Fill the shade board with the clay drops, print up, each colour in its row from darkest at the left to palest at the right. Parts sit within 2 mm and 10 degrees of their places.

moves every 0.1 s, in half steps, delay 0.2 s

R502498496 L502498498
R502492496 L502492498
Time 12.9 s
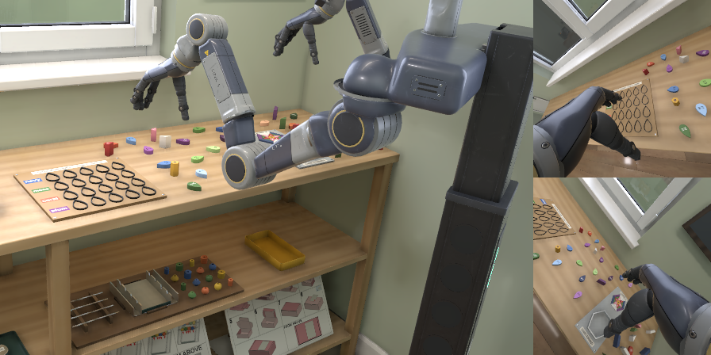C523 R532590672500600500412500548096t515488623i521606624m504606625r487607622l472604602e597602675 L454614601500600500588500452096t515512623i521394624m504394625r487393622l472396602e507623551

R500478498e498480500 L502480496e498480500
R500464498e498464500 L500464496e500464500
R502456496e500458500 L500456496e500458500
R502462496e500464498 L502462496e500462500
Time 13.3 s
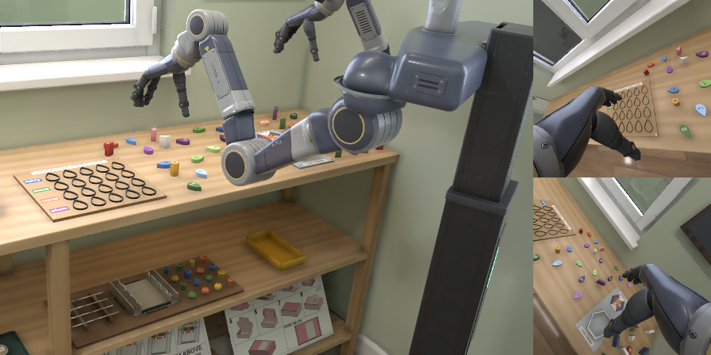C523 R531587672500600500412500548096t515488623i521606624m504606625r487607622l472604602e597600675 L454611601500600500588500452096t515512623i521394624m504394625r487393622l472396602e507622551

R502474496e500476498 L502474498e502472498
hold
hold
R500498498
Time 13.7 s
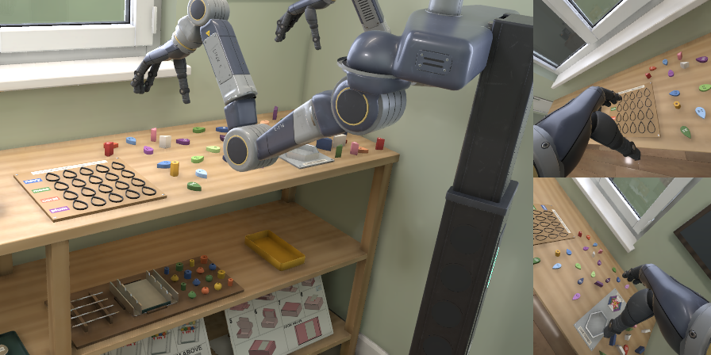C523 R532580672500600500412500548096t515488623i521606624m504606625r487607622l472604602e597592675 L454604601500600500588500452096t515512623i521394624m504394625r487393622l472396602e507613551

hold
hold
B502499503
B508496513
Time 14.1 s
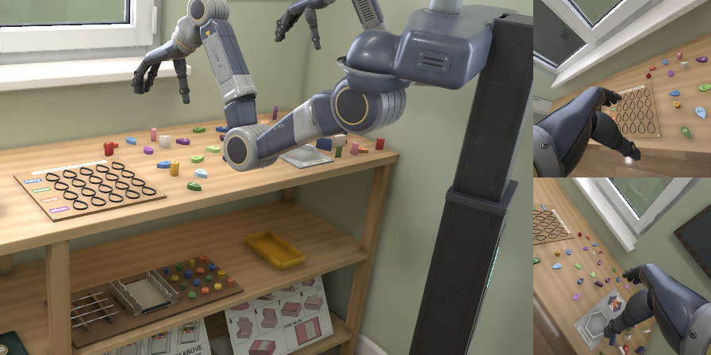C523 R531580672500600500412500548096t515488623i521606624m504606625r487607622l472604602e597592675 L454604601500600500588500452096t515512623i521394624m504394625r487393622l472396602e507613551

B517492529
B526487544
B533484556
B538483563
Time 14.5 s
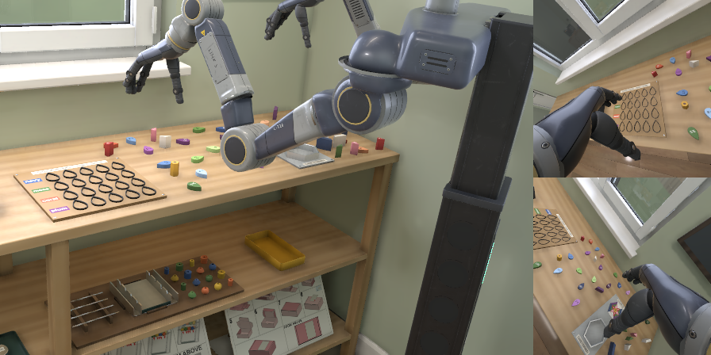C523 R521580671500600500409500542096t515488623i521606624m504606625r487607622l472604602e589592678 L448604596500600500591500458096t515512623i521394624m504394625r487393622l472396602e504613550

B540483566
B538483564
B533485556
B526488544
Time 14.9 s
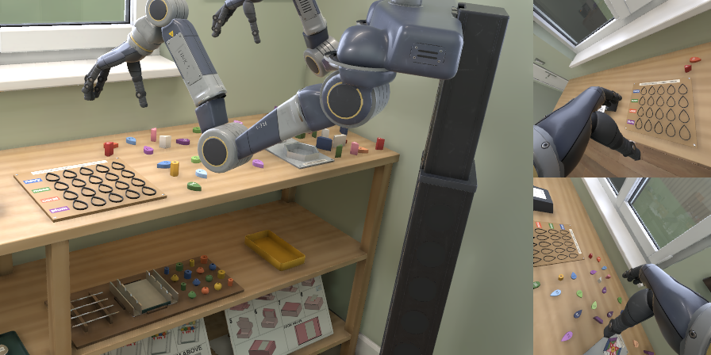C523 R486581670500600500403500524096t515488623i521606624m504606625r487607622l472604602e553592688 L429604581500600500597499476096t515512623i521394624m504394625r487393622l472396602e494613547

B517492529
B507496513
hold
hold
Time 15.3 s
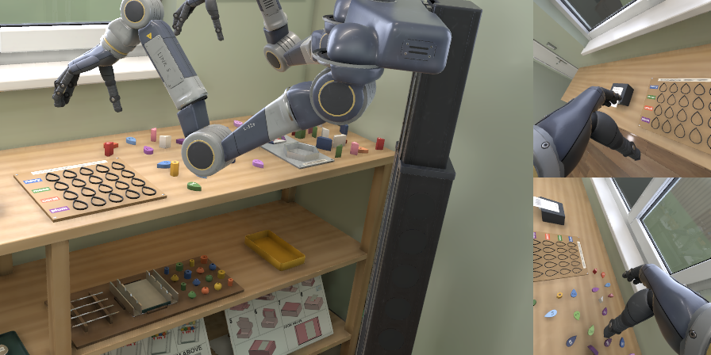C523 R465581664500600500401500512096t515488623i521606624m504606625r487607622l472604602e526592691 L419605569501600500599499488096t515512623i521394624m504394625r487393622l472396602e487613542

hold
hold
hold
hold
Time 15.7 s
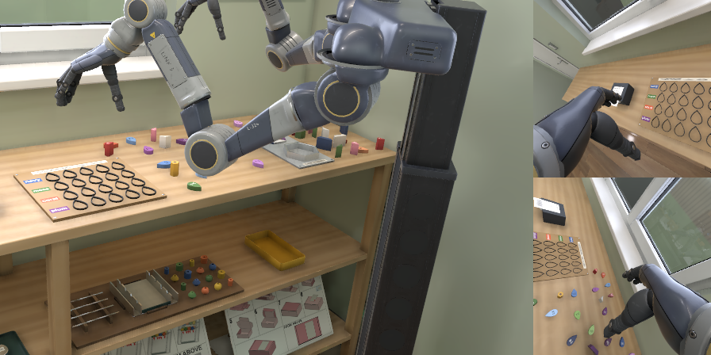C523 R467580664500600500401500512096t515488623i521606624m504606625r487607622l472604602e526592691 L420604569500600500599500488096t515512623i521394624m504394625r487393622l472396602e487613542

hold
hold
hold
hold
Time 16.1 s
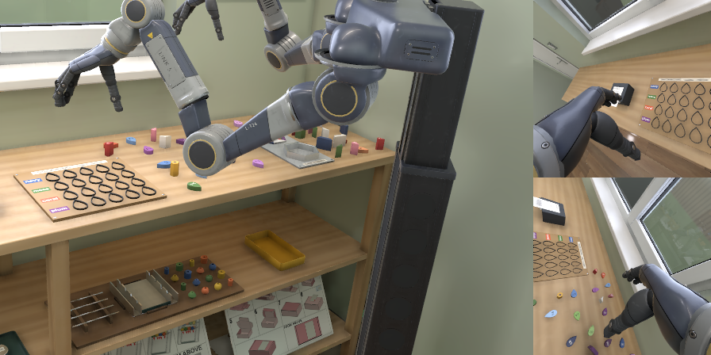C523 R466580664500600500401500512096t515488623i521606624m504606625r487607622l472604602e526592691 L420604569500600500599500488096t515512623i521394624m504394625r487393622l472396602e487613542

Ri499500500m500495500r500499500
Ri497500500m500471496r500482501l500495503
Ri495500500m501447477r501452490l503467506
Rm502449460r502439461l507440489
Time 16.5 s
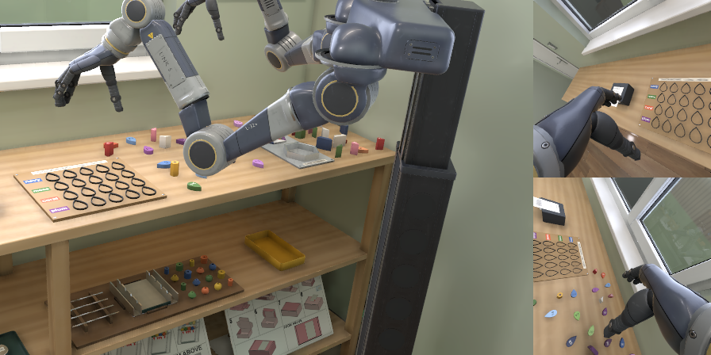C523 R466580664500600500401500512096t515488623i520606624m504602625r487605622l472604602e526592691 L420604569500600500599500488096t515512623i521394624m504394625r487393622l472396602e487613542

Ri497500500m502471457r502459450l507445459
Rm501491473r501485464l502474455
Rm500499490r501498482l501496474
Rm500500497l500501491
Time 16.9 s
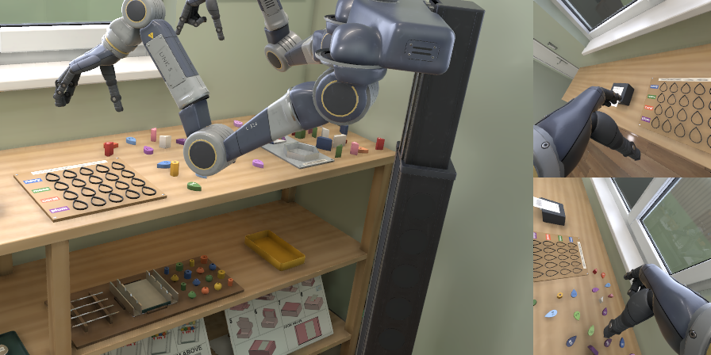C523 R466580664500600500401500512072t515488623i515605624m506544580r489541578l479538578e526592691 L420604569500600500599500488096t515512623i521394624m504394625r487393622l472396602e487613542

R504498500t500503501i500493502r500500495l501500496 L504498494
R518502519502502504500t500511501i500484501e533500515 L508502473500500504500
R534506543503504508500t500511501i500485501e575500530 L514506445501500508500
R549518566502506506500t500512500i500490499e609498535 L520516418
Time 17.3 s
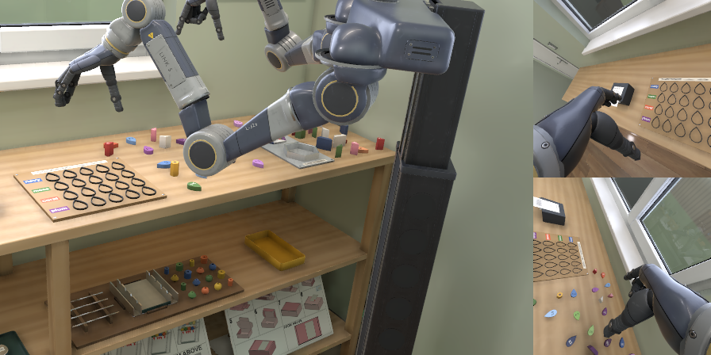C523 R466580665500600500401500512068t515490624i515600625m506544575r490540566l479539560e526592691 L420604569500600500599500488096t515512623i521394624m504394625r487393622l472396602e487613542

R559532582504510502500t500511500i500489500e635494531 L522526400
R561544587504512500500t500512500i500487500e640498517 L523532388
R559550586504512500500t500512500i500487500e614520497 L521534384
R559558582506512500500t500511500i500495500e583546479 L519534386
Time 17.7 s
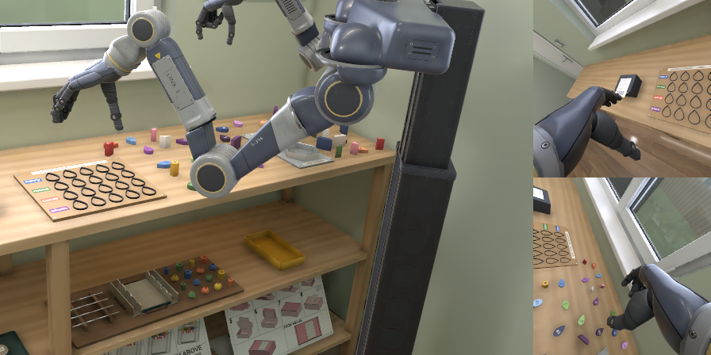C523 R477586681497600503402496518042t515506624i515582625m506544575r490540566l479539560e549591698 L424609550496600500599503488096t515512623i521394624m504394625r487393622l472396602e491621534

R557562580506514498500t500510500i500495500 L517532390
R559564580506514498500t500499500i500497500 L516528400500500500500
R559564582506512500500t500508499i501486498m500500498r500501499l500500498 L515524415
R561564581506512500500t500504500i500499500m500499500r500501500l500500499e537562455 L513518431
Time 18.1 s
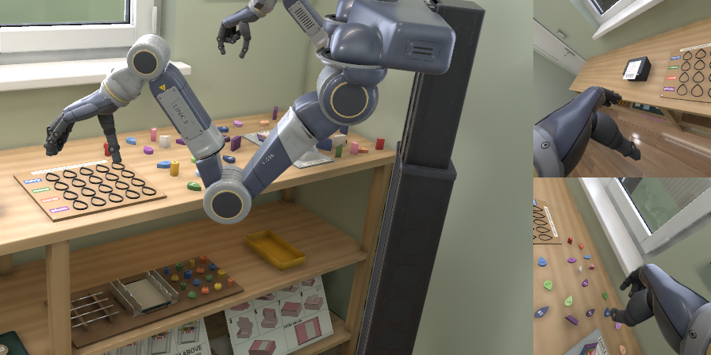C523 R489600700499600507404497528024t515519625i515573625m506544574r490540566l479539560e570600695 L428616525497600500599503488096t515512623i521394624m504394625r487393622l472396602e497628524

R561564581506512498500t501512498i501492498m500500499r500500499l500500499e508574451 L510510447
R561566581504512498500t500501500i499505501m500500501r500500501l500500501e482580447 L506504469
R561566579504512498500e466574447
R559564582506512498500t499496501r500500501e460558453 L502500498
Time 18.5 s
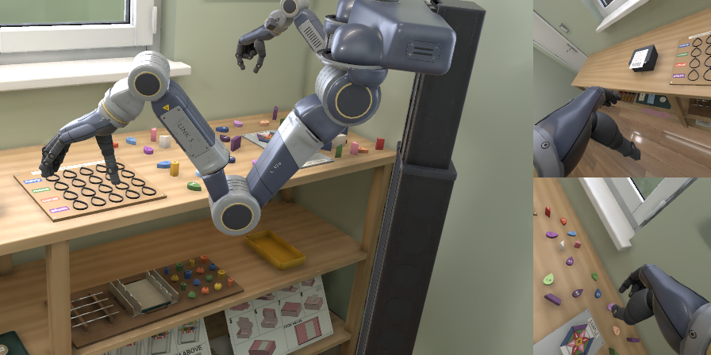C523 R502614719500599510407496536012t516527623i516565624m506543573r490540565l479539559e578615685 L431619512496600500599504488096t515512623i521394624m504394625r487393622l472396602e501631518

R559562584506510498500e465540467
R559562584506510498500e476524480
R559562582506512498500e479516488
R557562582506512498500e485508493
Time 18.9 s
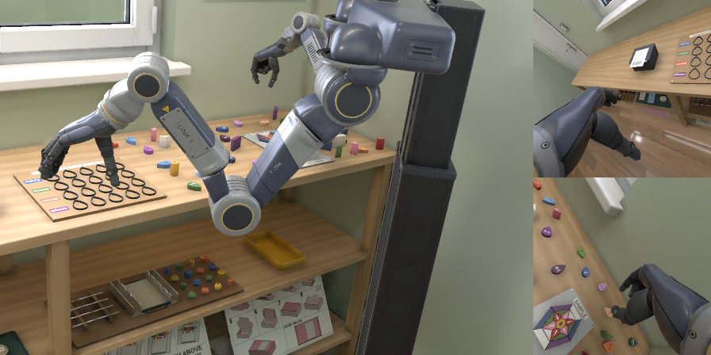C523 R515629738502599513410496544019t515523624i515570626m506543574r490540566l478539560e571628675 L431620512497600500599503488096t515512623i521394624m504394625r487393622l472396602e501631518

R555564580506510498500
R557562582506510498500
R561558583506512498500
R559556582506512498500
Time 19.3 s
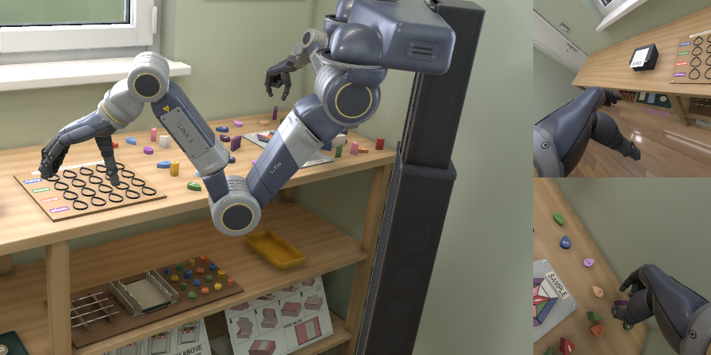C523 R527644757505599515414497551019t515523624i515570626m506543574r490540566l478539560e569629673 L431620512497600500599503488096t515512623i521394624m504394625r487393622l472396602e501631518

R552554576506510498500
R543546565506510498500
R534534551506508500500
R523522536504506500500
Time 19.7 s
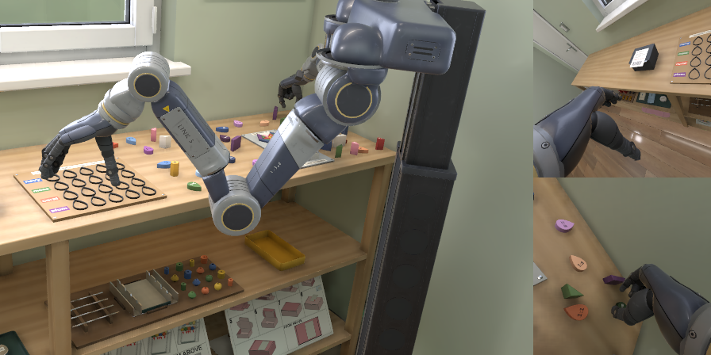C523 R540658774509598517418497558019t515523624i515570626m506543574r490540566l478539560e570625678 L431620512497600500599503488096t515512623i521394624m504394625r487393622l472396602e501631518

R514514525
R505506512
hold
hold
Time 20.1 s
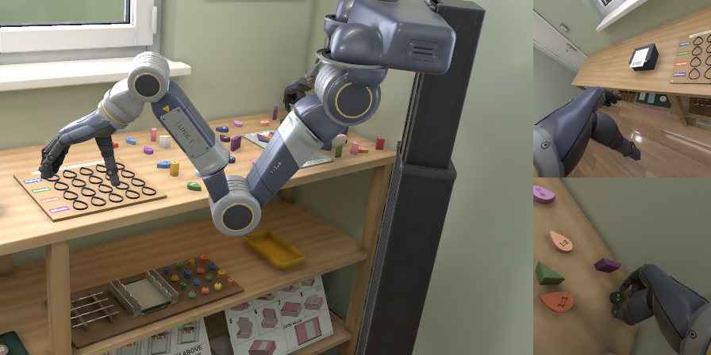C523 R544664782510598518420497560019t515523624i515570626m506543574r490540566l478539560e569620683 L431620512497600500599503488096t515512623i521394624m504394625r487393622l472396602e501631518

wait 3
R502496498 L502498498
L504498496
R504496498
hold
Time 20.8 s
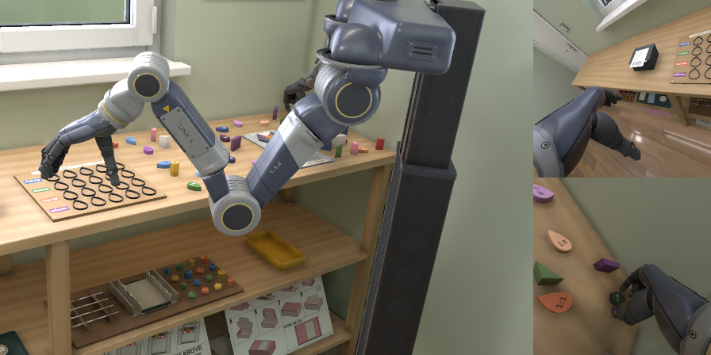C523 R544664782510598519420497560019t515523624i515570626m506543574r490540566l478539560e569620683 L431620512497600500599503488096t515512623i521394624m504394625r487393622l472396602e501631518

hold
hold
R498500504
R499502508
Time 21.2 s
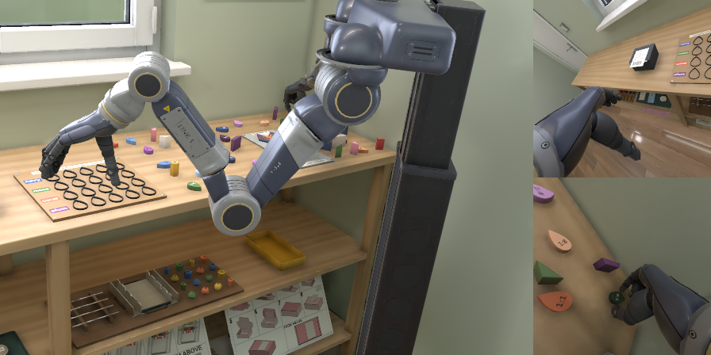C523 R544663782510598519420497560019t515523624i515570626m506543574r490540566l478539560e569620683 L431619511497600500599503488096t515512623i521394624m504394625r487393622l472396602e501631518

R498510506
R500514502
hold
R502500498
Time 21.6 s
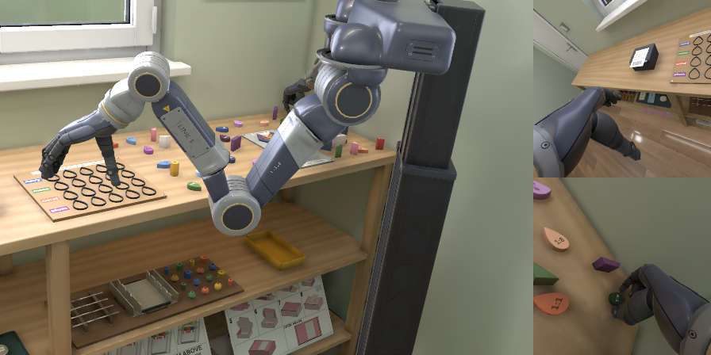C523 R544665783510598518420497560019t515523624i515570626m506543574r490540566l478539560e569618684 L431619511497600500599503488096t515512623i521394624m504394625r487393622l472396602e501631518

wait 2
Rt500506500i500494500
hold
Rt500505500i500494500
Ri500496499
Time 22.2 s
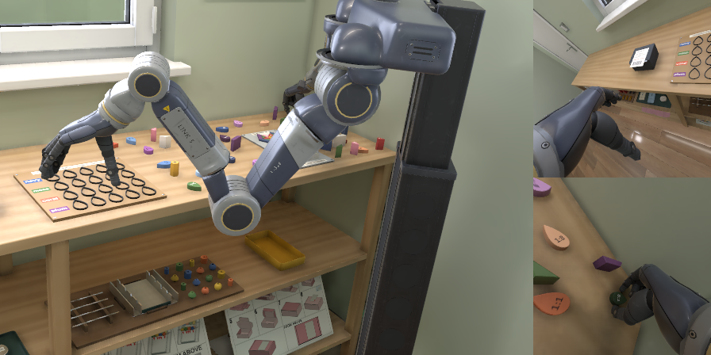C523 R544666783510598519420497560017t515524624i515569626m506543574r490540566l478539560e568618684 L431619511497600500599503488096t515512623i521394624m504394625r487393622l472396602e501631518

Rt501506498i501493498m500500498r500500498l501500499
Rt501511497i502489497m500500497r500500497l501500497
R502492498t501512497m500500497r500500497
R502482498i502488497m500500497r500500497l501500497
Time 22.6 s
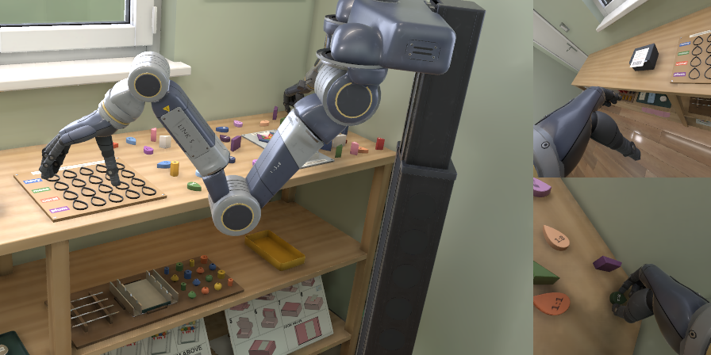C523 R544666783510598519420497560012t515527625i515565625m506543574r490540566l479539559e568618684 L431619511497600500599503488096t515512623i521394624m504394625r487393622l472396602e501631518

R499466490500498500500t501512497m500500497r500500497
R494452478502492500500m500500497r500500497l501500498
R489456467500488500500i501489497m500500497r500500497l500500498
R485472461500490500500
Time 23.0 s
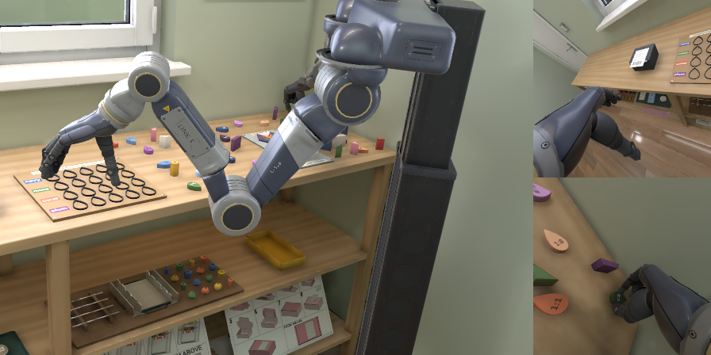C523 R544662783510598519420497560011t515528624i516564626m506544570r490540562l479539556e569619684 L431619511497600500599503488096t515512623i521394624m504394625r487393622l472396602e501631518

R485486469500492500500t501511497m500500497r500501497l500501498e509516485
R495494484e508504495
R502496496m500500497l500501498
hold
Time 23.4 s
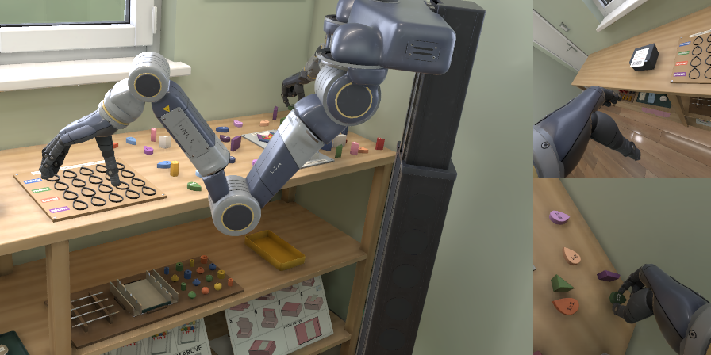C523 R540656776509598520416496554011t515528624i516564626m506544566r490540559l479539553e571623680 L431620511497600500599503488096t515512623i521394624m504394625r487393622l472396602e501631518

Rm500501498r500501499l500501499
R491494487500498502500
R477488468500492502500
R459486445500488500500r499501499l500501500
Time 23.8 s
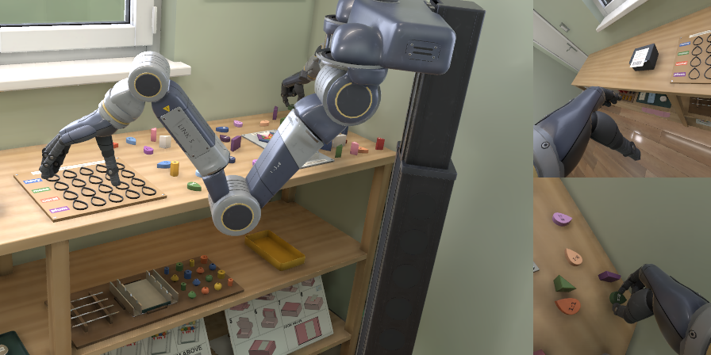C523 R541656776509598520415497553011t515528624i516564626m506544563r490541557l478541551e571623680 L431619511497600500599503488096t515512623i521394624m504394625r487393622l472396602e501631518

R440488425500486500500
R427494414500484500500
R423494410498484500500
R422492406498484500500
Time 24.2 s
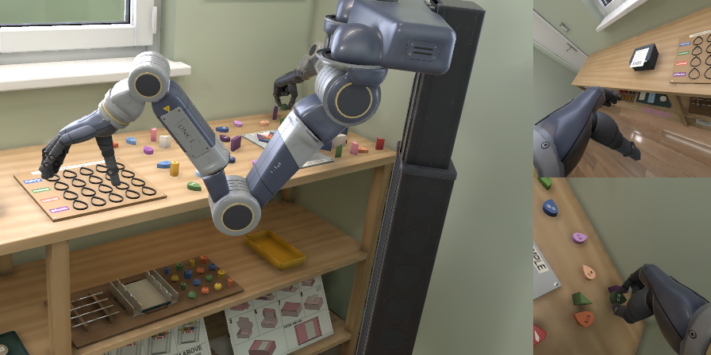C523 R531653764506598521411496546011t515528624i516564626m506545563r490542556l478542551e570629674 L431619511497600500599503488096t515512623i521394624m504394625r487393622l472396602e501631518

R426492402500486500500
R428494403500486500500e489526457
R426498408498486500500e489520465
R424500408498486500500e485518467
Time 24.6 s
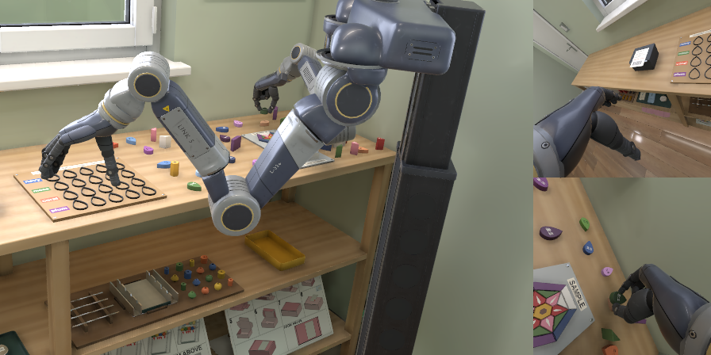C523 R514652744504598522407496536011t515528624i516564626m506545563r490542556l478542551e565636664 L431619511497600500599503488096t515512623i521394624m504394625r487393622l472396602e501631518

R422500406500486500500
R424498406500486500500
R426496404498486500500
R426494404498488502500
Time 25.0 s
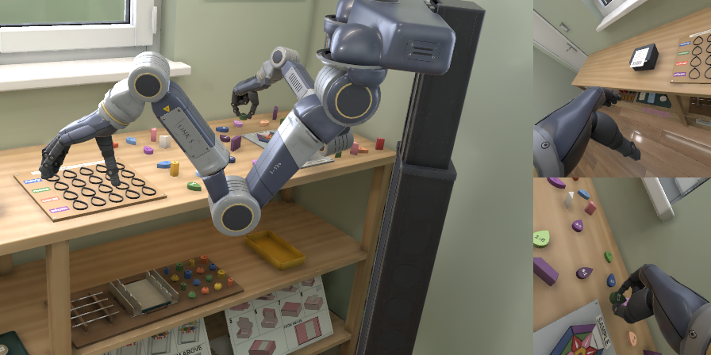C523 R497652723502598522403496526011t515528624i516564626m506545563r490542556l478542551e563641655 L431619511497600500599503488096t515512623i521394624m504394625r487393622l472396602e501631518

R428494407500488502500
R428496407500486500500
R426500406498486500500e484498503
R426502408500486500500
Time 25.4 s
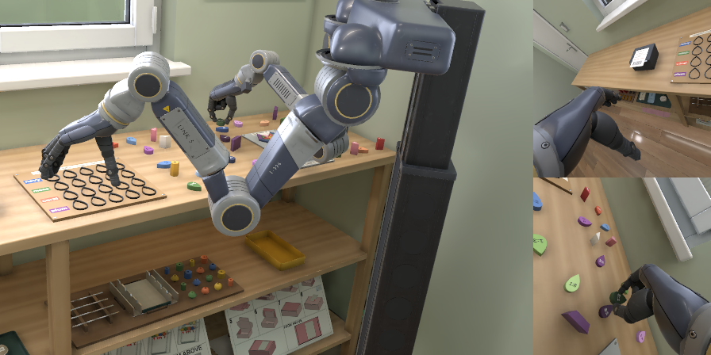C523 R481651702500598522401496516011t515528624i516564626m506545563r490542556l478542551e559643650 L431619511497600500599503488096t515512623i521394624m504394625r487393622l472396602e501631518

R425500410500488502500
R422500408500488502500
R422502408500486500500
R424504408500486500500
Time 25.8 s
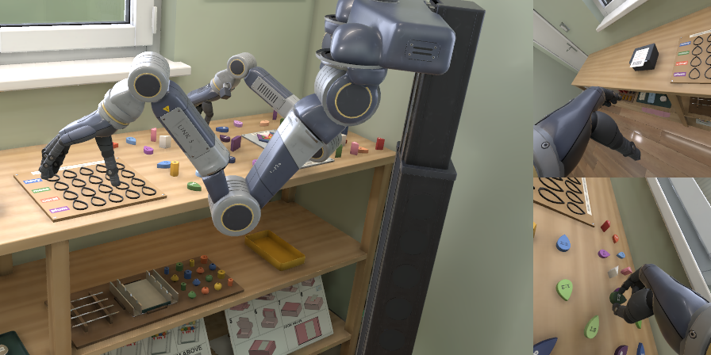C523 R464652681498598521400496506011t515528624i516564626m506545563r490542556l478542551e554642651 L431619511497600500599503488096t515512623i521394624m504394625r487393622l472396602e501631518

R424504406500488502500
R424502406498488502500e437476519
R424500406498486502500e431470518
R425498410500486502500e424468508
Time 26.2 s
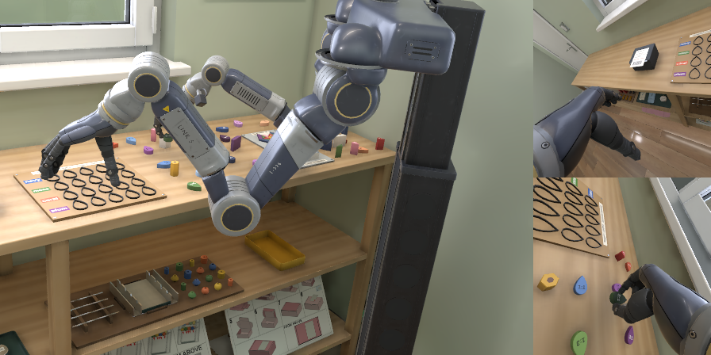C523 R447653660496598521400497496011t515528624i516564626m506545563r490542556l478542551e543639655 L431620511497600500599503488096t515512623i521394624m504394625r487393622l472396602e501631518

R425500412500488502500
R423502412500488502500
R423506410500486502500
R422508408498486502500
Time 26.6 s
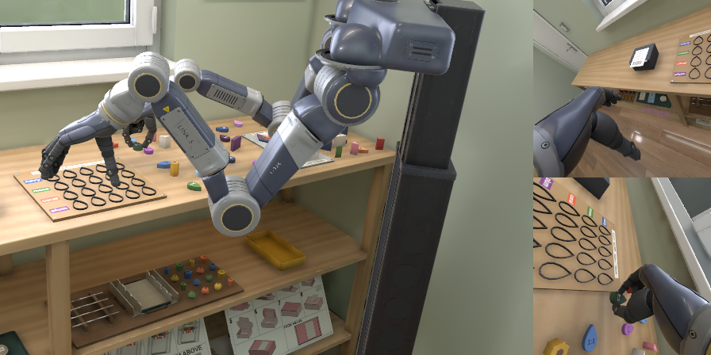C523 R429653639494598521401497486011t515528624i516564626m506545563r490542556l478542551e527632657 L431620511497600500599503488096t515512623i521394624m504394625r487393622l472396602e501631518

R422506408498488502500
R425504410500488502500
R429508415500486502500
R440514427498488502500
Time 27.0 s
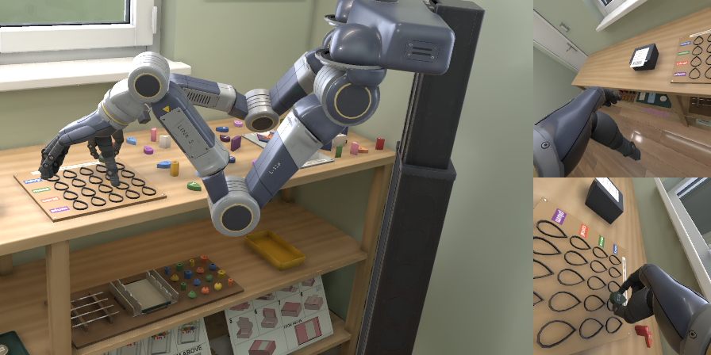C523 R412655618492598520403497477011t515528624i516564626m506545562r490542556l478542551e509623649 L431620511497600500599503488096t515512623i521394624m504394625r487393622l472396602e501631518

R453514440498490502500
R466514455
R478516472500496502500
R489512487 L502498502
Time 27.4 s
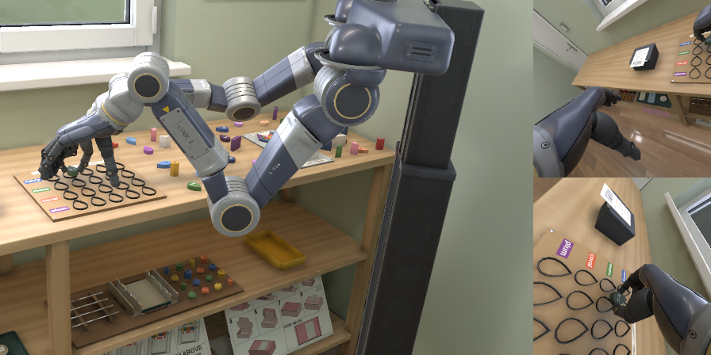C523 R398658601490598519405497468011t515528624i516564626m506545562r490542556l478542551e497613636 L431620511497600500599503488096t515512623i521394624m504394625r487393622l472396602e501631518

R498504498
hold
hold
hold
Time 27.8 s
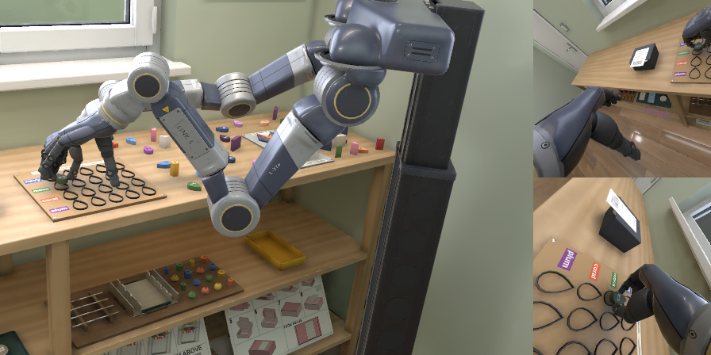C523 R395660596489598519406496466011t515528624i516564626m506545562r490542556l478542551e495610631 L431620511497600500599503488096t515512623i521394624m504394625r487393622l472396602e501631518

hold
hold
R504500504
hold
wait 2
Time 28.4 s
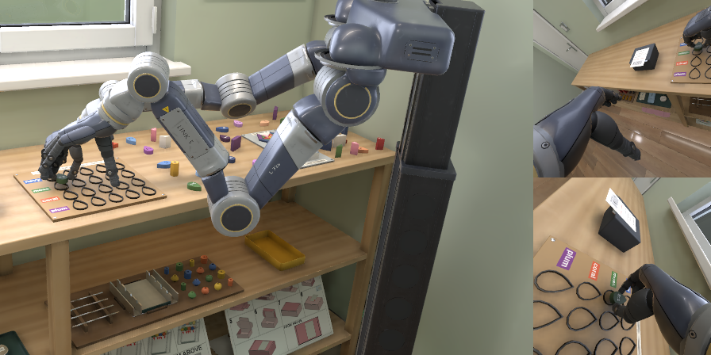C523 R395661597489598519406496466011t515528624i516564626m506545562r490542556l478542551e495611631 L431620511497600500599503488096t515512623i521394624m504394625r487393622l472396602e501631518

R502502496
R502506494
R502508496
R502510498
R504510500
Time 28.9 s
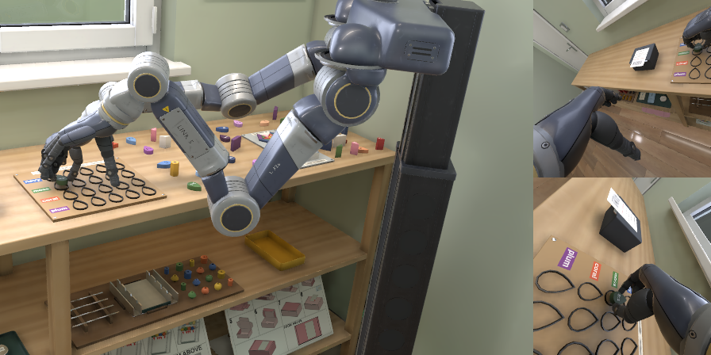C523 R395662596489598519406496466011t515528624i516564626m506545562r490542556l478542551e495610630 L431620511497600500599503488096t515512623i521394624m504394625r487393622l472396602e501631518

R504508500
hold
hold
hold
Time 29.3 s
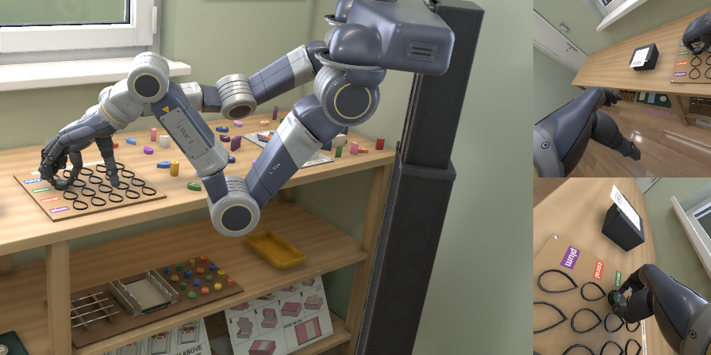C523 R395664596489598519406496466011t515528624i516564626m506545562r490542556l478542551e495611630 L431620511497600500599503488096t515512623i521394624m504394625r487393622l472396602e501631518

Rt501506499i501494499
R504496502t500501500i500499500
R502494502t500498500i500501500
R502492502t500497500i500502500
R502482500t500496500i500504500
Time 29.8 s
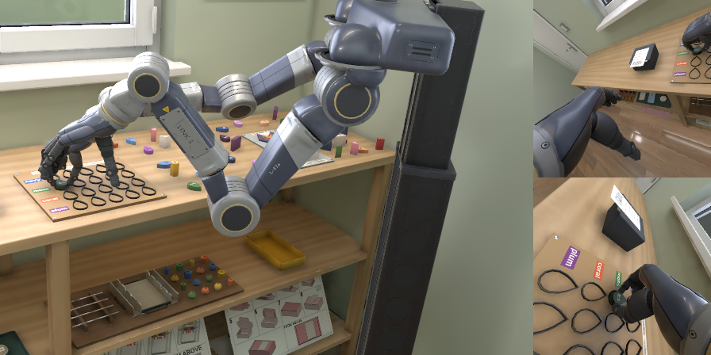C523 R395664595489598519406496466012t515528624i516565626m506545562r490542556l478542551e495611630 L431620511497600500599503488096t515512623i521394624m504394625r487393622l472396602e501631518

R506474506500502500500t500496500i500505500m500499503r500499502l500499501
R516468523498512498500t500498500m500499507r501497503l501498505e502498526
R528468544496522498500m500498507r500499506l500499503
R540472569496530498500m500500506r500499504l501498503
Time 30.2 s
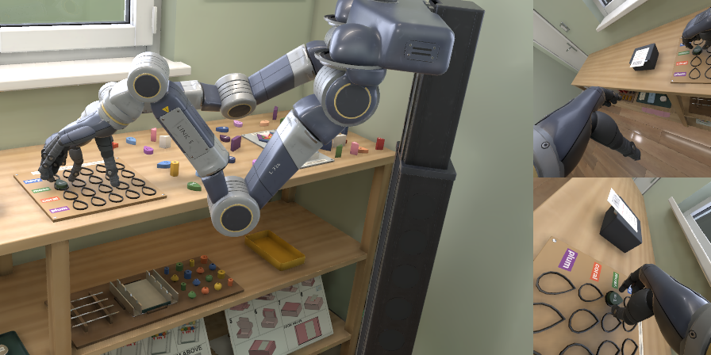C523 R395661596489598519406496467019t515523624i515569626m506544563r490542556l478542551e495611631 L431620511497600500599503488096t515512623i521394624m504394625r487393622l472396602e501631518

R549478590496534498500m500500505r500500503l501498503
R556482602494536500500m500500502r500500502
R561486605494536500500m500500502r500500502
R563492605496536498500r500500502l500500502
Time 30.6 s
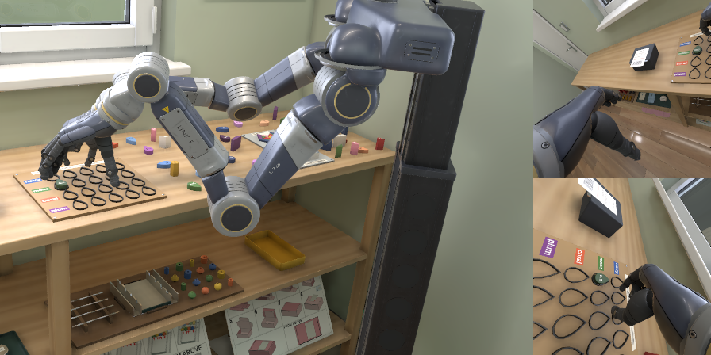C523 R402655610494598518401496488020t515523624i515571626m507543572r490540562l479539556e500616642 L431620511497600500599503488096t515512623i521394624m504394625r487393622l472396602e501631518

R561494605496534498500r500500502e549528538
R563494605496534498500r500500502e551526536
R563494605496534500500l500501501e550526528
R562496603496532500500e550524522
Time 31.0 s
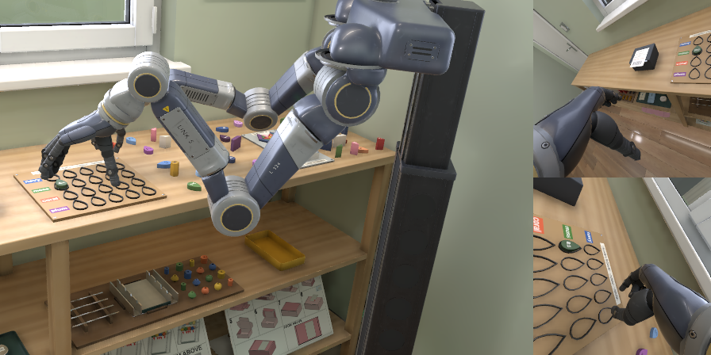C523 R415652633498599514401496515020t515523624i515571626m507543574r490540565l479538559e512625652 L431619511497600500599503488096t515512623i521394624m504394625r487393622l472396602e501631518

R562498601496532500500
R560500602496532500500
R558500604496532500500
R556502604496532500500
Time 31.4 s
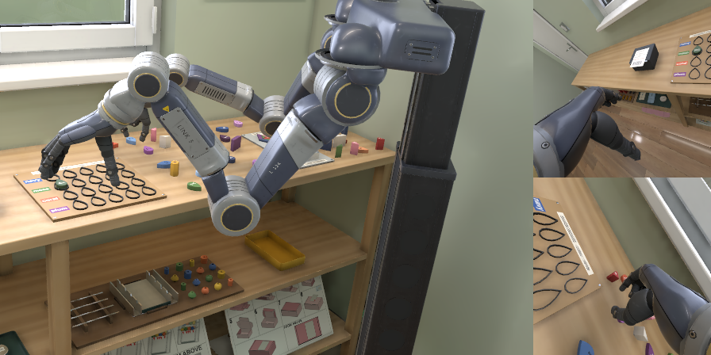C523 R429652656500599511408496539020t515523624i515571626m507543574r490540566l478539560e524631657 L431619511497600500599503488096t515512623i521394624m504394625r487393622l472396602e501631518

R557504606498532502500
R558506604498532502500e533508513
R558504602498532502500
R560506603496532502500
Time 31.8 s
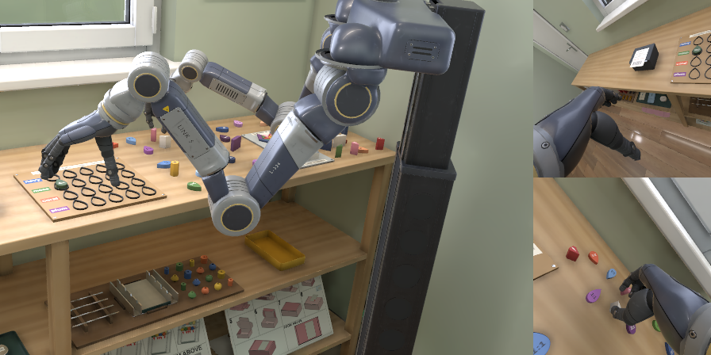C523 R441652679501600507421496561020t515523624i515571626m507543574r490540566l478539560e533634659 L431620511497600500599503488096t515512623i521394624m504394625r487393622l472396602e501631518

R562510603496532504500
R560516600498530504500
R556522592498528502500
R546524577500526502500e515496511
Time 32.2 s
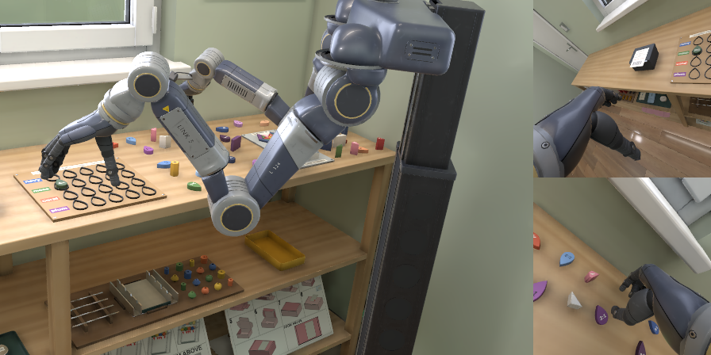C523 R454654703500600504438497578020t515523624i515571626m507543574r490540566l478539560e540636661 L431619511497600500599503488096t515512623i521394624m504394625r487393622l472396602e501631518

R535524559500520502500
R521524536500510502500
R509522517
R504512504
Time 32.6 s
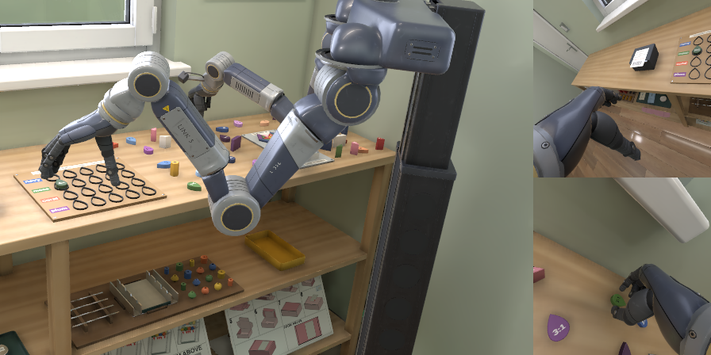C523 R463660720499600503454497589020t515523624i515571626m507543574r490540566l478539560e543635663 L431619511497600500599503488096t515512623i521394624m504394625r487393622l472396602e501631518

hold
R502498498
hold
hold
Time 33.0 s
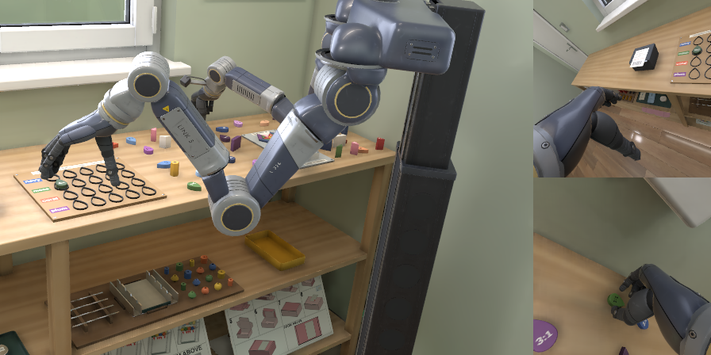C523 R464663723498600503455496589020t515523624i515571626m507543574r490540566l478539560e544636662 L431619511497600500599503488096t515512623i521394624m504394625r487393622l472396602e501631518

hold
hold
R502498496
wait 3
R500510496
R498520496
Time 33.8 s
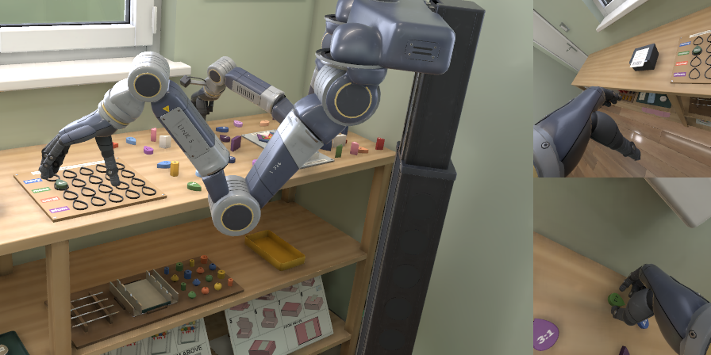C523 R464663722498600503455496589020t515523624i515571626m507543574r490540566l478539560e544636662 L431619511497600500599503488096t515512623i521394624m504394625r487393622l472396602e501631518

R500516496
hold
hold
hold
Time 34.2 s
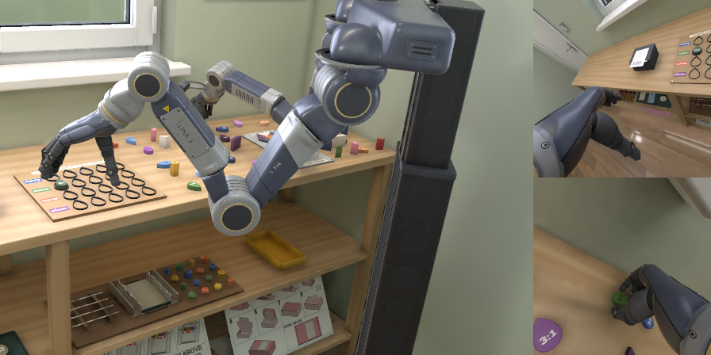C523 R464666722499600503455497589020t515523624i515571626m507543574r490540566l478539560e544636661 L431619511497600500599503488096t515512623i521394624m504394625r487393622l472396602e501631518

R502498500500502500500t500504500i500494499
Rt500505500i500493499
Rt500505500i500494500
Rt500504500i500497500
Rt500502499i500498499
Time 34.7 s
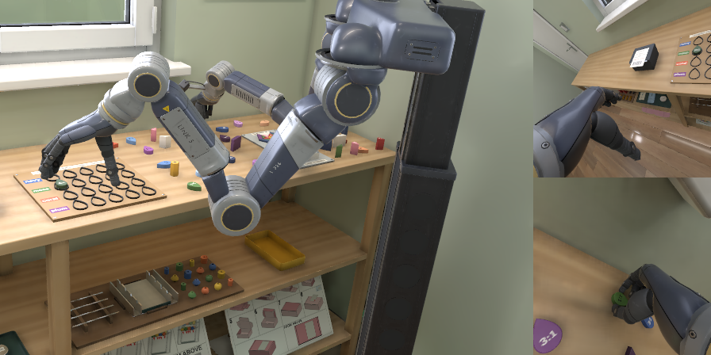C523 R464666722499600503456497590013t515526624i516566625m507543574r490540566l478539560e544636661 L431619511497600500599503488096t515512623i521394624m504394625r487393622l472396602e501631518

Rt500506498i500494498m500500498r500501498l501500498
R502496500t501509497i501491497m500500497r500500497
R502488500m500500497r500500497l501500497
R502478496500496500500t500509498i501491498m500500497r500500497
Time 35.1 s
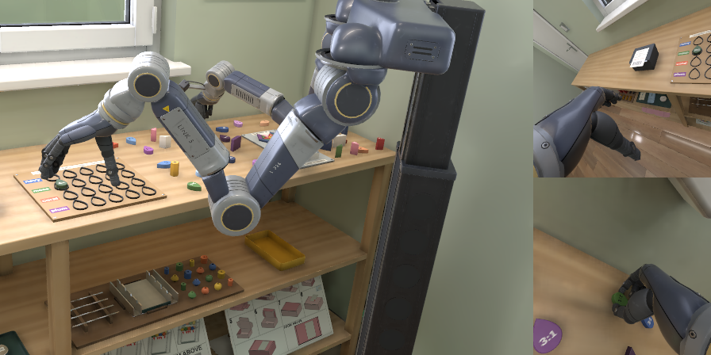C523 R464666722499600503456497590011t515528624i515565625m507543573r490540565l479539559e544636661 L431619511497600500599503488096t515512623i521394624m504394625r487393622l472396602e501631518

R498466476500484500500m500500497r500500497l501500497
R494458456500474500500i501491498m500500497r500500497
R492468448500474500500t501510498i502490497m500500497r500500497l500500498
R494480454500478500500t501511498i502489497m500500497r500501497l500500498
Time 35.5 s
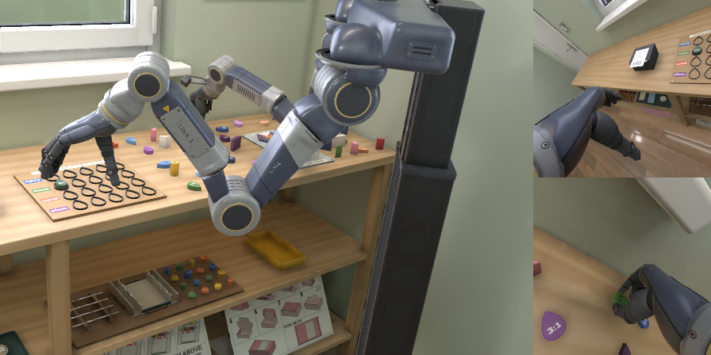C523 R463661719498600503449496586011t515528624i515564625m507543569r490540561l479539555e544636661 L431619511497600500599503488096t515512623i521394624m504394625r487393622l472396602e501631518

R496492472500486500500m500500497l500500498
hold
R502498500i501490497m500501498r499501498l500501499
hold
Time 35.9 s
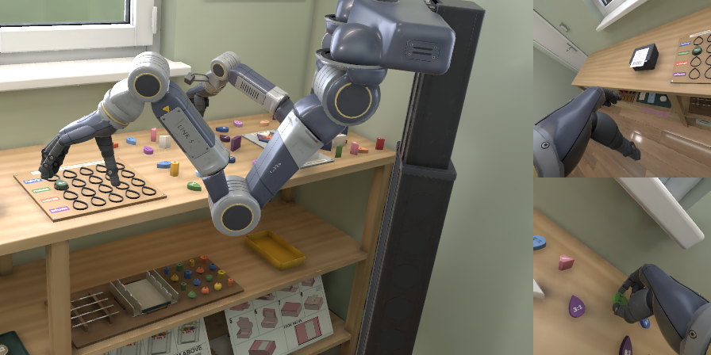C523 R462657711498600503437496578010t515528624i516564625m507543565r491541558l479539553e546638659 L431619511497600500599503488096t515512623i521394624m504394625r487393622l472396602e501631518

hold
Rm500501499r500502499l500501499
R495490486500492500500
R483474467500480500500
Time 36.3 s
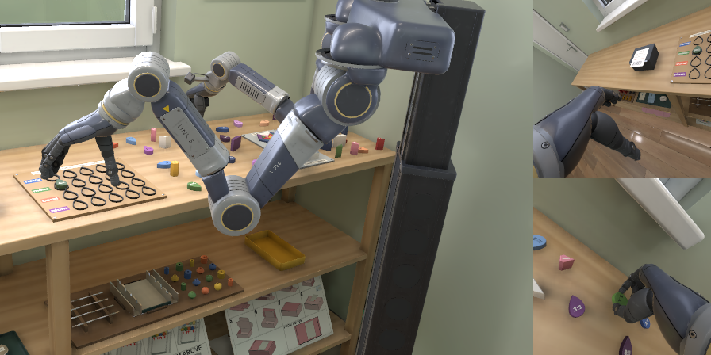C523 R462657711498600503437496578011t515528624i515564625m507544563r490541556l479540552e546638659 L431619511497600500599503488096t515512623i521394624m504394625r487393622l472396602e501631518

R471468440500466500500
R459476413500454500500e494498504
R451486394500450500500e492498503
R449490388500452500500e484496501
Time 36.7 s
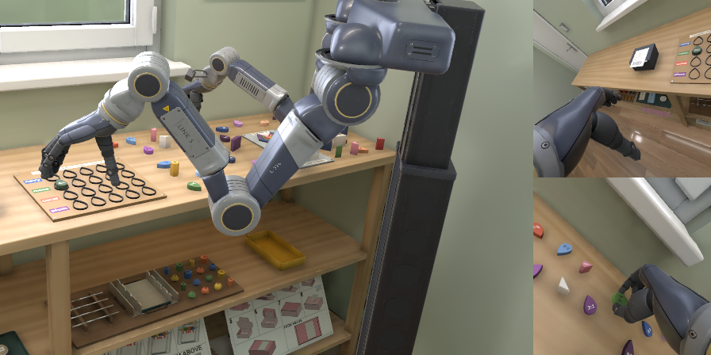C523 R457652701497600503424496564011t515528624i515564625m507545563r490543556l478541551e545637660 L431619511497600500599503488096t515512623i521394624m504394625r487393622l472396602e501631518

R447494386498452500500
R445498386498454500500
R445502386500454502500
R447504386500454502500
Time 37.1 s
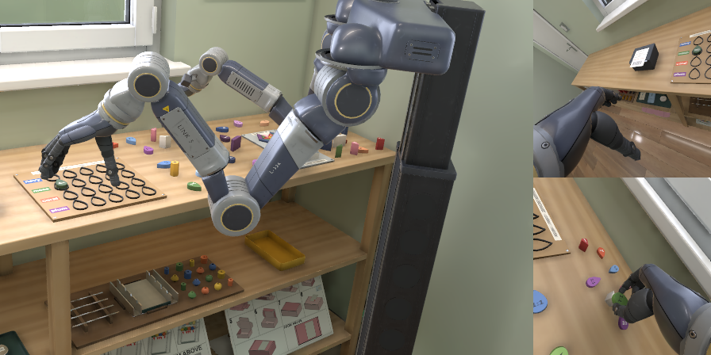C523 R446651676497600501405497532011t515528624i515564625m507545563r490543556l478541551e542636660 L431619511497600500599503488096t515512623i521394624m504394625r487393622l472396602e501631518

R447504386498454500500
R447504384498456500500e450476504
R446506382498456502500e446472502
R447506386500456502500
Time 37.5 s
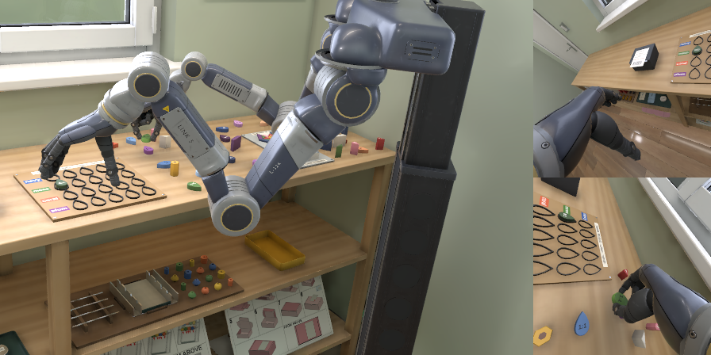C523 R433652651497600500400497497011t515528624i515564625m507545563r490543556l478541551e533634660 L431619511497600500599503488096t515512623i521394624m504394625r487393622l472396602e501631518

R445510390500456502500
R443514394498456500500
R450516404498460500500
R460516421498466502500
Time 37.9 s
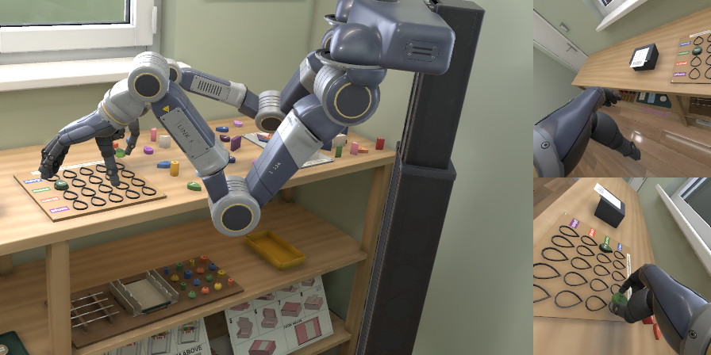C523 R421654625497600499407497463011t515528624i515564625m507545563r490543556l478541551e520627658 L431619511497600500599503488096t515512623i521394624m504394625r487393622l472396602e501631518

R471520444498476502500
R483520467500488502500
R493516485500496502500
R500506494
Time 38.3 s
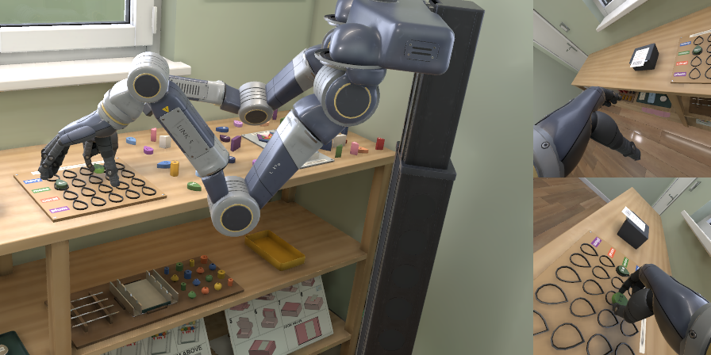C523 R413659609498600498418497443011t515528624i515564625m507545563r490543556l478541551e508620651 L431620511497600500599503488096t515512623i521394624m504394625r487393622l472396602e501631518

R502500500
hold
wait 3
R504498502
hold
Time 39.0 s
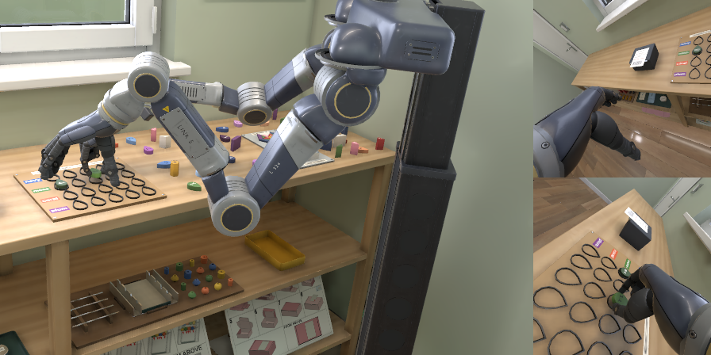C523 R412660608497600498418497442011t515528624i515564625m507545563r490543556l478541551e507620650 L431620511497600500599503488096t515512623i521394624m504394625r487393622l472396602e501631518

hold
R502498502
hold
R502500502
R502510502500498500500
R502518502500496500500
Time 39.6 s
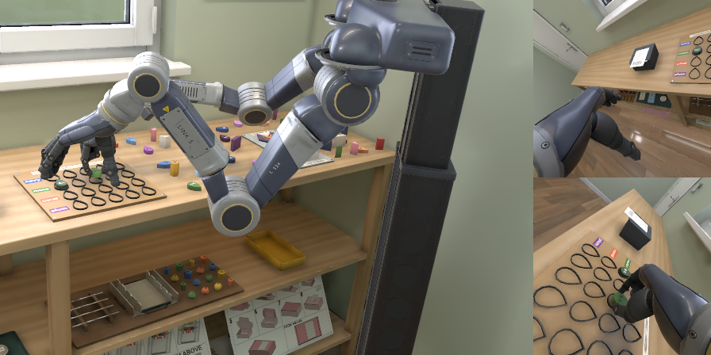C523 R413660608497600498418497442011t515528624i515564625m507545563r490543556l478541551e507620650 L431620511497600500599503488096t515512623i521394624m504394625r487393622l472396602e501631518

R502518502
R502512502
hold
R502502502
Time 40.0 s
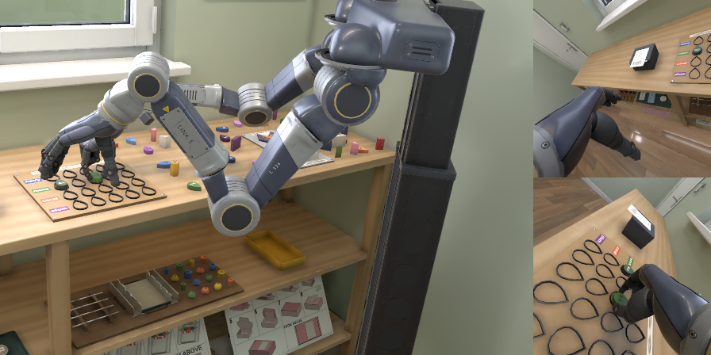C523 R412664608497600498419497441011t515529624i515564625m507545563r490543556l478541551e507621649 L431620511497600500599503488096t515512623i521394624m504394625r487393622l472396602e501631518

hold
hold
R502500502t501505499i501495499
R502498502t500501500i500499500
R502496502t500499500i500502500
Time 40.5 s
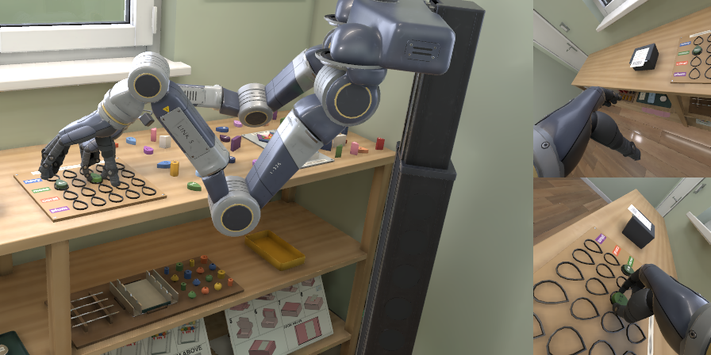C523 R412664609497600498419496441011t515528624i515564625m507545563r490543556l478541551e507621649 L431620511497600500599503488096t515512623i521394624m504394625r487393622l472396602e501631518

R502492500t500497500i500503500
R502484500t500496500i500503500
R506476504500502500500i500503500
R520470518500516502500t500497500m500499505r500499502l501498502
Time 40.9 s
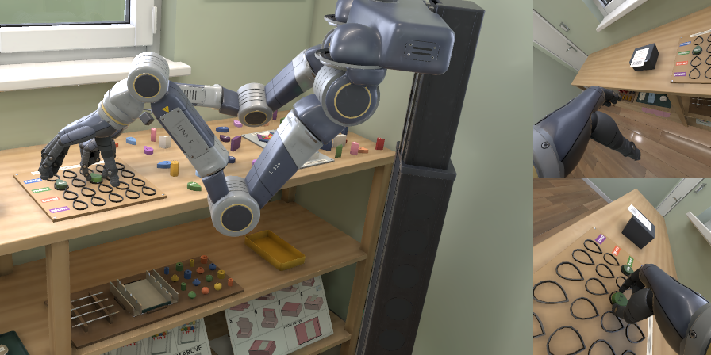C523 R412663609497600498419497441015t515526624i515567625m507545563r490543556l478541551e507621649 L431620511497600500599503488096t515512623i521394624m504394625r487393622l472396602e501631518

R537470537500534500500m500499506r500498506l501498505e540524527
R557474558498546500500t500499500i500501500m499500506r500499504l500498505e559536529
R570478573500552500500m499500506r500497504
R580482578500554500500m500500502r500498504l500500502
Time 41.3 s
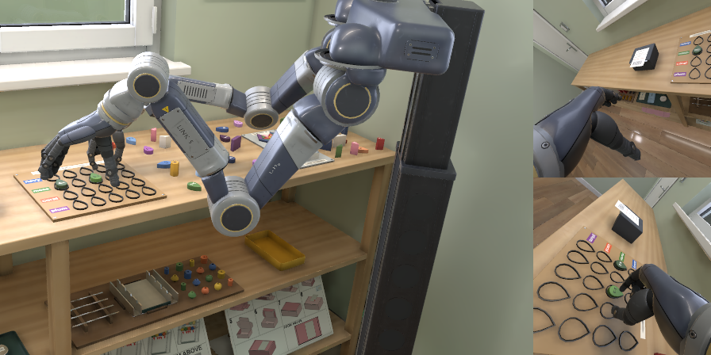C523 R418657615496600499410496456019t515523624i515570625m507544568r490541560l479539555e512623653 L431620511497600500599503488096t515512623i521394624m504394625r487393622l472396602e501631518

R584484577500552498500m500500502l501500502
R588486575500550498500m500500502
R592486575502550498500r500501501l501500502
R592486575502548498500m500500502r500501501
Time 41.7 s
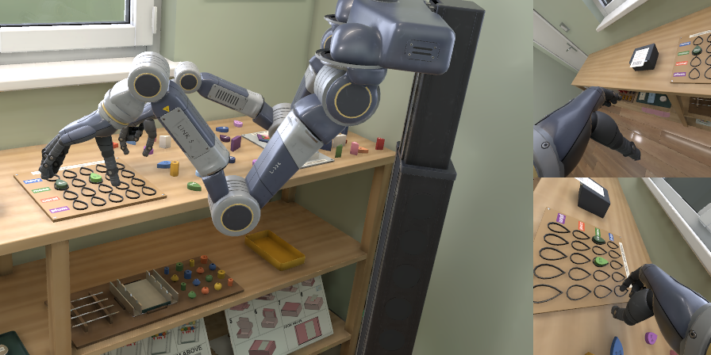C523 R435653632495600499400495495020t515523624i515571625m506544571r490539564l479539558e529634655 L431619511497600500599503488096t515512623i521394624m504394625r487393622l472396602e501631518

R590488575500548498500r500501501l500500501
R592488575500548498500r500500501
R596488575502546498500
R596488575502546496500
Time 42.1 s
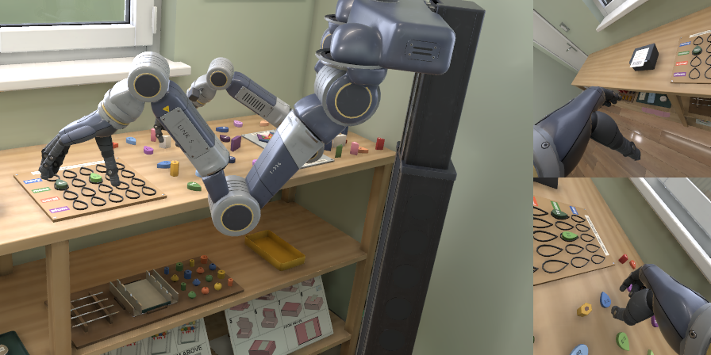C523 R455650649495600501405495532020t515523624i515571625m506544574r490540566l479539559e546642648 L431619511497600500599503488096t515512623i521394624m504394625r487393622l472396602e501631518

R596488573500546496500
R596490571500546498500
R596494571500546498500
R598496570502546498500
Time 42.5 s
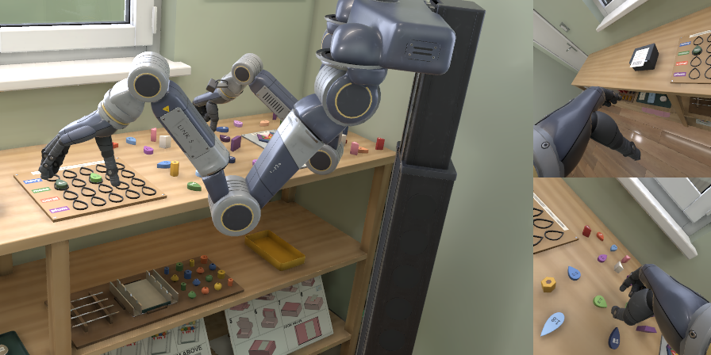C523 R475647666496600502423496563020t515523624i515571625m506544574r490540566l479539559e556646637 L431619511497600500599503488096t515512623i521394624m504394625r487393622l472396602e501631518

R600498570502546498500
R602498570500546498500
R602496568500544498500
R598496566500544498500
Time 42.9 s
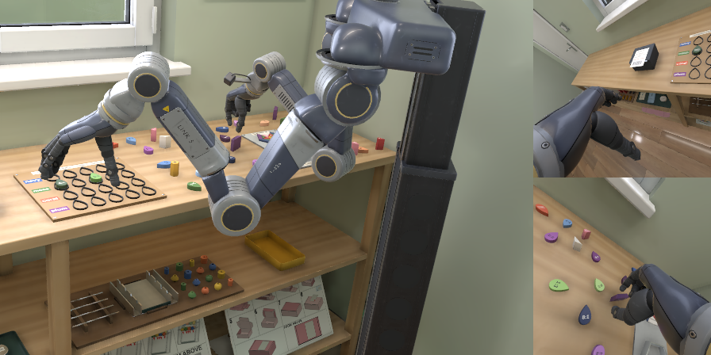C523 R497646681497600503450496587020t515523624i515571625m506544574r490540566l479539559e562647627 L431619511497600500599503488096t515512623i521394624m504394625r487393622l472396602e501631518

R595498565500546498500
R600500566500546498500
R604502568500546498500
R604504566500544498500
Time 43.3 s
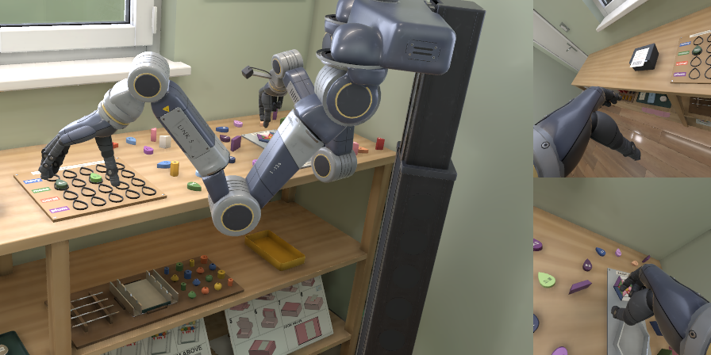C523 R518646696499600503483497598020t515523624i515571625m506544574r490540566l479539559e562647624 L431619511497600500599503488096t515512623i521394624m504394625r487393622l472396602e501631518

R603506564502544498500
R607508562502546500500
R609510557502546500500e505498534
R609514555500546498500
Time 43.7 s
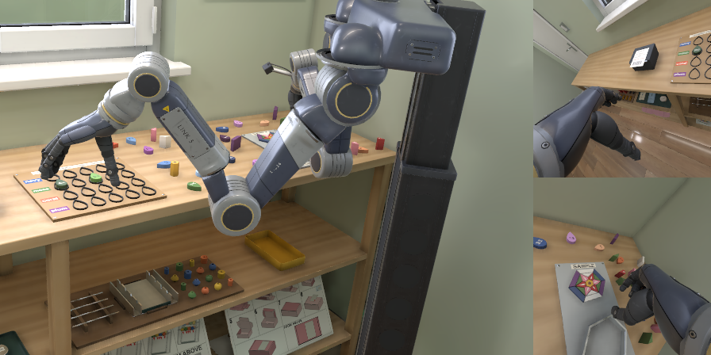C523 R541647712500600503517497598020t515523624i515571625m506544574r490540566l479539559e560647628 L431619511497600500599503488096t515512623i521394624m504394625r487393622l472396602e501631518

R607518556500546498500
R598524550502544500500
R590532543502542500500
R571540534500532500500
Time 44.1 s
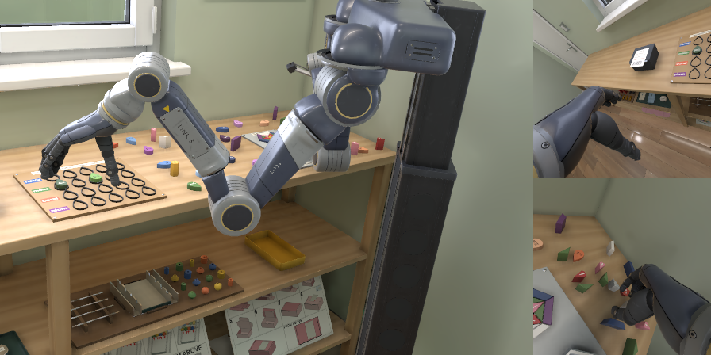C523 R564651724501600503550497586020t515523624i515571625m506544574r490540566l479539559e561646637 L431619511497600500599503488096t515512623i521394624m504394625r487393622l472396602e501631518

R554542524500520498500
R533540513502510498500
R514534505
R506518500
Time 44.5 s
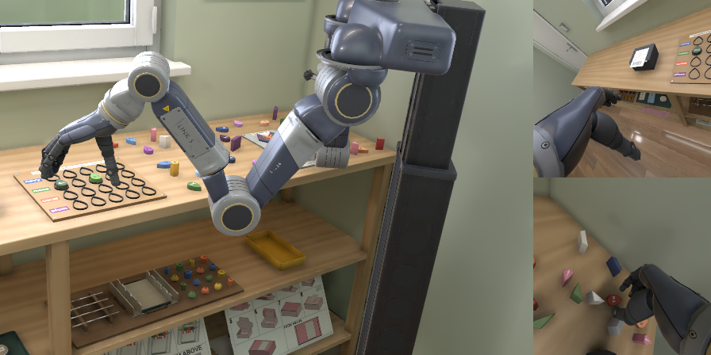C523 R579659732502600502568497574020t515523624i515571625m506544574r490540566l479539559e562645642 L431619511497600500599503488096t515512623i521394624m504394625r487393622l472396602e501631518

R502504498
hold
hold
hold
hold
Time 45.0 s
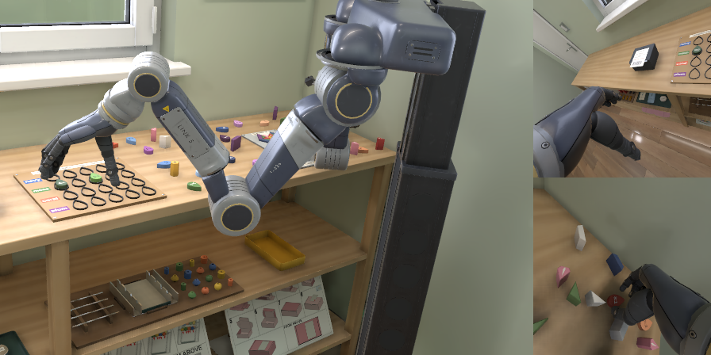C523 R580663732503600503568496573020t515523624i515571625m506544574r490540566l479539559e561646640 L431619511497600500599503488096t515512623i521394624m504394625r487393622l472396602e501631518

R500500498
hold
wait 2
R502512496
R500522496
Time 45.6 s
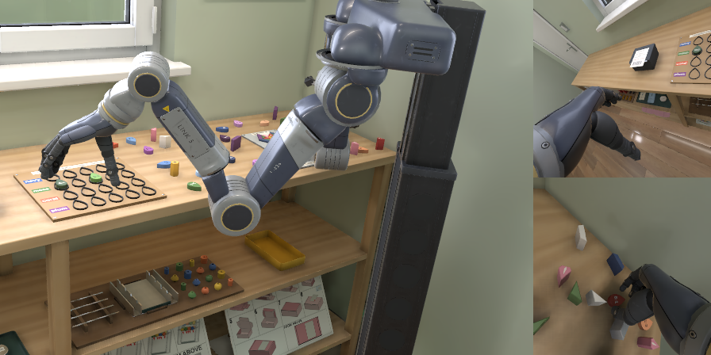C523 R580663732503600503568496573020t515523624i515571625m506544574r490540566l479539559e561646639 L431619511497600500599503488096t515512623i521394624m504394625r487393622l472396602e501631518

R500516498
hold
hold
R502498498
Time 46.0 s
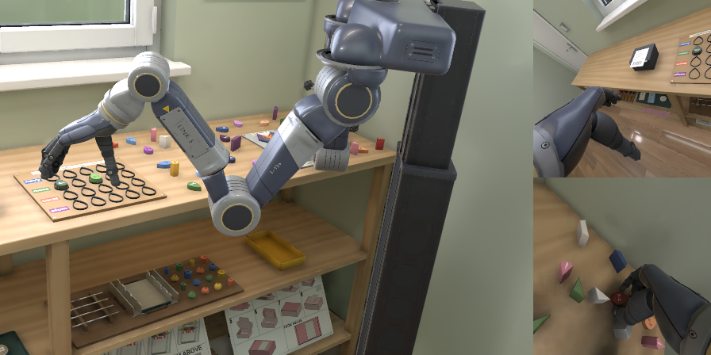C523 R579666731502600503568496573020t515523624i515571625m506544574r490540566l479539559e561646638 L431619511497600500599503488096t515512623i521394624m504394625r487393622l472396602e501631518

Rt500505500i500496500
hold
Rt500505500i500496500
Rt500504500i500495500
Rt500502499i500497499
Rt501506498i501494498m500500499r500501498l500501499
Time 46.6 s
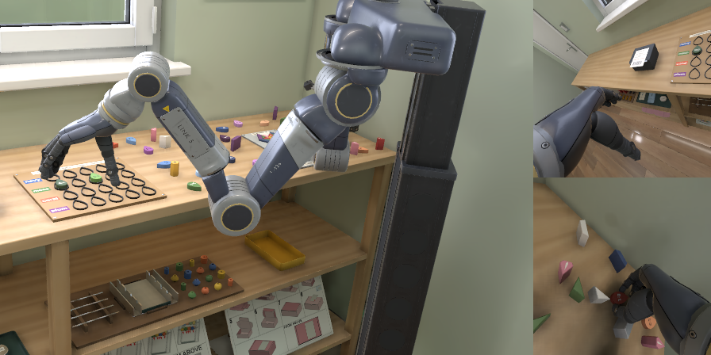C523 R579666731503600503568496573014t515527625i515568625m506544574r490540566l479539559e561646638 L431619511497600500599503488096t515512623i521394624m504394625r487393622l472396602e501631518

Rt501511497i501490497m500500497r500500497l501500497
Rr500500497l501500497
Rm500500497r500500497l501501497
R502490498i502490498m500500497r500500497l501500497
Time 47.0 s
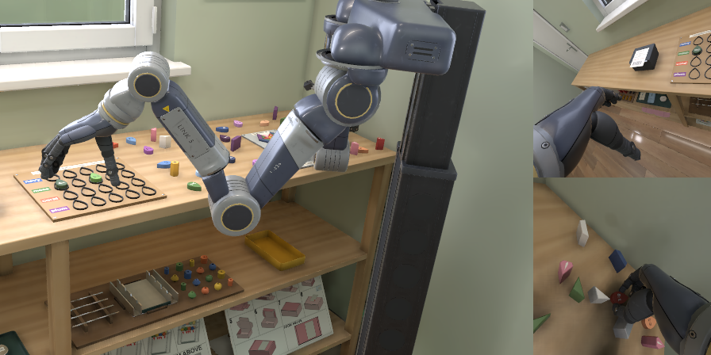C523 R579666731503600503568496573012t515528624i515566625m506544572r490540564l479539558e561646638 L431619511497600500599503488096t515512623i521394624m504394625r487393622l472396602e501631518

R500478498500498500500m500500497r500500497l500500498
R489460493500490500500m500500497r500500497l500500498
R477448486500484500500
R468456480500482500500m500500497r500501498l500501498
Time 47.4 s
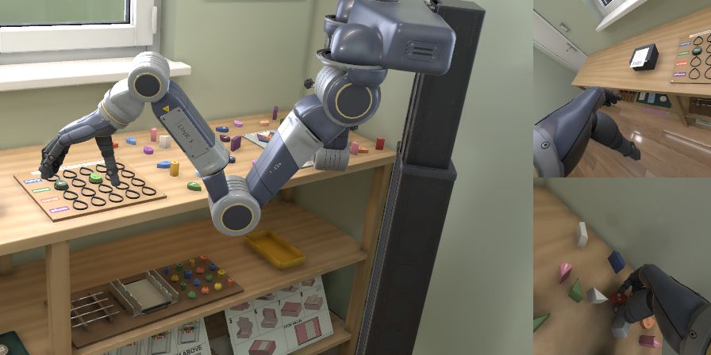C523 R579664731503600503568496574011t515528624i516566625m506544569r491540560l479539554e561646638 L431619511497600500599503488096t515512623i521394624m504394625r487393622l472396602e501631518

R468472480500482500500
R481488485m500500497r499501498
R496496494500496502500
Rm500501498r499501499l500501499
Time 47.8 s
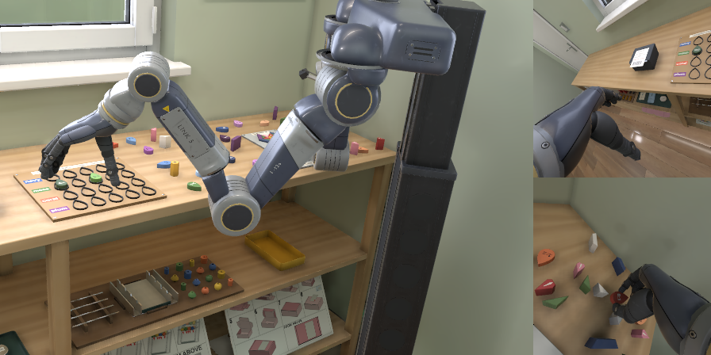C523 R573655727503600503557496582011t515528624i516566625m507544565r491541558l479540552e561646638 L431619511497600500599503488096t515512623i521394624m504394625r487393622l472396602e501631518

hold
hold
Rr500502499
R491494491500494500500
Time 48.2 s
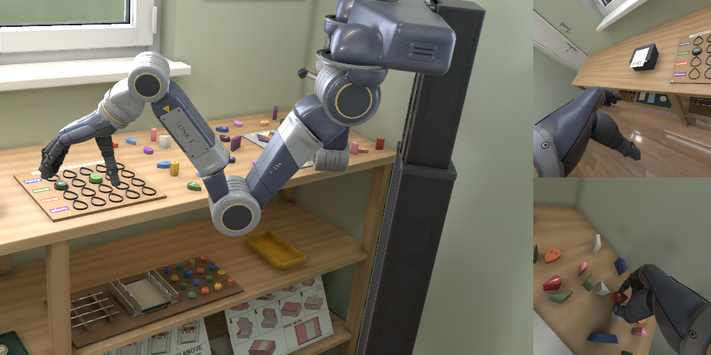C523 R572655727502600503556496583012t515528624i516566625m506545562r490542556l478541551e561646637 L431619511497600500599503488096t515512623i521394624m504394625r487393622l472396602e501631518

R474484476500480500500
R450480458500468500500
R427482438498460500500
R412486427498458500500
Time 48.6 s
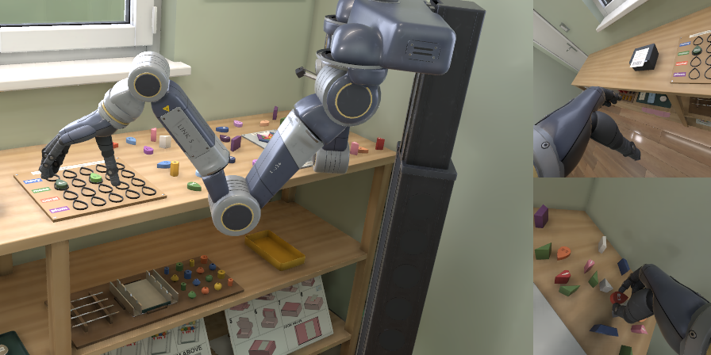C523 R568653723502600504547496588012t515528624i516566625m506545562r490543556l478541551e561646635 L431619511497600500599503488096t515512623i521394624m504394625r487393622l472396602e501631518

R406490423500458500500
R403494421500458502500
R403494421500460502500
R405494421500462500500
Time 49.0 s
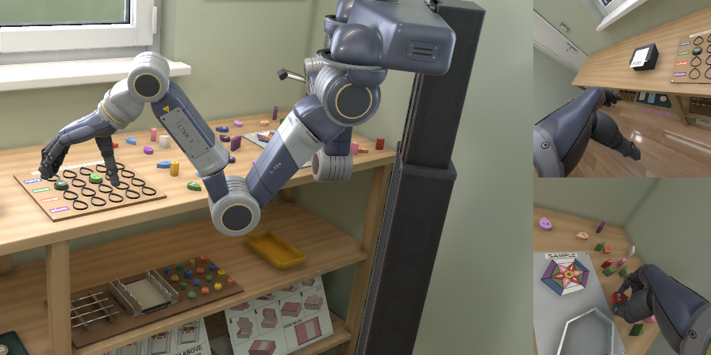C523 R548650707501600504517496598012t515528624i516566625m506545562r490543556l478541551e560647622 L431620511497600500599503488096t515512623i521394624m504394625r487393622l472396602e501631518

R407492421498462500500
R408492423498462502500
R408496425498464502500
R410498423498464500500
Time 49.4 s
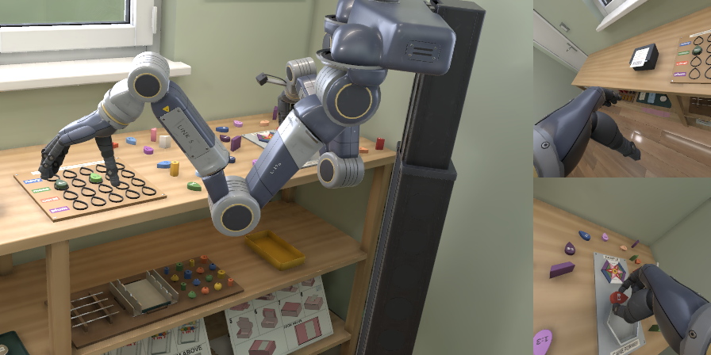C523 R527648689500600504487496599012t515528624i516566625m506545562r490543556l478541551e564645610 L431620511497600500599503488096t515512623i521394624m504394625r487393622l472396602e501631518

R410500423500464500500
R410500423500464502500
R410498423498464502500
R407500421498464500500
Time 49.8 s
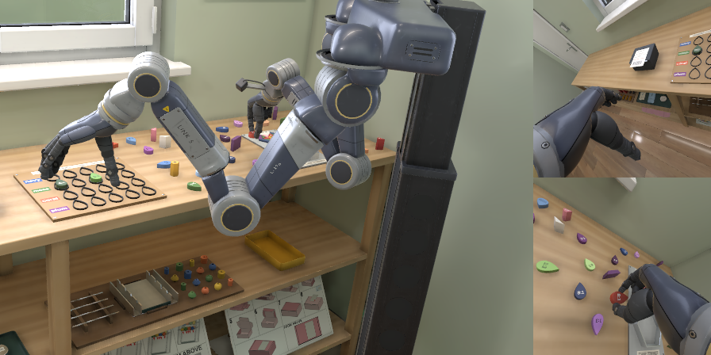C523 R506648672499600504460496592012t515528624i516566625m506545562r490543556l478541551e569644610 L431620511497600500599503488096t515512623i521394624m504394625r487393622l472396602e501631518

R405502421498464500500
R405502421498464502500
R405500421498464502500
R406500423500464500500e423490594
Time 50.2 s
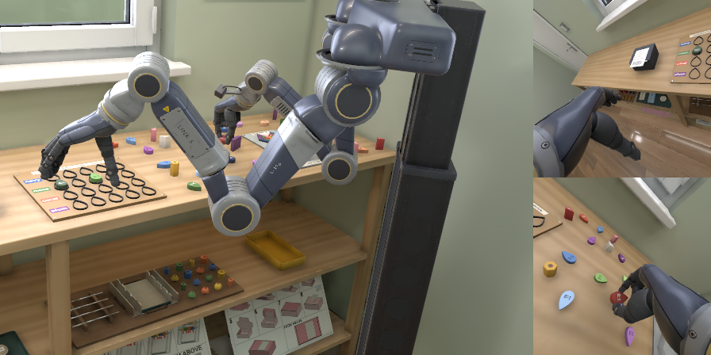C523 R485648654498600503437496577012t515528624i516566625m506545562r490543556l478541551e565646624 L431620511497600500599503488096t515512623i521394624m504394625r487393622l472396602e501631518

R406500425500464500500
R406502427498466502500
R404504425496466502500
R406506425498464502500
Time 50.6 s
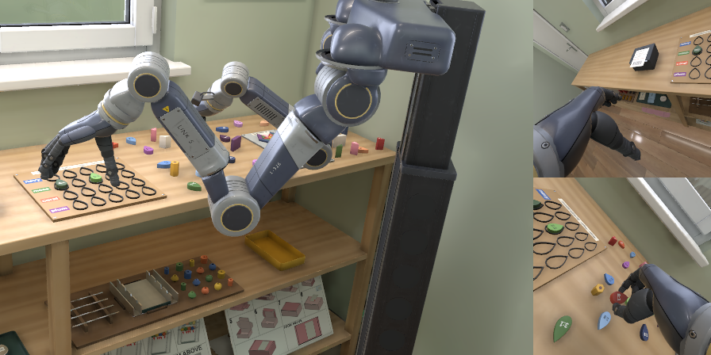C523 R464649636498600503418496557012t515528624i516566625m506545562r490543556l478541551e549644642 L431620511497600500599503488096t515512623i521394624m504394625r487393622l472396602e501631518

R408506425498464502500
R408506423498464502500
R405504421498464502500e418454503
R403506421498464502500
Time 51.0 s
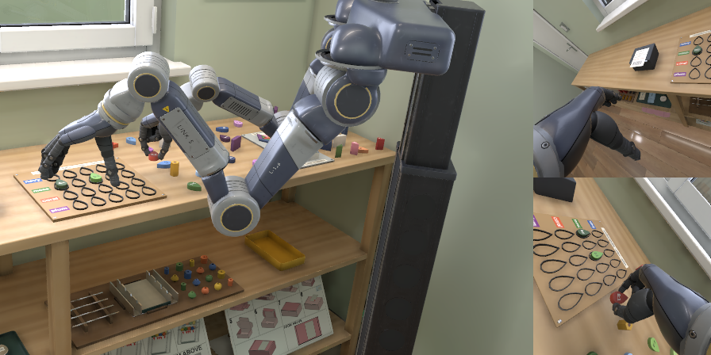C523 R443651619497600502406497533012t515528624i516566625m506545562r490543556l478541551e530637648 L431620511497600500599503488096t515512623i521394624m504394625r487393622l472396602e501631518

R404510423498464502500
R406514425496464502500
R408516429496464502500
R419518438498468502500
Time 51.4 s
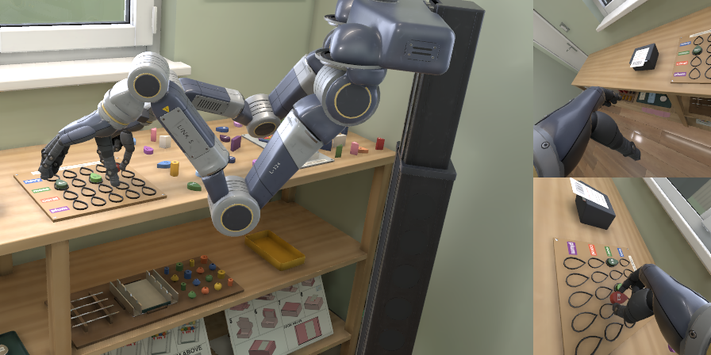C523 R422653601497600502400497506012t515528624i516566625m506545562r490543556l478541551e512627646 L431620511497600500599503488096t515512623i521394624m504394625r487393622l472396602e501631518

R434518451498474504500
R453520464496484504500
R472522476496494502500
R487516489498498502500
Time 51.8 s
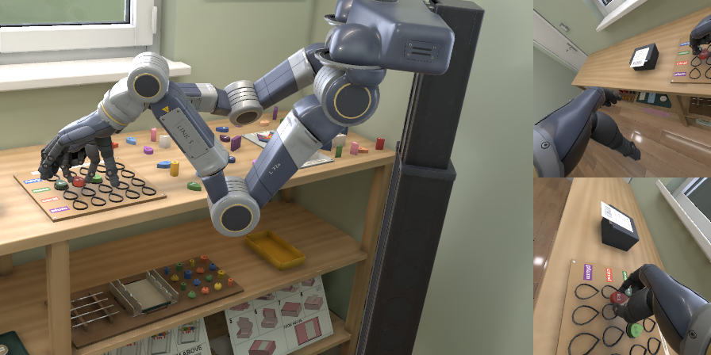C523 R406658587497600501401497484012t515528624i516566625m506545562r490543556l478541551e500616636 L431620511497600500599503488096t515512623i521394624m504394625r487393622l472396602e501631518

hold
hold
hold
hold
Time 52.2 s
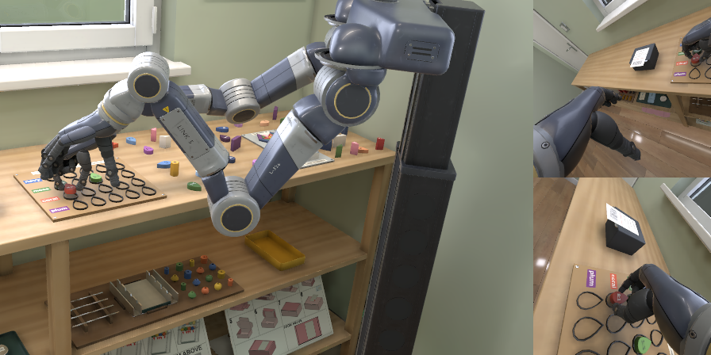C523 R403661584496600500402496482012t515528624i516566625m506545562r490543556l478541551e497614632 L431620511497600500599503488096t515512623i521394624m504394625r487393622l472396602e501631518

hold
hold
R502498504
hold
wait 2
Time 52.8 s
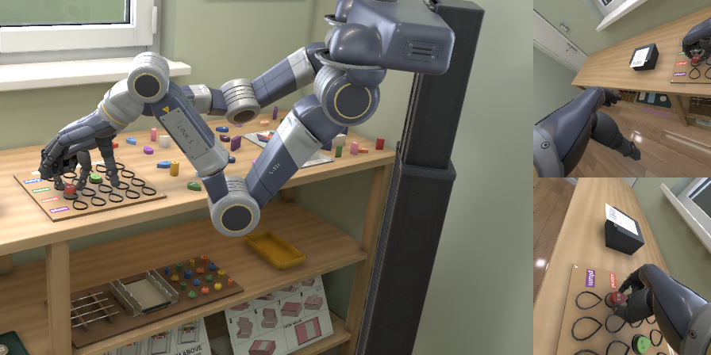C523 R403661585496600500402496482012t515528624i516566625m506545562r490543556l478541551e498614632 L431620511497600500599503488096t515512623i521394624m504394625r487393622l472396602e501631518

R504508500
R504516500500498500500
R504516500
R502510500
hold
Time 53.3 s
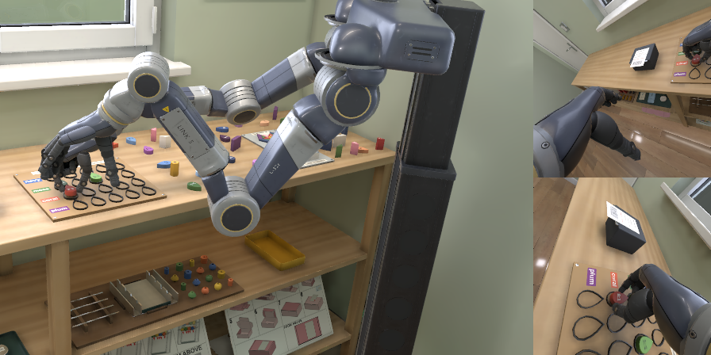C523 R403663585496600500402496482012t515528624i516566625m506545562r490543556l478541551e498615632 L431620511497600500599503488096t515512623i521394624m504394625r487393622l472396602e501631518

hold
R504498502t501508498i500493498
Rt500503499i500498499
R502494502t500499500i500501500
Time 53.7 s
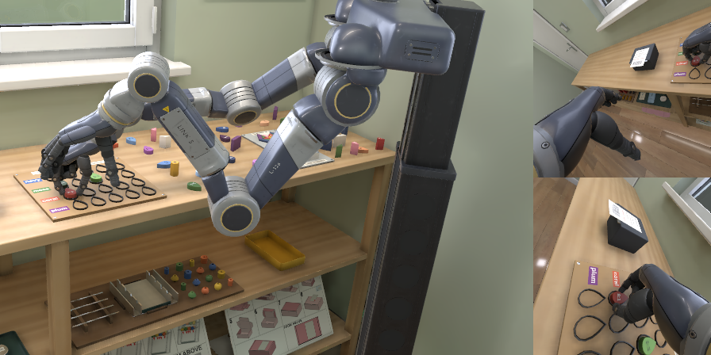C523 R403664585496600500402496482012t515528624i516565625m506545562r490543556l478541551e498615632 L431620511497600500599503488096t515512623i521394624m504394625r487393622l472396602e501631518

R502490500t500498500i501502500
R502482500t500497500i501503500
R506476506500504500500t500497500
R516474525498522500500t500497500i500502500m500499503r500498502l500499501e504502520
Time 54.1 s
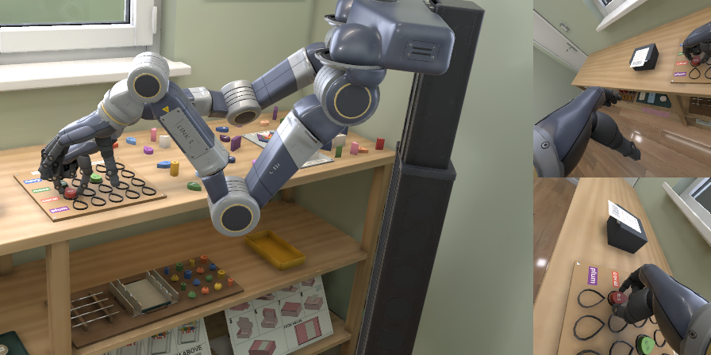C523 R403663585496600500402496482014t515527624i516568625m506545562r490543556l478541551e498615632 L431620511497600500599503488096t515512623i521394624m504394625r487393622l472396602e501631518

R528476546494544500500i499501500m500498507r500499504l500499503
R539478567492556501500m500499508r500497504l501497504
R549478580492562501500m500500506r500499505l501499505
R555478590494562500500m500500505r500500504
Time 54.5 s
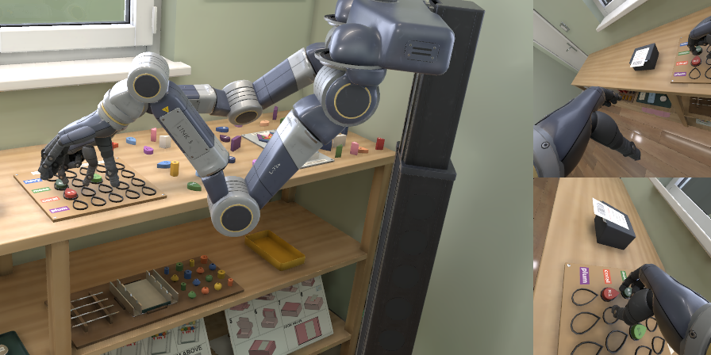C523 R406658590496600498400496499018t515524624i516570625m507544566r490542558l478540552e500617636 L431620511497600500599503488096t515512623i521394624m504394625r487393622l472396602e501631518

R560476594494562500500m500500502r500500504l500500502
R562478595494560500500m500500502r500500502l500500502
R564480595496558502500r500500502e534524523
R568480595496558502500r500500502l500500502
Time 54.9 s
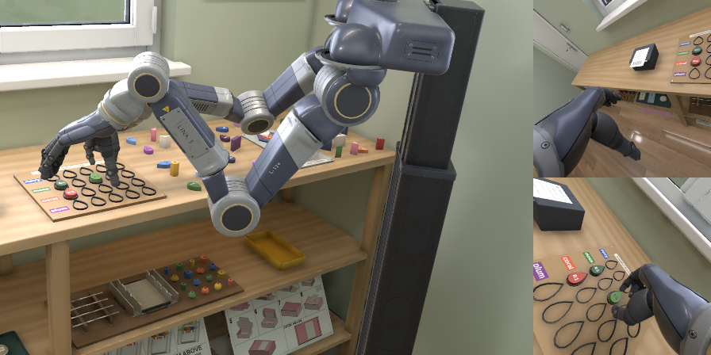C523 R417653609493600495410496544018t515523624i515570625m507543573r490541563l479539557e508625642 L431620511497600500599503488096t515512623i521394624m504394625r487393622l472396602e501631518

R570478595496558502500
R570476593498558502500
R570478593498558502500
R572480593498558504500
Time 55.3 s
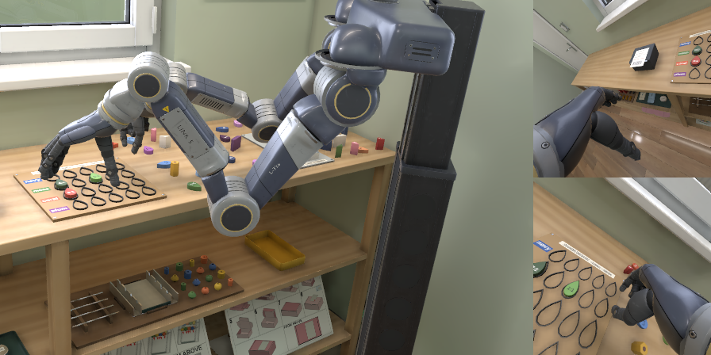C523 R431648630487599495438496579018t515523624i515570625m507543574r490541566l478539559e517631647 L431620511497600500599503488096t515512623i521394624m504394625r487393622l472396602e501631518

R574482592498558504500e527510514
R573482590498556504500e523506516
R569480587500554504500e520510498
R565484579500550504500e515520463
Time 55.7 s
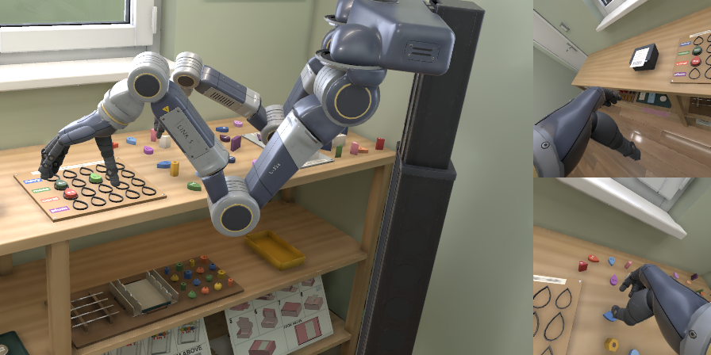C523 R446644650482598499478497597018t515523624i515570625m507543574r490541566l478539560e524634649 L431619511497600500599503488096t515512623i521394624m504394625r487393622l472396602e501631518

R560490571500546504500e509522443
R564492571502546502500e503516444
R571490579502550502500e498510452
R575490586502554504500e491502467
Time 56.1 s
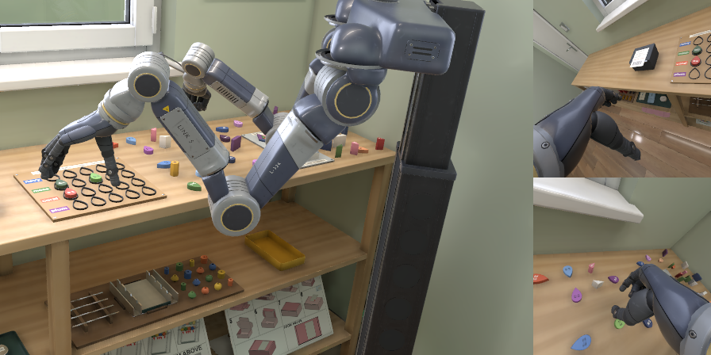C523 R459640669479598506516498599018t515523624i515570625m507543574r490541566l478539560e528638643 L431620511497600500599503488096t515512623i521394624m504394625r487393622l472396602e501631518

R577490590504556504500e486496481
R575488588504556504500e481492493
R575488586504556504500e476488506
R577488586504556502500e471484508
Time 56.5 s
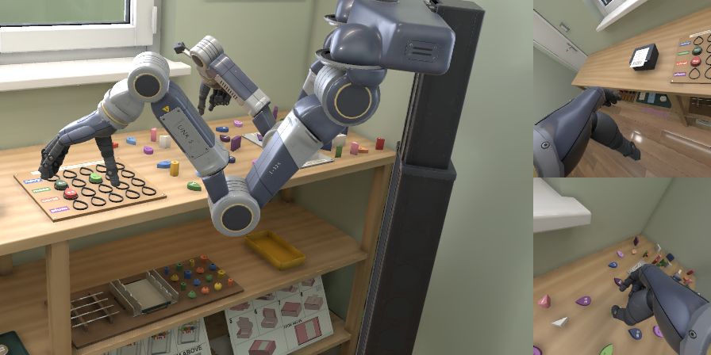C523 R475638688480597516554497584018t515523624i515570625m507543574r490541566l478539560e527639636 L431619511497600500599503488096t515512623i521394624m504394625r487393622l472396602e501631518

R579490586506556502500e460478503
R579494584506554502500e450470498
R579498582506554502500e442460503
R579502580506556502500e439450513
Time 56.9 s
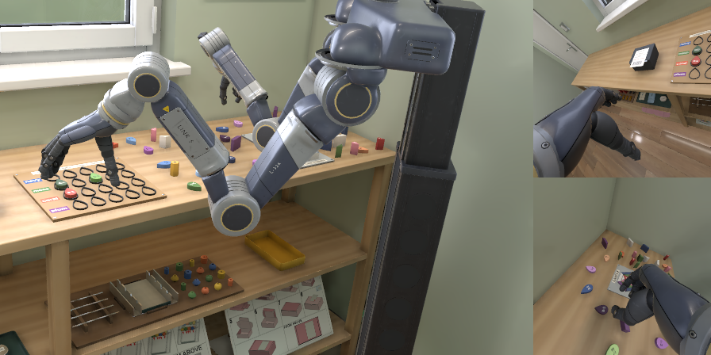C523 R492636707487596526584497554018t515523624i515570625m507543574r490541566l478539560e521635637 L431620511497600500599503488096t515512623i521394624m504394625r487393622l472396602e501631518

R579508580506556500500e449448534
R579512580508554499500e471456561
R581516580508554499500
R583522580506556500500
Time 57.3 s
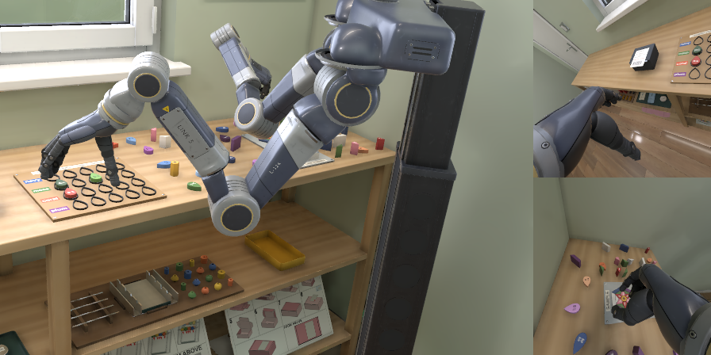C523 R509636726498595533599497514018t515523624i515570625m507543574r490541566l478539560e509625641 L431620511497600500599503488096t515512623i521394624m504394625r487393622l472396602e501631518

R580530578506554500500
R578540572506552498500
R571552561506548498500
R558560546506540500500
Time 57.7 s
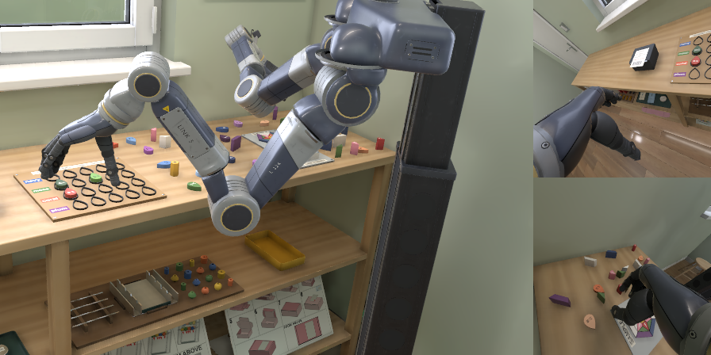C523 R527641744513593534596497472018t515523624i515570625m507543574r490541566l478539560e509616660 L431619511497600500599503488096t515512623i521394624m504394625r487393622l472396602e501631518

R538566529504522500500
R521564516502508500500
R510554505
R506534500
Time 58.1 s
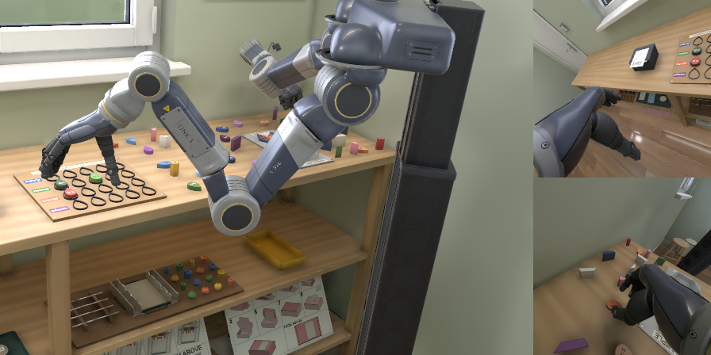C523 R540655755525592532584496446018t515523624i515570625m507543574r490541566l478539560e518608677 L431619512497600500599503488096t515512623i521394624m504394625r487393622l472396602e501631518

R504516498
hold
R500498498
hold
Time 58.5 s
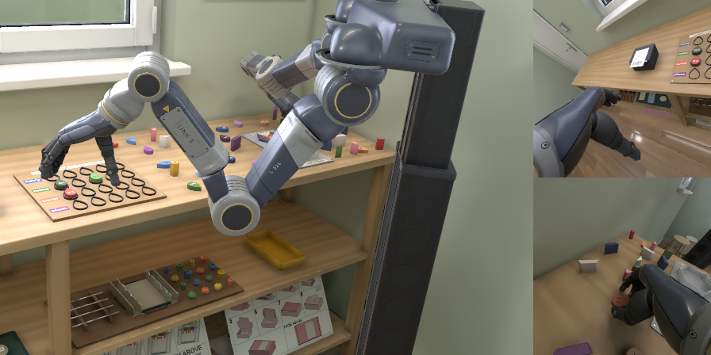C523 R542663756525591532583496445018t515523624i515570625m507543574r490541566l478539560e521608680 L431619511497600500599503488096t515512623i521394624m504394625r487393622l472396602e501631518

hold
hold
hold
R502496496
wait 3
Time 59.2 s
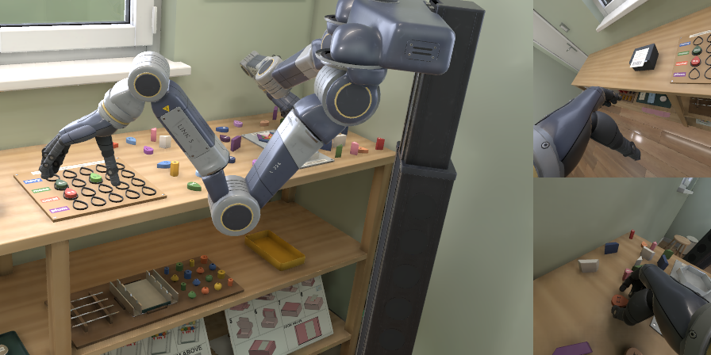C523 R542663756525591532583497445018t515523624i515570625m507543574r490541566l478539560e521608680 L431619512497600500599503488096t515512623i521394624m504394625r487393622l472396602e501631518

R504510496
R504520496
R504514498
R502502498
hold
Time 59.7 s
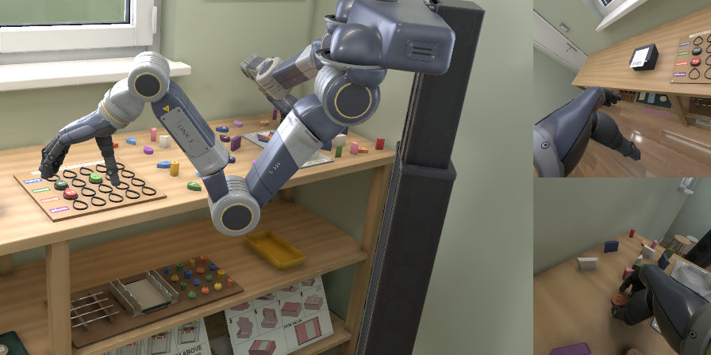C523 R542666756525592532584496445018t515523624i515570625m507543574r490541566l478539560e522609680 L431619511497600500599503488096t515512623i521394624m504394625r487393622l472396602e501631518

hold
Rt500503500i500497500
Rt500504500i500496500
Rt500504500
Rt500503500i500496500
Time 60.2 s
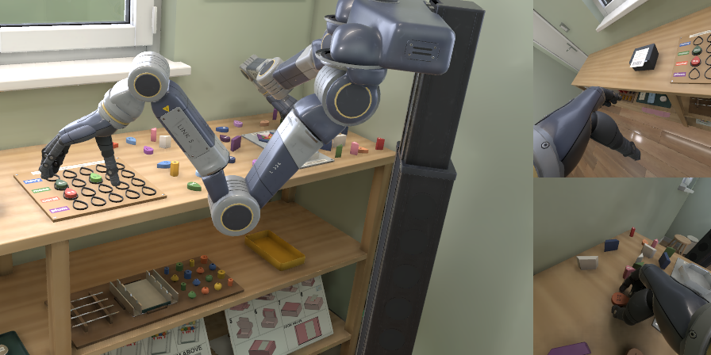C523 R542666756525591532583497445016t515525624i515569625m507543574r490541566l478539560e522609680 L431619511497600500599503488096t515512623i521394624m504394625r487393622l472396602e501631518

Rt500503500i500496500
Rt500502500i500498500
Rt500506498i500494498m500500498r500500498l501500498
Rt501510497i501490497m500500497r500500497
Rm500500497r500500497l501501497
R502488498t501511498i502490498m500500497r500500497
R502476498m500500497r500500497l501500498
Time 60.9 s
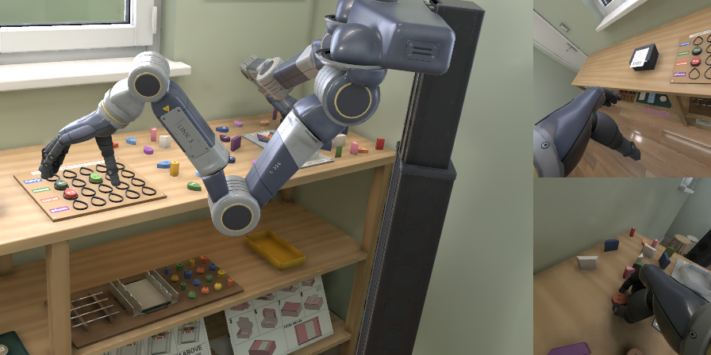C523 R542666756525592532583497445011t515528624i515565625m507543572r490541564l479539558e522609680 L431619511497600500599503488096t515512623i521394624m504394625r487393622l472396602e501631518

R502454494500488500500m500500497r500500497l500500498
R499440490500476500500i501490497m500500497r500500497l500500498e464528449
R495448484502472500500
R493464483502474500500m500500497r500501497l500501498
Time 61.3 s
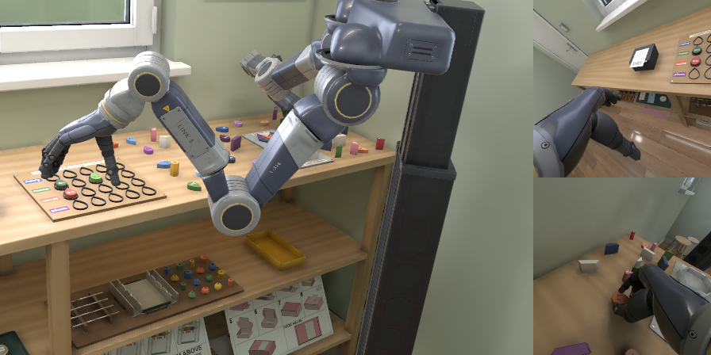C523 R542661756524592532585496448010t515529624i516565625m507543568r490540561l479540555e520611677 L431619512497600500599503488096t515512623i521394624m504394625r487393622l472396602e501631518

R495482488500486500500
R500494498500496500500
Rm500501498r500501498l500501498
hold
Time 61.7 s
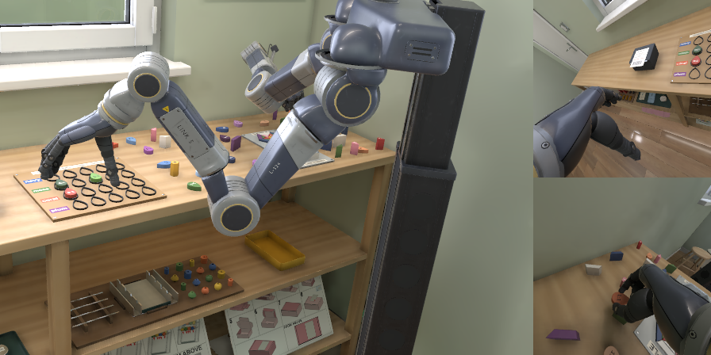C523 R540653753517591537593497464010t515529624i516565625m507543565r490541558l479541553e515616667 L431620511497600500599503488096t515512623i521394624m504394625r487393622l472396602e501631518

hold
hold
R487492483500476500500
R467486467500452500500
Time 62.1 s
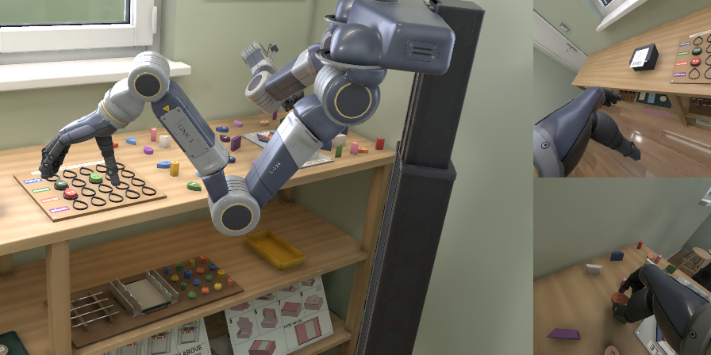C523 R540653754517591537593497464011t515529624i515565625m507544563r490542556l478542551e515616667 L431619511497600500599503488096t515512623i521394624m504394625r487393622l472396602e501631518

R452484450500442500500
R443484440500436500500
R439488435500434500500
R436490431500434500500
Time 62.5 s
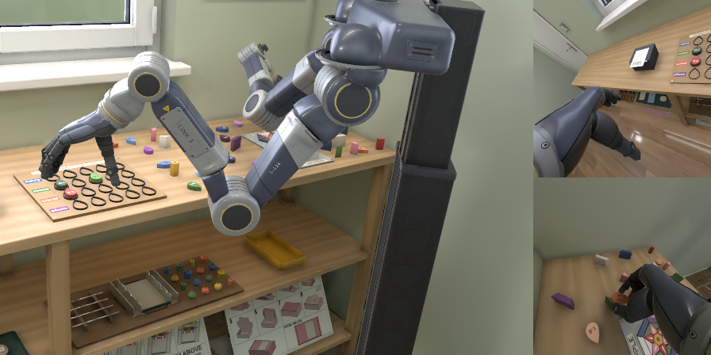C523 R531651746503592540600497499011t515529624i515565625m507544563r490542556l478542551e514626654 L431619511497600500599503488096t515512623i521394624m504394625r487393622l472396602e501631518

R430494429500436500500
R428498428500436500500
R428500426500436500500
R428500424500436500500
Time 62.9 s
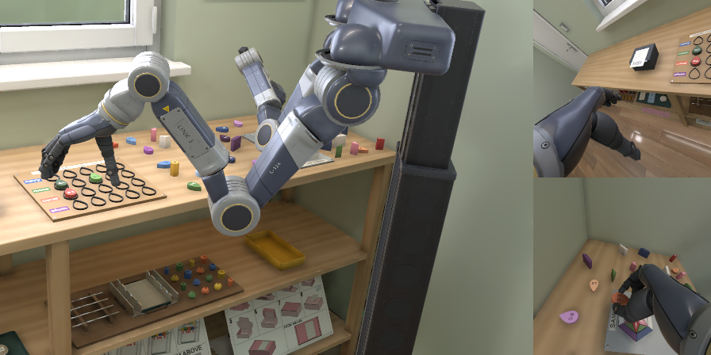C523 R515649730483591537588497548011t515529624i515565625m507544563r490542556l478542551e524638634 L431619511497600500599503488096t515512623i521394624m504394625r487393622l472396602e501631518

R430502423500438500500
R432504425498438502500
R430502423498438502500
R429500421498438500500
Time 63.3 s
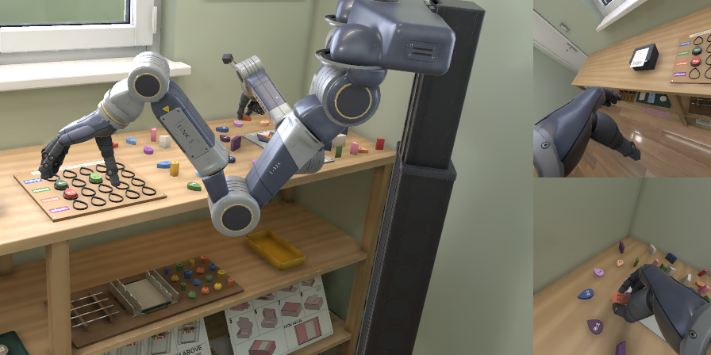C523 R498649712468591526555496583011t515529624i515565625m507544563r490542556l478542551e541644625 L431619511497600500599503488096t515512623i521394624m504394625r487393622l472396602e501631518

R429500419498438500500
R429502417498438500500
R431504417500438502500
R433506415500438502500
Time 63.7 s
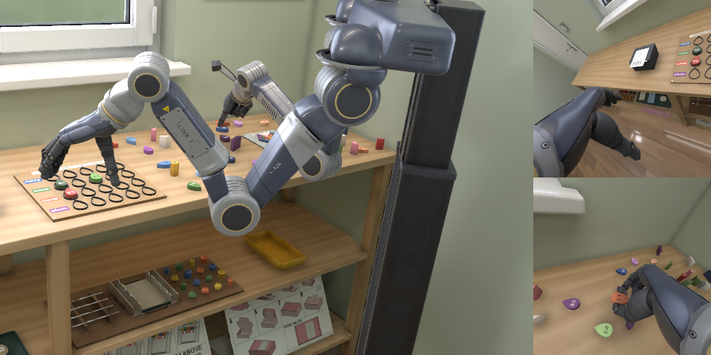C523 R482650693461592507510496599011t515529624i515565625m507544563r490542556l478542551e552646623 L431619511497600500599503488096t515512623i521394624m504394625r487393622l472396602e501631518

R433504415498440500500
R431504415498440500500
R431504415500438500500
R435504413500438500500
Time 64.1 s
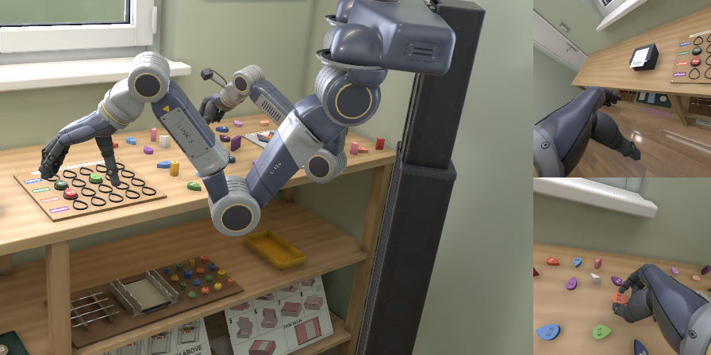C523 R467651673462592488464497593011t515529624i515565625m507544563r490542556l478542551e556647623 L431619511497600500599503488096t515512623i521394624m504394625r487393622l472396602e501631518

R439506413498440502500
R439506413498440502500
R437504413498438500500
R437504413500438500500
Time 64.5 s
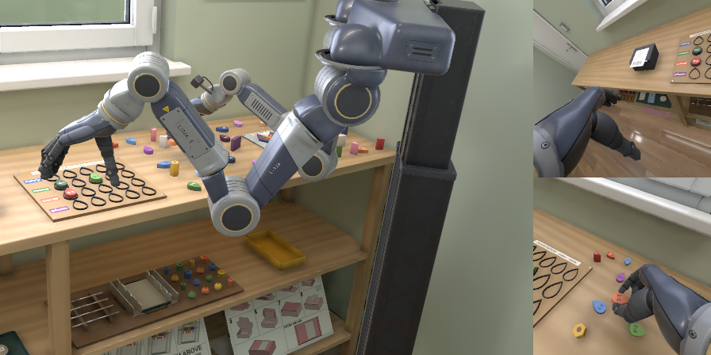C523 R453652653471592472425497566011t515529624i515565625m507544563r490542556l478542551e551646623 L431620511497600500599503488096t515512623i521394624m504394625r487393622l472396602e501631518

R439504413500440502500e435482493
R439506413498440500500
R440508408498440500500
R442508408500440500500
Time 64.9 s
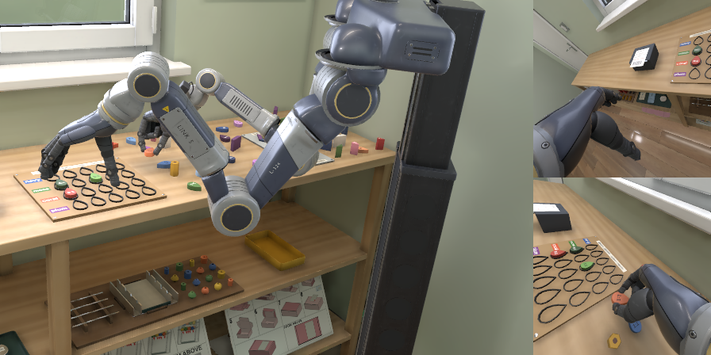C523 R440654632487592462403497524011t515529624i515565625m507544563r490542556l478542551e538644622 L431620511497600500599503488096t515512623i521394624m504394625r487393622l472396602e501631518

R442508408500440500500
R445510412500442502500
R456514423500448502500
R467516436500456500500
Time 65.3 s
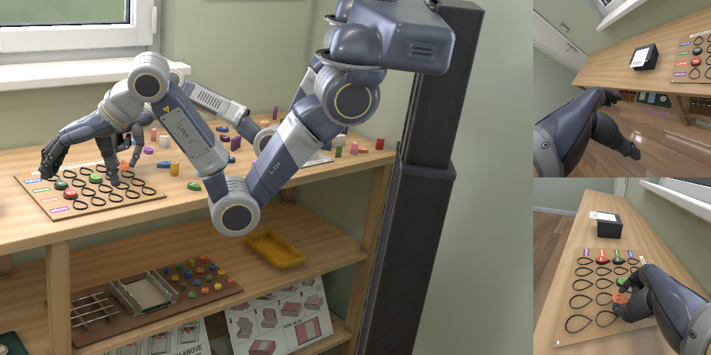C523 R427656611507591460403497478011t515529624i515565625m507544563r490542556l478542551e522637622 L431620511497600500599503488096t515512623i521394624m504394625r487393622l472396602e501631518

R478518456500476500500
R488516475
R497510490498500500500
hold
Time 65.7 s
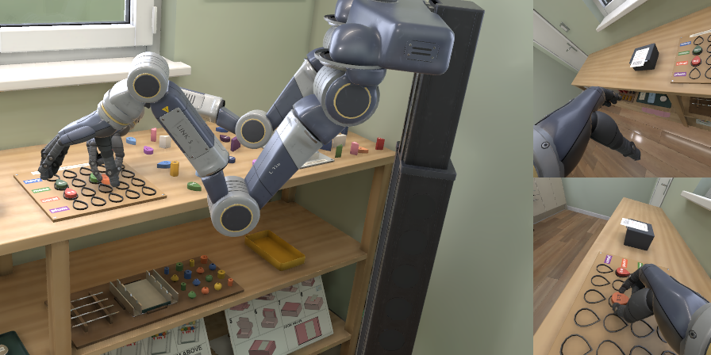C523 R421660598517592463412497453011t515529624i515565625m507544563r490542556l478542551e509628622 L431620511497600500599503488096t515512623i521394624m504394625r487393622l472396602e501631518

hold
hold
hold
hold
R502500502
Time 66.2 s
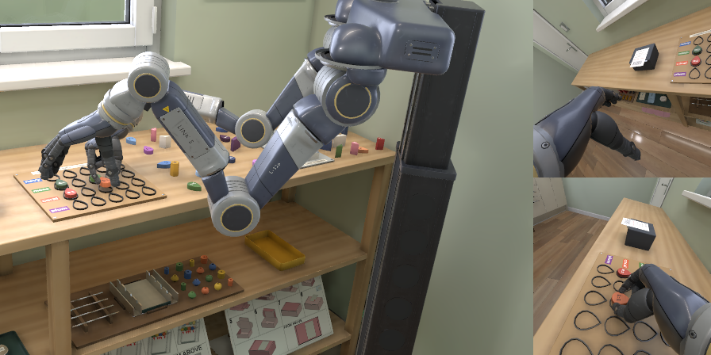C523 R420660598517591463412497453011t515529624i515565625m507544563r490542556l478542551e509627621 L431620511497600500599503488096t515512623i521394624m504394625r487393622l472396602e501631518

R502500504
hold
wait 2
R504508502
R504516502
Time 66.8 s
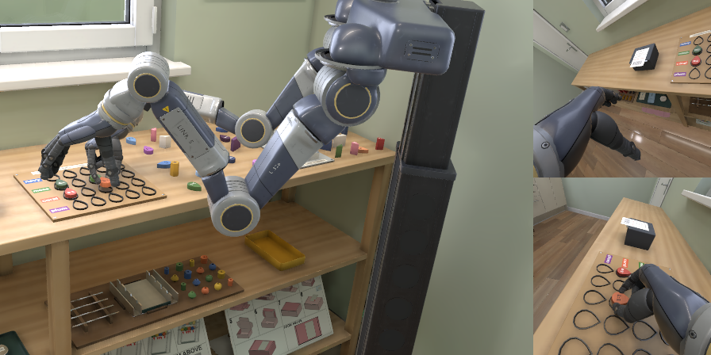C523 R420661598517591462412497453011t515529624i515565625m507544563r490542556l478542551e509627621 L431620511497600500599503488096t515512623i521394624m504394625r487393622l472396602e501631518

R504516502
R502510502
R502506500
hold
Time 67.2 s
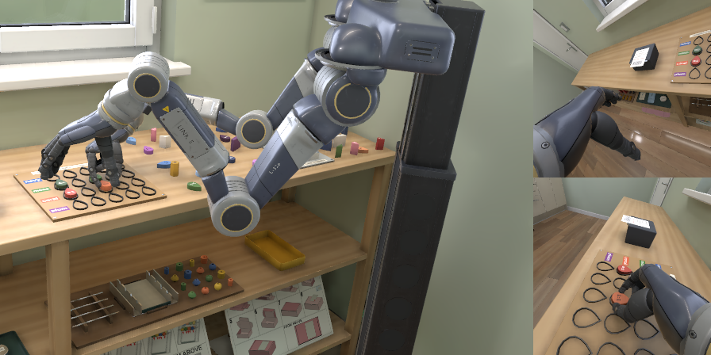C523 R421663598517591462412497453011t515529624i515565625m507544563r490542556l478542551e510628622 L431620511497600500599503488096t515512623i521394624m504394625r487393622l472396602e501631518

hold
Rt500505499i501495499
R502498502t500499500i500499500
R502496502t500498500i500501500
R504492502t500497500i500503500
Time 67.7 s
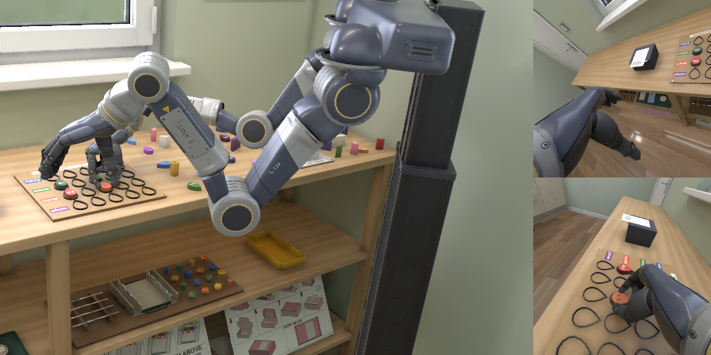C523 R420664598517591462412497453011t515529624i516565625m507544563r490542556l478542551e510628622 L431620511497600500599503488096t515512623i521394624m504394625r487393622l472396602e501631518

R504484502t500497500i500504500
R506476504502502502500t500497500m500500501r500500501
R520472520504516502500m500499505r500500503l500499504
R539474541506532504500t500498500i500501500m500500506r500499503l500499503
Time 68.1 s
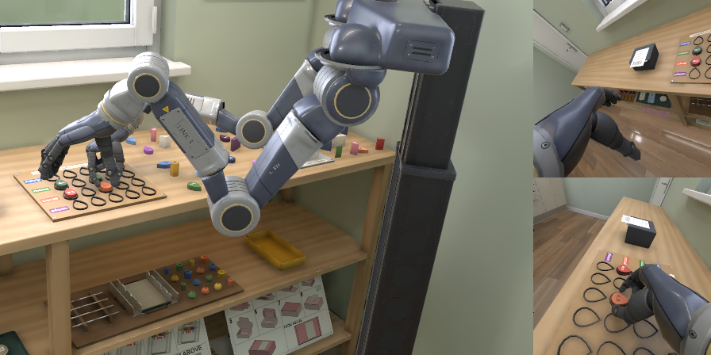C523 R421662599516591463412497453017t515525624i516569625m507544563r490542556l478542551e510628622 L431620511497600500599503488096t515512623i521394624m504394625r487393622l472396602e501631518

R563476563508540503500m500500506r500498506l501498505
R580476576508540501500m499500506r500500504l500500503
R590478577508538501500r500500503l500500503
R594482577508534499500r500500502l500500502
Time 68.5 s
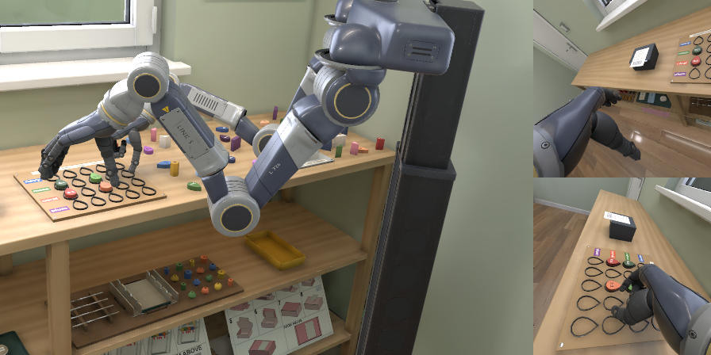C523 R430656610505594465403496476019t515523624i515570625m507544570r490540561l479540555e521636621 L431620511497600500599503488096t515512623i521394624m504394625r487393622l472396602e501631518

R598484576506530500500m500500502
R600484576506528500500r500500502l500500501
R603484578506528498500r500500502l500500501
R602482576506526498500
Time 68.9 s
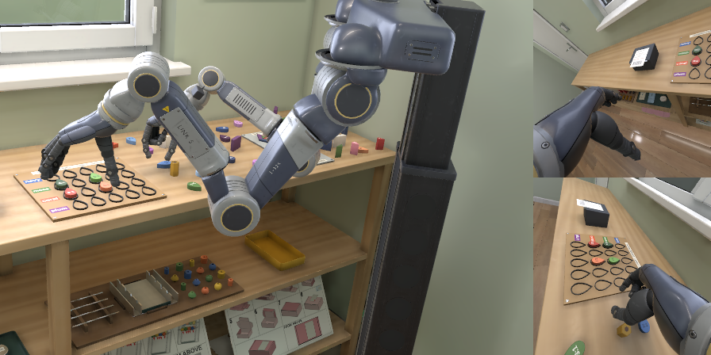C523 R451652627495595470400496501019t515523624i516571626m506543574r491541564l478540558e540644623 L431620511497600500599503488096t515512623i521394624m504394625r487393622l472396602e501631518

R602482572506524498500l501499501
R602484570506524498500
R602486568506526498500
R602486566506524496500
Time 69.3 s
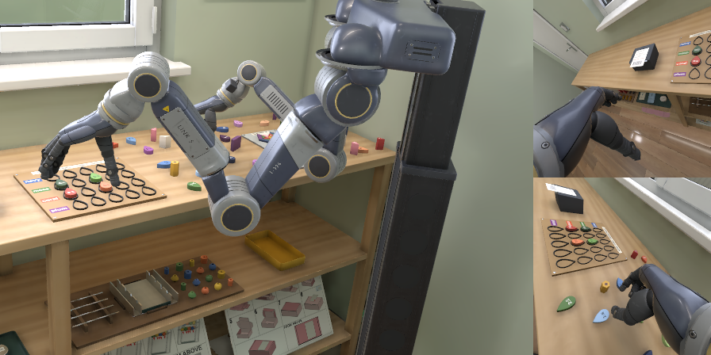C523 R473648644490597476402496521019t515523624i516571626m506543574r491541566l479539559e556647624 L431619511497600500599503488096t515512623i521394624m504394625r487393622l472396602e501631518

R602486566504524496500
R602486566504524498500
R602488568506524496500
R602488570506524496500
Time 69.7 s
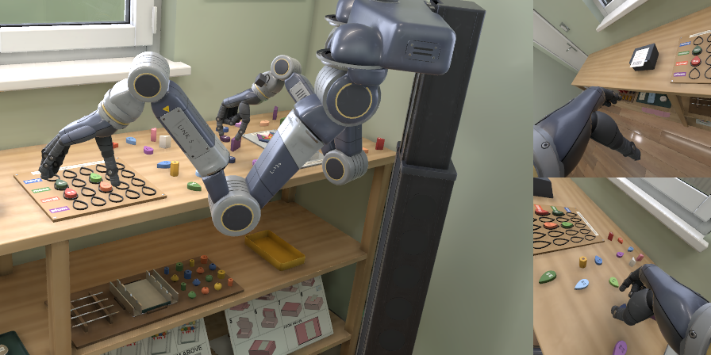C523 R495645659488598482408496540019t515523624i516571626m506543574r491540566l479539559e569646622 L431619511497600500599503488096t515512623i521394624m504394625r487393622l472396602e501631518

R604490566504524496500
R603490562504522496500
R603492562506522496500
R601498560504524496500
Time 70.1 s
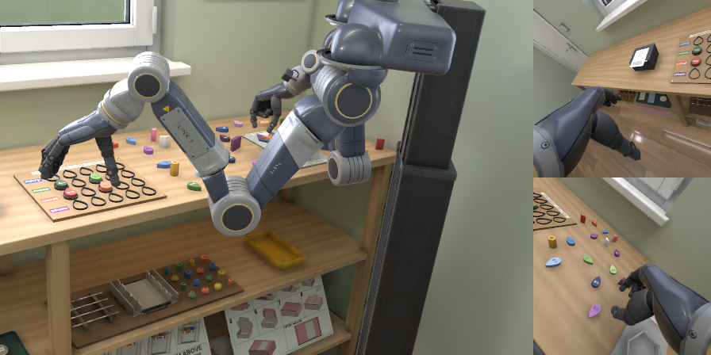C523 R517642674488599488417496556019t515523624i516571626m506543574r491540566l479539559e570645618 L431619511497600500599503488096t515512623i521394624m504394625r487393622l472396602e501631518

R580500546502518498500
R555500530502510498500
R542498523502508498500e449500534
R540498521502510498500
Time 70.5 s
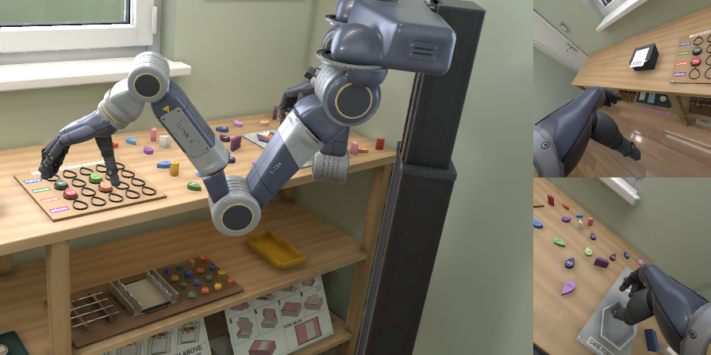C523 R536642686488599493426496568019t515523624i516571626m506543574r491540566l479539559e559646621 L431619511497600500599503488096t515512623i521394624m504394625r487393622l472396602e501631518

R540498521502508498500e467496537
R544498525502510498500e493498533
R550500526502512498500e512498527
R554500528502512496500e518498529
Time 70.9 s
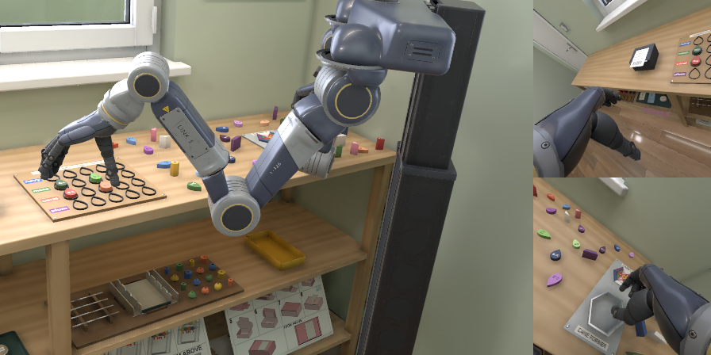C523 R544641691489599495431496572019t515523624i516571626m506543574r491540566l479539559e550646628 L431620511497600500599503488096t515512623i521394624m504394625r487393622l472396602e501631518

R557500530502514496500e517498531
R569502535502518498500e513496537
R592504545504522496500e508492552
R608508549504528494500
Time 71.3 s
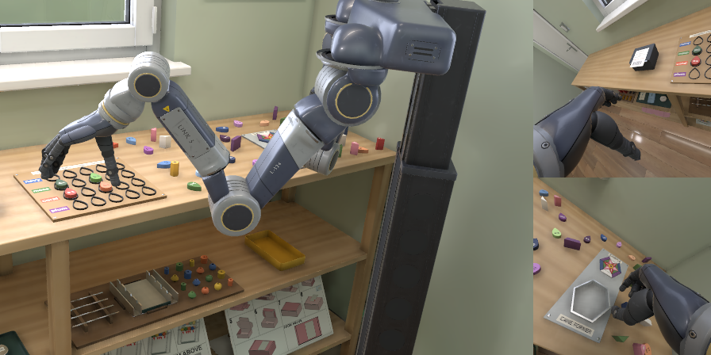C523 R556641697491600497439497579019t515523624i516571626m506543574r491540566l479539559e553646635 L431619511497600500599503488096t515512623i521394624m504394625r487393622l472396602e501631518

R612516547504530494500
R606528542504532494500
R597542534503534492500
R578554526503530492500
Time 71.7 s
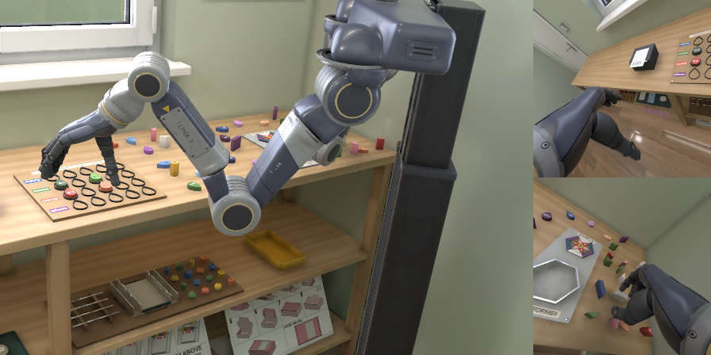C523 R579644709494600501456497590019t515523624i516571626m506543574r491540566l479539559e555644647 L431619511497600500599503488096t515512623i521394624m504394625r487393622l472396602e501631518

R551564516504520494500
R529562506502510496500
R514550501502504498500
R506534498
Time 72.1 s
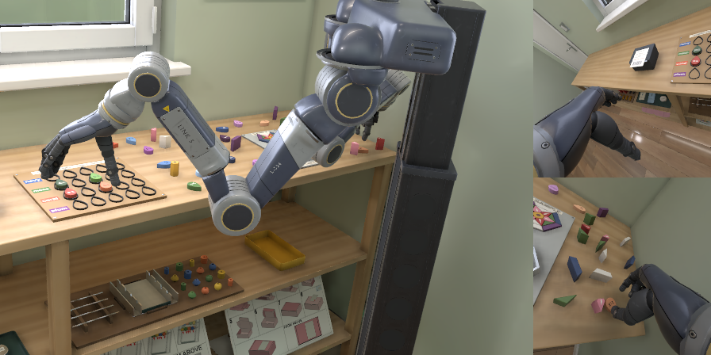C523 R594657714498600503473497596019t515523624i516571626m506543574r491540566l479539559e556644646 L431619511497600500599503488096t515512623i521394624m504394625r487393622l472396602e501631518

hold
R500502498
hold
hold
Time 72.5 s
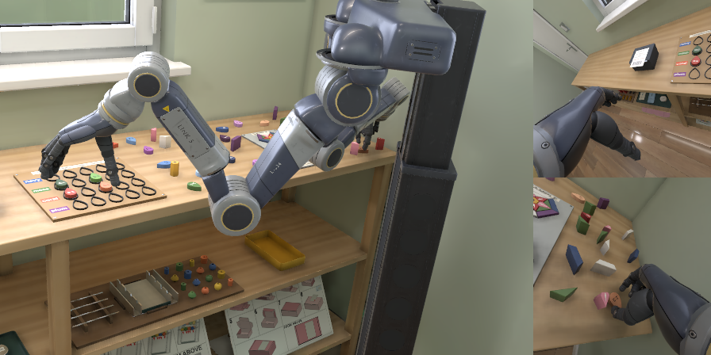C523 R595663714499600504474496597019t515523624i516571626m506543574r491540566l479539559e555645642 L431619511497600500599503488096t515512623i521394624m504394625r487393622l472396602e501631518

hold
hold
R502500498
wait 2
R502512498500502500500
R502524498500504500500
R500518498500504500500
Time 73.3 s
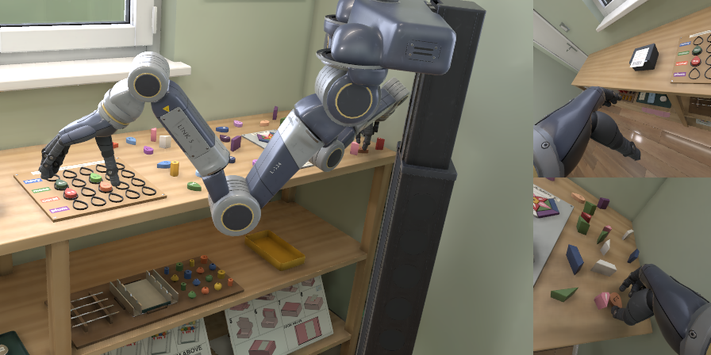C523 R595663714499600504474496597019t515523624i516571626m506543574r491540566l479539559e555645641 L431619511497600500599503488096t515512623i521394624m504394625r487393622l472396602e501631518

hold
hold
hold
Rt500504500i500496500
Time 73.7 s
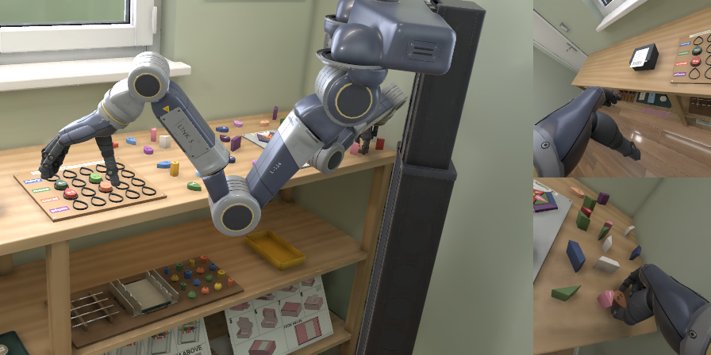C523 R595666713499600504477496597019t515523624i516571626m506543574r491540566l479539559e555646638 L431619511497600500599503488096t515512623i521394624m504394625r487393622l472396602e501631518

Rt500505500i500495500
Rt500505500i500495500
Rt500504500i500496500
Rt500503499i500496499
Rt500507498i500492498m500500497r499500498l500501498
R502498500t501511497i501489497r499500497l501500497
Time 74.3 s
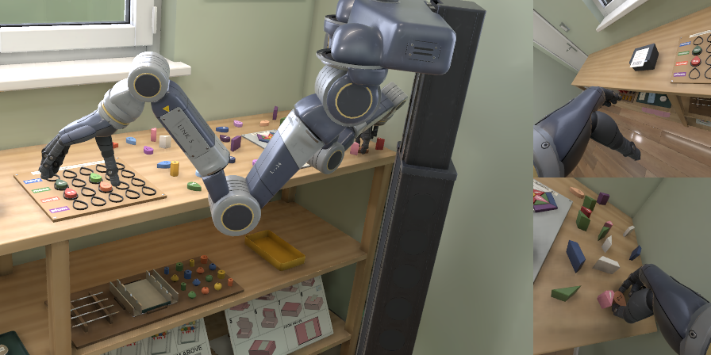C523 R595666714499600504477496597013t515527625i516567626m506543574r491540566l479539559e555646638 L431619511497600500599503488096t515512623i521394624m504394625r487393622l472396602e501631518

R502490500m500500497r500500497l501500497
R502478500500498500500t501512497i502488497m500500497r500500497l501500498
R496458502500492500500m500500497r500500497l500500498
R490442503500486500500m500500497r500500497l500500498
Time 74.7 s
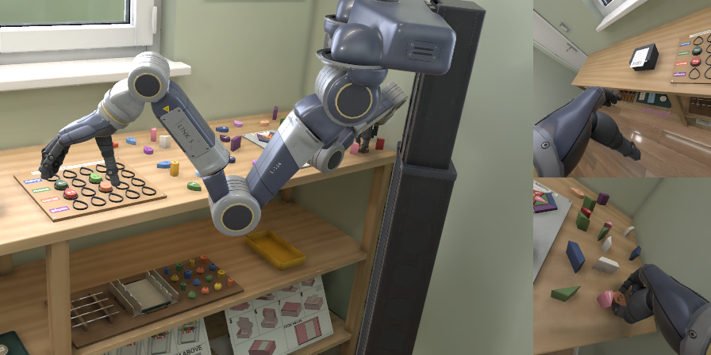C523 R595665714499600504477496597012t515528624i515565625m506544571r490540563l479539557e555646639 L431619511497600500599503488096t515512623i521394624m504394625r487393622l472396602e501631518

R482446499500482500500
R476462498500482500500i501489497m500500497r500501497l500501498
R482482499500488502500
Rm500500497r500501498l500501498
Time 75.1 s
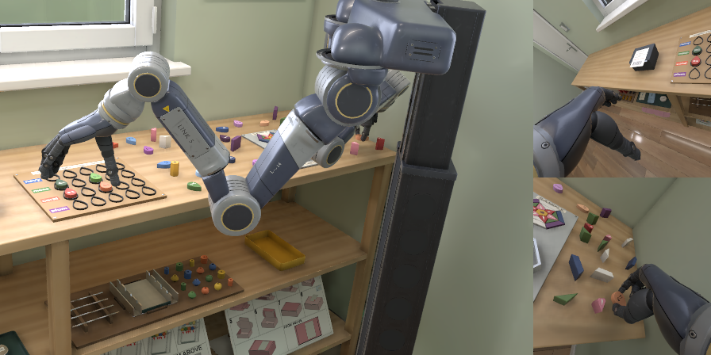C523 R592655714499600504468496595011t515528624i516565625m506544568r490540560l479539554e556644646 L431619511497600500599503488096t515512623i521394624m504394625r487393622l472396602e501631518

hold
Rm500501498r500501499l500501499
R500498496498498500500
R481492483500484500500
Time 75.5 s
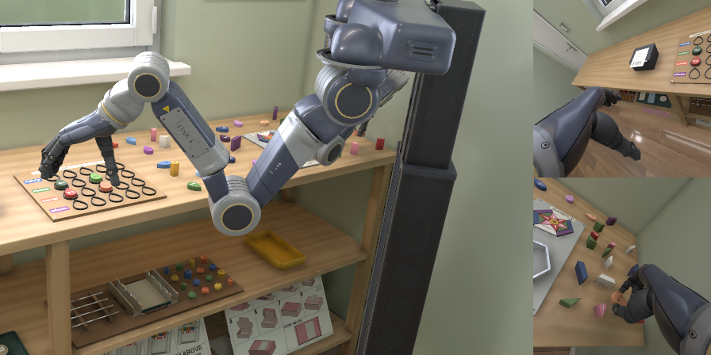C523 R589653714499600504463496593011t515528624i515565625m506544564r490541557l478541552e556643648 L431619511497600500599503488096t515512623i521394624m504394625r487393622l472396602e501631518

R457484469500470500500m500501499r499501499l500501499
R432484453500458500500
R413486443500452500500
R404490433500452502500
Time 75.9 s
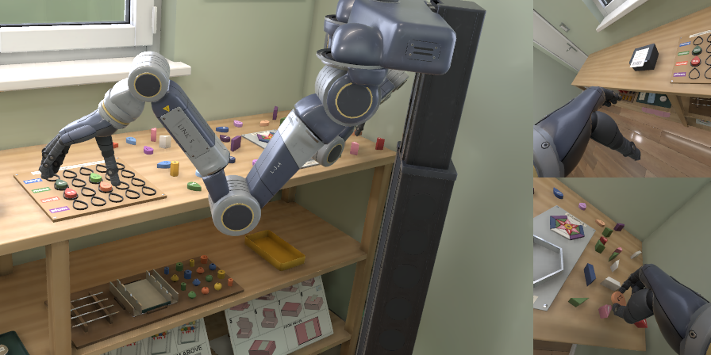C523 R585651710498600503452496588012t515528624i515565625m506545563r490542556l478542551e556644647 L431619511497600500599503488096t515512623i521394624m504394625r487393622l472396602e501631518

R400494428500454502500
R398496428498456502500
R398498430498456502500
R400500430498456502500
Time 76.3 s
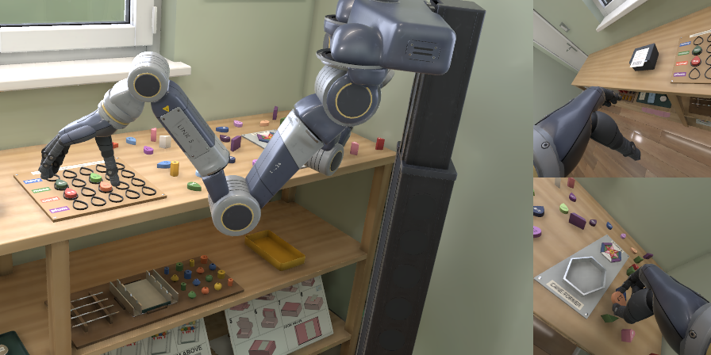C523 R564649696498600503424496565012t515528624i515565625m506546563r490543556l478542551e555646633 L431619511497600500599503488096t515512623i521394624m504394625r487393622l472396602e501631518

R400500430500456502500
R398500430500458502500
R396500432498458502500
R396500432498458502500
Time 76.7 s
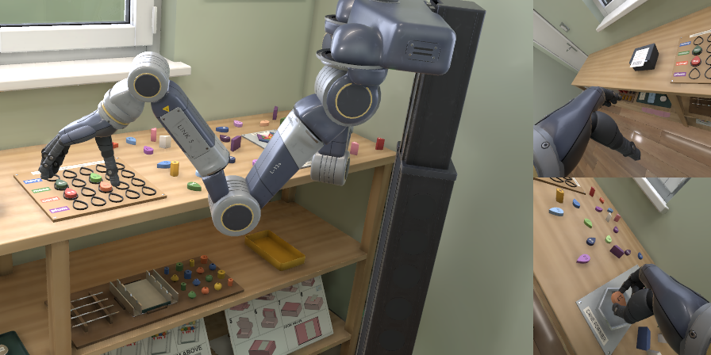C523 R542649680497600502407497536012t515528624i515565625m506546563r490543556l478542551e560646616 L431619511497600500599503488096t515512623i521394624m504394625r487393622l472396602e501631518

R398500430500460502500
R396498430500460502500
R394498432500460502500
R392498434498460502500
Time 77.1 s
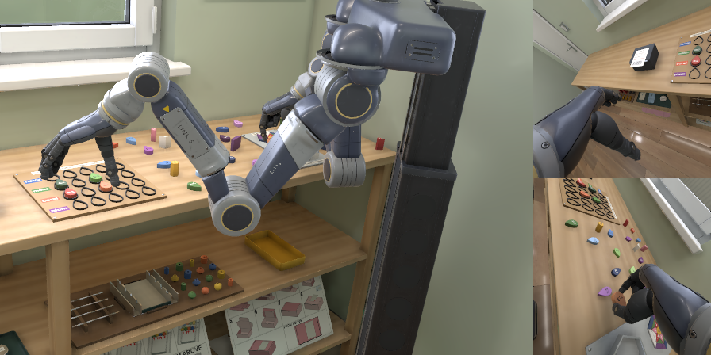C523 R519649665497600501400497505012t515528624i515565625m506546563r490543556l478542551e567645611 L431620511497600500599503488096t515512623i521394624m504394625r487393622l472396602e501631518

R394500434498460502500
R396502432500460502500
R398504432500460502500
R398504430500460502500
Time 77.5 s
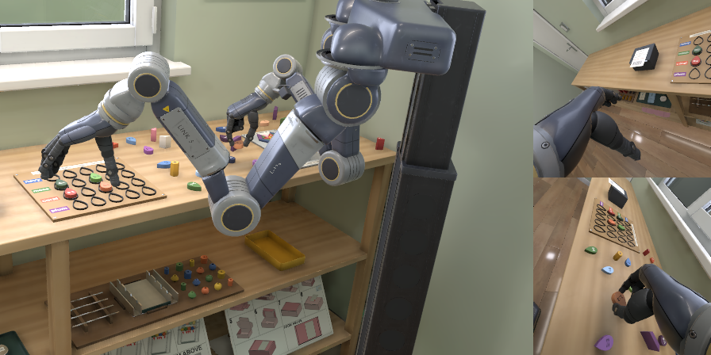C523 R496649649497600499403497475012t515528624i515565625m506546563r490543556l478542551e565646621 L431620511497600500599503488096t515512623i521394624m504394625r487393622l472396602e501631518

R396504430498460502500
R394504430498460502500
R394506430500460504500e413480547
R394510430500460504500e409470539
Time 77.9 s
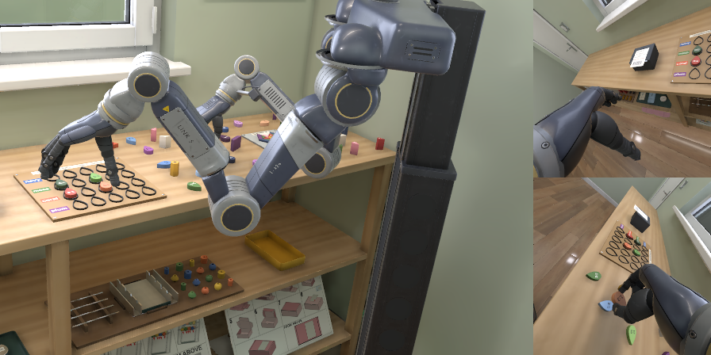C523 R473650634498600498416498446012t515528624i515565625m506546563r490543556l478542551e551646632 L431619511497600500599503488096t515512623i521394624m504394625r487393622l472396602e501631518

R394512432498460502500
R398514434498460502500
R405520437500462502500
R422522448500466502500
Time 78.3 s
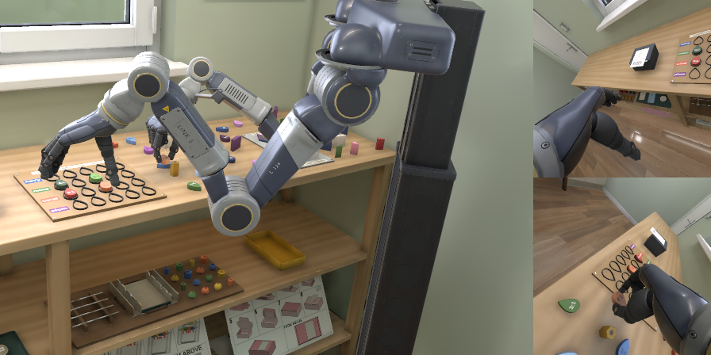C523 R450652618499600497437497423012t515528624i515565625m506546562r490543556l478542551e531640640 L431619511497600500599503488096t515512623i521394624m504394625r487393622l472396602e501631518

R440522459498474504500t500511497
R460522473498486504500
R477522488
R490514497
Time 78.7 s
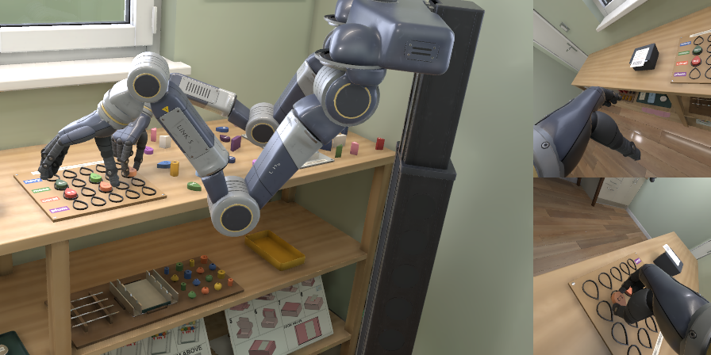C523 R433657606499600497459497409012t515528624i515565625m506546562r490543556l478542551e513630640 L431620511497600500599503488096t515512623i521394624m504394625r487393622l472396602e501631518

hold
hold
hold
hold
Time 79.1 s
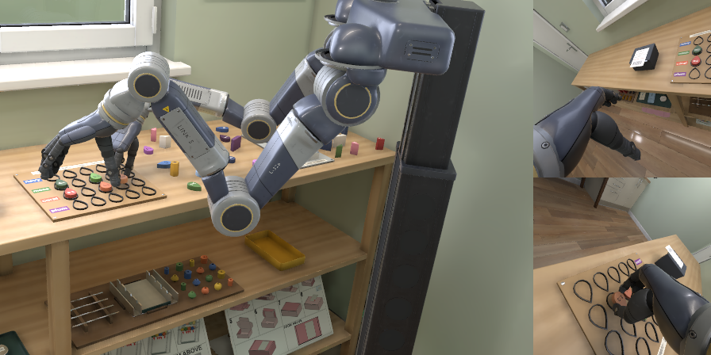C523 R429661604498600497460496408012t514528624i515565625m506546562r490543556l478542551e511628639 L431620511497600500599503488096t515512623i521394624m504394625r487393622l472396602e501631518

hold
R504510500500502500500
R504518500500504500500
R502516500
R502510500
R502506500
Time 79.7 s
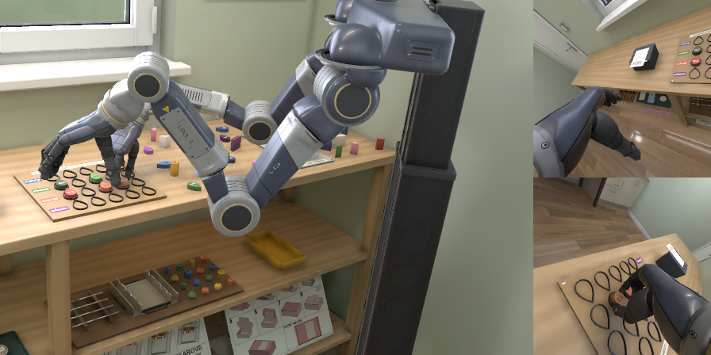C523 R430663604498600497459496409012t514528624i515565625m506546562r490543556l478542551e512629639 L431620511497600500599503488096t515512623i521394624m504394625r487393622l472396602e501631518

hold
hold
R502500502t501506499i501494499
R502498502t501500500i500499500
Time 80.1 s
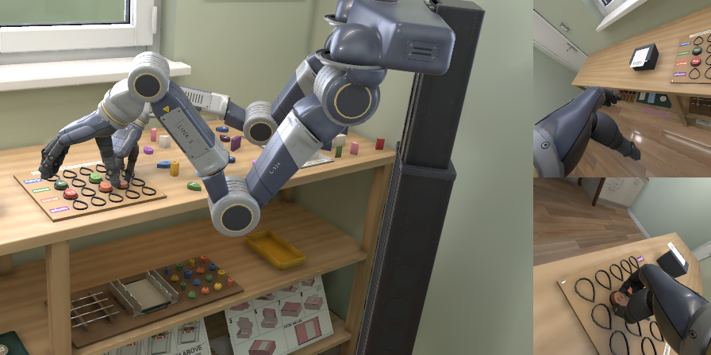C523 R430664604498600497459496409012t514528624i515565625m506546562r490543556l478542551e513629639 L431619511497600500599503488096t515512623i521394624m504394625r487393622l472396602e501631518

Rt500498500i500501500
R502494502t500497500i500502500
R504486500t500497500i500504500
R506476502500502500500t500497500
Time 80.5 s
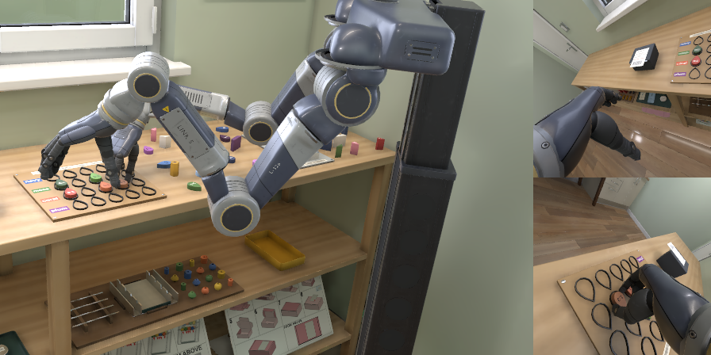C523 R430664604498600497459497409015t515526624i515566626m506546562r490543556l478542551e513629639 L431620511497600500599503488096t515512623i521394624m504394625r487393622l472396602e501631518

R516472523500512498500t500499500i500503500m500499504r500500503l501498503
R528472550498522498500t500499500m500499506r500499504l500499503
R546476575498530496500m500500506r500498507l501497504
R558480592498534496500m500500506l501499505
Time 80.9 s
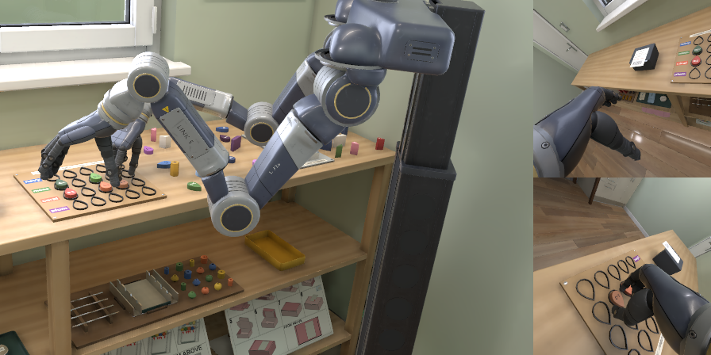C523 R432659608499600497453497412019t515523624i515571626m506545565r490542558l478541552e514630639 L431620511497600500599503488096t515512623i521394624m504394625r487393622l472396602e501631518

R564484601496534496500m500500502r500501503l500500503
R566488603496532496500m500500502r500500502l500500503
R565490605498532496500m500500502r500500502
R565492605498530496500
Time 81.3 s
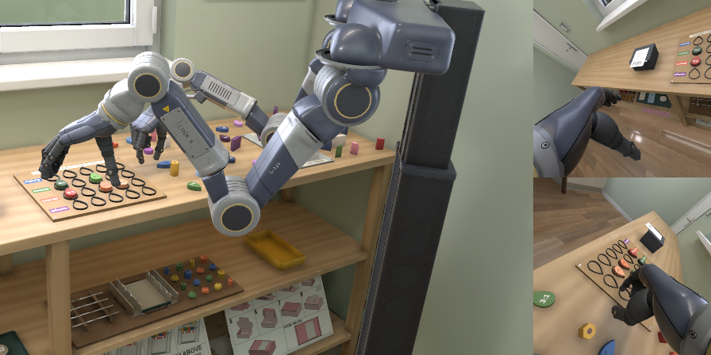C523 R444655628500600494432495427020t514523624i515571626m506544571r490541564l478540557e526637643 L431619511497600500599503488096t515512623i521394624m504394625r487393622l472396602e501631518

R567494605498530496500m500500502r500499501l501500501
R567496605498530496500
R564498603498530496500m500499501
R562498603496528496500
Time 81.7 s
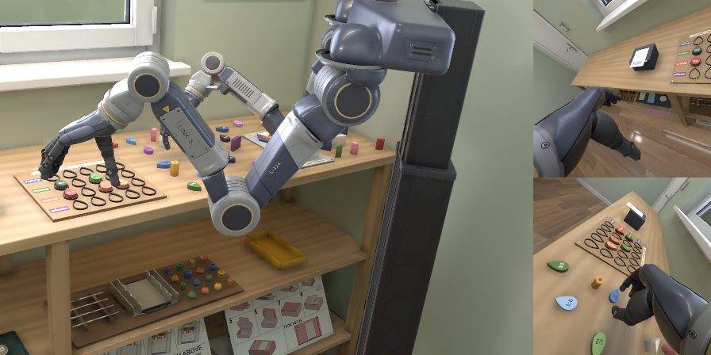C523 R458654652500600492417495445020t514523624i515571626m506544573r490540566l479539559e536641644 L431619511497600500599503488096t515512623i521394624m504394625r487393622l472396602e501631518

R562496603496528496500
R562496603498530498500
R562496603498530498500
R562498603496528498500
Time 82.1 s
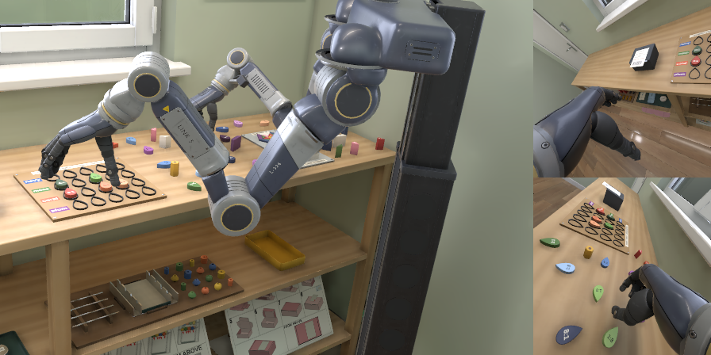C523 R471653675500599489406496465019t514523624i515571626m507543574r490540566l479539559e541642646 L431619511497600500599503488096t515512623i521394624m504394625r487393622l472396602e501631518

R562500603496528498500
R562500603498528498500
R564500603498528498500
R566500603498528498500
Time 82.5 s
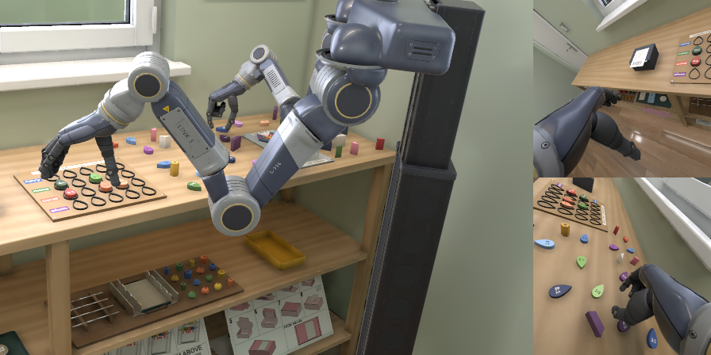C523 R485653698498599486401496487019t514523624i515571626m507543574r490540566l479539559e542640652 L431619511497600500599503488096t515512623i521394624m504394625r487393622l472396602e501631518

R566500601498530500500
R564502599498530500500
R562508601498528500500
R564512603498530500500
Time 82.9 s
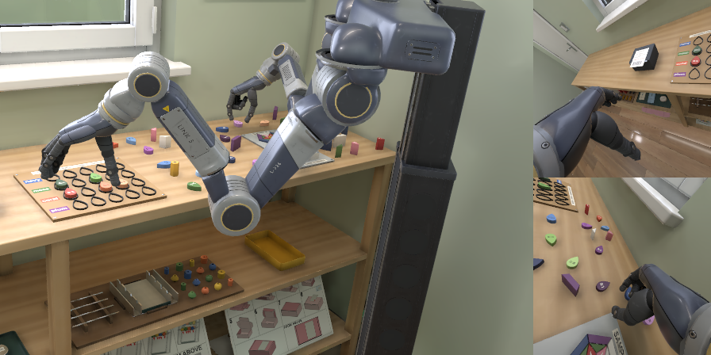C523 R498654721495598484401496510019t514523624i515571626m507543574r490540566l479539559e543636662 L431619511497600500599503488096t515512623i521394624m504394625r487393622l472396602e501631518

R564514599498530500500
R560516592498528500500
R548518576498524500500
R537520559500518502500
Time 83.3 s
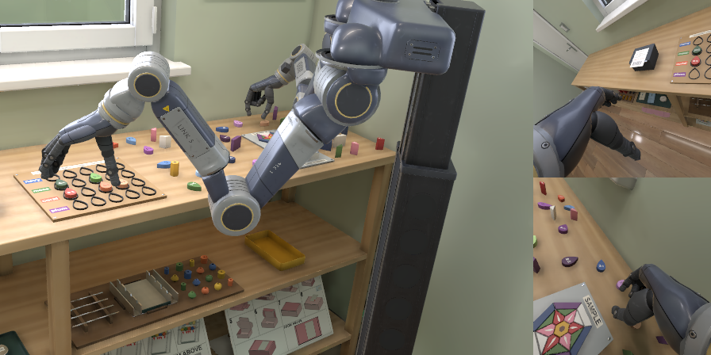C523 R512657744491598482405497532019t515523624i515571626m507543574r490540566l479539559e546628674 L431619512497600500599503488096t515512623i521394624m504394625r487393622l472396602e501631518

R523522536502510500500
R514522519
R505512508
hold
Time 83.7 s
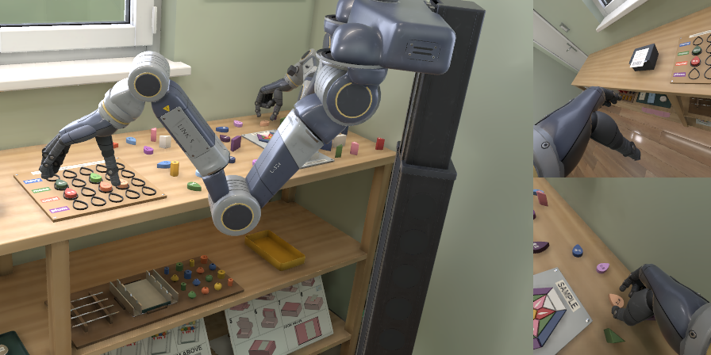C523 R518662756488598482409497542019t515523624i515571626m507543574r490540566l479539559e550622681 L431619512497600500599503488096t515512623i521394624m504394625r487393622l472396602e501631518

hold
hold
hold
R502500498
R502506498500496500500
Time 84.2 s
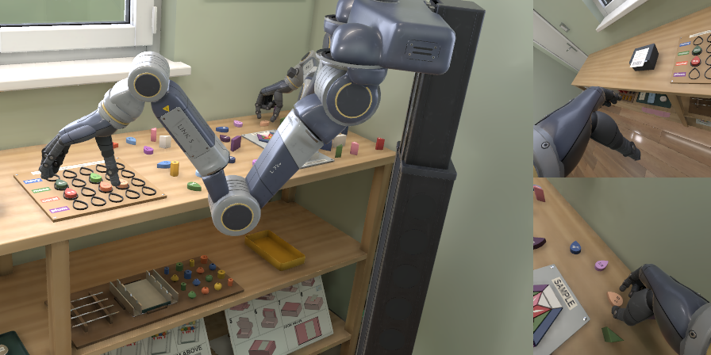C523 R519663757489598483409497542019t515523624i515571626m507543574r490540566l479539559e550621682 L431619511497600500599503488096t515512623i521394624m504394625r487393622l472396602e501631518

R502516498500490502500
R502518498500490502500
R502508498500494500500
hold
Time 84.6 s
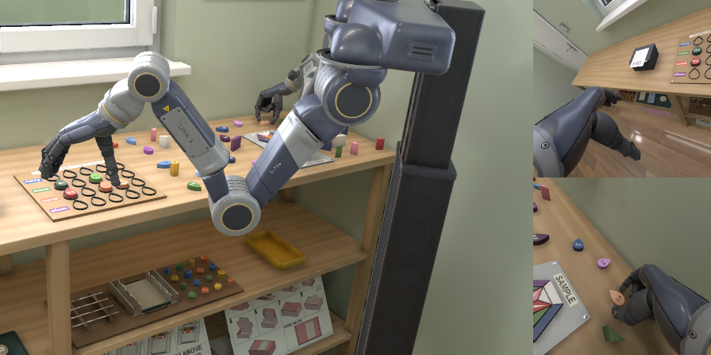C523 R519666757489598482407496538019t515523624i515571626m507543574r490540566l479539559e551620683 L431619511497600500599503488096t515512623i521394624m504394625r487393622l472396602e501631518

hold
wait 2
Rt501504500i500493499
hold
Rt500504500i500494500
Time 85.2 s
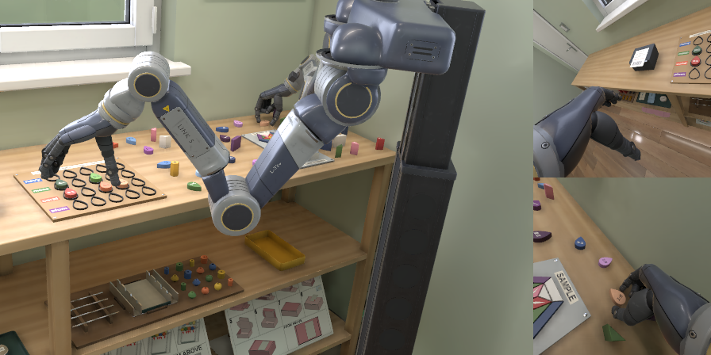C523 R519666757489598482407497536019t515523624i515571626m507543574r490540566l479539559e551619684 L431619511497600500599503488096t515512623i521394624m504394625r487393622l472396602e501631518

Rt500504500
Rt500502500i500498500
Rt501506499i501494498m500500499r500500498l500500499
Rt501510497i502490496m500500497r500500497l500500497
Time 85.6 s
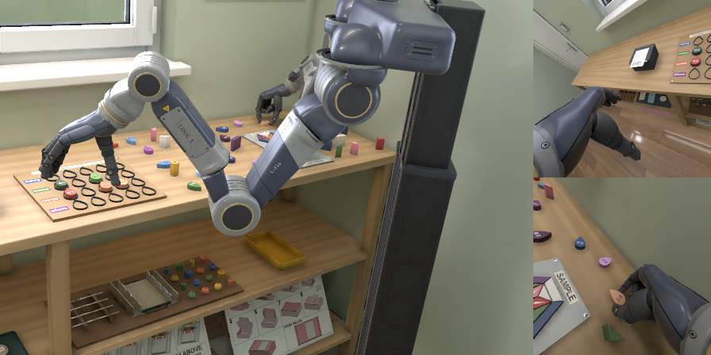C523 R519666757489598482407497536013t515527624i515566626m507543574r490540566l479539559e551619684 L431619511497600500599503488096t515512623i521394624m504394625r487393622l472396602e501631518

Rr500500497
R502492498t501511497i501489497m500500497r500500497l501501497
R502484498m500500497r500500497
R495472488500506500500m500500497r500500497l501501498
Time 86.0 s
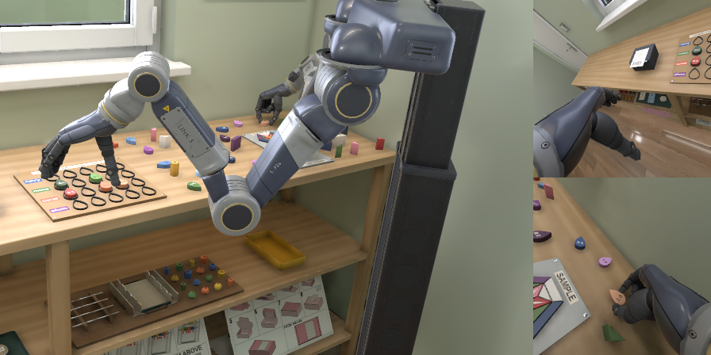C523 R519666757489598482407497536011t515528624i516564625m507543571r490540563l479539556e551619684 L431619512497600500599503488096t515512623i521394624m504394625r487393622l472396602e501631518

R483460469500518500500m500500497r500501497l500500498
R476462456500524500500
R476476454500522500500m500500497r500501497l500500498e490546449
R483488465500514500500
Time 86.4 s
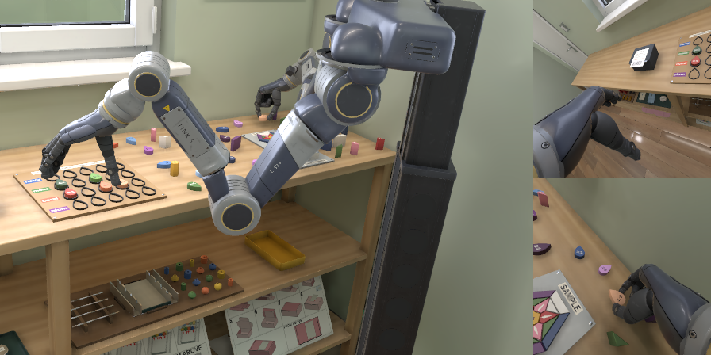C523 R516660753488598483410497544011t515528624i515564625m507543567r490540559l479540554e549624680 L431619512497600500599503488096t515512623i521394624m504394625r487393622l472396602e501631518

hold
Rm500501498r500501499l500501499
R502498500
hold
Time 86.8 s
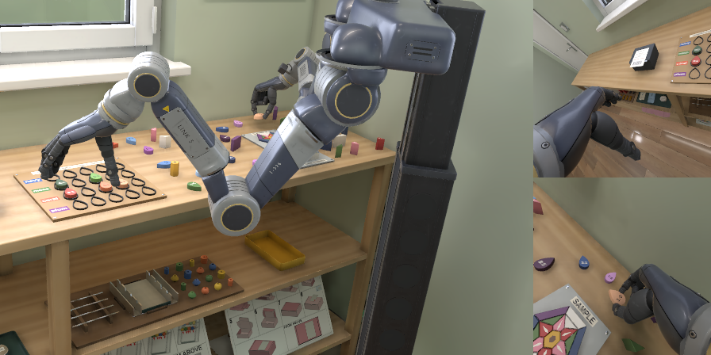C523 R513658747487598484415497552011t515528624i515564625m507544565r490541557l479540552e548631671 L431619511497600500599503488096t515512623i521394624m504394625r487393622l472396602e501631518

R491494487500508502500m500501499r499502499
R473490468500520502500
R453490444500532500500
R437490421500538500500
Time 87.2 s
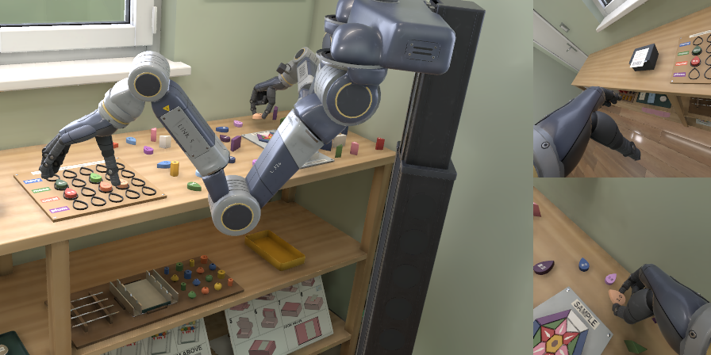C523 R512657745485598485417496556012t515528624i515564625m507545563r490543556l478541551e547631670 L431619512497600500599503488096t515512623i521394624m504394625r487393622l472396602e501631518

R428492405500540500500
R426496400500540500500
R428496399500538500500
R430494399498538500500
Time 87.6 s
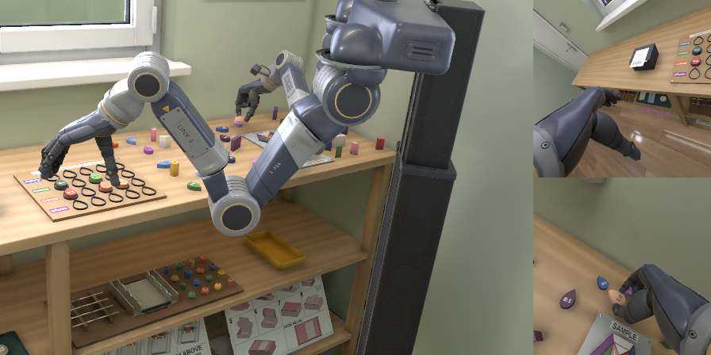C523 R497656728482598490436496577012t515528624i515564625m507545562r489543556l478541551e545641652 L431619511497600500599503488096t515512623i521394624m504394625r487393622l472396602e501631518

R430496397498538500500
R427496395500536500500
R429496393500536502500
R433496393498536502500
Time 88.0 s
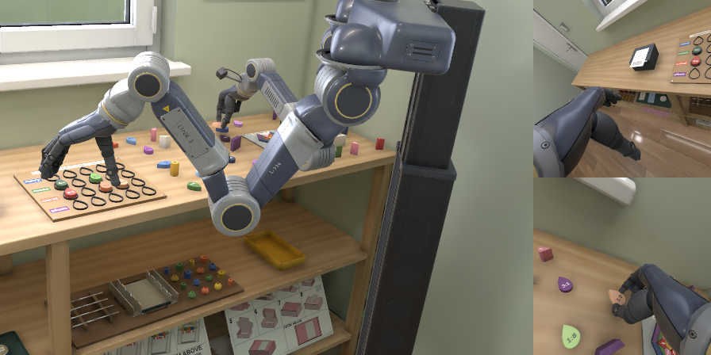C523 R481655705480598495461496592012t515528624i515564625m507545562r489543556l478541551e549645636 L431619511497600500599503488096t515512623i521394624m504394625r487393622l472396602e501631518

R435498391498536500500
R433498389498538500500
R435498389498538500500
R439500391500536500500
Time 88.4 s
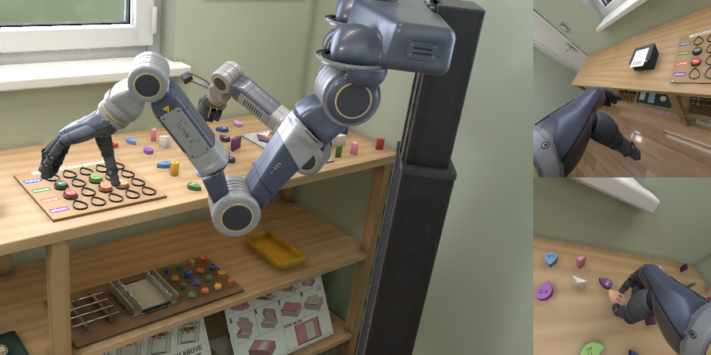C523 R466654680479598501487496599012t515528624i515564625m507545562r489543556l478541551e547645633 L431619511497600500599503488096t515512623i521394624m504394625r487393622l472396602e501631518

R443500388500536500500
R447502384498536500500e414466483
R451504386498534500500e415460471
R455504391498534500500e424458434
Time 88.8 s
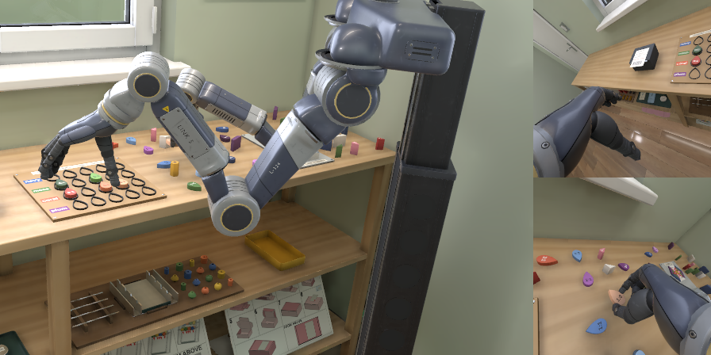C523 R453655655480598507516496599012t515528624i515564625m507545562r489543556l478541551e532641631 L431620511497600500599503488096t515512623i521394624m504394625r487393622l472396602e501631518

R459504391498534500500e436452397
R463510387498534500500e443440390
R469514392498530500500e449434410
R477514412498526500500
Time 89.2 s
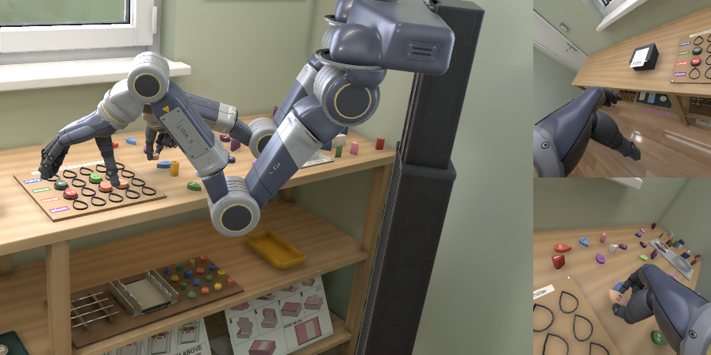C523 R443656631483598512541496591012t515528624i515564625m507545562r489543556l478541551e516632617 L431620511497600500599503488096t515512623i521394624m504394625r487393622l472396602e501631518

R483514435500520500500
R491516461
R498514480498502500500
R502506494
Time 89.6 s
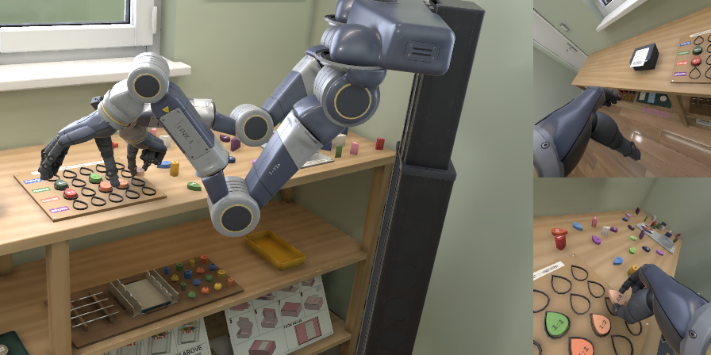C523 R438659612485598516557495582012t515528624i515564625m507545562r489543556l478541551e506618601 L431620511497600500599503488096t515512623i521394624m504394625r487393622l472396602e501631518

R502500500498500502500
hold
hold
hold
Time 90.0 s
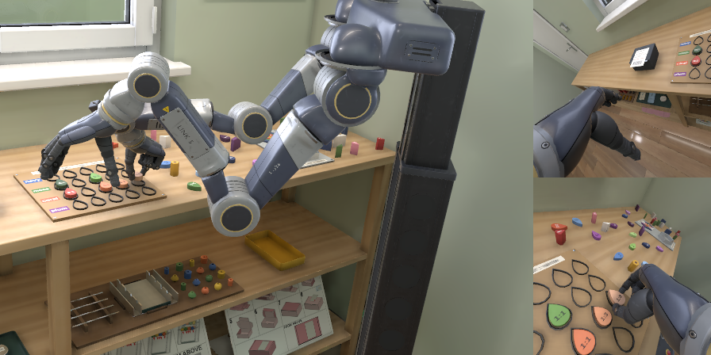C523 R438661611485598515557497582012t515528624i515564625m507545562r489543556l478541551e505617600 L431620511497600500599503488096t515512623i521394624m504394625r487393622l472396602e501631518

hold
R502498504
hold
R502498504
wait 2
R506502502500502500500
R508506501
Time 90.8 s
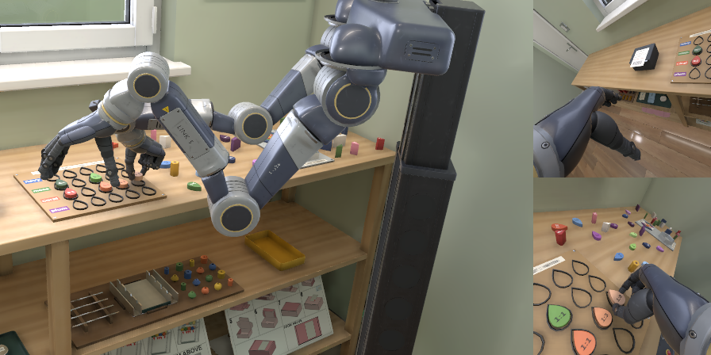C523 R438661611485598515557497582012t515528624i515564625m507545562r489543556l478541551e505617600 L431620511497600500599503488096t515512623i521394624m504394625r487393622l472396602e501631518

R506510502
R502512502
R502512502
R504508502
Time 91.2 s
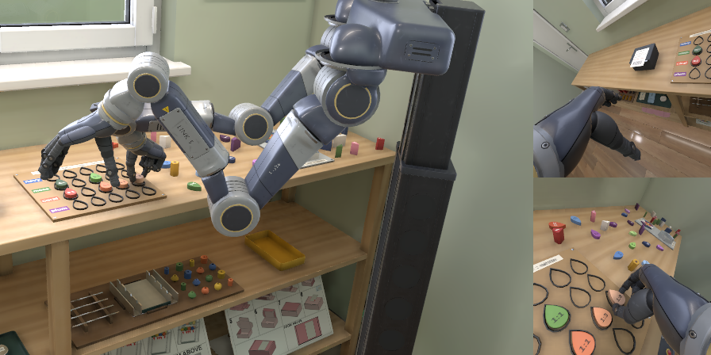C523 R438663611485598515558497581012t515528624i515564625m507545562r489543556l478541551e505617600 L431620511497600500599503488096t515512623i521394624m504394625r487393622l472396602e501631518

hold
hold
hold
hold
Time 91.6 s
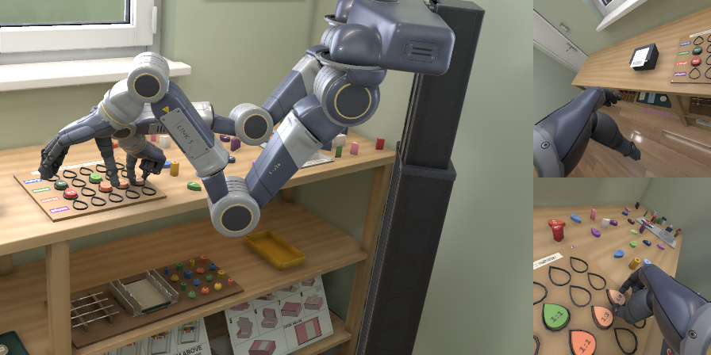C523 R439664611485598515558497581012t515528624i515564625m507545562r489543556l478541551e506618600 L431620511497600500599503488096t515512623i521394624m504394625r487393622l472396602e501631518

Rt501506499i501495499
R502496502t499500500i500499500
R504494502t500498500i500501500
R504492504t500497500i500503500
R502484502t500497500i500503500
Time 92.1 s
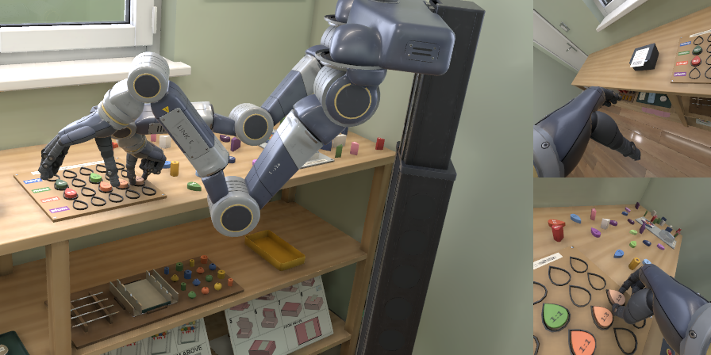C523 R439664611485598515558497581014t515526624i515565625m507545562r489543556l478541551e506618600 L431620511497600500599503488096t515512623i521394624m504394625r487393622l472396602e501631518

R502476504500496500500t500498500
R501476518500474498500i500503500m500499505r500499502l500499503
R503480536498448496500m500499506r500498506
R508484556498434496500i500502500m499500506r500499504l501498504
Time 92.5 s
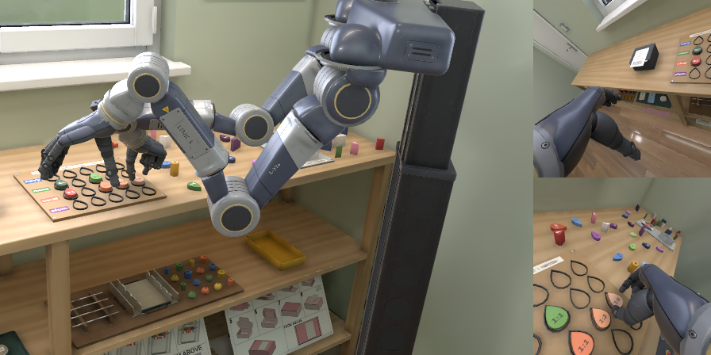C523 R439660612485598514555497584018t515523624i515568625m507545563r489543556l478541551e506618601 L431620511497600500599503488096t515512623i521394624m504394625r487393622l472396602e501631518

R514488571500430496500m499500506r501497504l501499504
R519492581500430494500m500499505r501498504l501499504
R523492586500432494500l500500504
R529494592502432496500m500500502l500500502
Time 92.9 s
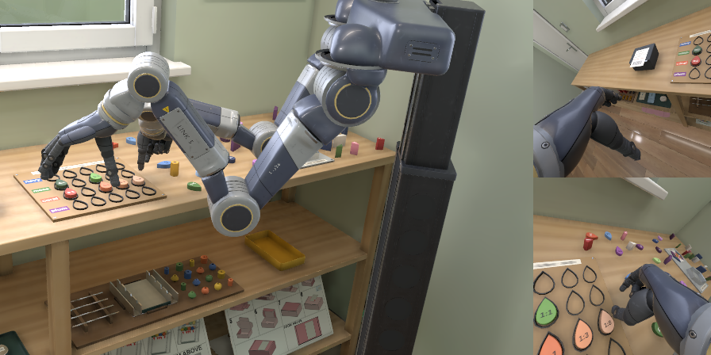C523 R440657624484599505508497600019t515523624i515571625m506544571r490540562l479539557e517632610 L431620511497600500599503488096t515512623i521394624m504394625r487393622l472396602e501631518

R534494596502432496500r500500502
R538496597502434496500
R540496599504434498500r499501501
R544496601504434498500
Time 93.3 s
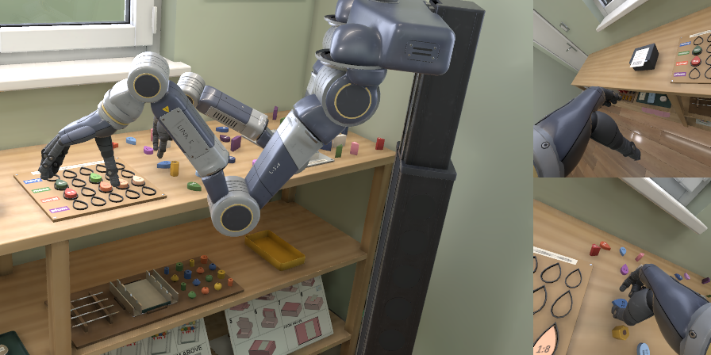C523 R446656645487599497457498590019t515523624i515571625m506544574r491539565l478539559e533642623 L431620511497600500599503488096t515512623i521394624m504394625r487393622l472396602e501631518

R546498599504436498500
R550500596506436498500
R556500594506434498500
R560500592504434498500
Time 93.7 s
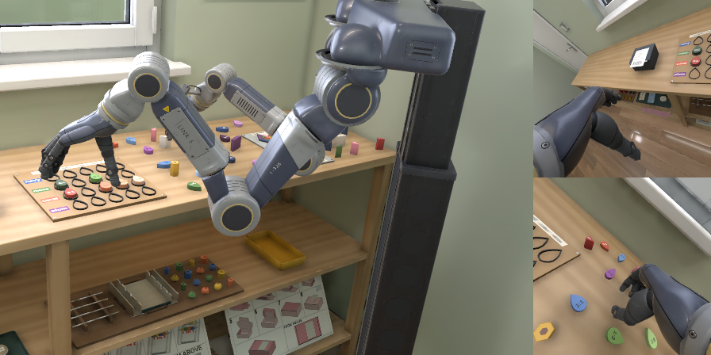C523 R455656667492599494419497559019t515523624i515571625m506544574r490540566l478539559e543645628 L431619511497600500599503488096t515512623i521394624m504394625r487393622l472396602e501631518

R560500592504434500500
R561502587506434500500
R561502581506432500500
R562504573506432502500
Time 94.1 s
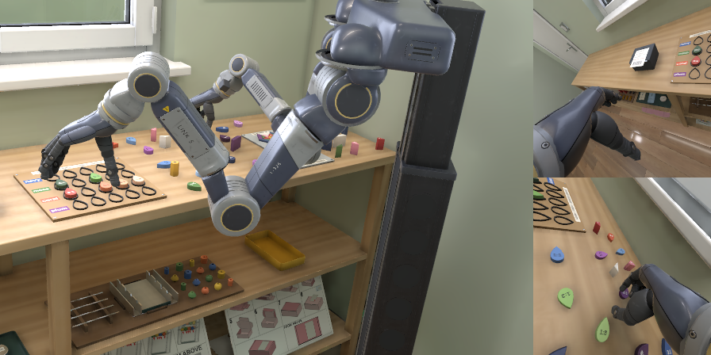C523 R468656688496600494401497513019t515523624i515571625m506544574r490540566l478539559e539643636 L431619511497600500599503488096t515512623i521394624m504394625r487393622l472396602e501631518

R563508565506434502500
R558514552506436502500
R551518538504440502500
R538522523502460502500
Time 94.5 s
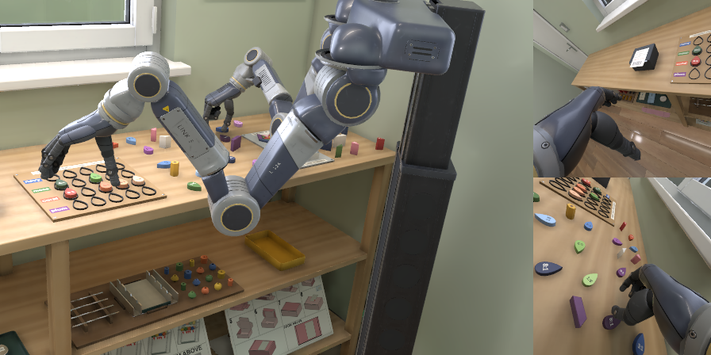C523 R481658704497600497407496463019t515523624i515571625m506544574r490540566l478539559e533637652 L431619511497600500599503488096t515512623i521394624m504394625r487393622l472396602e501631518

R523520512502480500500
R510512503502492500500
hold
R502498498
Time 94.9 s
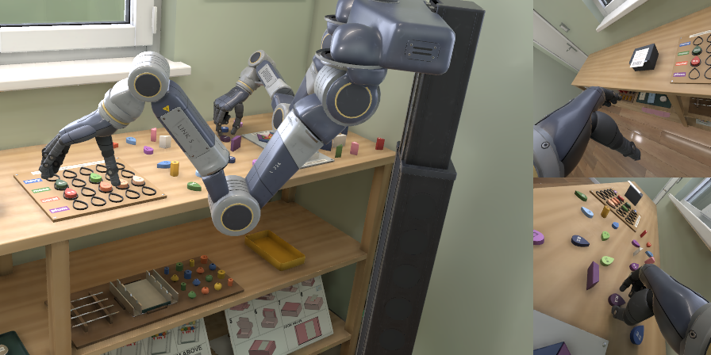C523 R488663709497600497420496440019t515523624i515571625m506544574r490540566l478539559e534633662 L431619511497600500599503488096t515512623i521394624m504394625r487393622l472396602e501631518

hold
hold
hold
R502498496
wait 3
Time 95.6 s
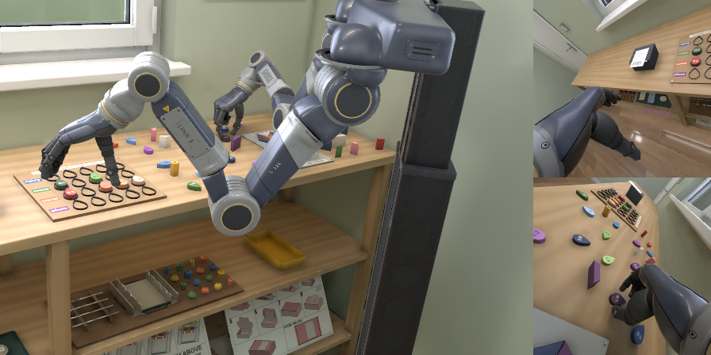C523 R488663708497600498420496440019t515523624i515571625m506544574r490540566l478539559e535633661 L431619511497600500599503488096t515512623i521394624m504394625r487393622l472396602e501631518

R498512498
R496522498
R498516500
hold
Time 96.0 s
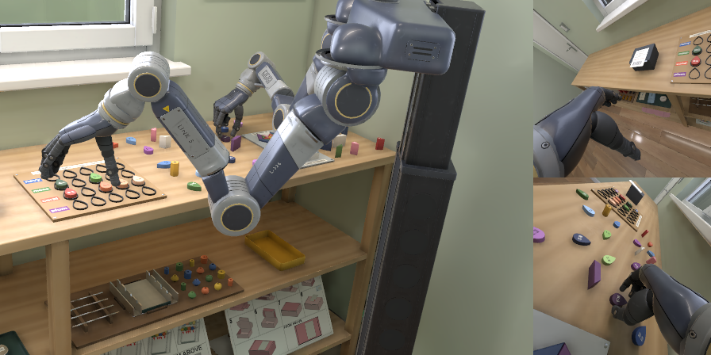C523 R488665708497600498420496440019t515523624i515571625m506544574r490540566l478539559e535634661 L431619511497600500599503488096t515512623i521394624m504394625r487393622l472396602e501631518

hold
hold
R502498498t500504500i500495500
hold
Rt500504500i500495500
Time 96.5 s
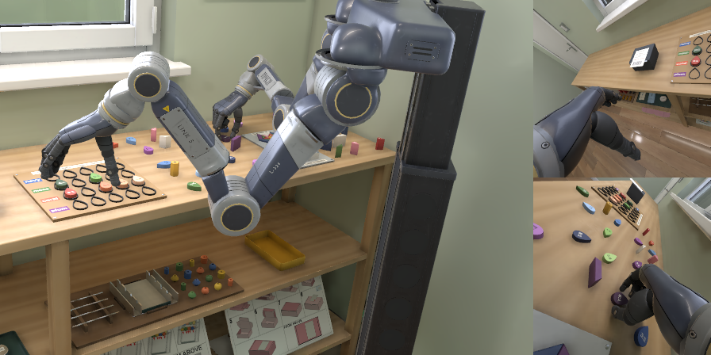C523 R488666708497600498420496440019t515523624i515570625m506544574r490540566l478539559e535634661 L431619511497600500599503488096t515512623i521394624m504394625r487393622l472396602e501631518

Rt500504500i500496500
Rt500499500i500499500
Rt500503499i500495499
Rt501508498i501491497m500500497r500500497l501500498
Rt501511497i501490497
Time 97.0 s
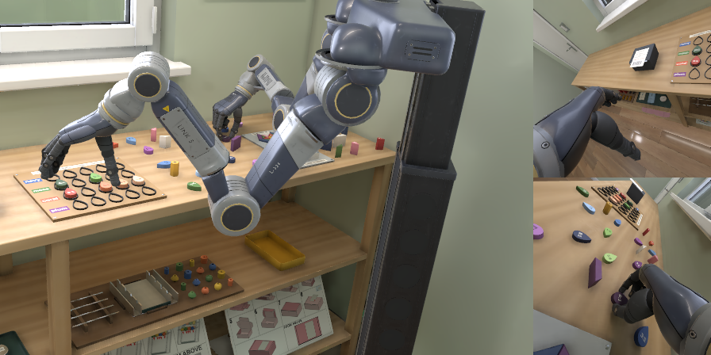C523 R488666708497600498420496440013t515527624i515566626m506544574r490540566l478539559e535634661 L431619511497600500599503488096t515512623i521394624m504394625r487393622l472396602e501631518

R502494498m500500497r500500497l501501497
R502484498t501511498i502491498m500500497r500500497
R495474486m500500497l501500498
R483464467500502500500m500500497r500500497l500500498
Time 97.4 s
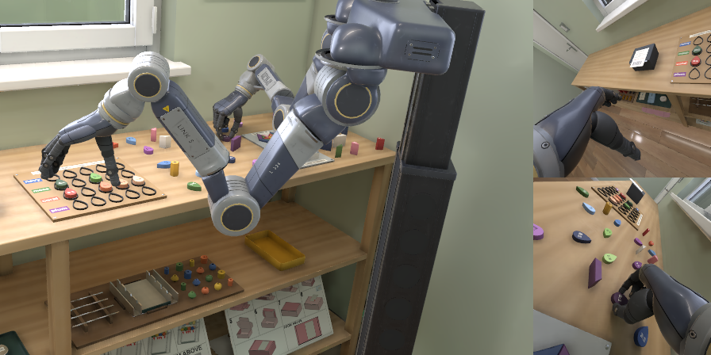C523 R488665708497600498420496440011t515528624i515564625m506544570r490540562l479540556e535634661 L431619511497600500599503488096t515512623i521394624m504394625r487393622l472396602e501631518

R476468456i501490497m500500497l500500498
R476480456500502500500i501489497m500500497r500501497l500500498
R483490467
R493496485t501510497m500500497r500501498l500501498
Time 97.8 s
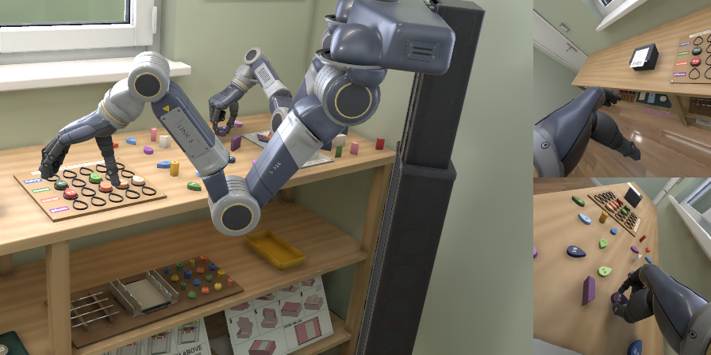C523 R484659701497600498420496441011t515528624i516564625m506544566r490540559l479540554e534635658 L431619511497600500599503488096t515512623i521394624m504394625r487393622l472396602e501631518

hold
R502498500
Ri501490497m500501499r500501499l500501499
R495496486500502500500
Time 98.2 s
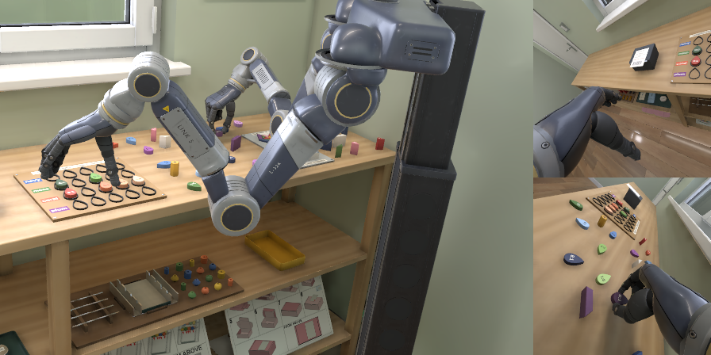C523 R482659698497600498419496441011t515528624i516564625m506544563r490541557l478541552e533636655 L431619511497600500599503488096t515512623i521394624m504394625r487393622l472396602e501631518

R483492463
R467490434500502500500r500501499
R450488408500504500500
R443490392500504500500
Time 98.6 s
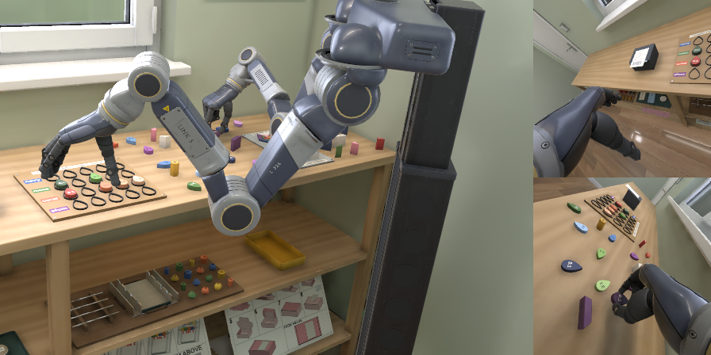C523 R479658693497600498419496442011t515528624i515564625m506545562r490542556l478542551e533637653 L431619511497600500599503488096t515512623i521394624m504394625r487393622l472396602e501631518

R443492388500504500500
R441492390500504500500
R435494395500504502500
R433494395498504502500
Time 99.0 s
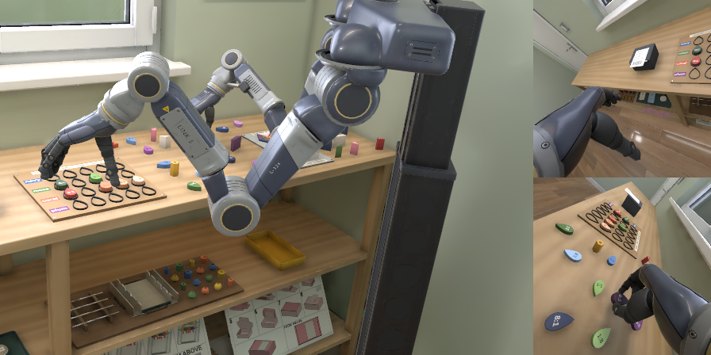C523 R467656669497600498417497445011t515528624i515564625m506545562r490543556l478542551e535641642 L431620511497600500599503488096t515512623i521394624m504394625r487393622l472396602e501631518

R435494391498504500500
R437494389500504500500
R437496389500504502500
R439498389500504502500
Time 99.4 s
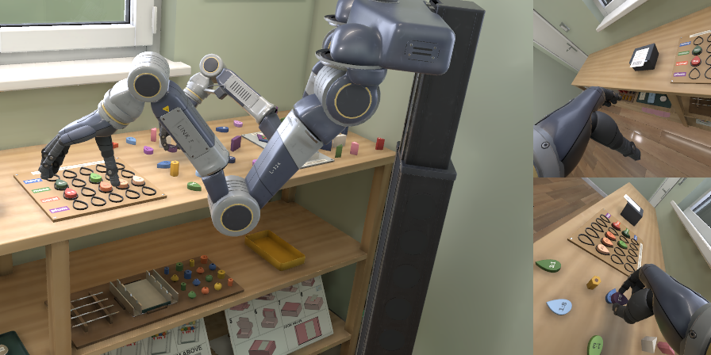C523 R452655645498600498415497447011t515528624i515564625m506545562r490543556l478542551e534642636 L431619511497600500599503488096t515512623i521394624m504394625r487393622l472396602e501631518

R441500388
R443498388500504502500
R441498392
R441500392498504502500
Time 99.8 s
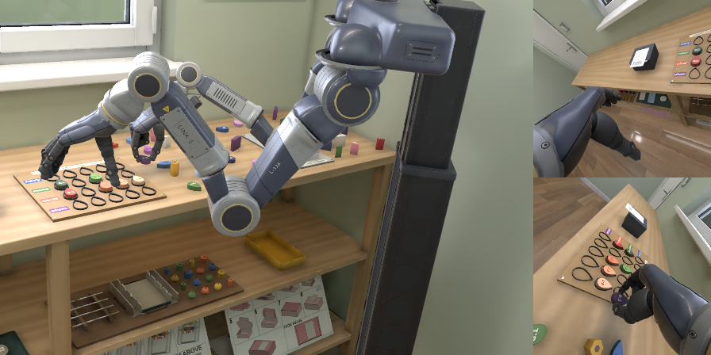C523 R438655620498600499414497449011t515528624i515564625m506545562r490543556l478542551e529640631 L431620511497600500599503488096t515512623i521394624m504394625r487393622l472396602e501631518

R441504392
R441508394500504502500
R440510398e450462454
R444510408500504502500
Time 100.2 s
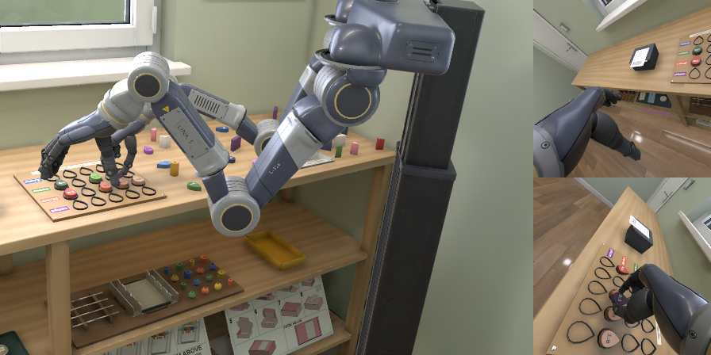C523 R425655595497600498413497452011t515528624i515564625m506545562r490543556l478542551e520636625 L431620511497600500599503488096t515512623i521394624m504394625r487393622l472396602e501631518

R454512425
R466516449500502502500
R479518470
R491514487
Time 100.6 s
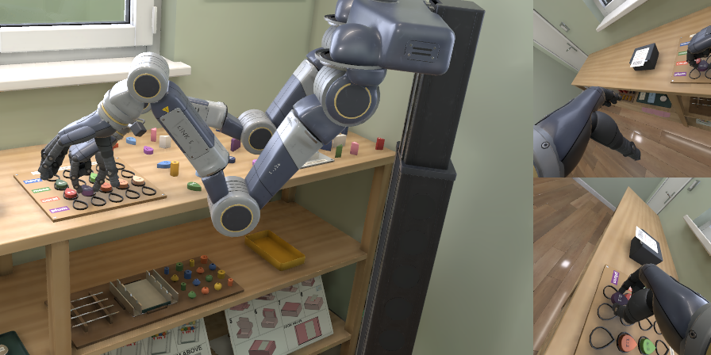C523 R414658576497600499412497454011t515528624i515564625m506545562r490543556l478542551e510627615 L431620511497600500599503488096t515512623i521394624m504394625r487393622l472396602e501631518

R500506496
hold
hold
hold
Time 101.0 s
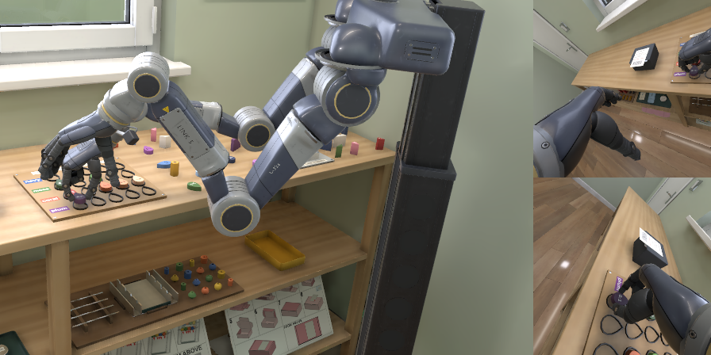C523 R412661572497600499411496454011t515528624i515564625m506545562r490543556l478542551e508625613 L431620511497600500599503488096t515512623i521394624m504394625r487393622l472396602e501631518

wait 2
R502500506
hold
R502498504
hold
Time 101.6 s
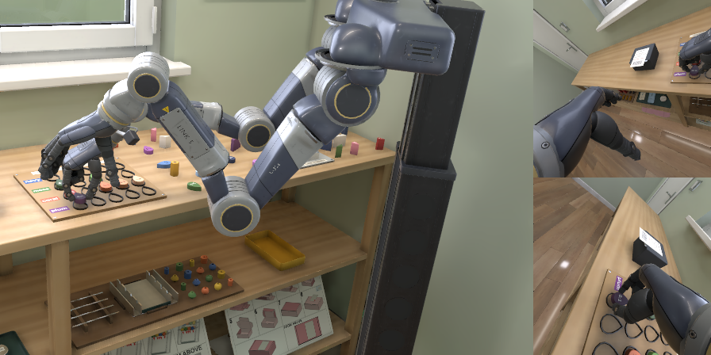C523 R412661573496600499411496454011t515528624i515564625m506545562r490543556l478542551e508625613 L431620511497600500599503488096t515512623i521394624m504394625r487393622l472396602e501631518

hold
R504508498
R504516496500498500500
R504516498
R502508502
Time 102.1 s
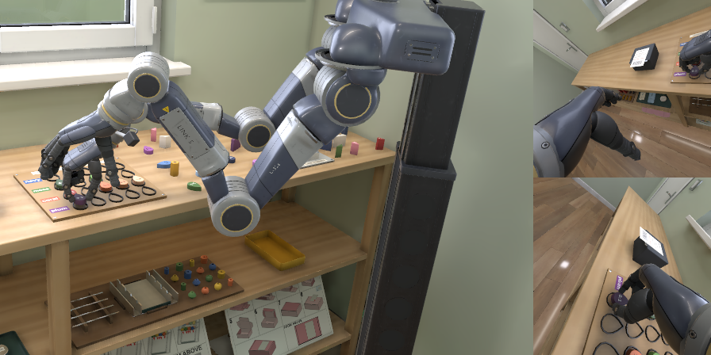C523 R412662573497600499411496454011t515528624i515564625m506545562r490543556l478542551e508625613 L431620511497600500599503488096t515512623i521394624m504394625r487393622l472396602e501631518

hold
R502500502
hold
hold
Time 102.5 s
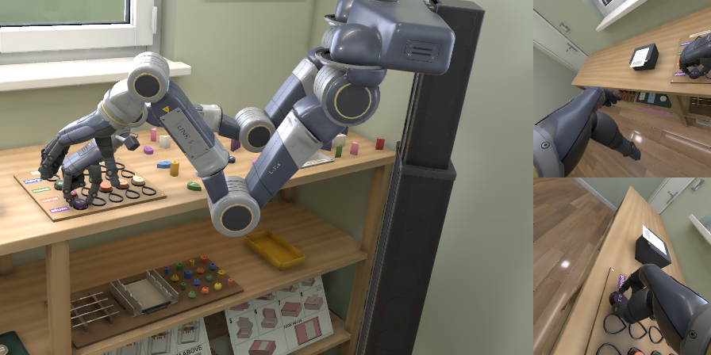C523 R412664573497600499412496453011t515528624i515564625m506545562r490543556l478542551e508625613 L431620511497600500599503488096t515512623i521394624m504394625r487393622l472396602e501631518

R504498502t500508498i501492498
Rt500503499i500497499
R502496502t500499500i500501500
R502492502t500498500i500502500
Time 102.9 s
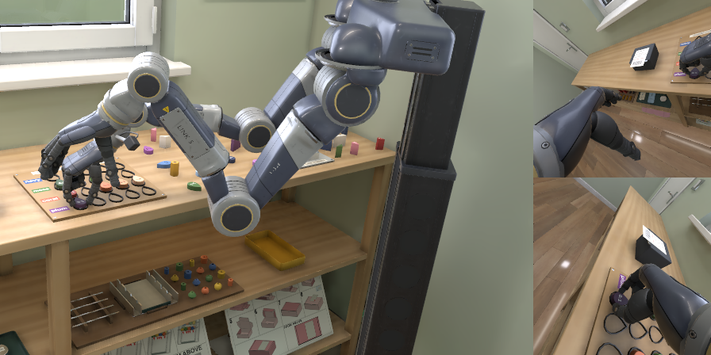C523 R412664573497600499412496453011t515528624i515564625m506545562r490543556l478542551e508625613 L431620511497600500599503488096t515512623i521394624m504394625r487393622l472396602e501631518

R502482502t500497500i500503500
R502476506500498500500t500497500i500503500
R510474529502490502500i500503500m500499502r500499502l500499501
R523478556504480504500i500503500m500499506r500497503
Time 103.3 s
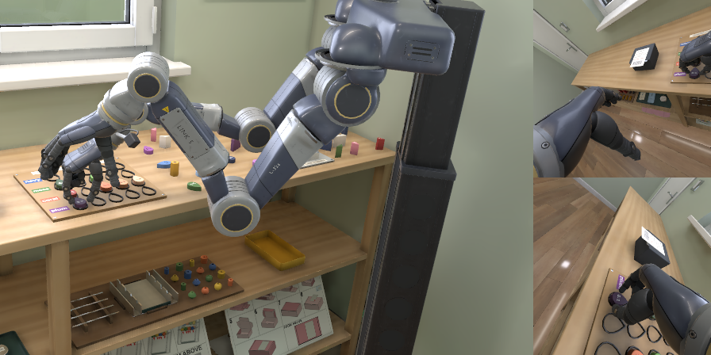C523 R412662573497600499412496453016t515525624i515567625m506545562r490543556l478542551e508625613 L431620511497600500599503488096t515512623i521394624m504394625r487393622l472396602e501631518

R537482587504476504500m500498507r500499506l501498505
R547486609504474502500t500499500m500499507r500499504l501499503
R549492616504476502500m500500506l501498503
R550498620504478504500m500500502r500500502l500499504
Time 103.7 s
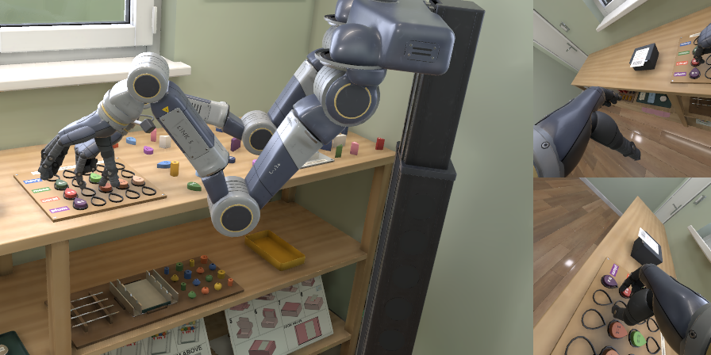C523 R418657587494600501420496440018t515524624i515571625m507543569r490541560l478540554e511629619 L431620511497600500599503488096t515512623i521394624m504394625r487393622l472396602e501631518

R550498620504480504500m500501502r500500502
R550496620504482502500r500500502l500501503
R550498620504482502500r500500502
R548500621504482502500r500500502l501500501
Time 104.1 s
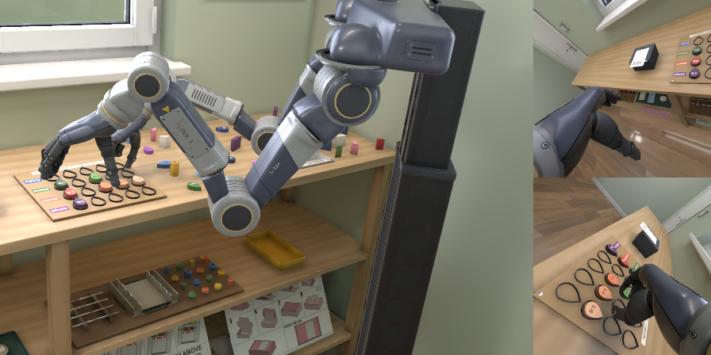C523 R428657614490599503431495428019t515523624i515571625m507543573r490540563l478539558e519635629 L431620511497600500599503488096t515512623i521394624m504394625r487393622l472396602e501631518

R546498621504482502500r500500502
R548498619502482502500
R550498618502484502500
R550496618502484504500
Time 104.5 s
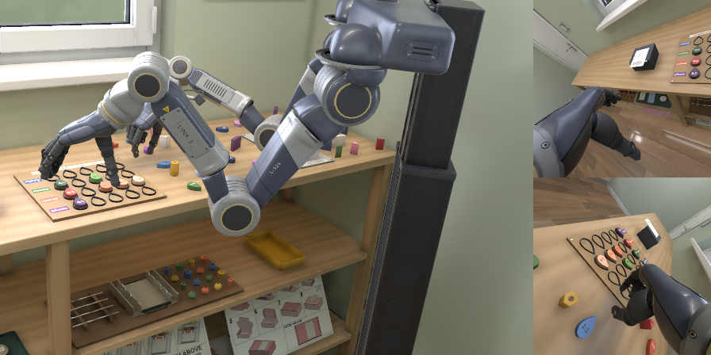C523 R437656640487599504441496419019t515523624i515571625m507544574r490540566l479539560e522636638 L431620511497600500599503488096t515512623i521394624m504394625r487393622l472396602e501631518

R550498618502482504500
R551502616504480502500
R549504612504480504500
R545506605502480504500
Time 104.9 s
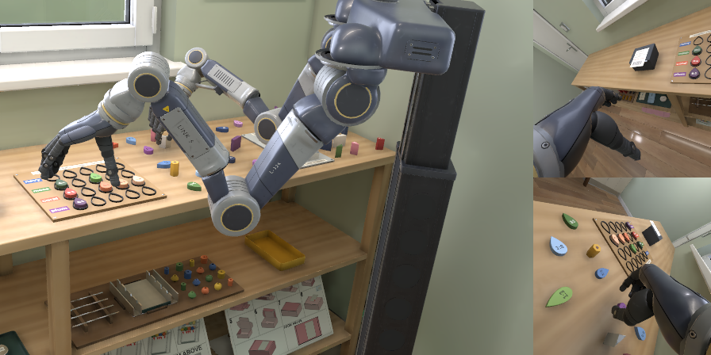C523 R448656667484599504453496412019t515523624i515571625m507544574r490540566l479539560e523634648 L431619511497600500599503488096t515512623i521394624m504394625r487393622l472396602e501631518

R537510589502482504500
R530516572502484504500
R520522545502488502500
R510522521502494502500
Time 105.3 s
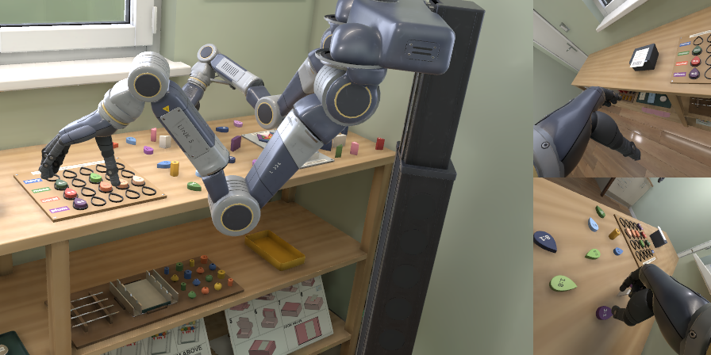C523 R456659689480598503466496406019t515523624i515571625m507544574r490540566l479539560e523628661 L431619511497600500599503488096t515512623i521394624m504394625r487393622l472396602e501631518

R505514508
hold
hold
hold
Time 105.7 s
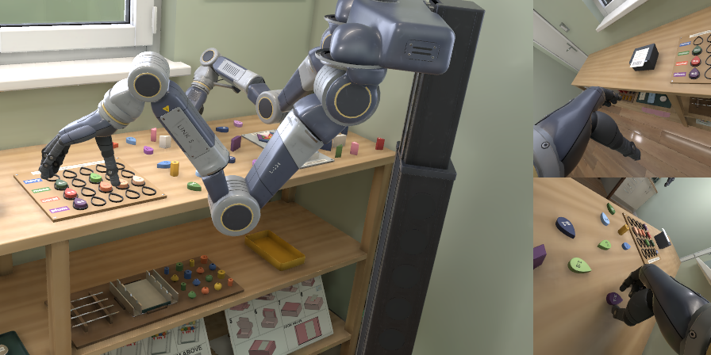C523 R458663694479598502471496404019t515523624i515571625m507544574r490540566l479539560e523625665 L431619511497600500599503488096t515512623i521394624m504394625r487393622l472396602e501631518

hold
hold
R502498496
R502498494
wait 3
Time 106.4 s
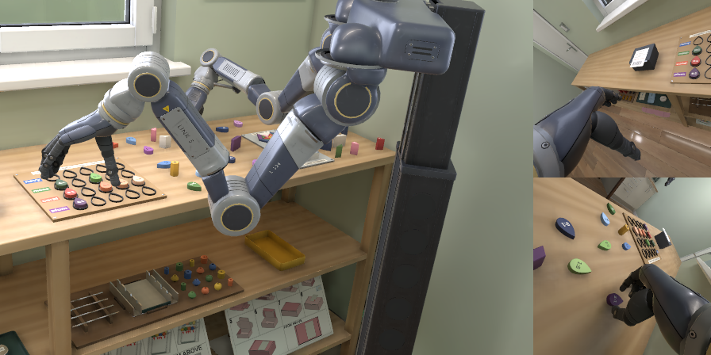C523 R458663693479598503470496405019t515523624i515571625m507544574r490540566l479539560e523625665 L431619511497600500599503488096t515512623i521394624m504394625r487393622l472396602e501631518

R502510500
R502522502
R502518500
hold
hold
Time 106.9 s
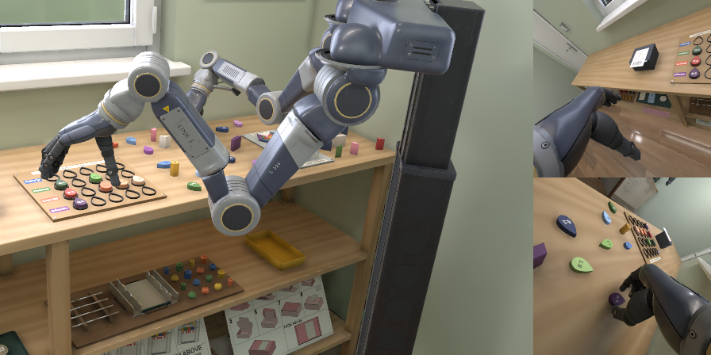C523 R458665694479598502470496405019t515523624i515571625m507544574r490540566l479539560e524626665 L431619511497600500599503488096t515512623i521394624m504394625r487393622l472396602e501631518

hold
Rt500504500i500496500
hold
Ri500495500
Rt500503500i500495500
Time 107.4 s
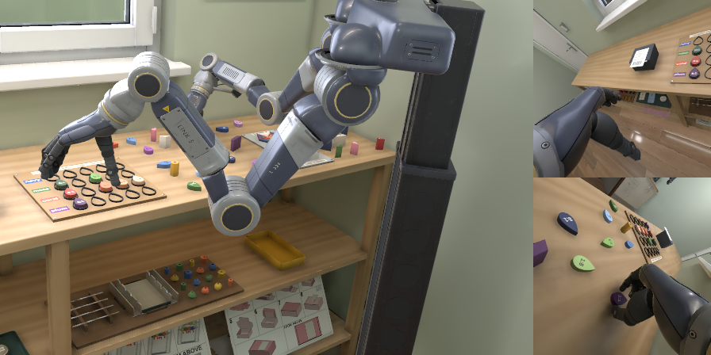C523 R458666694479598503470496405018t515524624i515570625m507544574r490540566l479539560e524626664 L431619511497600500599503488096t515512623i521394624m504394625r487393622l472396602e501631518

hold
Rt501500500i500498499
R502498500t501504499i501495498m500500499r500500499l500500499
Rt501509498i501491498m500500497r500500497l500500497
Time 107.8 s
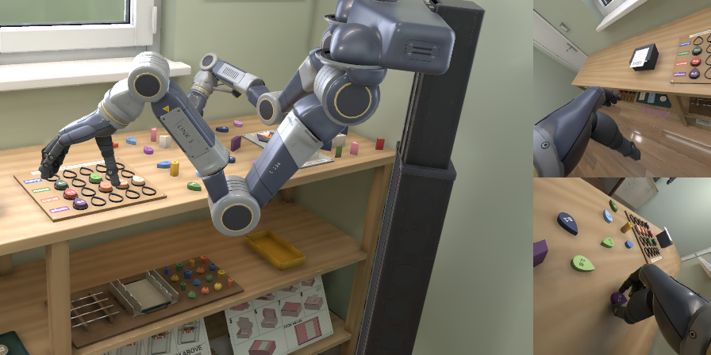C523 R458666694479598503470496405013t515527624i515566626m507544574r490540566l479539560e524626664 L431619511497600500599503488096t515512623i521394624m504394625r487393622l472396602e501631518

R502492500t500511497i501490497l501500497
R502484500m500500497r500500497
R503472490500504500500t500511497i501490497m500500497r500500497l501500497
R506458473500514500500m500500497
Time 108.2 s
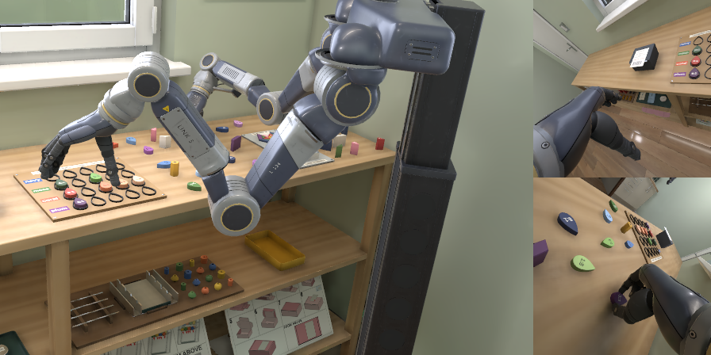C523 R458666694479598503470496405011t516528624i515564625m507544571r491540563l479539557e524626665 L431619511497600500599503488096t515512623i521394624m504394625r487393622l472396602e501631518

R505460459500518500500m500500497r500500497l500500498
R502474452500516500500m500500497r499500497l500500498
R501488462500510500500
R501496482500504500500m500500497r500501498l500501498
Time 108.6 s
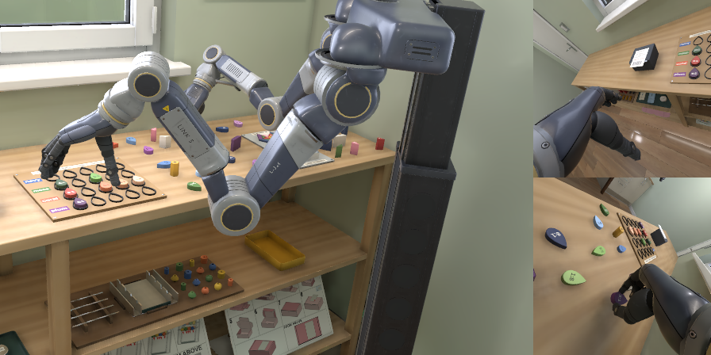C523 R459658689479598505463496407011t515528624i515564625m507544568r491540560l479539554e525629660 L431619511497600500599503488096t515512623i521394624m504394625r487393622l472396602e501631518

hold
hold
Rt500510498m500501499r499501499l500501499
hold
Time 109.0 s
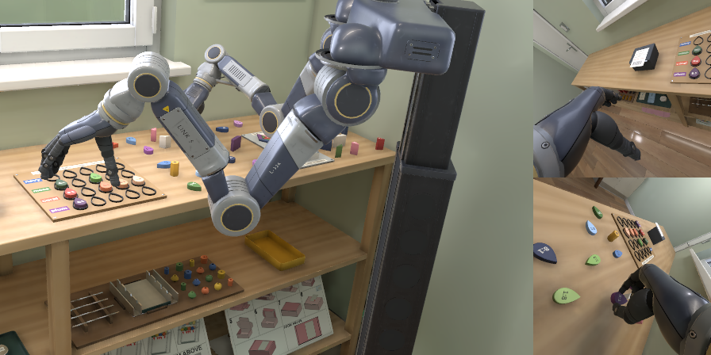C523 R459657684480598506458497409011t515528624i515564625m507544564r490540557l479540552e526632657 L431619511497600500599503488096t515512623i521394624m504394625r487393622l472396602e501631518

R500496494500502500500
R492492475500508500500r500502499l500501499
R484488449500516500500
R474488420500520500500
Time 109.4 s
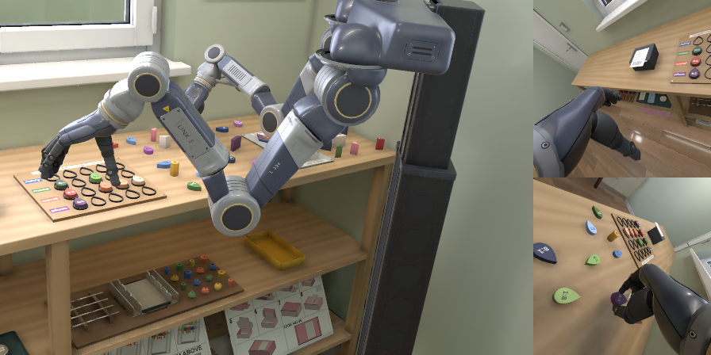C523 R458657684480598506458496409012t515528624i515564625m507545563r490541556l478541551e526632656 L431619511497600500599503488096t515512623i521394624m504394625r487393622l472396602e501631518

R464492399500524500500
R461494387500524500500
R460496383500524500500
R459498383500524502500
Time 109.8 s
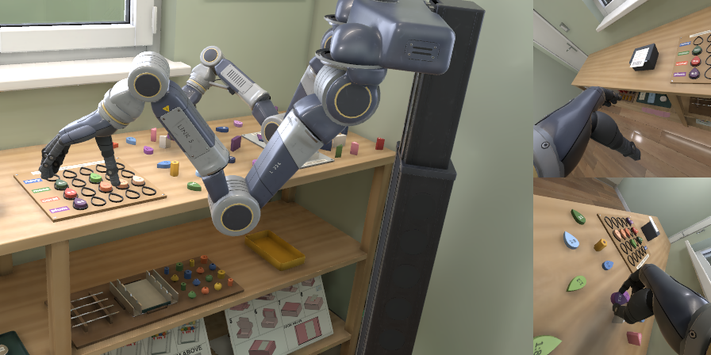C523 R452655668481598509445497417012t515528624i515564625m507545563r490543556l478542550e528637647 L431619511497600500599503488096t515512623i521394624m504394625r487393622l472396602e501631518

R457502385500524502500
R459504385500522500500
R459506387498522500500
R459504387498522502500
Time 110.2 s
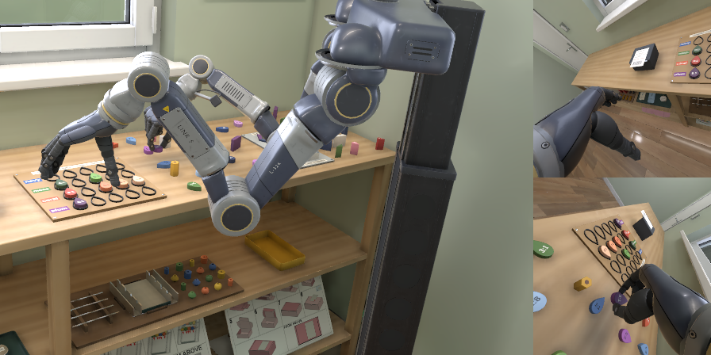C523 R443655642483598513430497428012t515528624i515564625m507545563r490543556l478542550e532641636 L431619511497600500599503488096t515512623i521394624m504394625r487393622l472396602e501631518

R459502385500522502500
R457504385500524502500
R457510385500524502500
R459510391500522502500
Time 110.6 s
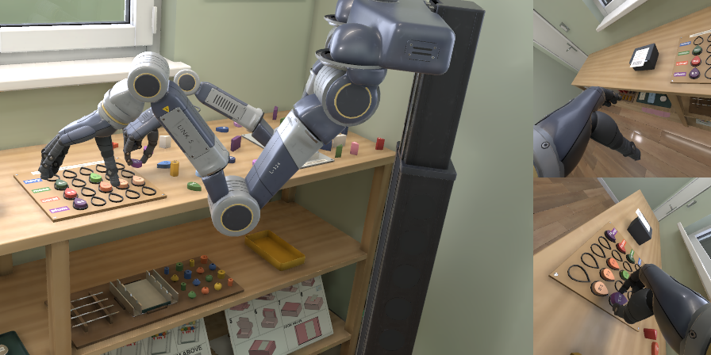C523 R434656616485598515419497441012t515528624i515564625m507545563r490543556l478542550e529640630 L431620511497600500599503488096t515512623i521394624m504394625r487393622l472396602e501631518

R464510399500520500500
R471508412500518500500
R476508432500516502500
R484510455498510502500
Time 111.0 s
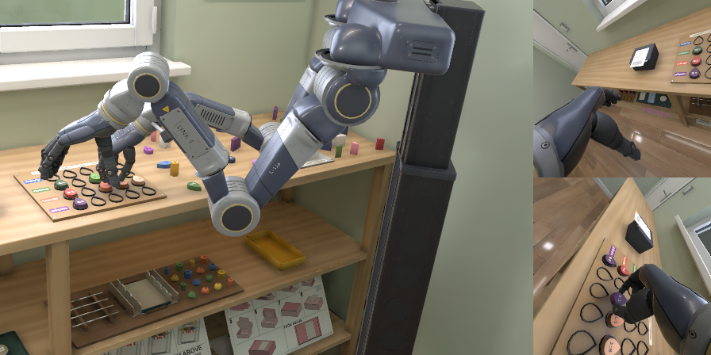C523 R425658592488598517411497455012t515528624i515564625m507545563r490543556l478542550e521636622 L431620511497600500599503488096t515512623i521394624m504394625r487393622l472396602e501631518

R492510473
R497506488500502500500
hold
hold
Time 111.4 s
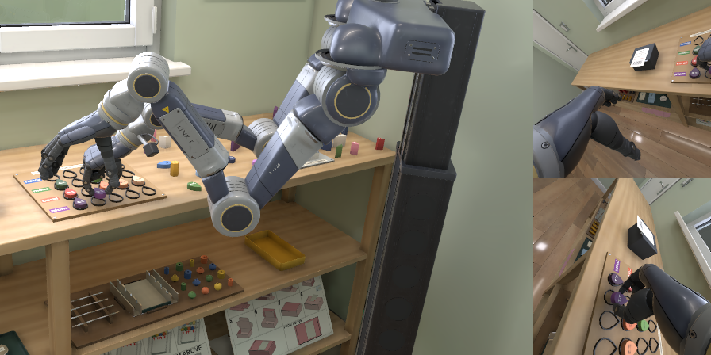C523 R421661580489598518407497463012t515528624i515564625m507545563r490543556l478542550e517633616 L431620511497600500599503488096t515512623i521394624m504394625r487393622l472396602e501631518

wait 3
R502498504
R502498506
hold
hold
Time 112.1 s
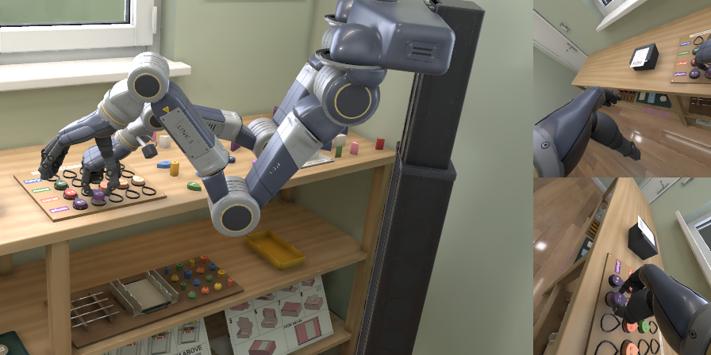C523 R421661580489598518407497463012t515528624i515564625m507545563r490543556l478542550e517633616 L431620511497600500599503488096t515512623i521394624m504394625r487393622l472396602e501631518

hold
R504502498
R504506496
R502510496
R502510498
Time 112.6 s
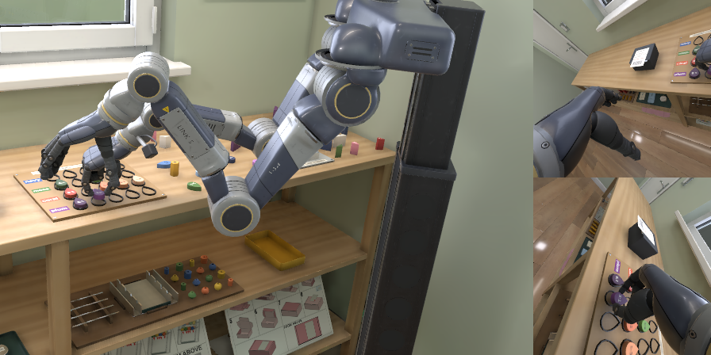C523 R421661580489598518407497463012t515528624i515564625m507545563r490543556l478542550e517633616 L431620511497600500599503488096t515512623i521394624m504394625r487393622l472396602e501631518

R502510500
R502508502
hold
hold
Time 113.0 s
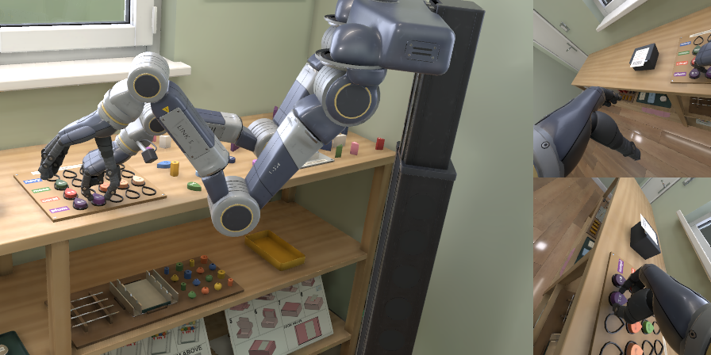C523 R421664579489598518407497463012t515528624i515564625m507545563r490543556l478542550e517633616 L431620511497600500599503488096t515512623i521394624m504394625r487393622l472396602e501631518

Rt500508498i501493498
R504498502t500503499i500498499
R504496502t500499500i500501500
R502492502t500498500i500502500
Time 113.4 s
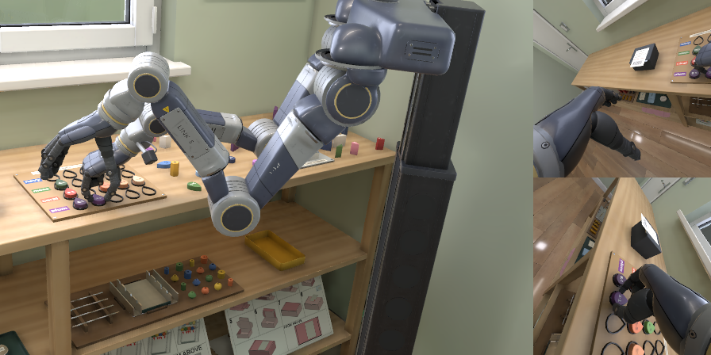C523 R421664579489598518407497463012t515528624i515565625m507545563r490543556l478542550e517633616 L431620511497600500599503488096t515512623i521394624m504394625r487393622l472396602e501631518

R502484500t500496500i500503500
R502476504
R506474526498498500500i500502500m500499503r500499502l500499501
R510476555494494498500i500502500m500499506r500497503l501498505
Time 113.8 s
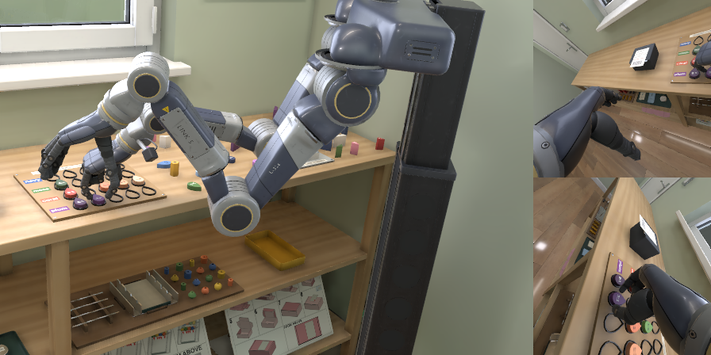C523 R421662579489598518407497463016t514525624i515568625m507545563r490543556l478542550e517633616 L431620511497600500599503488096t515512623i521394624m504394625r487393622l472396602e501631518

R517482585494492496500m499500506r500498506l500499504
R518486605494492496500m499500506r500499504l501498504
R519490611492490497500m500500502l501499504
R517492613492490497500m500500502r500500502l501499504
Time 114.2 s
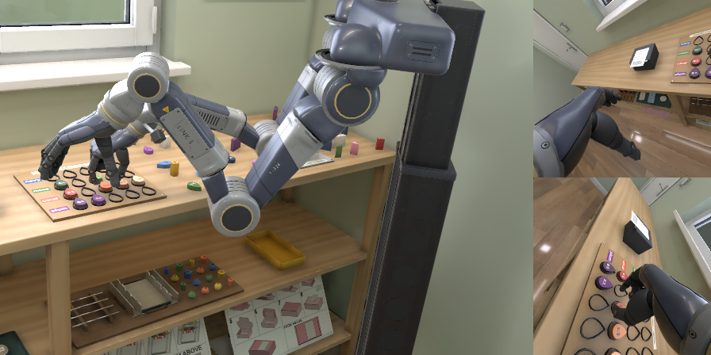C523 R423657593490598514409497459018t514524624i515570625m506544569r490540561l478540555e519635620 L431620511497600500599503488096t515512623i521394624m504394625r487393622l472396602e501631518

R519494617494492496500m500500502r500500502
R520494621494492496500r500500502
R522498619494492496500m500500502r500500502
R523498617494492496500m500500502r500500502
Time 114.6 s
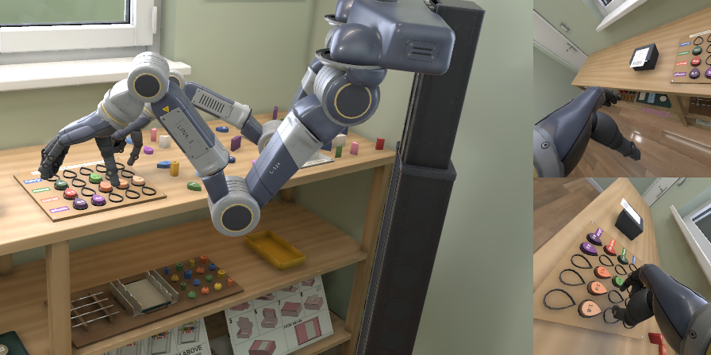C523 R427656618491599508412496453019t514524624i515571625m506544572r490540563l479539559e523637629 L431620511497600500599503488096t515512623i521394624m504394625r487393622l472396602e501631518

R523502617494490494500r500500502
R521506617496490494500
R521508611496492496500t501499501
R518510601496494496500
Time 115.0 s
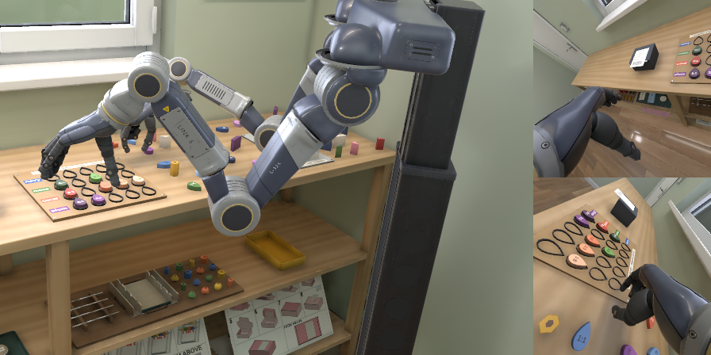C523 R431656644494600503415496447018t514524624i515571625m506543574r490540566l479539559e522636637 L431619511497600500599503488096t515512623i521394624m504394625r487393622l472396602e501631518

R515514583496494496500
R511516563496494498500
R509520539
R506518522
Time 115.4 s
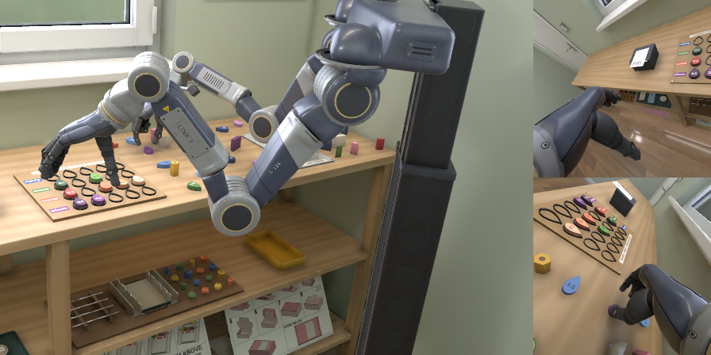C523 R434659665497600498418496443019t515522625i515571625m506543574r490540566l479539559e519632646 L431619511497600500599503488096t515512623i521394624m504394625r487393622l472396602e501631518

R505510508
R502502502
hold
hold
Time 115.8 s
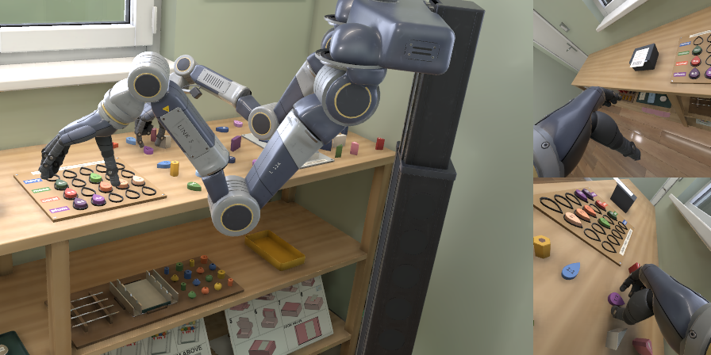C523 R435663669496600498419496442019t515523625i515571625m506543574r490540566l479539559e519631649 L431619511497600500599503488096t515512623i521394624m504394625r487393622l472396602e501631518

hold
hold
R502498496
hold
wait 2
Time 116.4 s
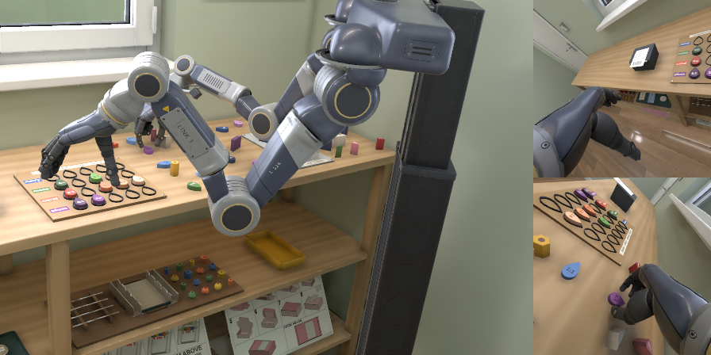C523 R435663669496600498418496442019t515523625i515571625m506543574r490540566l479539559e519631649 L431619511497600500599503488096t515512623i521394624m504394625r487393622l472396602e501631518

R502512498
R502522496
R502516496
hold
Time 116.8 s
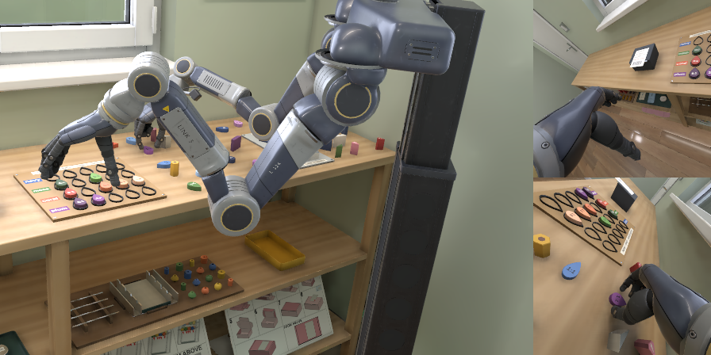C523 R435665669497600498418496442019t515523625i515571625m506543574r490540566l479539559e519631649 L431619511497600500599503488096t515512623i521394624m504394625r487393622l472396602e501631518

R502498500500500500500
R502498500
Rt500506500i500497501
hold
Rt500506499i500495500
hold
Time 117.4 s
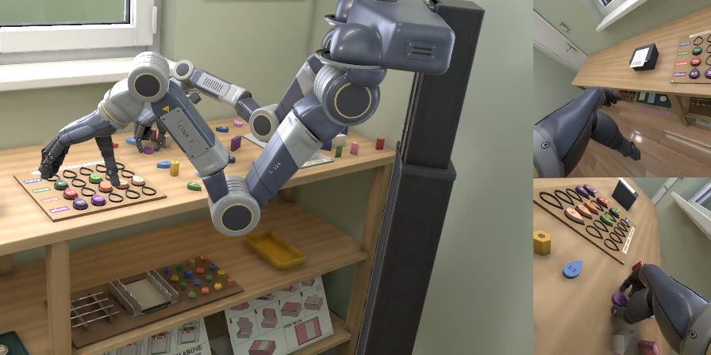C523 R435666668497600498418496442016t515526625i515570626m506543574r490540566l479539559e519631648 L431619511497600500599503488096t515512623i521394624m504394625r487393622l472396602e501631518

Rt500506498i501493498m500500499r500500499
Rt500510497i501489497m500500497r500500497l500500498
R502496500t500508498i501492498l501500497
R502488498i501492498m500500497r500500497
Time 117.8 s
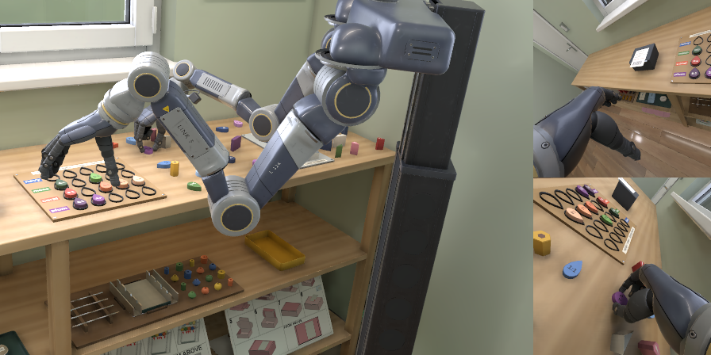C523 R435666668497600498418496442011t515529624i515566625m506543574r490540565l479539559e519631648 L431619511497600500599503488096t515512623i521394624m504394625r487393622l472396602e501631518

R502480494m500500497r500500497l501501497
R500472476t501508498m500500497r500500497
R498466456m500500497r500500497l500500498
R498474448500498498500t501509498i501491498m500500497r500500497l500500498
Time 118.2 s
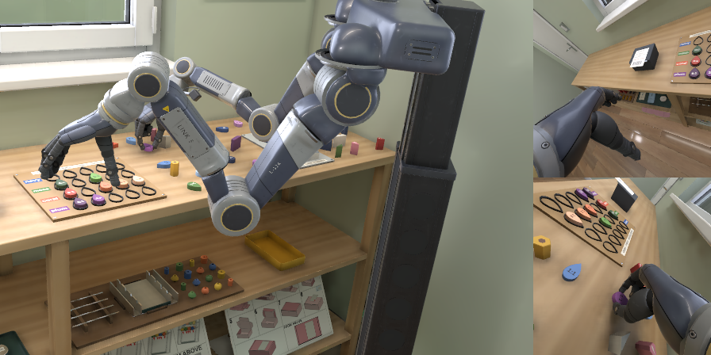C523 R435663667497600498418496442010t515529624i515566625m507544569r490540561l479539555e519631648 L431619511497600500599503488096t515512623i521394624m504394625r487393622l472396602e501631518

R498486454m500500497l500500498
R500494474m500500497r500501498l500501498
R501498492m500500497
Rt501509498m500501498l500501499
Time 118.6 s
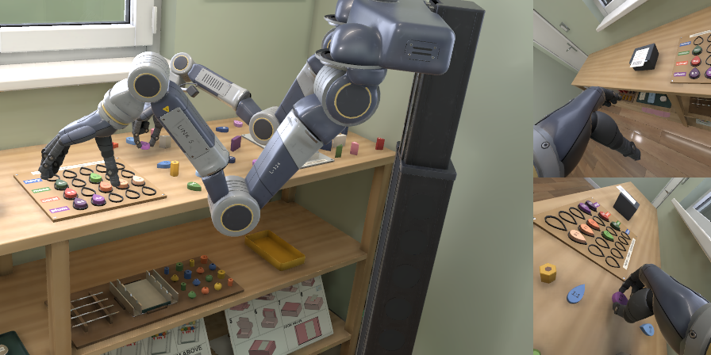C523 R434659657498600498419497442010t515530624i515566625m507544566r490540558l479540553e519633645 L431620511497600500599503488096t515512623i521394624m504394625r487393622l472396602e501631518

Ri501490498r499501499l500501499
R502498496t501510498
R500492474i502490497r499501499l500501500
R498488444500498502500i502489497r500502499l500501500
R497488414t501511497
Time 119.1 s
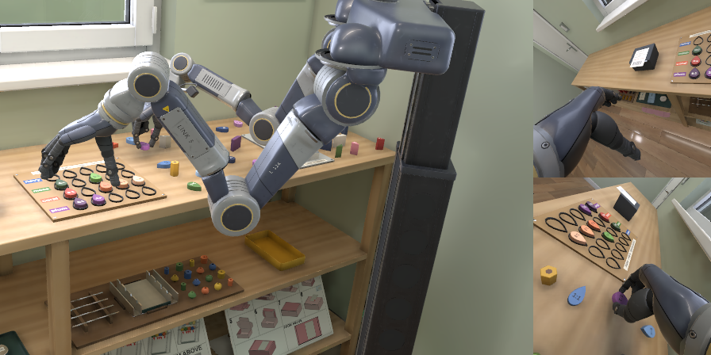C523 R434659657498600498419497442010t515530624i515566626m507545563r490541557l478541551e519633644 L431619511497600500599503488096t515512623i521394624m504394625r487393622l472396602e501631518

R495490390500498500500
R494494380
R494498378500498500500e504510456
R494500376500496500500
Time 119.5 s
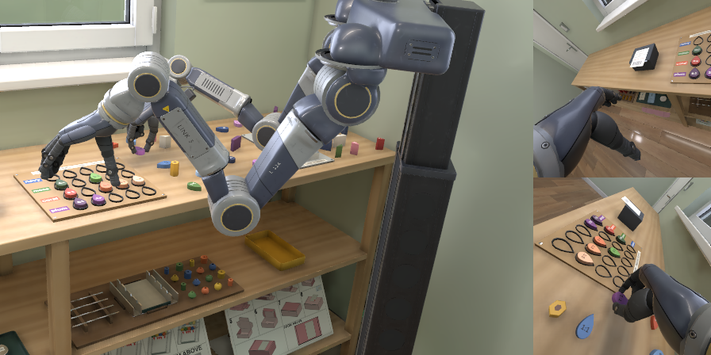C523 R433656639497600498420496441010t515530624i515565625m507545563r490543556l478542551e521635638 L431619511497600500599503488096t515512623i521394624m504394625r487393622l472396602e501631518

R494502376
R494504380
R497506388498498502500
R496508404
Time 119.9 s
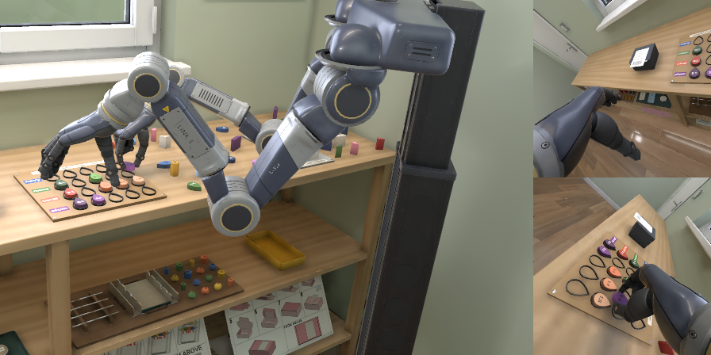C523 R432657612498600498421497439010t515530624i515565625m507545563r490543556l478542551e522637629 L431620511497600500599503488096t515512623i521394624m504394625r487393622l472396602e501631518

R496510426500498500500
R498514450
R500516472
R503508488
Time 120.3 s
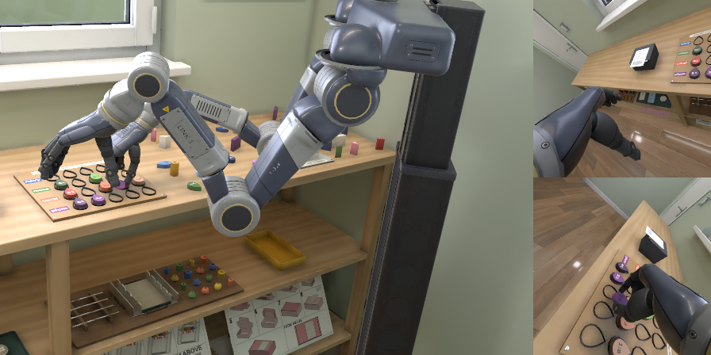C523 R431659590497600498422497438010t515530624i515565625m507545563r490543556l478542551e521636624 L431620511497600500599503488096t515512623i521394624m504394625r487393622l472396602e501631518

hold
hold
R502500502
hold
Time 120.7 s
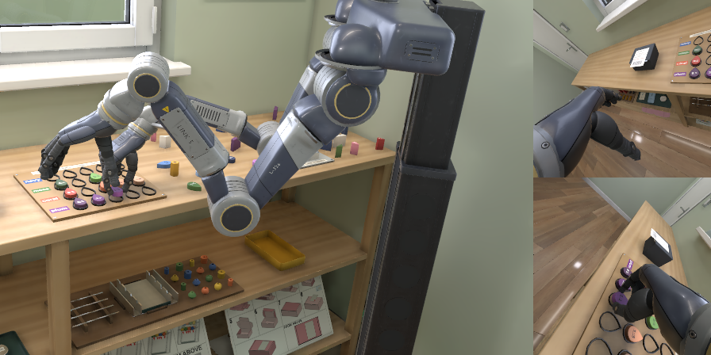C523 R431661586497600498422497438010t515530624i515565625m507545563r490543556l478542551e521636623 L431620511497600500599503488096t515512623i521394624m504394625r487393622l472396602e501631518

hold
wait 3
R500506502
R498514502
R498514500
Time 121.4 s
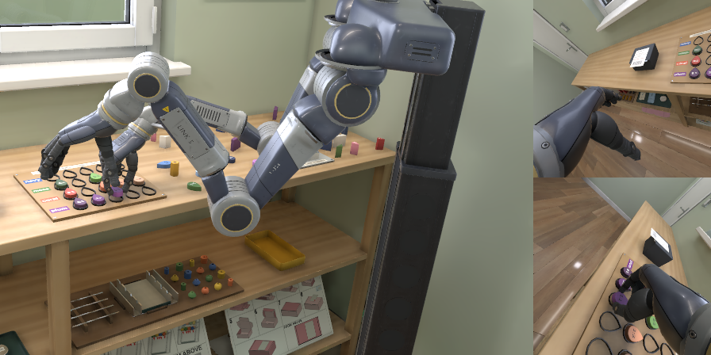C523 R431661586497600498422497438010t515530624i515565625m507545563r490543556l478542551e521636623 L431620511497600500599503488096t515512623i521394624m504394625r487393622l472396602e501631518

R500508500
R502504500
hold
hold
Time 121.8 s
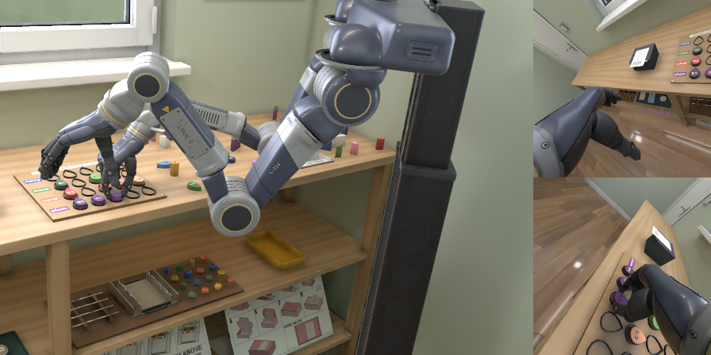C523 R430664586497600498422497438010t515530624i515565625m507545563r490543556l478542551e522637623 L431620511497600500599503488096t515512623i521394624m504394625r487393622l472396602e501631518

hold
hold
R502500502
hold
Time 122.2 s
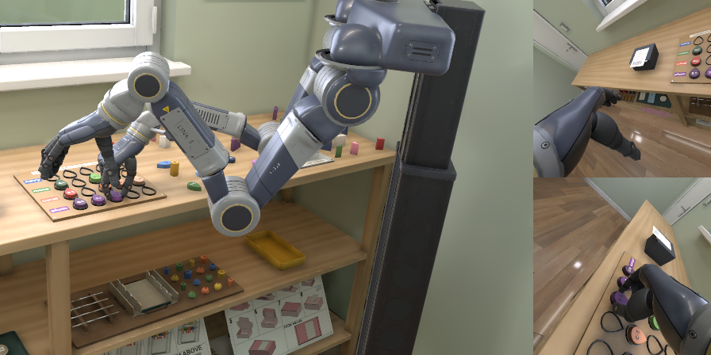C523 R430664586497600498422497438010t515530624i515565625m507545563r490543556l478542551e522637623 L431620511497600500599503488096t515512623i521394624m504394625r487393622l472396602e501631518

hold
Rt501505499i500495499
R502498502t500499500i500499500
R502496504t500498500i500501500
R500492504t500497500i501503500
R500484502t500497500i500504500
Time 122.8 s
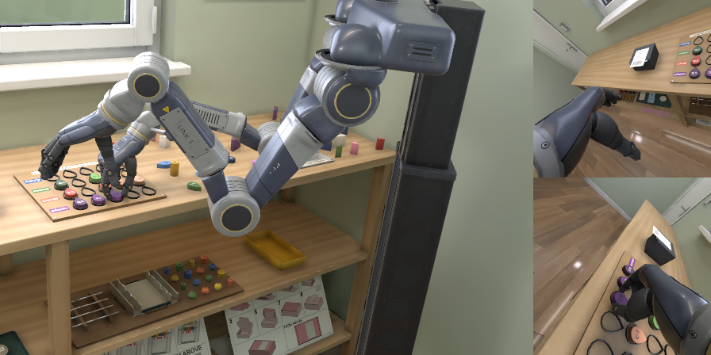C523 R430664586497600498422497438012t515528624i515566626m507545563r490543556l478542551e522637623 L431620511497600500599503488096t515512623i521394624m504394625r487393622l472396602e501631518

R504474504500502502500t500497500i500504500
R514470523t500497500i500501500m500499505r500498503l501498503
R524470548502502502500m500500506l500499503
R536474575502504502500t500498500m500500506r500498507l500498505
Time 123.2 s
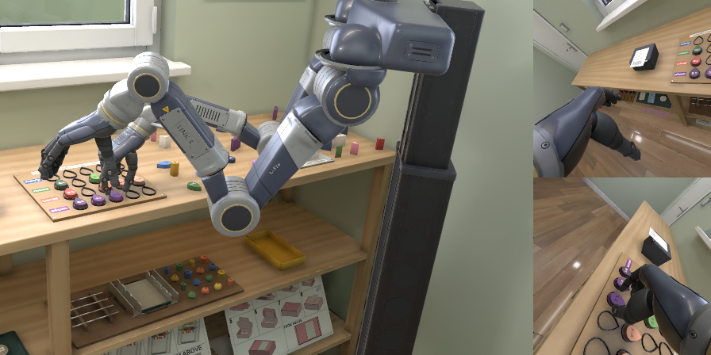C523 R430660587497600498421496438018t515525624i515571626m507545563r490543556l478542551e521636623 L431620511497600500599503488096t515512623i521394624m504394625r487393622l472396602e501631518

R546478597504504502500m500500506r500500504l500499503
R549484606504504502500r500500503
R547488611504502502500i500501500r500500502l501500502
R547492609504502502500m500500502r500500502
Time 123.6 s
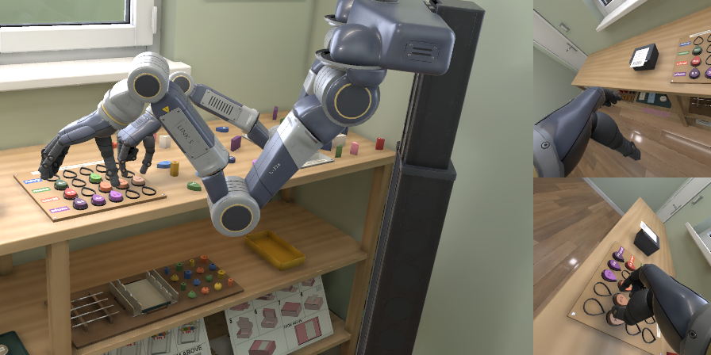C523 R438655605495600501420496441019t515523624i516570626m507544572r490541562l478540556e527640627 L431620511497600500599503488096t515512623i521394624m504394625r487393622l472396602e501631518

R549494608504504502500r500500502
R549496610r500500502l500500502
R549496610502502502500
R549496610504504502500r500499501
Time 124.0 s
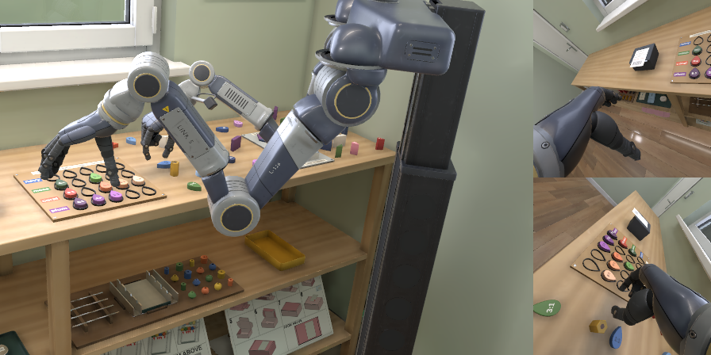C523 R448653630493600503418496443020t515523624i516571626m507544574r490541565l479540558e534642631 L431620511497600500599503488096t515512623i521394624m504394625r487393622l472396602e501631518

R547494611504504502500
R547494611504502502500
R547496611504502502500
R549498610504504502500
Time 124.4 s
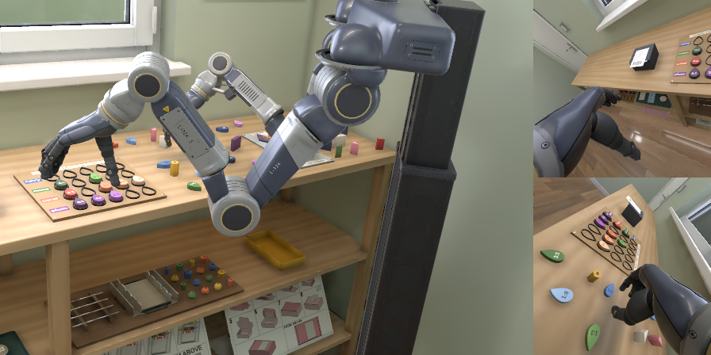C523 R458652655491599506417496444020t515523624i516571626m507544574r490540566l479540559e537643635 L431619511497600500599503488096t515512623i521394624m504394625r487393622l472396602e501631518

R553498608504504500500
R553500608504504500500
R551502606504504502500
R551504608504504502500
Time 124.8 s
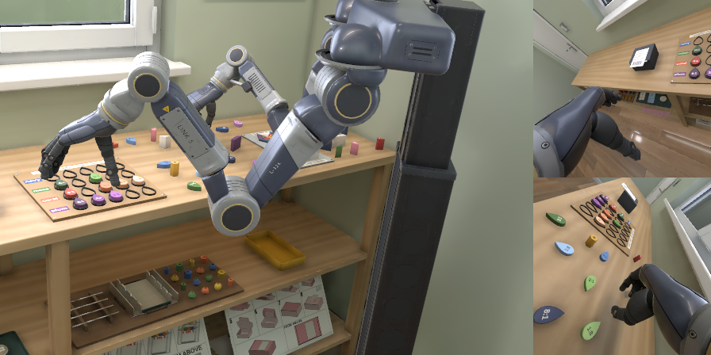C523 R469652679490599509416496446020t515523624i516571626m507544574r490540566l479540559e536641642 L431619511497600500599503488096t515512623i521394624m504394625r487393622l472396602e501631518

R551504610504502502500
R549504608504502502500
R549506608504504502500
R549508606504504502500
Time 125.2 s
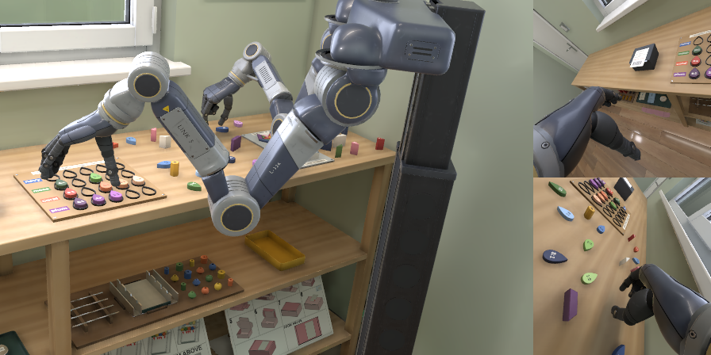C523 R479653704488599511415496448020t515523624i516571626m507544574r490540566l479540559e534637653 L431619511497600500599503488096t515512623i521394624m504394625r487393622l472396602e501631518

R547510605506504502500
R544512601506504502500
R544514595504504502500
R536518579
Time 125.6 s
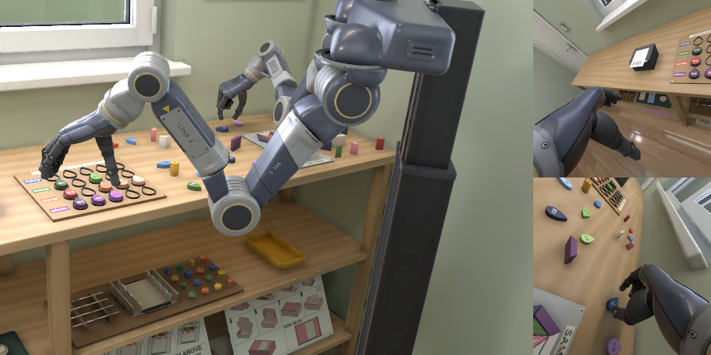C523 R489656728487598514413496450020t515523624i516571626m507544574r490540566l479540559e535630667 L431619511497600500599503488096t515512623i521394624m504394625r487393622l472396602e501631518

R527522560504502500500
R517522537
R510520519
R503512508
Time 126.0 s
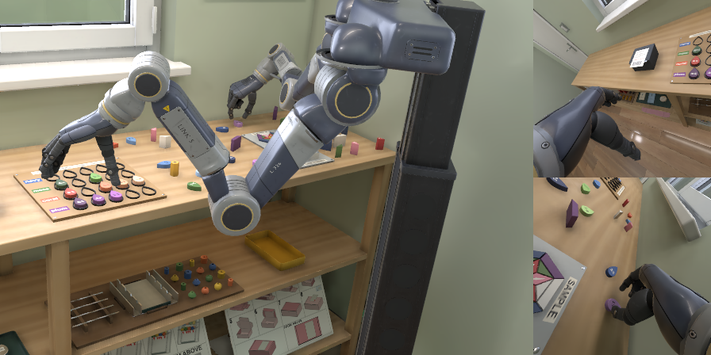C523 R496661745487598516412496452020t515523624i516571626m507544574r490540566l479540559e538621679 L431619512497600500599503488096t515512623i521394624m504394625r487393622l472396602e501631518

hold
hold
hold
hold
hold
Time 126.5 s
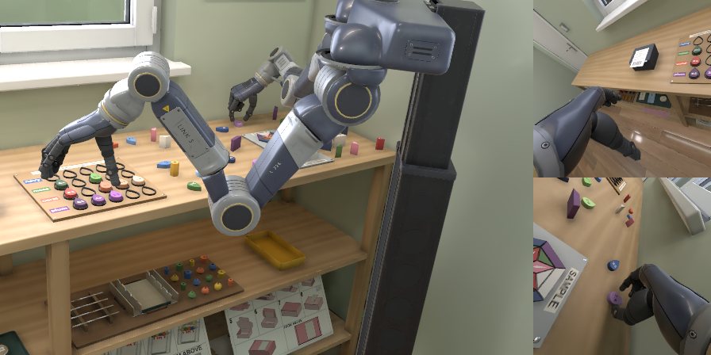C523 R496663747487598516412497452020t515523624i516571626m507544574r490540566l479540559e539619681 L431619511497600500599503488096t515512623i521394624m504394625r487393622l472396602e501631518

R502498496
R502496494
hold
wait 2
R500512498
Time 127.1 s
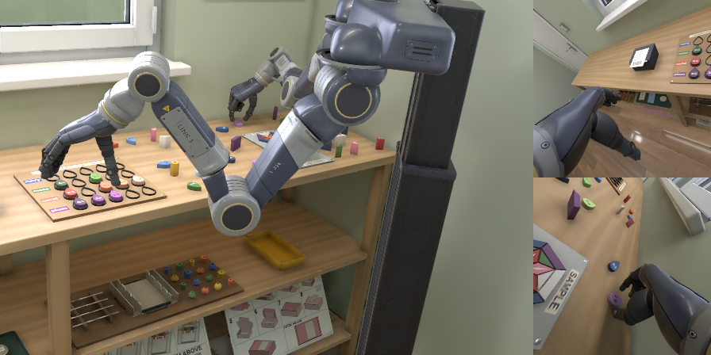C523 R496663746487598516412497452020t515523624i516571626m507544574r490540566l479540559e539619681 L431619511497600500599503488096t515512623i521394624m504394625r487393622l472396602e501631518

R500522498
R502516498
hold
hold
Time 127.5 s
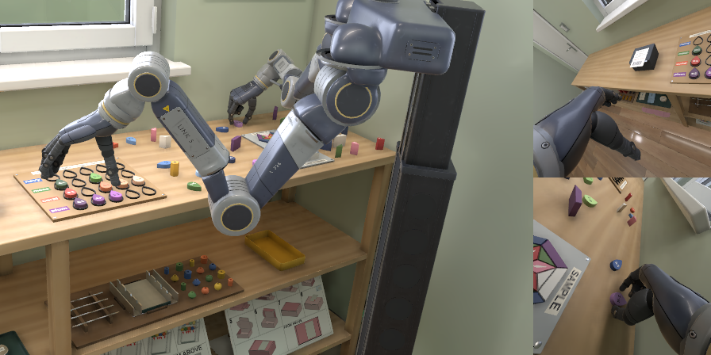C523 R496666746487598516412497452020t515523624i516571626m507544574r490540566l479540559e539619681 L431619511497600500599503488096t515512623i521394624m504394625r487393622l472396602e501631518

Rt500504500i500495500
Rt500505500
Rt500505500i500494500
Rt500504500i500496500
Rt500503499i500496499
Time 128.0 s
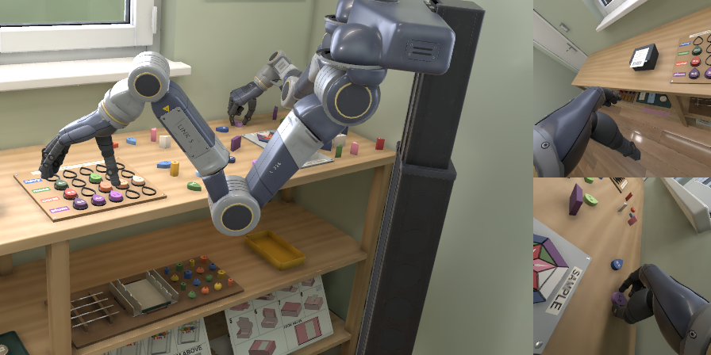C523 R496666746487598516412497452014t515527624i516567626m507544574r490540566l479540559e539620681 L431619511497600500599503488096t515512623i521394624m504394625r487393622l472396602e501631518

Rt501507498i501492498m500500497r500501498l500500498
R502496498t501511497i501489496r500500497
R502488498m500500497r500500497l501500497
R500476494t500511497i501489497m500500497r500500497
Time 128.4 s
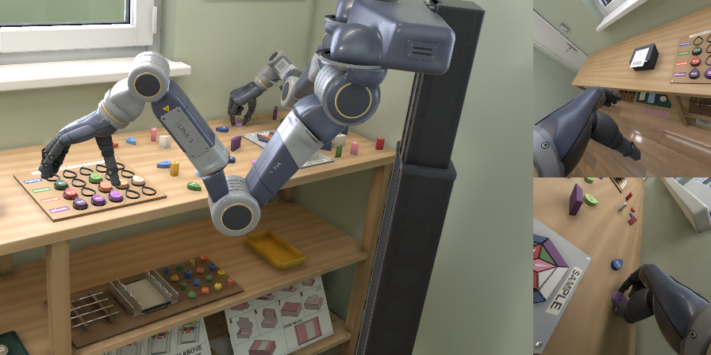C523 R496666746487598516412497452011t515528624i516565625m507544573r490540565l478540558e539620681 L431619511497600500599503488096t515512623i521394624m504394625r487393622l472396602e501631518

R488464479m500500497r500500497l501501498
R477460462m500500497r500500497l500500498
R474468456
R477480458t501511497m500500497r500500497l500500498
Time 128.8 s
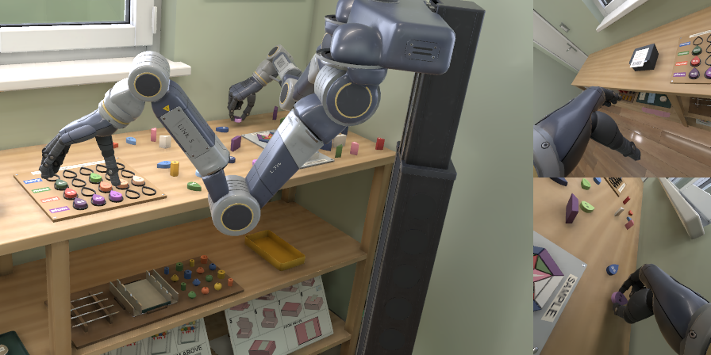C523 R494661744487598517412497452010t515529624i515564625m507544569r490540561l479540555e538621679 L431619512497600500599503488096t515512623i521394624m504394625r487393622l472396602e501631518

R486492475
Rm500500497r500501498l500501498
hold
R504498498500500502500m500501498r500501499l500501498
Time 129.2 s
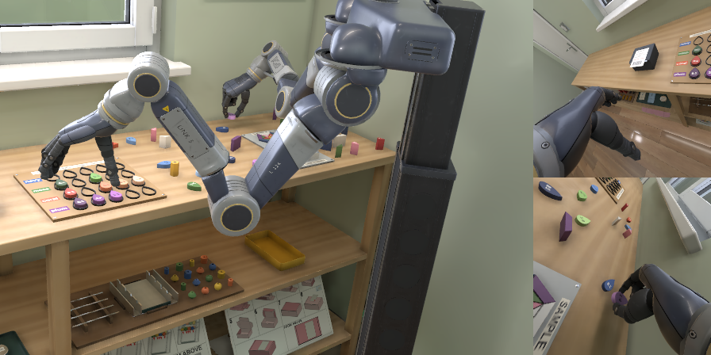C523 R490657737487598517412497452010t515529624i515565625m507544566r490540558l479540553e536625674 L431619511497600500599503488096t515512623i521394624m504394625r487393622l472396602e501631518

hold
R502498498r499501499l500501499
R500496496
R494486478
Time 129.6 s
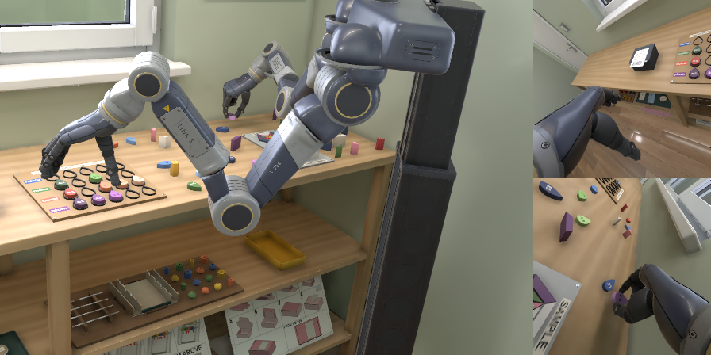C523 R490657737487598517412496452011t515529624i515565625m507545563r490541557l478541551e536625673 L431619511497600500599503488096t515512623i521394624m504394625r487393622l472396602e501631518

R488476455r500502499
R478474426
R468478402
R465484392
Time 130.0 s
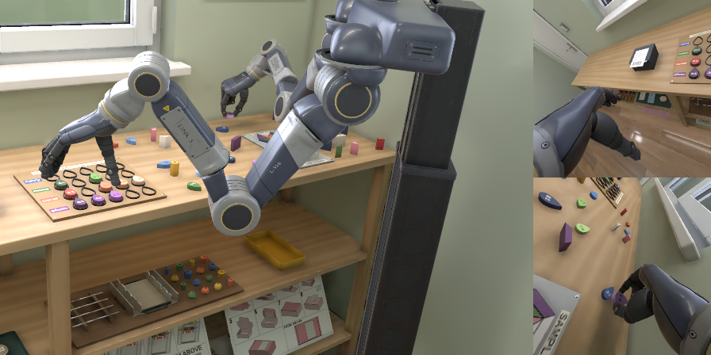C523 R488654730487598517412496452011t515529624i515565625m507545563r490543556l478542551e535628670 L431619512497600500599503488096t515512623i521394624m504394625r487393622l472396602e501631518

R465488390
R465488386
R465488384
R465492384
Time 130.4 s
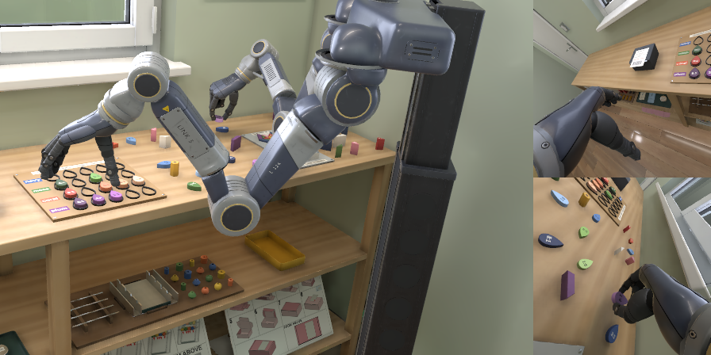C523 R480651706487598517412497452011t515529624i515565625m507545563r490543556l478542551e535637655 L431619511497600500599503488096t515512623i521394624m504394625r487393622l472396602e501631518

R465496386
R465496388
R465496386
R465500386
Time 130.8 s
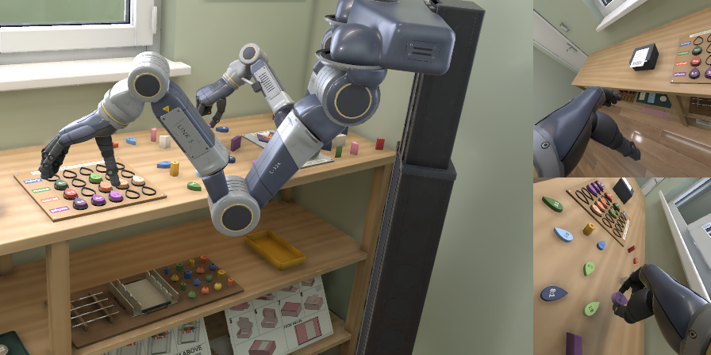C523 R473650681487598517412497452011t515529624i515565625m507545563r490543556l478542551e539643642 L431619511497600500599503488096t515512623i521394624m504394625r487393622l472396602e501631518

R463504387
R463504389
R465502388
R465502386500498500500
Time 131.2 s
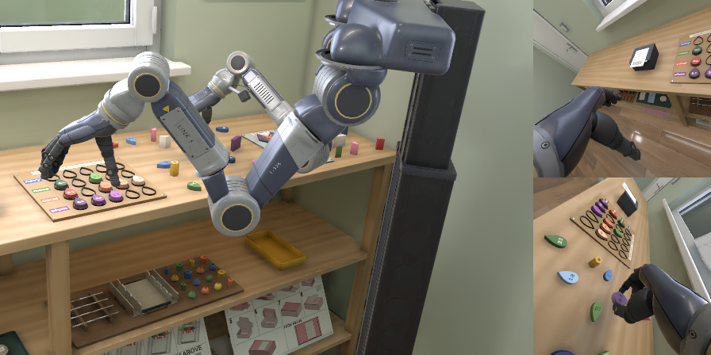C523 R464650655487598517412497452011t515529624i515565625m507545563r490543556l478542551e545645633 L431619511497600500599503488096t515512623i521394624m504394625r487393622l472396602e501631518

R465506386
R463510387
R463514389
R467516394
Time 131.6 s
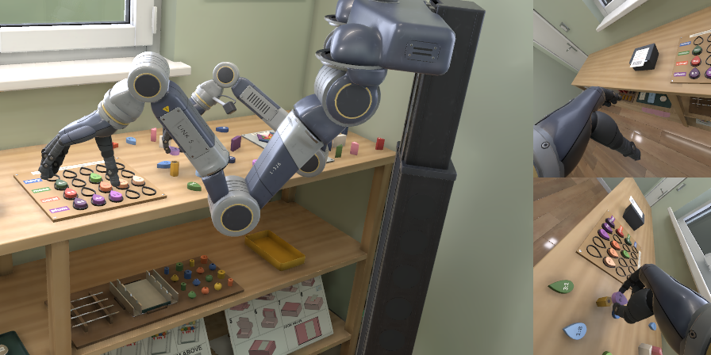C523 R456651630487598517413497451011t515529624i515565625m507545563r490543556l478542551e546646630 L431620511497600500599503488096t515512623i521394624m504394625r487393622l472396602e501631518

R472518402
R475520420
R481524439
R487526461
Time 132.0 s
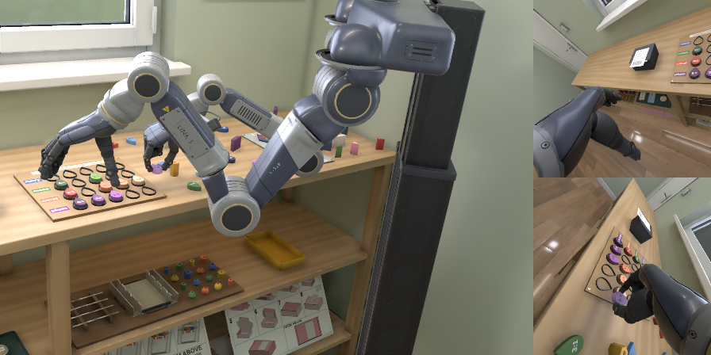C523 R449655607487598517413497451011t515529624i515565625m507545563r490543556l478542551e542645628 L431620511497600500599503488096t515512623i521394624m504394625r487393622l472396602e501631518

R494524480
R501514492
hold
R502500502
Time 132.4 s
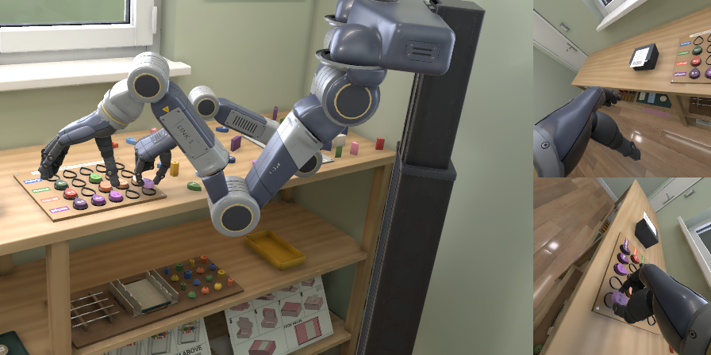C523 R447661599487598517413497451011t515529624i515565625m507545563r490543556l478542551e541644627 L431620511497600500599503488096t515512623i521394624m504394625r487393622l472396602e501631518

hold
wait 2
R502498502
R502498504
hold
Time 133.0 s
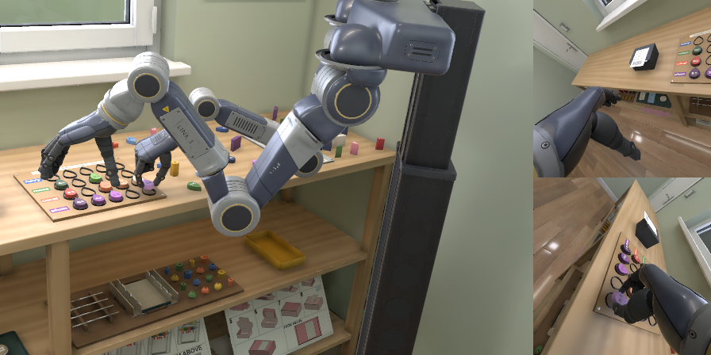C523 R447661599487598517413497451011t515529624i515565625m507545563r490543556l478542551e541645627 L431620511497600500599503488096t515512623i521394624m504394625r487393622l472396602e501631518

R502500502
hold
hold
R504508500
R506516498
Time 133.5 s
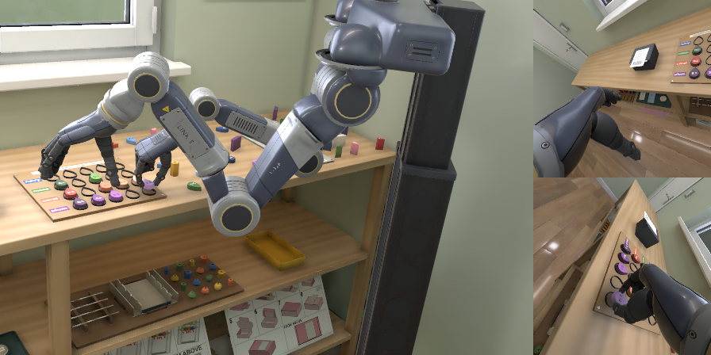C523 R447661600487598517413497451011t515529624i515565625m507545563r490543556l478542551e541645627 L431620511497600500599503488096t515512623i521394624m504394625r487393622l472396602e501631518

R506516498
R504512502
hold
hold
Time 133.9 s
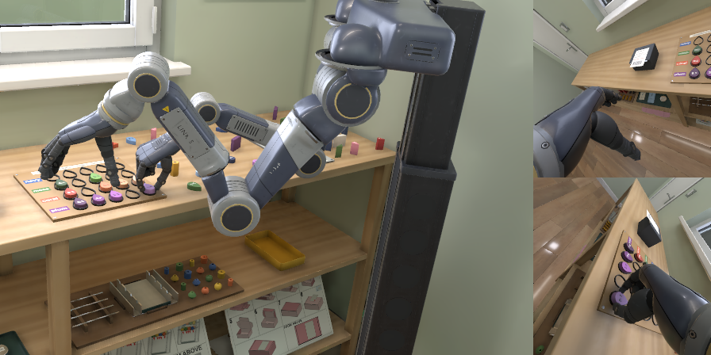C523 R447664599487598517413497451011t515529624i515565625m507545563r490543556l478542551e543645627 L431620511497600500599503488096t515512623i521394624m504394625r487393622l472396602e501631518

Rt500508498i501491498
R504500500t500503499i500497499
R504498500t500499500i500501500
R504496502t500498500i500502500
R502486500t500497500i500503500
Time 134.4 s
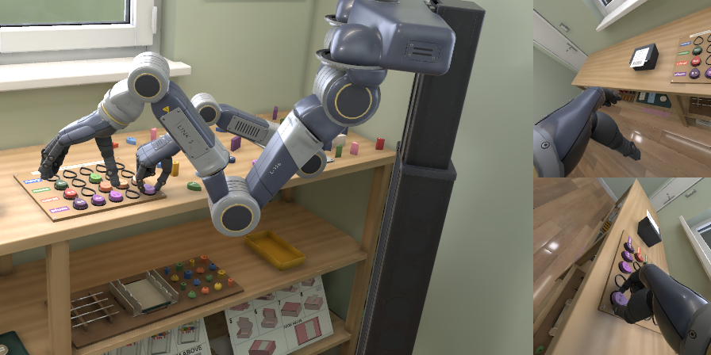C523 R447664599487598517413497451012t514528624i515565625m507545563r490543556l478542551e543645627 L431620511497600500599503488096t515512623i521394624m504394625r487393622l472396602e501631518

R502476504t500496500i500503500
R502466526496502498500t500498500i500503500m500500501r500499501l500500501
R500460554492508497500t500498500m500499505r500498503l500498504
R498450580488512495500m499498507r500496504l500499503
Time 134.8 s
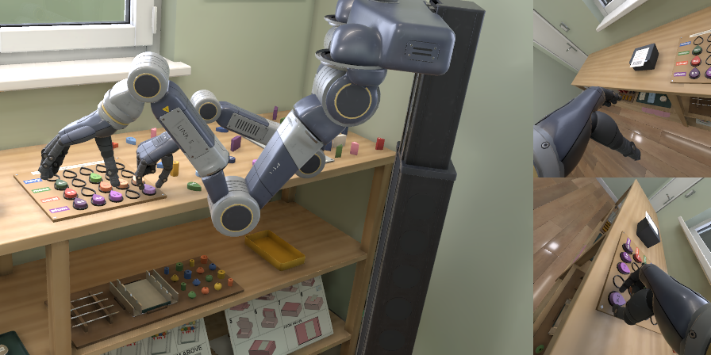C523 R448662599487598517413497451017t514525624i515569625m507545563r490543556l478542551e542645627 L431620511497600500599503488096t515512623i521394624m504394625r487393622l472396602e501631518

R500444598488512495500m499499507r500498506l501498505
R501440608488512495500t501499501m500500505l500500503
R503438608485514493500m500500502l500500503
R502444602487512493500m500500502r500500502
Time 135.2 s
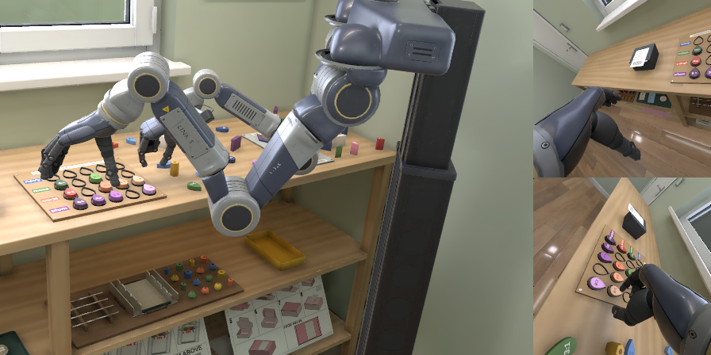C523 R447651616491599510409496458018t514524624i515571625m506543570r490540561l478540555e538644629 L431620511497600500599503488096t515512623i521394624m504394625r487393622l472396602e501631518

R501454592490510495500r500500502e456478522
R502470574494508498500r500500502l501500501e467484517
R504484552496504498500m500501501r500500502
R504492530
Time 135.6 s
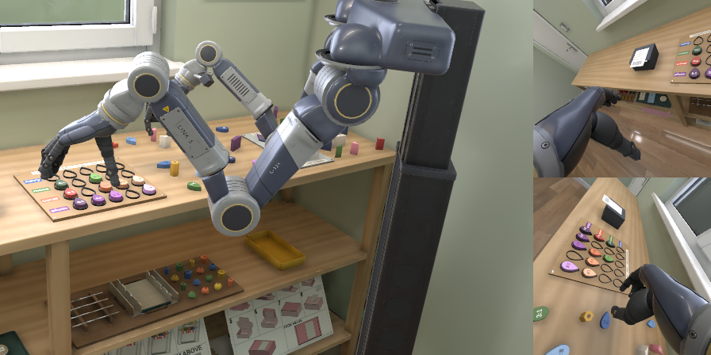C523 R447639638496600501406496467019t515523625i515571625m506543573r490540564l478540558e528640634 L431620511497600500599503488096t515512623i521394624m504394625r487393622l472396602e501631518

Rl500499501
hold
hold
hold
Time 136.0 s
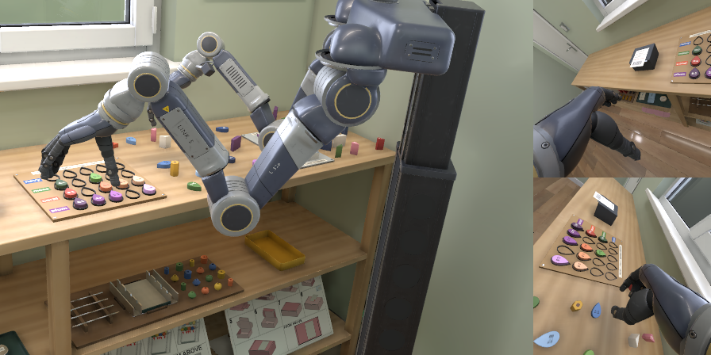C523 R447637645497600499405496469020t515523625i515571625m506544574r490540566l478539559e526638637 L431619511497600500599503488096t515512623i521394624m504394625r487393622l472396602e501631518

hold
R502500498
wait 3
B500500498
B500501492
B501502482
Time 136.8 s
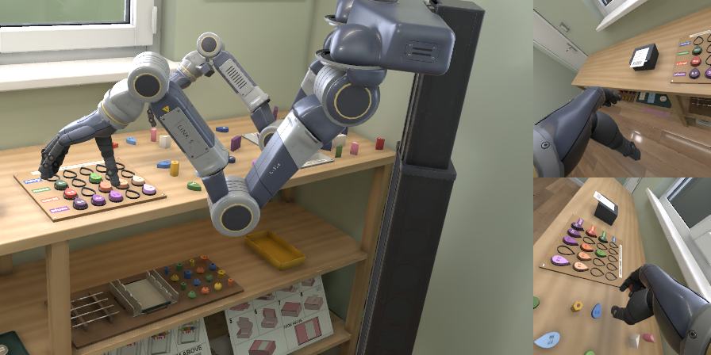C523 R447638645497600499405497469020t515523625i515571625m506544574r490540566l478539559e526638636 L431620511497600500599503488096t515512623i521394624m504394625r487393622l472396602e501631518

B501502473
B501503465
B501503457
B501504448
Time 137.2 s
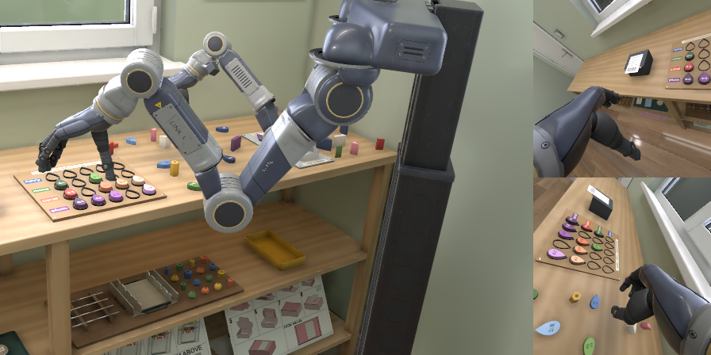C523 R452638652497600499403497475019t515523625i515571625m506544574r490540566l478539559e529638638 L427620520497600501598503482096t515512623i521394624m504394625r487393622l472396602e498631521

B502505442
B502505436
B502505431
B502506427
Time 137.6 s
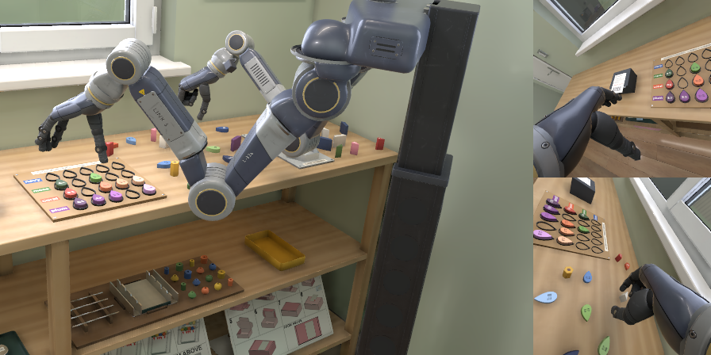C523 R466637669496600500400496491019t515523625i515571625m506544574r490540566l478539559e539638642 L419619543497600501594503466096t515512623i521394624m504394625r487393622l472396602e490631531

B503506424
B503506421
B502507420
B502507421
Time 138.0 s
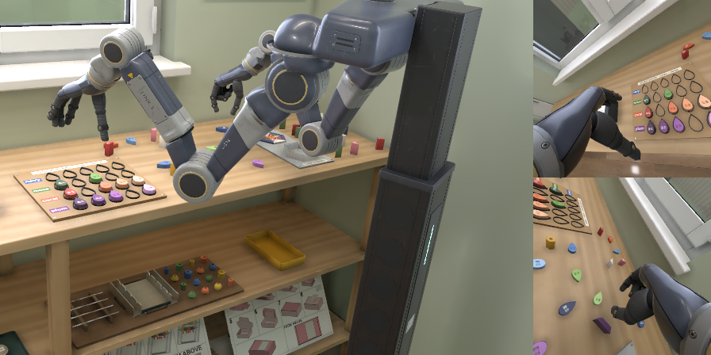C523 R489637688497600501401496514019t515523625i515571625m506544574r490540566l478539559e554638646 L415619576497600502583503445096t515512623i521394624m504394625r487393622l472396602e481631549

B503506422
B503506424
B502506428
B502505432
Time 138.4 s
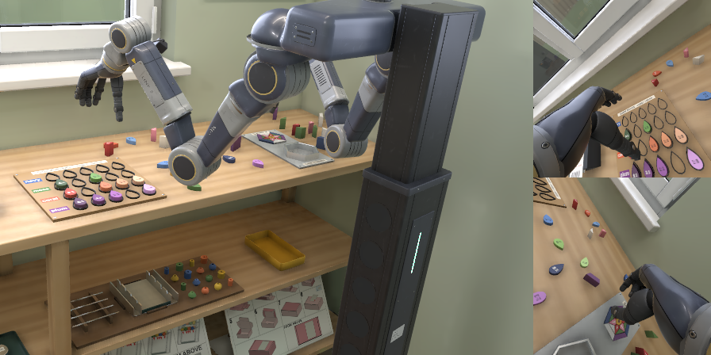C523 R519637702497600501408496538019t515523625i515571625m506544574r490540566l478539559e571638646 L419619612498600502568503426096t515512623i521394624m504394625r487393622l472396602e477631569

B502505438
B502505444
B501504451
B501503458
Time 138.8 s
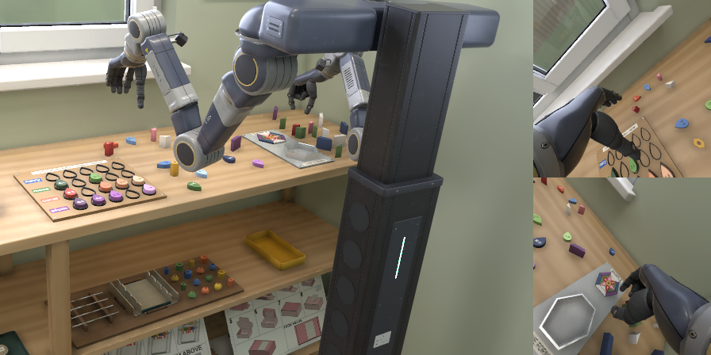C523 R545638709497600502417496556019t515523625i515571625m506544574r490540566l478539559e585638642 L429619640498600503551503414096t515512623i521394624m504394625r487393622l472396602e477631587

B501502466
B501502475
B501502485
B500501493
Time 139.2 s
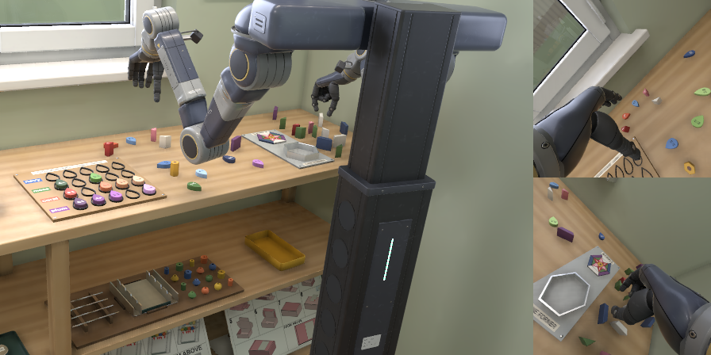C523 R561638710497600502425496566019t515523625i515571625m506544574r490540566l478539559e593638638 L438619655498600503540503409096t515512623i521394624m504394625r487393622l472396602e479631598

hold
hold
hold
hold
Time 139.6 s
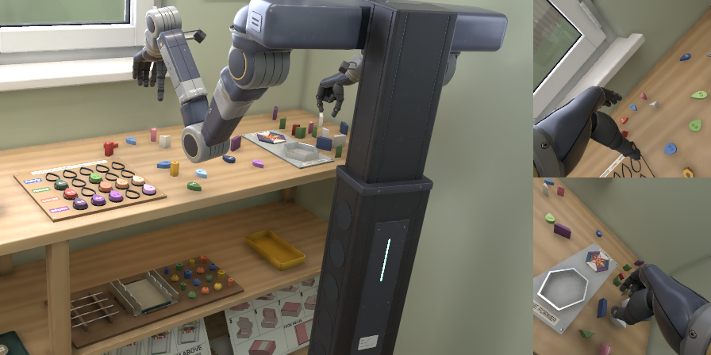C523 R564638709497600502426497567019t515523625i515571625m506544574r490540566l478539559e595638637 L439620658499600503539503408096t515512623i521394624m504394625r487393622l472396602e480631600

hold
hold
Li498500500m500512501r500507501l500501500
Li496500500m500543488r500533498l502518507
Li495500500m501558464r502561474l505549500
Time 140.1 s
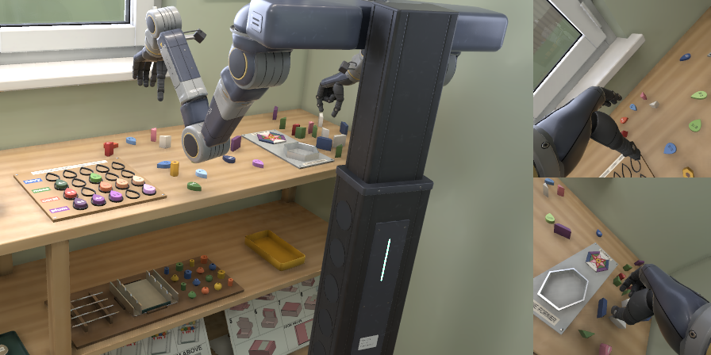C523 R564638710497600502426497567019t515523625i515571625m506544574r490540566l478539559e595638637 L439620658499600503539503408096t515512623i521394624m504394625r487393622l472396602e480631600

Lm502541455r502553453l507561474
Li498500500m502517467r504527453l505541452
Lm501504487l503514463
Lm500502493r500501492l500500483
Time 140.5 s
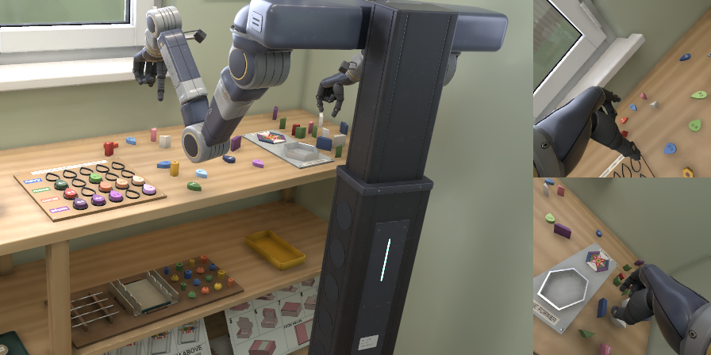C523 R564638710497600502426497567019t515523625i515571625m506544574r490540566l478539559e595638637 L439620658499600503539503408072t515512623i516396624m505454585r490458585l478457589e480631600

Lr500500498
L514502501500504502500t500493501i500507501m500500497r500500496l500499497
L541512505498512504500t500488502i500511502
L567528509498522506500t500487501i500513501
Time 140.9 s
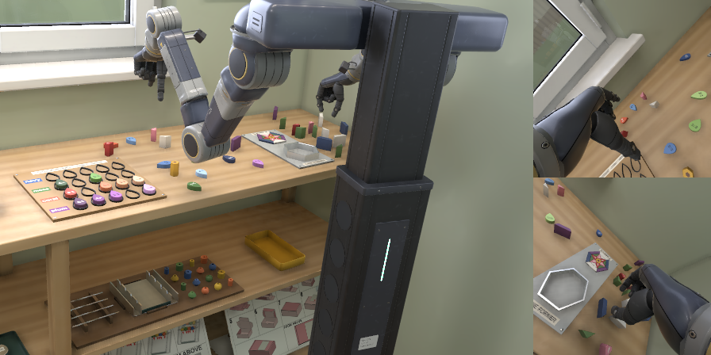C523 R564638710497600502426497567019t515523625i515571625m506544574r490540566l478539559e595638637 L440620658498600503538503408071t515512623i515395624m506457575r490460569l478462561e480631600

L583550511499532508500t500488500i500513500
L591568513499538510500t500490500i500511500
L591576511499538510500t500489500i500512500
L589580511499536510500t500488500i500512500
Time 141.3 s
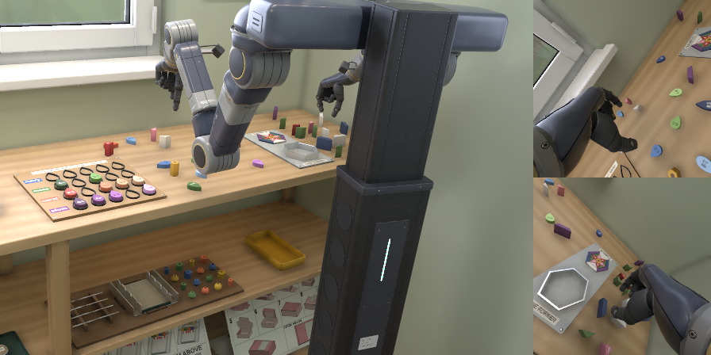C523 R564638710497600502426497567019t515523625i515571625m506544574r490540566l478539559e595638637 L455628660493600502519504402046t515495625i515413625m506456574r490460566l478461560e486636595

L587582513501536508500t500490500i500512500
L587578513501536508500t500491500i500505500
L587572511503534508500t500500499i500503500
L581562508503530508500t501491498i501513497m500500498r500499499l501500498
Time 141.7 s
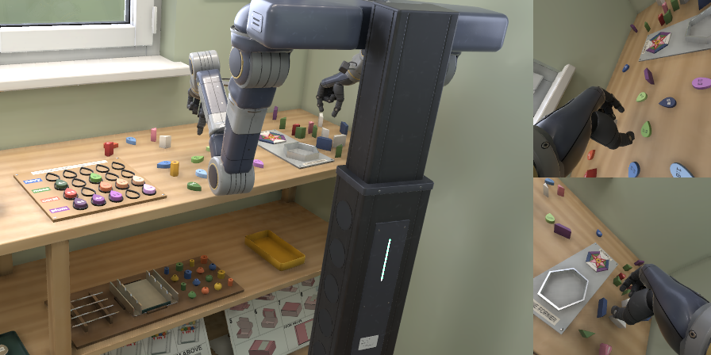C523 R564638710497600502426497567019t515523625i515571625m506544574r490540566l478539559e595638637 L474646664487599504491503400025t515482625i515427626m506456574r490460566l478461560e497644582

L567550505502524506500t500500499i500501500m500500501r500499500l501500500
L550538504502518504500t500490498i500508498m500500499r500500499l500500499
L535530505502512504500t499501501i499495501m500500501r500500501l500500501
L520520504502506502500t500498501i500502500r500500501
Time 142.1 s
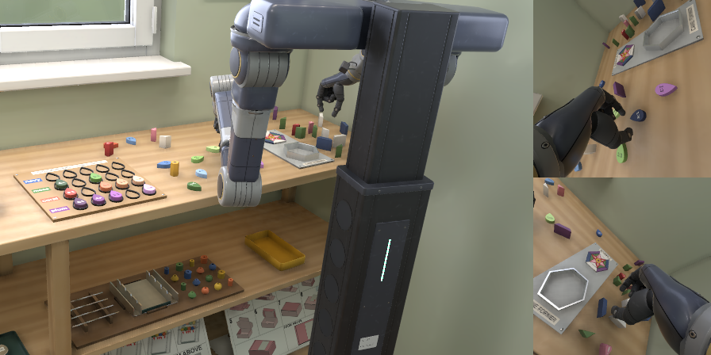C523 R564638710497600502426497567019t515523625i515571625m506544574r490540566l478539559e595638637 L490659666482598509470503405017t516477623i516433625m506457574r490460565l479461559e502646572

Lt500503501i500495501
L502500498500502500500
hold
Li499498500
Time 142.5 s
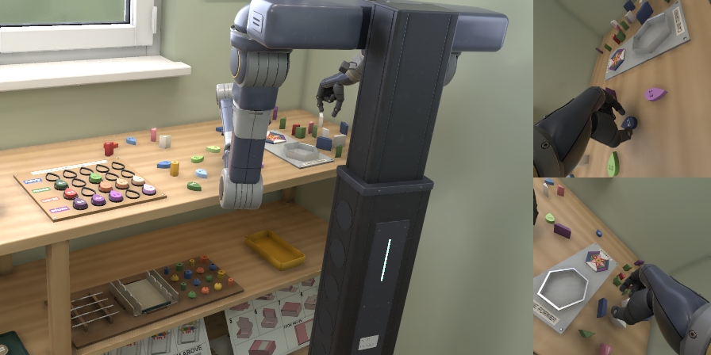C523 R564638710497600502426497567019t515523625i515571625m506544574r490540566l478539559e595638637 L494663667482598510466503406017t515476624i516432625m506457574r490460566l479461560e503646570

L500504498
L500518496
L500522494
L500512494
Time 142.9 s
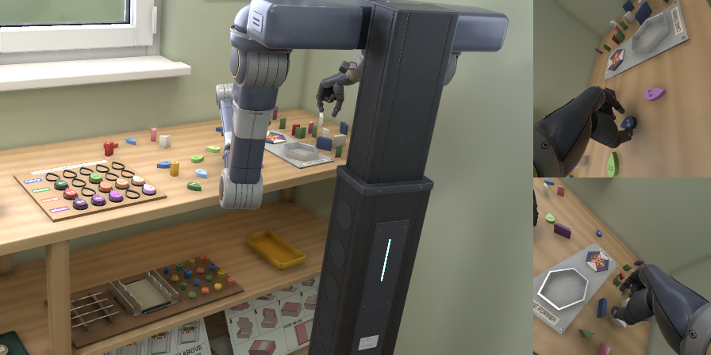C523 R564638710497600502426497567019t515523625i515571625m506544574r490540566l478539559e595638637 L494664667481598510465503406019t515477624i515429625m506457574r490460566l479461560e503646570

hold
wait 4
L502498500
hold
hold
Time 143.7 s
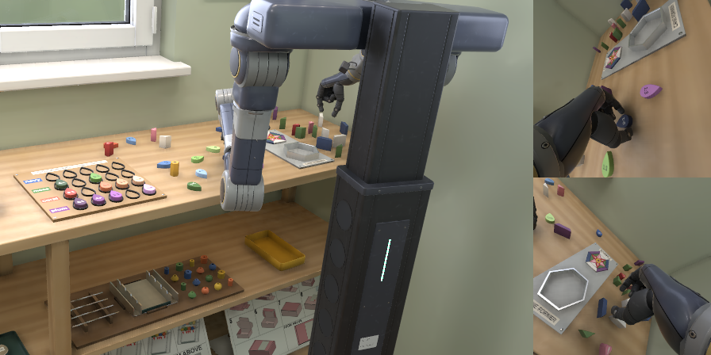C523 R564638710497600502426497567019t515523625i515571625m506544574r490540566l478539559e595638637 L494666667482598510465503406019t515477624i515429625m506457574r490460566l479461560e504647568

hold
Lt500496500i500504500
hold
Lt500496500i500504500
Lt500497500i500505500
Lt500497500
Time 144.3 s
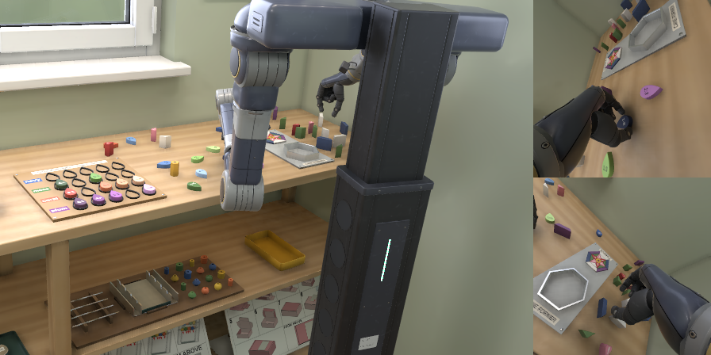C523 R564638710497600502426497567019t515523625i515571625m506544574r490540566l478539559e595638637 L494666667482598510465503406015t515474624i515432625m506457574r490460566l479461560e504647568

Lr500500499l500500499
Lt500493498i501507498m500500497r500500497l500500498
Lt501490497i502510497l501500497
L500496498m500500497r500500497
L500486498t501489497i501511497m500500497r500500497l501499497
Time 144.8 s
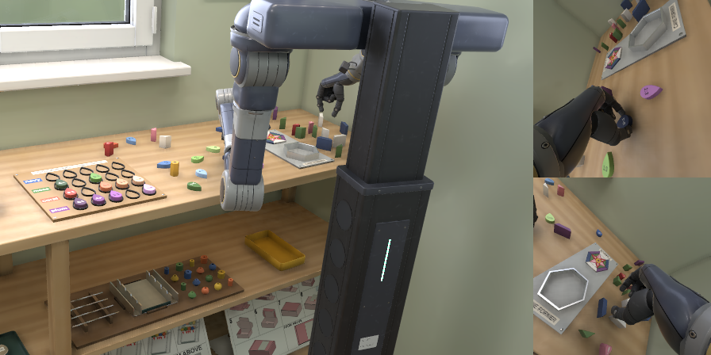C523 R564638710497600502426497567019t515523625i515571625m506544574r490540566l478539559e595638637 L495666667482598510465503406011t515472624i515435626m506457573r490460565l479461559e504647568

L491474493502502500500m500500497r500500497
L472466482500506500500m500500497r500500497l500500498
L458468475500510500500m500500497r500500497l500500498
L456480475500508500500
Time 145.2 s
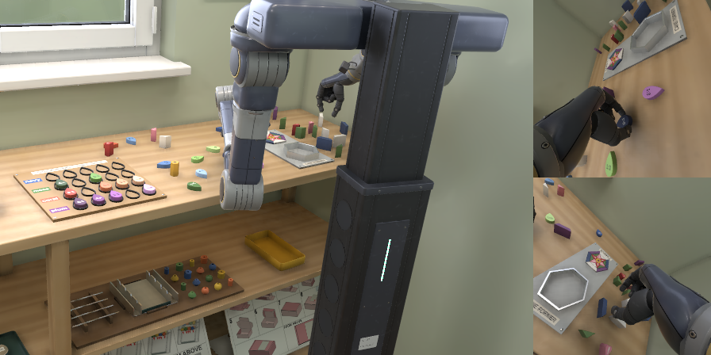C523 R564638710497600502426497567019t515523625i515571625m506544574r490540566l478539559e595638637 L494663667482598511465504407010t515471624i515435625m506456569r490460561l479460555e503647569

L464492481500504500500m500500497r500499498l500499498
L483496489
hold
Lm500499498r499499499l500499499
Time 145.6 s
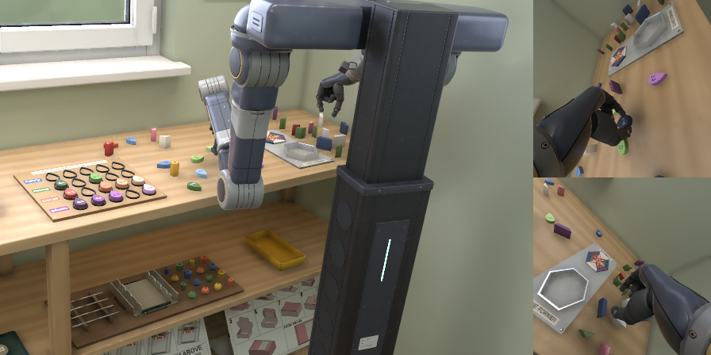C523 R564638710497600502426497567019t515523625i515571625m506544574r490540566l478539559e595638637 L485659662482598512460504409010t515471624i515435625m506456566r490460558l479460553e502646570

hold
L491496493500504500500
L470492480500508500500r500499499
L443490466500510500500
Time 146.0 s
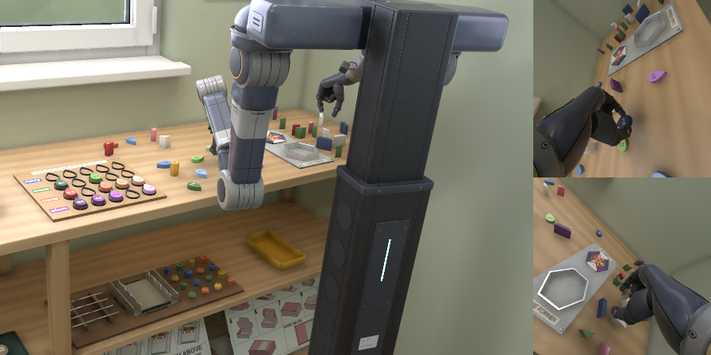C523 R564638710497600502426497567019t515523625i515571625m506544574r490540566l478539559e595638637 L485659661482598512459503409011t515471624i515435625m507455563r490458557l478458551e502646570

L416490455500512500500
L397492446500512500500
L391494441500510500500
L391496439498510500500
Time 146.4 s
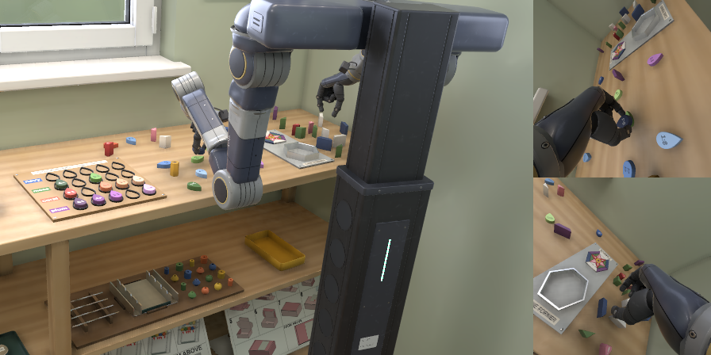C523 R564638710497600502426496567019t515523625i515571625m506544574r490540566l478539559e595638637 L470657653483598513452504413011t515471624i515435625m507455563r490458556l478458551e501646571

L391496439498510500500
L391498439500510500500
L395500440500508500500
L395500440498508500500
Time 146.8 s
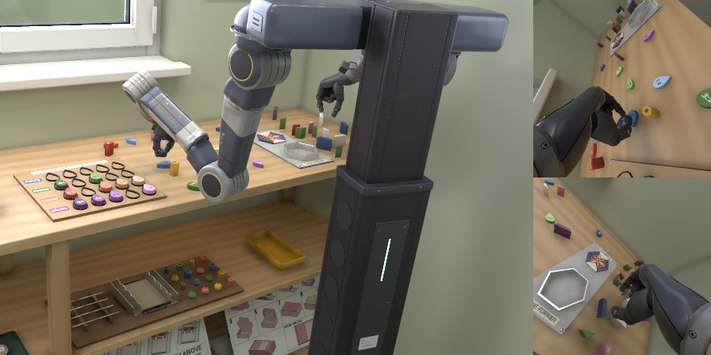C523 R564638710497600502426496567019t515523625i515571625m506544574r490540566l478539559e595638637 L446656640485598515445504417011t515471624i515435625m507455563r490458556l478458551e493644576

L391500439498510500500
L389500437500508500500
L393502436500508502500
L397502438498510502500
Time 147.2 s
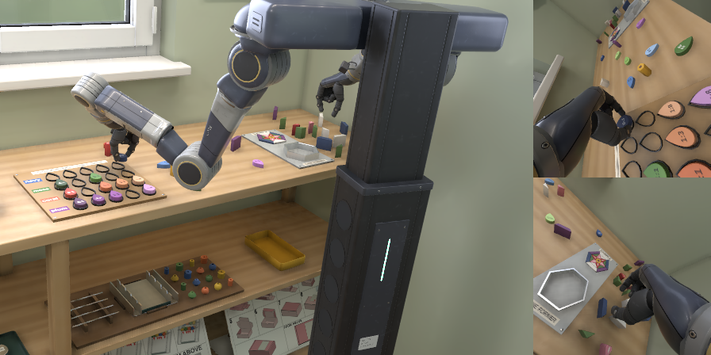C523 R564638710497600502426496567019t515523625i515571625m506544574r490540566l478539559e595638637 L422657626486598516439504421011t515471624i515435625m507455563r490458556l478458551e477639580

L399502440498510502500
L407504445500508502500
L424508456500508502500
L445512468498508502500
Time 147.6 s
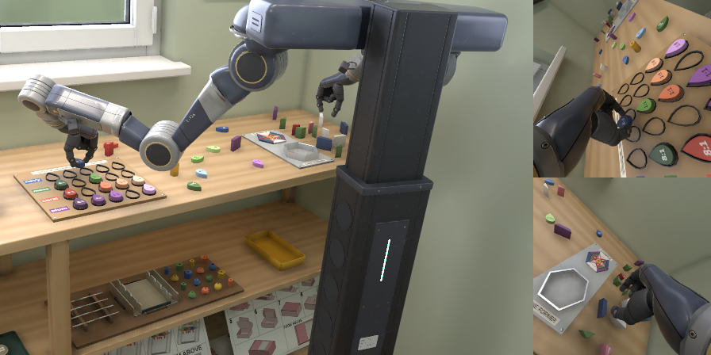C523 R563637709497600502426496567019t515523625i515571625m506544574r490540566l478539559e595638637 L398657612487598517434504425011t515471624i515435625m507455563r490458556l478458551e458628578

L466514481
L483512489
L496504496500500500500
hold
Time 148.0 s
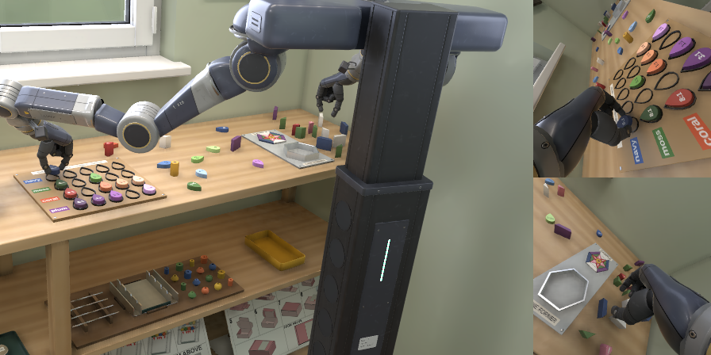C523 R563637709498600502426497567019t515523625i515571625m506544574r490540566l478539559e595638637 L387661606488598517430504428011t515471624i515435625m507455563r490458556l478458551e447616573

hold
L504498500500500502500
hold
L502502500
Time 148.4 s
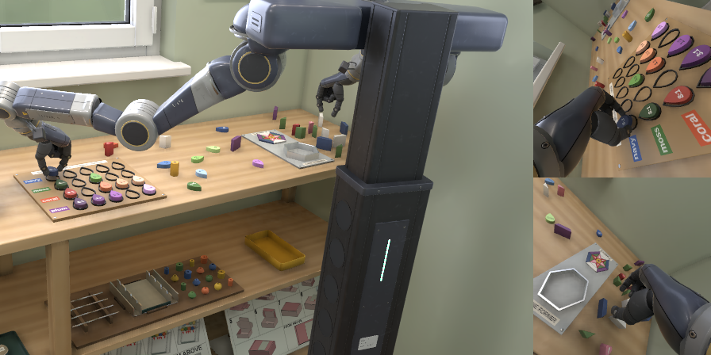C523 R563638709498600502426497567019t515523625i515571625m506544574r490540566l478539559e595638637 L387661606488598517430504428011t515471624i515435625m507455563r490458556l478458551e446615573

L502510500500502500500
L502514498
L502510498
L504506500
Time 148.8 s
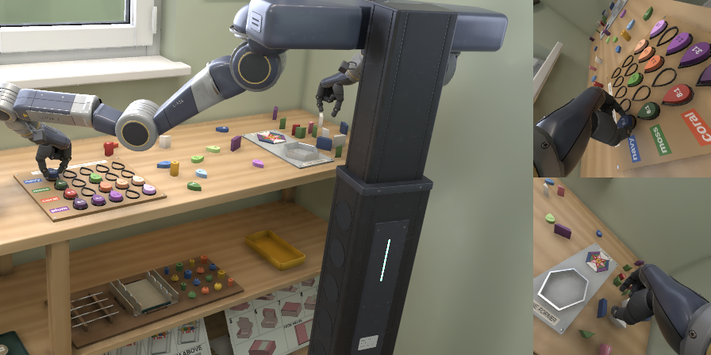C523 R563637709498600502426497567019t515523625i515571625m506544574r490540566l478539559e595638637 L387663606488598517430503429011t515471624i515435625m507455563r490458556l478458551e446615573

L504502500
hold
hold
hold
Lt500491498i501509498
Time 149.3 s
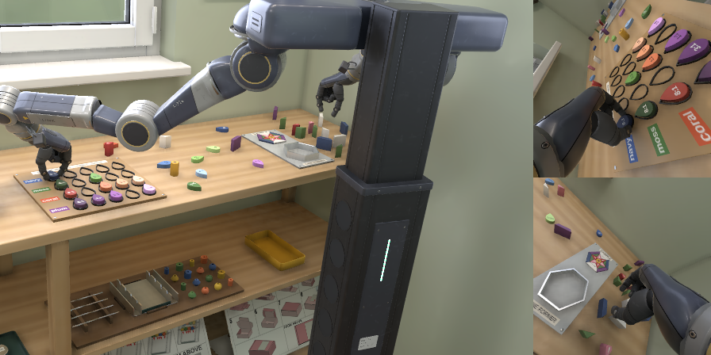C523 R563637709498600502426497567019t515523625i515571625m506544574r490540566l478539559e595638637 L387664606487598517430503429011t515471624i515435625m507455563r490458556l478458551e446615573

L502496498t500497499i500503499
L502494498t500501500i500499500
L502492500t500502500i500498500
L502484500t500503500i500497500
L506474502500498500500t500503500i500497500
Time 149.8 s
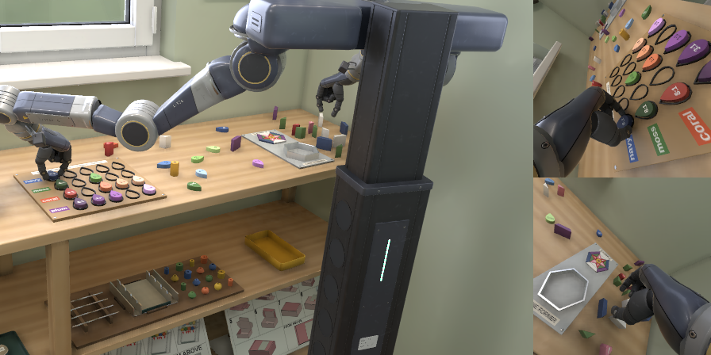C523 R563638709498600502426497567019t515523625i515571625m506544574r490540566l478539559e595638637 L387664606488598517430503429013t515472624i515434625m507455563r490458556l478458551e446615573

L519470517500492498500m500501502r500501502l500501501
L537470537498484498500t500502500i500498500m500501506r500500504
L557474562496478498500m500502507r500501503l501502505
L571478581498474496500m500500506r500501506l500501504
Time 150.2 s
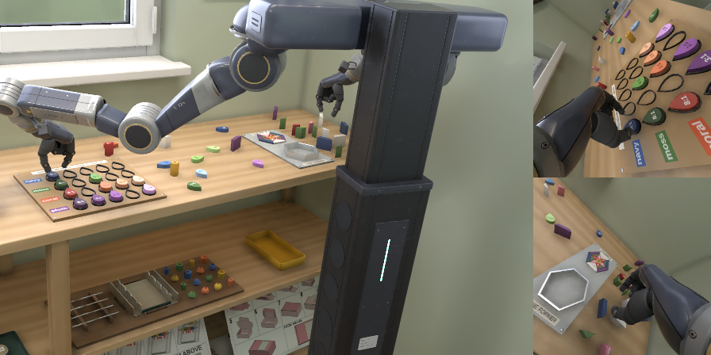C523 R563637709498600502426497567019t515523625i515571625m506544574r490540566l478539559e595638637 L389659609488598516433504426017t515475624i515431625m507456564r490458557l478459552e447617574

L577482588498474494500m500500505l500501503
L579486588498476496500m500499503r500501505l500500502
L577490588500476496500m500500502r500500502
L575494590500476494500m500499502r500500502l501500502
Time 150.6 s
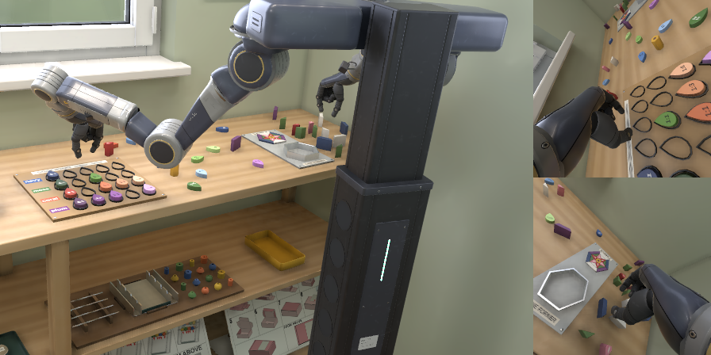C523 R564638710498600502426497567019t515523625i515571625m506544574r490540566l478539559e595638637 L404654627487599511448503415018t515476624i515429625m507457572r490460564l478461556e460628582

L576494592500476494500t500501501
L576494592500476496500l500500502
L574496592500476496500l500500501
L572496593500478496500
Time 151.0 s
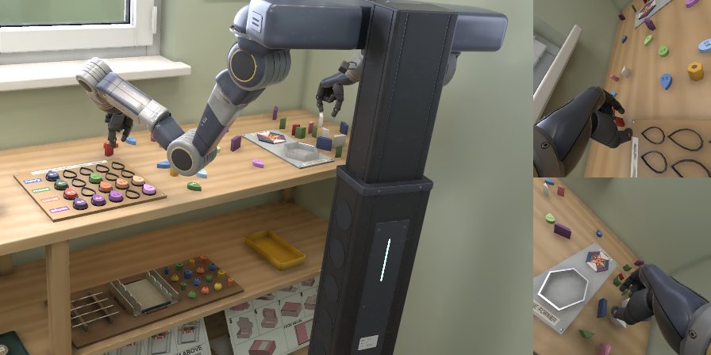C523 R564637709498600502426497567019t515523625i515571625m506544574r490540566l478539559e595638637 L420653647489599508465503406019t515477624i515429625m507456574r490460566l479461558e473634588

L574496592500478496500
L574498592500478496500
L574498592500478496500
L576494592502476496500
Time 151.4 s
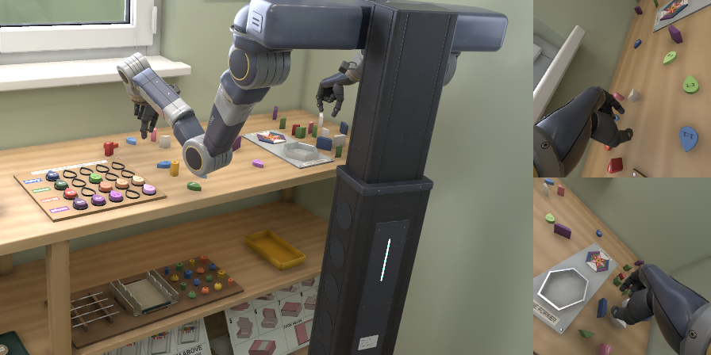C523 R564638710498600502426497567019t515523625i515571625m506544574r490540566l478539559e595638637 L436653669491600505482503402020t515477625i515429625m507456574r490460566l478461559e482636593

L577496590502476496500
L577500588500478496500
L577502586502478496500
L579504586502478498500
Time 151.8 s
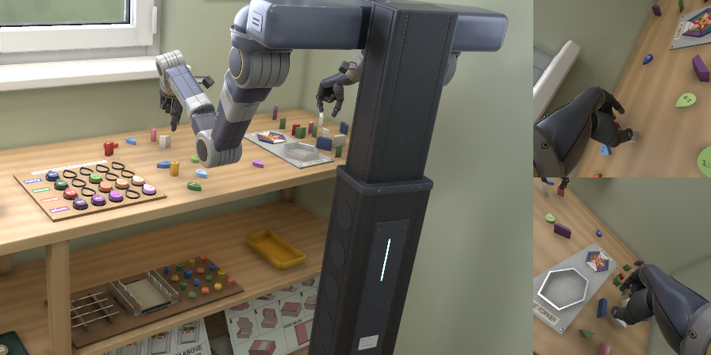C523 R564638710497600502426497567019t515523625i515571625m506544574r490540566l478539559e595638637 L453652690494600503500503400020t515477625i515429625m507456574r490460566l478461559e487634600

L579508588502476498500
L577510588502476496500
L573514584502478496500
L567516579502480496500
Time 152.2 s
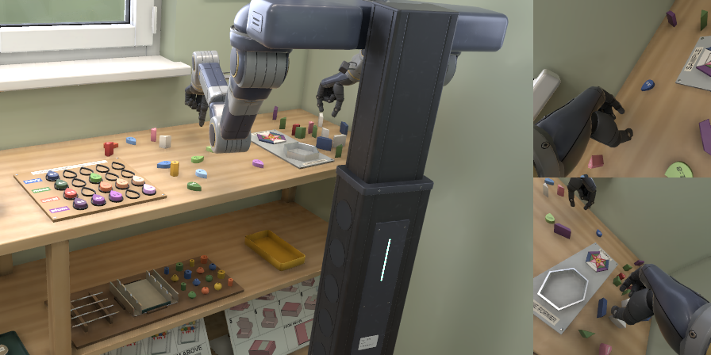C523 R564638710497600502426497567019t515523625i515571625m506544574r490540566l478539559e595638637 L470654710496600502517503402020t515477625i515429625m507456574r490460566l478461559e493629610

L553520564504482498500
L540522547504486498500
L524524528502492498500
L511522513
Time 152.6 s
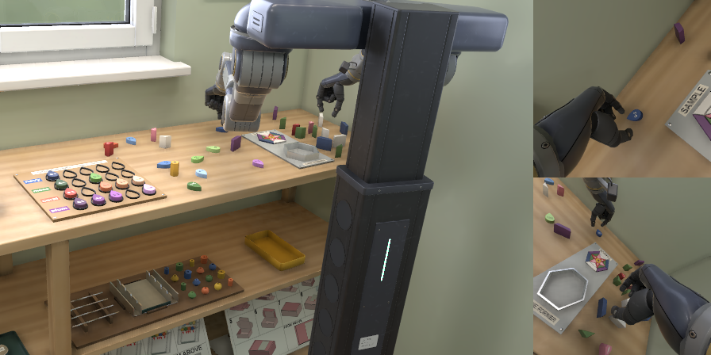C523 R564638710497600502426497567019t515523625i515571625m506544574r490540566l478539559e595638637 L484658727498600503531503405020t515477625i515429625m507456574r490460566l478461559e499619621

L504512504
L500502498
hold
hold
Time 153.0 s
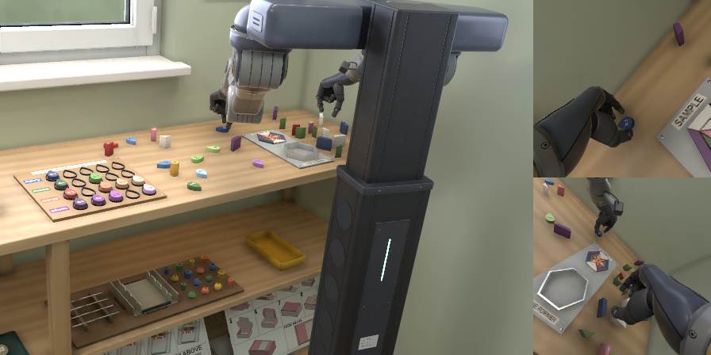C523 R564638710497600502426497567019t515523625i515571625m506544574r490540566l478539559e595638637 L486662730499600503533503406020t515477625i515429625m507456574r490460566l478461559e500614625

hold
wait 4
L496502496500498500500
L494508496
L494516496
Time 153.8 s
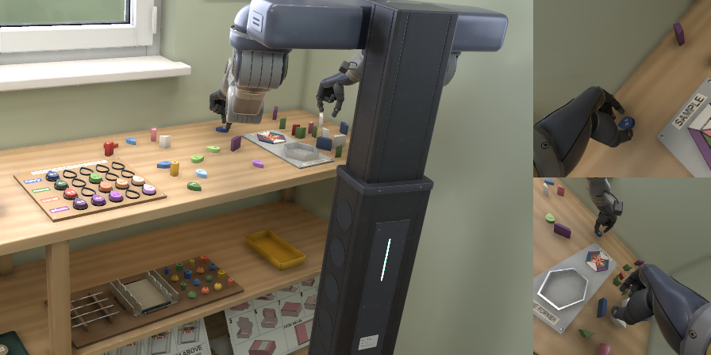C523 R564638710497600502426497567019t515523625i515571625m506544574r490540566l478539559e595638637 L486662730499600503533503406020t515477625i515429625m507456574r490460566l478461559e500614625

L496520496
L498512496
hold
hold
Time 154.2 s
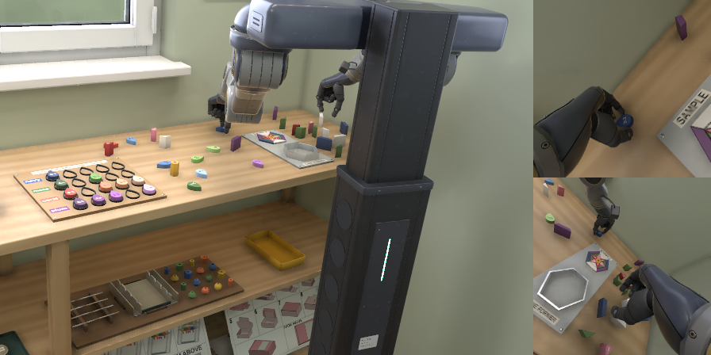C523 R564638710497600502426497567019t515523625i515571625m506544574r490540566l478539559e595638637 L485666730499600503534503406020t515477625i515429625m507456574r490460566l478461559e500614625

Lt500494500i500504500
Li500505500
Lt500494500i500505500
Lt500498500i500501500
Lt501494498i501505499m500500499r500500499
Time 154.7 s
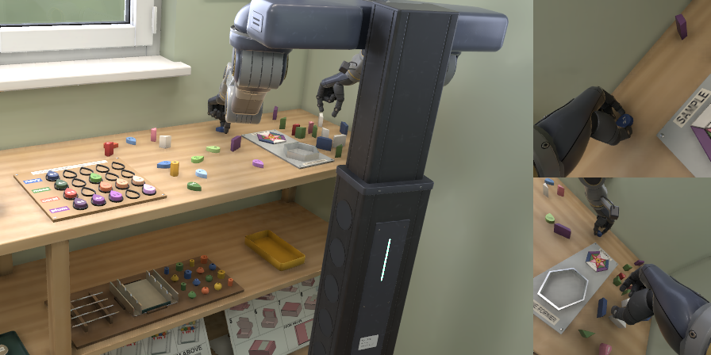C523 R564638710497600502426496567019t515523625i515571625m506544574r490540566l478539559e595638637 L485666730499600503534503406013t515472625i515433625m507456574r490460566l478461559e500614624

Lt501490497i501509497m500500497r500500497l500500497
Lt501489497i502512497l501500497
L500490498m500500497r500500497
L500480496t501489497m500500497r500500497l501499498
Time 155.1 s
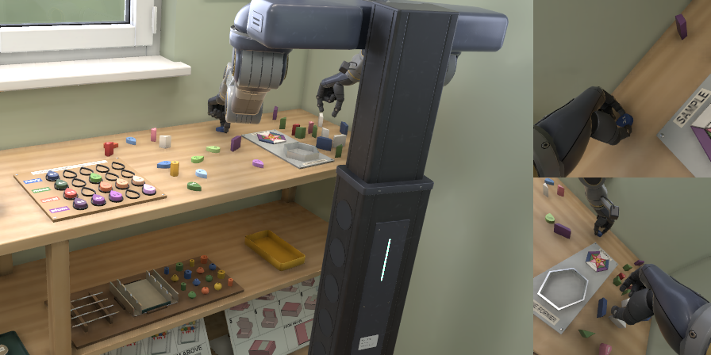C523 R564638710497600502426497567019t515523625i515571625m506544574r490540566l478539559e595638637 L485666730499600503534503406010t515470624i515434625m507456572r490460564l478461557e500614624

L488466481500508500500i501510497m500500497r500500497l501499498
L477462464500514500500m500500497r500500497l500500498
L471468460500514500500m500500497r500500497l500500498
L473480464500512500500
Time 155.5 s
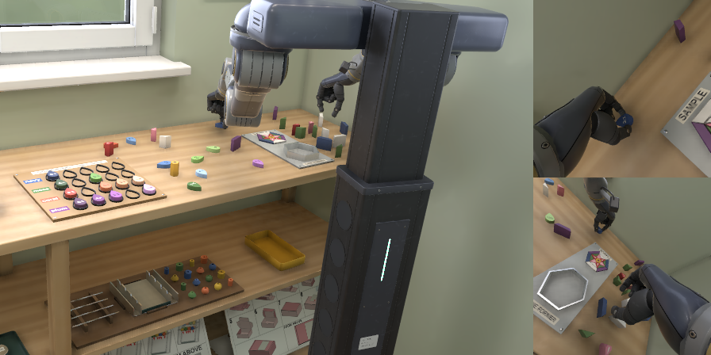C523 R564638710497600502426497567019t515523625i515571625m506544574r490540566l478539559e595638637 L483661727499600503530503405010t515470624i516435625m507456569r490460561l479460555e500616623

L484490477500508500500m500500497r500499497l500499498
hold
L500500498m500500497
Lm500499498r499499499l500499499
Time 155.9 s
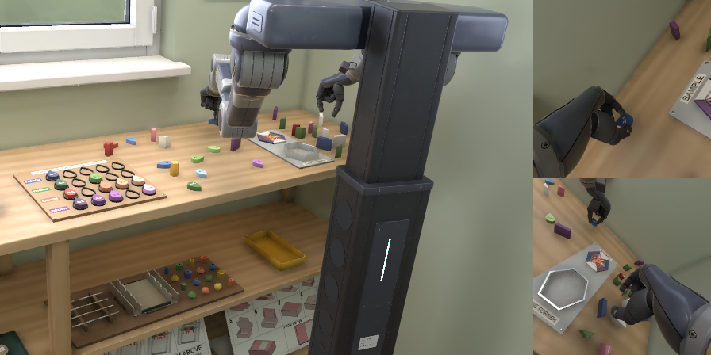C523 R564638709497600502426497567019t515523625i515571625m506544574r490540566l478539559e595638637 L479658721499600504523504403010t515470624i515434625m507456565r490459558l479459552e497622618

hold
hold
L487482483500506500500r500498499
L473466464500514500500
L453466438500520500500e484524473
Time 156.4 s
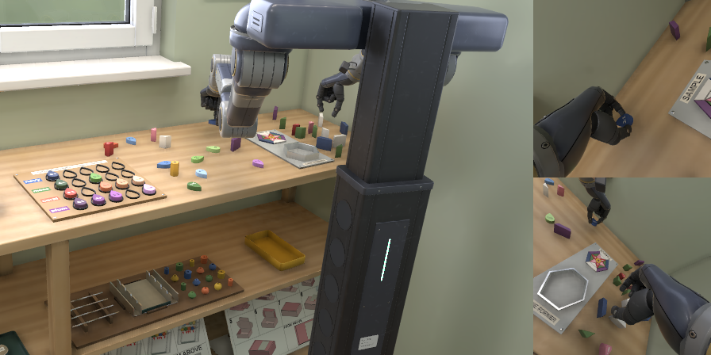C523 R564638710497600502426497567019t515523625i515571625m506544574r490540566l478539559e595638637 L479658722499600503523503403011t515470624i515434625m507455563r490458556l478458551e497622618

L437472415500526500500
L424482402500528498500
L418490398498526498500
L418498400498526500500
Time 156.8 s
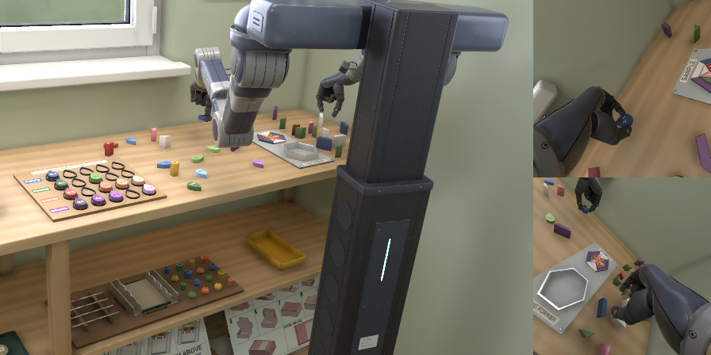C523 R564638710497600502426496567019t515523625i515571625m506544574r490540566l478539559e595638637 L470651709499600504509504400011t515470624i515434625m507455563r490457556l478458551e494627612

L420502402500526500500
L422504402500524500500
L422504402498524500500
L422506400498524498500
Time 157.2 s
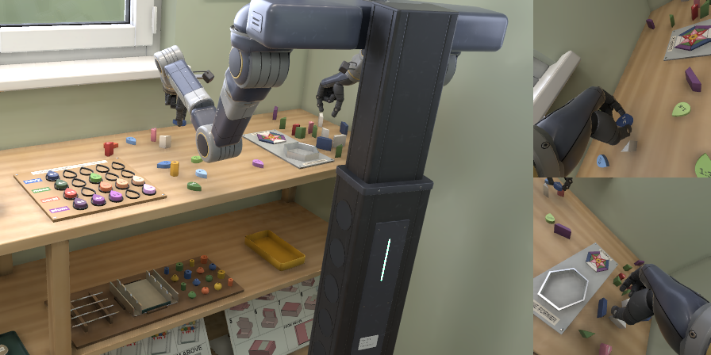C523 R564638710497600502426497567019t515523625i515571625m506544574r490540566l478539559e595638637 L452650687500600504489504401011t515470624i515434625m507455563r490457556l478458551e486632602

L420506402498524498500
L418508404498524500500
L420508404500524500500
L424510404500524500500
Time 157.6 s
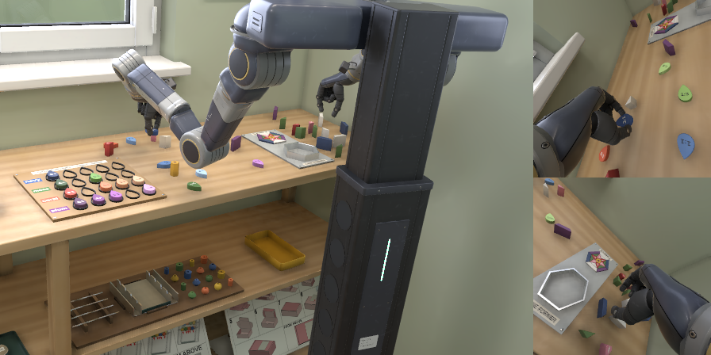C523 R564638710497600502426496567019t515523625i515571625m506544574r490540566l478539559e595638637 L435652665501600504471504404011t515470624i515434625m507455563r490457556l478458551e478633596

L424510406498524500500
L426512404498524500500
L426514404500522500500
L428514407500522500500
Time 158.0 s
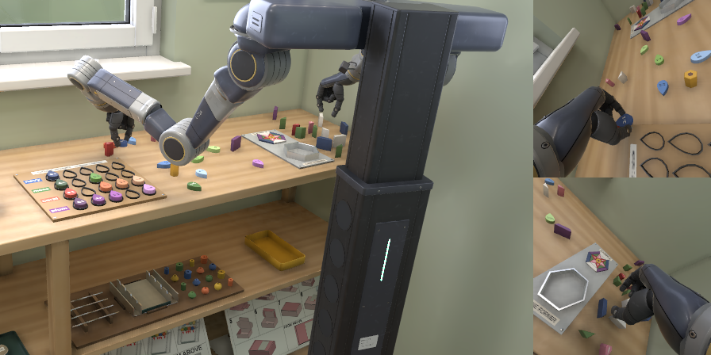C523 R564638709497600502426496567019t515523625i515571625m506544574r490540566l478539559e595638637 L418654644502600503454504411011t515470624i515434625m507455563r490457556l478458551e466629591

L433514413498522500500
L444514424498520502500
L455514439500516502500
L469512458500510502500
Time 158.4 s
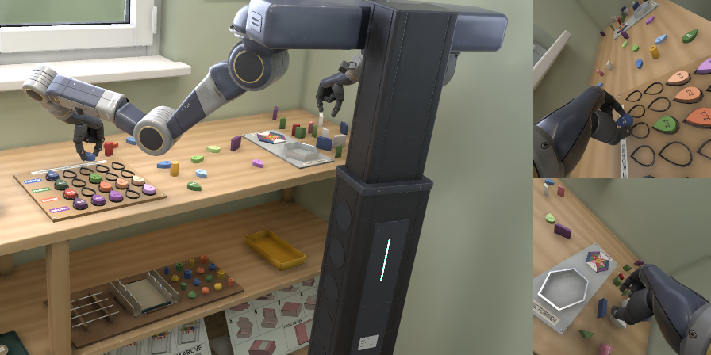C523 R563637709497600502426497567019t515523625i515571625m506544574r490540566l478539559e595638637 L402658624503600503439504421011t515470624i515434625m507455563r490457556l478458551e453620583

L482510473
L493506487
hold
hold
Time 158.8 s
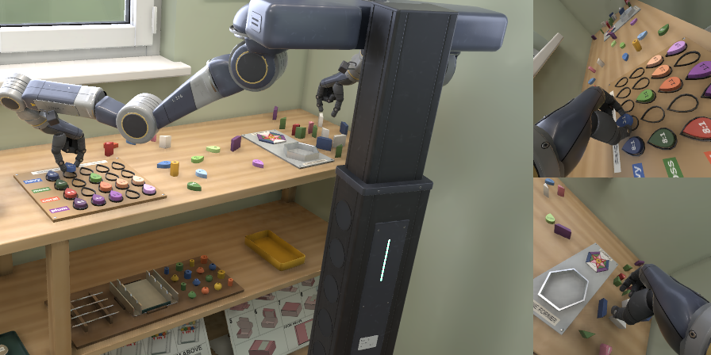C523 R563637709498600502426497567019t515523625i515571625m506544574r490540566l478539559e595638637 L394661613502600503433504426011t515470624i515434625m507455563r490457556l478458551e445613579

hold
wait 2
L504496502
L506496502
hold
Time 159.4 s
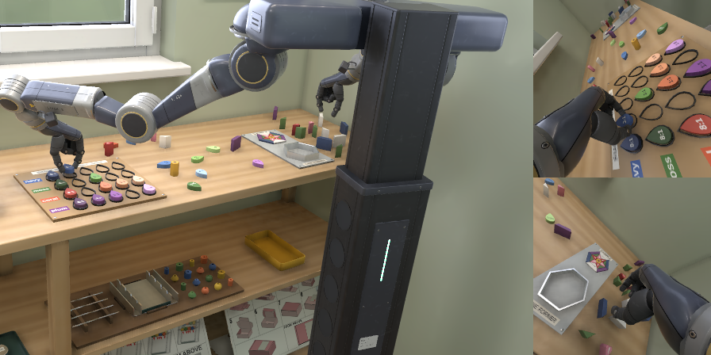C523 R563637709498600502426497567019t515523625i515571625m506544574r490540566l478539559e595638637 L394661613502600503433503426011t515470624i515434625m507455563r490457556l478458551e445613578

L504498500
hold
hold
L504506500
L506514500
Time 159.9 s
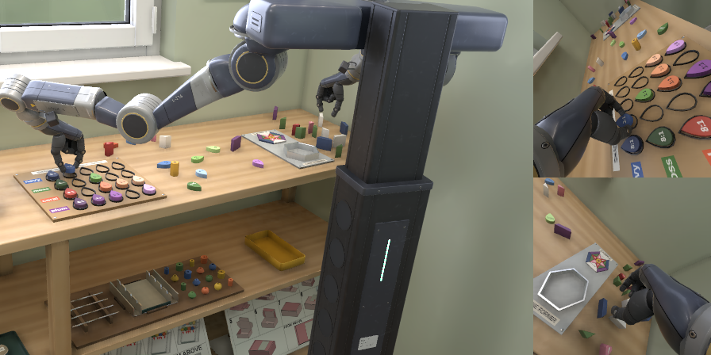C523 R563637709498600502426497567019t515523625i515571625m506544574r490540566l478539559e595638637 L394661613502600503433503426011t515470624i515434625m507455563r490457556l478458551e446613579

L506514500
L504510500
hold
hold
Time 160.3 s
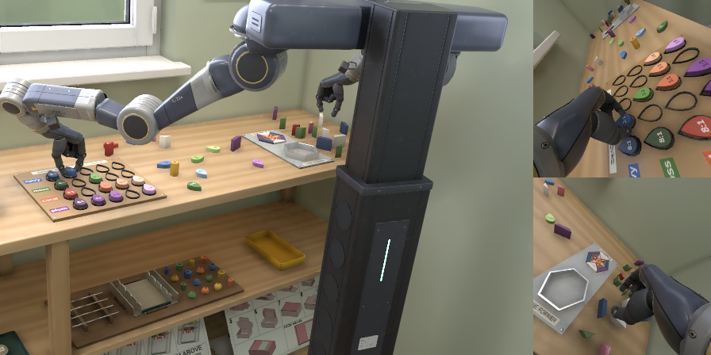C523 R563637709498600502426497567019t515523625i515571625m506544574r490540566l478539559e595638637 L395664613502600503433503426011t515470624i515435625m507455563r490457556l478458551e446614578

hold
hold
hold
hold
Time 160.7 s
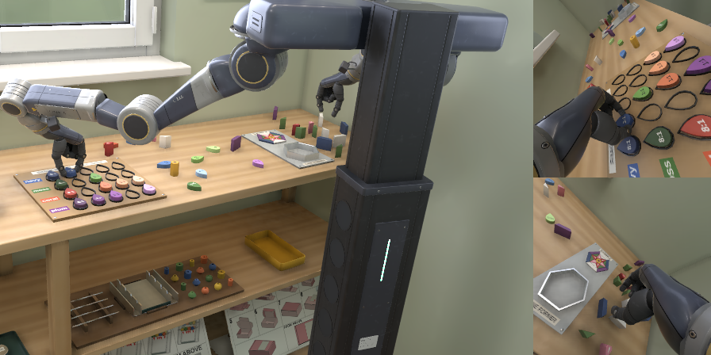C523 R564637709497600502426497567019t515523625i515571625m506544574r490540566l478539559e595638637 L395664613502600503433503426011t515470624i515435625m507455563r490457556l478458551e446614578

hold
Lt500492498i501509498
L504500498t500497499i500503499
L504498498t500501500i500499500
L502494498t500502500i500498500
L502484498t500503500i500497500
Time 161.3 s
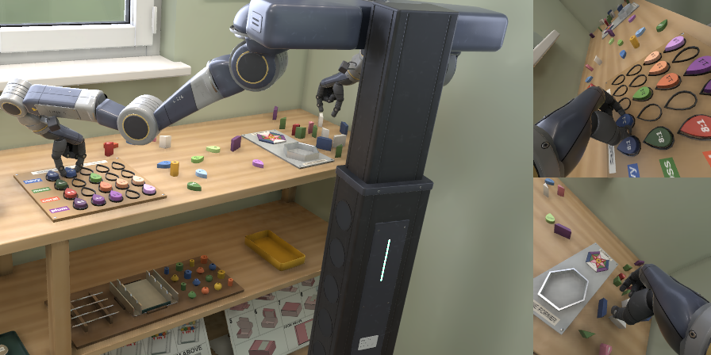C523 R563638709498600502426497567019t515523625i515571625m506544574r490540566l478539559e595638637 L395664613502600503433503426012t515471624i515434625m507455563r490457556l478458551e446614578

L504474500500498500500t500503500i500497500
L515466507502480502500t500504500i500499500m500500501r500501501l500500501
L529464514504462504500i500499500m500501505r500502504l501502503
L548472522502454506500m500501506r500501503l500502503
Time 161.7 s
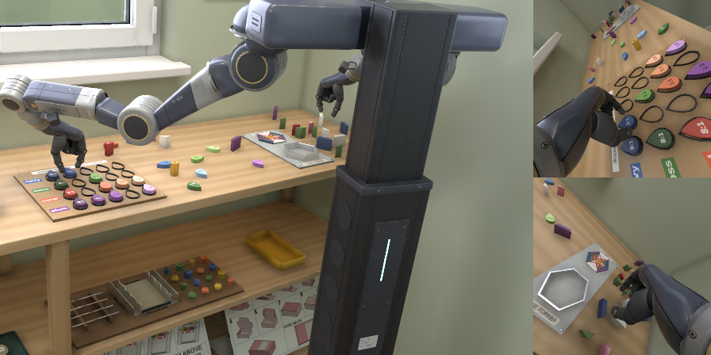C523 R563637709498600502426497567019t515523625i515571625m506544574r490540566l478539559e595638637 L395660614502600503435503424017t515474624i515430625m507455563r490457556l478458551e446614579

L563480531502450506500m499500506r500501506l501502505
L575488540502446506500m499500506
L584494547503444508500m500501504l500500503
L590498551503444508500m500501503r500500502l500500502
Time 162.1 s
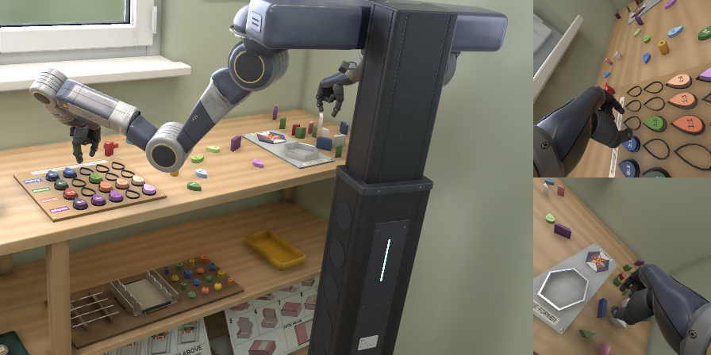C523 R564637709498600502426497567019t515523625i515571625m506544574r490540566l478539559e595638637 L405655620496600505466503406019t515477624i515430625m506456570r490459562l479461556e461629581

L595496553501444508500m500500502r500500502l500500502
L595498553501444508500
L595504555500446506500r500500501
L593508553498446506500r500501501
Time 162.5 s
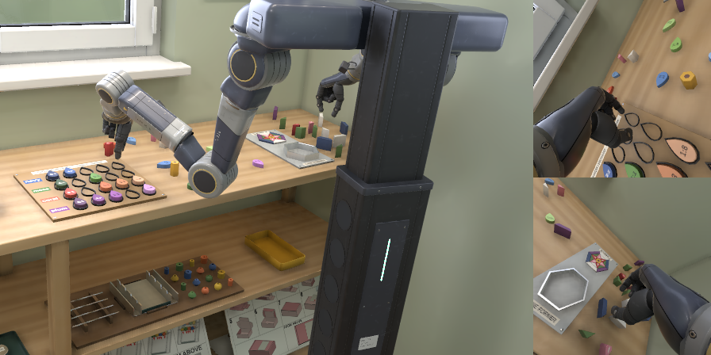C523 R564638710498600502426497567019t515523625i515571625m506544574r490540566l478539559e595638637 L425655632488599501509502400019t515477624i515429625m506457574r490459565l478461559e487642579

L586510549498446506500
L574514542498450506500
L559520533496452506500
L540526521498464504500
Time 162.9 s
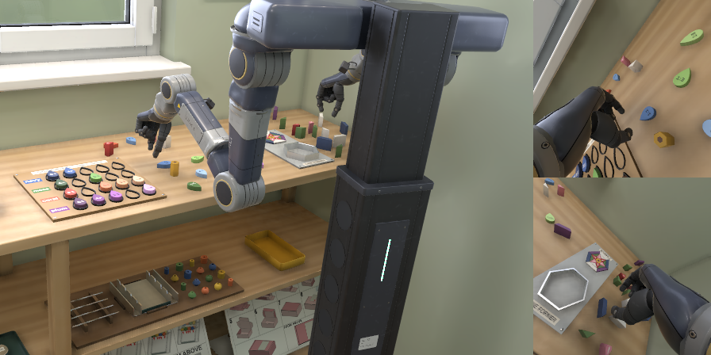C523 R564638710497600502426497567019t515523625i515571625m506544574r490540566l478539559e595638637 L444657643483598494548503412019t515477624i515429625m506457574r490460566l478461559e502646570

L521526510500480502500
L508520501500492502500
hold
L500502498
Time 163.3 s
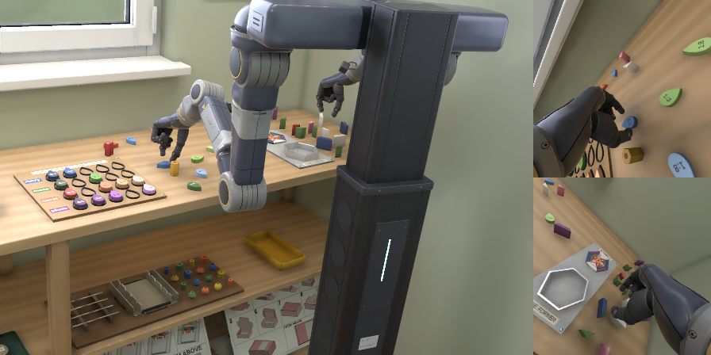C523 R564638710497600502426497567019t515523625i515571625m506544574r490540566l478539559e595638637 L451662647482598489566504425019t515477624i515429625m506457574r490460566l478461559e504647568

hold
hold
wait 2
L498500496
hold
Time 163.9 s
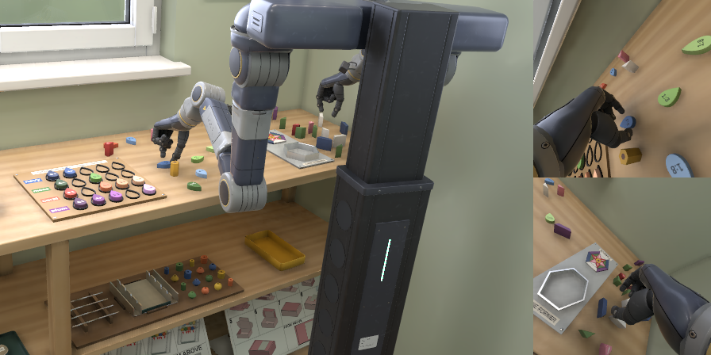C523 R564638710497600502426497567019t515523625i515571625m506544574r490540566l478539559e595638637 L451663647482598489566504425019t515477624i515429625m506457574r490460566l478461559e504647567

hold
L500500498
L498512496
L496524494
L498518496500498498500
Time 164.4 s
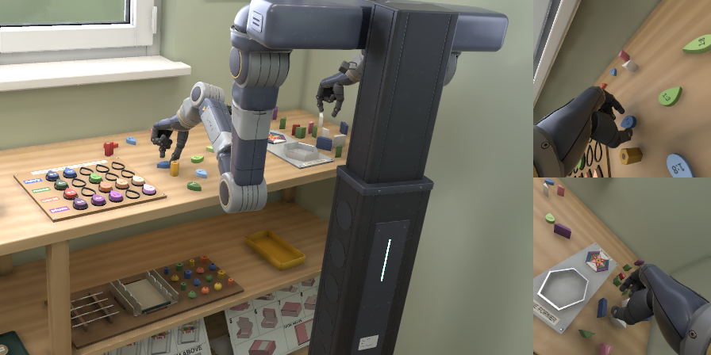C523 R564638710497600502426497567019t515523625i515571625m506544574r490540566l478539559e595638637 L451663647482598489566504425019t515477624i515429625m506457574r490460566l478461559e504647567

hold
L500500498500500500500
hold
Lt501496500i500503500
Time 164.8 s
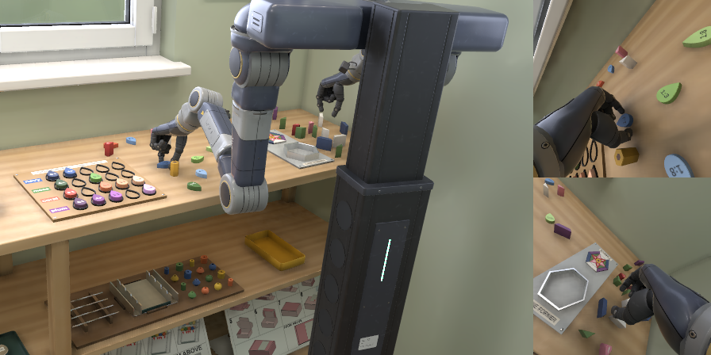C523 R564638710497600502426497567019t515523625i515571625m506544574r490540566l478539559e595638637 L450666647483598489566503425019t515477624i515429625m506457574r490460566l478461559e505647566

Lt500496500i500504500
Lt500496500
Lt500496500i500504500
Lt500496500i500504500
hold
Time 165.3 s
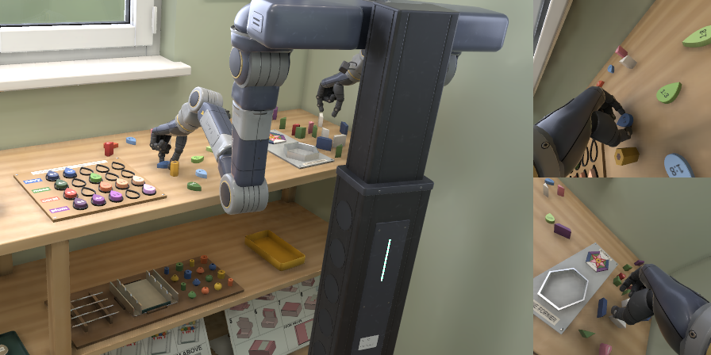C523 R564638710497600502426497567019t515523625i515571625m506544574r490540566l478539559e595638637 L450666647483598489566503425014t515474624i515433625m506457574r490460566l478461559e505647566

Lt501493498i501506498m500500498r500500498l501500499
Lt501489497i501510497m500500497r500500497l501500497
L500498500t501493498i501506498m500500497r500500497
L502488498t501497499i500503499m500500497r500500497l500500497
L500478496500504500500m500500497r500500497
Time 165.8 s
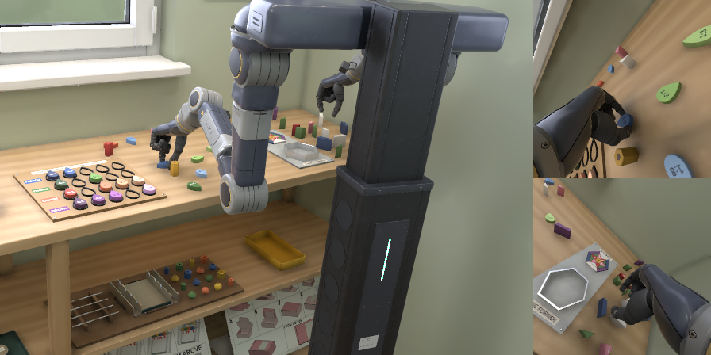C523 R564638710497600502426497567019t515523625i515571625m506544574r490540566l478539559e595638637 L450666647483598489566503425011t515471624i515435625m506456572r490460564l479461557e505647566

L491468491500522500500m500500497r500499498l500499498
L481462485500538500500m500500497
L474472482500538500500
L476486482502530500500t500495499i501505499r500499499
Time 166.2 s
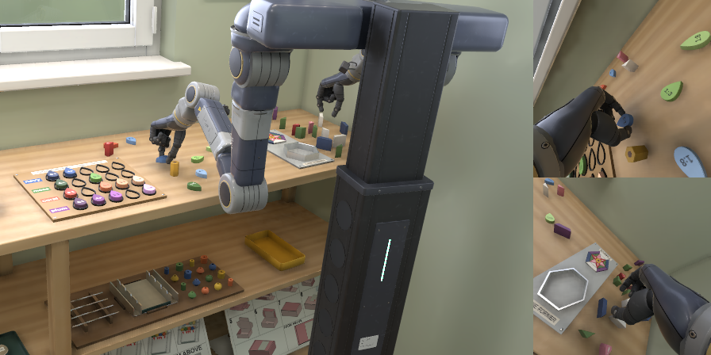C523 R564638710497600502426497567019t515523625i515571625m506544574r490540566l478539559e595638637 L449661646481598490558503418012t515472624i515435625m506456568r490460560l479460554e504647567

L485494489502518500500t500494499i501506499m500499499r500499498l500499499
Lt500492499i501507499m500499498l500499498
Lt500496499i500503499r499499498
Lm500501500r500499500
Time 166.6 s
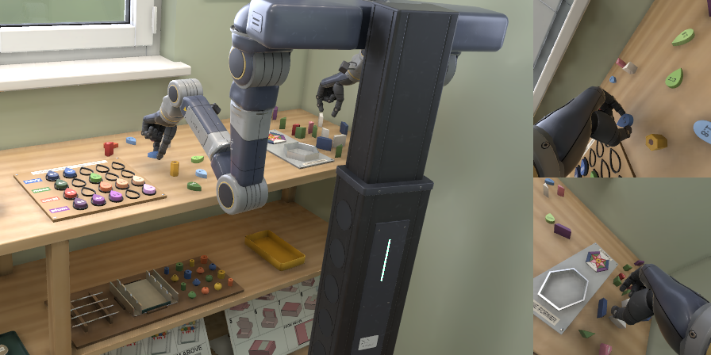C523 R564638709497600502426497567019t515523625i515571625m506544574r490540566l478539559e595638637 L445658643480598495541504409011t515472624i515435625m506456566r490459559l478459553e504647567

Lm500501501r500500501l500501501
Lm500500502
L502500498
hold
L502500498
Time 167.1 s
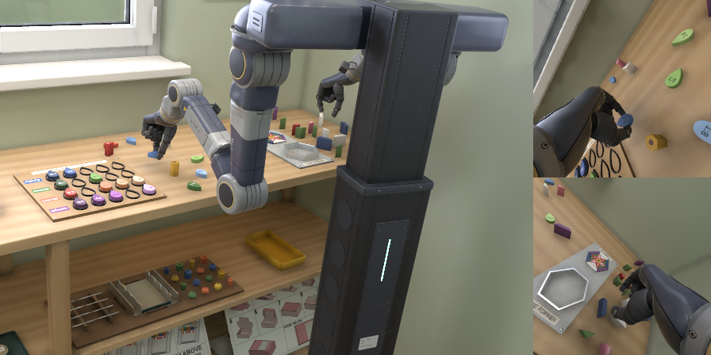C523 R564638710497600502426497567019t515523625i515571625m506544574r490540566l478539559e595638637 L445658643480598495541503409012t515472624i515434625m507456566r490458559l478460553e504647567

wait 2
L483492487500524500500
L462488475500550500500
L439490461500560500500i501505499
L422494452500562500500t500495499i501506499
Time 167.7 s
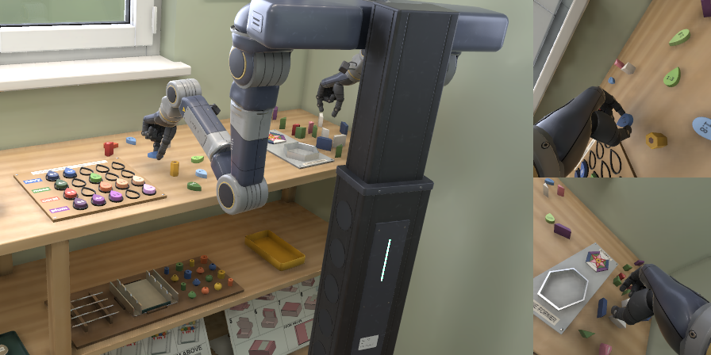C523 R564638710497600502426497567019t515523625i515571625m506544574r490540566l478539559e595638637 L444658642480598496534503406012t515472624i515434625m507456567r490458559l478460553e503647568

L412498451500562500500t500494499i501507499m500500499r500499499l501499499
L406502451500562500500t500493498i501508498m500500498r500499498
L408504449500560500500t500491498i501509498m500500497l500499498
L414504451500558502500t500490498i501510498m500499498r499499498
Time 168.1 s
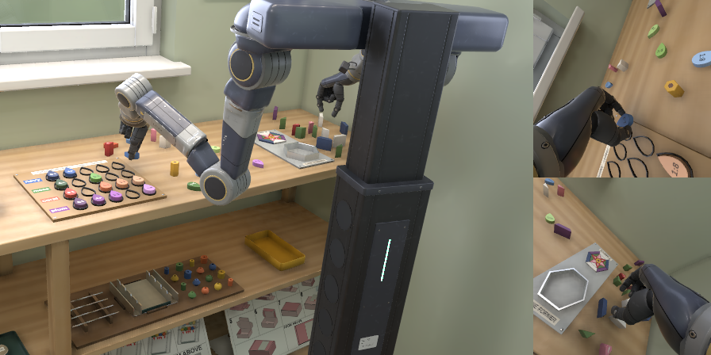C523 R564638710497600502426496567019t515523625i515571625m506544574r490540566l478539559e595638637 L428657633480598505488503401011t515472624i515435625m507456566r490458559l478459553e491644577

L428506458500554502500t501490498
L443508466500548500500t501489498i501511497m500500499
L464514477500536500500i502511497m500500499r500500499
L481518485500522502500
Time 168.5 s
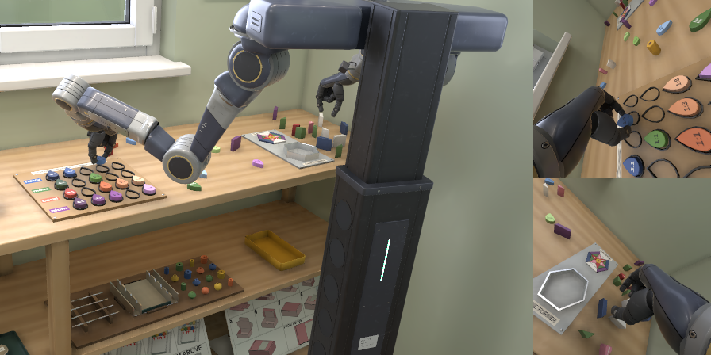C523 R563637709497600502426496567019t515523625i515571625m506544574r490540566l478539559e595638637 L409659623484598514447504415011t514471624i515435625m507455563r490457557l478458551e469634581

Lt501491498i501509498
L502502498t501495499i500505499
L502498500498500500500t501496499i500504499m500500502r500501501l501500501
L502498500m500501503r500501502l501501502
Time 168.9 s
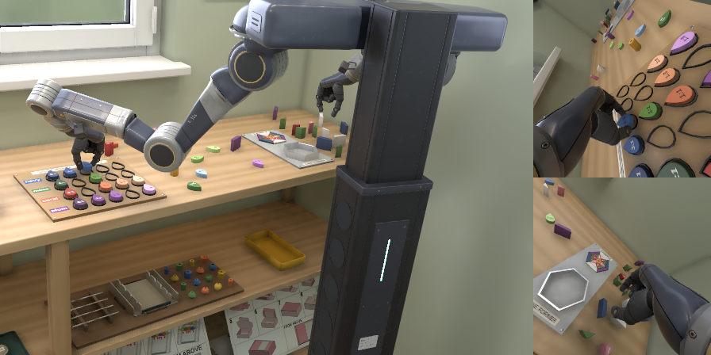C523 R563638709498600502426497567019t515523625i515571625m506544574r490540566l478539559e595638637 L404662620487598517432504427011t514471624i515435625m507455563r490457556l478458551e461629580

Lt501496499m500501503r500501503
Lm500500502l500501502
hold
hold
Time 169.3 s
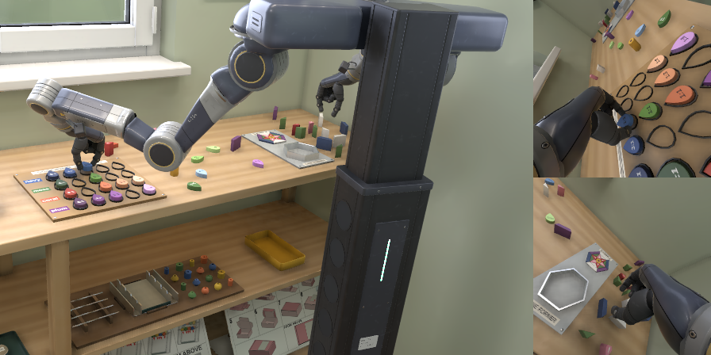C523 R563638709498600502426497567019t515523625i515571625m506544574r490540566l478539559e595638637 L404662620487598516432503427011t515472624i515435625m507456565r490458558l479459553e460629580

L504496500
hold
hold
hold
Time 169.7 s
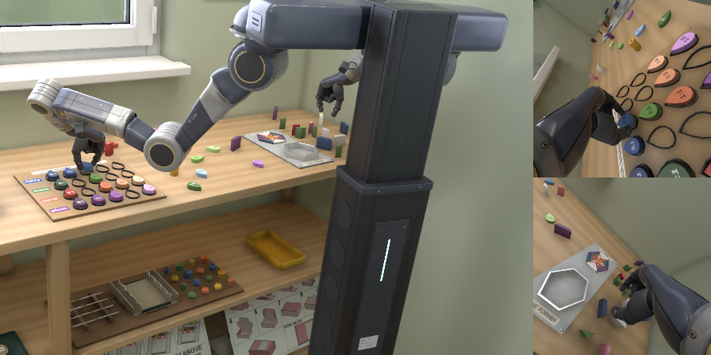C523 R563637709498600502426497567019t515523625i515571625m506544574r490540566l478539559e595638637 L404661620487598516432503427012t515472624i515435625m507456566r490458559l478460554e461629580

L500506498
L498512496
L498512496
L500508498
hold
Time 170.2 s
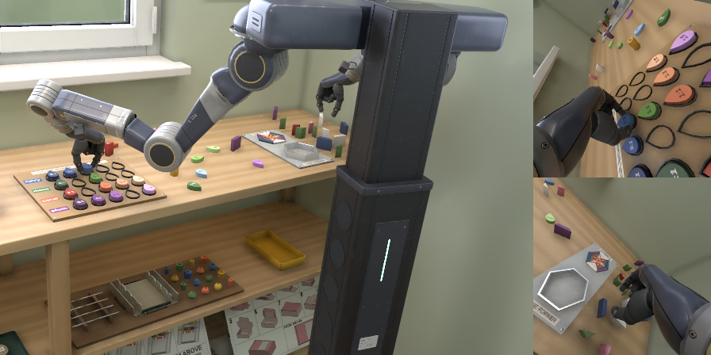C523 R563638709497600502426497567019t515523625i515571625m506544574r490540566l478539559e595638637 L404663620487598516432503427012t515472624i515435625m507456566r490458559l478460554e461629580

hold
Lt500497499i501504499m500500501
L502496498t500499500i500501500m500500501
L502494498t500501500i500499500m500500499
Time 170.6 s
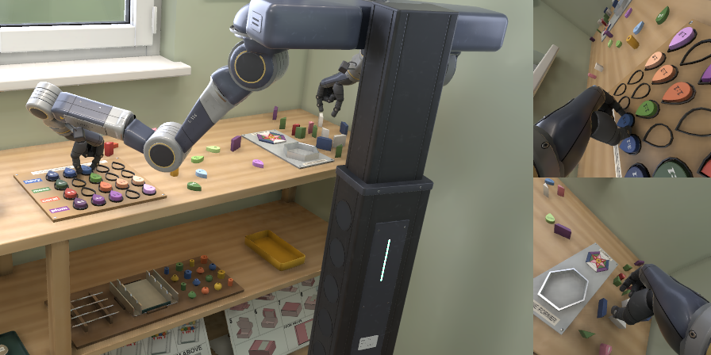C523 R564637709497600502426497567019t515523625i515571625m506544574r490540566l478539559e595638637 L403664620487598516432503427012t515472624i515435625m507456566r490458559l478460554e461629579

L500492500t500502500i500498500m500500499
L500482500t500503500i500497500
L506474502502502502500t500504500i500496500
L522474518m500500502r500500502l500500502
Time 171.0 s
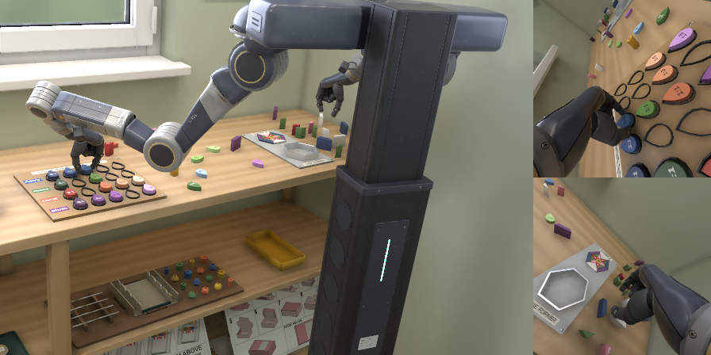C523 R563638709498600502426497567019t515523625i515571625m506544574r490540566l478539559e595638637 L403663620487598516432503427014t515473624i515433626m507456566r490458559l478460554e460629580

L541478539504502504500m500500506l500500503
L556480568507502507500r500500502
L563484589507504507500m499500505r500500502
L558488604507504507500r500500502l501500502
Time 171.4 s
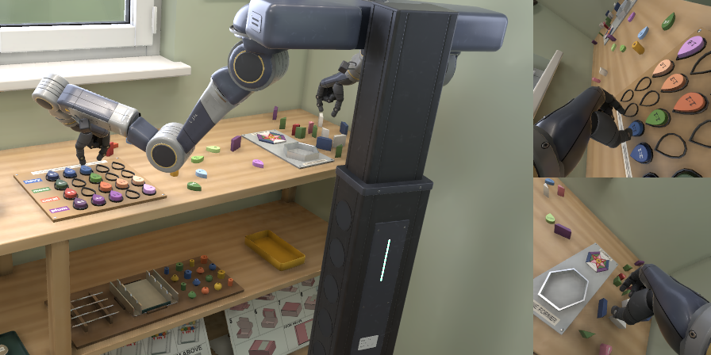C523 R563637709498600502426497567019t515523625i515571625m506544574r490540566l478539559e595638637 L407658624486597518431503428019t514477624i515429626m507456568r490458561l478460556e463630581

L549492614509504507500r500500502
L538498617508504505500m500500502r500500502
L525502616509502507500l500501501
L513506613509502507500r500501501e500474550
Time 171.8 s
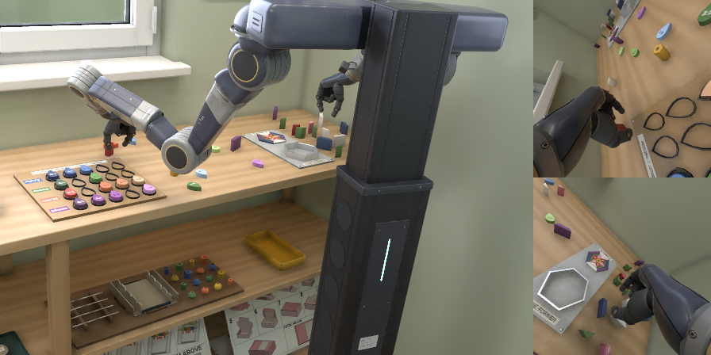C523 R564638710498600502426497567019t515523625i515571625m506544574r490540566l478539559e595638637 L419656648480595523429503430020t514477624i515429626m506456573r490458563l478460558e470633588

L503508608509502507500r500501501
L493512591508502505500l501500501
L489518569506502506500r500501501
L490522545
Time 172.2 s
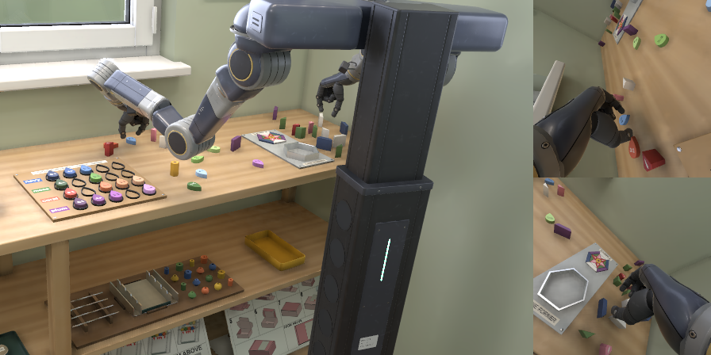C523 R564638710497600502426497567019t515523625i515571625m506544574r490540566l478539559e595638637 L422657673477593529427503431020t514477624i515429626m506456574r490459565l478461559e470627598

L492522525
L495512508502500502500
hold
hold
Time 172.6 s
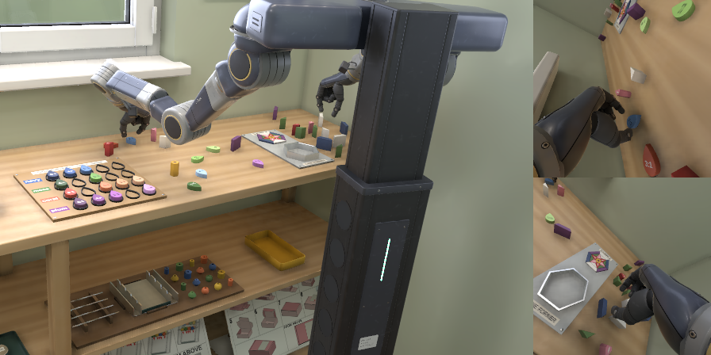C523 R564638710497600502426497567019t515523625i515571625m506544574r490540566l478539559e595638637 L419662685475592531427503432020t514477624i515429626m506456574r490460566l479461560e467621604

L502500498
L502502498
L500514498500502500500
L498522498
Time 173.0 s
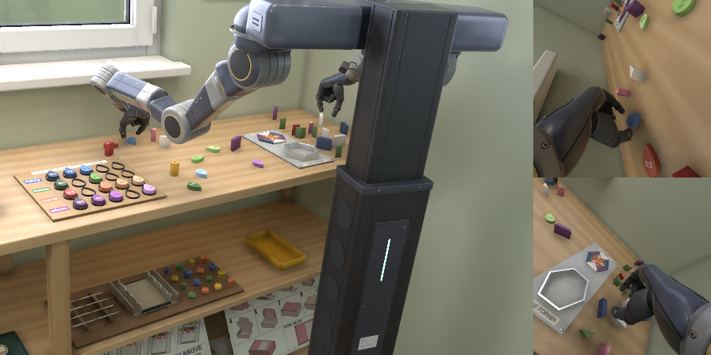C523 R564638709497600502426497567019t515523625i515571625m506544574r490540566l478539559e595638637 L419663685474591532427503432020t514477624i515429626m506456574r490460566l479461560e467621604

L498514498
hold
L502498498
hold
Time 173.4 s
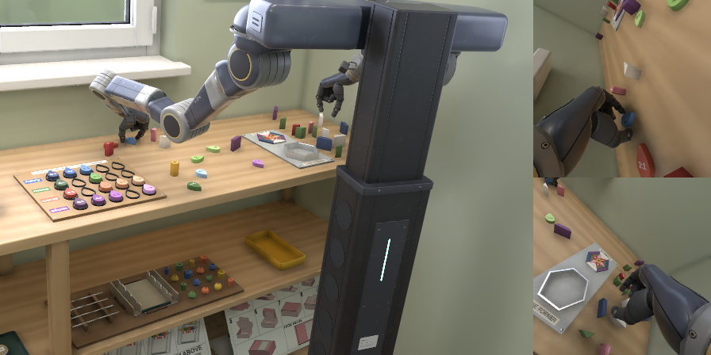C523 R564638710497600502426497567019t515523625i515571625m506544574r490540566l478539559e595638637 L419666685475591532426503433020t514477624i515429626m506456574r490460566l479461560e467621604

Lt501496500i500505500
Lt501495500i500506500
Lt501495500i500506500
Lt500496500i500504500
Lt500496499i500505499m500500499l500500499
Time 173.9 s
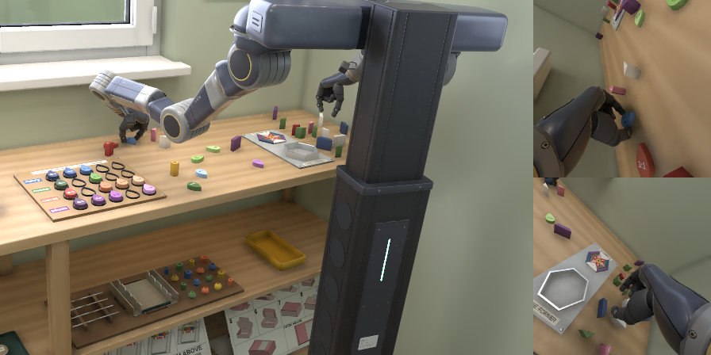C523 R564638710497600502426497567019t515523625i515571625m506544574r490540566l478539559e595638637 L419666685475591532426503433014t515473624i515433626m506456574r490460566l479461560e467621604

Lt500492498i501509497m500500497r500500497l500500498
Lt501489497i502512496l500500497
L502488498m500500497r500500497
L504478498500496500500t501488497m500500497r500500497l501499497
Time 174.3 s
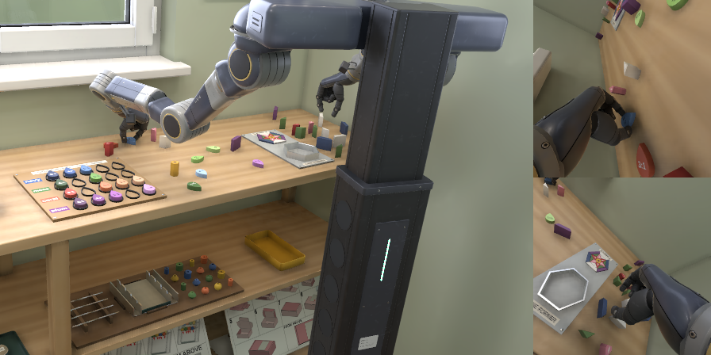C523 R564638710497600502426497567019t515523625i515571625m506544574r490540566l478539559e595638637 L419666685475591532426503433011t515472624i515436625m506456572r490460564l479461558e467621604

L509472493500474500500m500500497r500500497
L517472487500452500500m500500497r500500497l501499498
L522476478500438500500i501511497m500500497r500499497l500500498
L522480472500434500500
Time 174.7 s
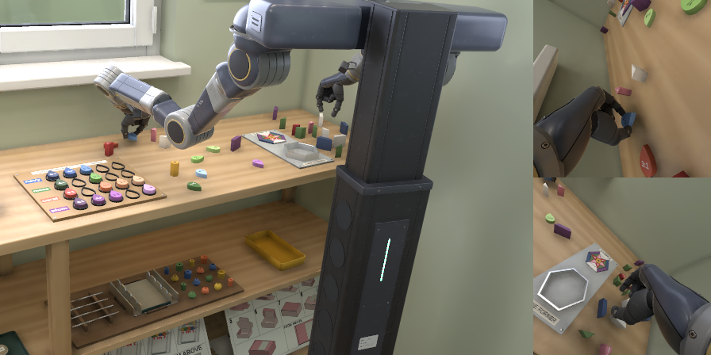C523 R563638710498600502426497567019t515523625i515571625m506544574r490540566l478539559e595638637 L420662684471591528436503423011t515472624i516436625m506456569r490460561l479460555e469624602

L516486475500446500500m500500497r500499498l500500498
L509492481502464500500
L503498490500482500500
Lm500499498r500499498l500499499
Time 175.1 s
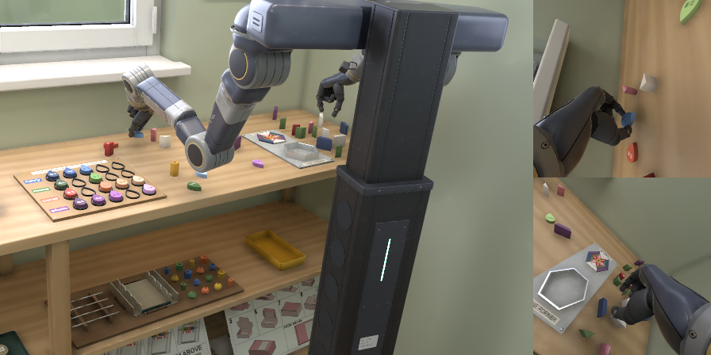C523 R564637709497600502426497567019t515523625i515571625m506544574r490540566l478539559e595638637 L423658679462591514474503404011t515472624i515436625m506456565r490459558l479460553e482635596

hold
hold
L501484492500478502500r499498499l500499499
L499470486500454500500
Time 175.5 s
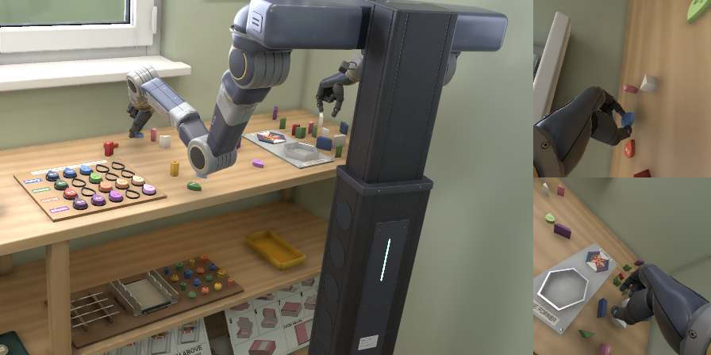C523 R564638710497600502426497567019t515523625i515571625m506544574r490540566l478539559e595638637 L423658678461591511478503402011t515472624i515436625m506455563r490458556l478459551e484636595

L498474478500440500500
L493482468500434500500
L491488459500432500500
L488494451500430500500
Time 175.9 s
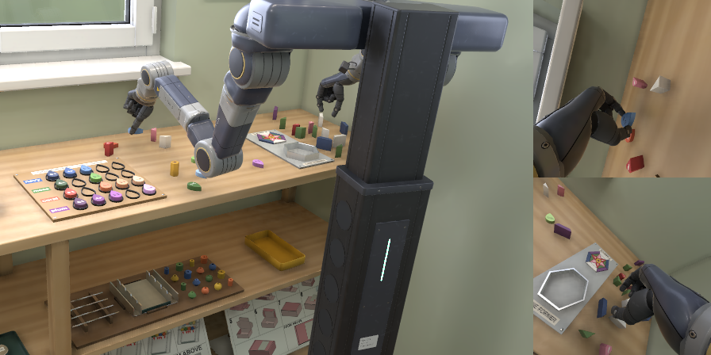C523 R564638710497600502426497567019t515523625i515571625m506544574r490540566l478539559e595638637 L423654674460591497514503401011t515472624i515436625m506455563r490457555l478458551e488637594

L486498447500430502500
L486500445498432502500
L485502441498432500500
L483504439500430500500
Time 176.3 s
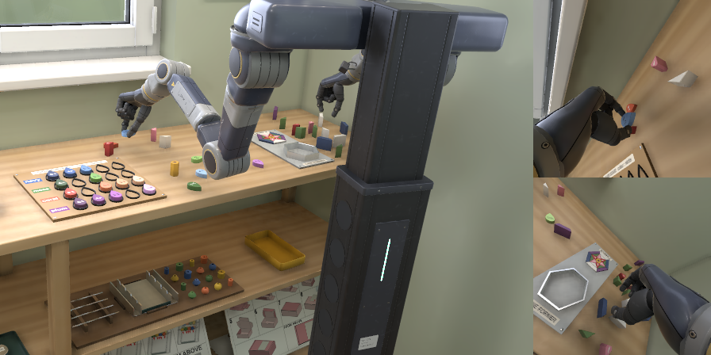C523 R564638710497600502426497567019t515523625i515571625m506544574r490540566l478539559e595638637 L420653662466591478562504422011t515472624i515436625m506455563r490457555l478458551e493638595

L481506437500430500500
L479508437498432498500
L479508437498432498500
L481510439498432500500
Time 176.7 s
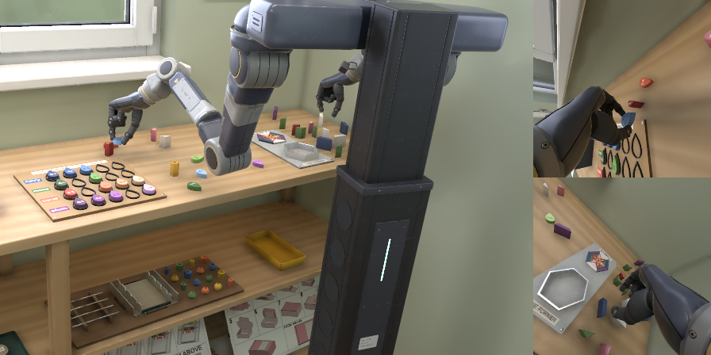C523 R564638710497600502426497567019t515523625i515571625m506544574r490540566l478539559e595638637 L417654649482592464593504463011t515472624i515436625m506455563r490457555l478458551e493637598

L483510443500432500500
L488510445500432500500
L488510449500432500500
L489512457500438500500
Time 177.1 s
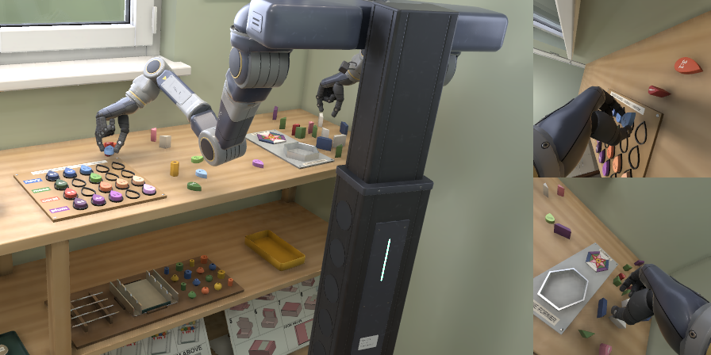C523 R564638710497600502426497567019t515523625i515571625m506544574r490540566l478539559e595638637 L413656636503592460599503515011t515472624i515436625m506455563r490457555l478458551e490633603

L491516469498452498500
L494518480498468500500
L497510490500484500500
hold
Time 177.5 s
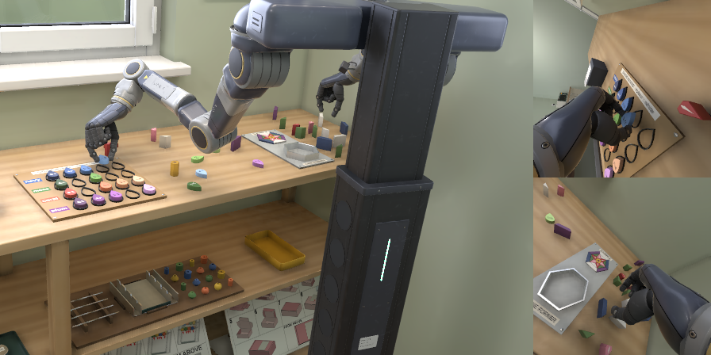C523 R564638710497600502426497567019t515523625i515571625m506544574r490540566l478539559e595638637 L412660627520591464584503554011t515472624i515436625m506455563r490457555l478458551e483627608

hold
hold
hold
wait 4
L502510498
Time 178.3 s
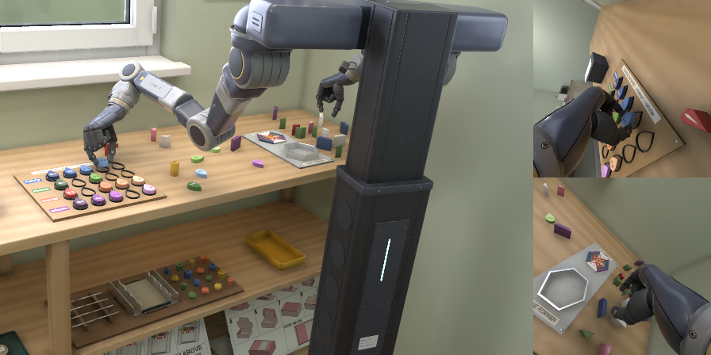C523 R564638710497600502426497567019t515523625i515571625m506544574r490540566l478539559e595638637 L412661627521591465582503557011t515472624i515436625m506455563r490457555l478458551e482626609

L502520496
L502518496
L502512498
L502506498
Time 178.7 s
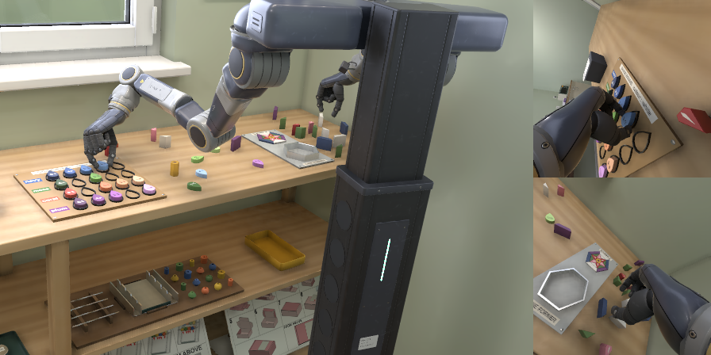C523 R564638710497600502426497567019t515523625i515571625m506544574r490540566l478539559e595638637 L412664627521591465582503557011t515472624i515436625m506455563r490457555l478458551e482626608

hold
hold
Lt501491498i502508498
L502500496500502500500t500497499i500503499
L502498496t500501500i500499500
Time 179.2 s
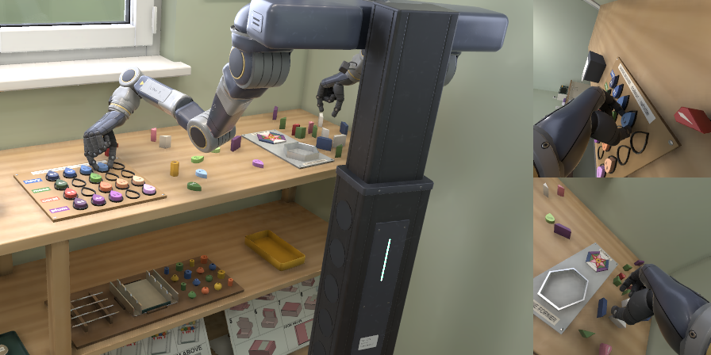C523 R564638710497600502426496567019t515523625i515571625m506544574r490540566l478539559e595638637 L412664627521591465582503557011t515471624i515436625m506455563r490457555l478458551e482626608

L502494496t500502500i500498500
L502484496t500503500i500497500
L508476497502500502500t500504500i500496500
L528470502508504505500m500501502r500501502l500501501
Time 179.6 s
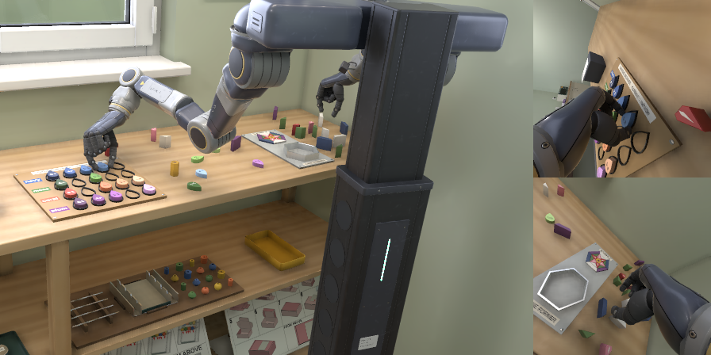C523 R564638710497600502426497567019t515523625i515571625m506544574r490540566l478539559e595638637 L412664626521591465582503557014t514473624i515434625m506455563r490457555l478458551e482627608

L555470506513508509500m500501506r500502504l500501503e551530484
L587470511517512511500t501501500r501503505l500501504
L611472513517512511500m500500506r500501506l501502506
L622476514517510509500m500500506e584530469
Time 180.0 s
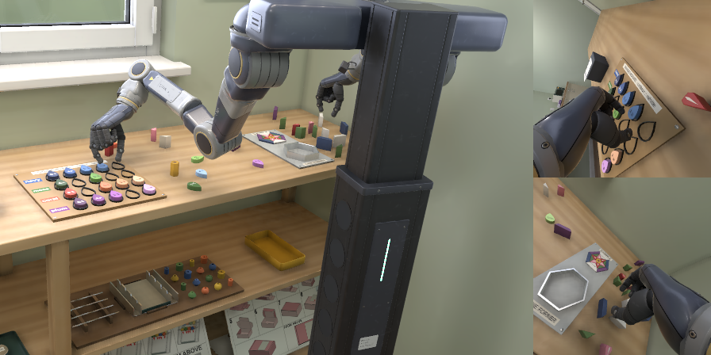C523 R563638710498600502426497567019t515523625i515571625m506544574r490540566l478539559e595638637 L418659627516594470584503554019t514477624i515430625m506456565r490458557l478459552e488631606

L622480516517510509500m500501504r500499503l500500502e595516478
L620482518515510507500m500500502r500500502l500500502e595508478
L618486519515508507500m500500501r500500502e588502475
L616498515515508507500e581504461
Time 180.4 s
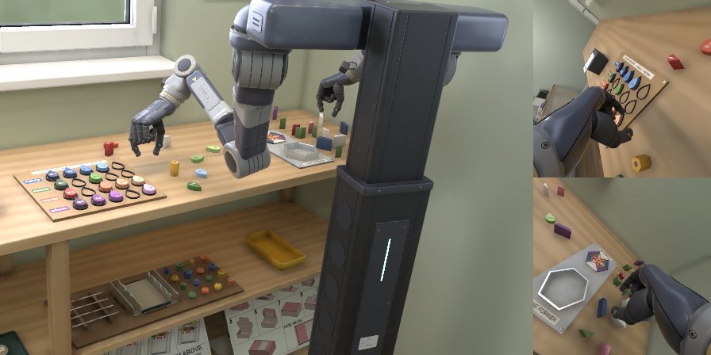C523 R564637709497600502426497567019t515523625i515571625m506544574r490540566l478539559e595638637 L443653632506598482588504547019t515477624i515430625m506457573r490459564l478460558e507638598

L609512511517510507500r500501501e570506450
L583532507514508505500e552506446
L552546504510506503500e532504453
L526546502e520502468
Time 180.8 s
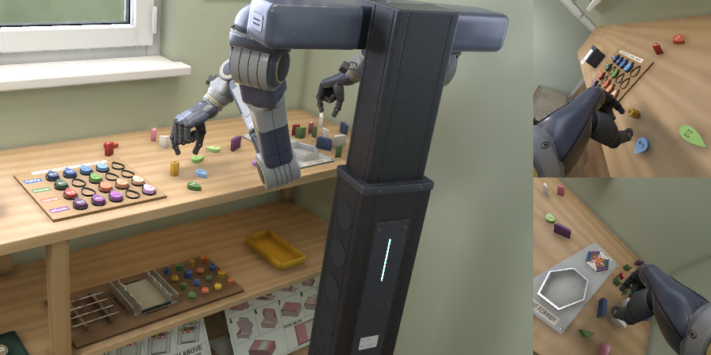C523 R564638710497600502426497567019t515523625i515571625m506544574r490540566l478539559e595638637 L468653636498600494591504541019t515477624i515430625m507457574r490459566l478461559e525640589

L510536499e509502485
L502520498
hold
hold
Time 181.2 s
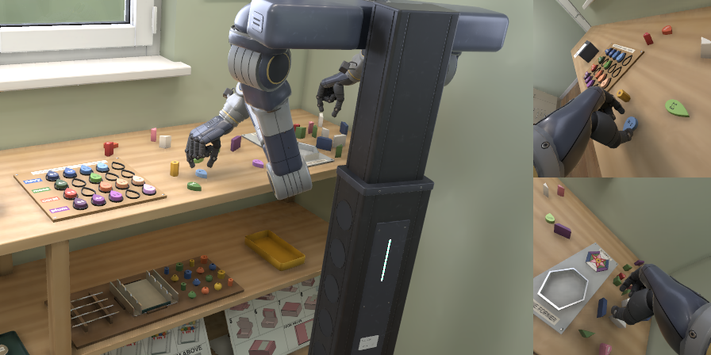C523 R564638710497600502426497567019t515523625i515571625m506544574r490540566l478539559e595638637 L475662637496600499592504538019t515477624i515430625m507457574r490460566l478461559e530641581

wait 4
L498500498
hold
L500500498
hold
L500502498
L500514498
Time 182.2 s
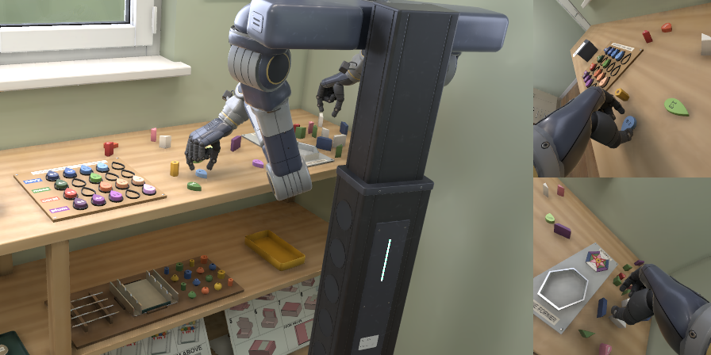C523 R564638710497600502426497567019t515523625i515571625m506544574r490540566l478539559e595638637 L475663637497600499592504538019t515477624i515430625m507457574r490460566l478461559e530641581

L502524498
L502516498
L500504498500502500500
hold
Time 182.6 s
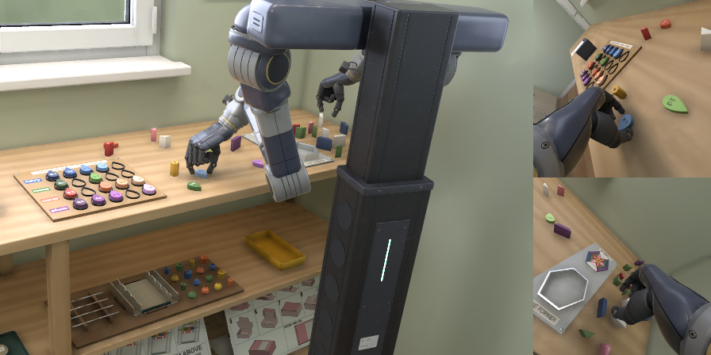C523 R564638710497600502426497567019t515523625i515571625m506544574r490540566l478539559e595638637 L475666637497600498592504538019t515477624i515430625m507457574r490460566l478461559e529641579

hold
Lt500496500i500505500
hold
Lt500496500i500505500
Lt500496500i500504500
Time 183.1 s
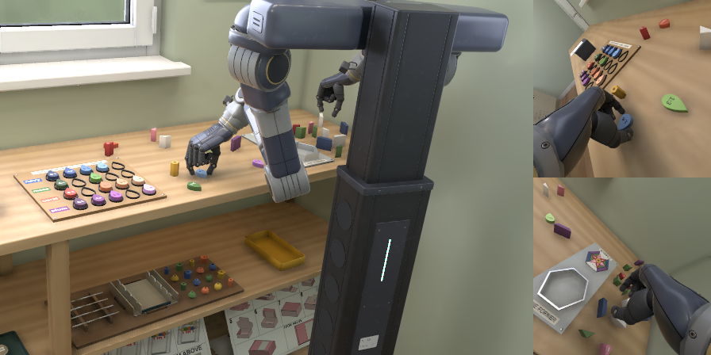C523 R564638710497600502426497567019t515523625i515571625m506544574r490540566l478539559e595638637 L475666638497600498593504538018t515476624i515431625m507457574r490460566l478461559e529642579

Lt500501500i500501500
Lt500497499i500504499l501500500
Lt500492498i501509497m500500497r500500497l501500498
Lt501488497i502511497
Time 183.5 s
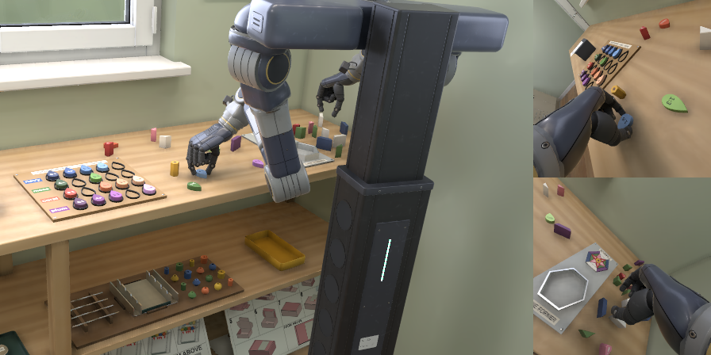C523 R564638710497600502426497567019t515523625i515571625m506544574r490540566l478539559e595638637 L475666637497600498593504538013t515474624i515434626m507457574r490460566l478461559e529642579

L500494498m500500497r500500497l501500497
L500486498m500500497r500500497
L498472498502510500500m500500497l501500498
L496456496502528500500m500500497r500500497l500500498
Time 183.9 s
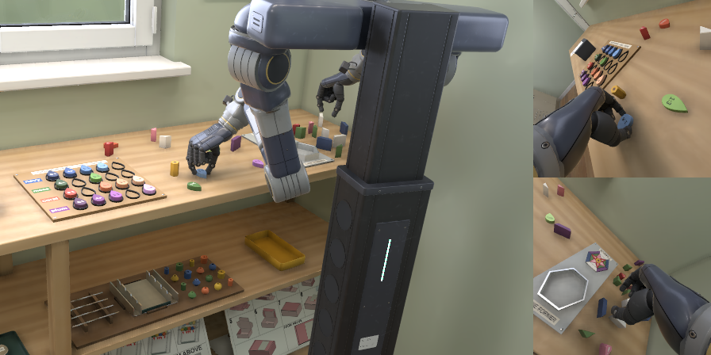C523 R564638710497600502426497567019t515523625i515571625m506544574r490540566l478539559e595638637 L475666638497600498593504538011t515473624i516436625m507457571r490460563l479460557e529642579

L494456494500536500500m500500497l500500498
L492470497500532500500m500500497r500499497l500500498
L492484499500522500500
L496494498500510500500m500499498r500499498l500499498
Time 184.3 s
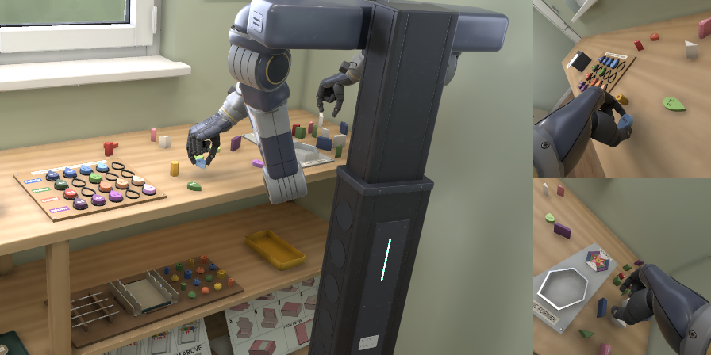C523 R564638710497600502426496567019t515523625i515571625m506544574r490540566l478539559e595638637 L474658637497600500598503521011t515472624i516436625m507457567r490460560l479460554e527643577

hold
hold
L496482498500522500500t502490498m500499499r499499499l500499499
L490464497500546500500
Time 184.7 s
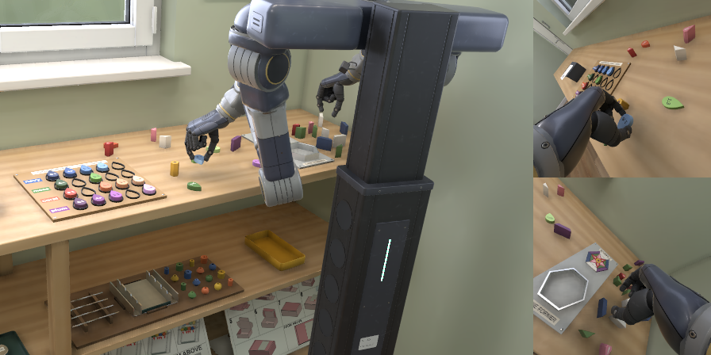C523 R564638710497600502426497567019t515523625i515571625m506544574r490540566l478539559e595638637 L473656637497600500599503511011t515472624i516436625m507456564r490459557l479459552e525643575

L480466496500560500500
L472478496500568500500r500498499
L463488495500572500500
L457492495502572500500
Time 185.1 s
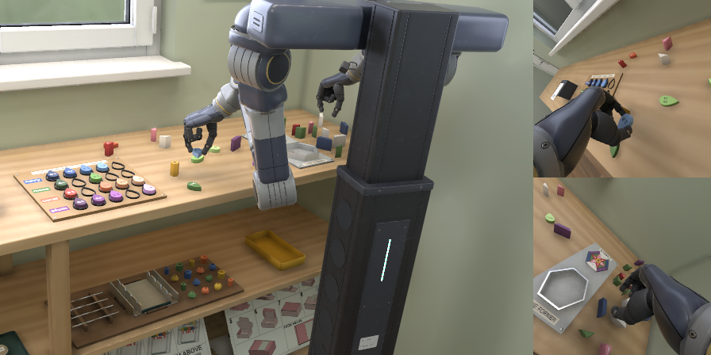C523 R564638710497600502426496567019t515523625i515571625m506544574r490540566l478539559e595638637 L471651637497600500598503482012t516472624i516436625m507455563r490458556l478459551e520645571

L453498494502572500500
L451504494500572500500
L449508494500570498500
L448510496502570500500e514484603
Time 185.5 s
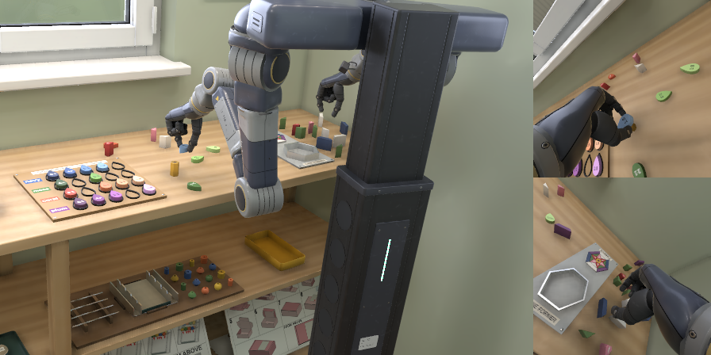C523 R564638710497600502426497567019t515523625i515571625m506544574r490540566l478539559e595638637 L462649637497600502574503433012t516472624i516436625m507455563r490457556l478458551e513647565

L446512496502572500500
L444512497502572502500
L439512495502572502500
L441514493500572502500
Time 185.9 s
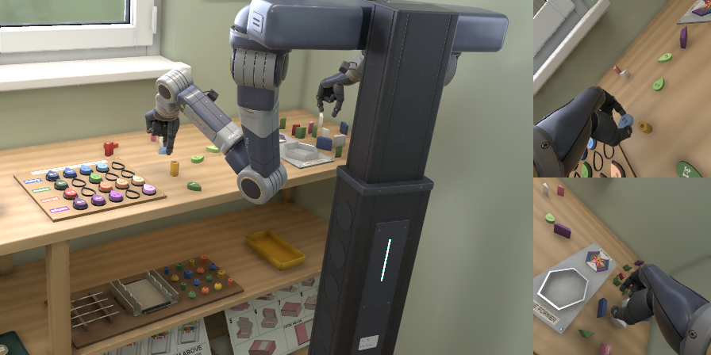C523 R564638710497600502426496567019t515523625i515571625m506544574r490540566l478539559e595638637 L450652636500600503529502404012t516472624i516436625m507455563r490457556l478458551e514643585

L447512492500564502500
L455510492500554502500
L461508493502548502500e426482498
L468508497502542502500e423498460
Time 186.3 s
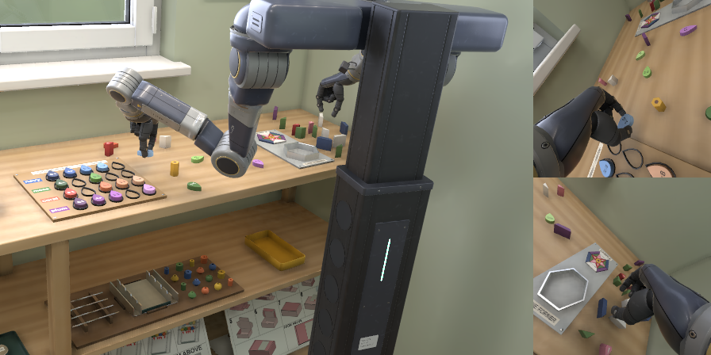C523 R564638710497600502426496567019t515523625i515571625m506544574r490540566l478539559e595638637 L438655635501600503476503403012t516472624i516436625m507455563r490457556l478458551e495636600

L474508496500538500500e425504442
L478510496500536500500e430496447
L476508498500538500500e432484457
L470508498500550502500e419468462
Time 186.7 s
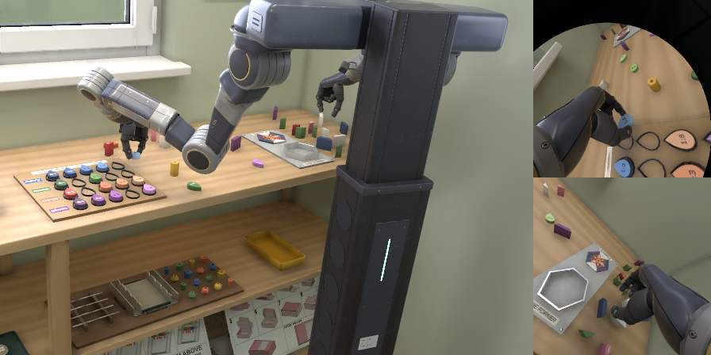C523 R564638709497600502426496567019t515523625i515571625m506544574r490540566l478539559e595638637 L430657634502600503445504416012t516472624i516436625m507455563r490457556l478458551e478634594

L466510497500560502500e411452469
L471514494500556500500e426448484
L482514495502544500500e450456500
L492508499502526500500e474472506
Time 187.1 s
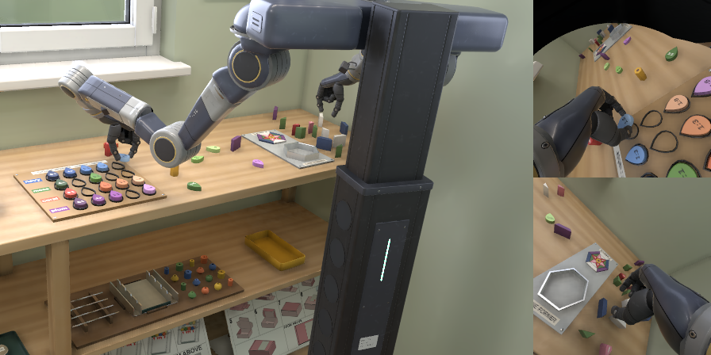C523 R564638709497600502426497567019t515523625i515571625m506544574r490540566l478539559e595638637 L424659634502600502418503443012t516472624i516436625m507455563r490457556l478458551e461628585

hold
hold
hold
hold
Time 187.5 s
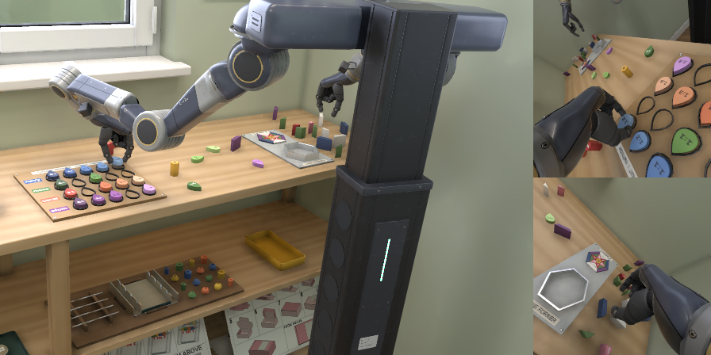C523 R563638710498600502426497567019t515523625i515571625m506544574r490540566l478539559e595638637 L421661633503600502408504462012t516472624i516436625m507455563r490457556l478458551e454621585

hold
hold
L504498500
Lt502490497i500510497
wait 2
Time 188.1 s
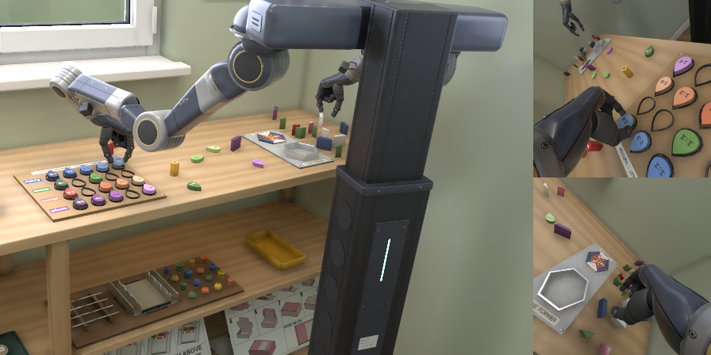C523 R563638709498600502426497567019t515523625i515571625m506544574r490540566l478539559e595638637 L421662634503600502408504462012t516472624i516436625m507455563r490457556l478458551e455622585

L502506500500502500500
L502514500
L502512500500502500500
L502508500
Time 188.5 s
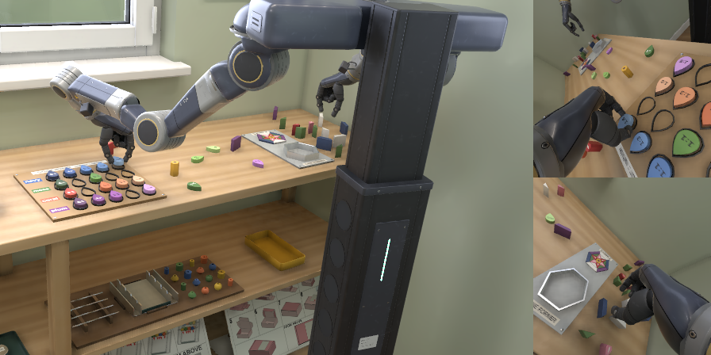C523 R564637709497600502426497567019t515523625i515571625m506544574r490540566l478539559e595638637 L421662634503600502408504462012t516472624i515436625m507455563r490457556l478458551e455622585

hold
hold
Lt500492498i501507498
L502498500t500497500i500502500
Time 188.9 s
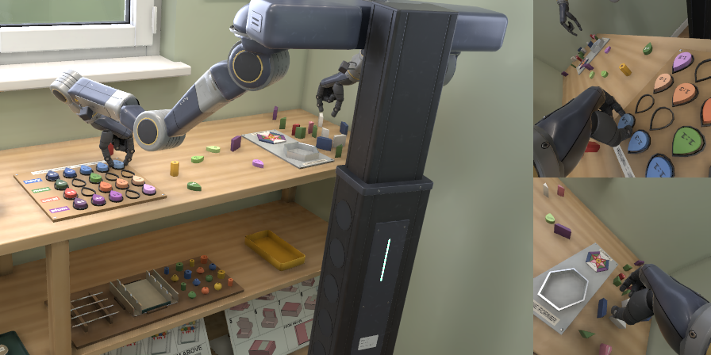C523 R564637709497600502426497567019t515523625i515571625m506544574r490540566l478539559e595638637 L421664634503600502407504463012t517472624i515436625m507455563r490457556l478458551e455621585

L502496500t500501500i500499500
L502492500t500502500i500498500
L502484500t500503500i500497500
L504476498500498500500i500498500
L525472488496490500500i500497500m500501503r500501502l500501501e497512464
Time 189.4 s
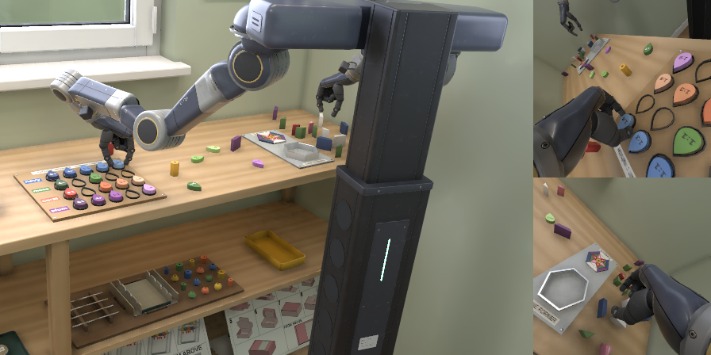C523 R563638709498600502426497567019t515523625i515571625m506544574r490540566l478539559e595638637 L421664634503600502407504463015t516474624i515434625m507455563r490457556l478458551e454621585

L552474478492484499500t499501500m500501506r500504503l501503503e503528432
L582480469490478495500i500498500m500502507r500501505l501502505e522544426
L602484466489472493500t499501500m500500506r500501504e543552430
L611488463489470491500m499500505r500499505l500500502e559552435
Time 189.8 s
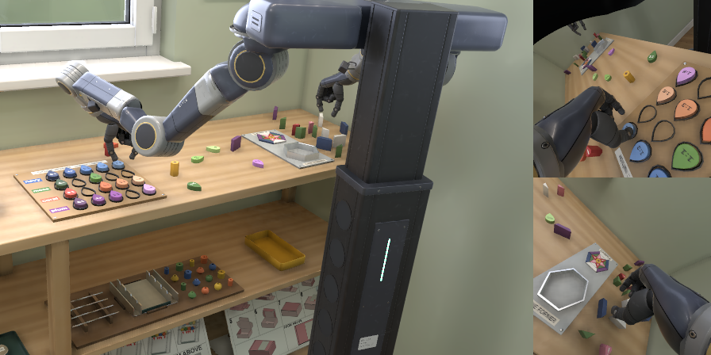C523 R563638710498600502426497567019t515523625i515571625m506544574r490540566l478539559e595638637 L426658632503600499410502457018t516476624i515431625m507456566r490459558l478460552e455624578

L613494461489472491500m499500502l500499503e568550442
L611504459491474491500m500500502r500500502e580548449
L603514458491474491500r500500502l500500502e591544459
L585520463491478491500e590534471
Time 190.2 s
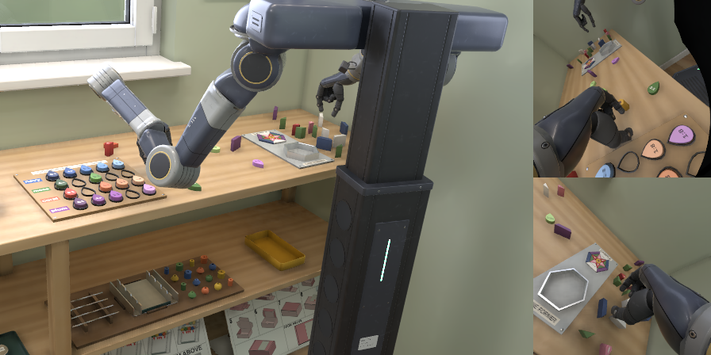C523 R564637709497600502426497567019t515523625i515571625m506544574r490540566l478539559e595638637 L450656624509599492421503439019t515477624i515429625m506457573r490459563l478461557e467636563

L566524473493482493500r500501501l501500501e579526484
L543524485r500501501l501500501e560516493
L523522492498496498500e538508499
L510514495e516504499
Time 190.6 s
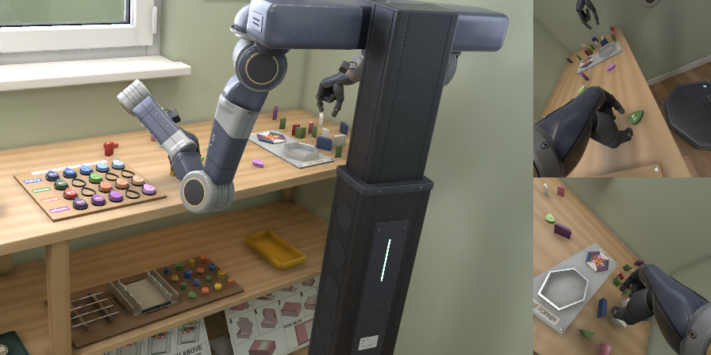C523 R564637709497600502426497567019t515523625i515571625m506544574r490540566l478539559e595638637 L469660617517598489433503426019t515477624i515429625m507457574r490459565l478461559e487644557

hold
hold
hold
hold
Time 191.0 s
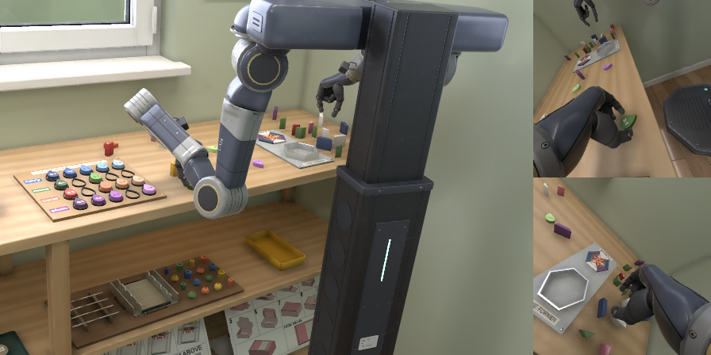C523 R564638710497600502426497567019t515523625i515571625m506544574r490540566l478539559e595638637 L472663616518598489434503425019t515477624i515429625m507457574r490460566l479461559e493645556

hold
hold
L500500498
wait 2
L500508500502498500500
L500516500502496500500
L502512500
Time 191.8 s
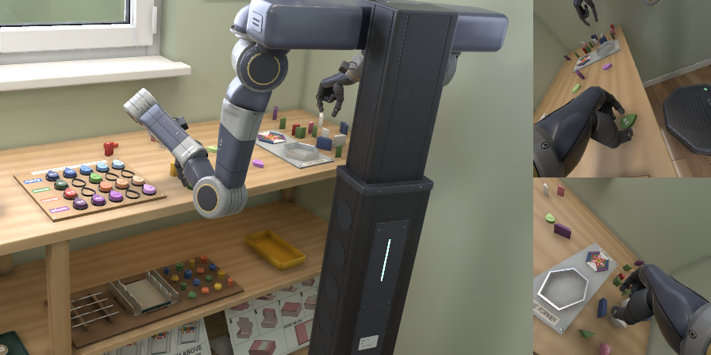C523 R564638710497600502426497567019t515523625i515571625m506544574r490540566l478539559e595638637 L472664616518598489434503425019t515477624i515429625m507457574r490460566l479461559e492645556

hold
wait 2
Lt500496500i500505500
hold
Li500505500
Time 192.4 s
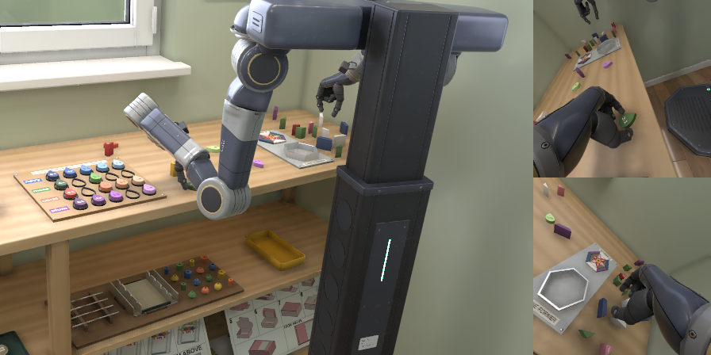C523 R564638710497600502426497567019t515523625i515571625m506544574r490540566l478539559e595638637 L472666616518598490435504424019t515477624i515429625m507457574r490460566l479461559e494646557

Lt500497500i500504500
hold
Lt500499500
Lt500495499i501507498m500500499r500500499l500500499
L500500498t500491498i501511497m500500497r500500497l500500497
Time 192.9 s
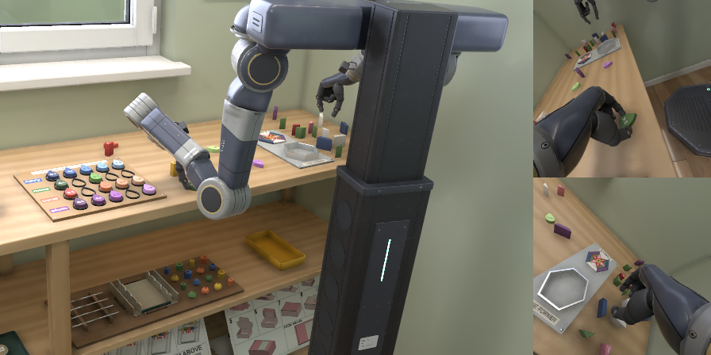C523 R564638710497600502426497567019t515523625i515571625m506544574r490540566l478539559e595638637 L472666616518598490435504424012t515473624i515435626m507457574r490460566l479461559e494646557

L500494498t501490497
L500484498t501488497i502511497m500500497r500500497l501500497
L496474498500486500500m500500497r500500497
L490468497500462500500m500500497r500500497l501499498
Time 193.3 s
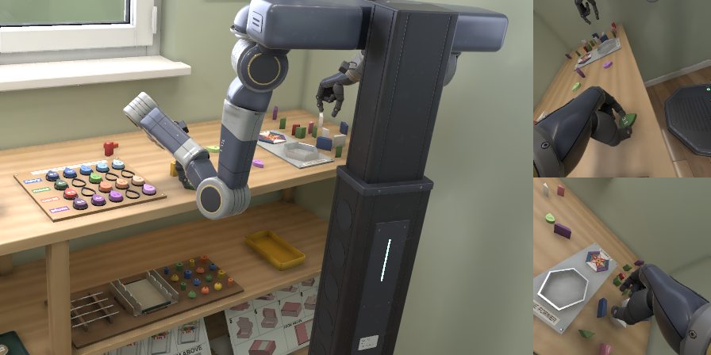C523 R564638710497600502426497567019t515523625i515571625m506544574r490540566l478539559e595638637 L472665616518598490436504424011t515472624i515436625m507456571r490460563l479461557e494646557

L479472492500442500500m500500497r500500497l500500498
L467480489500434500500
L465488489500440500500m500500497r500499497l500500498
L471492490500456500500
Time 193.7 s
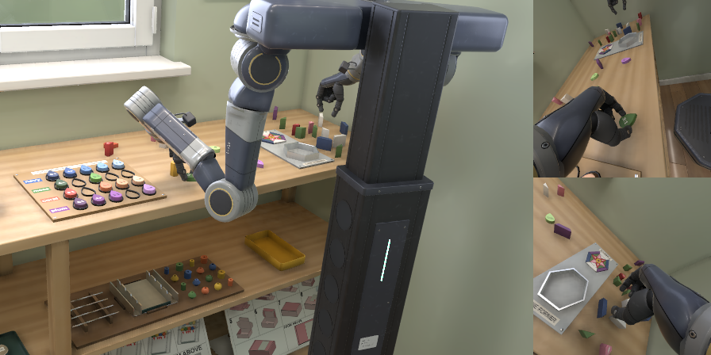C523 R564638709497600502426497567019t515523625i515571625m506544574r490540566l478539559e595638637 L468659615521598496463504407011t515472624i516436625m507456567r490460560l479460554e499646557

L481496493500476500500m500500497l500499498
L492498497500490500500
Lm500499498r499499499l500499499
hold
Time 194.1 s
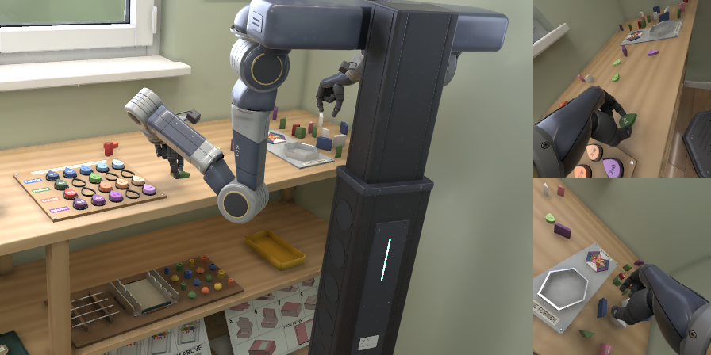C523 R564638710497600502426497567019t515523625i515571625m506544574r490540566l478539559e595638637 L462658614521598502491504400011t515472624i516436625m507456564r490459557l479460552e505647559

hold
L490494497500474500500r500498499l500499500
L477490494500446500500
L465490491500434500500
L453492488500432500500
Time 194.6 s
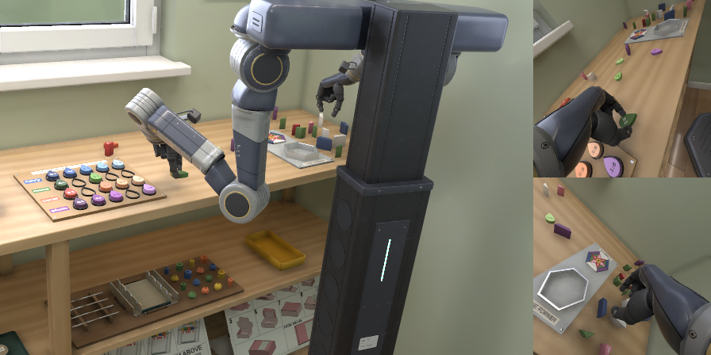C523 R564638710497600502426497567019t515523625i515571625m506544574r490540566l478539559e595638637 L461657614521598503500504400011t515472624i516436625m507455563r490458556l478459551e507647560

L441494485500432500500
L432496483498432502500
L428498484498432502500
L424500484500432500500
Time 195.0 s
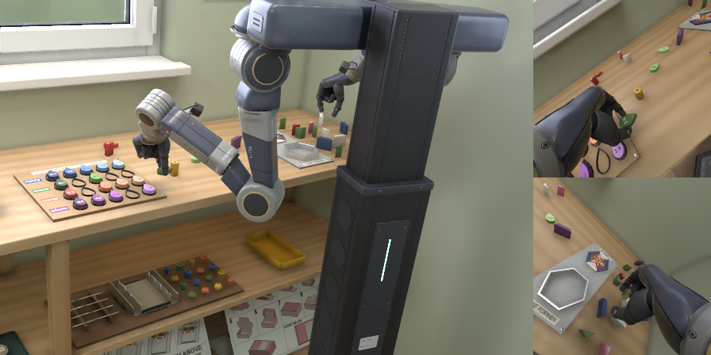C523 R564638710497600502426496567019t515523625i515571625m506544574r490540566l478539559e595638637 L451656612517598514549503413011t515472624i516436625m507455563r490457556l478458551e515646563

L424498482500432500500
L424498482500432502500
L422500484500432502500
L420502484500432502500
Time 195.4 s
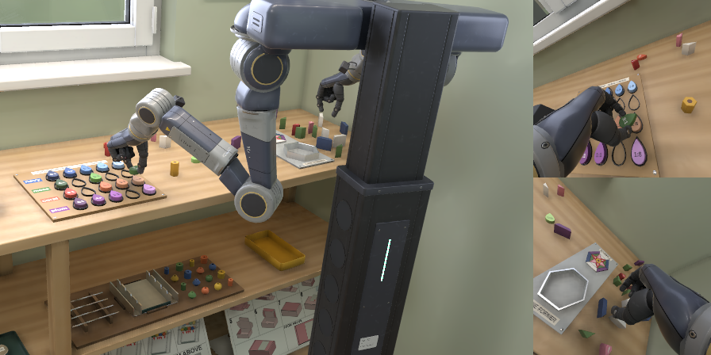C523 R564638710497600502426497567019t515523625i515571625m506544574r490540566l478539559e595638637 L434655608509598520586502450011t515472624i516436625m507455563r490457556l478458551e513647562

L427504486498432502500e434498479
L433506487498434500500e426494480
L441510485500434500500e427490490
L451510490500438502500e432488499
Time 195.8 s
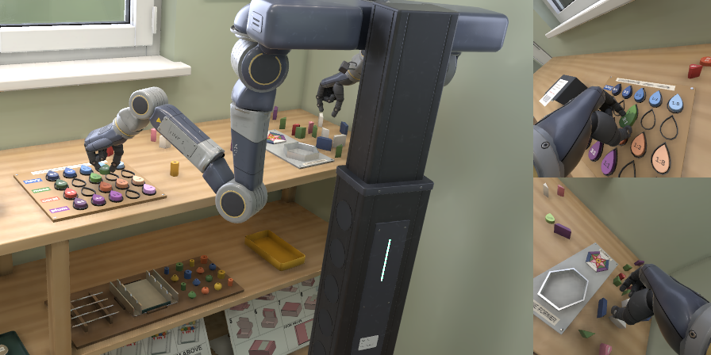C523 R564638710497600502426497567019t515523625i515571625m506544574r490540566l478539559e595638637 L416656605497598521600503499011t515472624i516436625m507455563r490457556l478458551e502647558

L465514493500452502500
L480516496500468500500
L494510496500484500500
hold
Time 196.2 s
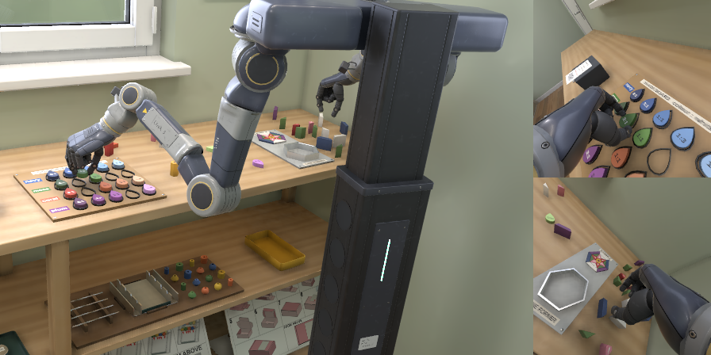C523 R563638710497600502426497567019t515523625i515571625m506544574r490540566l478539559e595638637 L404659602488598518591503542011t515472624i516436625m507455563r490457556l478458551e488645557

hold
hold
hold
hold
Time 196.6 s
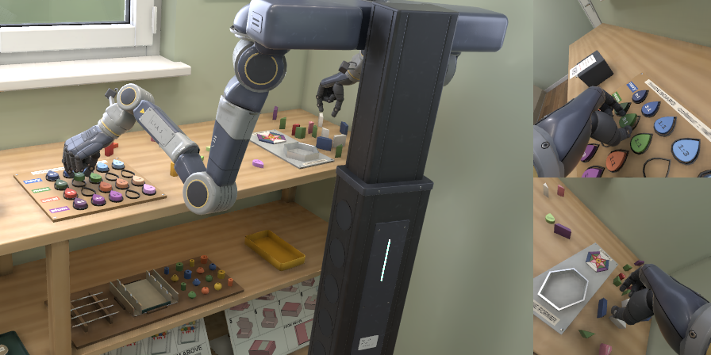C523 R564637709497600502426497567019t515523625i515571625m506544574r490540566l478539559e595638637 L403660602487598517587503549011t515472624i516436625m507455563r490457556l478458551e487644558

L500508496
L498518494t502489497i501511497
L498516496
L500510498
hold
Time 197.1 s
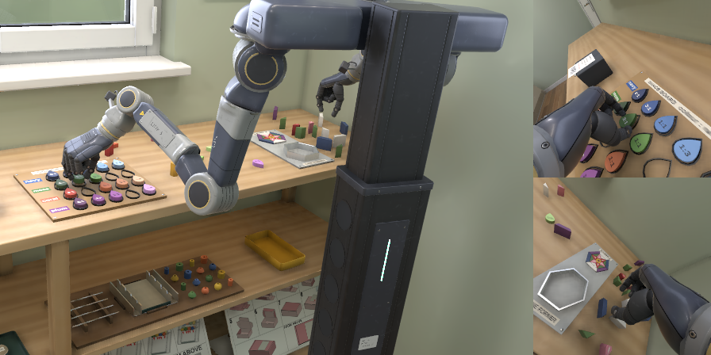C523 R564638709497600502426497567019t515523625i515571625m506544574r490540566l478539559e595638637 L403662601487598517587503548011t516472624i515436625m507455563r490457556l478458551e488645558

L500502498
hold
hold
Lt501494499i501505499
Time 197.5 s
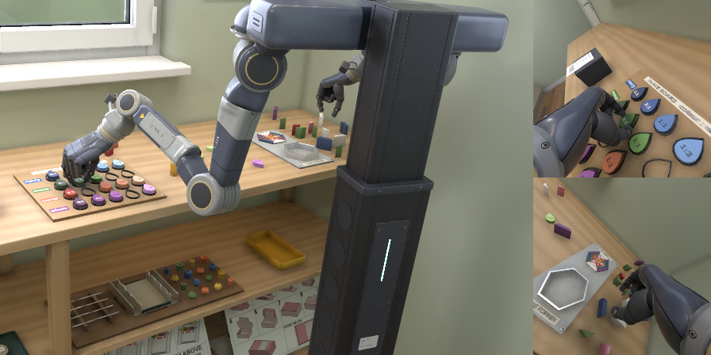C523 R564638710497600502426497567019t515523625i515571625m506544574r490540566l478539559e595638637 L403664601487598517587503548012t516473624i515437625m507455563r490457556l478458551e489645558

L500498498t500499500i500499500
L500496498t500501500i500498500
L500492498t500503500i500497500
L502484500t500504500i500497500
L504476502500504500500i500497500
L519474515498516498500t500501500i500496500m500501505r500501502l500500502
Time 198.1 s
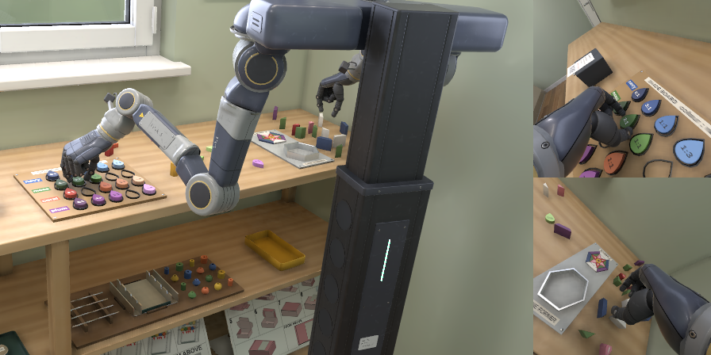C523 R564638710497600502426497567019t515523625i515571625m506544574r490540566l478539559e595638637 L403663601487598517587503549016t516475624i515434625m507455563r490457556l478458551e488645558

L539476531496530498500m500501506r500502506l501502505
L560478549494542498500m500500506r500501504l501503504
L575480564494548498500m499500506r500503504l501502504
L584486570492548499500m499500505r500502504l500500503e512502501
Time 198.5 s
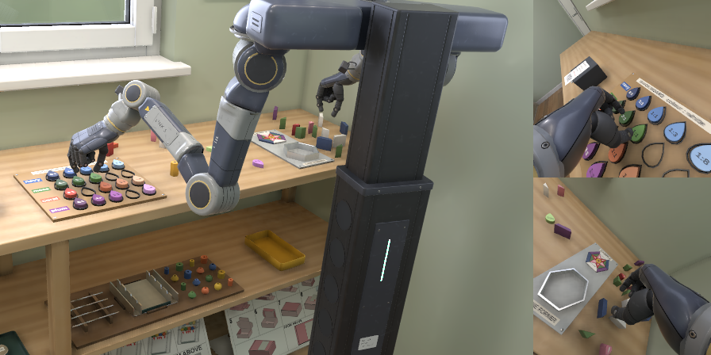C523 R563637709498600502426497567019t515523625i515571625m506544574r490540566l478539559e595638637 L409658606491598516594504534019t516477624i515430625m507456568r490459560l478460554e488645558

L586490573492548499500m500501503e506500500
L586492575494548498500m500500502l500500502e500500504
L588492577494548500500r500499502
L588494577494546500500
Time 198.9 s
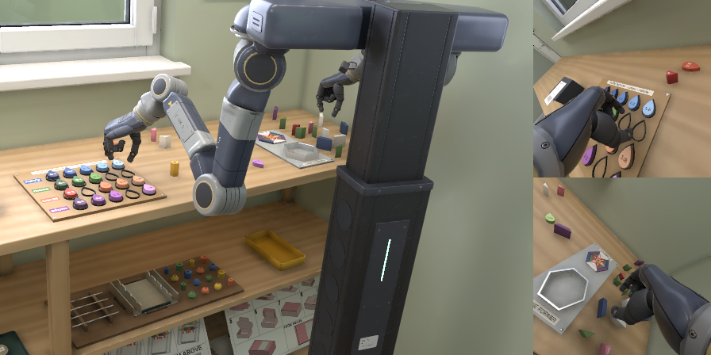C523 R564637710497600502426497567019t515523625i515571625m506544574r490540566l478539559e595638637 L427655623497599512600504497019t516477624i515429626m506457573r490461564l478460558e492645558

L586496577494546500500
L584500575494546502500
L586504575494546502500e460488521
L584508570494544502500e460488523
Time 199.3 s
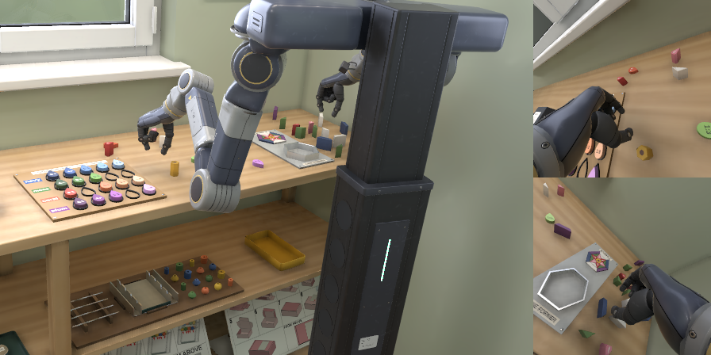C523 R564638710497600502426497567019t515523625i515571625m506544574r490540566l478539559e595638637 L446654640499600507592503461019t516477624i515429626m506457574r490460566l478461559e489645561

L577514562496542504500e470490526
L564522551498536502500e482494520
L547526538498528502500e491496515
L530526524e502498506
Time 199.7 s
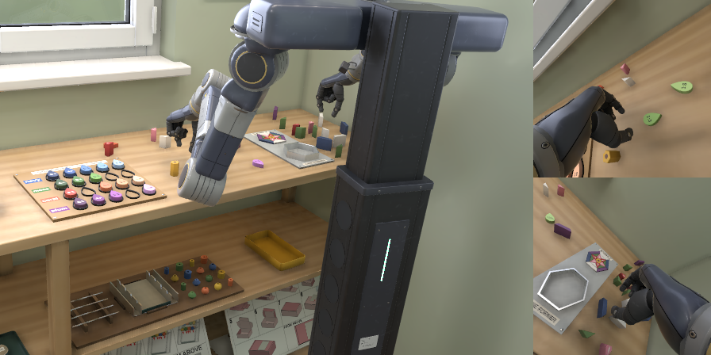C523 R564638710497600502426497567019t515523625i515571625m506544574r490540566l478539559e595638637 L464657656498600503574504433019t516477624i515429626m506457574r490460566l478461559e481643566

L515524511500504500500
L506514502
hold
hold
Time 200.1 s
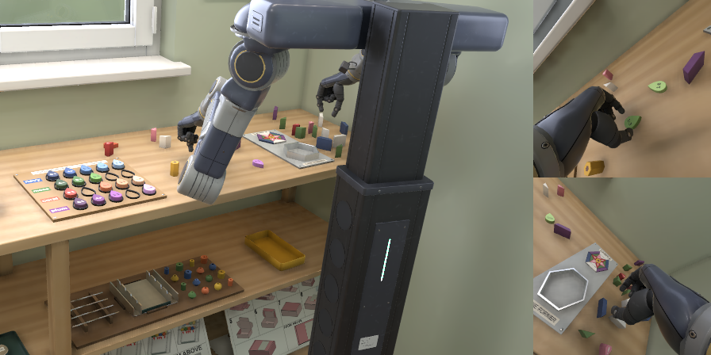C523 R564637710497600502426496567019t515523625i515571625m506544574r490540566l478539559e595638637 L469662661498600502568503426019t516477624i515429626m506457574r490460566l478461559e481642568

hold
L500500498
L500506498
L500520498
L502522498
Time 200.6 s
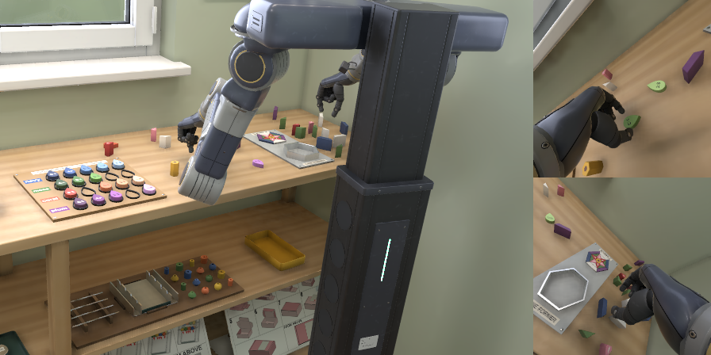C523 R564638710497600502426497567019t515523625i515571625m506544574r490540566l478539559e595638637 L469663661498600502568503426019t516477624i515429626m506457574r490460566l478461559e481642567

hold
hold
hold
Lt500496500i500505500
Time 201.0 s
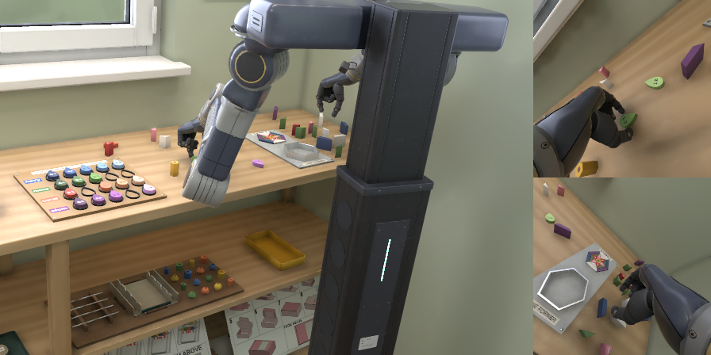C523 R564638710497600502426497567019t515523625i515571625m506544574r490540566l478539559e595638637 L469666661498600502568503426019t516477624i515429626m506457574r490460566l478461559e484643566

L500500498
Lt500496500i500505500
Lt500496500i500504500
Lt499501500i499502500
Lt499497499i500505498m500500499r500500499
Lt500492498i501509497m500500497r500500497l501500498
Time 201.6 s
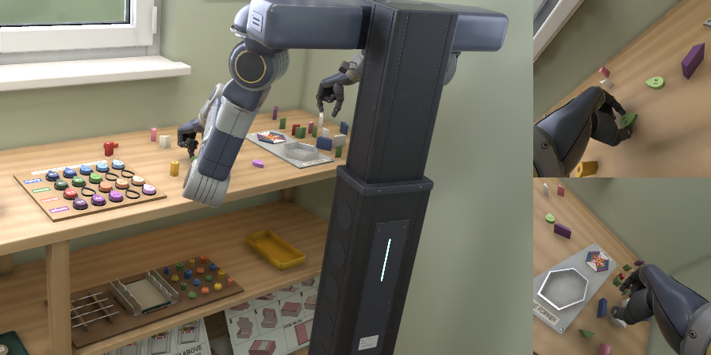C523 R564638710497600502426497567019t515523625i515571625m506544574r490540566l478539559e595638637 L469666661498600502568503427013t516473624i515434626m506457574r490460566l478461559e484643566

Lt501488497i502510497
L500494498m500500497r500500497l501499497
L502484498m500500497r500500497
L495474490502490500500i501510498m500500497r500500497l500500498
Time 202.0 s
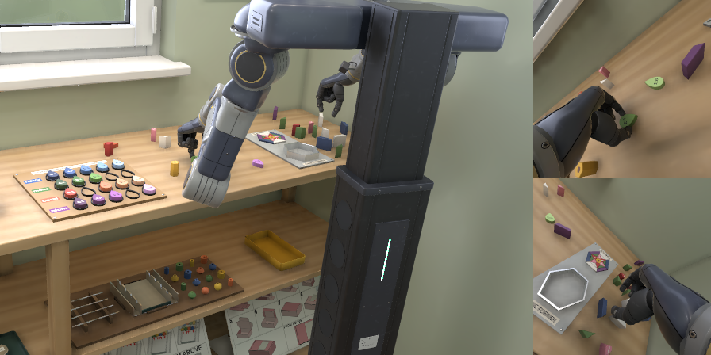C523 R564638710497600502426497567019t515523625i515571625m506544574r490540566l478539559e595638637 L469666661498600502568503427011t515472624i515436625m506456572r490460563l479461557e484643566

L482466479500474500500m500500497r500500497l500500498
L474468472500468500500i501510497m500500497l500500498
L472478472500470500500m500500497r500499497l500499498
L478490480500478500500
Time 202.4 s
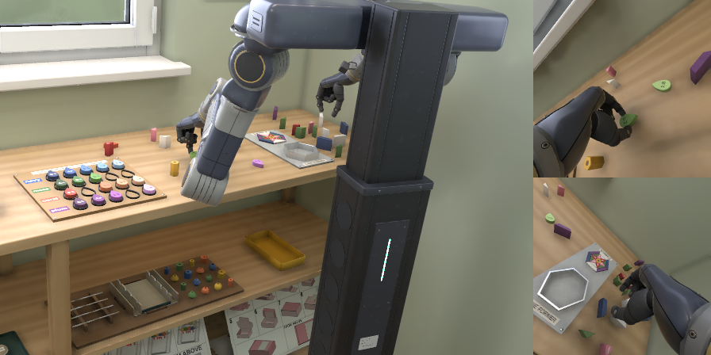C523 R564638710497600502426497567019t515523625i515571625m506544574r490540566l478539559e595638637 L468661659498600502574503433011t515472624i516436625m506456568r490460560l479460555e482643567

Lm500499497l500499498
Lr500499499
hold
hold
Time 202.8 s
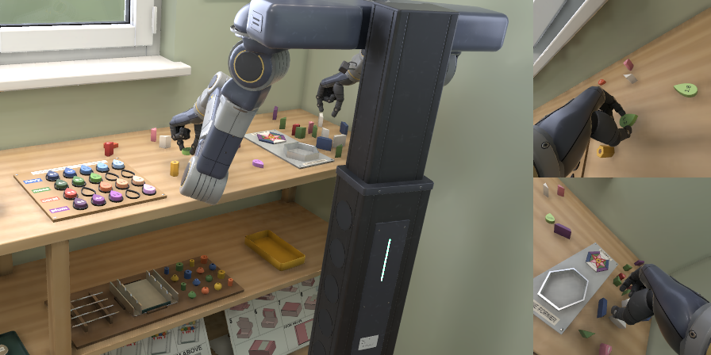C523 R564638710497600502426497567019t515523625i515571625m506544574r490540566l478539559e595638637 L463658655497600503584504446011t515472624i515436625m506456564r490459557l478459552e482643568

L487492485500476500500t502490498r499499499
L470486470500452500500e482492520
L452490458500444500500
L437496445500444500500
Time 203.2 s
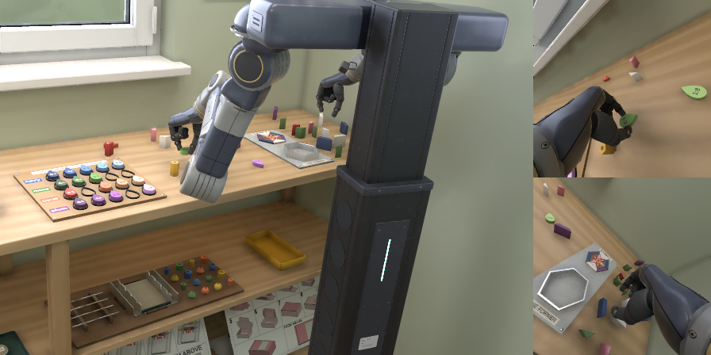C523 R564638710497600502426497567019t515523625i515571625m506544574r490540566l478539559e595638637 L461657653497600502590504457011t516472624i515436625m506455563r490458556l478459551e482642569

L426496434498444500500
L422496430498444500500
L424498428500446500500e489498493
L426500428500446500500e485496493
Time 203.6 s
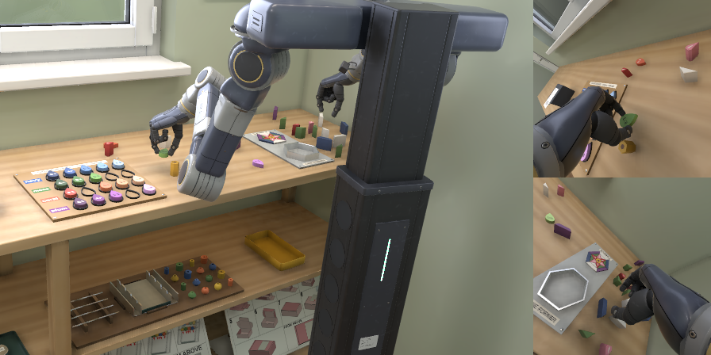C523 R564638710497600502426497567019t515523625i515571625m506544574r490540566l478539559e595638637 L447656640497600500600503499011t516472624i515436625m506455563r490458556l478459551e481642570

L428502432498448500500e486494497
L433506437498450500500e484492501
L441508445500452502500e482492503
L454510454500456502500
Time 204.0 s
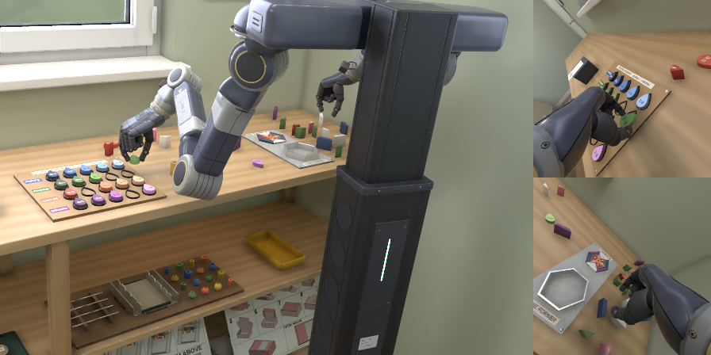C523 R564637710497600502426496567019t515523625i515571625m506544574r490540566l478539559e595638637 L430657624498600499592503539011t516472624i515436625m506455563r490458556l478459551e478641568

L469514468500470500500
L483516483498482500500
L493510493
L500502498500498502500
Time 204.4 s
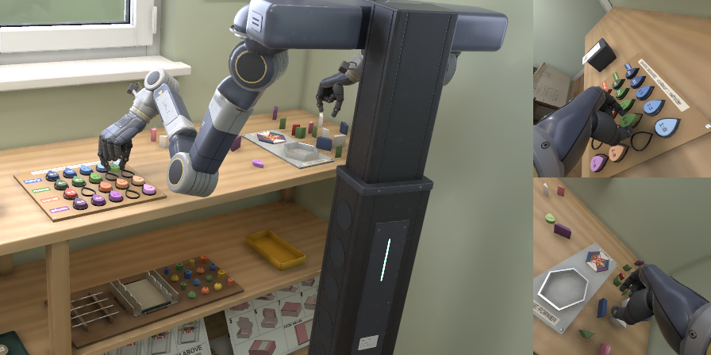C523 R564638709497600502426497567019t515523625i515571625m506544574r490540566l478539559e595638637 L421660616498600498578503563011t516472624i515436625m506455563r490458556l478459551e476640569

L502498498
L502498498500500500500
Lt500489497i501509498r500499500
hold
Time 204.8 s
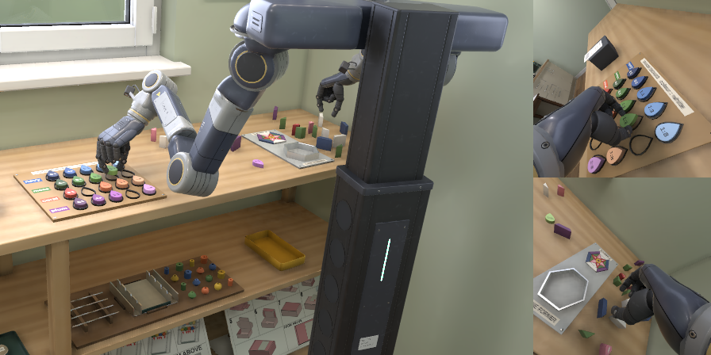C523 R564638710497600502426497567019t515523625i515571625m506544574r490540566l478539559e595638637 L421661615497600498576504565011t516472624i515436625m506455563r490458556l478459551e476640569

hold
hold
hold
L502508498500502500500
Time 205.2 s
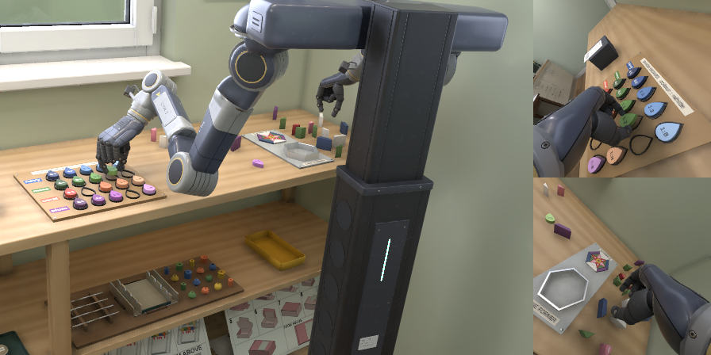C523 R564638710497600502426497567019t515523625i515571625m506544574r490540566l478539559e595638637 L421661615497600498576504565011t515471624i515435625m506455563r490457556l478459551e476640569

L500518498500506500500
L500518498
L500510498
L502504498
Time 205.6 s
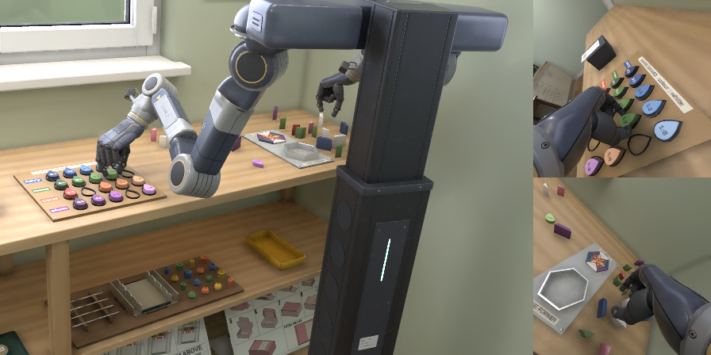C523 R564638710497600502426497567019t515523625i515571625m506544574r490540566l478539559e595638637 L421663615497600498578504563011t515471624i515435625m506455563r490457556l478459551e477641568

L502502498
hold
hold
Lt501495499i501505499
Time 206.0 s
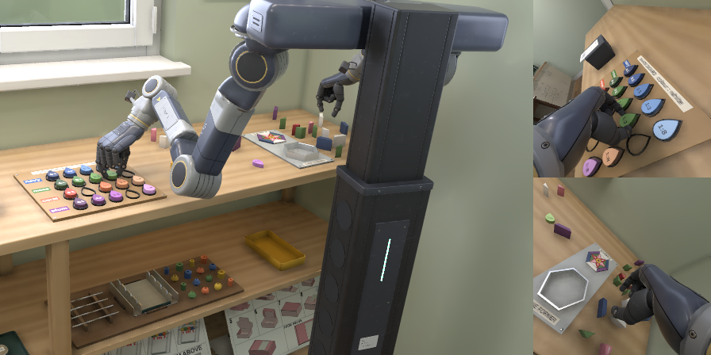C523 R564638710497600502426497567019t515523625i515571625m506544574r490540566l478539559e595638637 L421664615497600498578504563011t515471624i515435625m506455563r490457556l478459551e477641568

L502500498t500501500i500501500
L500498498t500502500i500499500
L500494498t500503500i500497500
L500484498t500503500i500496500
L502476502502504500500t500503500
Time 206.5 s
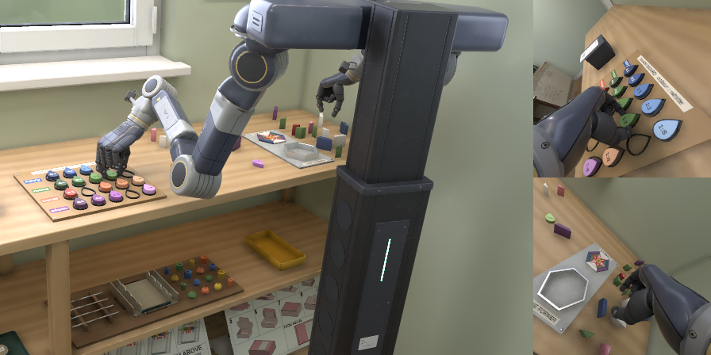C523 R564638710497600502426497567019t515523625i515571625m506544574r490540566l478539559e595638637 L420664615497600498578504563013t515473624i515434626m506455563r490457556l478459551e477641568

L511474511502526500500t500501500i500497500m500501503r500501502l500501501
L524476524500550500500t500501500m500500506r500500504l500501504
L541480541500560500500m500500506r500501504l500501503e517508483
L552484554500564500500m500500506l501501505e515506487
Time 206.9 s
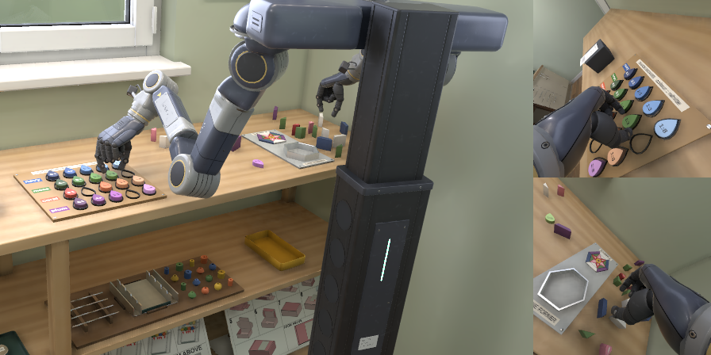C523 R564638710497600502426497567019t515523625i515571625m506544574r490540566l478539559e595638637 L421660616497600499583503556018t515476624i515430626m506456564r490457557l478459552e477641568

L559488565500564502500m500500502r500503504l501501504e513506493
L564492573500562500500m500500502r500502504l501501504
L568496575500560500500m500500502l500500502
L570498575502560500500m500501503r500500502l500500501
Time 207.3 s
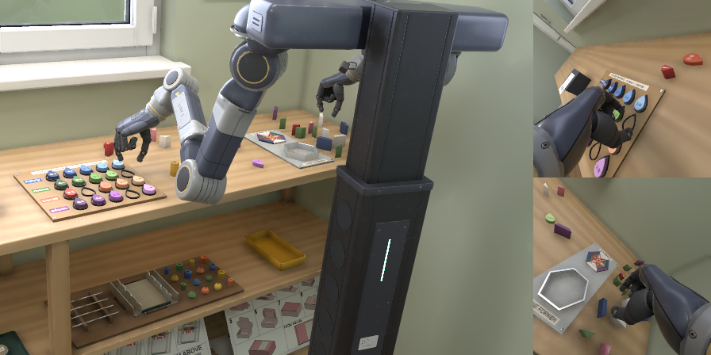C523 R564637709497600502426497567019t515523625i515571625m506544574r490540566l478539559e595638637 L432656628496600500599504511019t515476624i515429626m506456571r490459562l478461557e481642565

L574498574502558500500m500500502
L576496576502556500500m500500502r500500501e479492518
L575498580502556500500e470486524
L571500583502558498500e468484531
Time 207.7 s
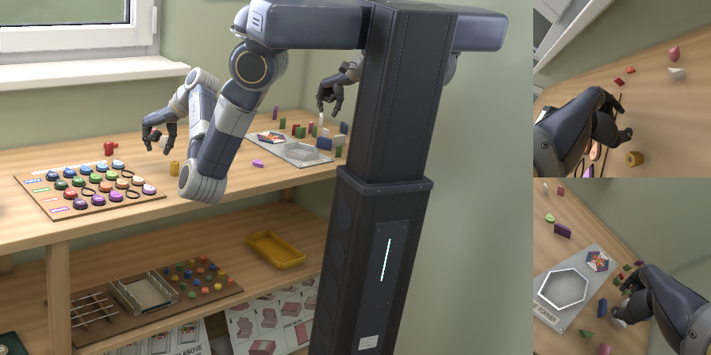C523 R564638710497600502426497567019t515523625i515571625m506544574r490540566l478539559e595638637 L447656646497600501594504466019t515476624i515429626m507457573r490460565l478461559e481642567

L571500581500558498500e469480537
L573500578502558500500e469478541
L570504575502558500500e471478538
L566508567502558500500e475478536
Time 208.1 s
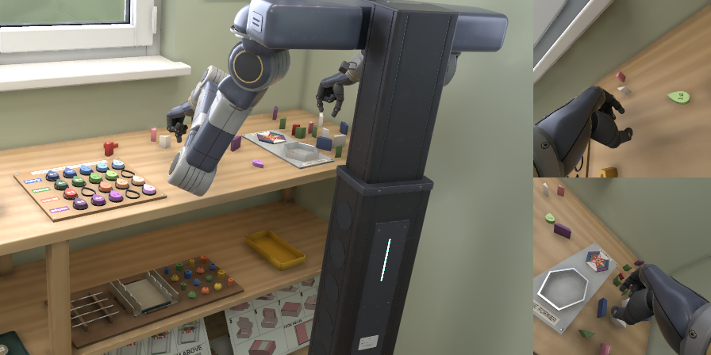C523 R564638710497600502426497567019t515523625i515571625m506544574r490540566l478539559e595638637 L463656664498600502570503429019t515476624i515429626m507457574r490460565l478461559e474639573

L553512556502556498500
L539518541502550498500
L524522524502534500500
L513522511502516500500
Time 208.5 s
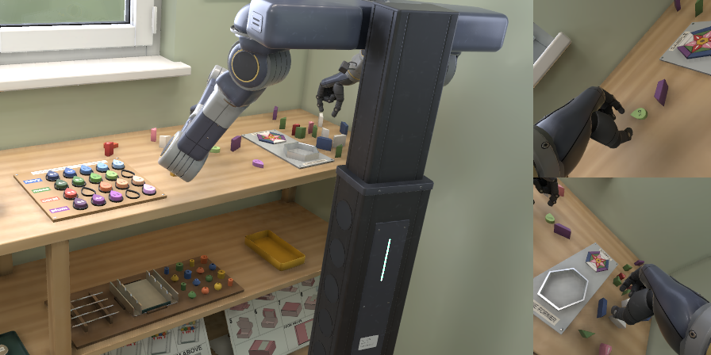C523 R564638710497600502426497567019t515523625i515571625m506544574r490540566l478539559e595638637 L477658680499600503532503405019t515476624i515429626m507457574r490460566l478461559e468634581

L504514504
hold
hold
L500498498500500500500
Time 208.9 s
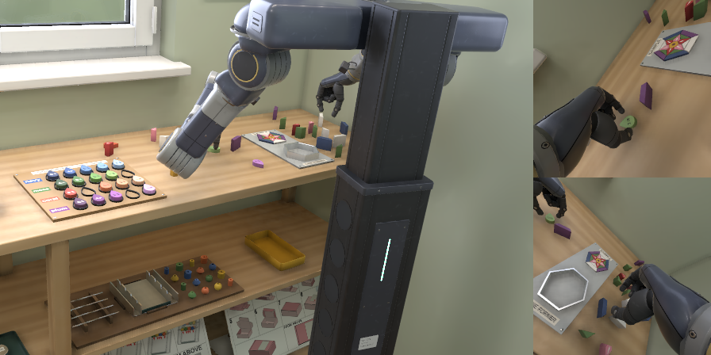C523 R564638710497600502426497567019t515523625i515571625m506544574r490540566l478539559e595638637 L481663684499600503516503401019t515476624i515429626m507457574r490460566l478461559e468633582

L500500498
L502512498
L504524498
L502518498
hold
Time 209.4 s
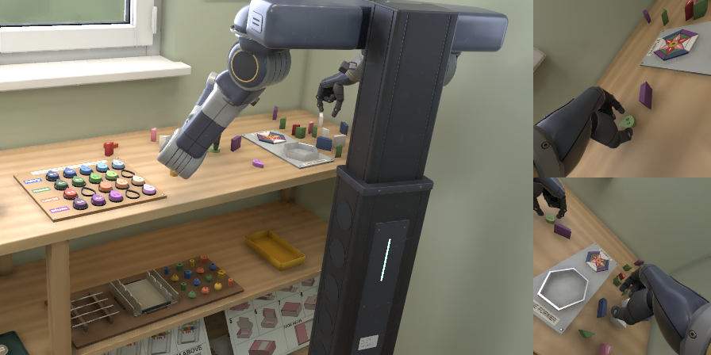C523 R564638710497600502426497567019t515523625i515571625m506544574r490540566l478539559e595638637 L481664684499600503516503401019t515476624i515429626m507457574r490460566l478461559e468634582

hold
hold
Lt500496501i500506500
hold
Lt500496500i500507499
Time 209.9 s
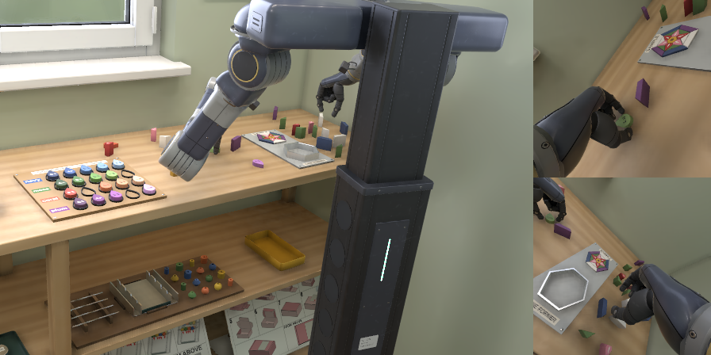C523 R564638710497600502426497567019t515523625i515571625m506544574r490540566l478539559e595638637 L481666684499600503516503401019t515476624i515429626m507457574r490460566l478461559e469634581

hold
Lt500493498i501507498m500500499r500499499l501500499
Lt501489497i502510497m500500497r500500497l501500497
L502492498t501488497i502512497r500500497
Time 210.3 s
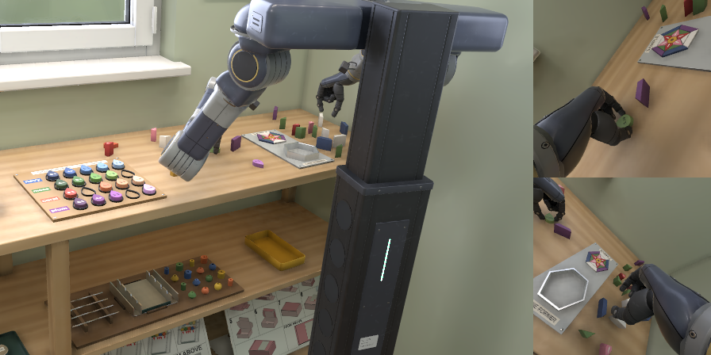C523 R564638710497600502426497567019t515523625i515571625m506544574r490540566l478539559e595638637 L481666684499600503516503401012t515473625i515435625m507457574r490460565l478461559e469634581

L502484500m500500497r500500497l501500497
L493474493500506500500m500500497r500500497
L482464475500520500500i501511497m500500497l500500498
L475466464500526500500m500500497r500500497l500500498e472490472
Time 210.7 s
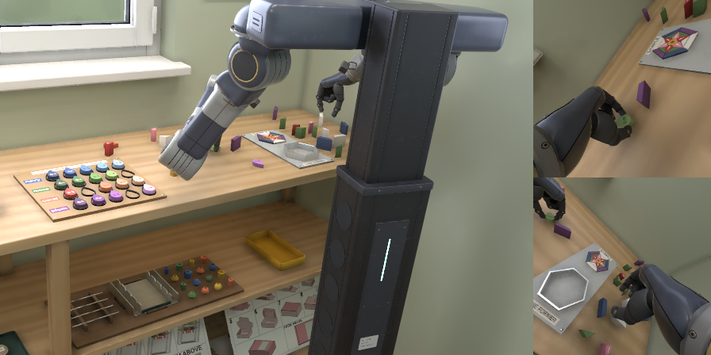C523 R564638710497600502426497567019t515523625i515571625m506544574r490540566l478539559e595638637 L481664684499600503516503401011t515472624i516436625m507457571r490460562l479461556e469634582

L471478462500522498500
L476488472500514498500m500500497r500499498l500499498
hold
Lm500500497r500499498l500499498
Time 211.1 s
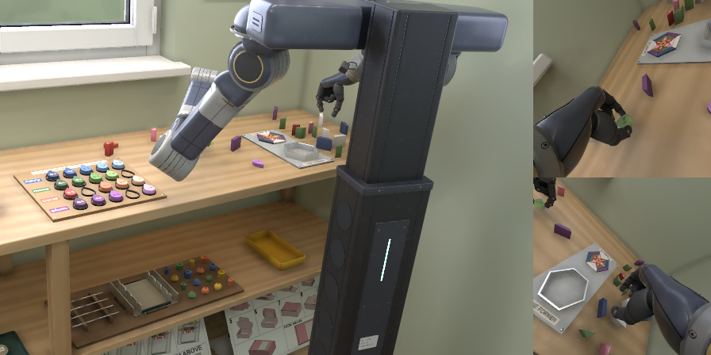C523 R564637709497600502426497567019t515523625i515571625m506544574r490540566l478539559e595638637 L475658677500600504500504400011t515472624i515436625m507456567r490460559l479461554e464633576

hold
hold
L484494475500510500500m500499499r499498499l500499499
L464490453500522500500
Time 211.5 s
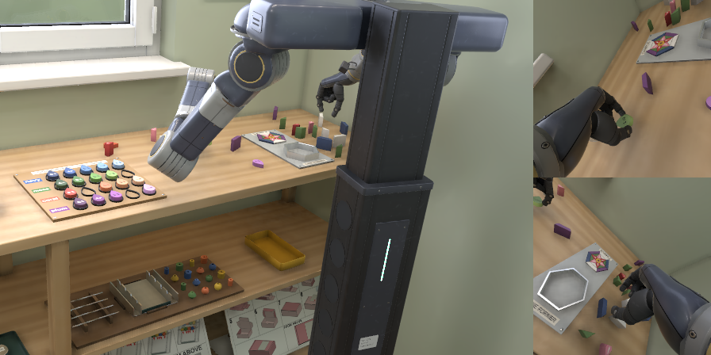C523 R564638710497600502426497567019t515523625i515571625m506544574r490540566l478539559e595638637 L475658676501600503498503400011t515472624i515436625m507456564r490459557l478459551e464633575

L442490432500530500500
L427492420500534500500
L423496410500534500500
L422500406500534500500e485488441
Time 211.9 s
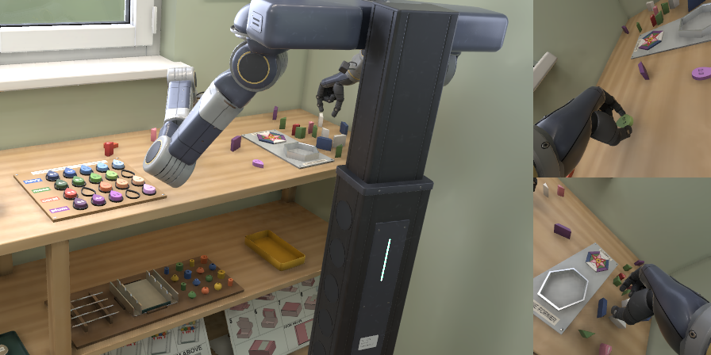C523 R564638710497600502426496567019t515523625i515571625m506544574r490540566l478539559e595638637 L466656665501600503481503402011t515472624i515436625m507455563r490458556l478458551e463633567

L420502404498534500500
L418504402498534500500
L420506406498534498500
L427508414498532498500
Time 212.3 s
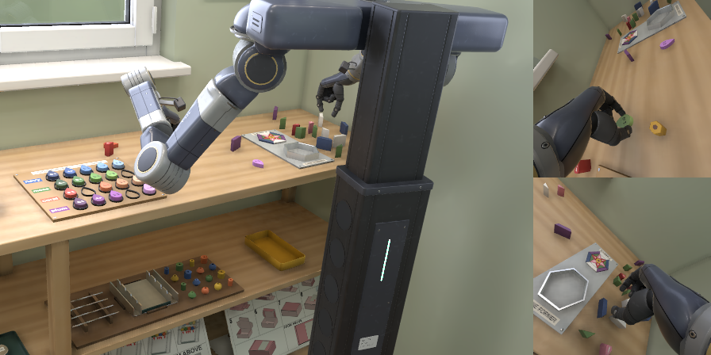C523 R564638709497600502426497567019t515523625i515571625m506544574r490540566l478539559e595638637 L448657644501600503456504410011t515472624i515436625m507455563r490458556l478458551e461631554

L438508427500526500500
L451510442500520500500e481476483
L467512461498514500500
L478512478498508500500
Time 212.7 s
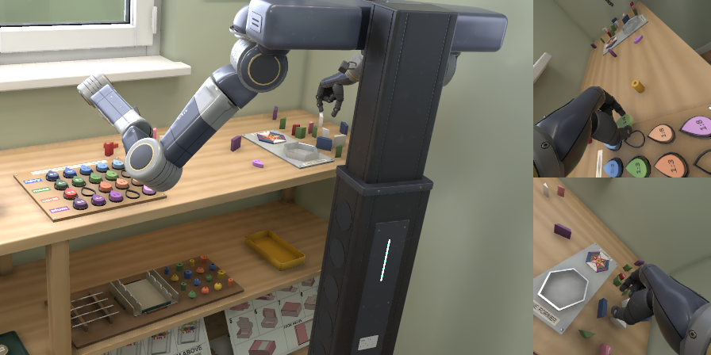C523 R563637709497600502426497567019t515523625i515571625m506544574r490540566l478539559e595638637 L434659627502600504438504422011t515472624i515436625m507455563r490458556l478458551e458627548

L491506491
L500502496
hold
hold
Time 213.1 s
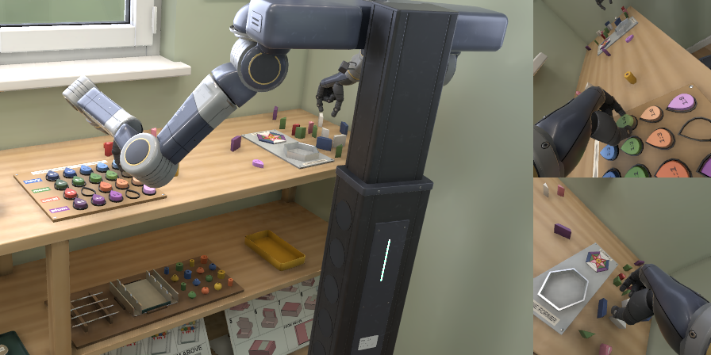C523 R563638709498600502426497567019t515523625i515571625m506544574r490540566l478539559e595638637 L429661622503600503434504425011t515472624i515436625m507455563r490458556l478458551e455624546

L502498500
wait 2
L502496500
hold
L502498500
hold
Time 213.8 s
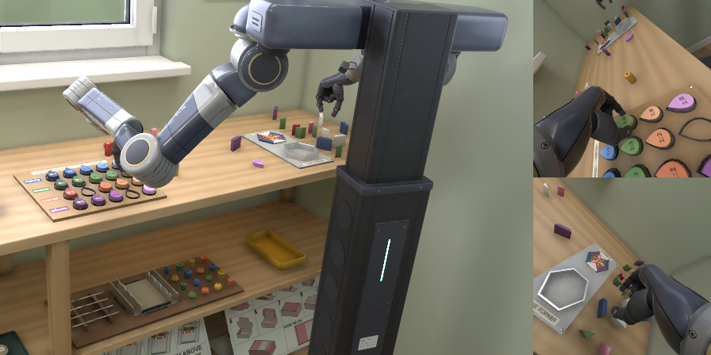C523 R563638709498600502426497567019t515523625i515571625m506544574r490540566l478539559e595638637 L429661622503600503434504425011t515472624i515436625m507455563r490458556l478458551e455624546

hold
L502508500500502500500
L504516500
L504516500
L502510500
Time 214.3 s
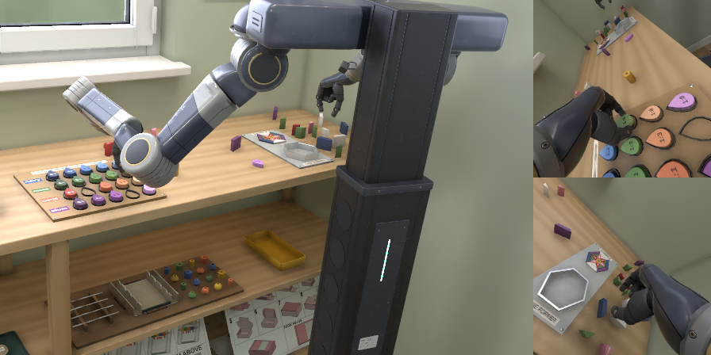C523 R563637709498600502426497567019t515523625i515571625m506544574r490540566l478539559e595638637 L429662623503600502433504426011t515472624i515436625m507455563r490458556l478458551e455624547

L502504500
hold
hold
L502498500t501494499i501505499
Lt501500500i500501500
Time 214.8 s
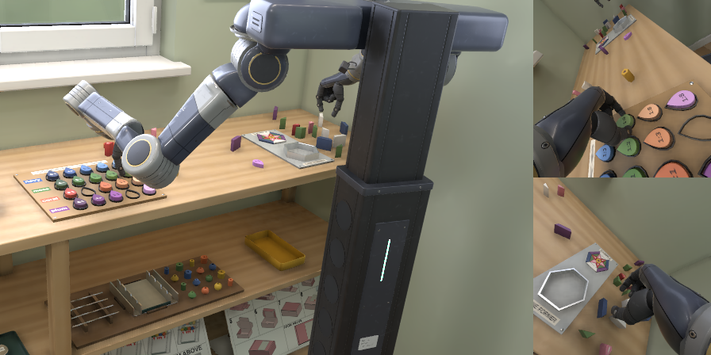C523 R564637709497600502426497567019t515523625i515571625m506544574r490540566l478539559e595638637 L430664623503600502433504426011t515472624i515436625m507455563r490458556l478458551e456625547

L502496498t500502500i500499500
L502492498t500503500i500497500
L500484498t500503500i500496500
L500476502500496502500t500503500
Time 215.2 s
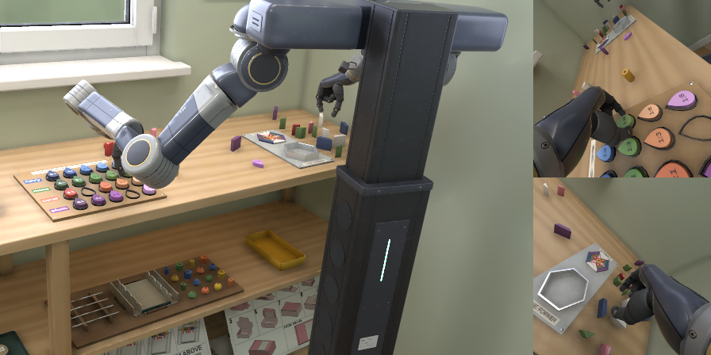C523 R563638710498600502426497567019t515523625i515571625m506544574r490540566l478539559e595638637 L430664623503600502433504426014t516474624i515434625m507455563r490458556l478458551e456625547

L495470516502476504500i500497500m500501505r500500503l500501504
L487466535504454506500m500500506r500501504l500501503
L478468556505444508500m499500506r500502507l501502505
L470470575505440510500m499500506r500501504l500500503e495502518
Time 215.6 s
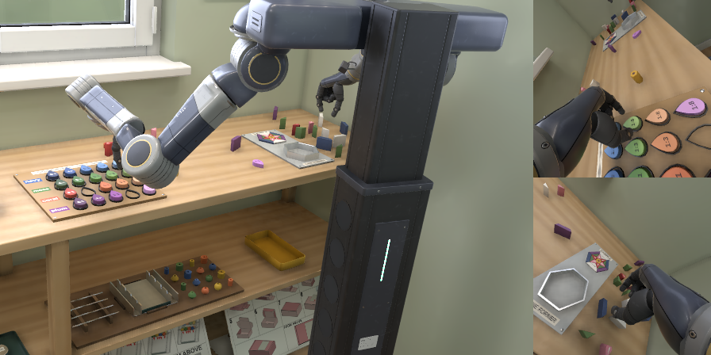C523 R563637709498600502426497567019t515523625i515571625m506544574r490540566l478539559e595638637 L428659626501600504443503418019t515477624i515430626m507456566r490458558l478459553e456625547

L463472589505438512500m500501504r500500503l500499503e484492531
L460476596503440512500m500500502r500500502l500500502e478486548
L458482598501440512500m500500502r500501503e473482562
L456488600501440512500r500500502e474478572
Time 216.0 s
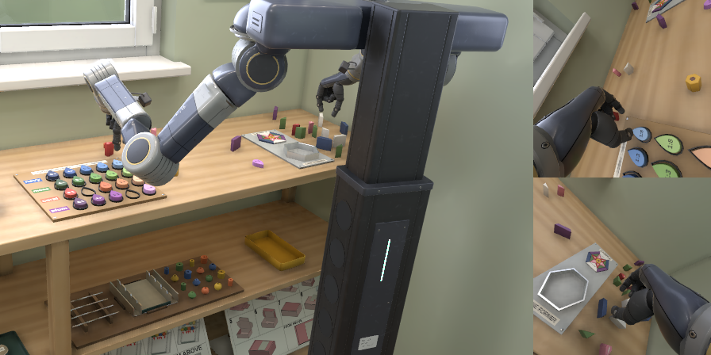C523 R563637709498600502426497567019t515523625i515571625m506544574r490540566l478539559e595638637 L420652643492600504485503401019t515477624i515429626m506457573r490459563l478459557e455626551

L458500596499440512500r500500501l501500501
L463514587499442512500r500500501
L475534564499452510500
L485550539499464508500l500501501
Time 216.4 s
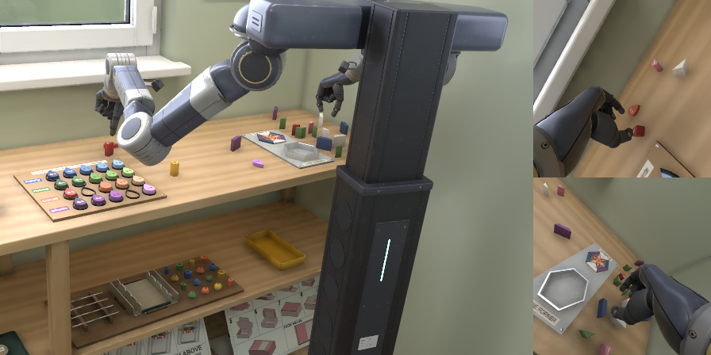C523 R563637710498600502426497567019t515523625i515571625m506544574r490540566l478539559e595638637 L409652664484599497530502405019t515477624i515429626m506457574r490460566l478460558e449621566

L493548519500480506500
L498536506500494504500
L500518498
L502506498
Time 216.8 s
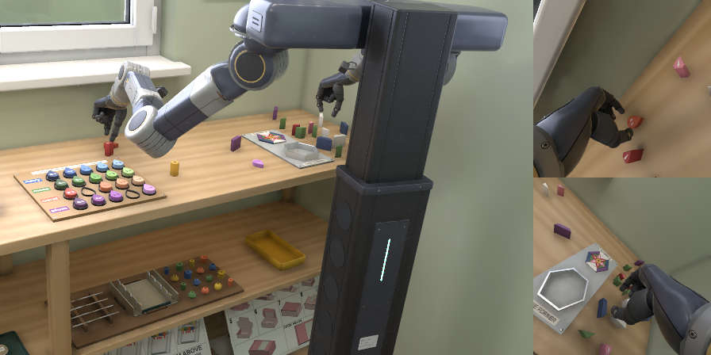C523 R564638710498600502426497567019t515523625i515571625m506544574r490540566l478539559e595638637 L406661672481598493550503414019t515477624i515429626m506457574r490460566l478461560e451620578

hold
hold
hold
hold
L502498496
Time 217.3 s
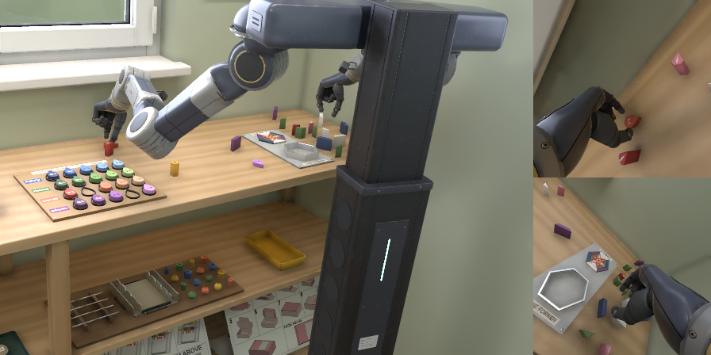C523 R564638710497600502426497567019t515523625i515571625m506544574r490540566l478539559e595638637 L406663672480598493550504414019t515477624i515429626m506457574r490460566l478461560e452621578

hold
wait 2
L502512498
L500524498
L502516498
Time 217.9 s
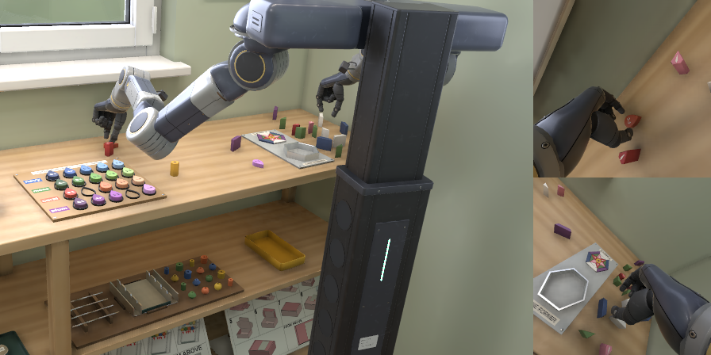C523 R564638709497600502426497567019t515523625i515571625m506544574r490540566l478539559e595638637 L406663671480598493550504414019t515477624i515429626m506457574r490460566l478461560e452621578

L502502500
hold
hold
Lt500496500i500505500
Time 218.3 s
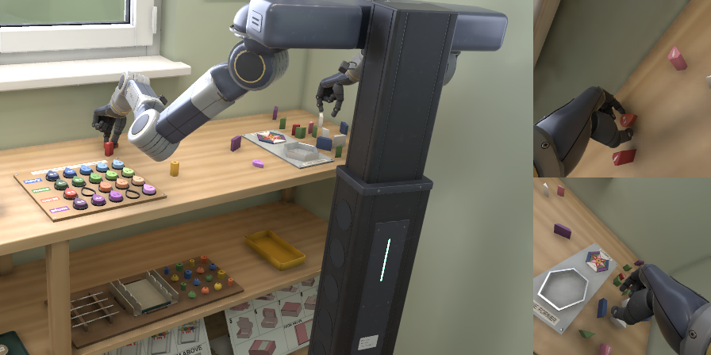C523 R564638709497600502426497567019t515523625i515571625m506544574r490540566l478539559e595638637 L406666671480598493550504414019t515477624i515429626m506457574r490460566l478461560e453622578

Lt500495500
Li500506500
Lt500496500i500504500
Lt500497499i500505499r500500499
Lt500493498i501508497m500500497r500500497l501499498
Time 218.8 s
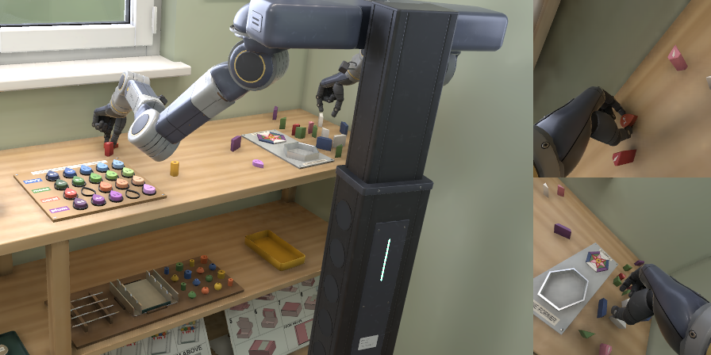C523 R564638709497600502426497567019t515523625i515571625m506544574r490540566l478539559e595638637 L406666671480598493550504414013t516473624i515434626m506457574r490460566l478461560e453622578

Lt501489497i502511496
L502488498m500500497r500500497l501499497
L502476498500498500500m500500497r500500497
L502454496500490500500t501489497i501509498m500500497r500500497l500500498e486484505
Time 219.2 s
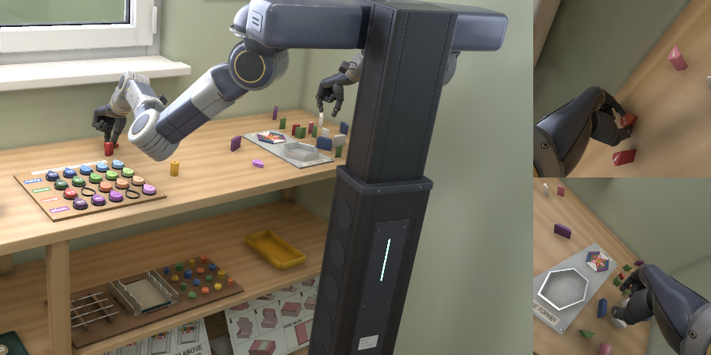C523 R564638710497600502426497567019t515523625i515571625m506544574r490540566l478539559e595638637 L406666671480598493550503414011t515472624i516436625m506457572r490460564l479460558e453622578

L501438492500482500500m500500497r500500497l500500498e483480509
L501446482500476500500
L502464478500474500500i501511497m500500497r500499497l500499498
L503482484500484500500
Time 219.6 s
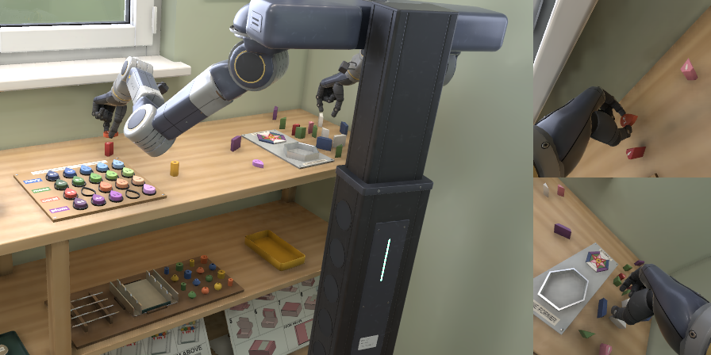C523 R564638709497600502426497567019t515523625i515571625m506544574r490540566l478539559e595638637 L406656670481598491558504419010t516471624i516435625m506456568r490460560l479460555e451620578

L502494494m500500497r500499498l500499498
hold
Lm500499498r500499498l500499498
L502496496500496500500
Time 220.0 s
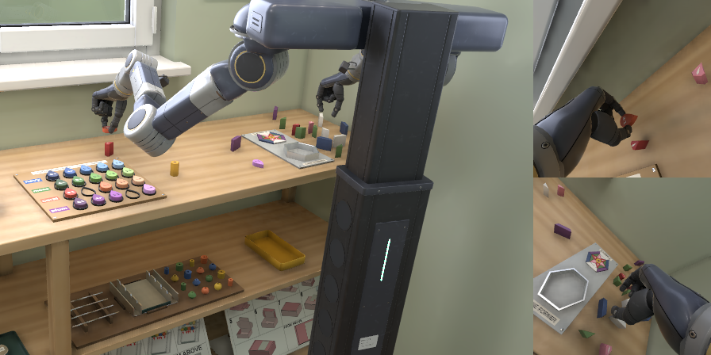C523 R564637709497600502426497567019t515523625i515571625m506544574r490540566l478539559e595638637 L406653667482598489566504425010t516471624i515436625m507456565r490459558l478459552e450620578

L505488482500474500500
L507478463500452500500
L509482437500440500500
L511492413498436500500e511516487
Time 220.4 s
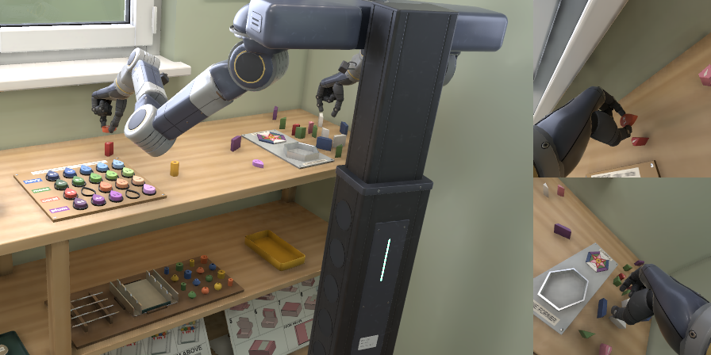C523 R563637710498600502426497567019t515523625i515571625m506544574r490540566l478539559e595638637 L406651665484598487575504434011t516471624i515436625m507455563r490458556l478458551e451620578

L509502393498434500500e514522473
L507508383498436500500e519528466
L507514381498438498500e523530464
L506516379498440500500e527530464
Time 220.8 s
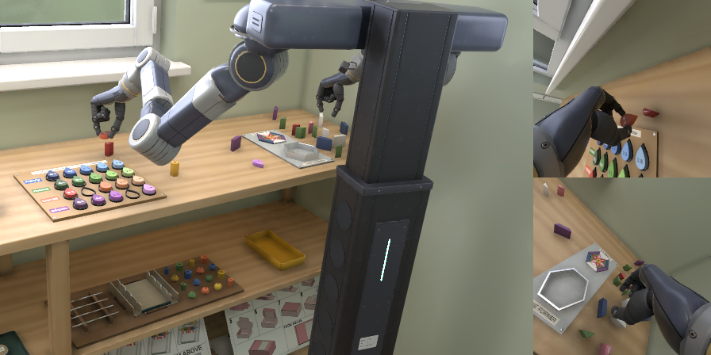C523 R564638710497600502426497567019t515523625i515571625m506544574r490540566l478539559e595638637 L408650645492598481597504477011t516471624i515436625m507455563r490458556l478458551e454624575

L506514377498440500500e529528462
L506512377498440500500e529524462
L507510391498446498500e526520470
L507510409500452498500e527520482
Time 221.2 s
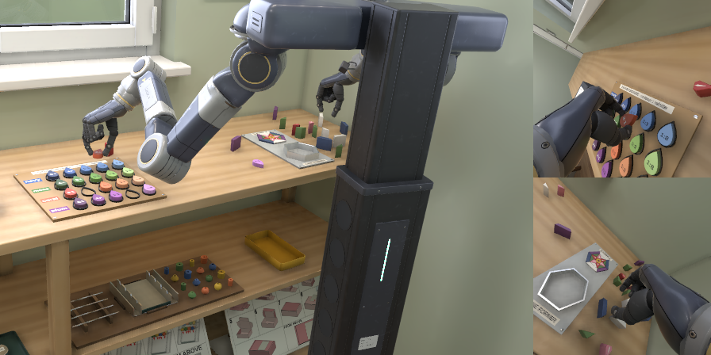C523 R564637710497600502426497567019t515523625i515571625m506544574r490540566l478539559e595638637 L410653618501598480597504522011t516471624i515436625m507455563r490458556l478458551e460631566

L504512423500456500500e549532512
L502514430498454500500e567536541
L505518435496456498500e558526544
L504522452496466500500e534514523
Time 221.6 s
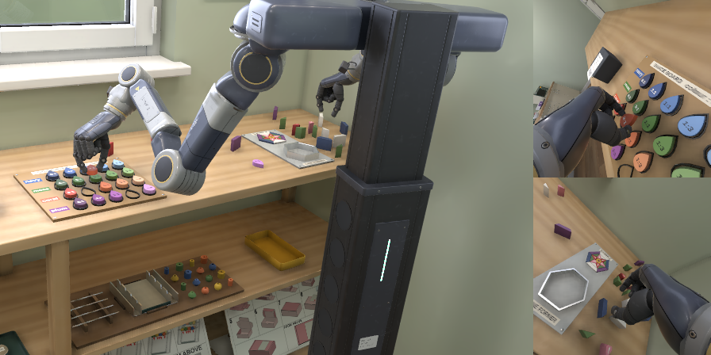C523 R563637709498600502426497567019t515523625i515571625m506544574r490540566l478539559e595638637 L412656599509598483583503556011t516471624i515436625m507455563r490458556l478458551e469637563

L504522472498478500500
L501514486
hold
hold
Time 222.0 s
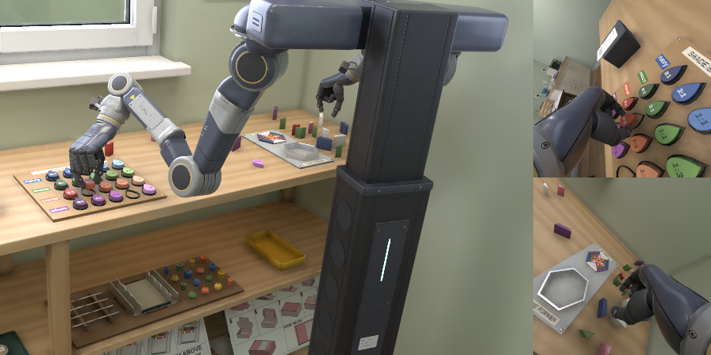C523 R564638709497600502426497567019t515523625i515571625m506544574r490540566l478539559e595638637 L412660590513598484568503573011t516471624i515436625m507455563r490458556l478458551e477641569

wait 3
L502498500
hold
hold
L500500500
L498508500
L498518500
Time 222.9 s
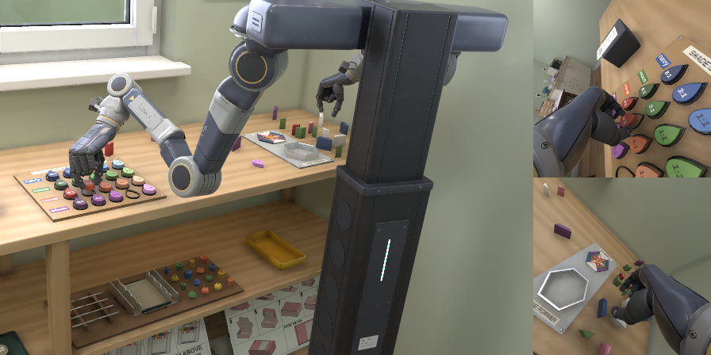C523 R564638709497600502426497567019t515523625i515571625m506544574r490540566l478539559e595638637 L412661590513598483569503573011t516471624i515436625m507455563r490458556l478458551e477641569

L500518498
L500510498
L500504498
hold
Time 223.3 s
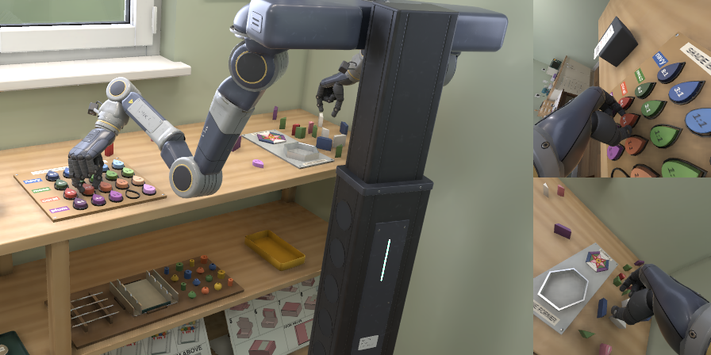C523 R564638710497600502426497567019t515523625i515571625m506544574r490540566l478539559e595638637 L412664591513598483569503573011t516471624i515436625m507455563r490458556l478458551e478641569

hold
Lt500495499i501505499
L502498498t500501500i500501500
L502496498t500502500i500499500
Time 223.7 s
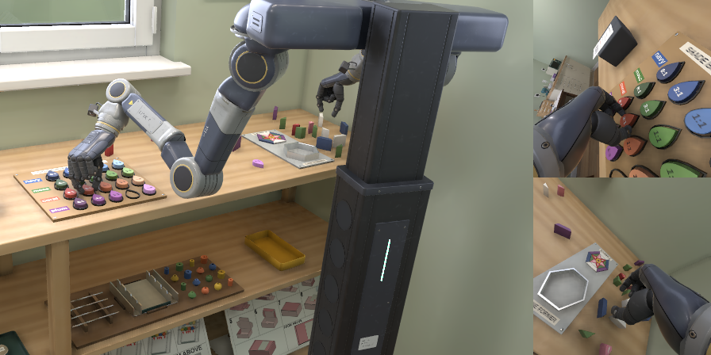C523 R564638709497600502426497567019t515523625i515571625m506544574r490540566l478539559e595638637 L412664591513598483569503573011t515472624i515436625m507455563r490458556l478458551e478641569

L500494500t500502500i500497500
L500484500t500503500i500496500
L504474500500504500500
L523470506502524502500i500497500m500501504r500500503l501502502
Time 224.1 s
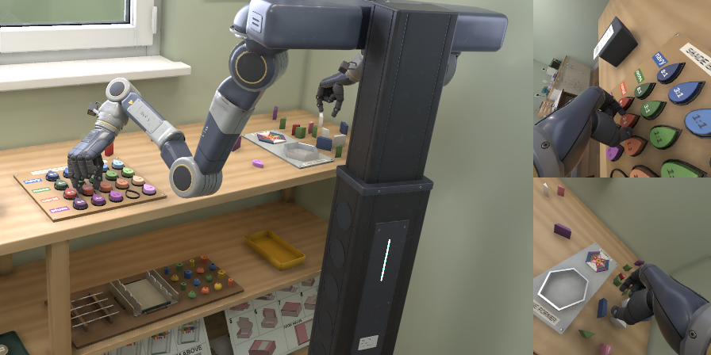C523 R564638709497600502426497567019t515523625i515571625m506544574r490540566l478539559e595638637 L411663591513598483569503573015t515474624i515433625m507455563r490458556l478458551e478641569

L543472515504546504500m500500506r500501503l500501503
L564476525504560504500m500500506r500502507l501502506
L581482532504568502500t500501500m500500506r500501505l500501504
L589488535504570502500m500501504r500500504
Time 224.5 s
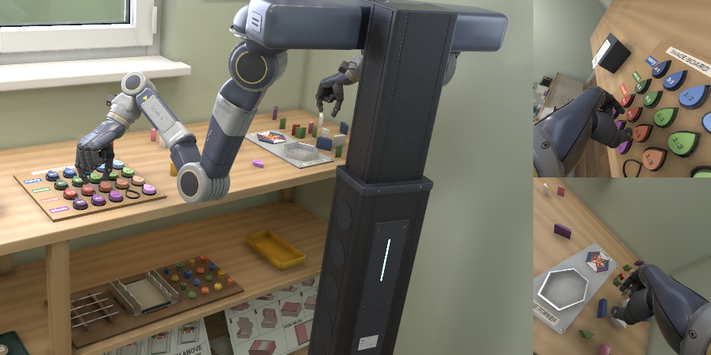C523 R563638709498600502426497567019t515523625i515571625m506544574r490540566l478539559e595638637 L417657594507598483584503554018t515476624i515430625m507456568r490459559l478459553e482643567

L593492535504568502500m500500503r500500502l500500502
L595492536504568500500r500500502
L594492541504568500500r500500502
L590496543506568500500m500500501l501500501
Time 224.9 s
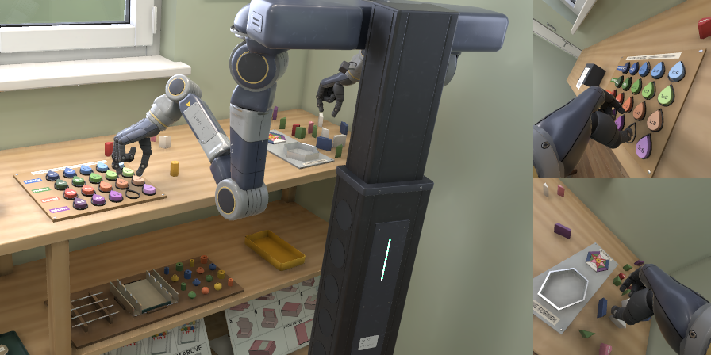C523 R564638710497600502426497567019t515523625i515571625m506544574r490540566l478539559e595638637 L437655602497599484600504504019t515477624i515429625m507457573r490460564l478460558e504647560

L588500543506568498500e588480469
L590502547504568498500e570478470
L590502551504568498500l500501501e548480470
L587502555504566496500e522488476
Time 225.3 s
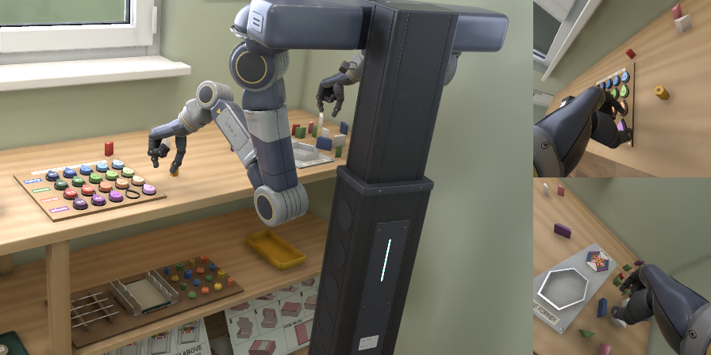C523 R564638710497600502426497567019t515523625i515571625m506544574r490540566l478539559e595638637 L456654613491599491588504453019t515477624i515429625m507456574r490460566l479460559e525644554

L581502558504566496500
L579504560504568494500
L577506562504568494500
L576506566502568494500
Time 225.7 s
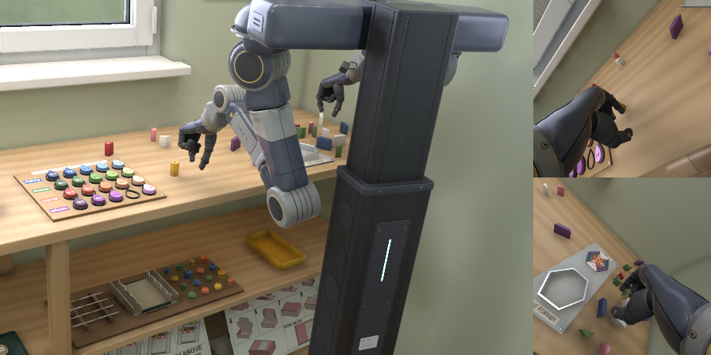C523 R564638710497600502426496567019t515523625i515571625m506544574r490540566l478539559e595638638 L475655626490600498553504416019t515477624i515429625m507457574r490460566l479461560e531641548

L574506568502568494500
L574508570502566494500
L576510570500566494500
L568510571500566494500
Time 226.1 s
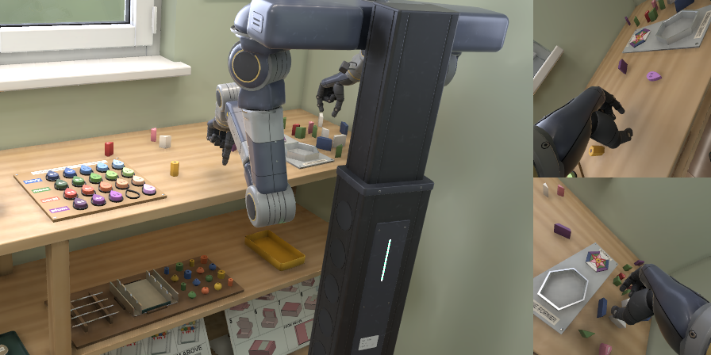C523 R564638710497600502426497567019t515523625i515571625m506544574r490540566l478539559e595638637 L492656642495600503504504400019t515477624i515429625m507457574r490460566l479461560e519645551

L560512569500564494500
L549514562498560496500
L540518553498550496500
L529520538500530496500
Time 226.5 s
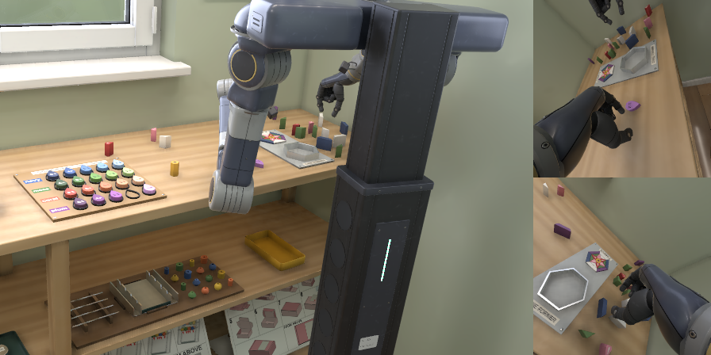C523 R564638710497600502426497567019t515523625i515571625m506544574r490540566l478539559e595638637 L507659658500600504456503410019t515477624i515429625m507456574r490460566l479461560e498646565

L516518523500512498500
L505510510
L500502502e490496503
hold
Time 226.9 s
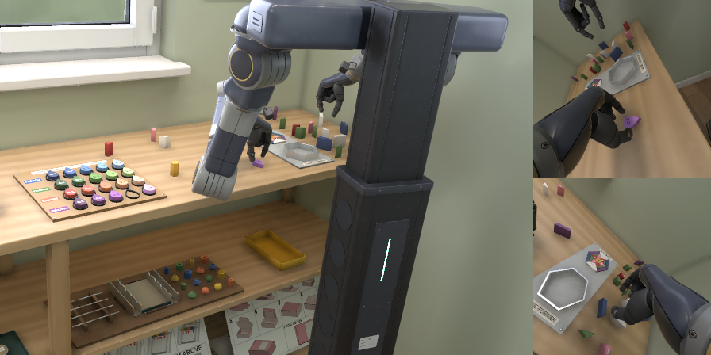C523 R564638710497600502426497567019t515523625i515571625m506544574r490540566l478539559e595638637 L513663665502600502439503421019t515477624i515429625m507456574r490460566l479461560e488644575

hold
hold
hold
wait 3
L498512496
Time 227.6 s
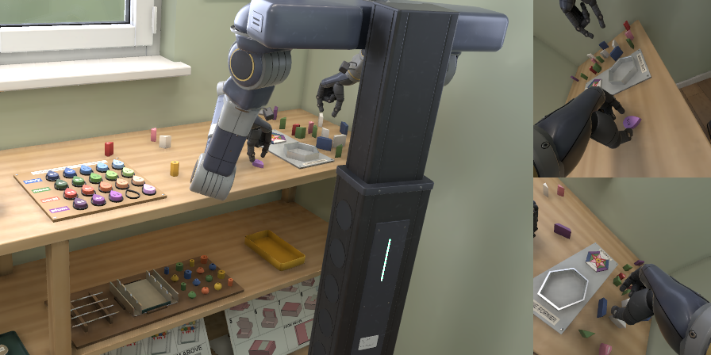C523 R564638710497600502426497567019t515523625i515571625m506544574r490540566l478539559e595638637 L513663666502600502439503421019t515477624i515429625m507456574r490460566l479461560e487643575

L498522494500502500500
L500516496
hold
hold
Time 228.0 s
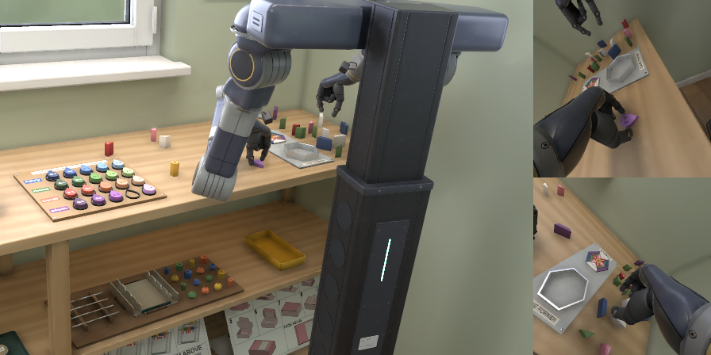C523 R564638710497600502426497567019t515523625i515571625m506544574r490540566l478539559e595638637 L513666665502600502439503421019t515477624i515429625m507456574r490460566l479461560e488644574

hold
Lt500496500i500505500
hold
Li500505500
Lt500497501i500504500
hold
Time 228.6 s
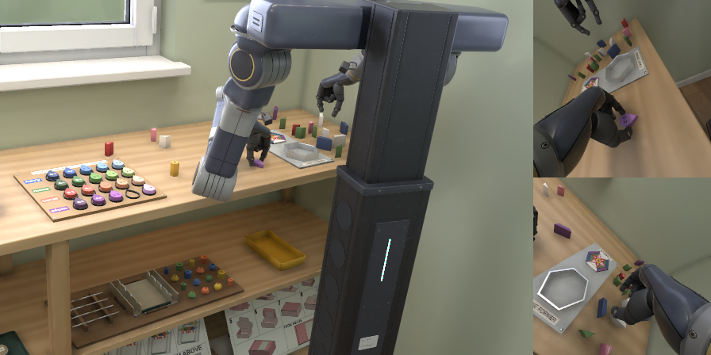C523 R564638710497600502426497567019t515523625i515571625m506544574r490540566l478539559e595638637 L513666665502600502439503421015t515474624i515433626m507456574r490460566l479461560e488644574

Lt500500499
Lt501496498i501506498m500500499r500500499l500499499
Lt501491497i502510497m500500497r500500497l501500497
L500494498t501489498i501511497l501500497
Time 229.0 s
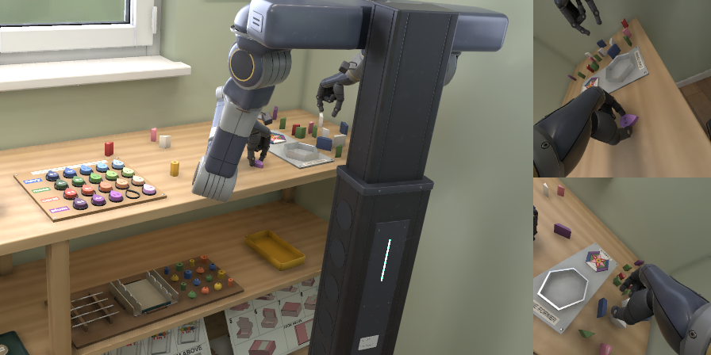C523 R564638710497600502426497567019t515523625i515571625m506544574r490540566l478539559e595638637 L513666665502600502439503421013t515473625i515435626m507456574r490460566l479461560e488644574

L500484498m500500497r500500497l501500497
L496476494502486500500m500500497r500500497l501500497
L489470487502460500500t501489497m500500497r500500497
L484474481500450500500m500500497r500500497l500500498
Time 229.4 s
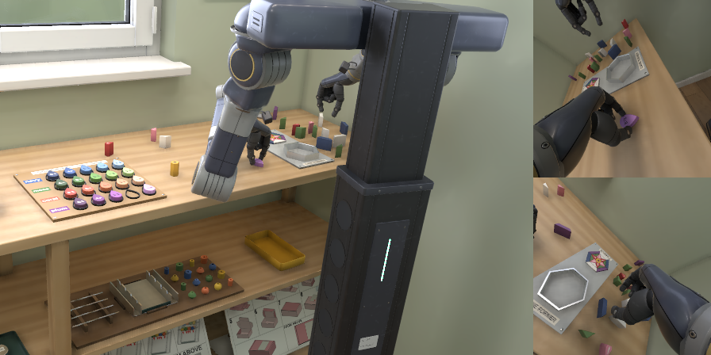C523 R564638710497600502426497567019t515523625i515571625m506544574r490540566l478539559e595638637 L513664665502600502439503421011t515473624i515437625m507456571r490460563l479461556e487643574

L484484481500458500500
L489494487500474500500m500500497r499499497l500499498
L493498493
Lt500490498m500500497
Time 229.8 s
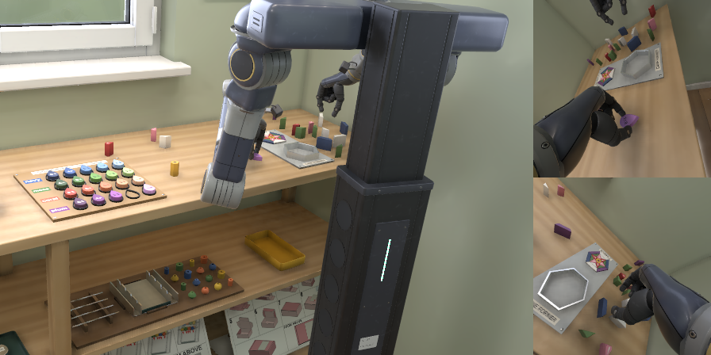C523 R564637709497600502426496567019t515523625i515571625m506544574r490540566l478539559e595638637 L510660662501600504466504406011t515472624i515436625m507456567r491460559l479461554e494646569

Lr500499499l500499499
L502498498
L498496494500484500500m499499499r500499499l500499499
L487490485500456500500
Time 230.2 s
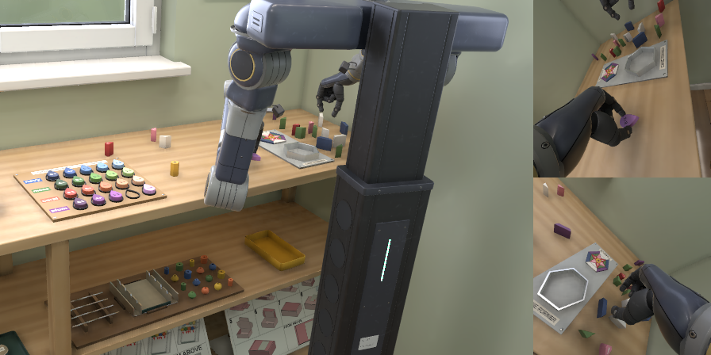C523 R564638710497600502426497567019t515523625i515571625m506544574r490540566l478539559e595638637 L509659662501600503470504405011t515472624i515436625m507456564r490459557l479460552e495646568

L474490470500438500500
L461492459500432500500r500498499
L450494450500430500500
L437496443500430502500
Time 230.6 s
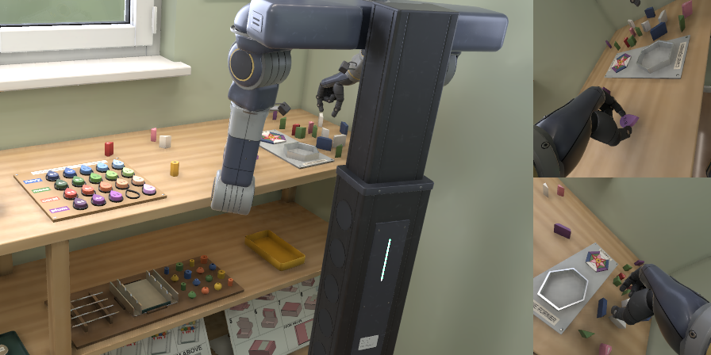C523 R564638710497600502426497567019t515523625i515571625m506544574r490540566l478539559e595638637 L505658658500600504498504400011t515472624i515436625m506455563r490458556l478459551e500647563

L431496437498430502500
L428496434498430500500
L426498430500432500500
L426502428500432502500
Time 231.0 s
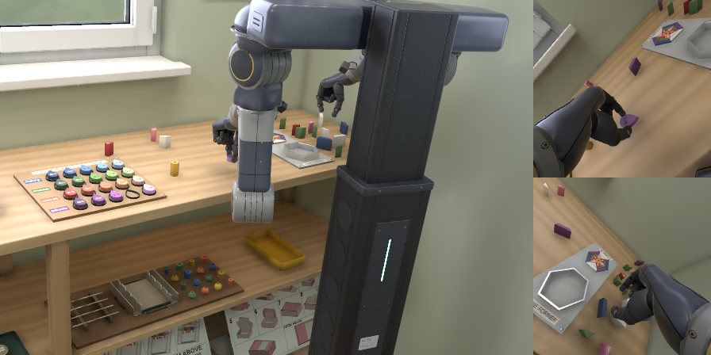C523 R564638710497600502426497567019t515523625i515571625m506544574r490540566l478539559e595638637 L493657646499600503549504413011t515472624i515436625m506455563r490457556l478459551e511646554

L426502426498432502500
L424500426498434500500e522498502
L422502426498434500500
L422502424498434500500
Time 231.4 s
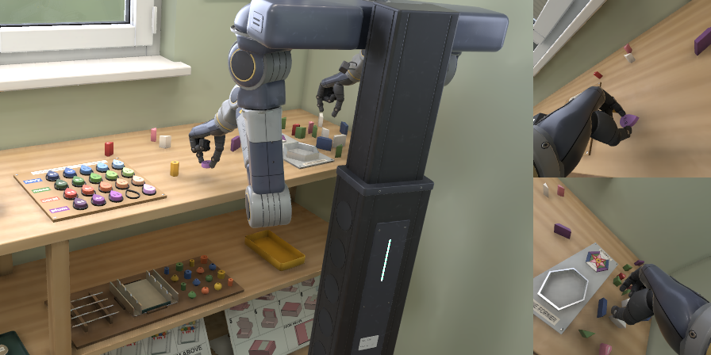C523 R564638710497600502426496567019t515523625i515571625m506544574r490540566l478539559e595638637 L476657630497600503586504449011t515472624i515436625m506455563r490457556l478459551e519644549

L424500424500434500500
L424500428500432500500
L426502432498432500500
L431504435498434500500
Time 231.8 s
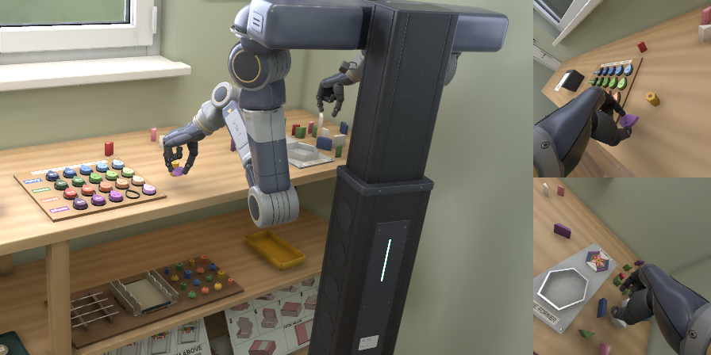C523 R564638710497600502426497567019t515523625i515571625m506544574r490540566l478539559e595638637 L460657614497600501600503498011t515472624i515436625m506455563r490457556l478459551e521645551

L437506441498434500500
L446506448500436500500
L460508457500446500500
L476514470498462500500
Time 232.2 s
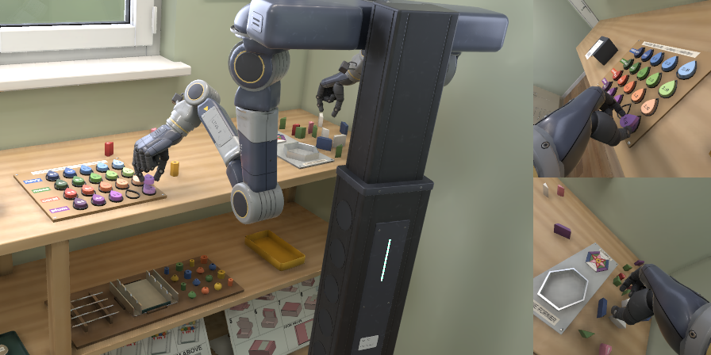C523 R564638710497600502426496567019t515523625i515571625m506544574r490540566l478539559e595638637 L444658599497600499588503548011t515472624i515436625m506455563r490457556l478459551e511647558

L487512485498480500500
L495506492500492500500
hold
hold
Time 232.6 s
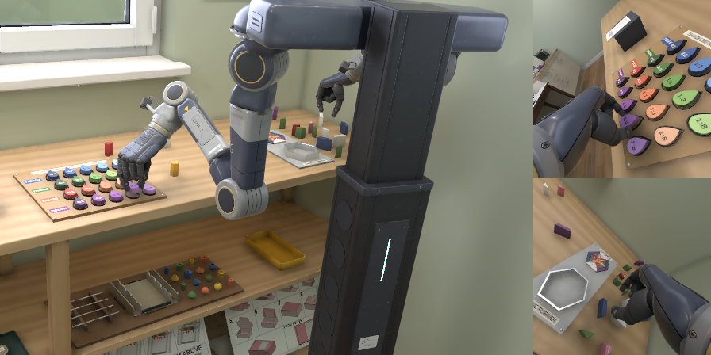C523 R564638710497600502426497567019t515523625i515571625m506544574r490540566l478539559e595638637 L438661593498600498569503572011t515472624i515436625m506455563r490457556l478459551e504647561

hold
hold
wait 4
L502506498500498500500
L504514498
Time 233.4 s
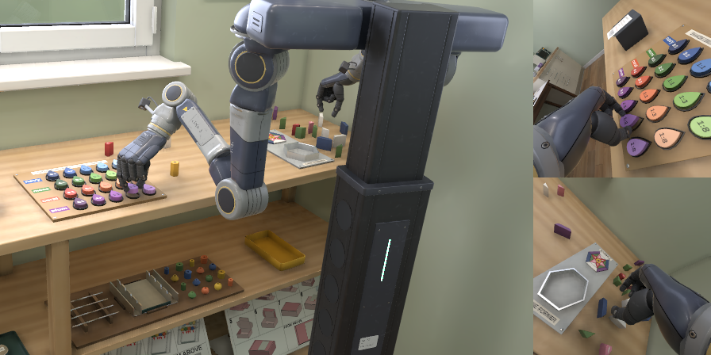C523 R564638710497600502426497567019t515523625i515571625m506544574r490540566l478539559e595638637 L438661592498600498569503572011t515472624i515436625m506455563r490457556l478459551e504647561

L504514498500498500500
L502510496
hold
hold
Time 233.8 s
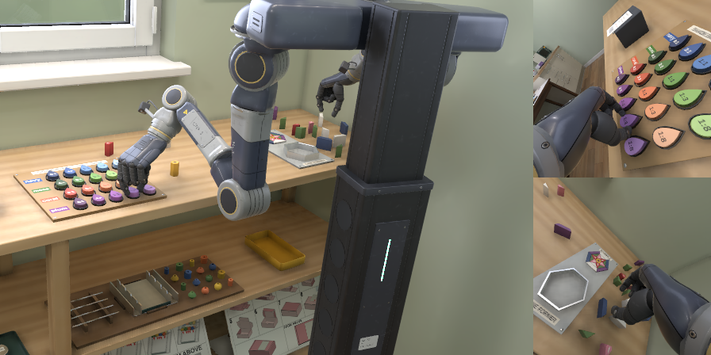C523 R564638710497600502426497567019t515523625i515571625m506544574r490540566l478539559e595638637 L438664592498600498568503573011t515472624i515437625m506455563r490457556l478459551e505647561

L500500498
hold
Lt501492498i501507498
Lt500497499i500502499
L502498498t500501500i500499500
L502496498t500502500i500498500
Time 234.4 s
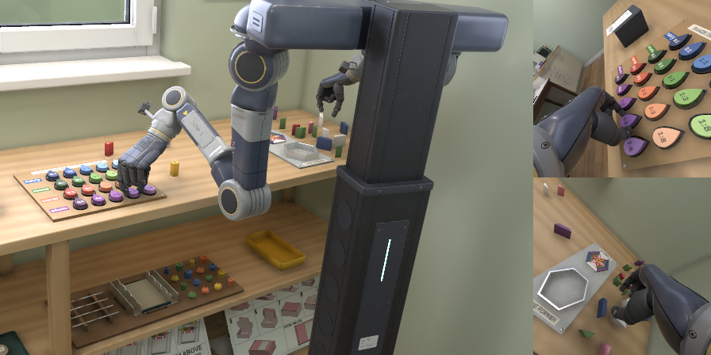C523 R564638710497600502426497567019t515523625i515571625m506544574r490540566l478539559e595638637 L438664592498600498568503573012t515473624i515437625m506455563r490457556l478459551e506647560

L500492498t500503500i500497500
L500484500t500504500i500496500
L504476502t500503500i500495500m500502503r500502504l500500503
L507476511500506500500t500501500m500501508l500501503
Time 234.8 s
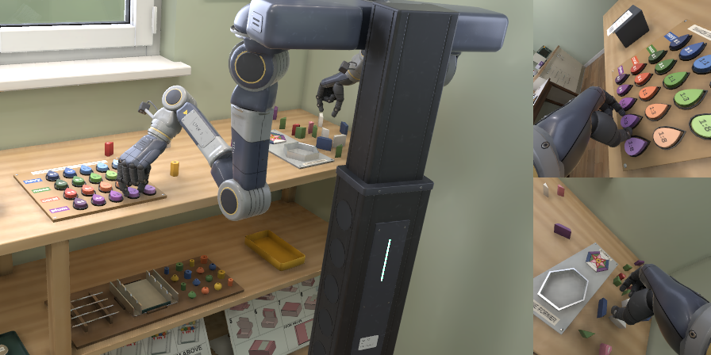C523 R564638710497600502426497567019t515523625i515571625m506544574r490540566l478539559e595638637 L438663592498600498568503573015t515475624i515434625m506455563r490457556l478459551e505647561

L508478521500512500500m500501509r500502506l501502506e493500513
L510478525500516500500l500501503e499500518
L510478529500516500500r500500504l500500503e504500522
L508478529500514500500m500499502r500500502l500500502e504498528
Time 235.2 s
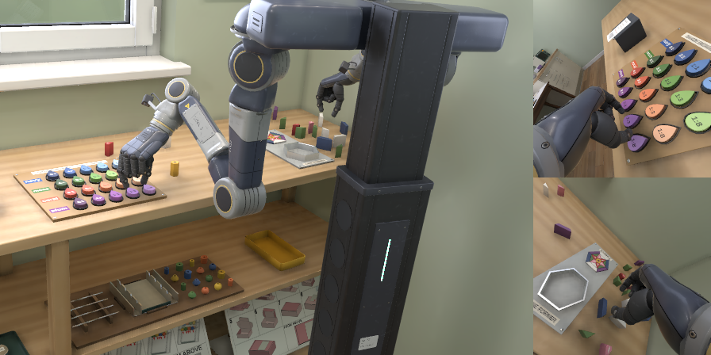C523 R564637709497600502426497567019t515523625i515571625m506544574r490540566l478539559e595638637 L439658595497600498571503570020t515478624i515429625m506457570r490459560l478460555e503647562

L509480531500514500500r500500502e504498530
L511480531500514500500r500500502l500500501e504500530
L511478531500514500500m500500501l500500501e504498530
L513470541500518500500r500501501e505496538
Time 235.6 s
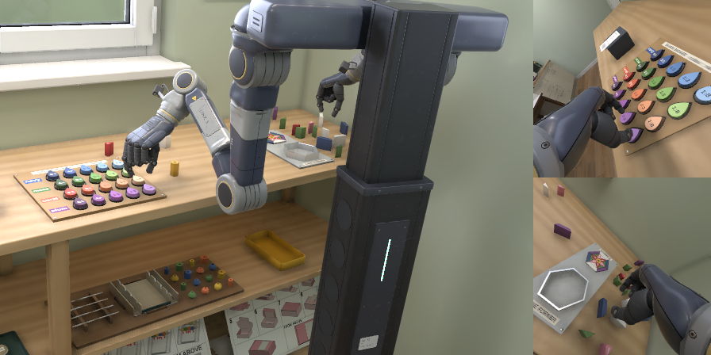C523 R564638710497600502426497567019t515523625i515571625m506544574r490540566l478539559e595638637 L441654602497600498579504562020t515478624i515429625m506456573r490459564l478460558e504647568

L521454565502528500500e509490557
L526446576502532500500l501501501e510486569
L524452572500532500500e505484564
L519464561500526500500e502486550
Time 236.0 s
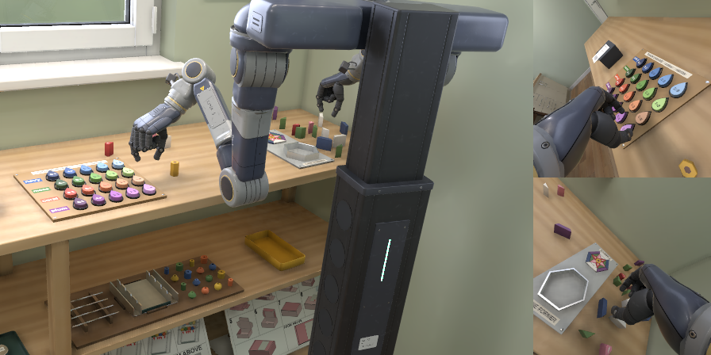C523 R564637709497600502426497567019t515523625i515571625m506544574r490540566l478539559e595638637 L444647612497600499587503548020t515477624i515429625m506457574r490460566l478460559e505645577

L516478549500516500500e503488536
L513488531500508502500e504492522
L507496513
L502498502
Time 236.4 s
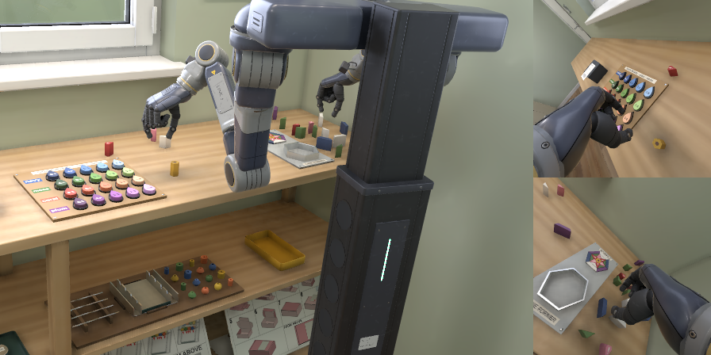C523 R564638710497600502426497567019t515523625i515571625m506544574r490540566l478539559e595638637 L448638627497600499595503531020t515477624i515429625m506457574r490460566l479461560e506642589

hold
hold
hold
hold
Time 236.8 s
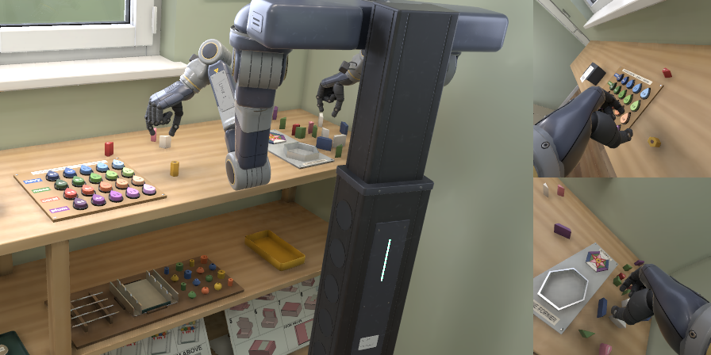C523 R564638710497600502426497567019t515523625i515571625m506544574r490540566l478539559e595638637 L449638629496600499595504530020t515477624i515429625m506457574r490460566l479461560e506642590

hold
hold
hold
hold
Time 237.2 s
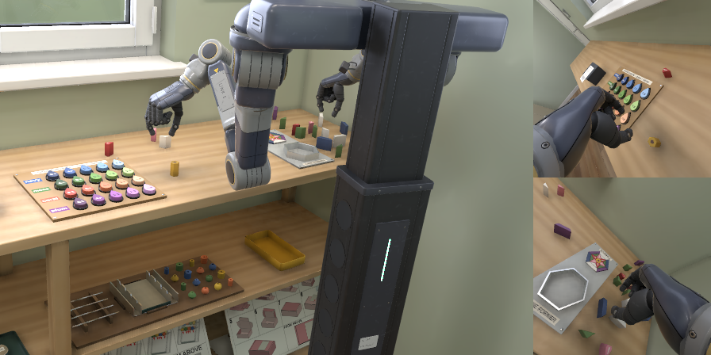C523 R564638710497600502426497567019t515523625i515571625m506544574r490540566l478539559e595638637 L449638629496600499595504530020t515477624i515429625m506457574r490460566l479461560e506642590

hold
hold
hold
hold
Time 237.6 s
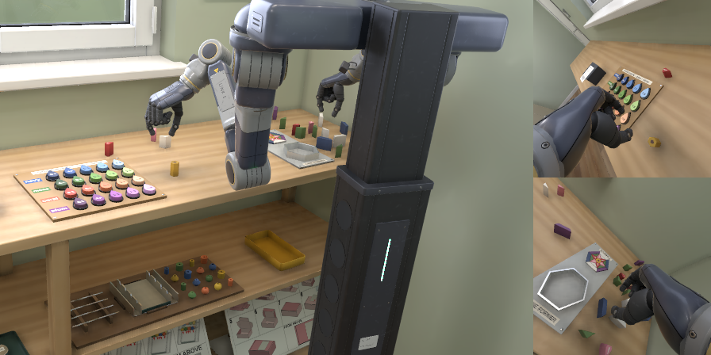C523 R564638710497600502426497567019t515523625i515571625m506544574r490540566l478539559e595638637 L449638629496600499595504530020t515477624i515429625m506457574r490460566l479461560e506642590

done
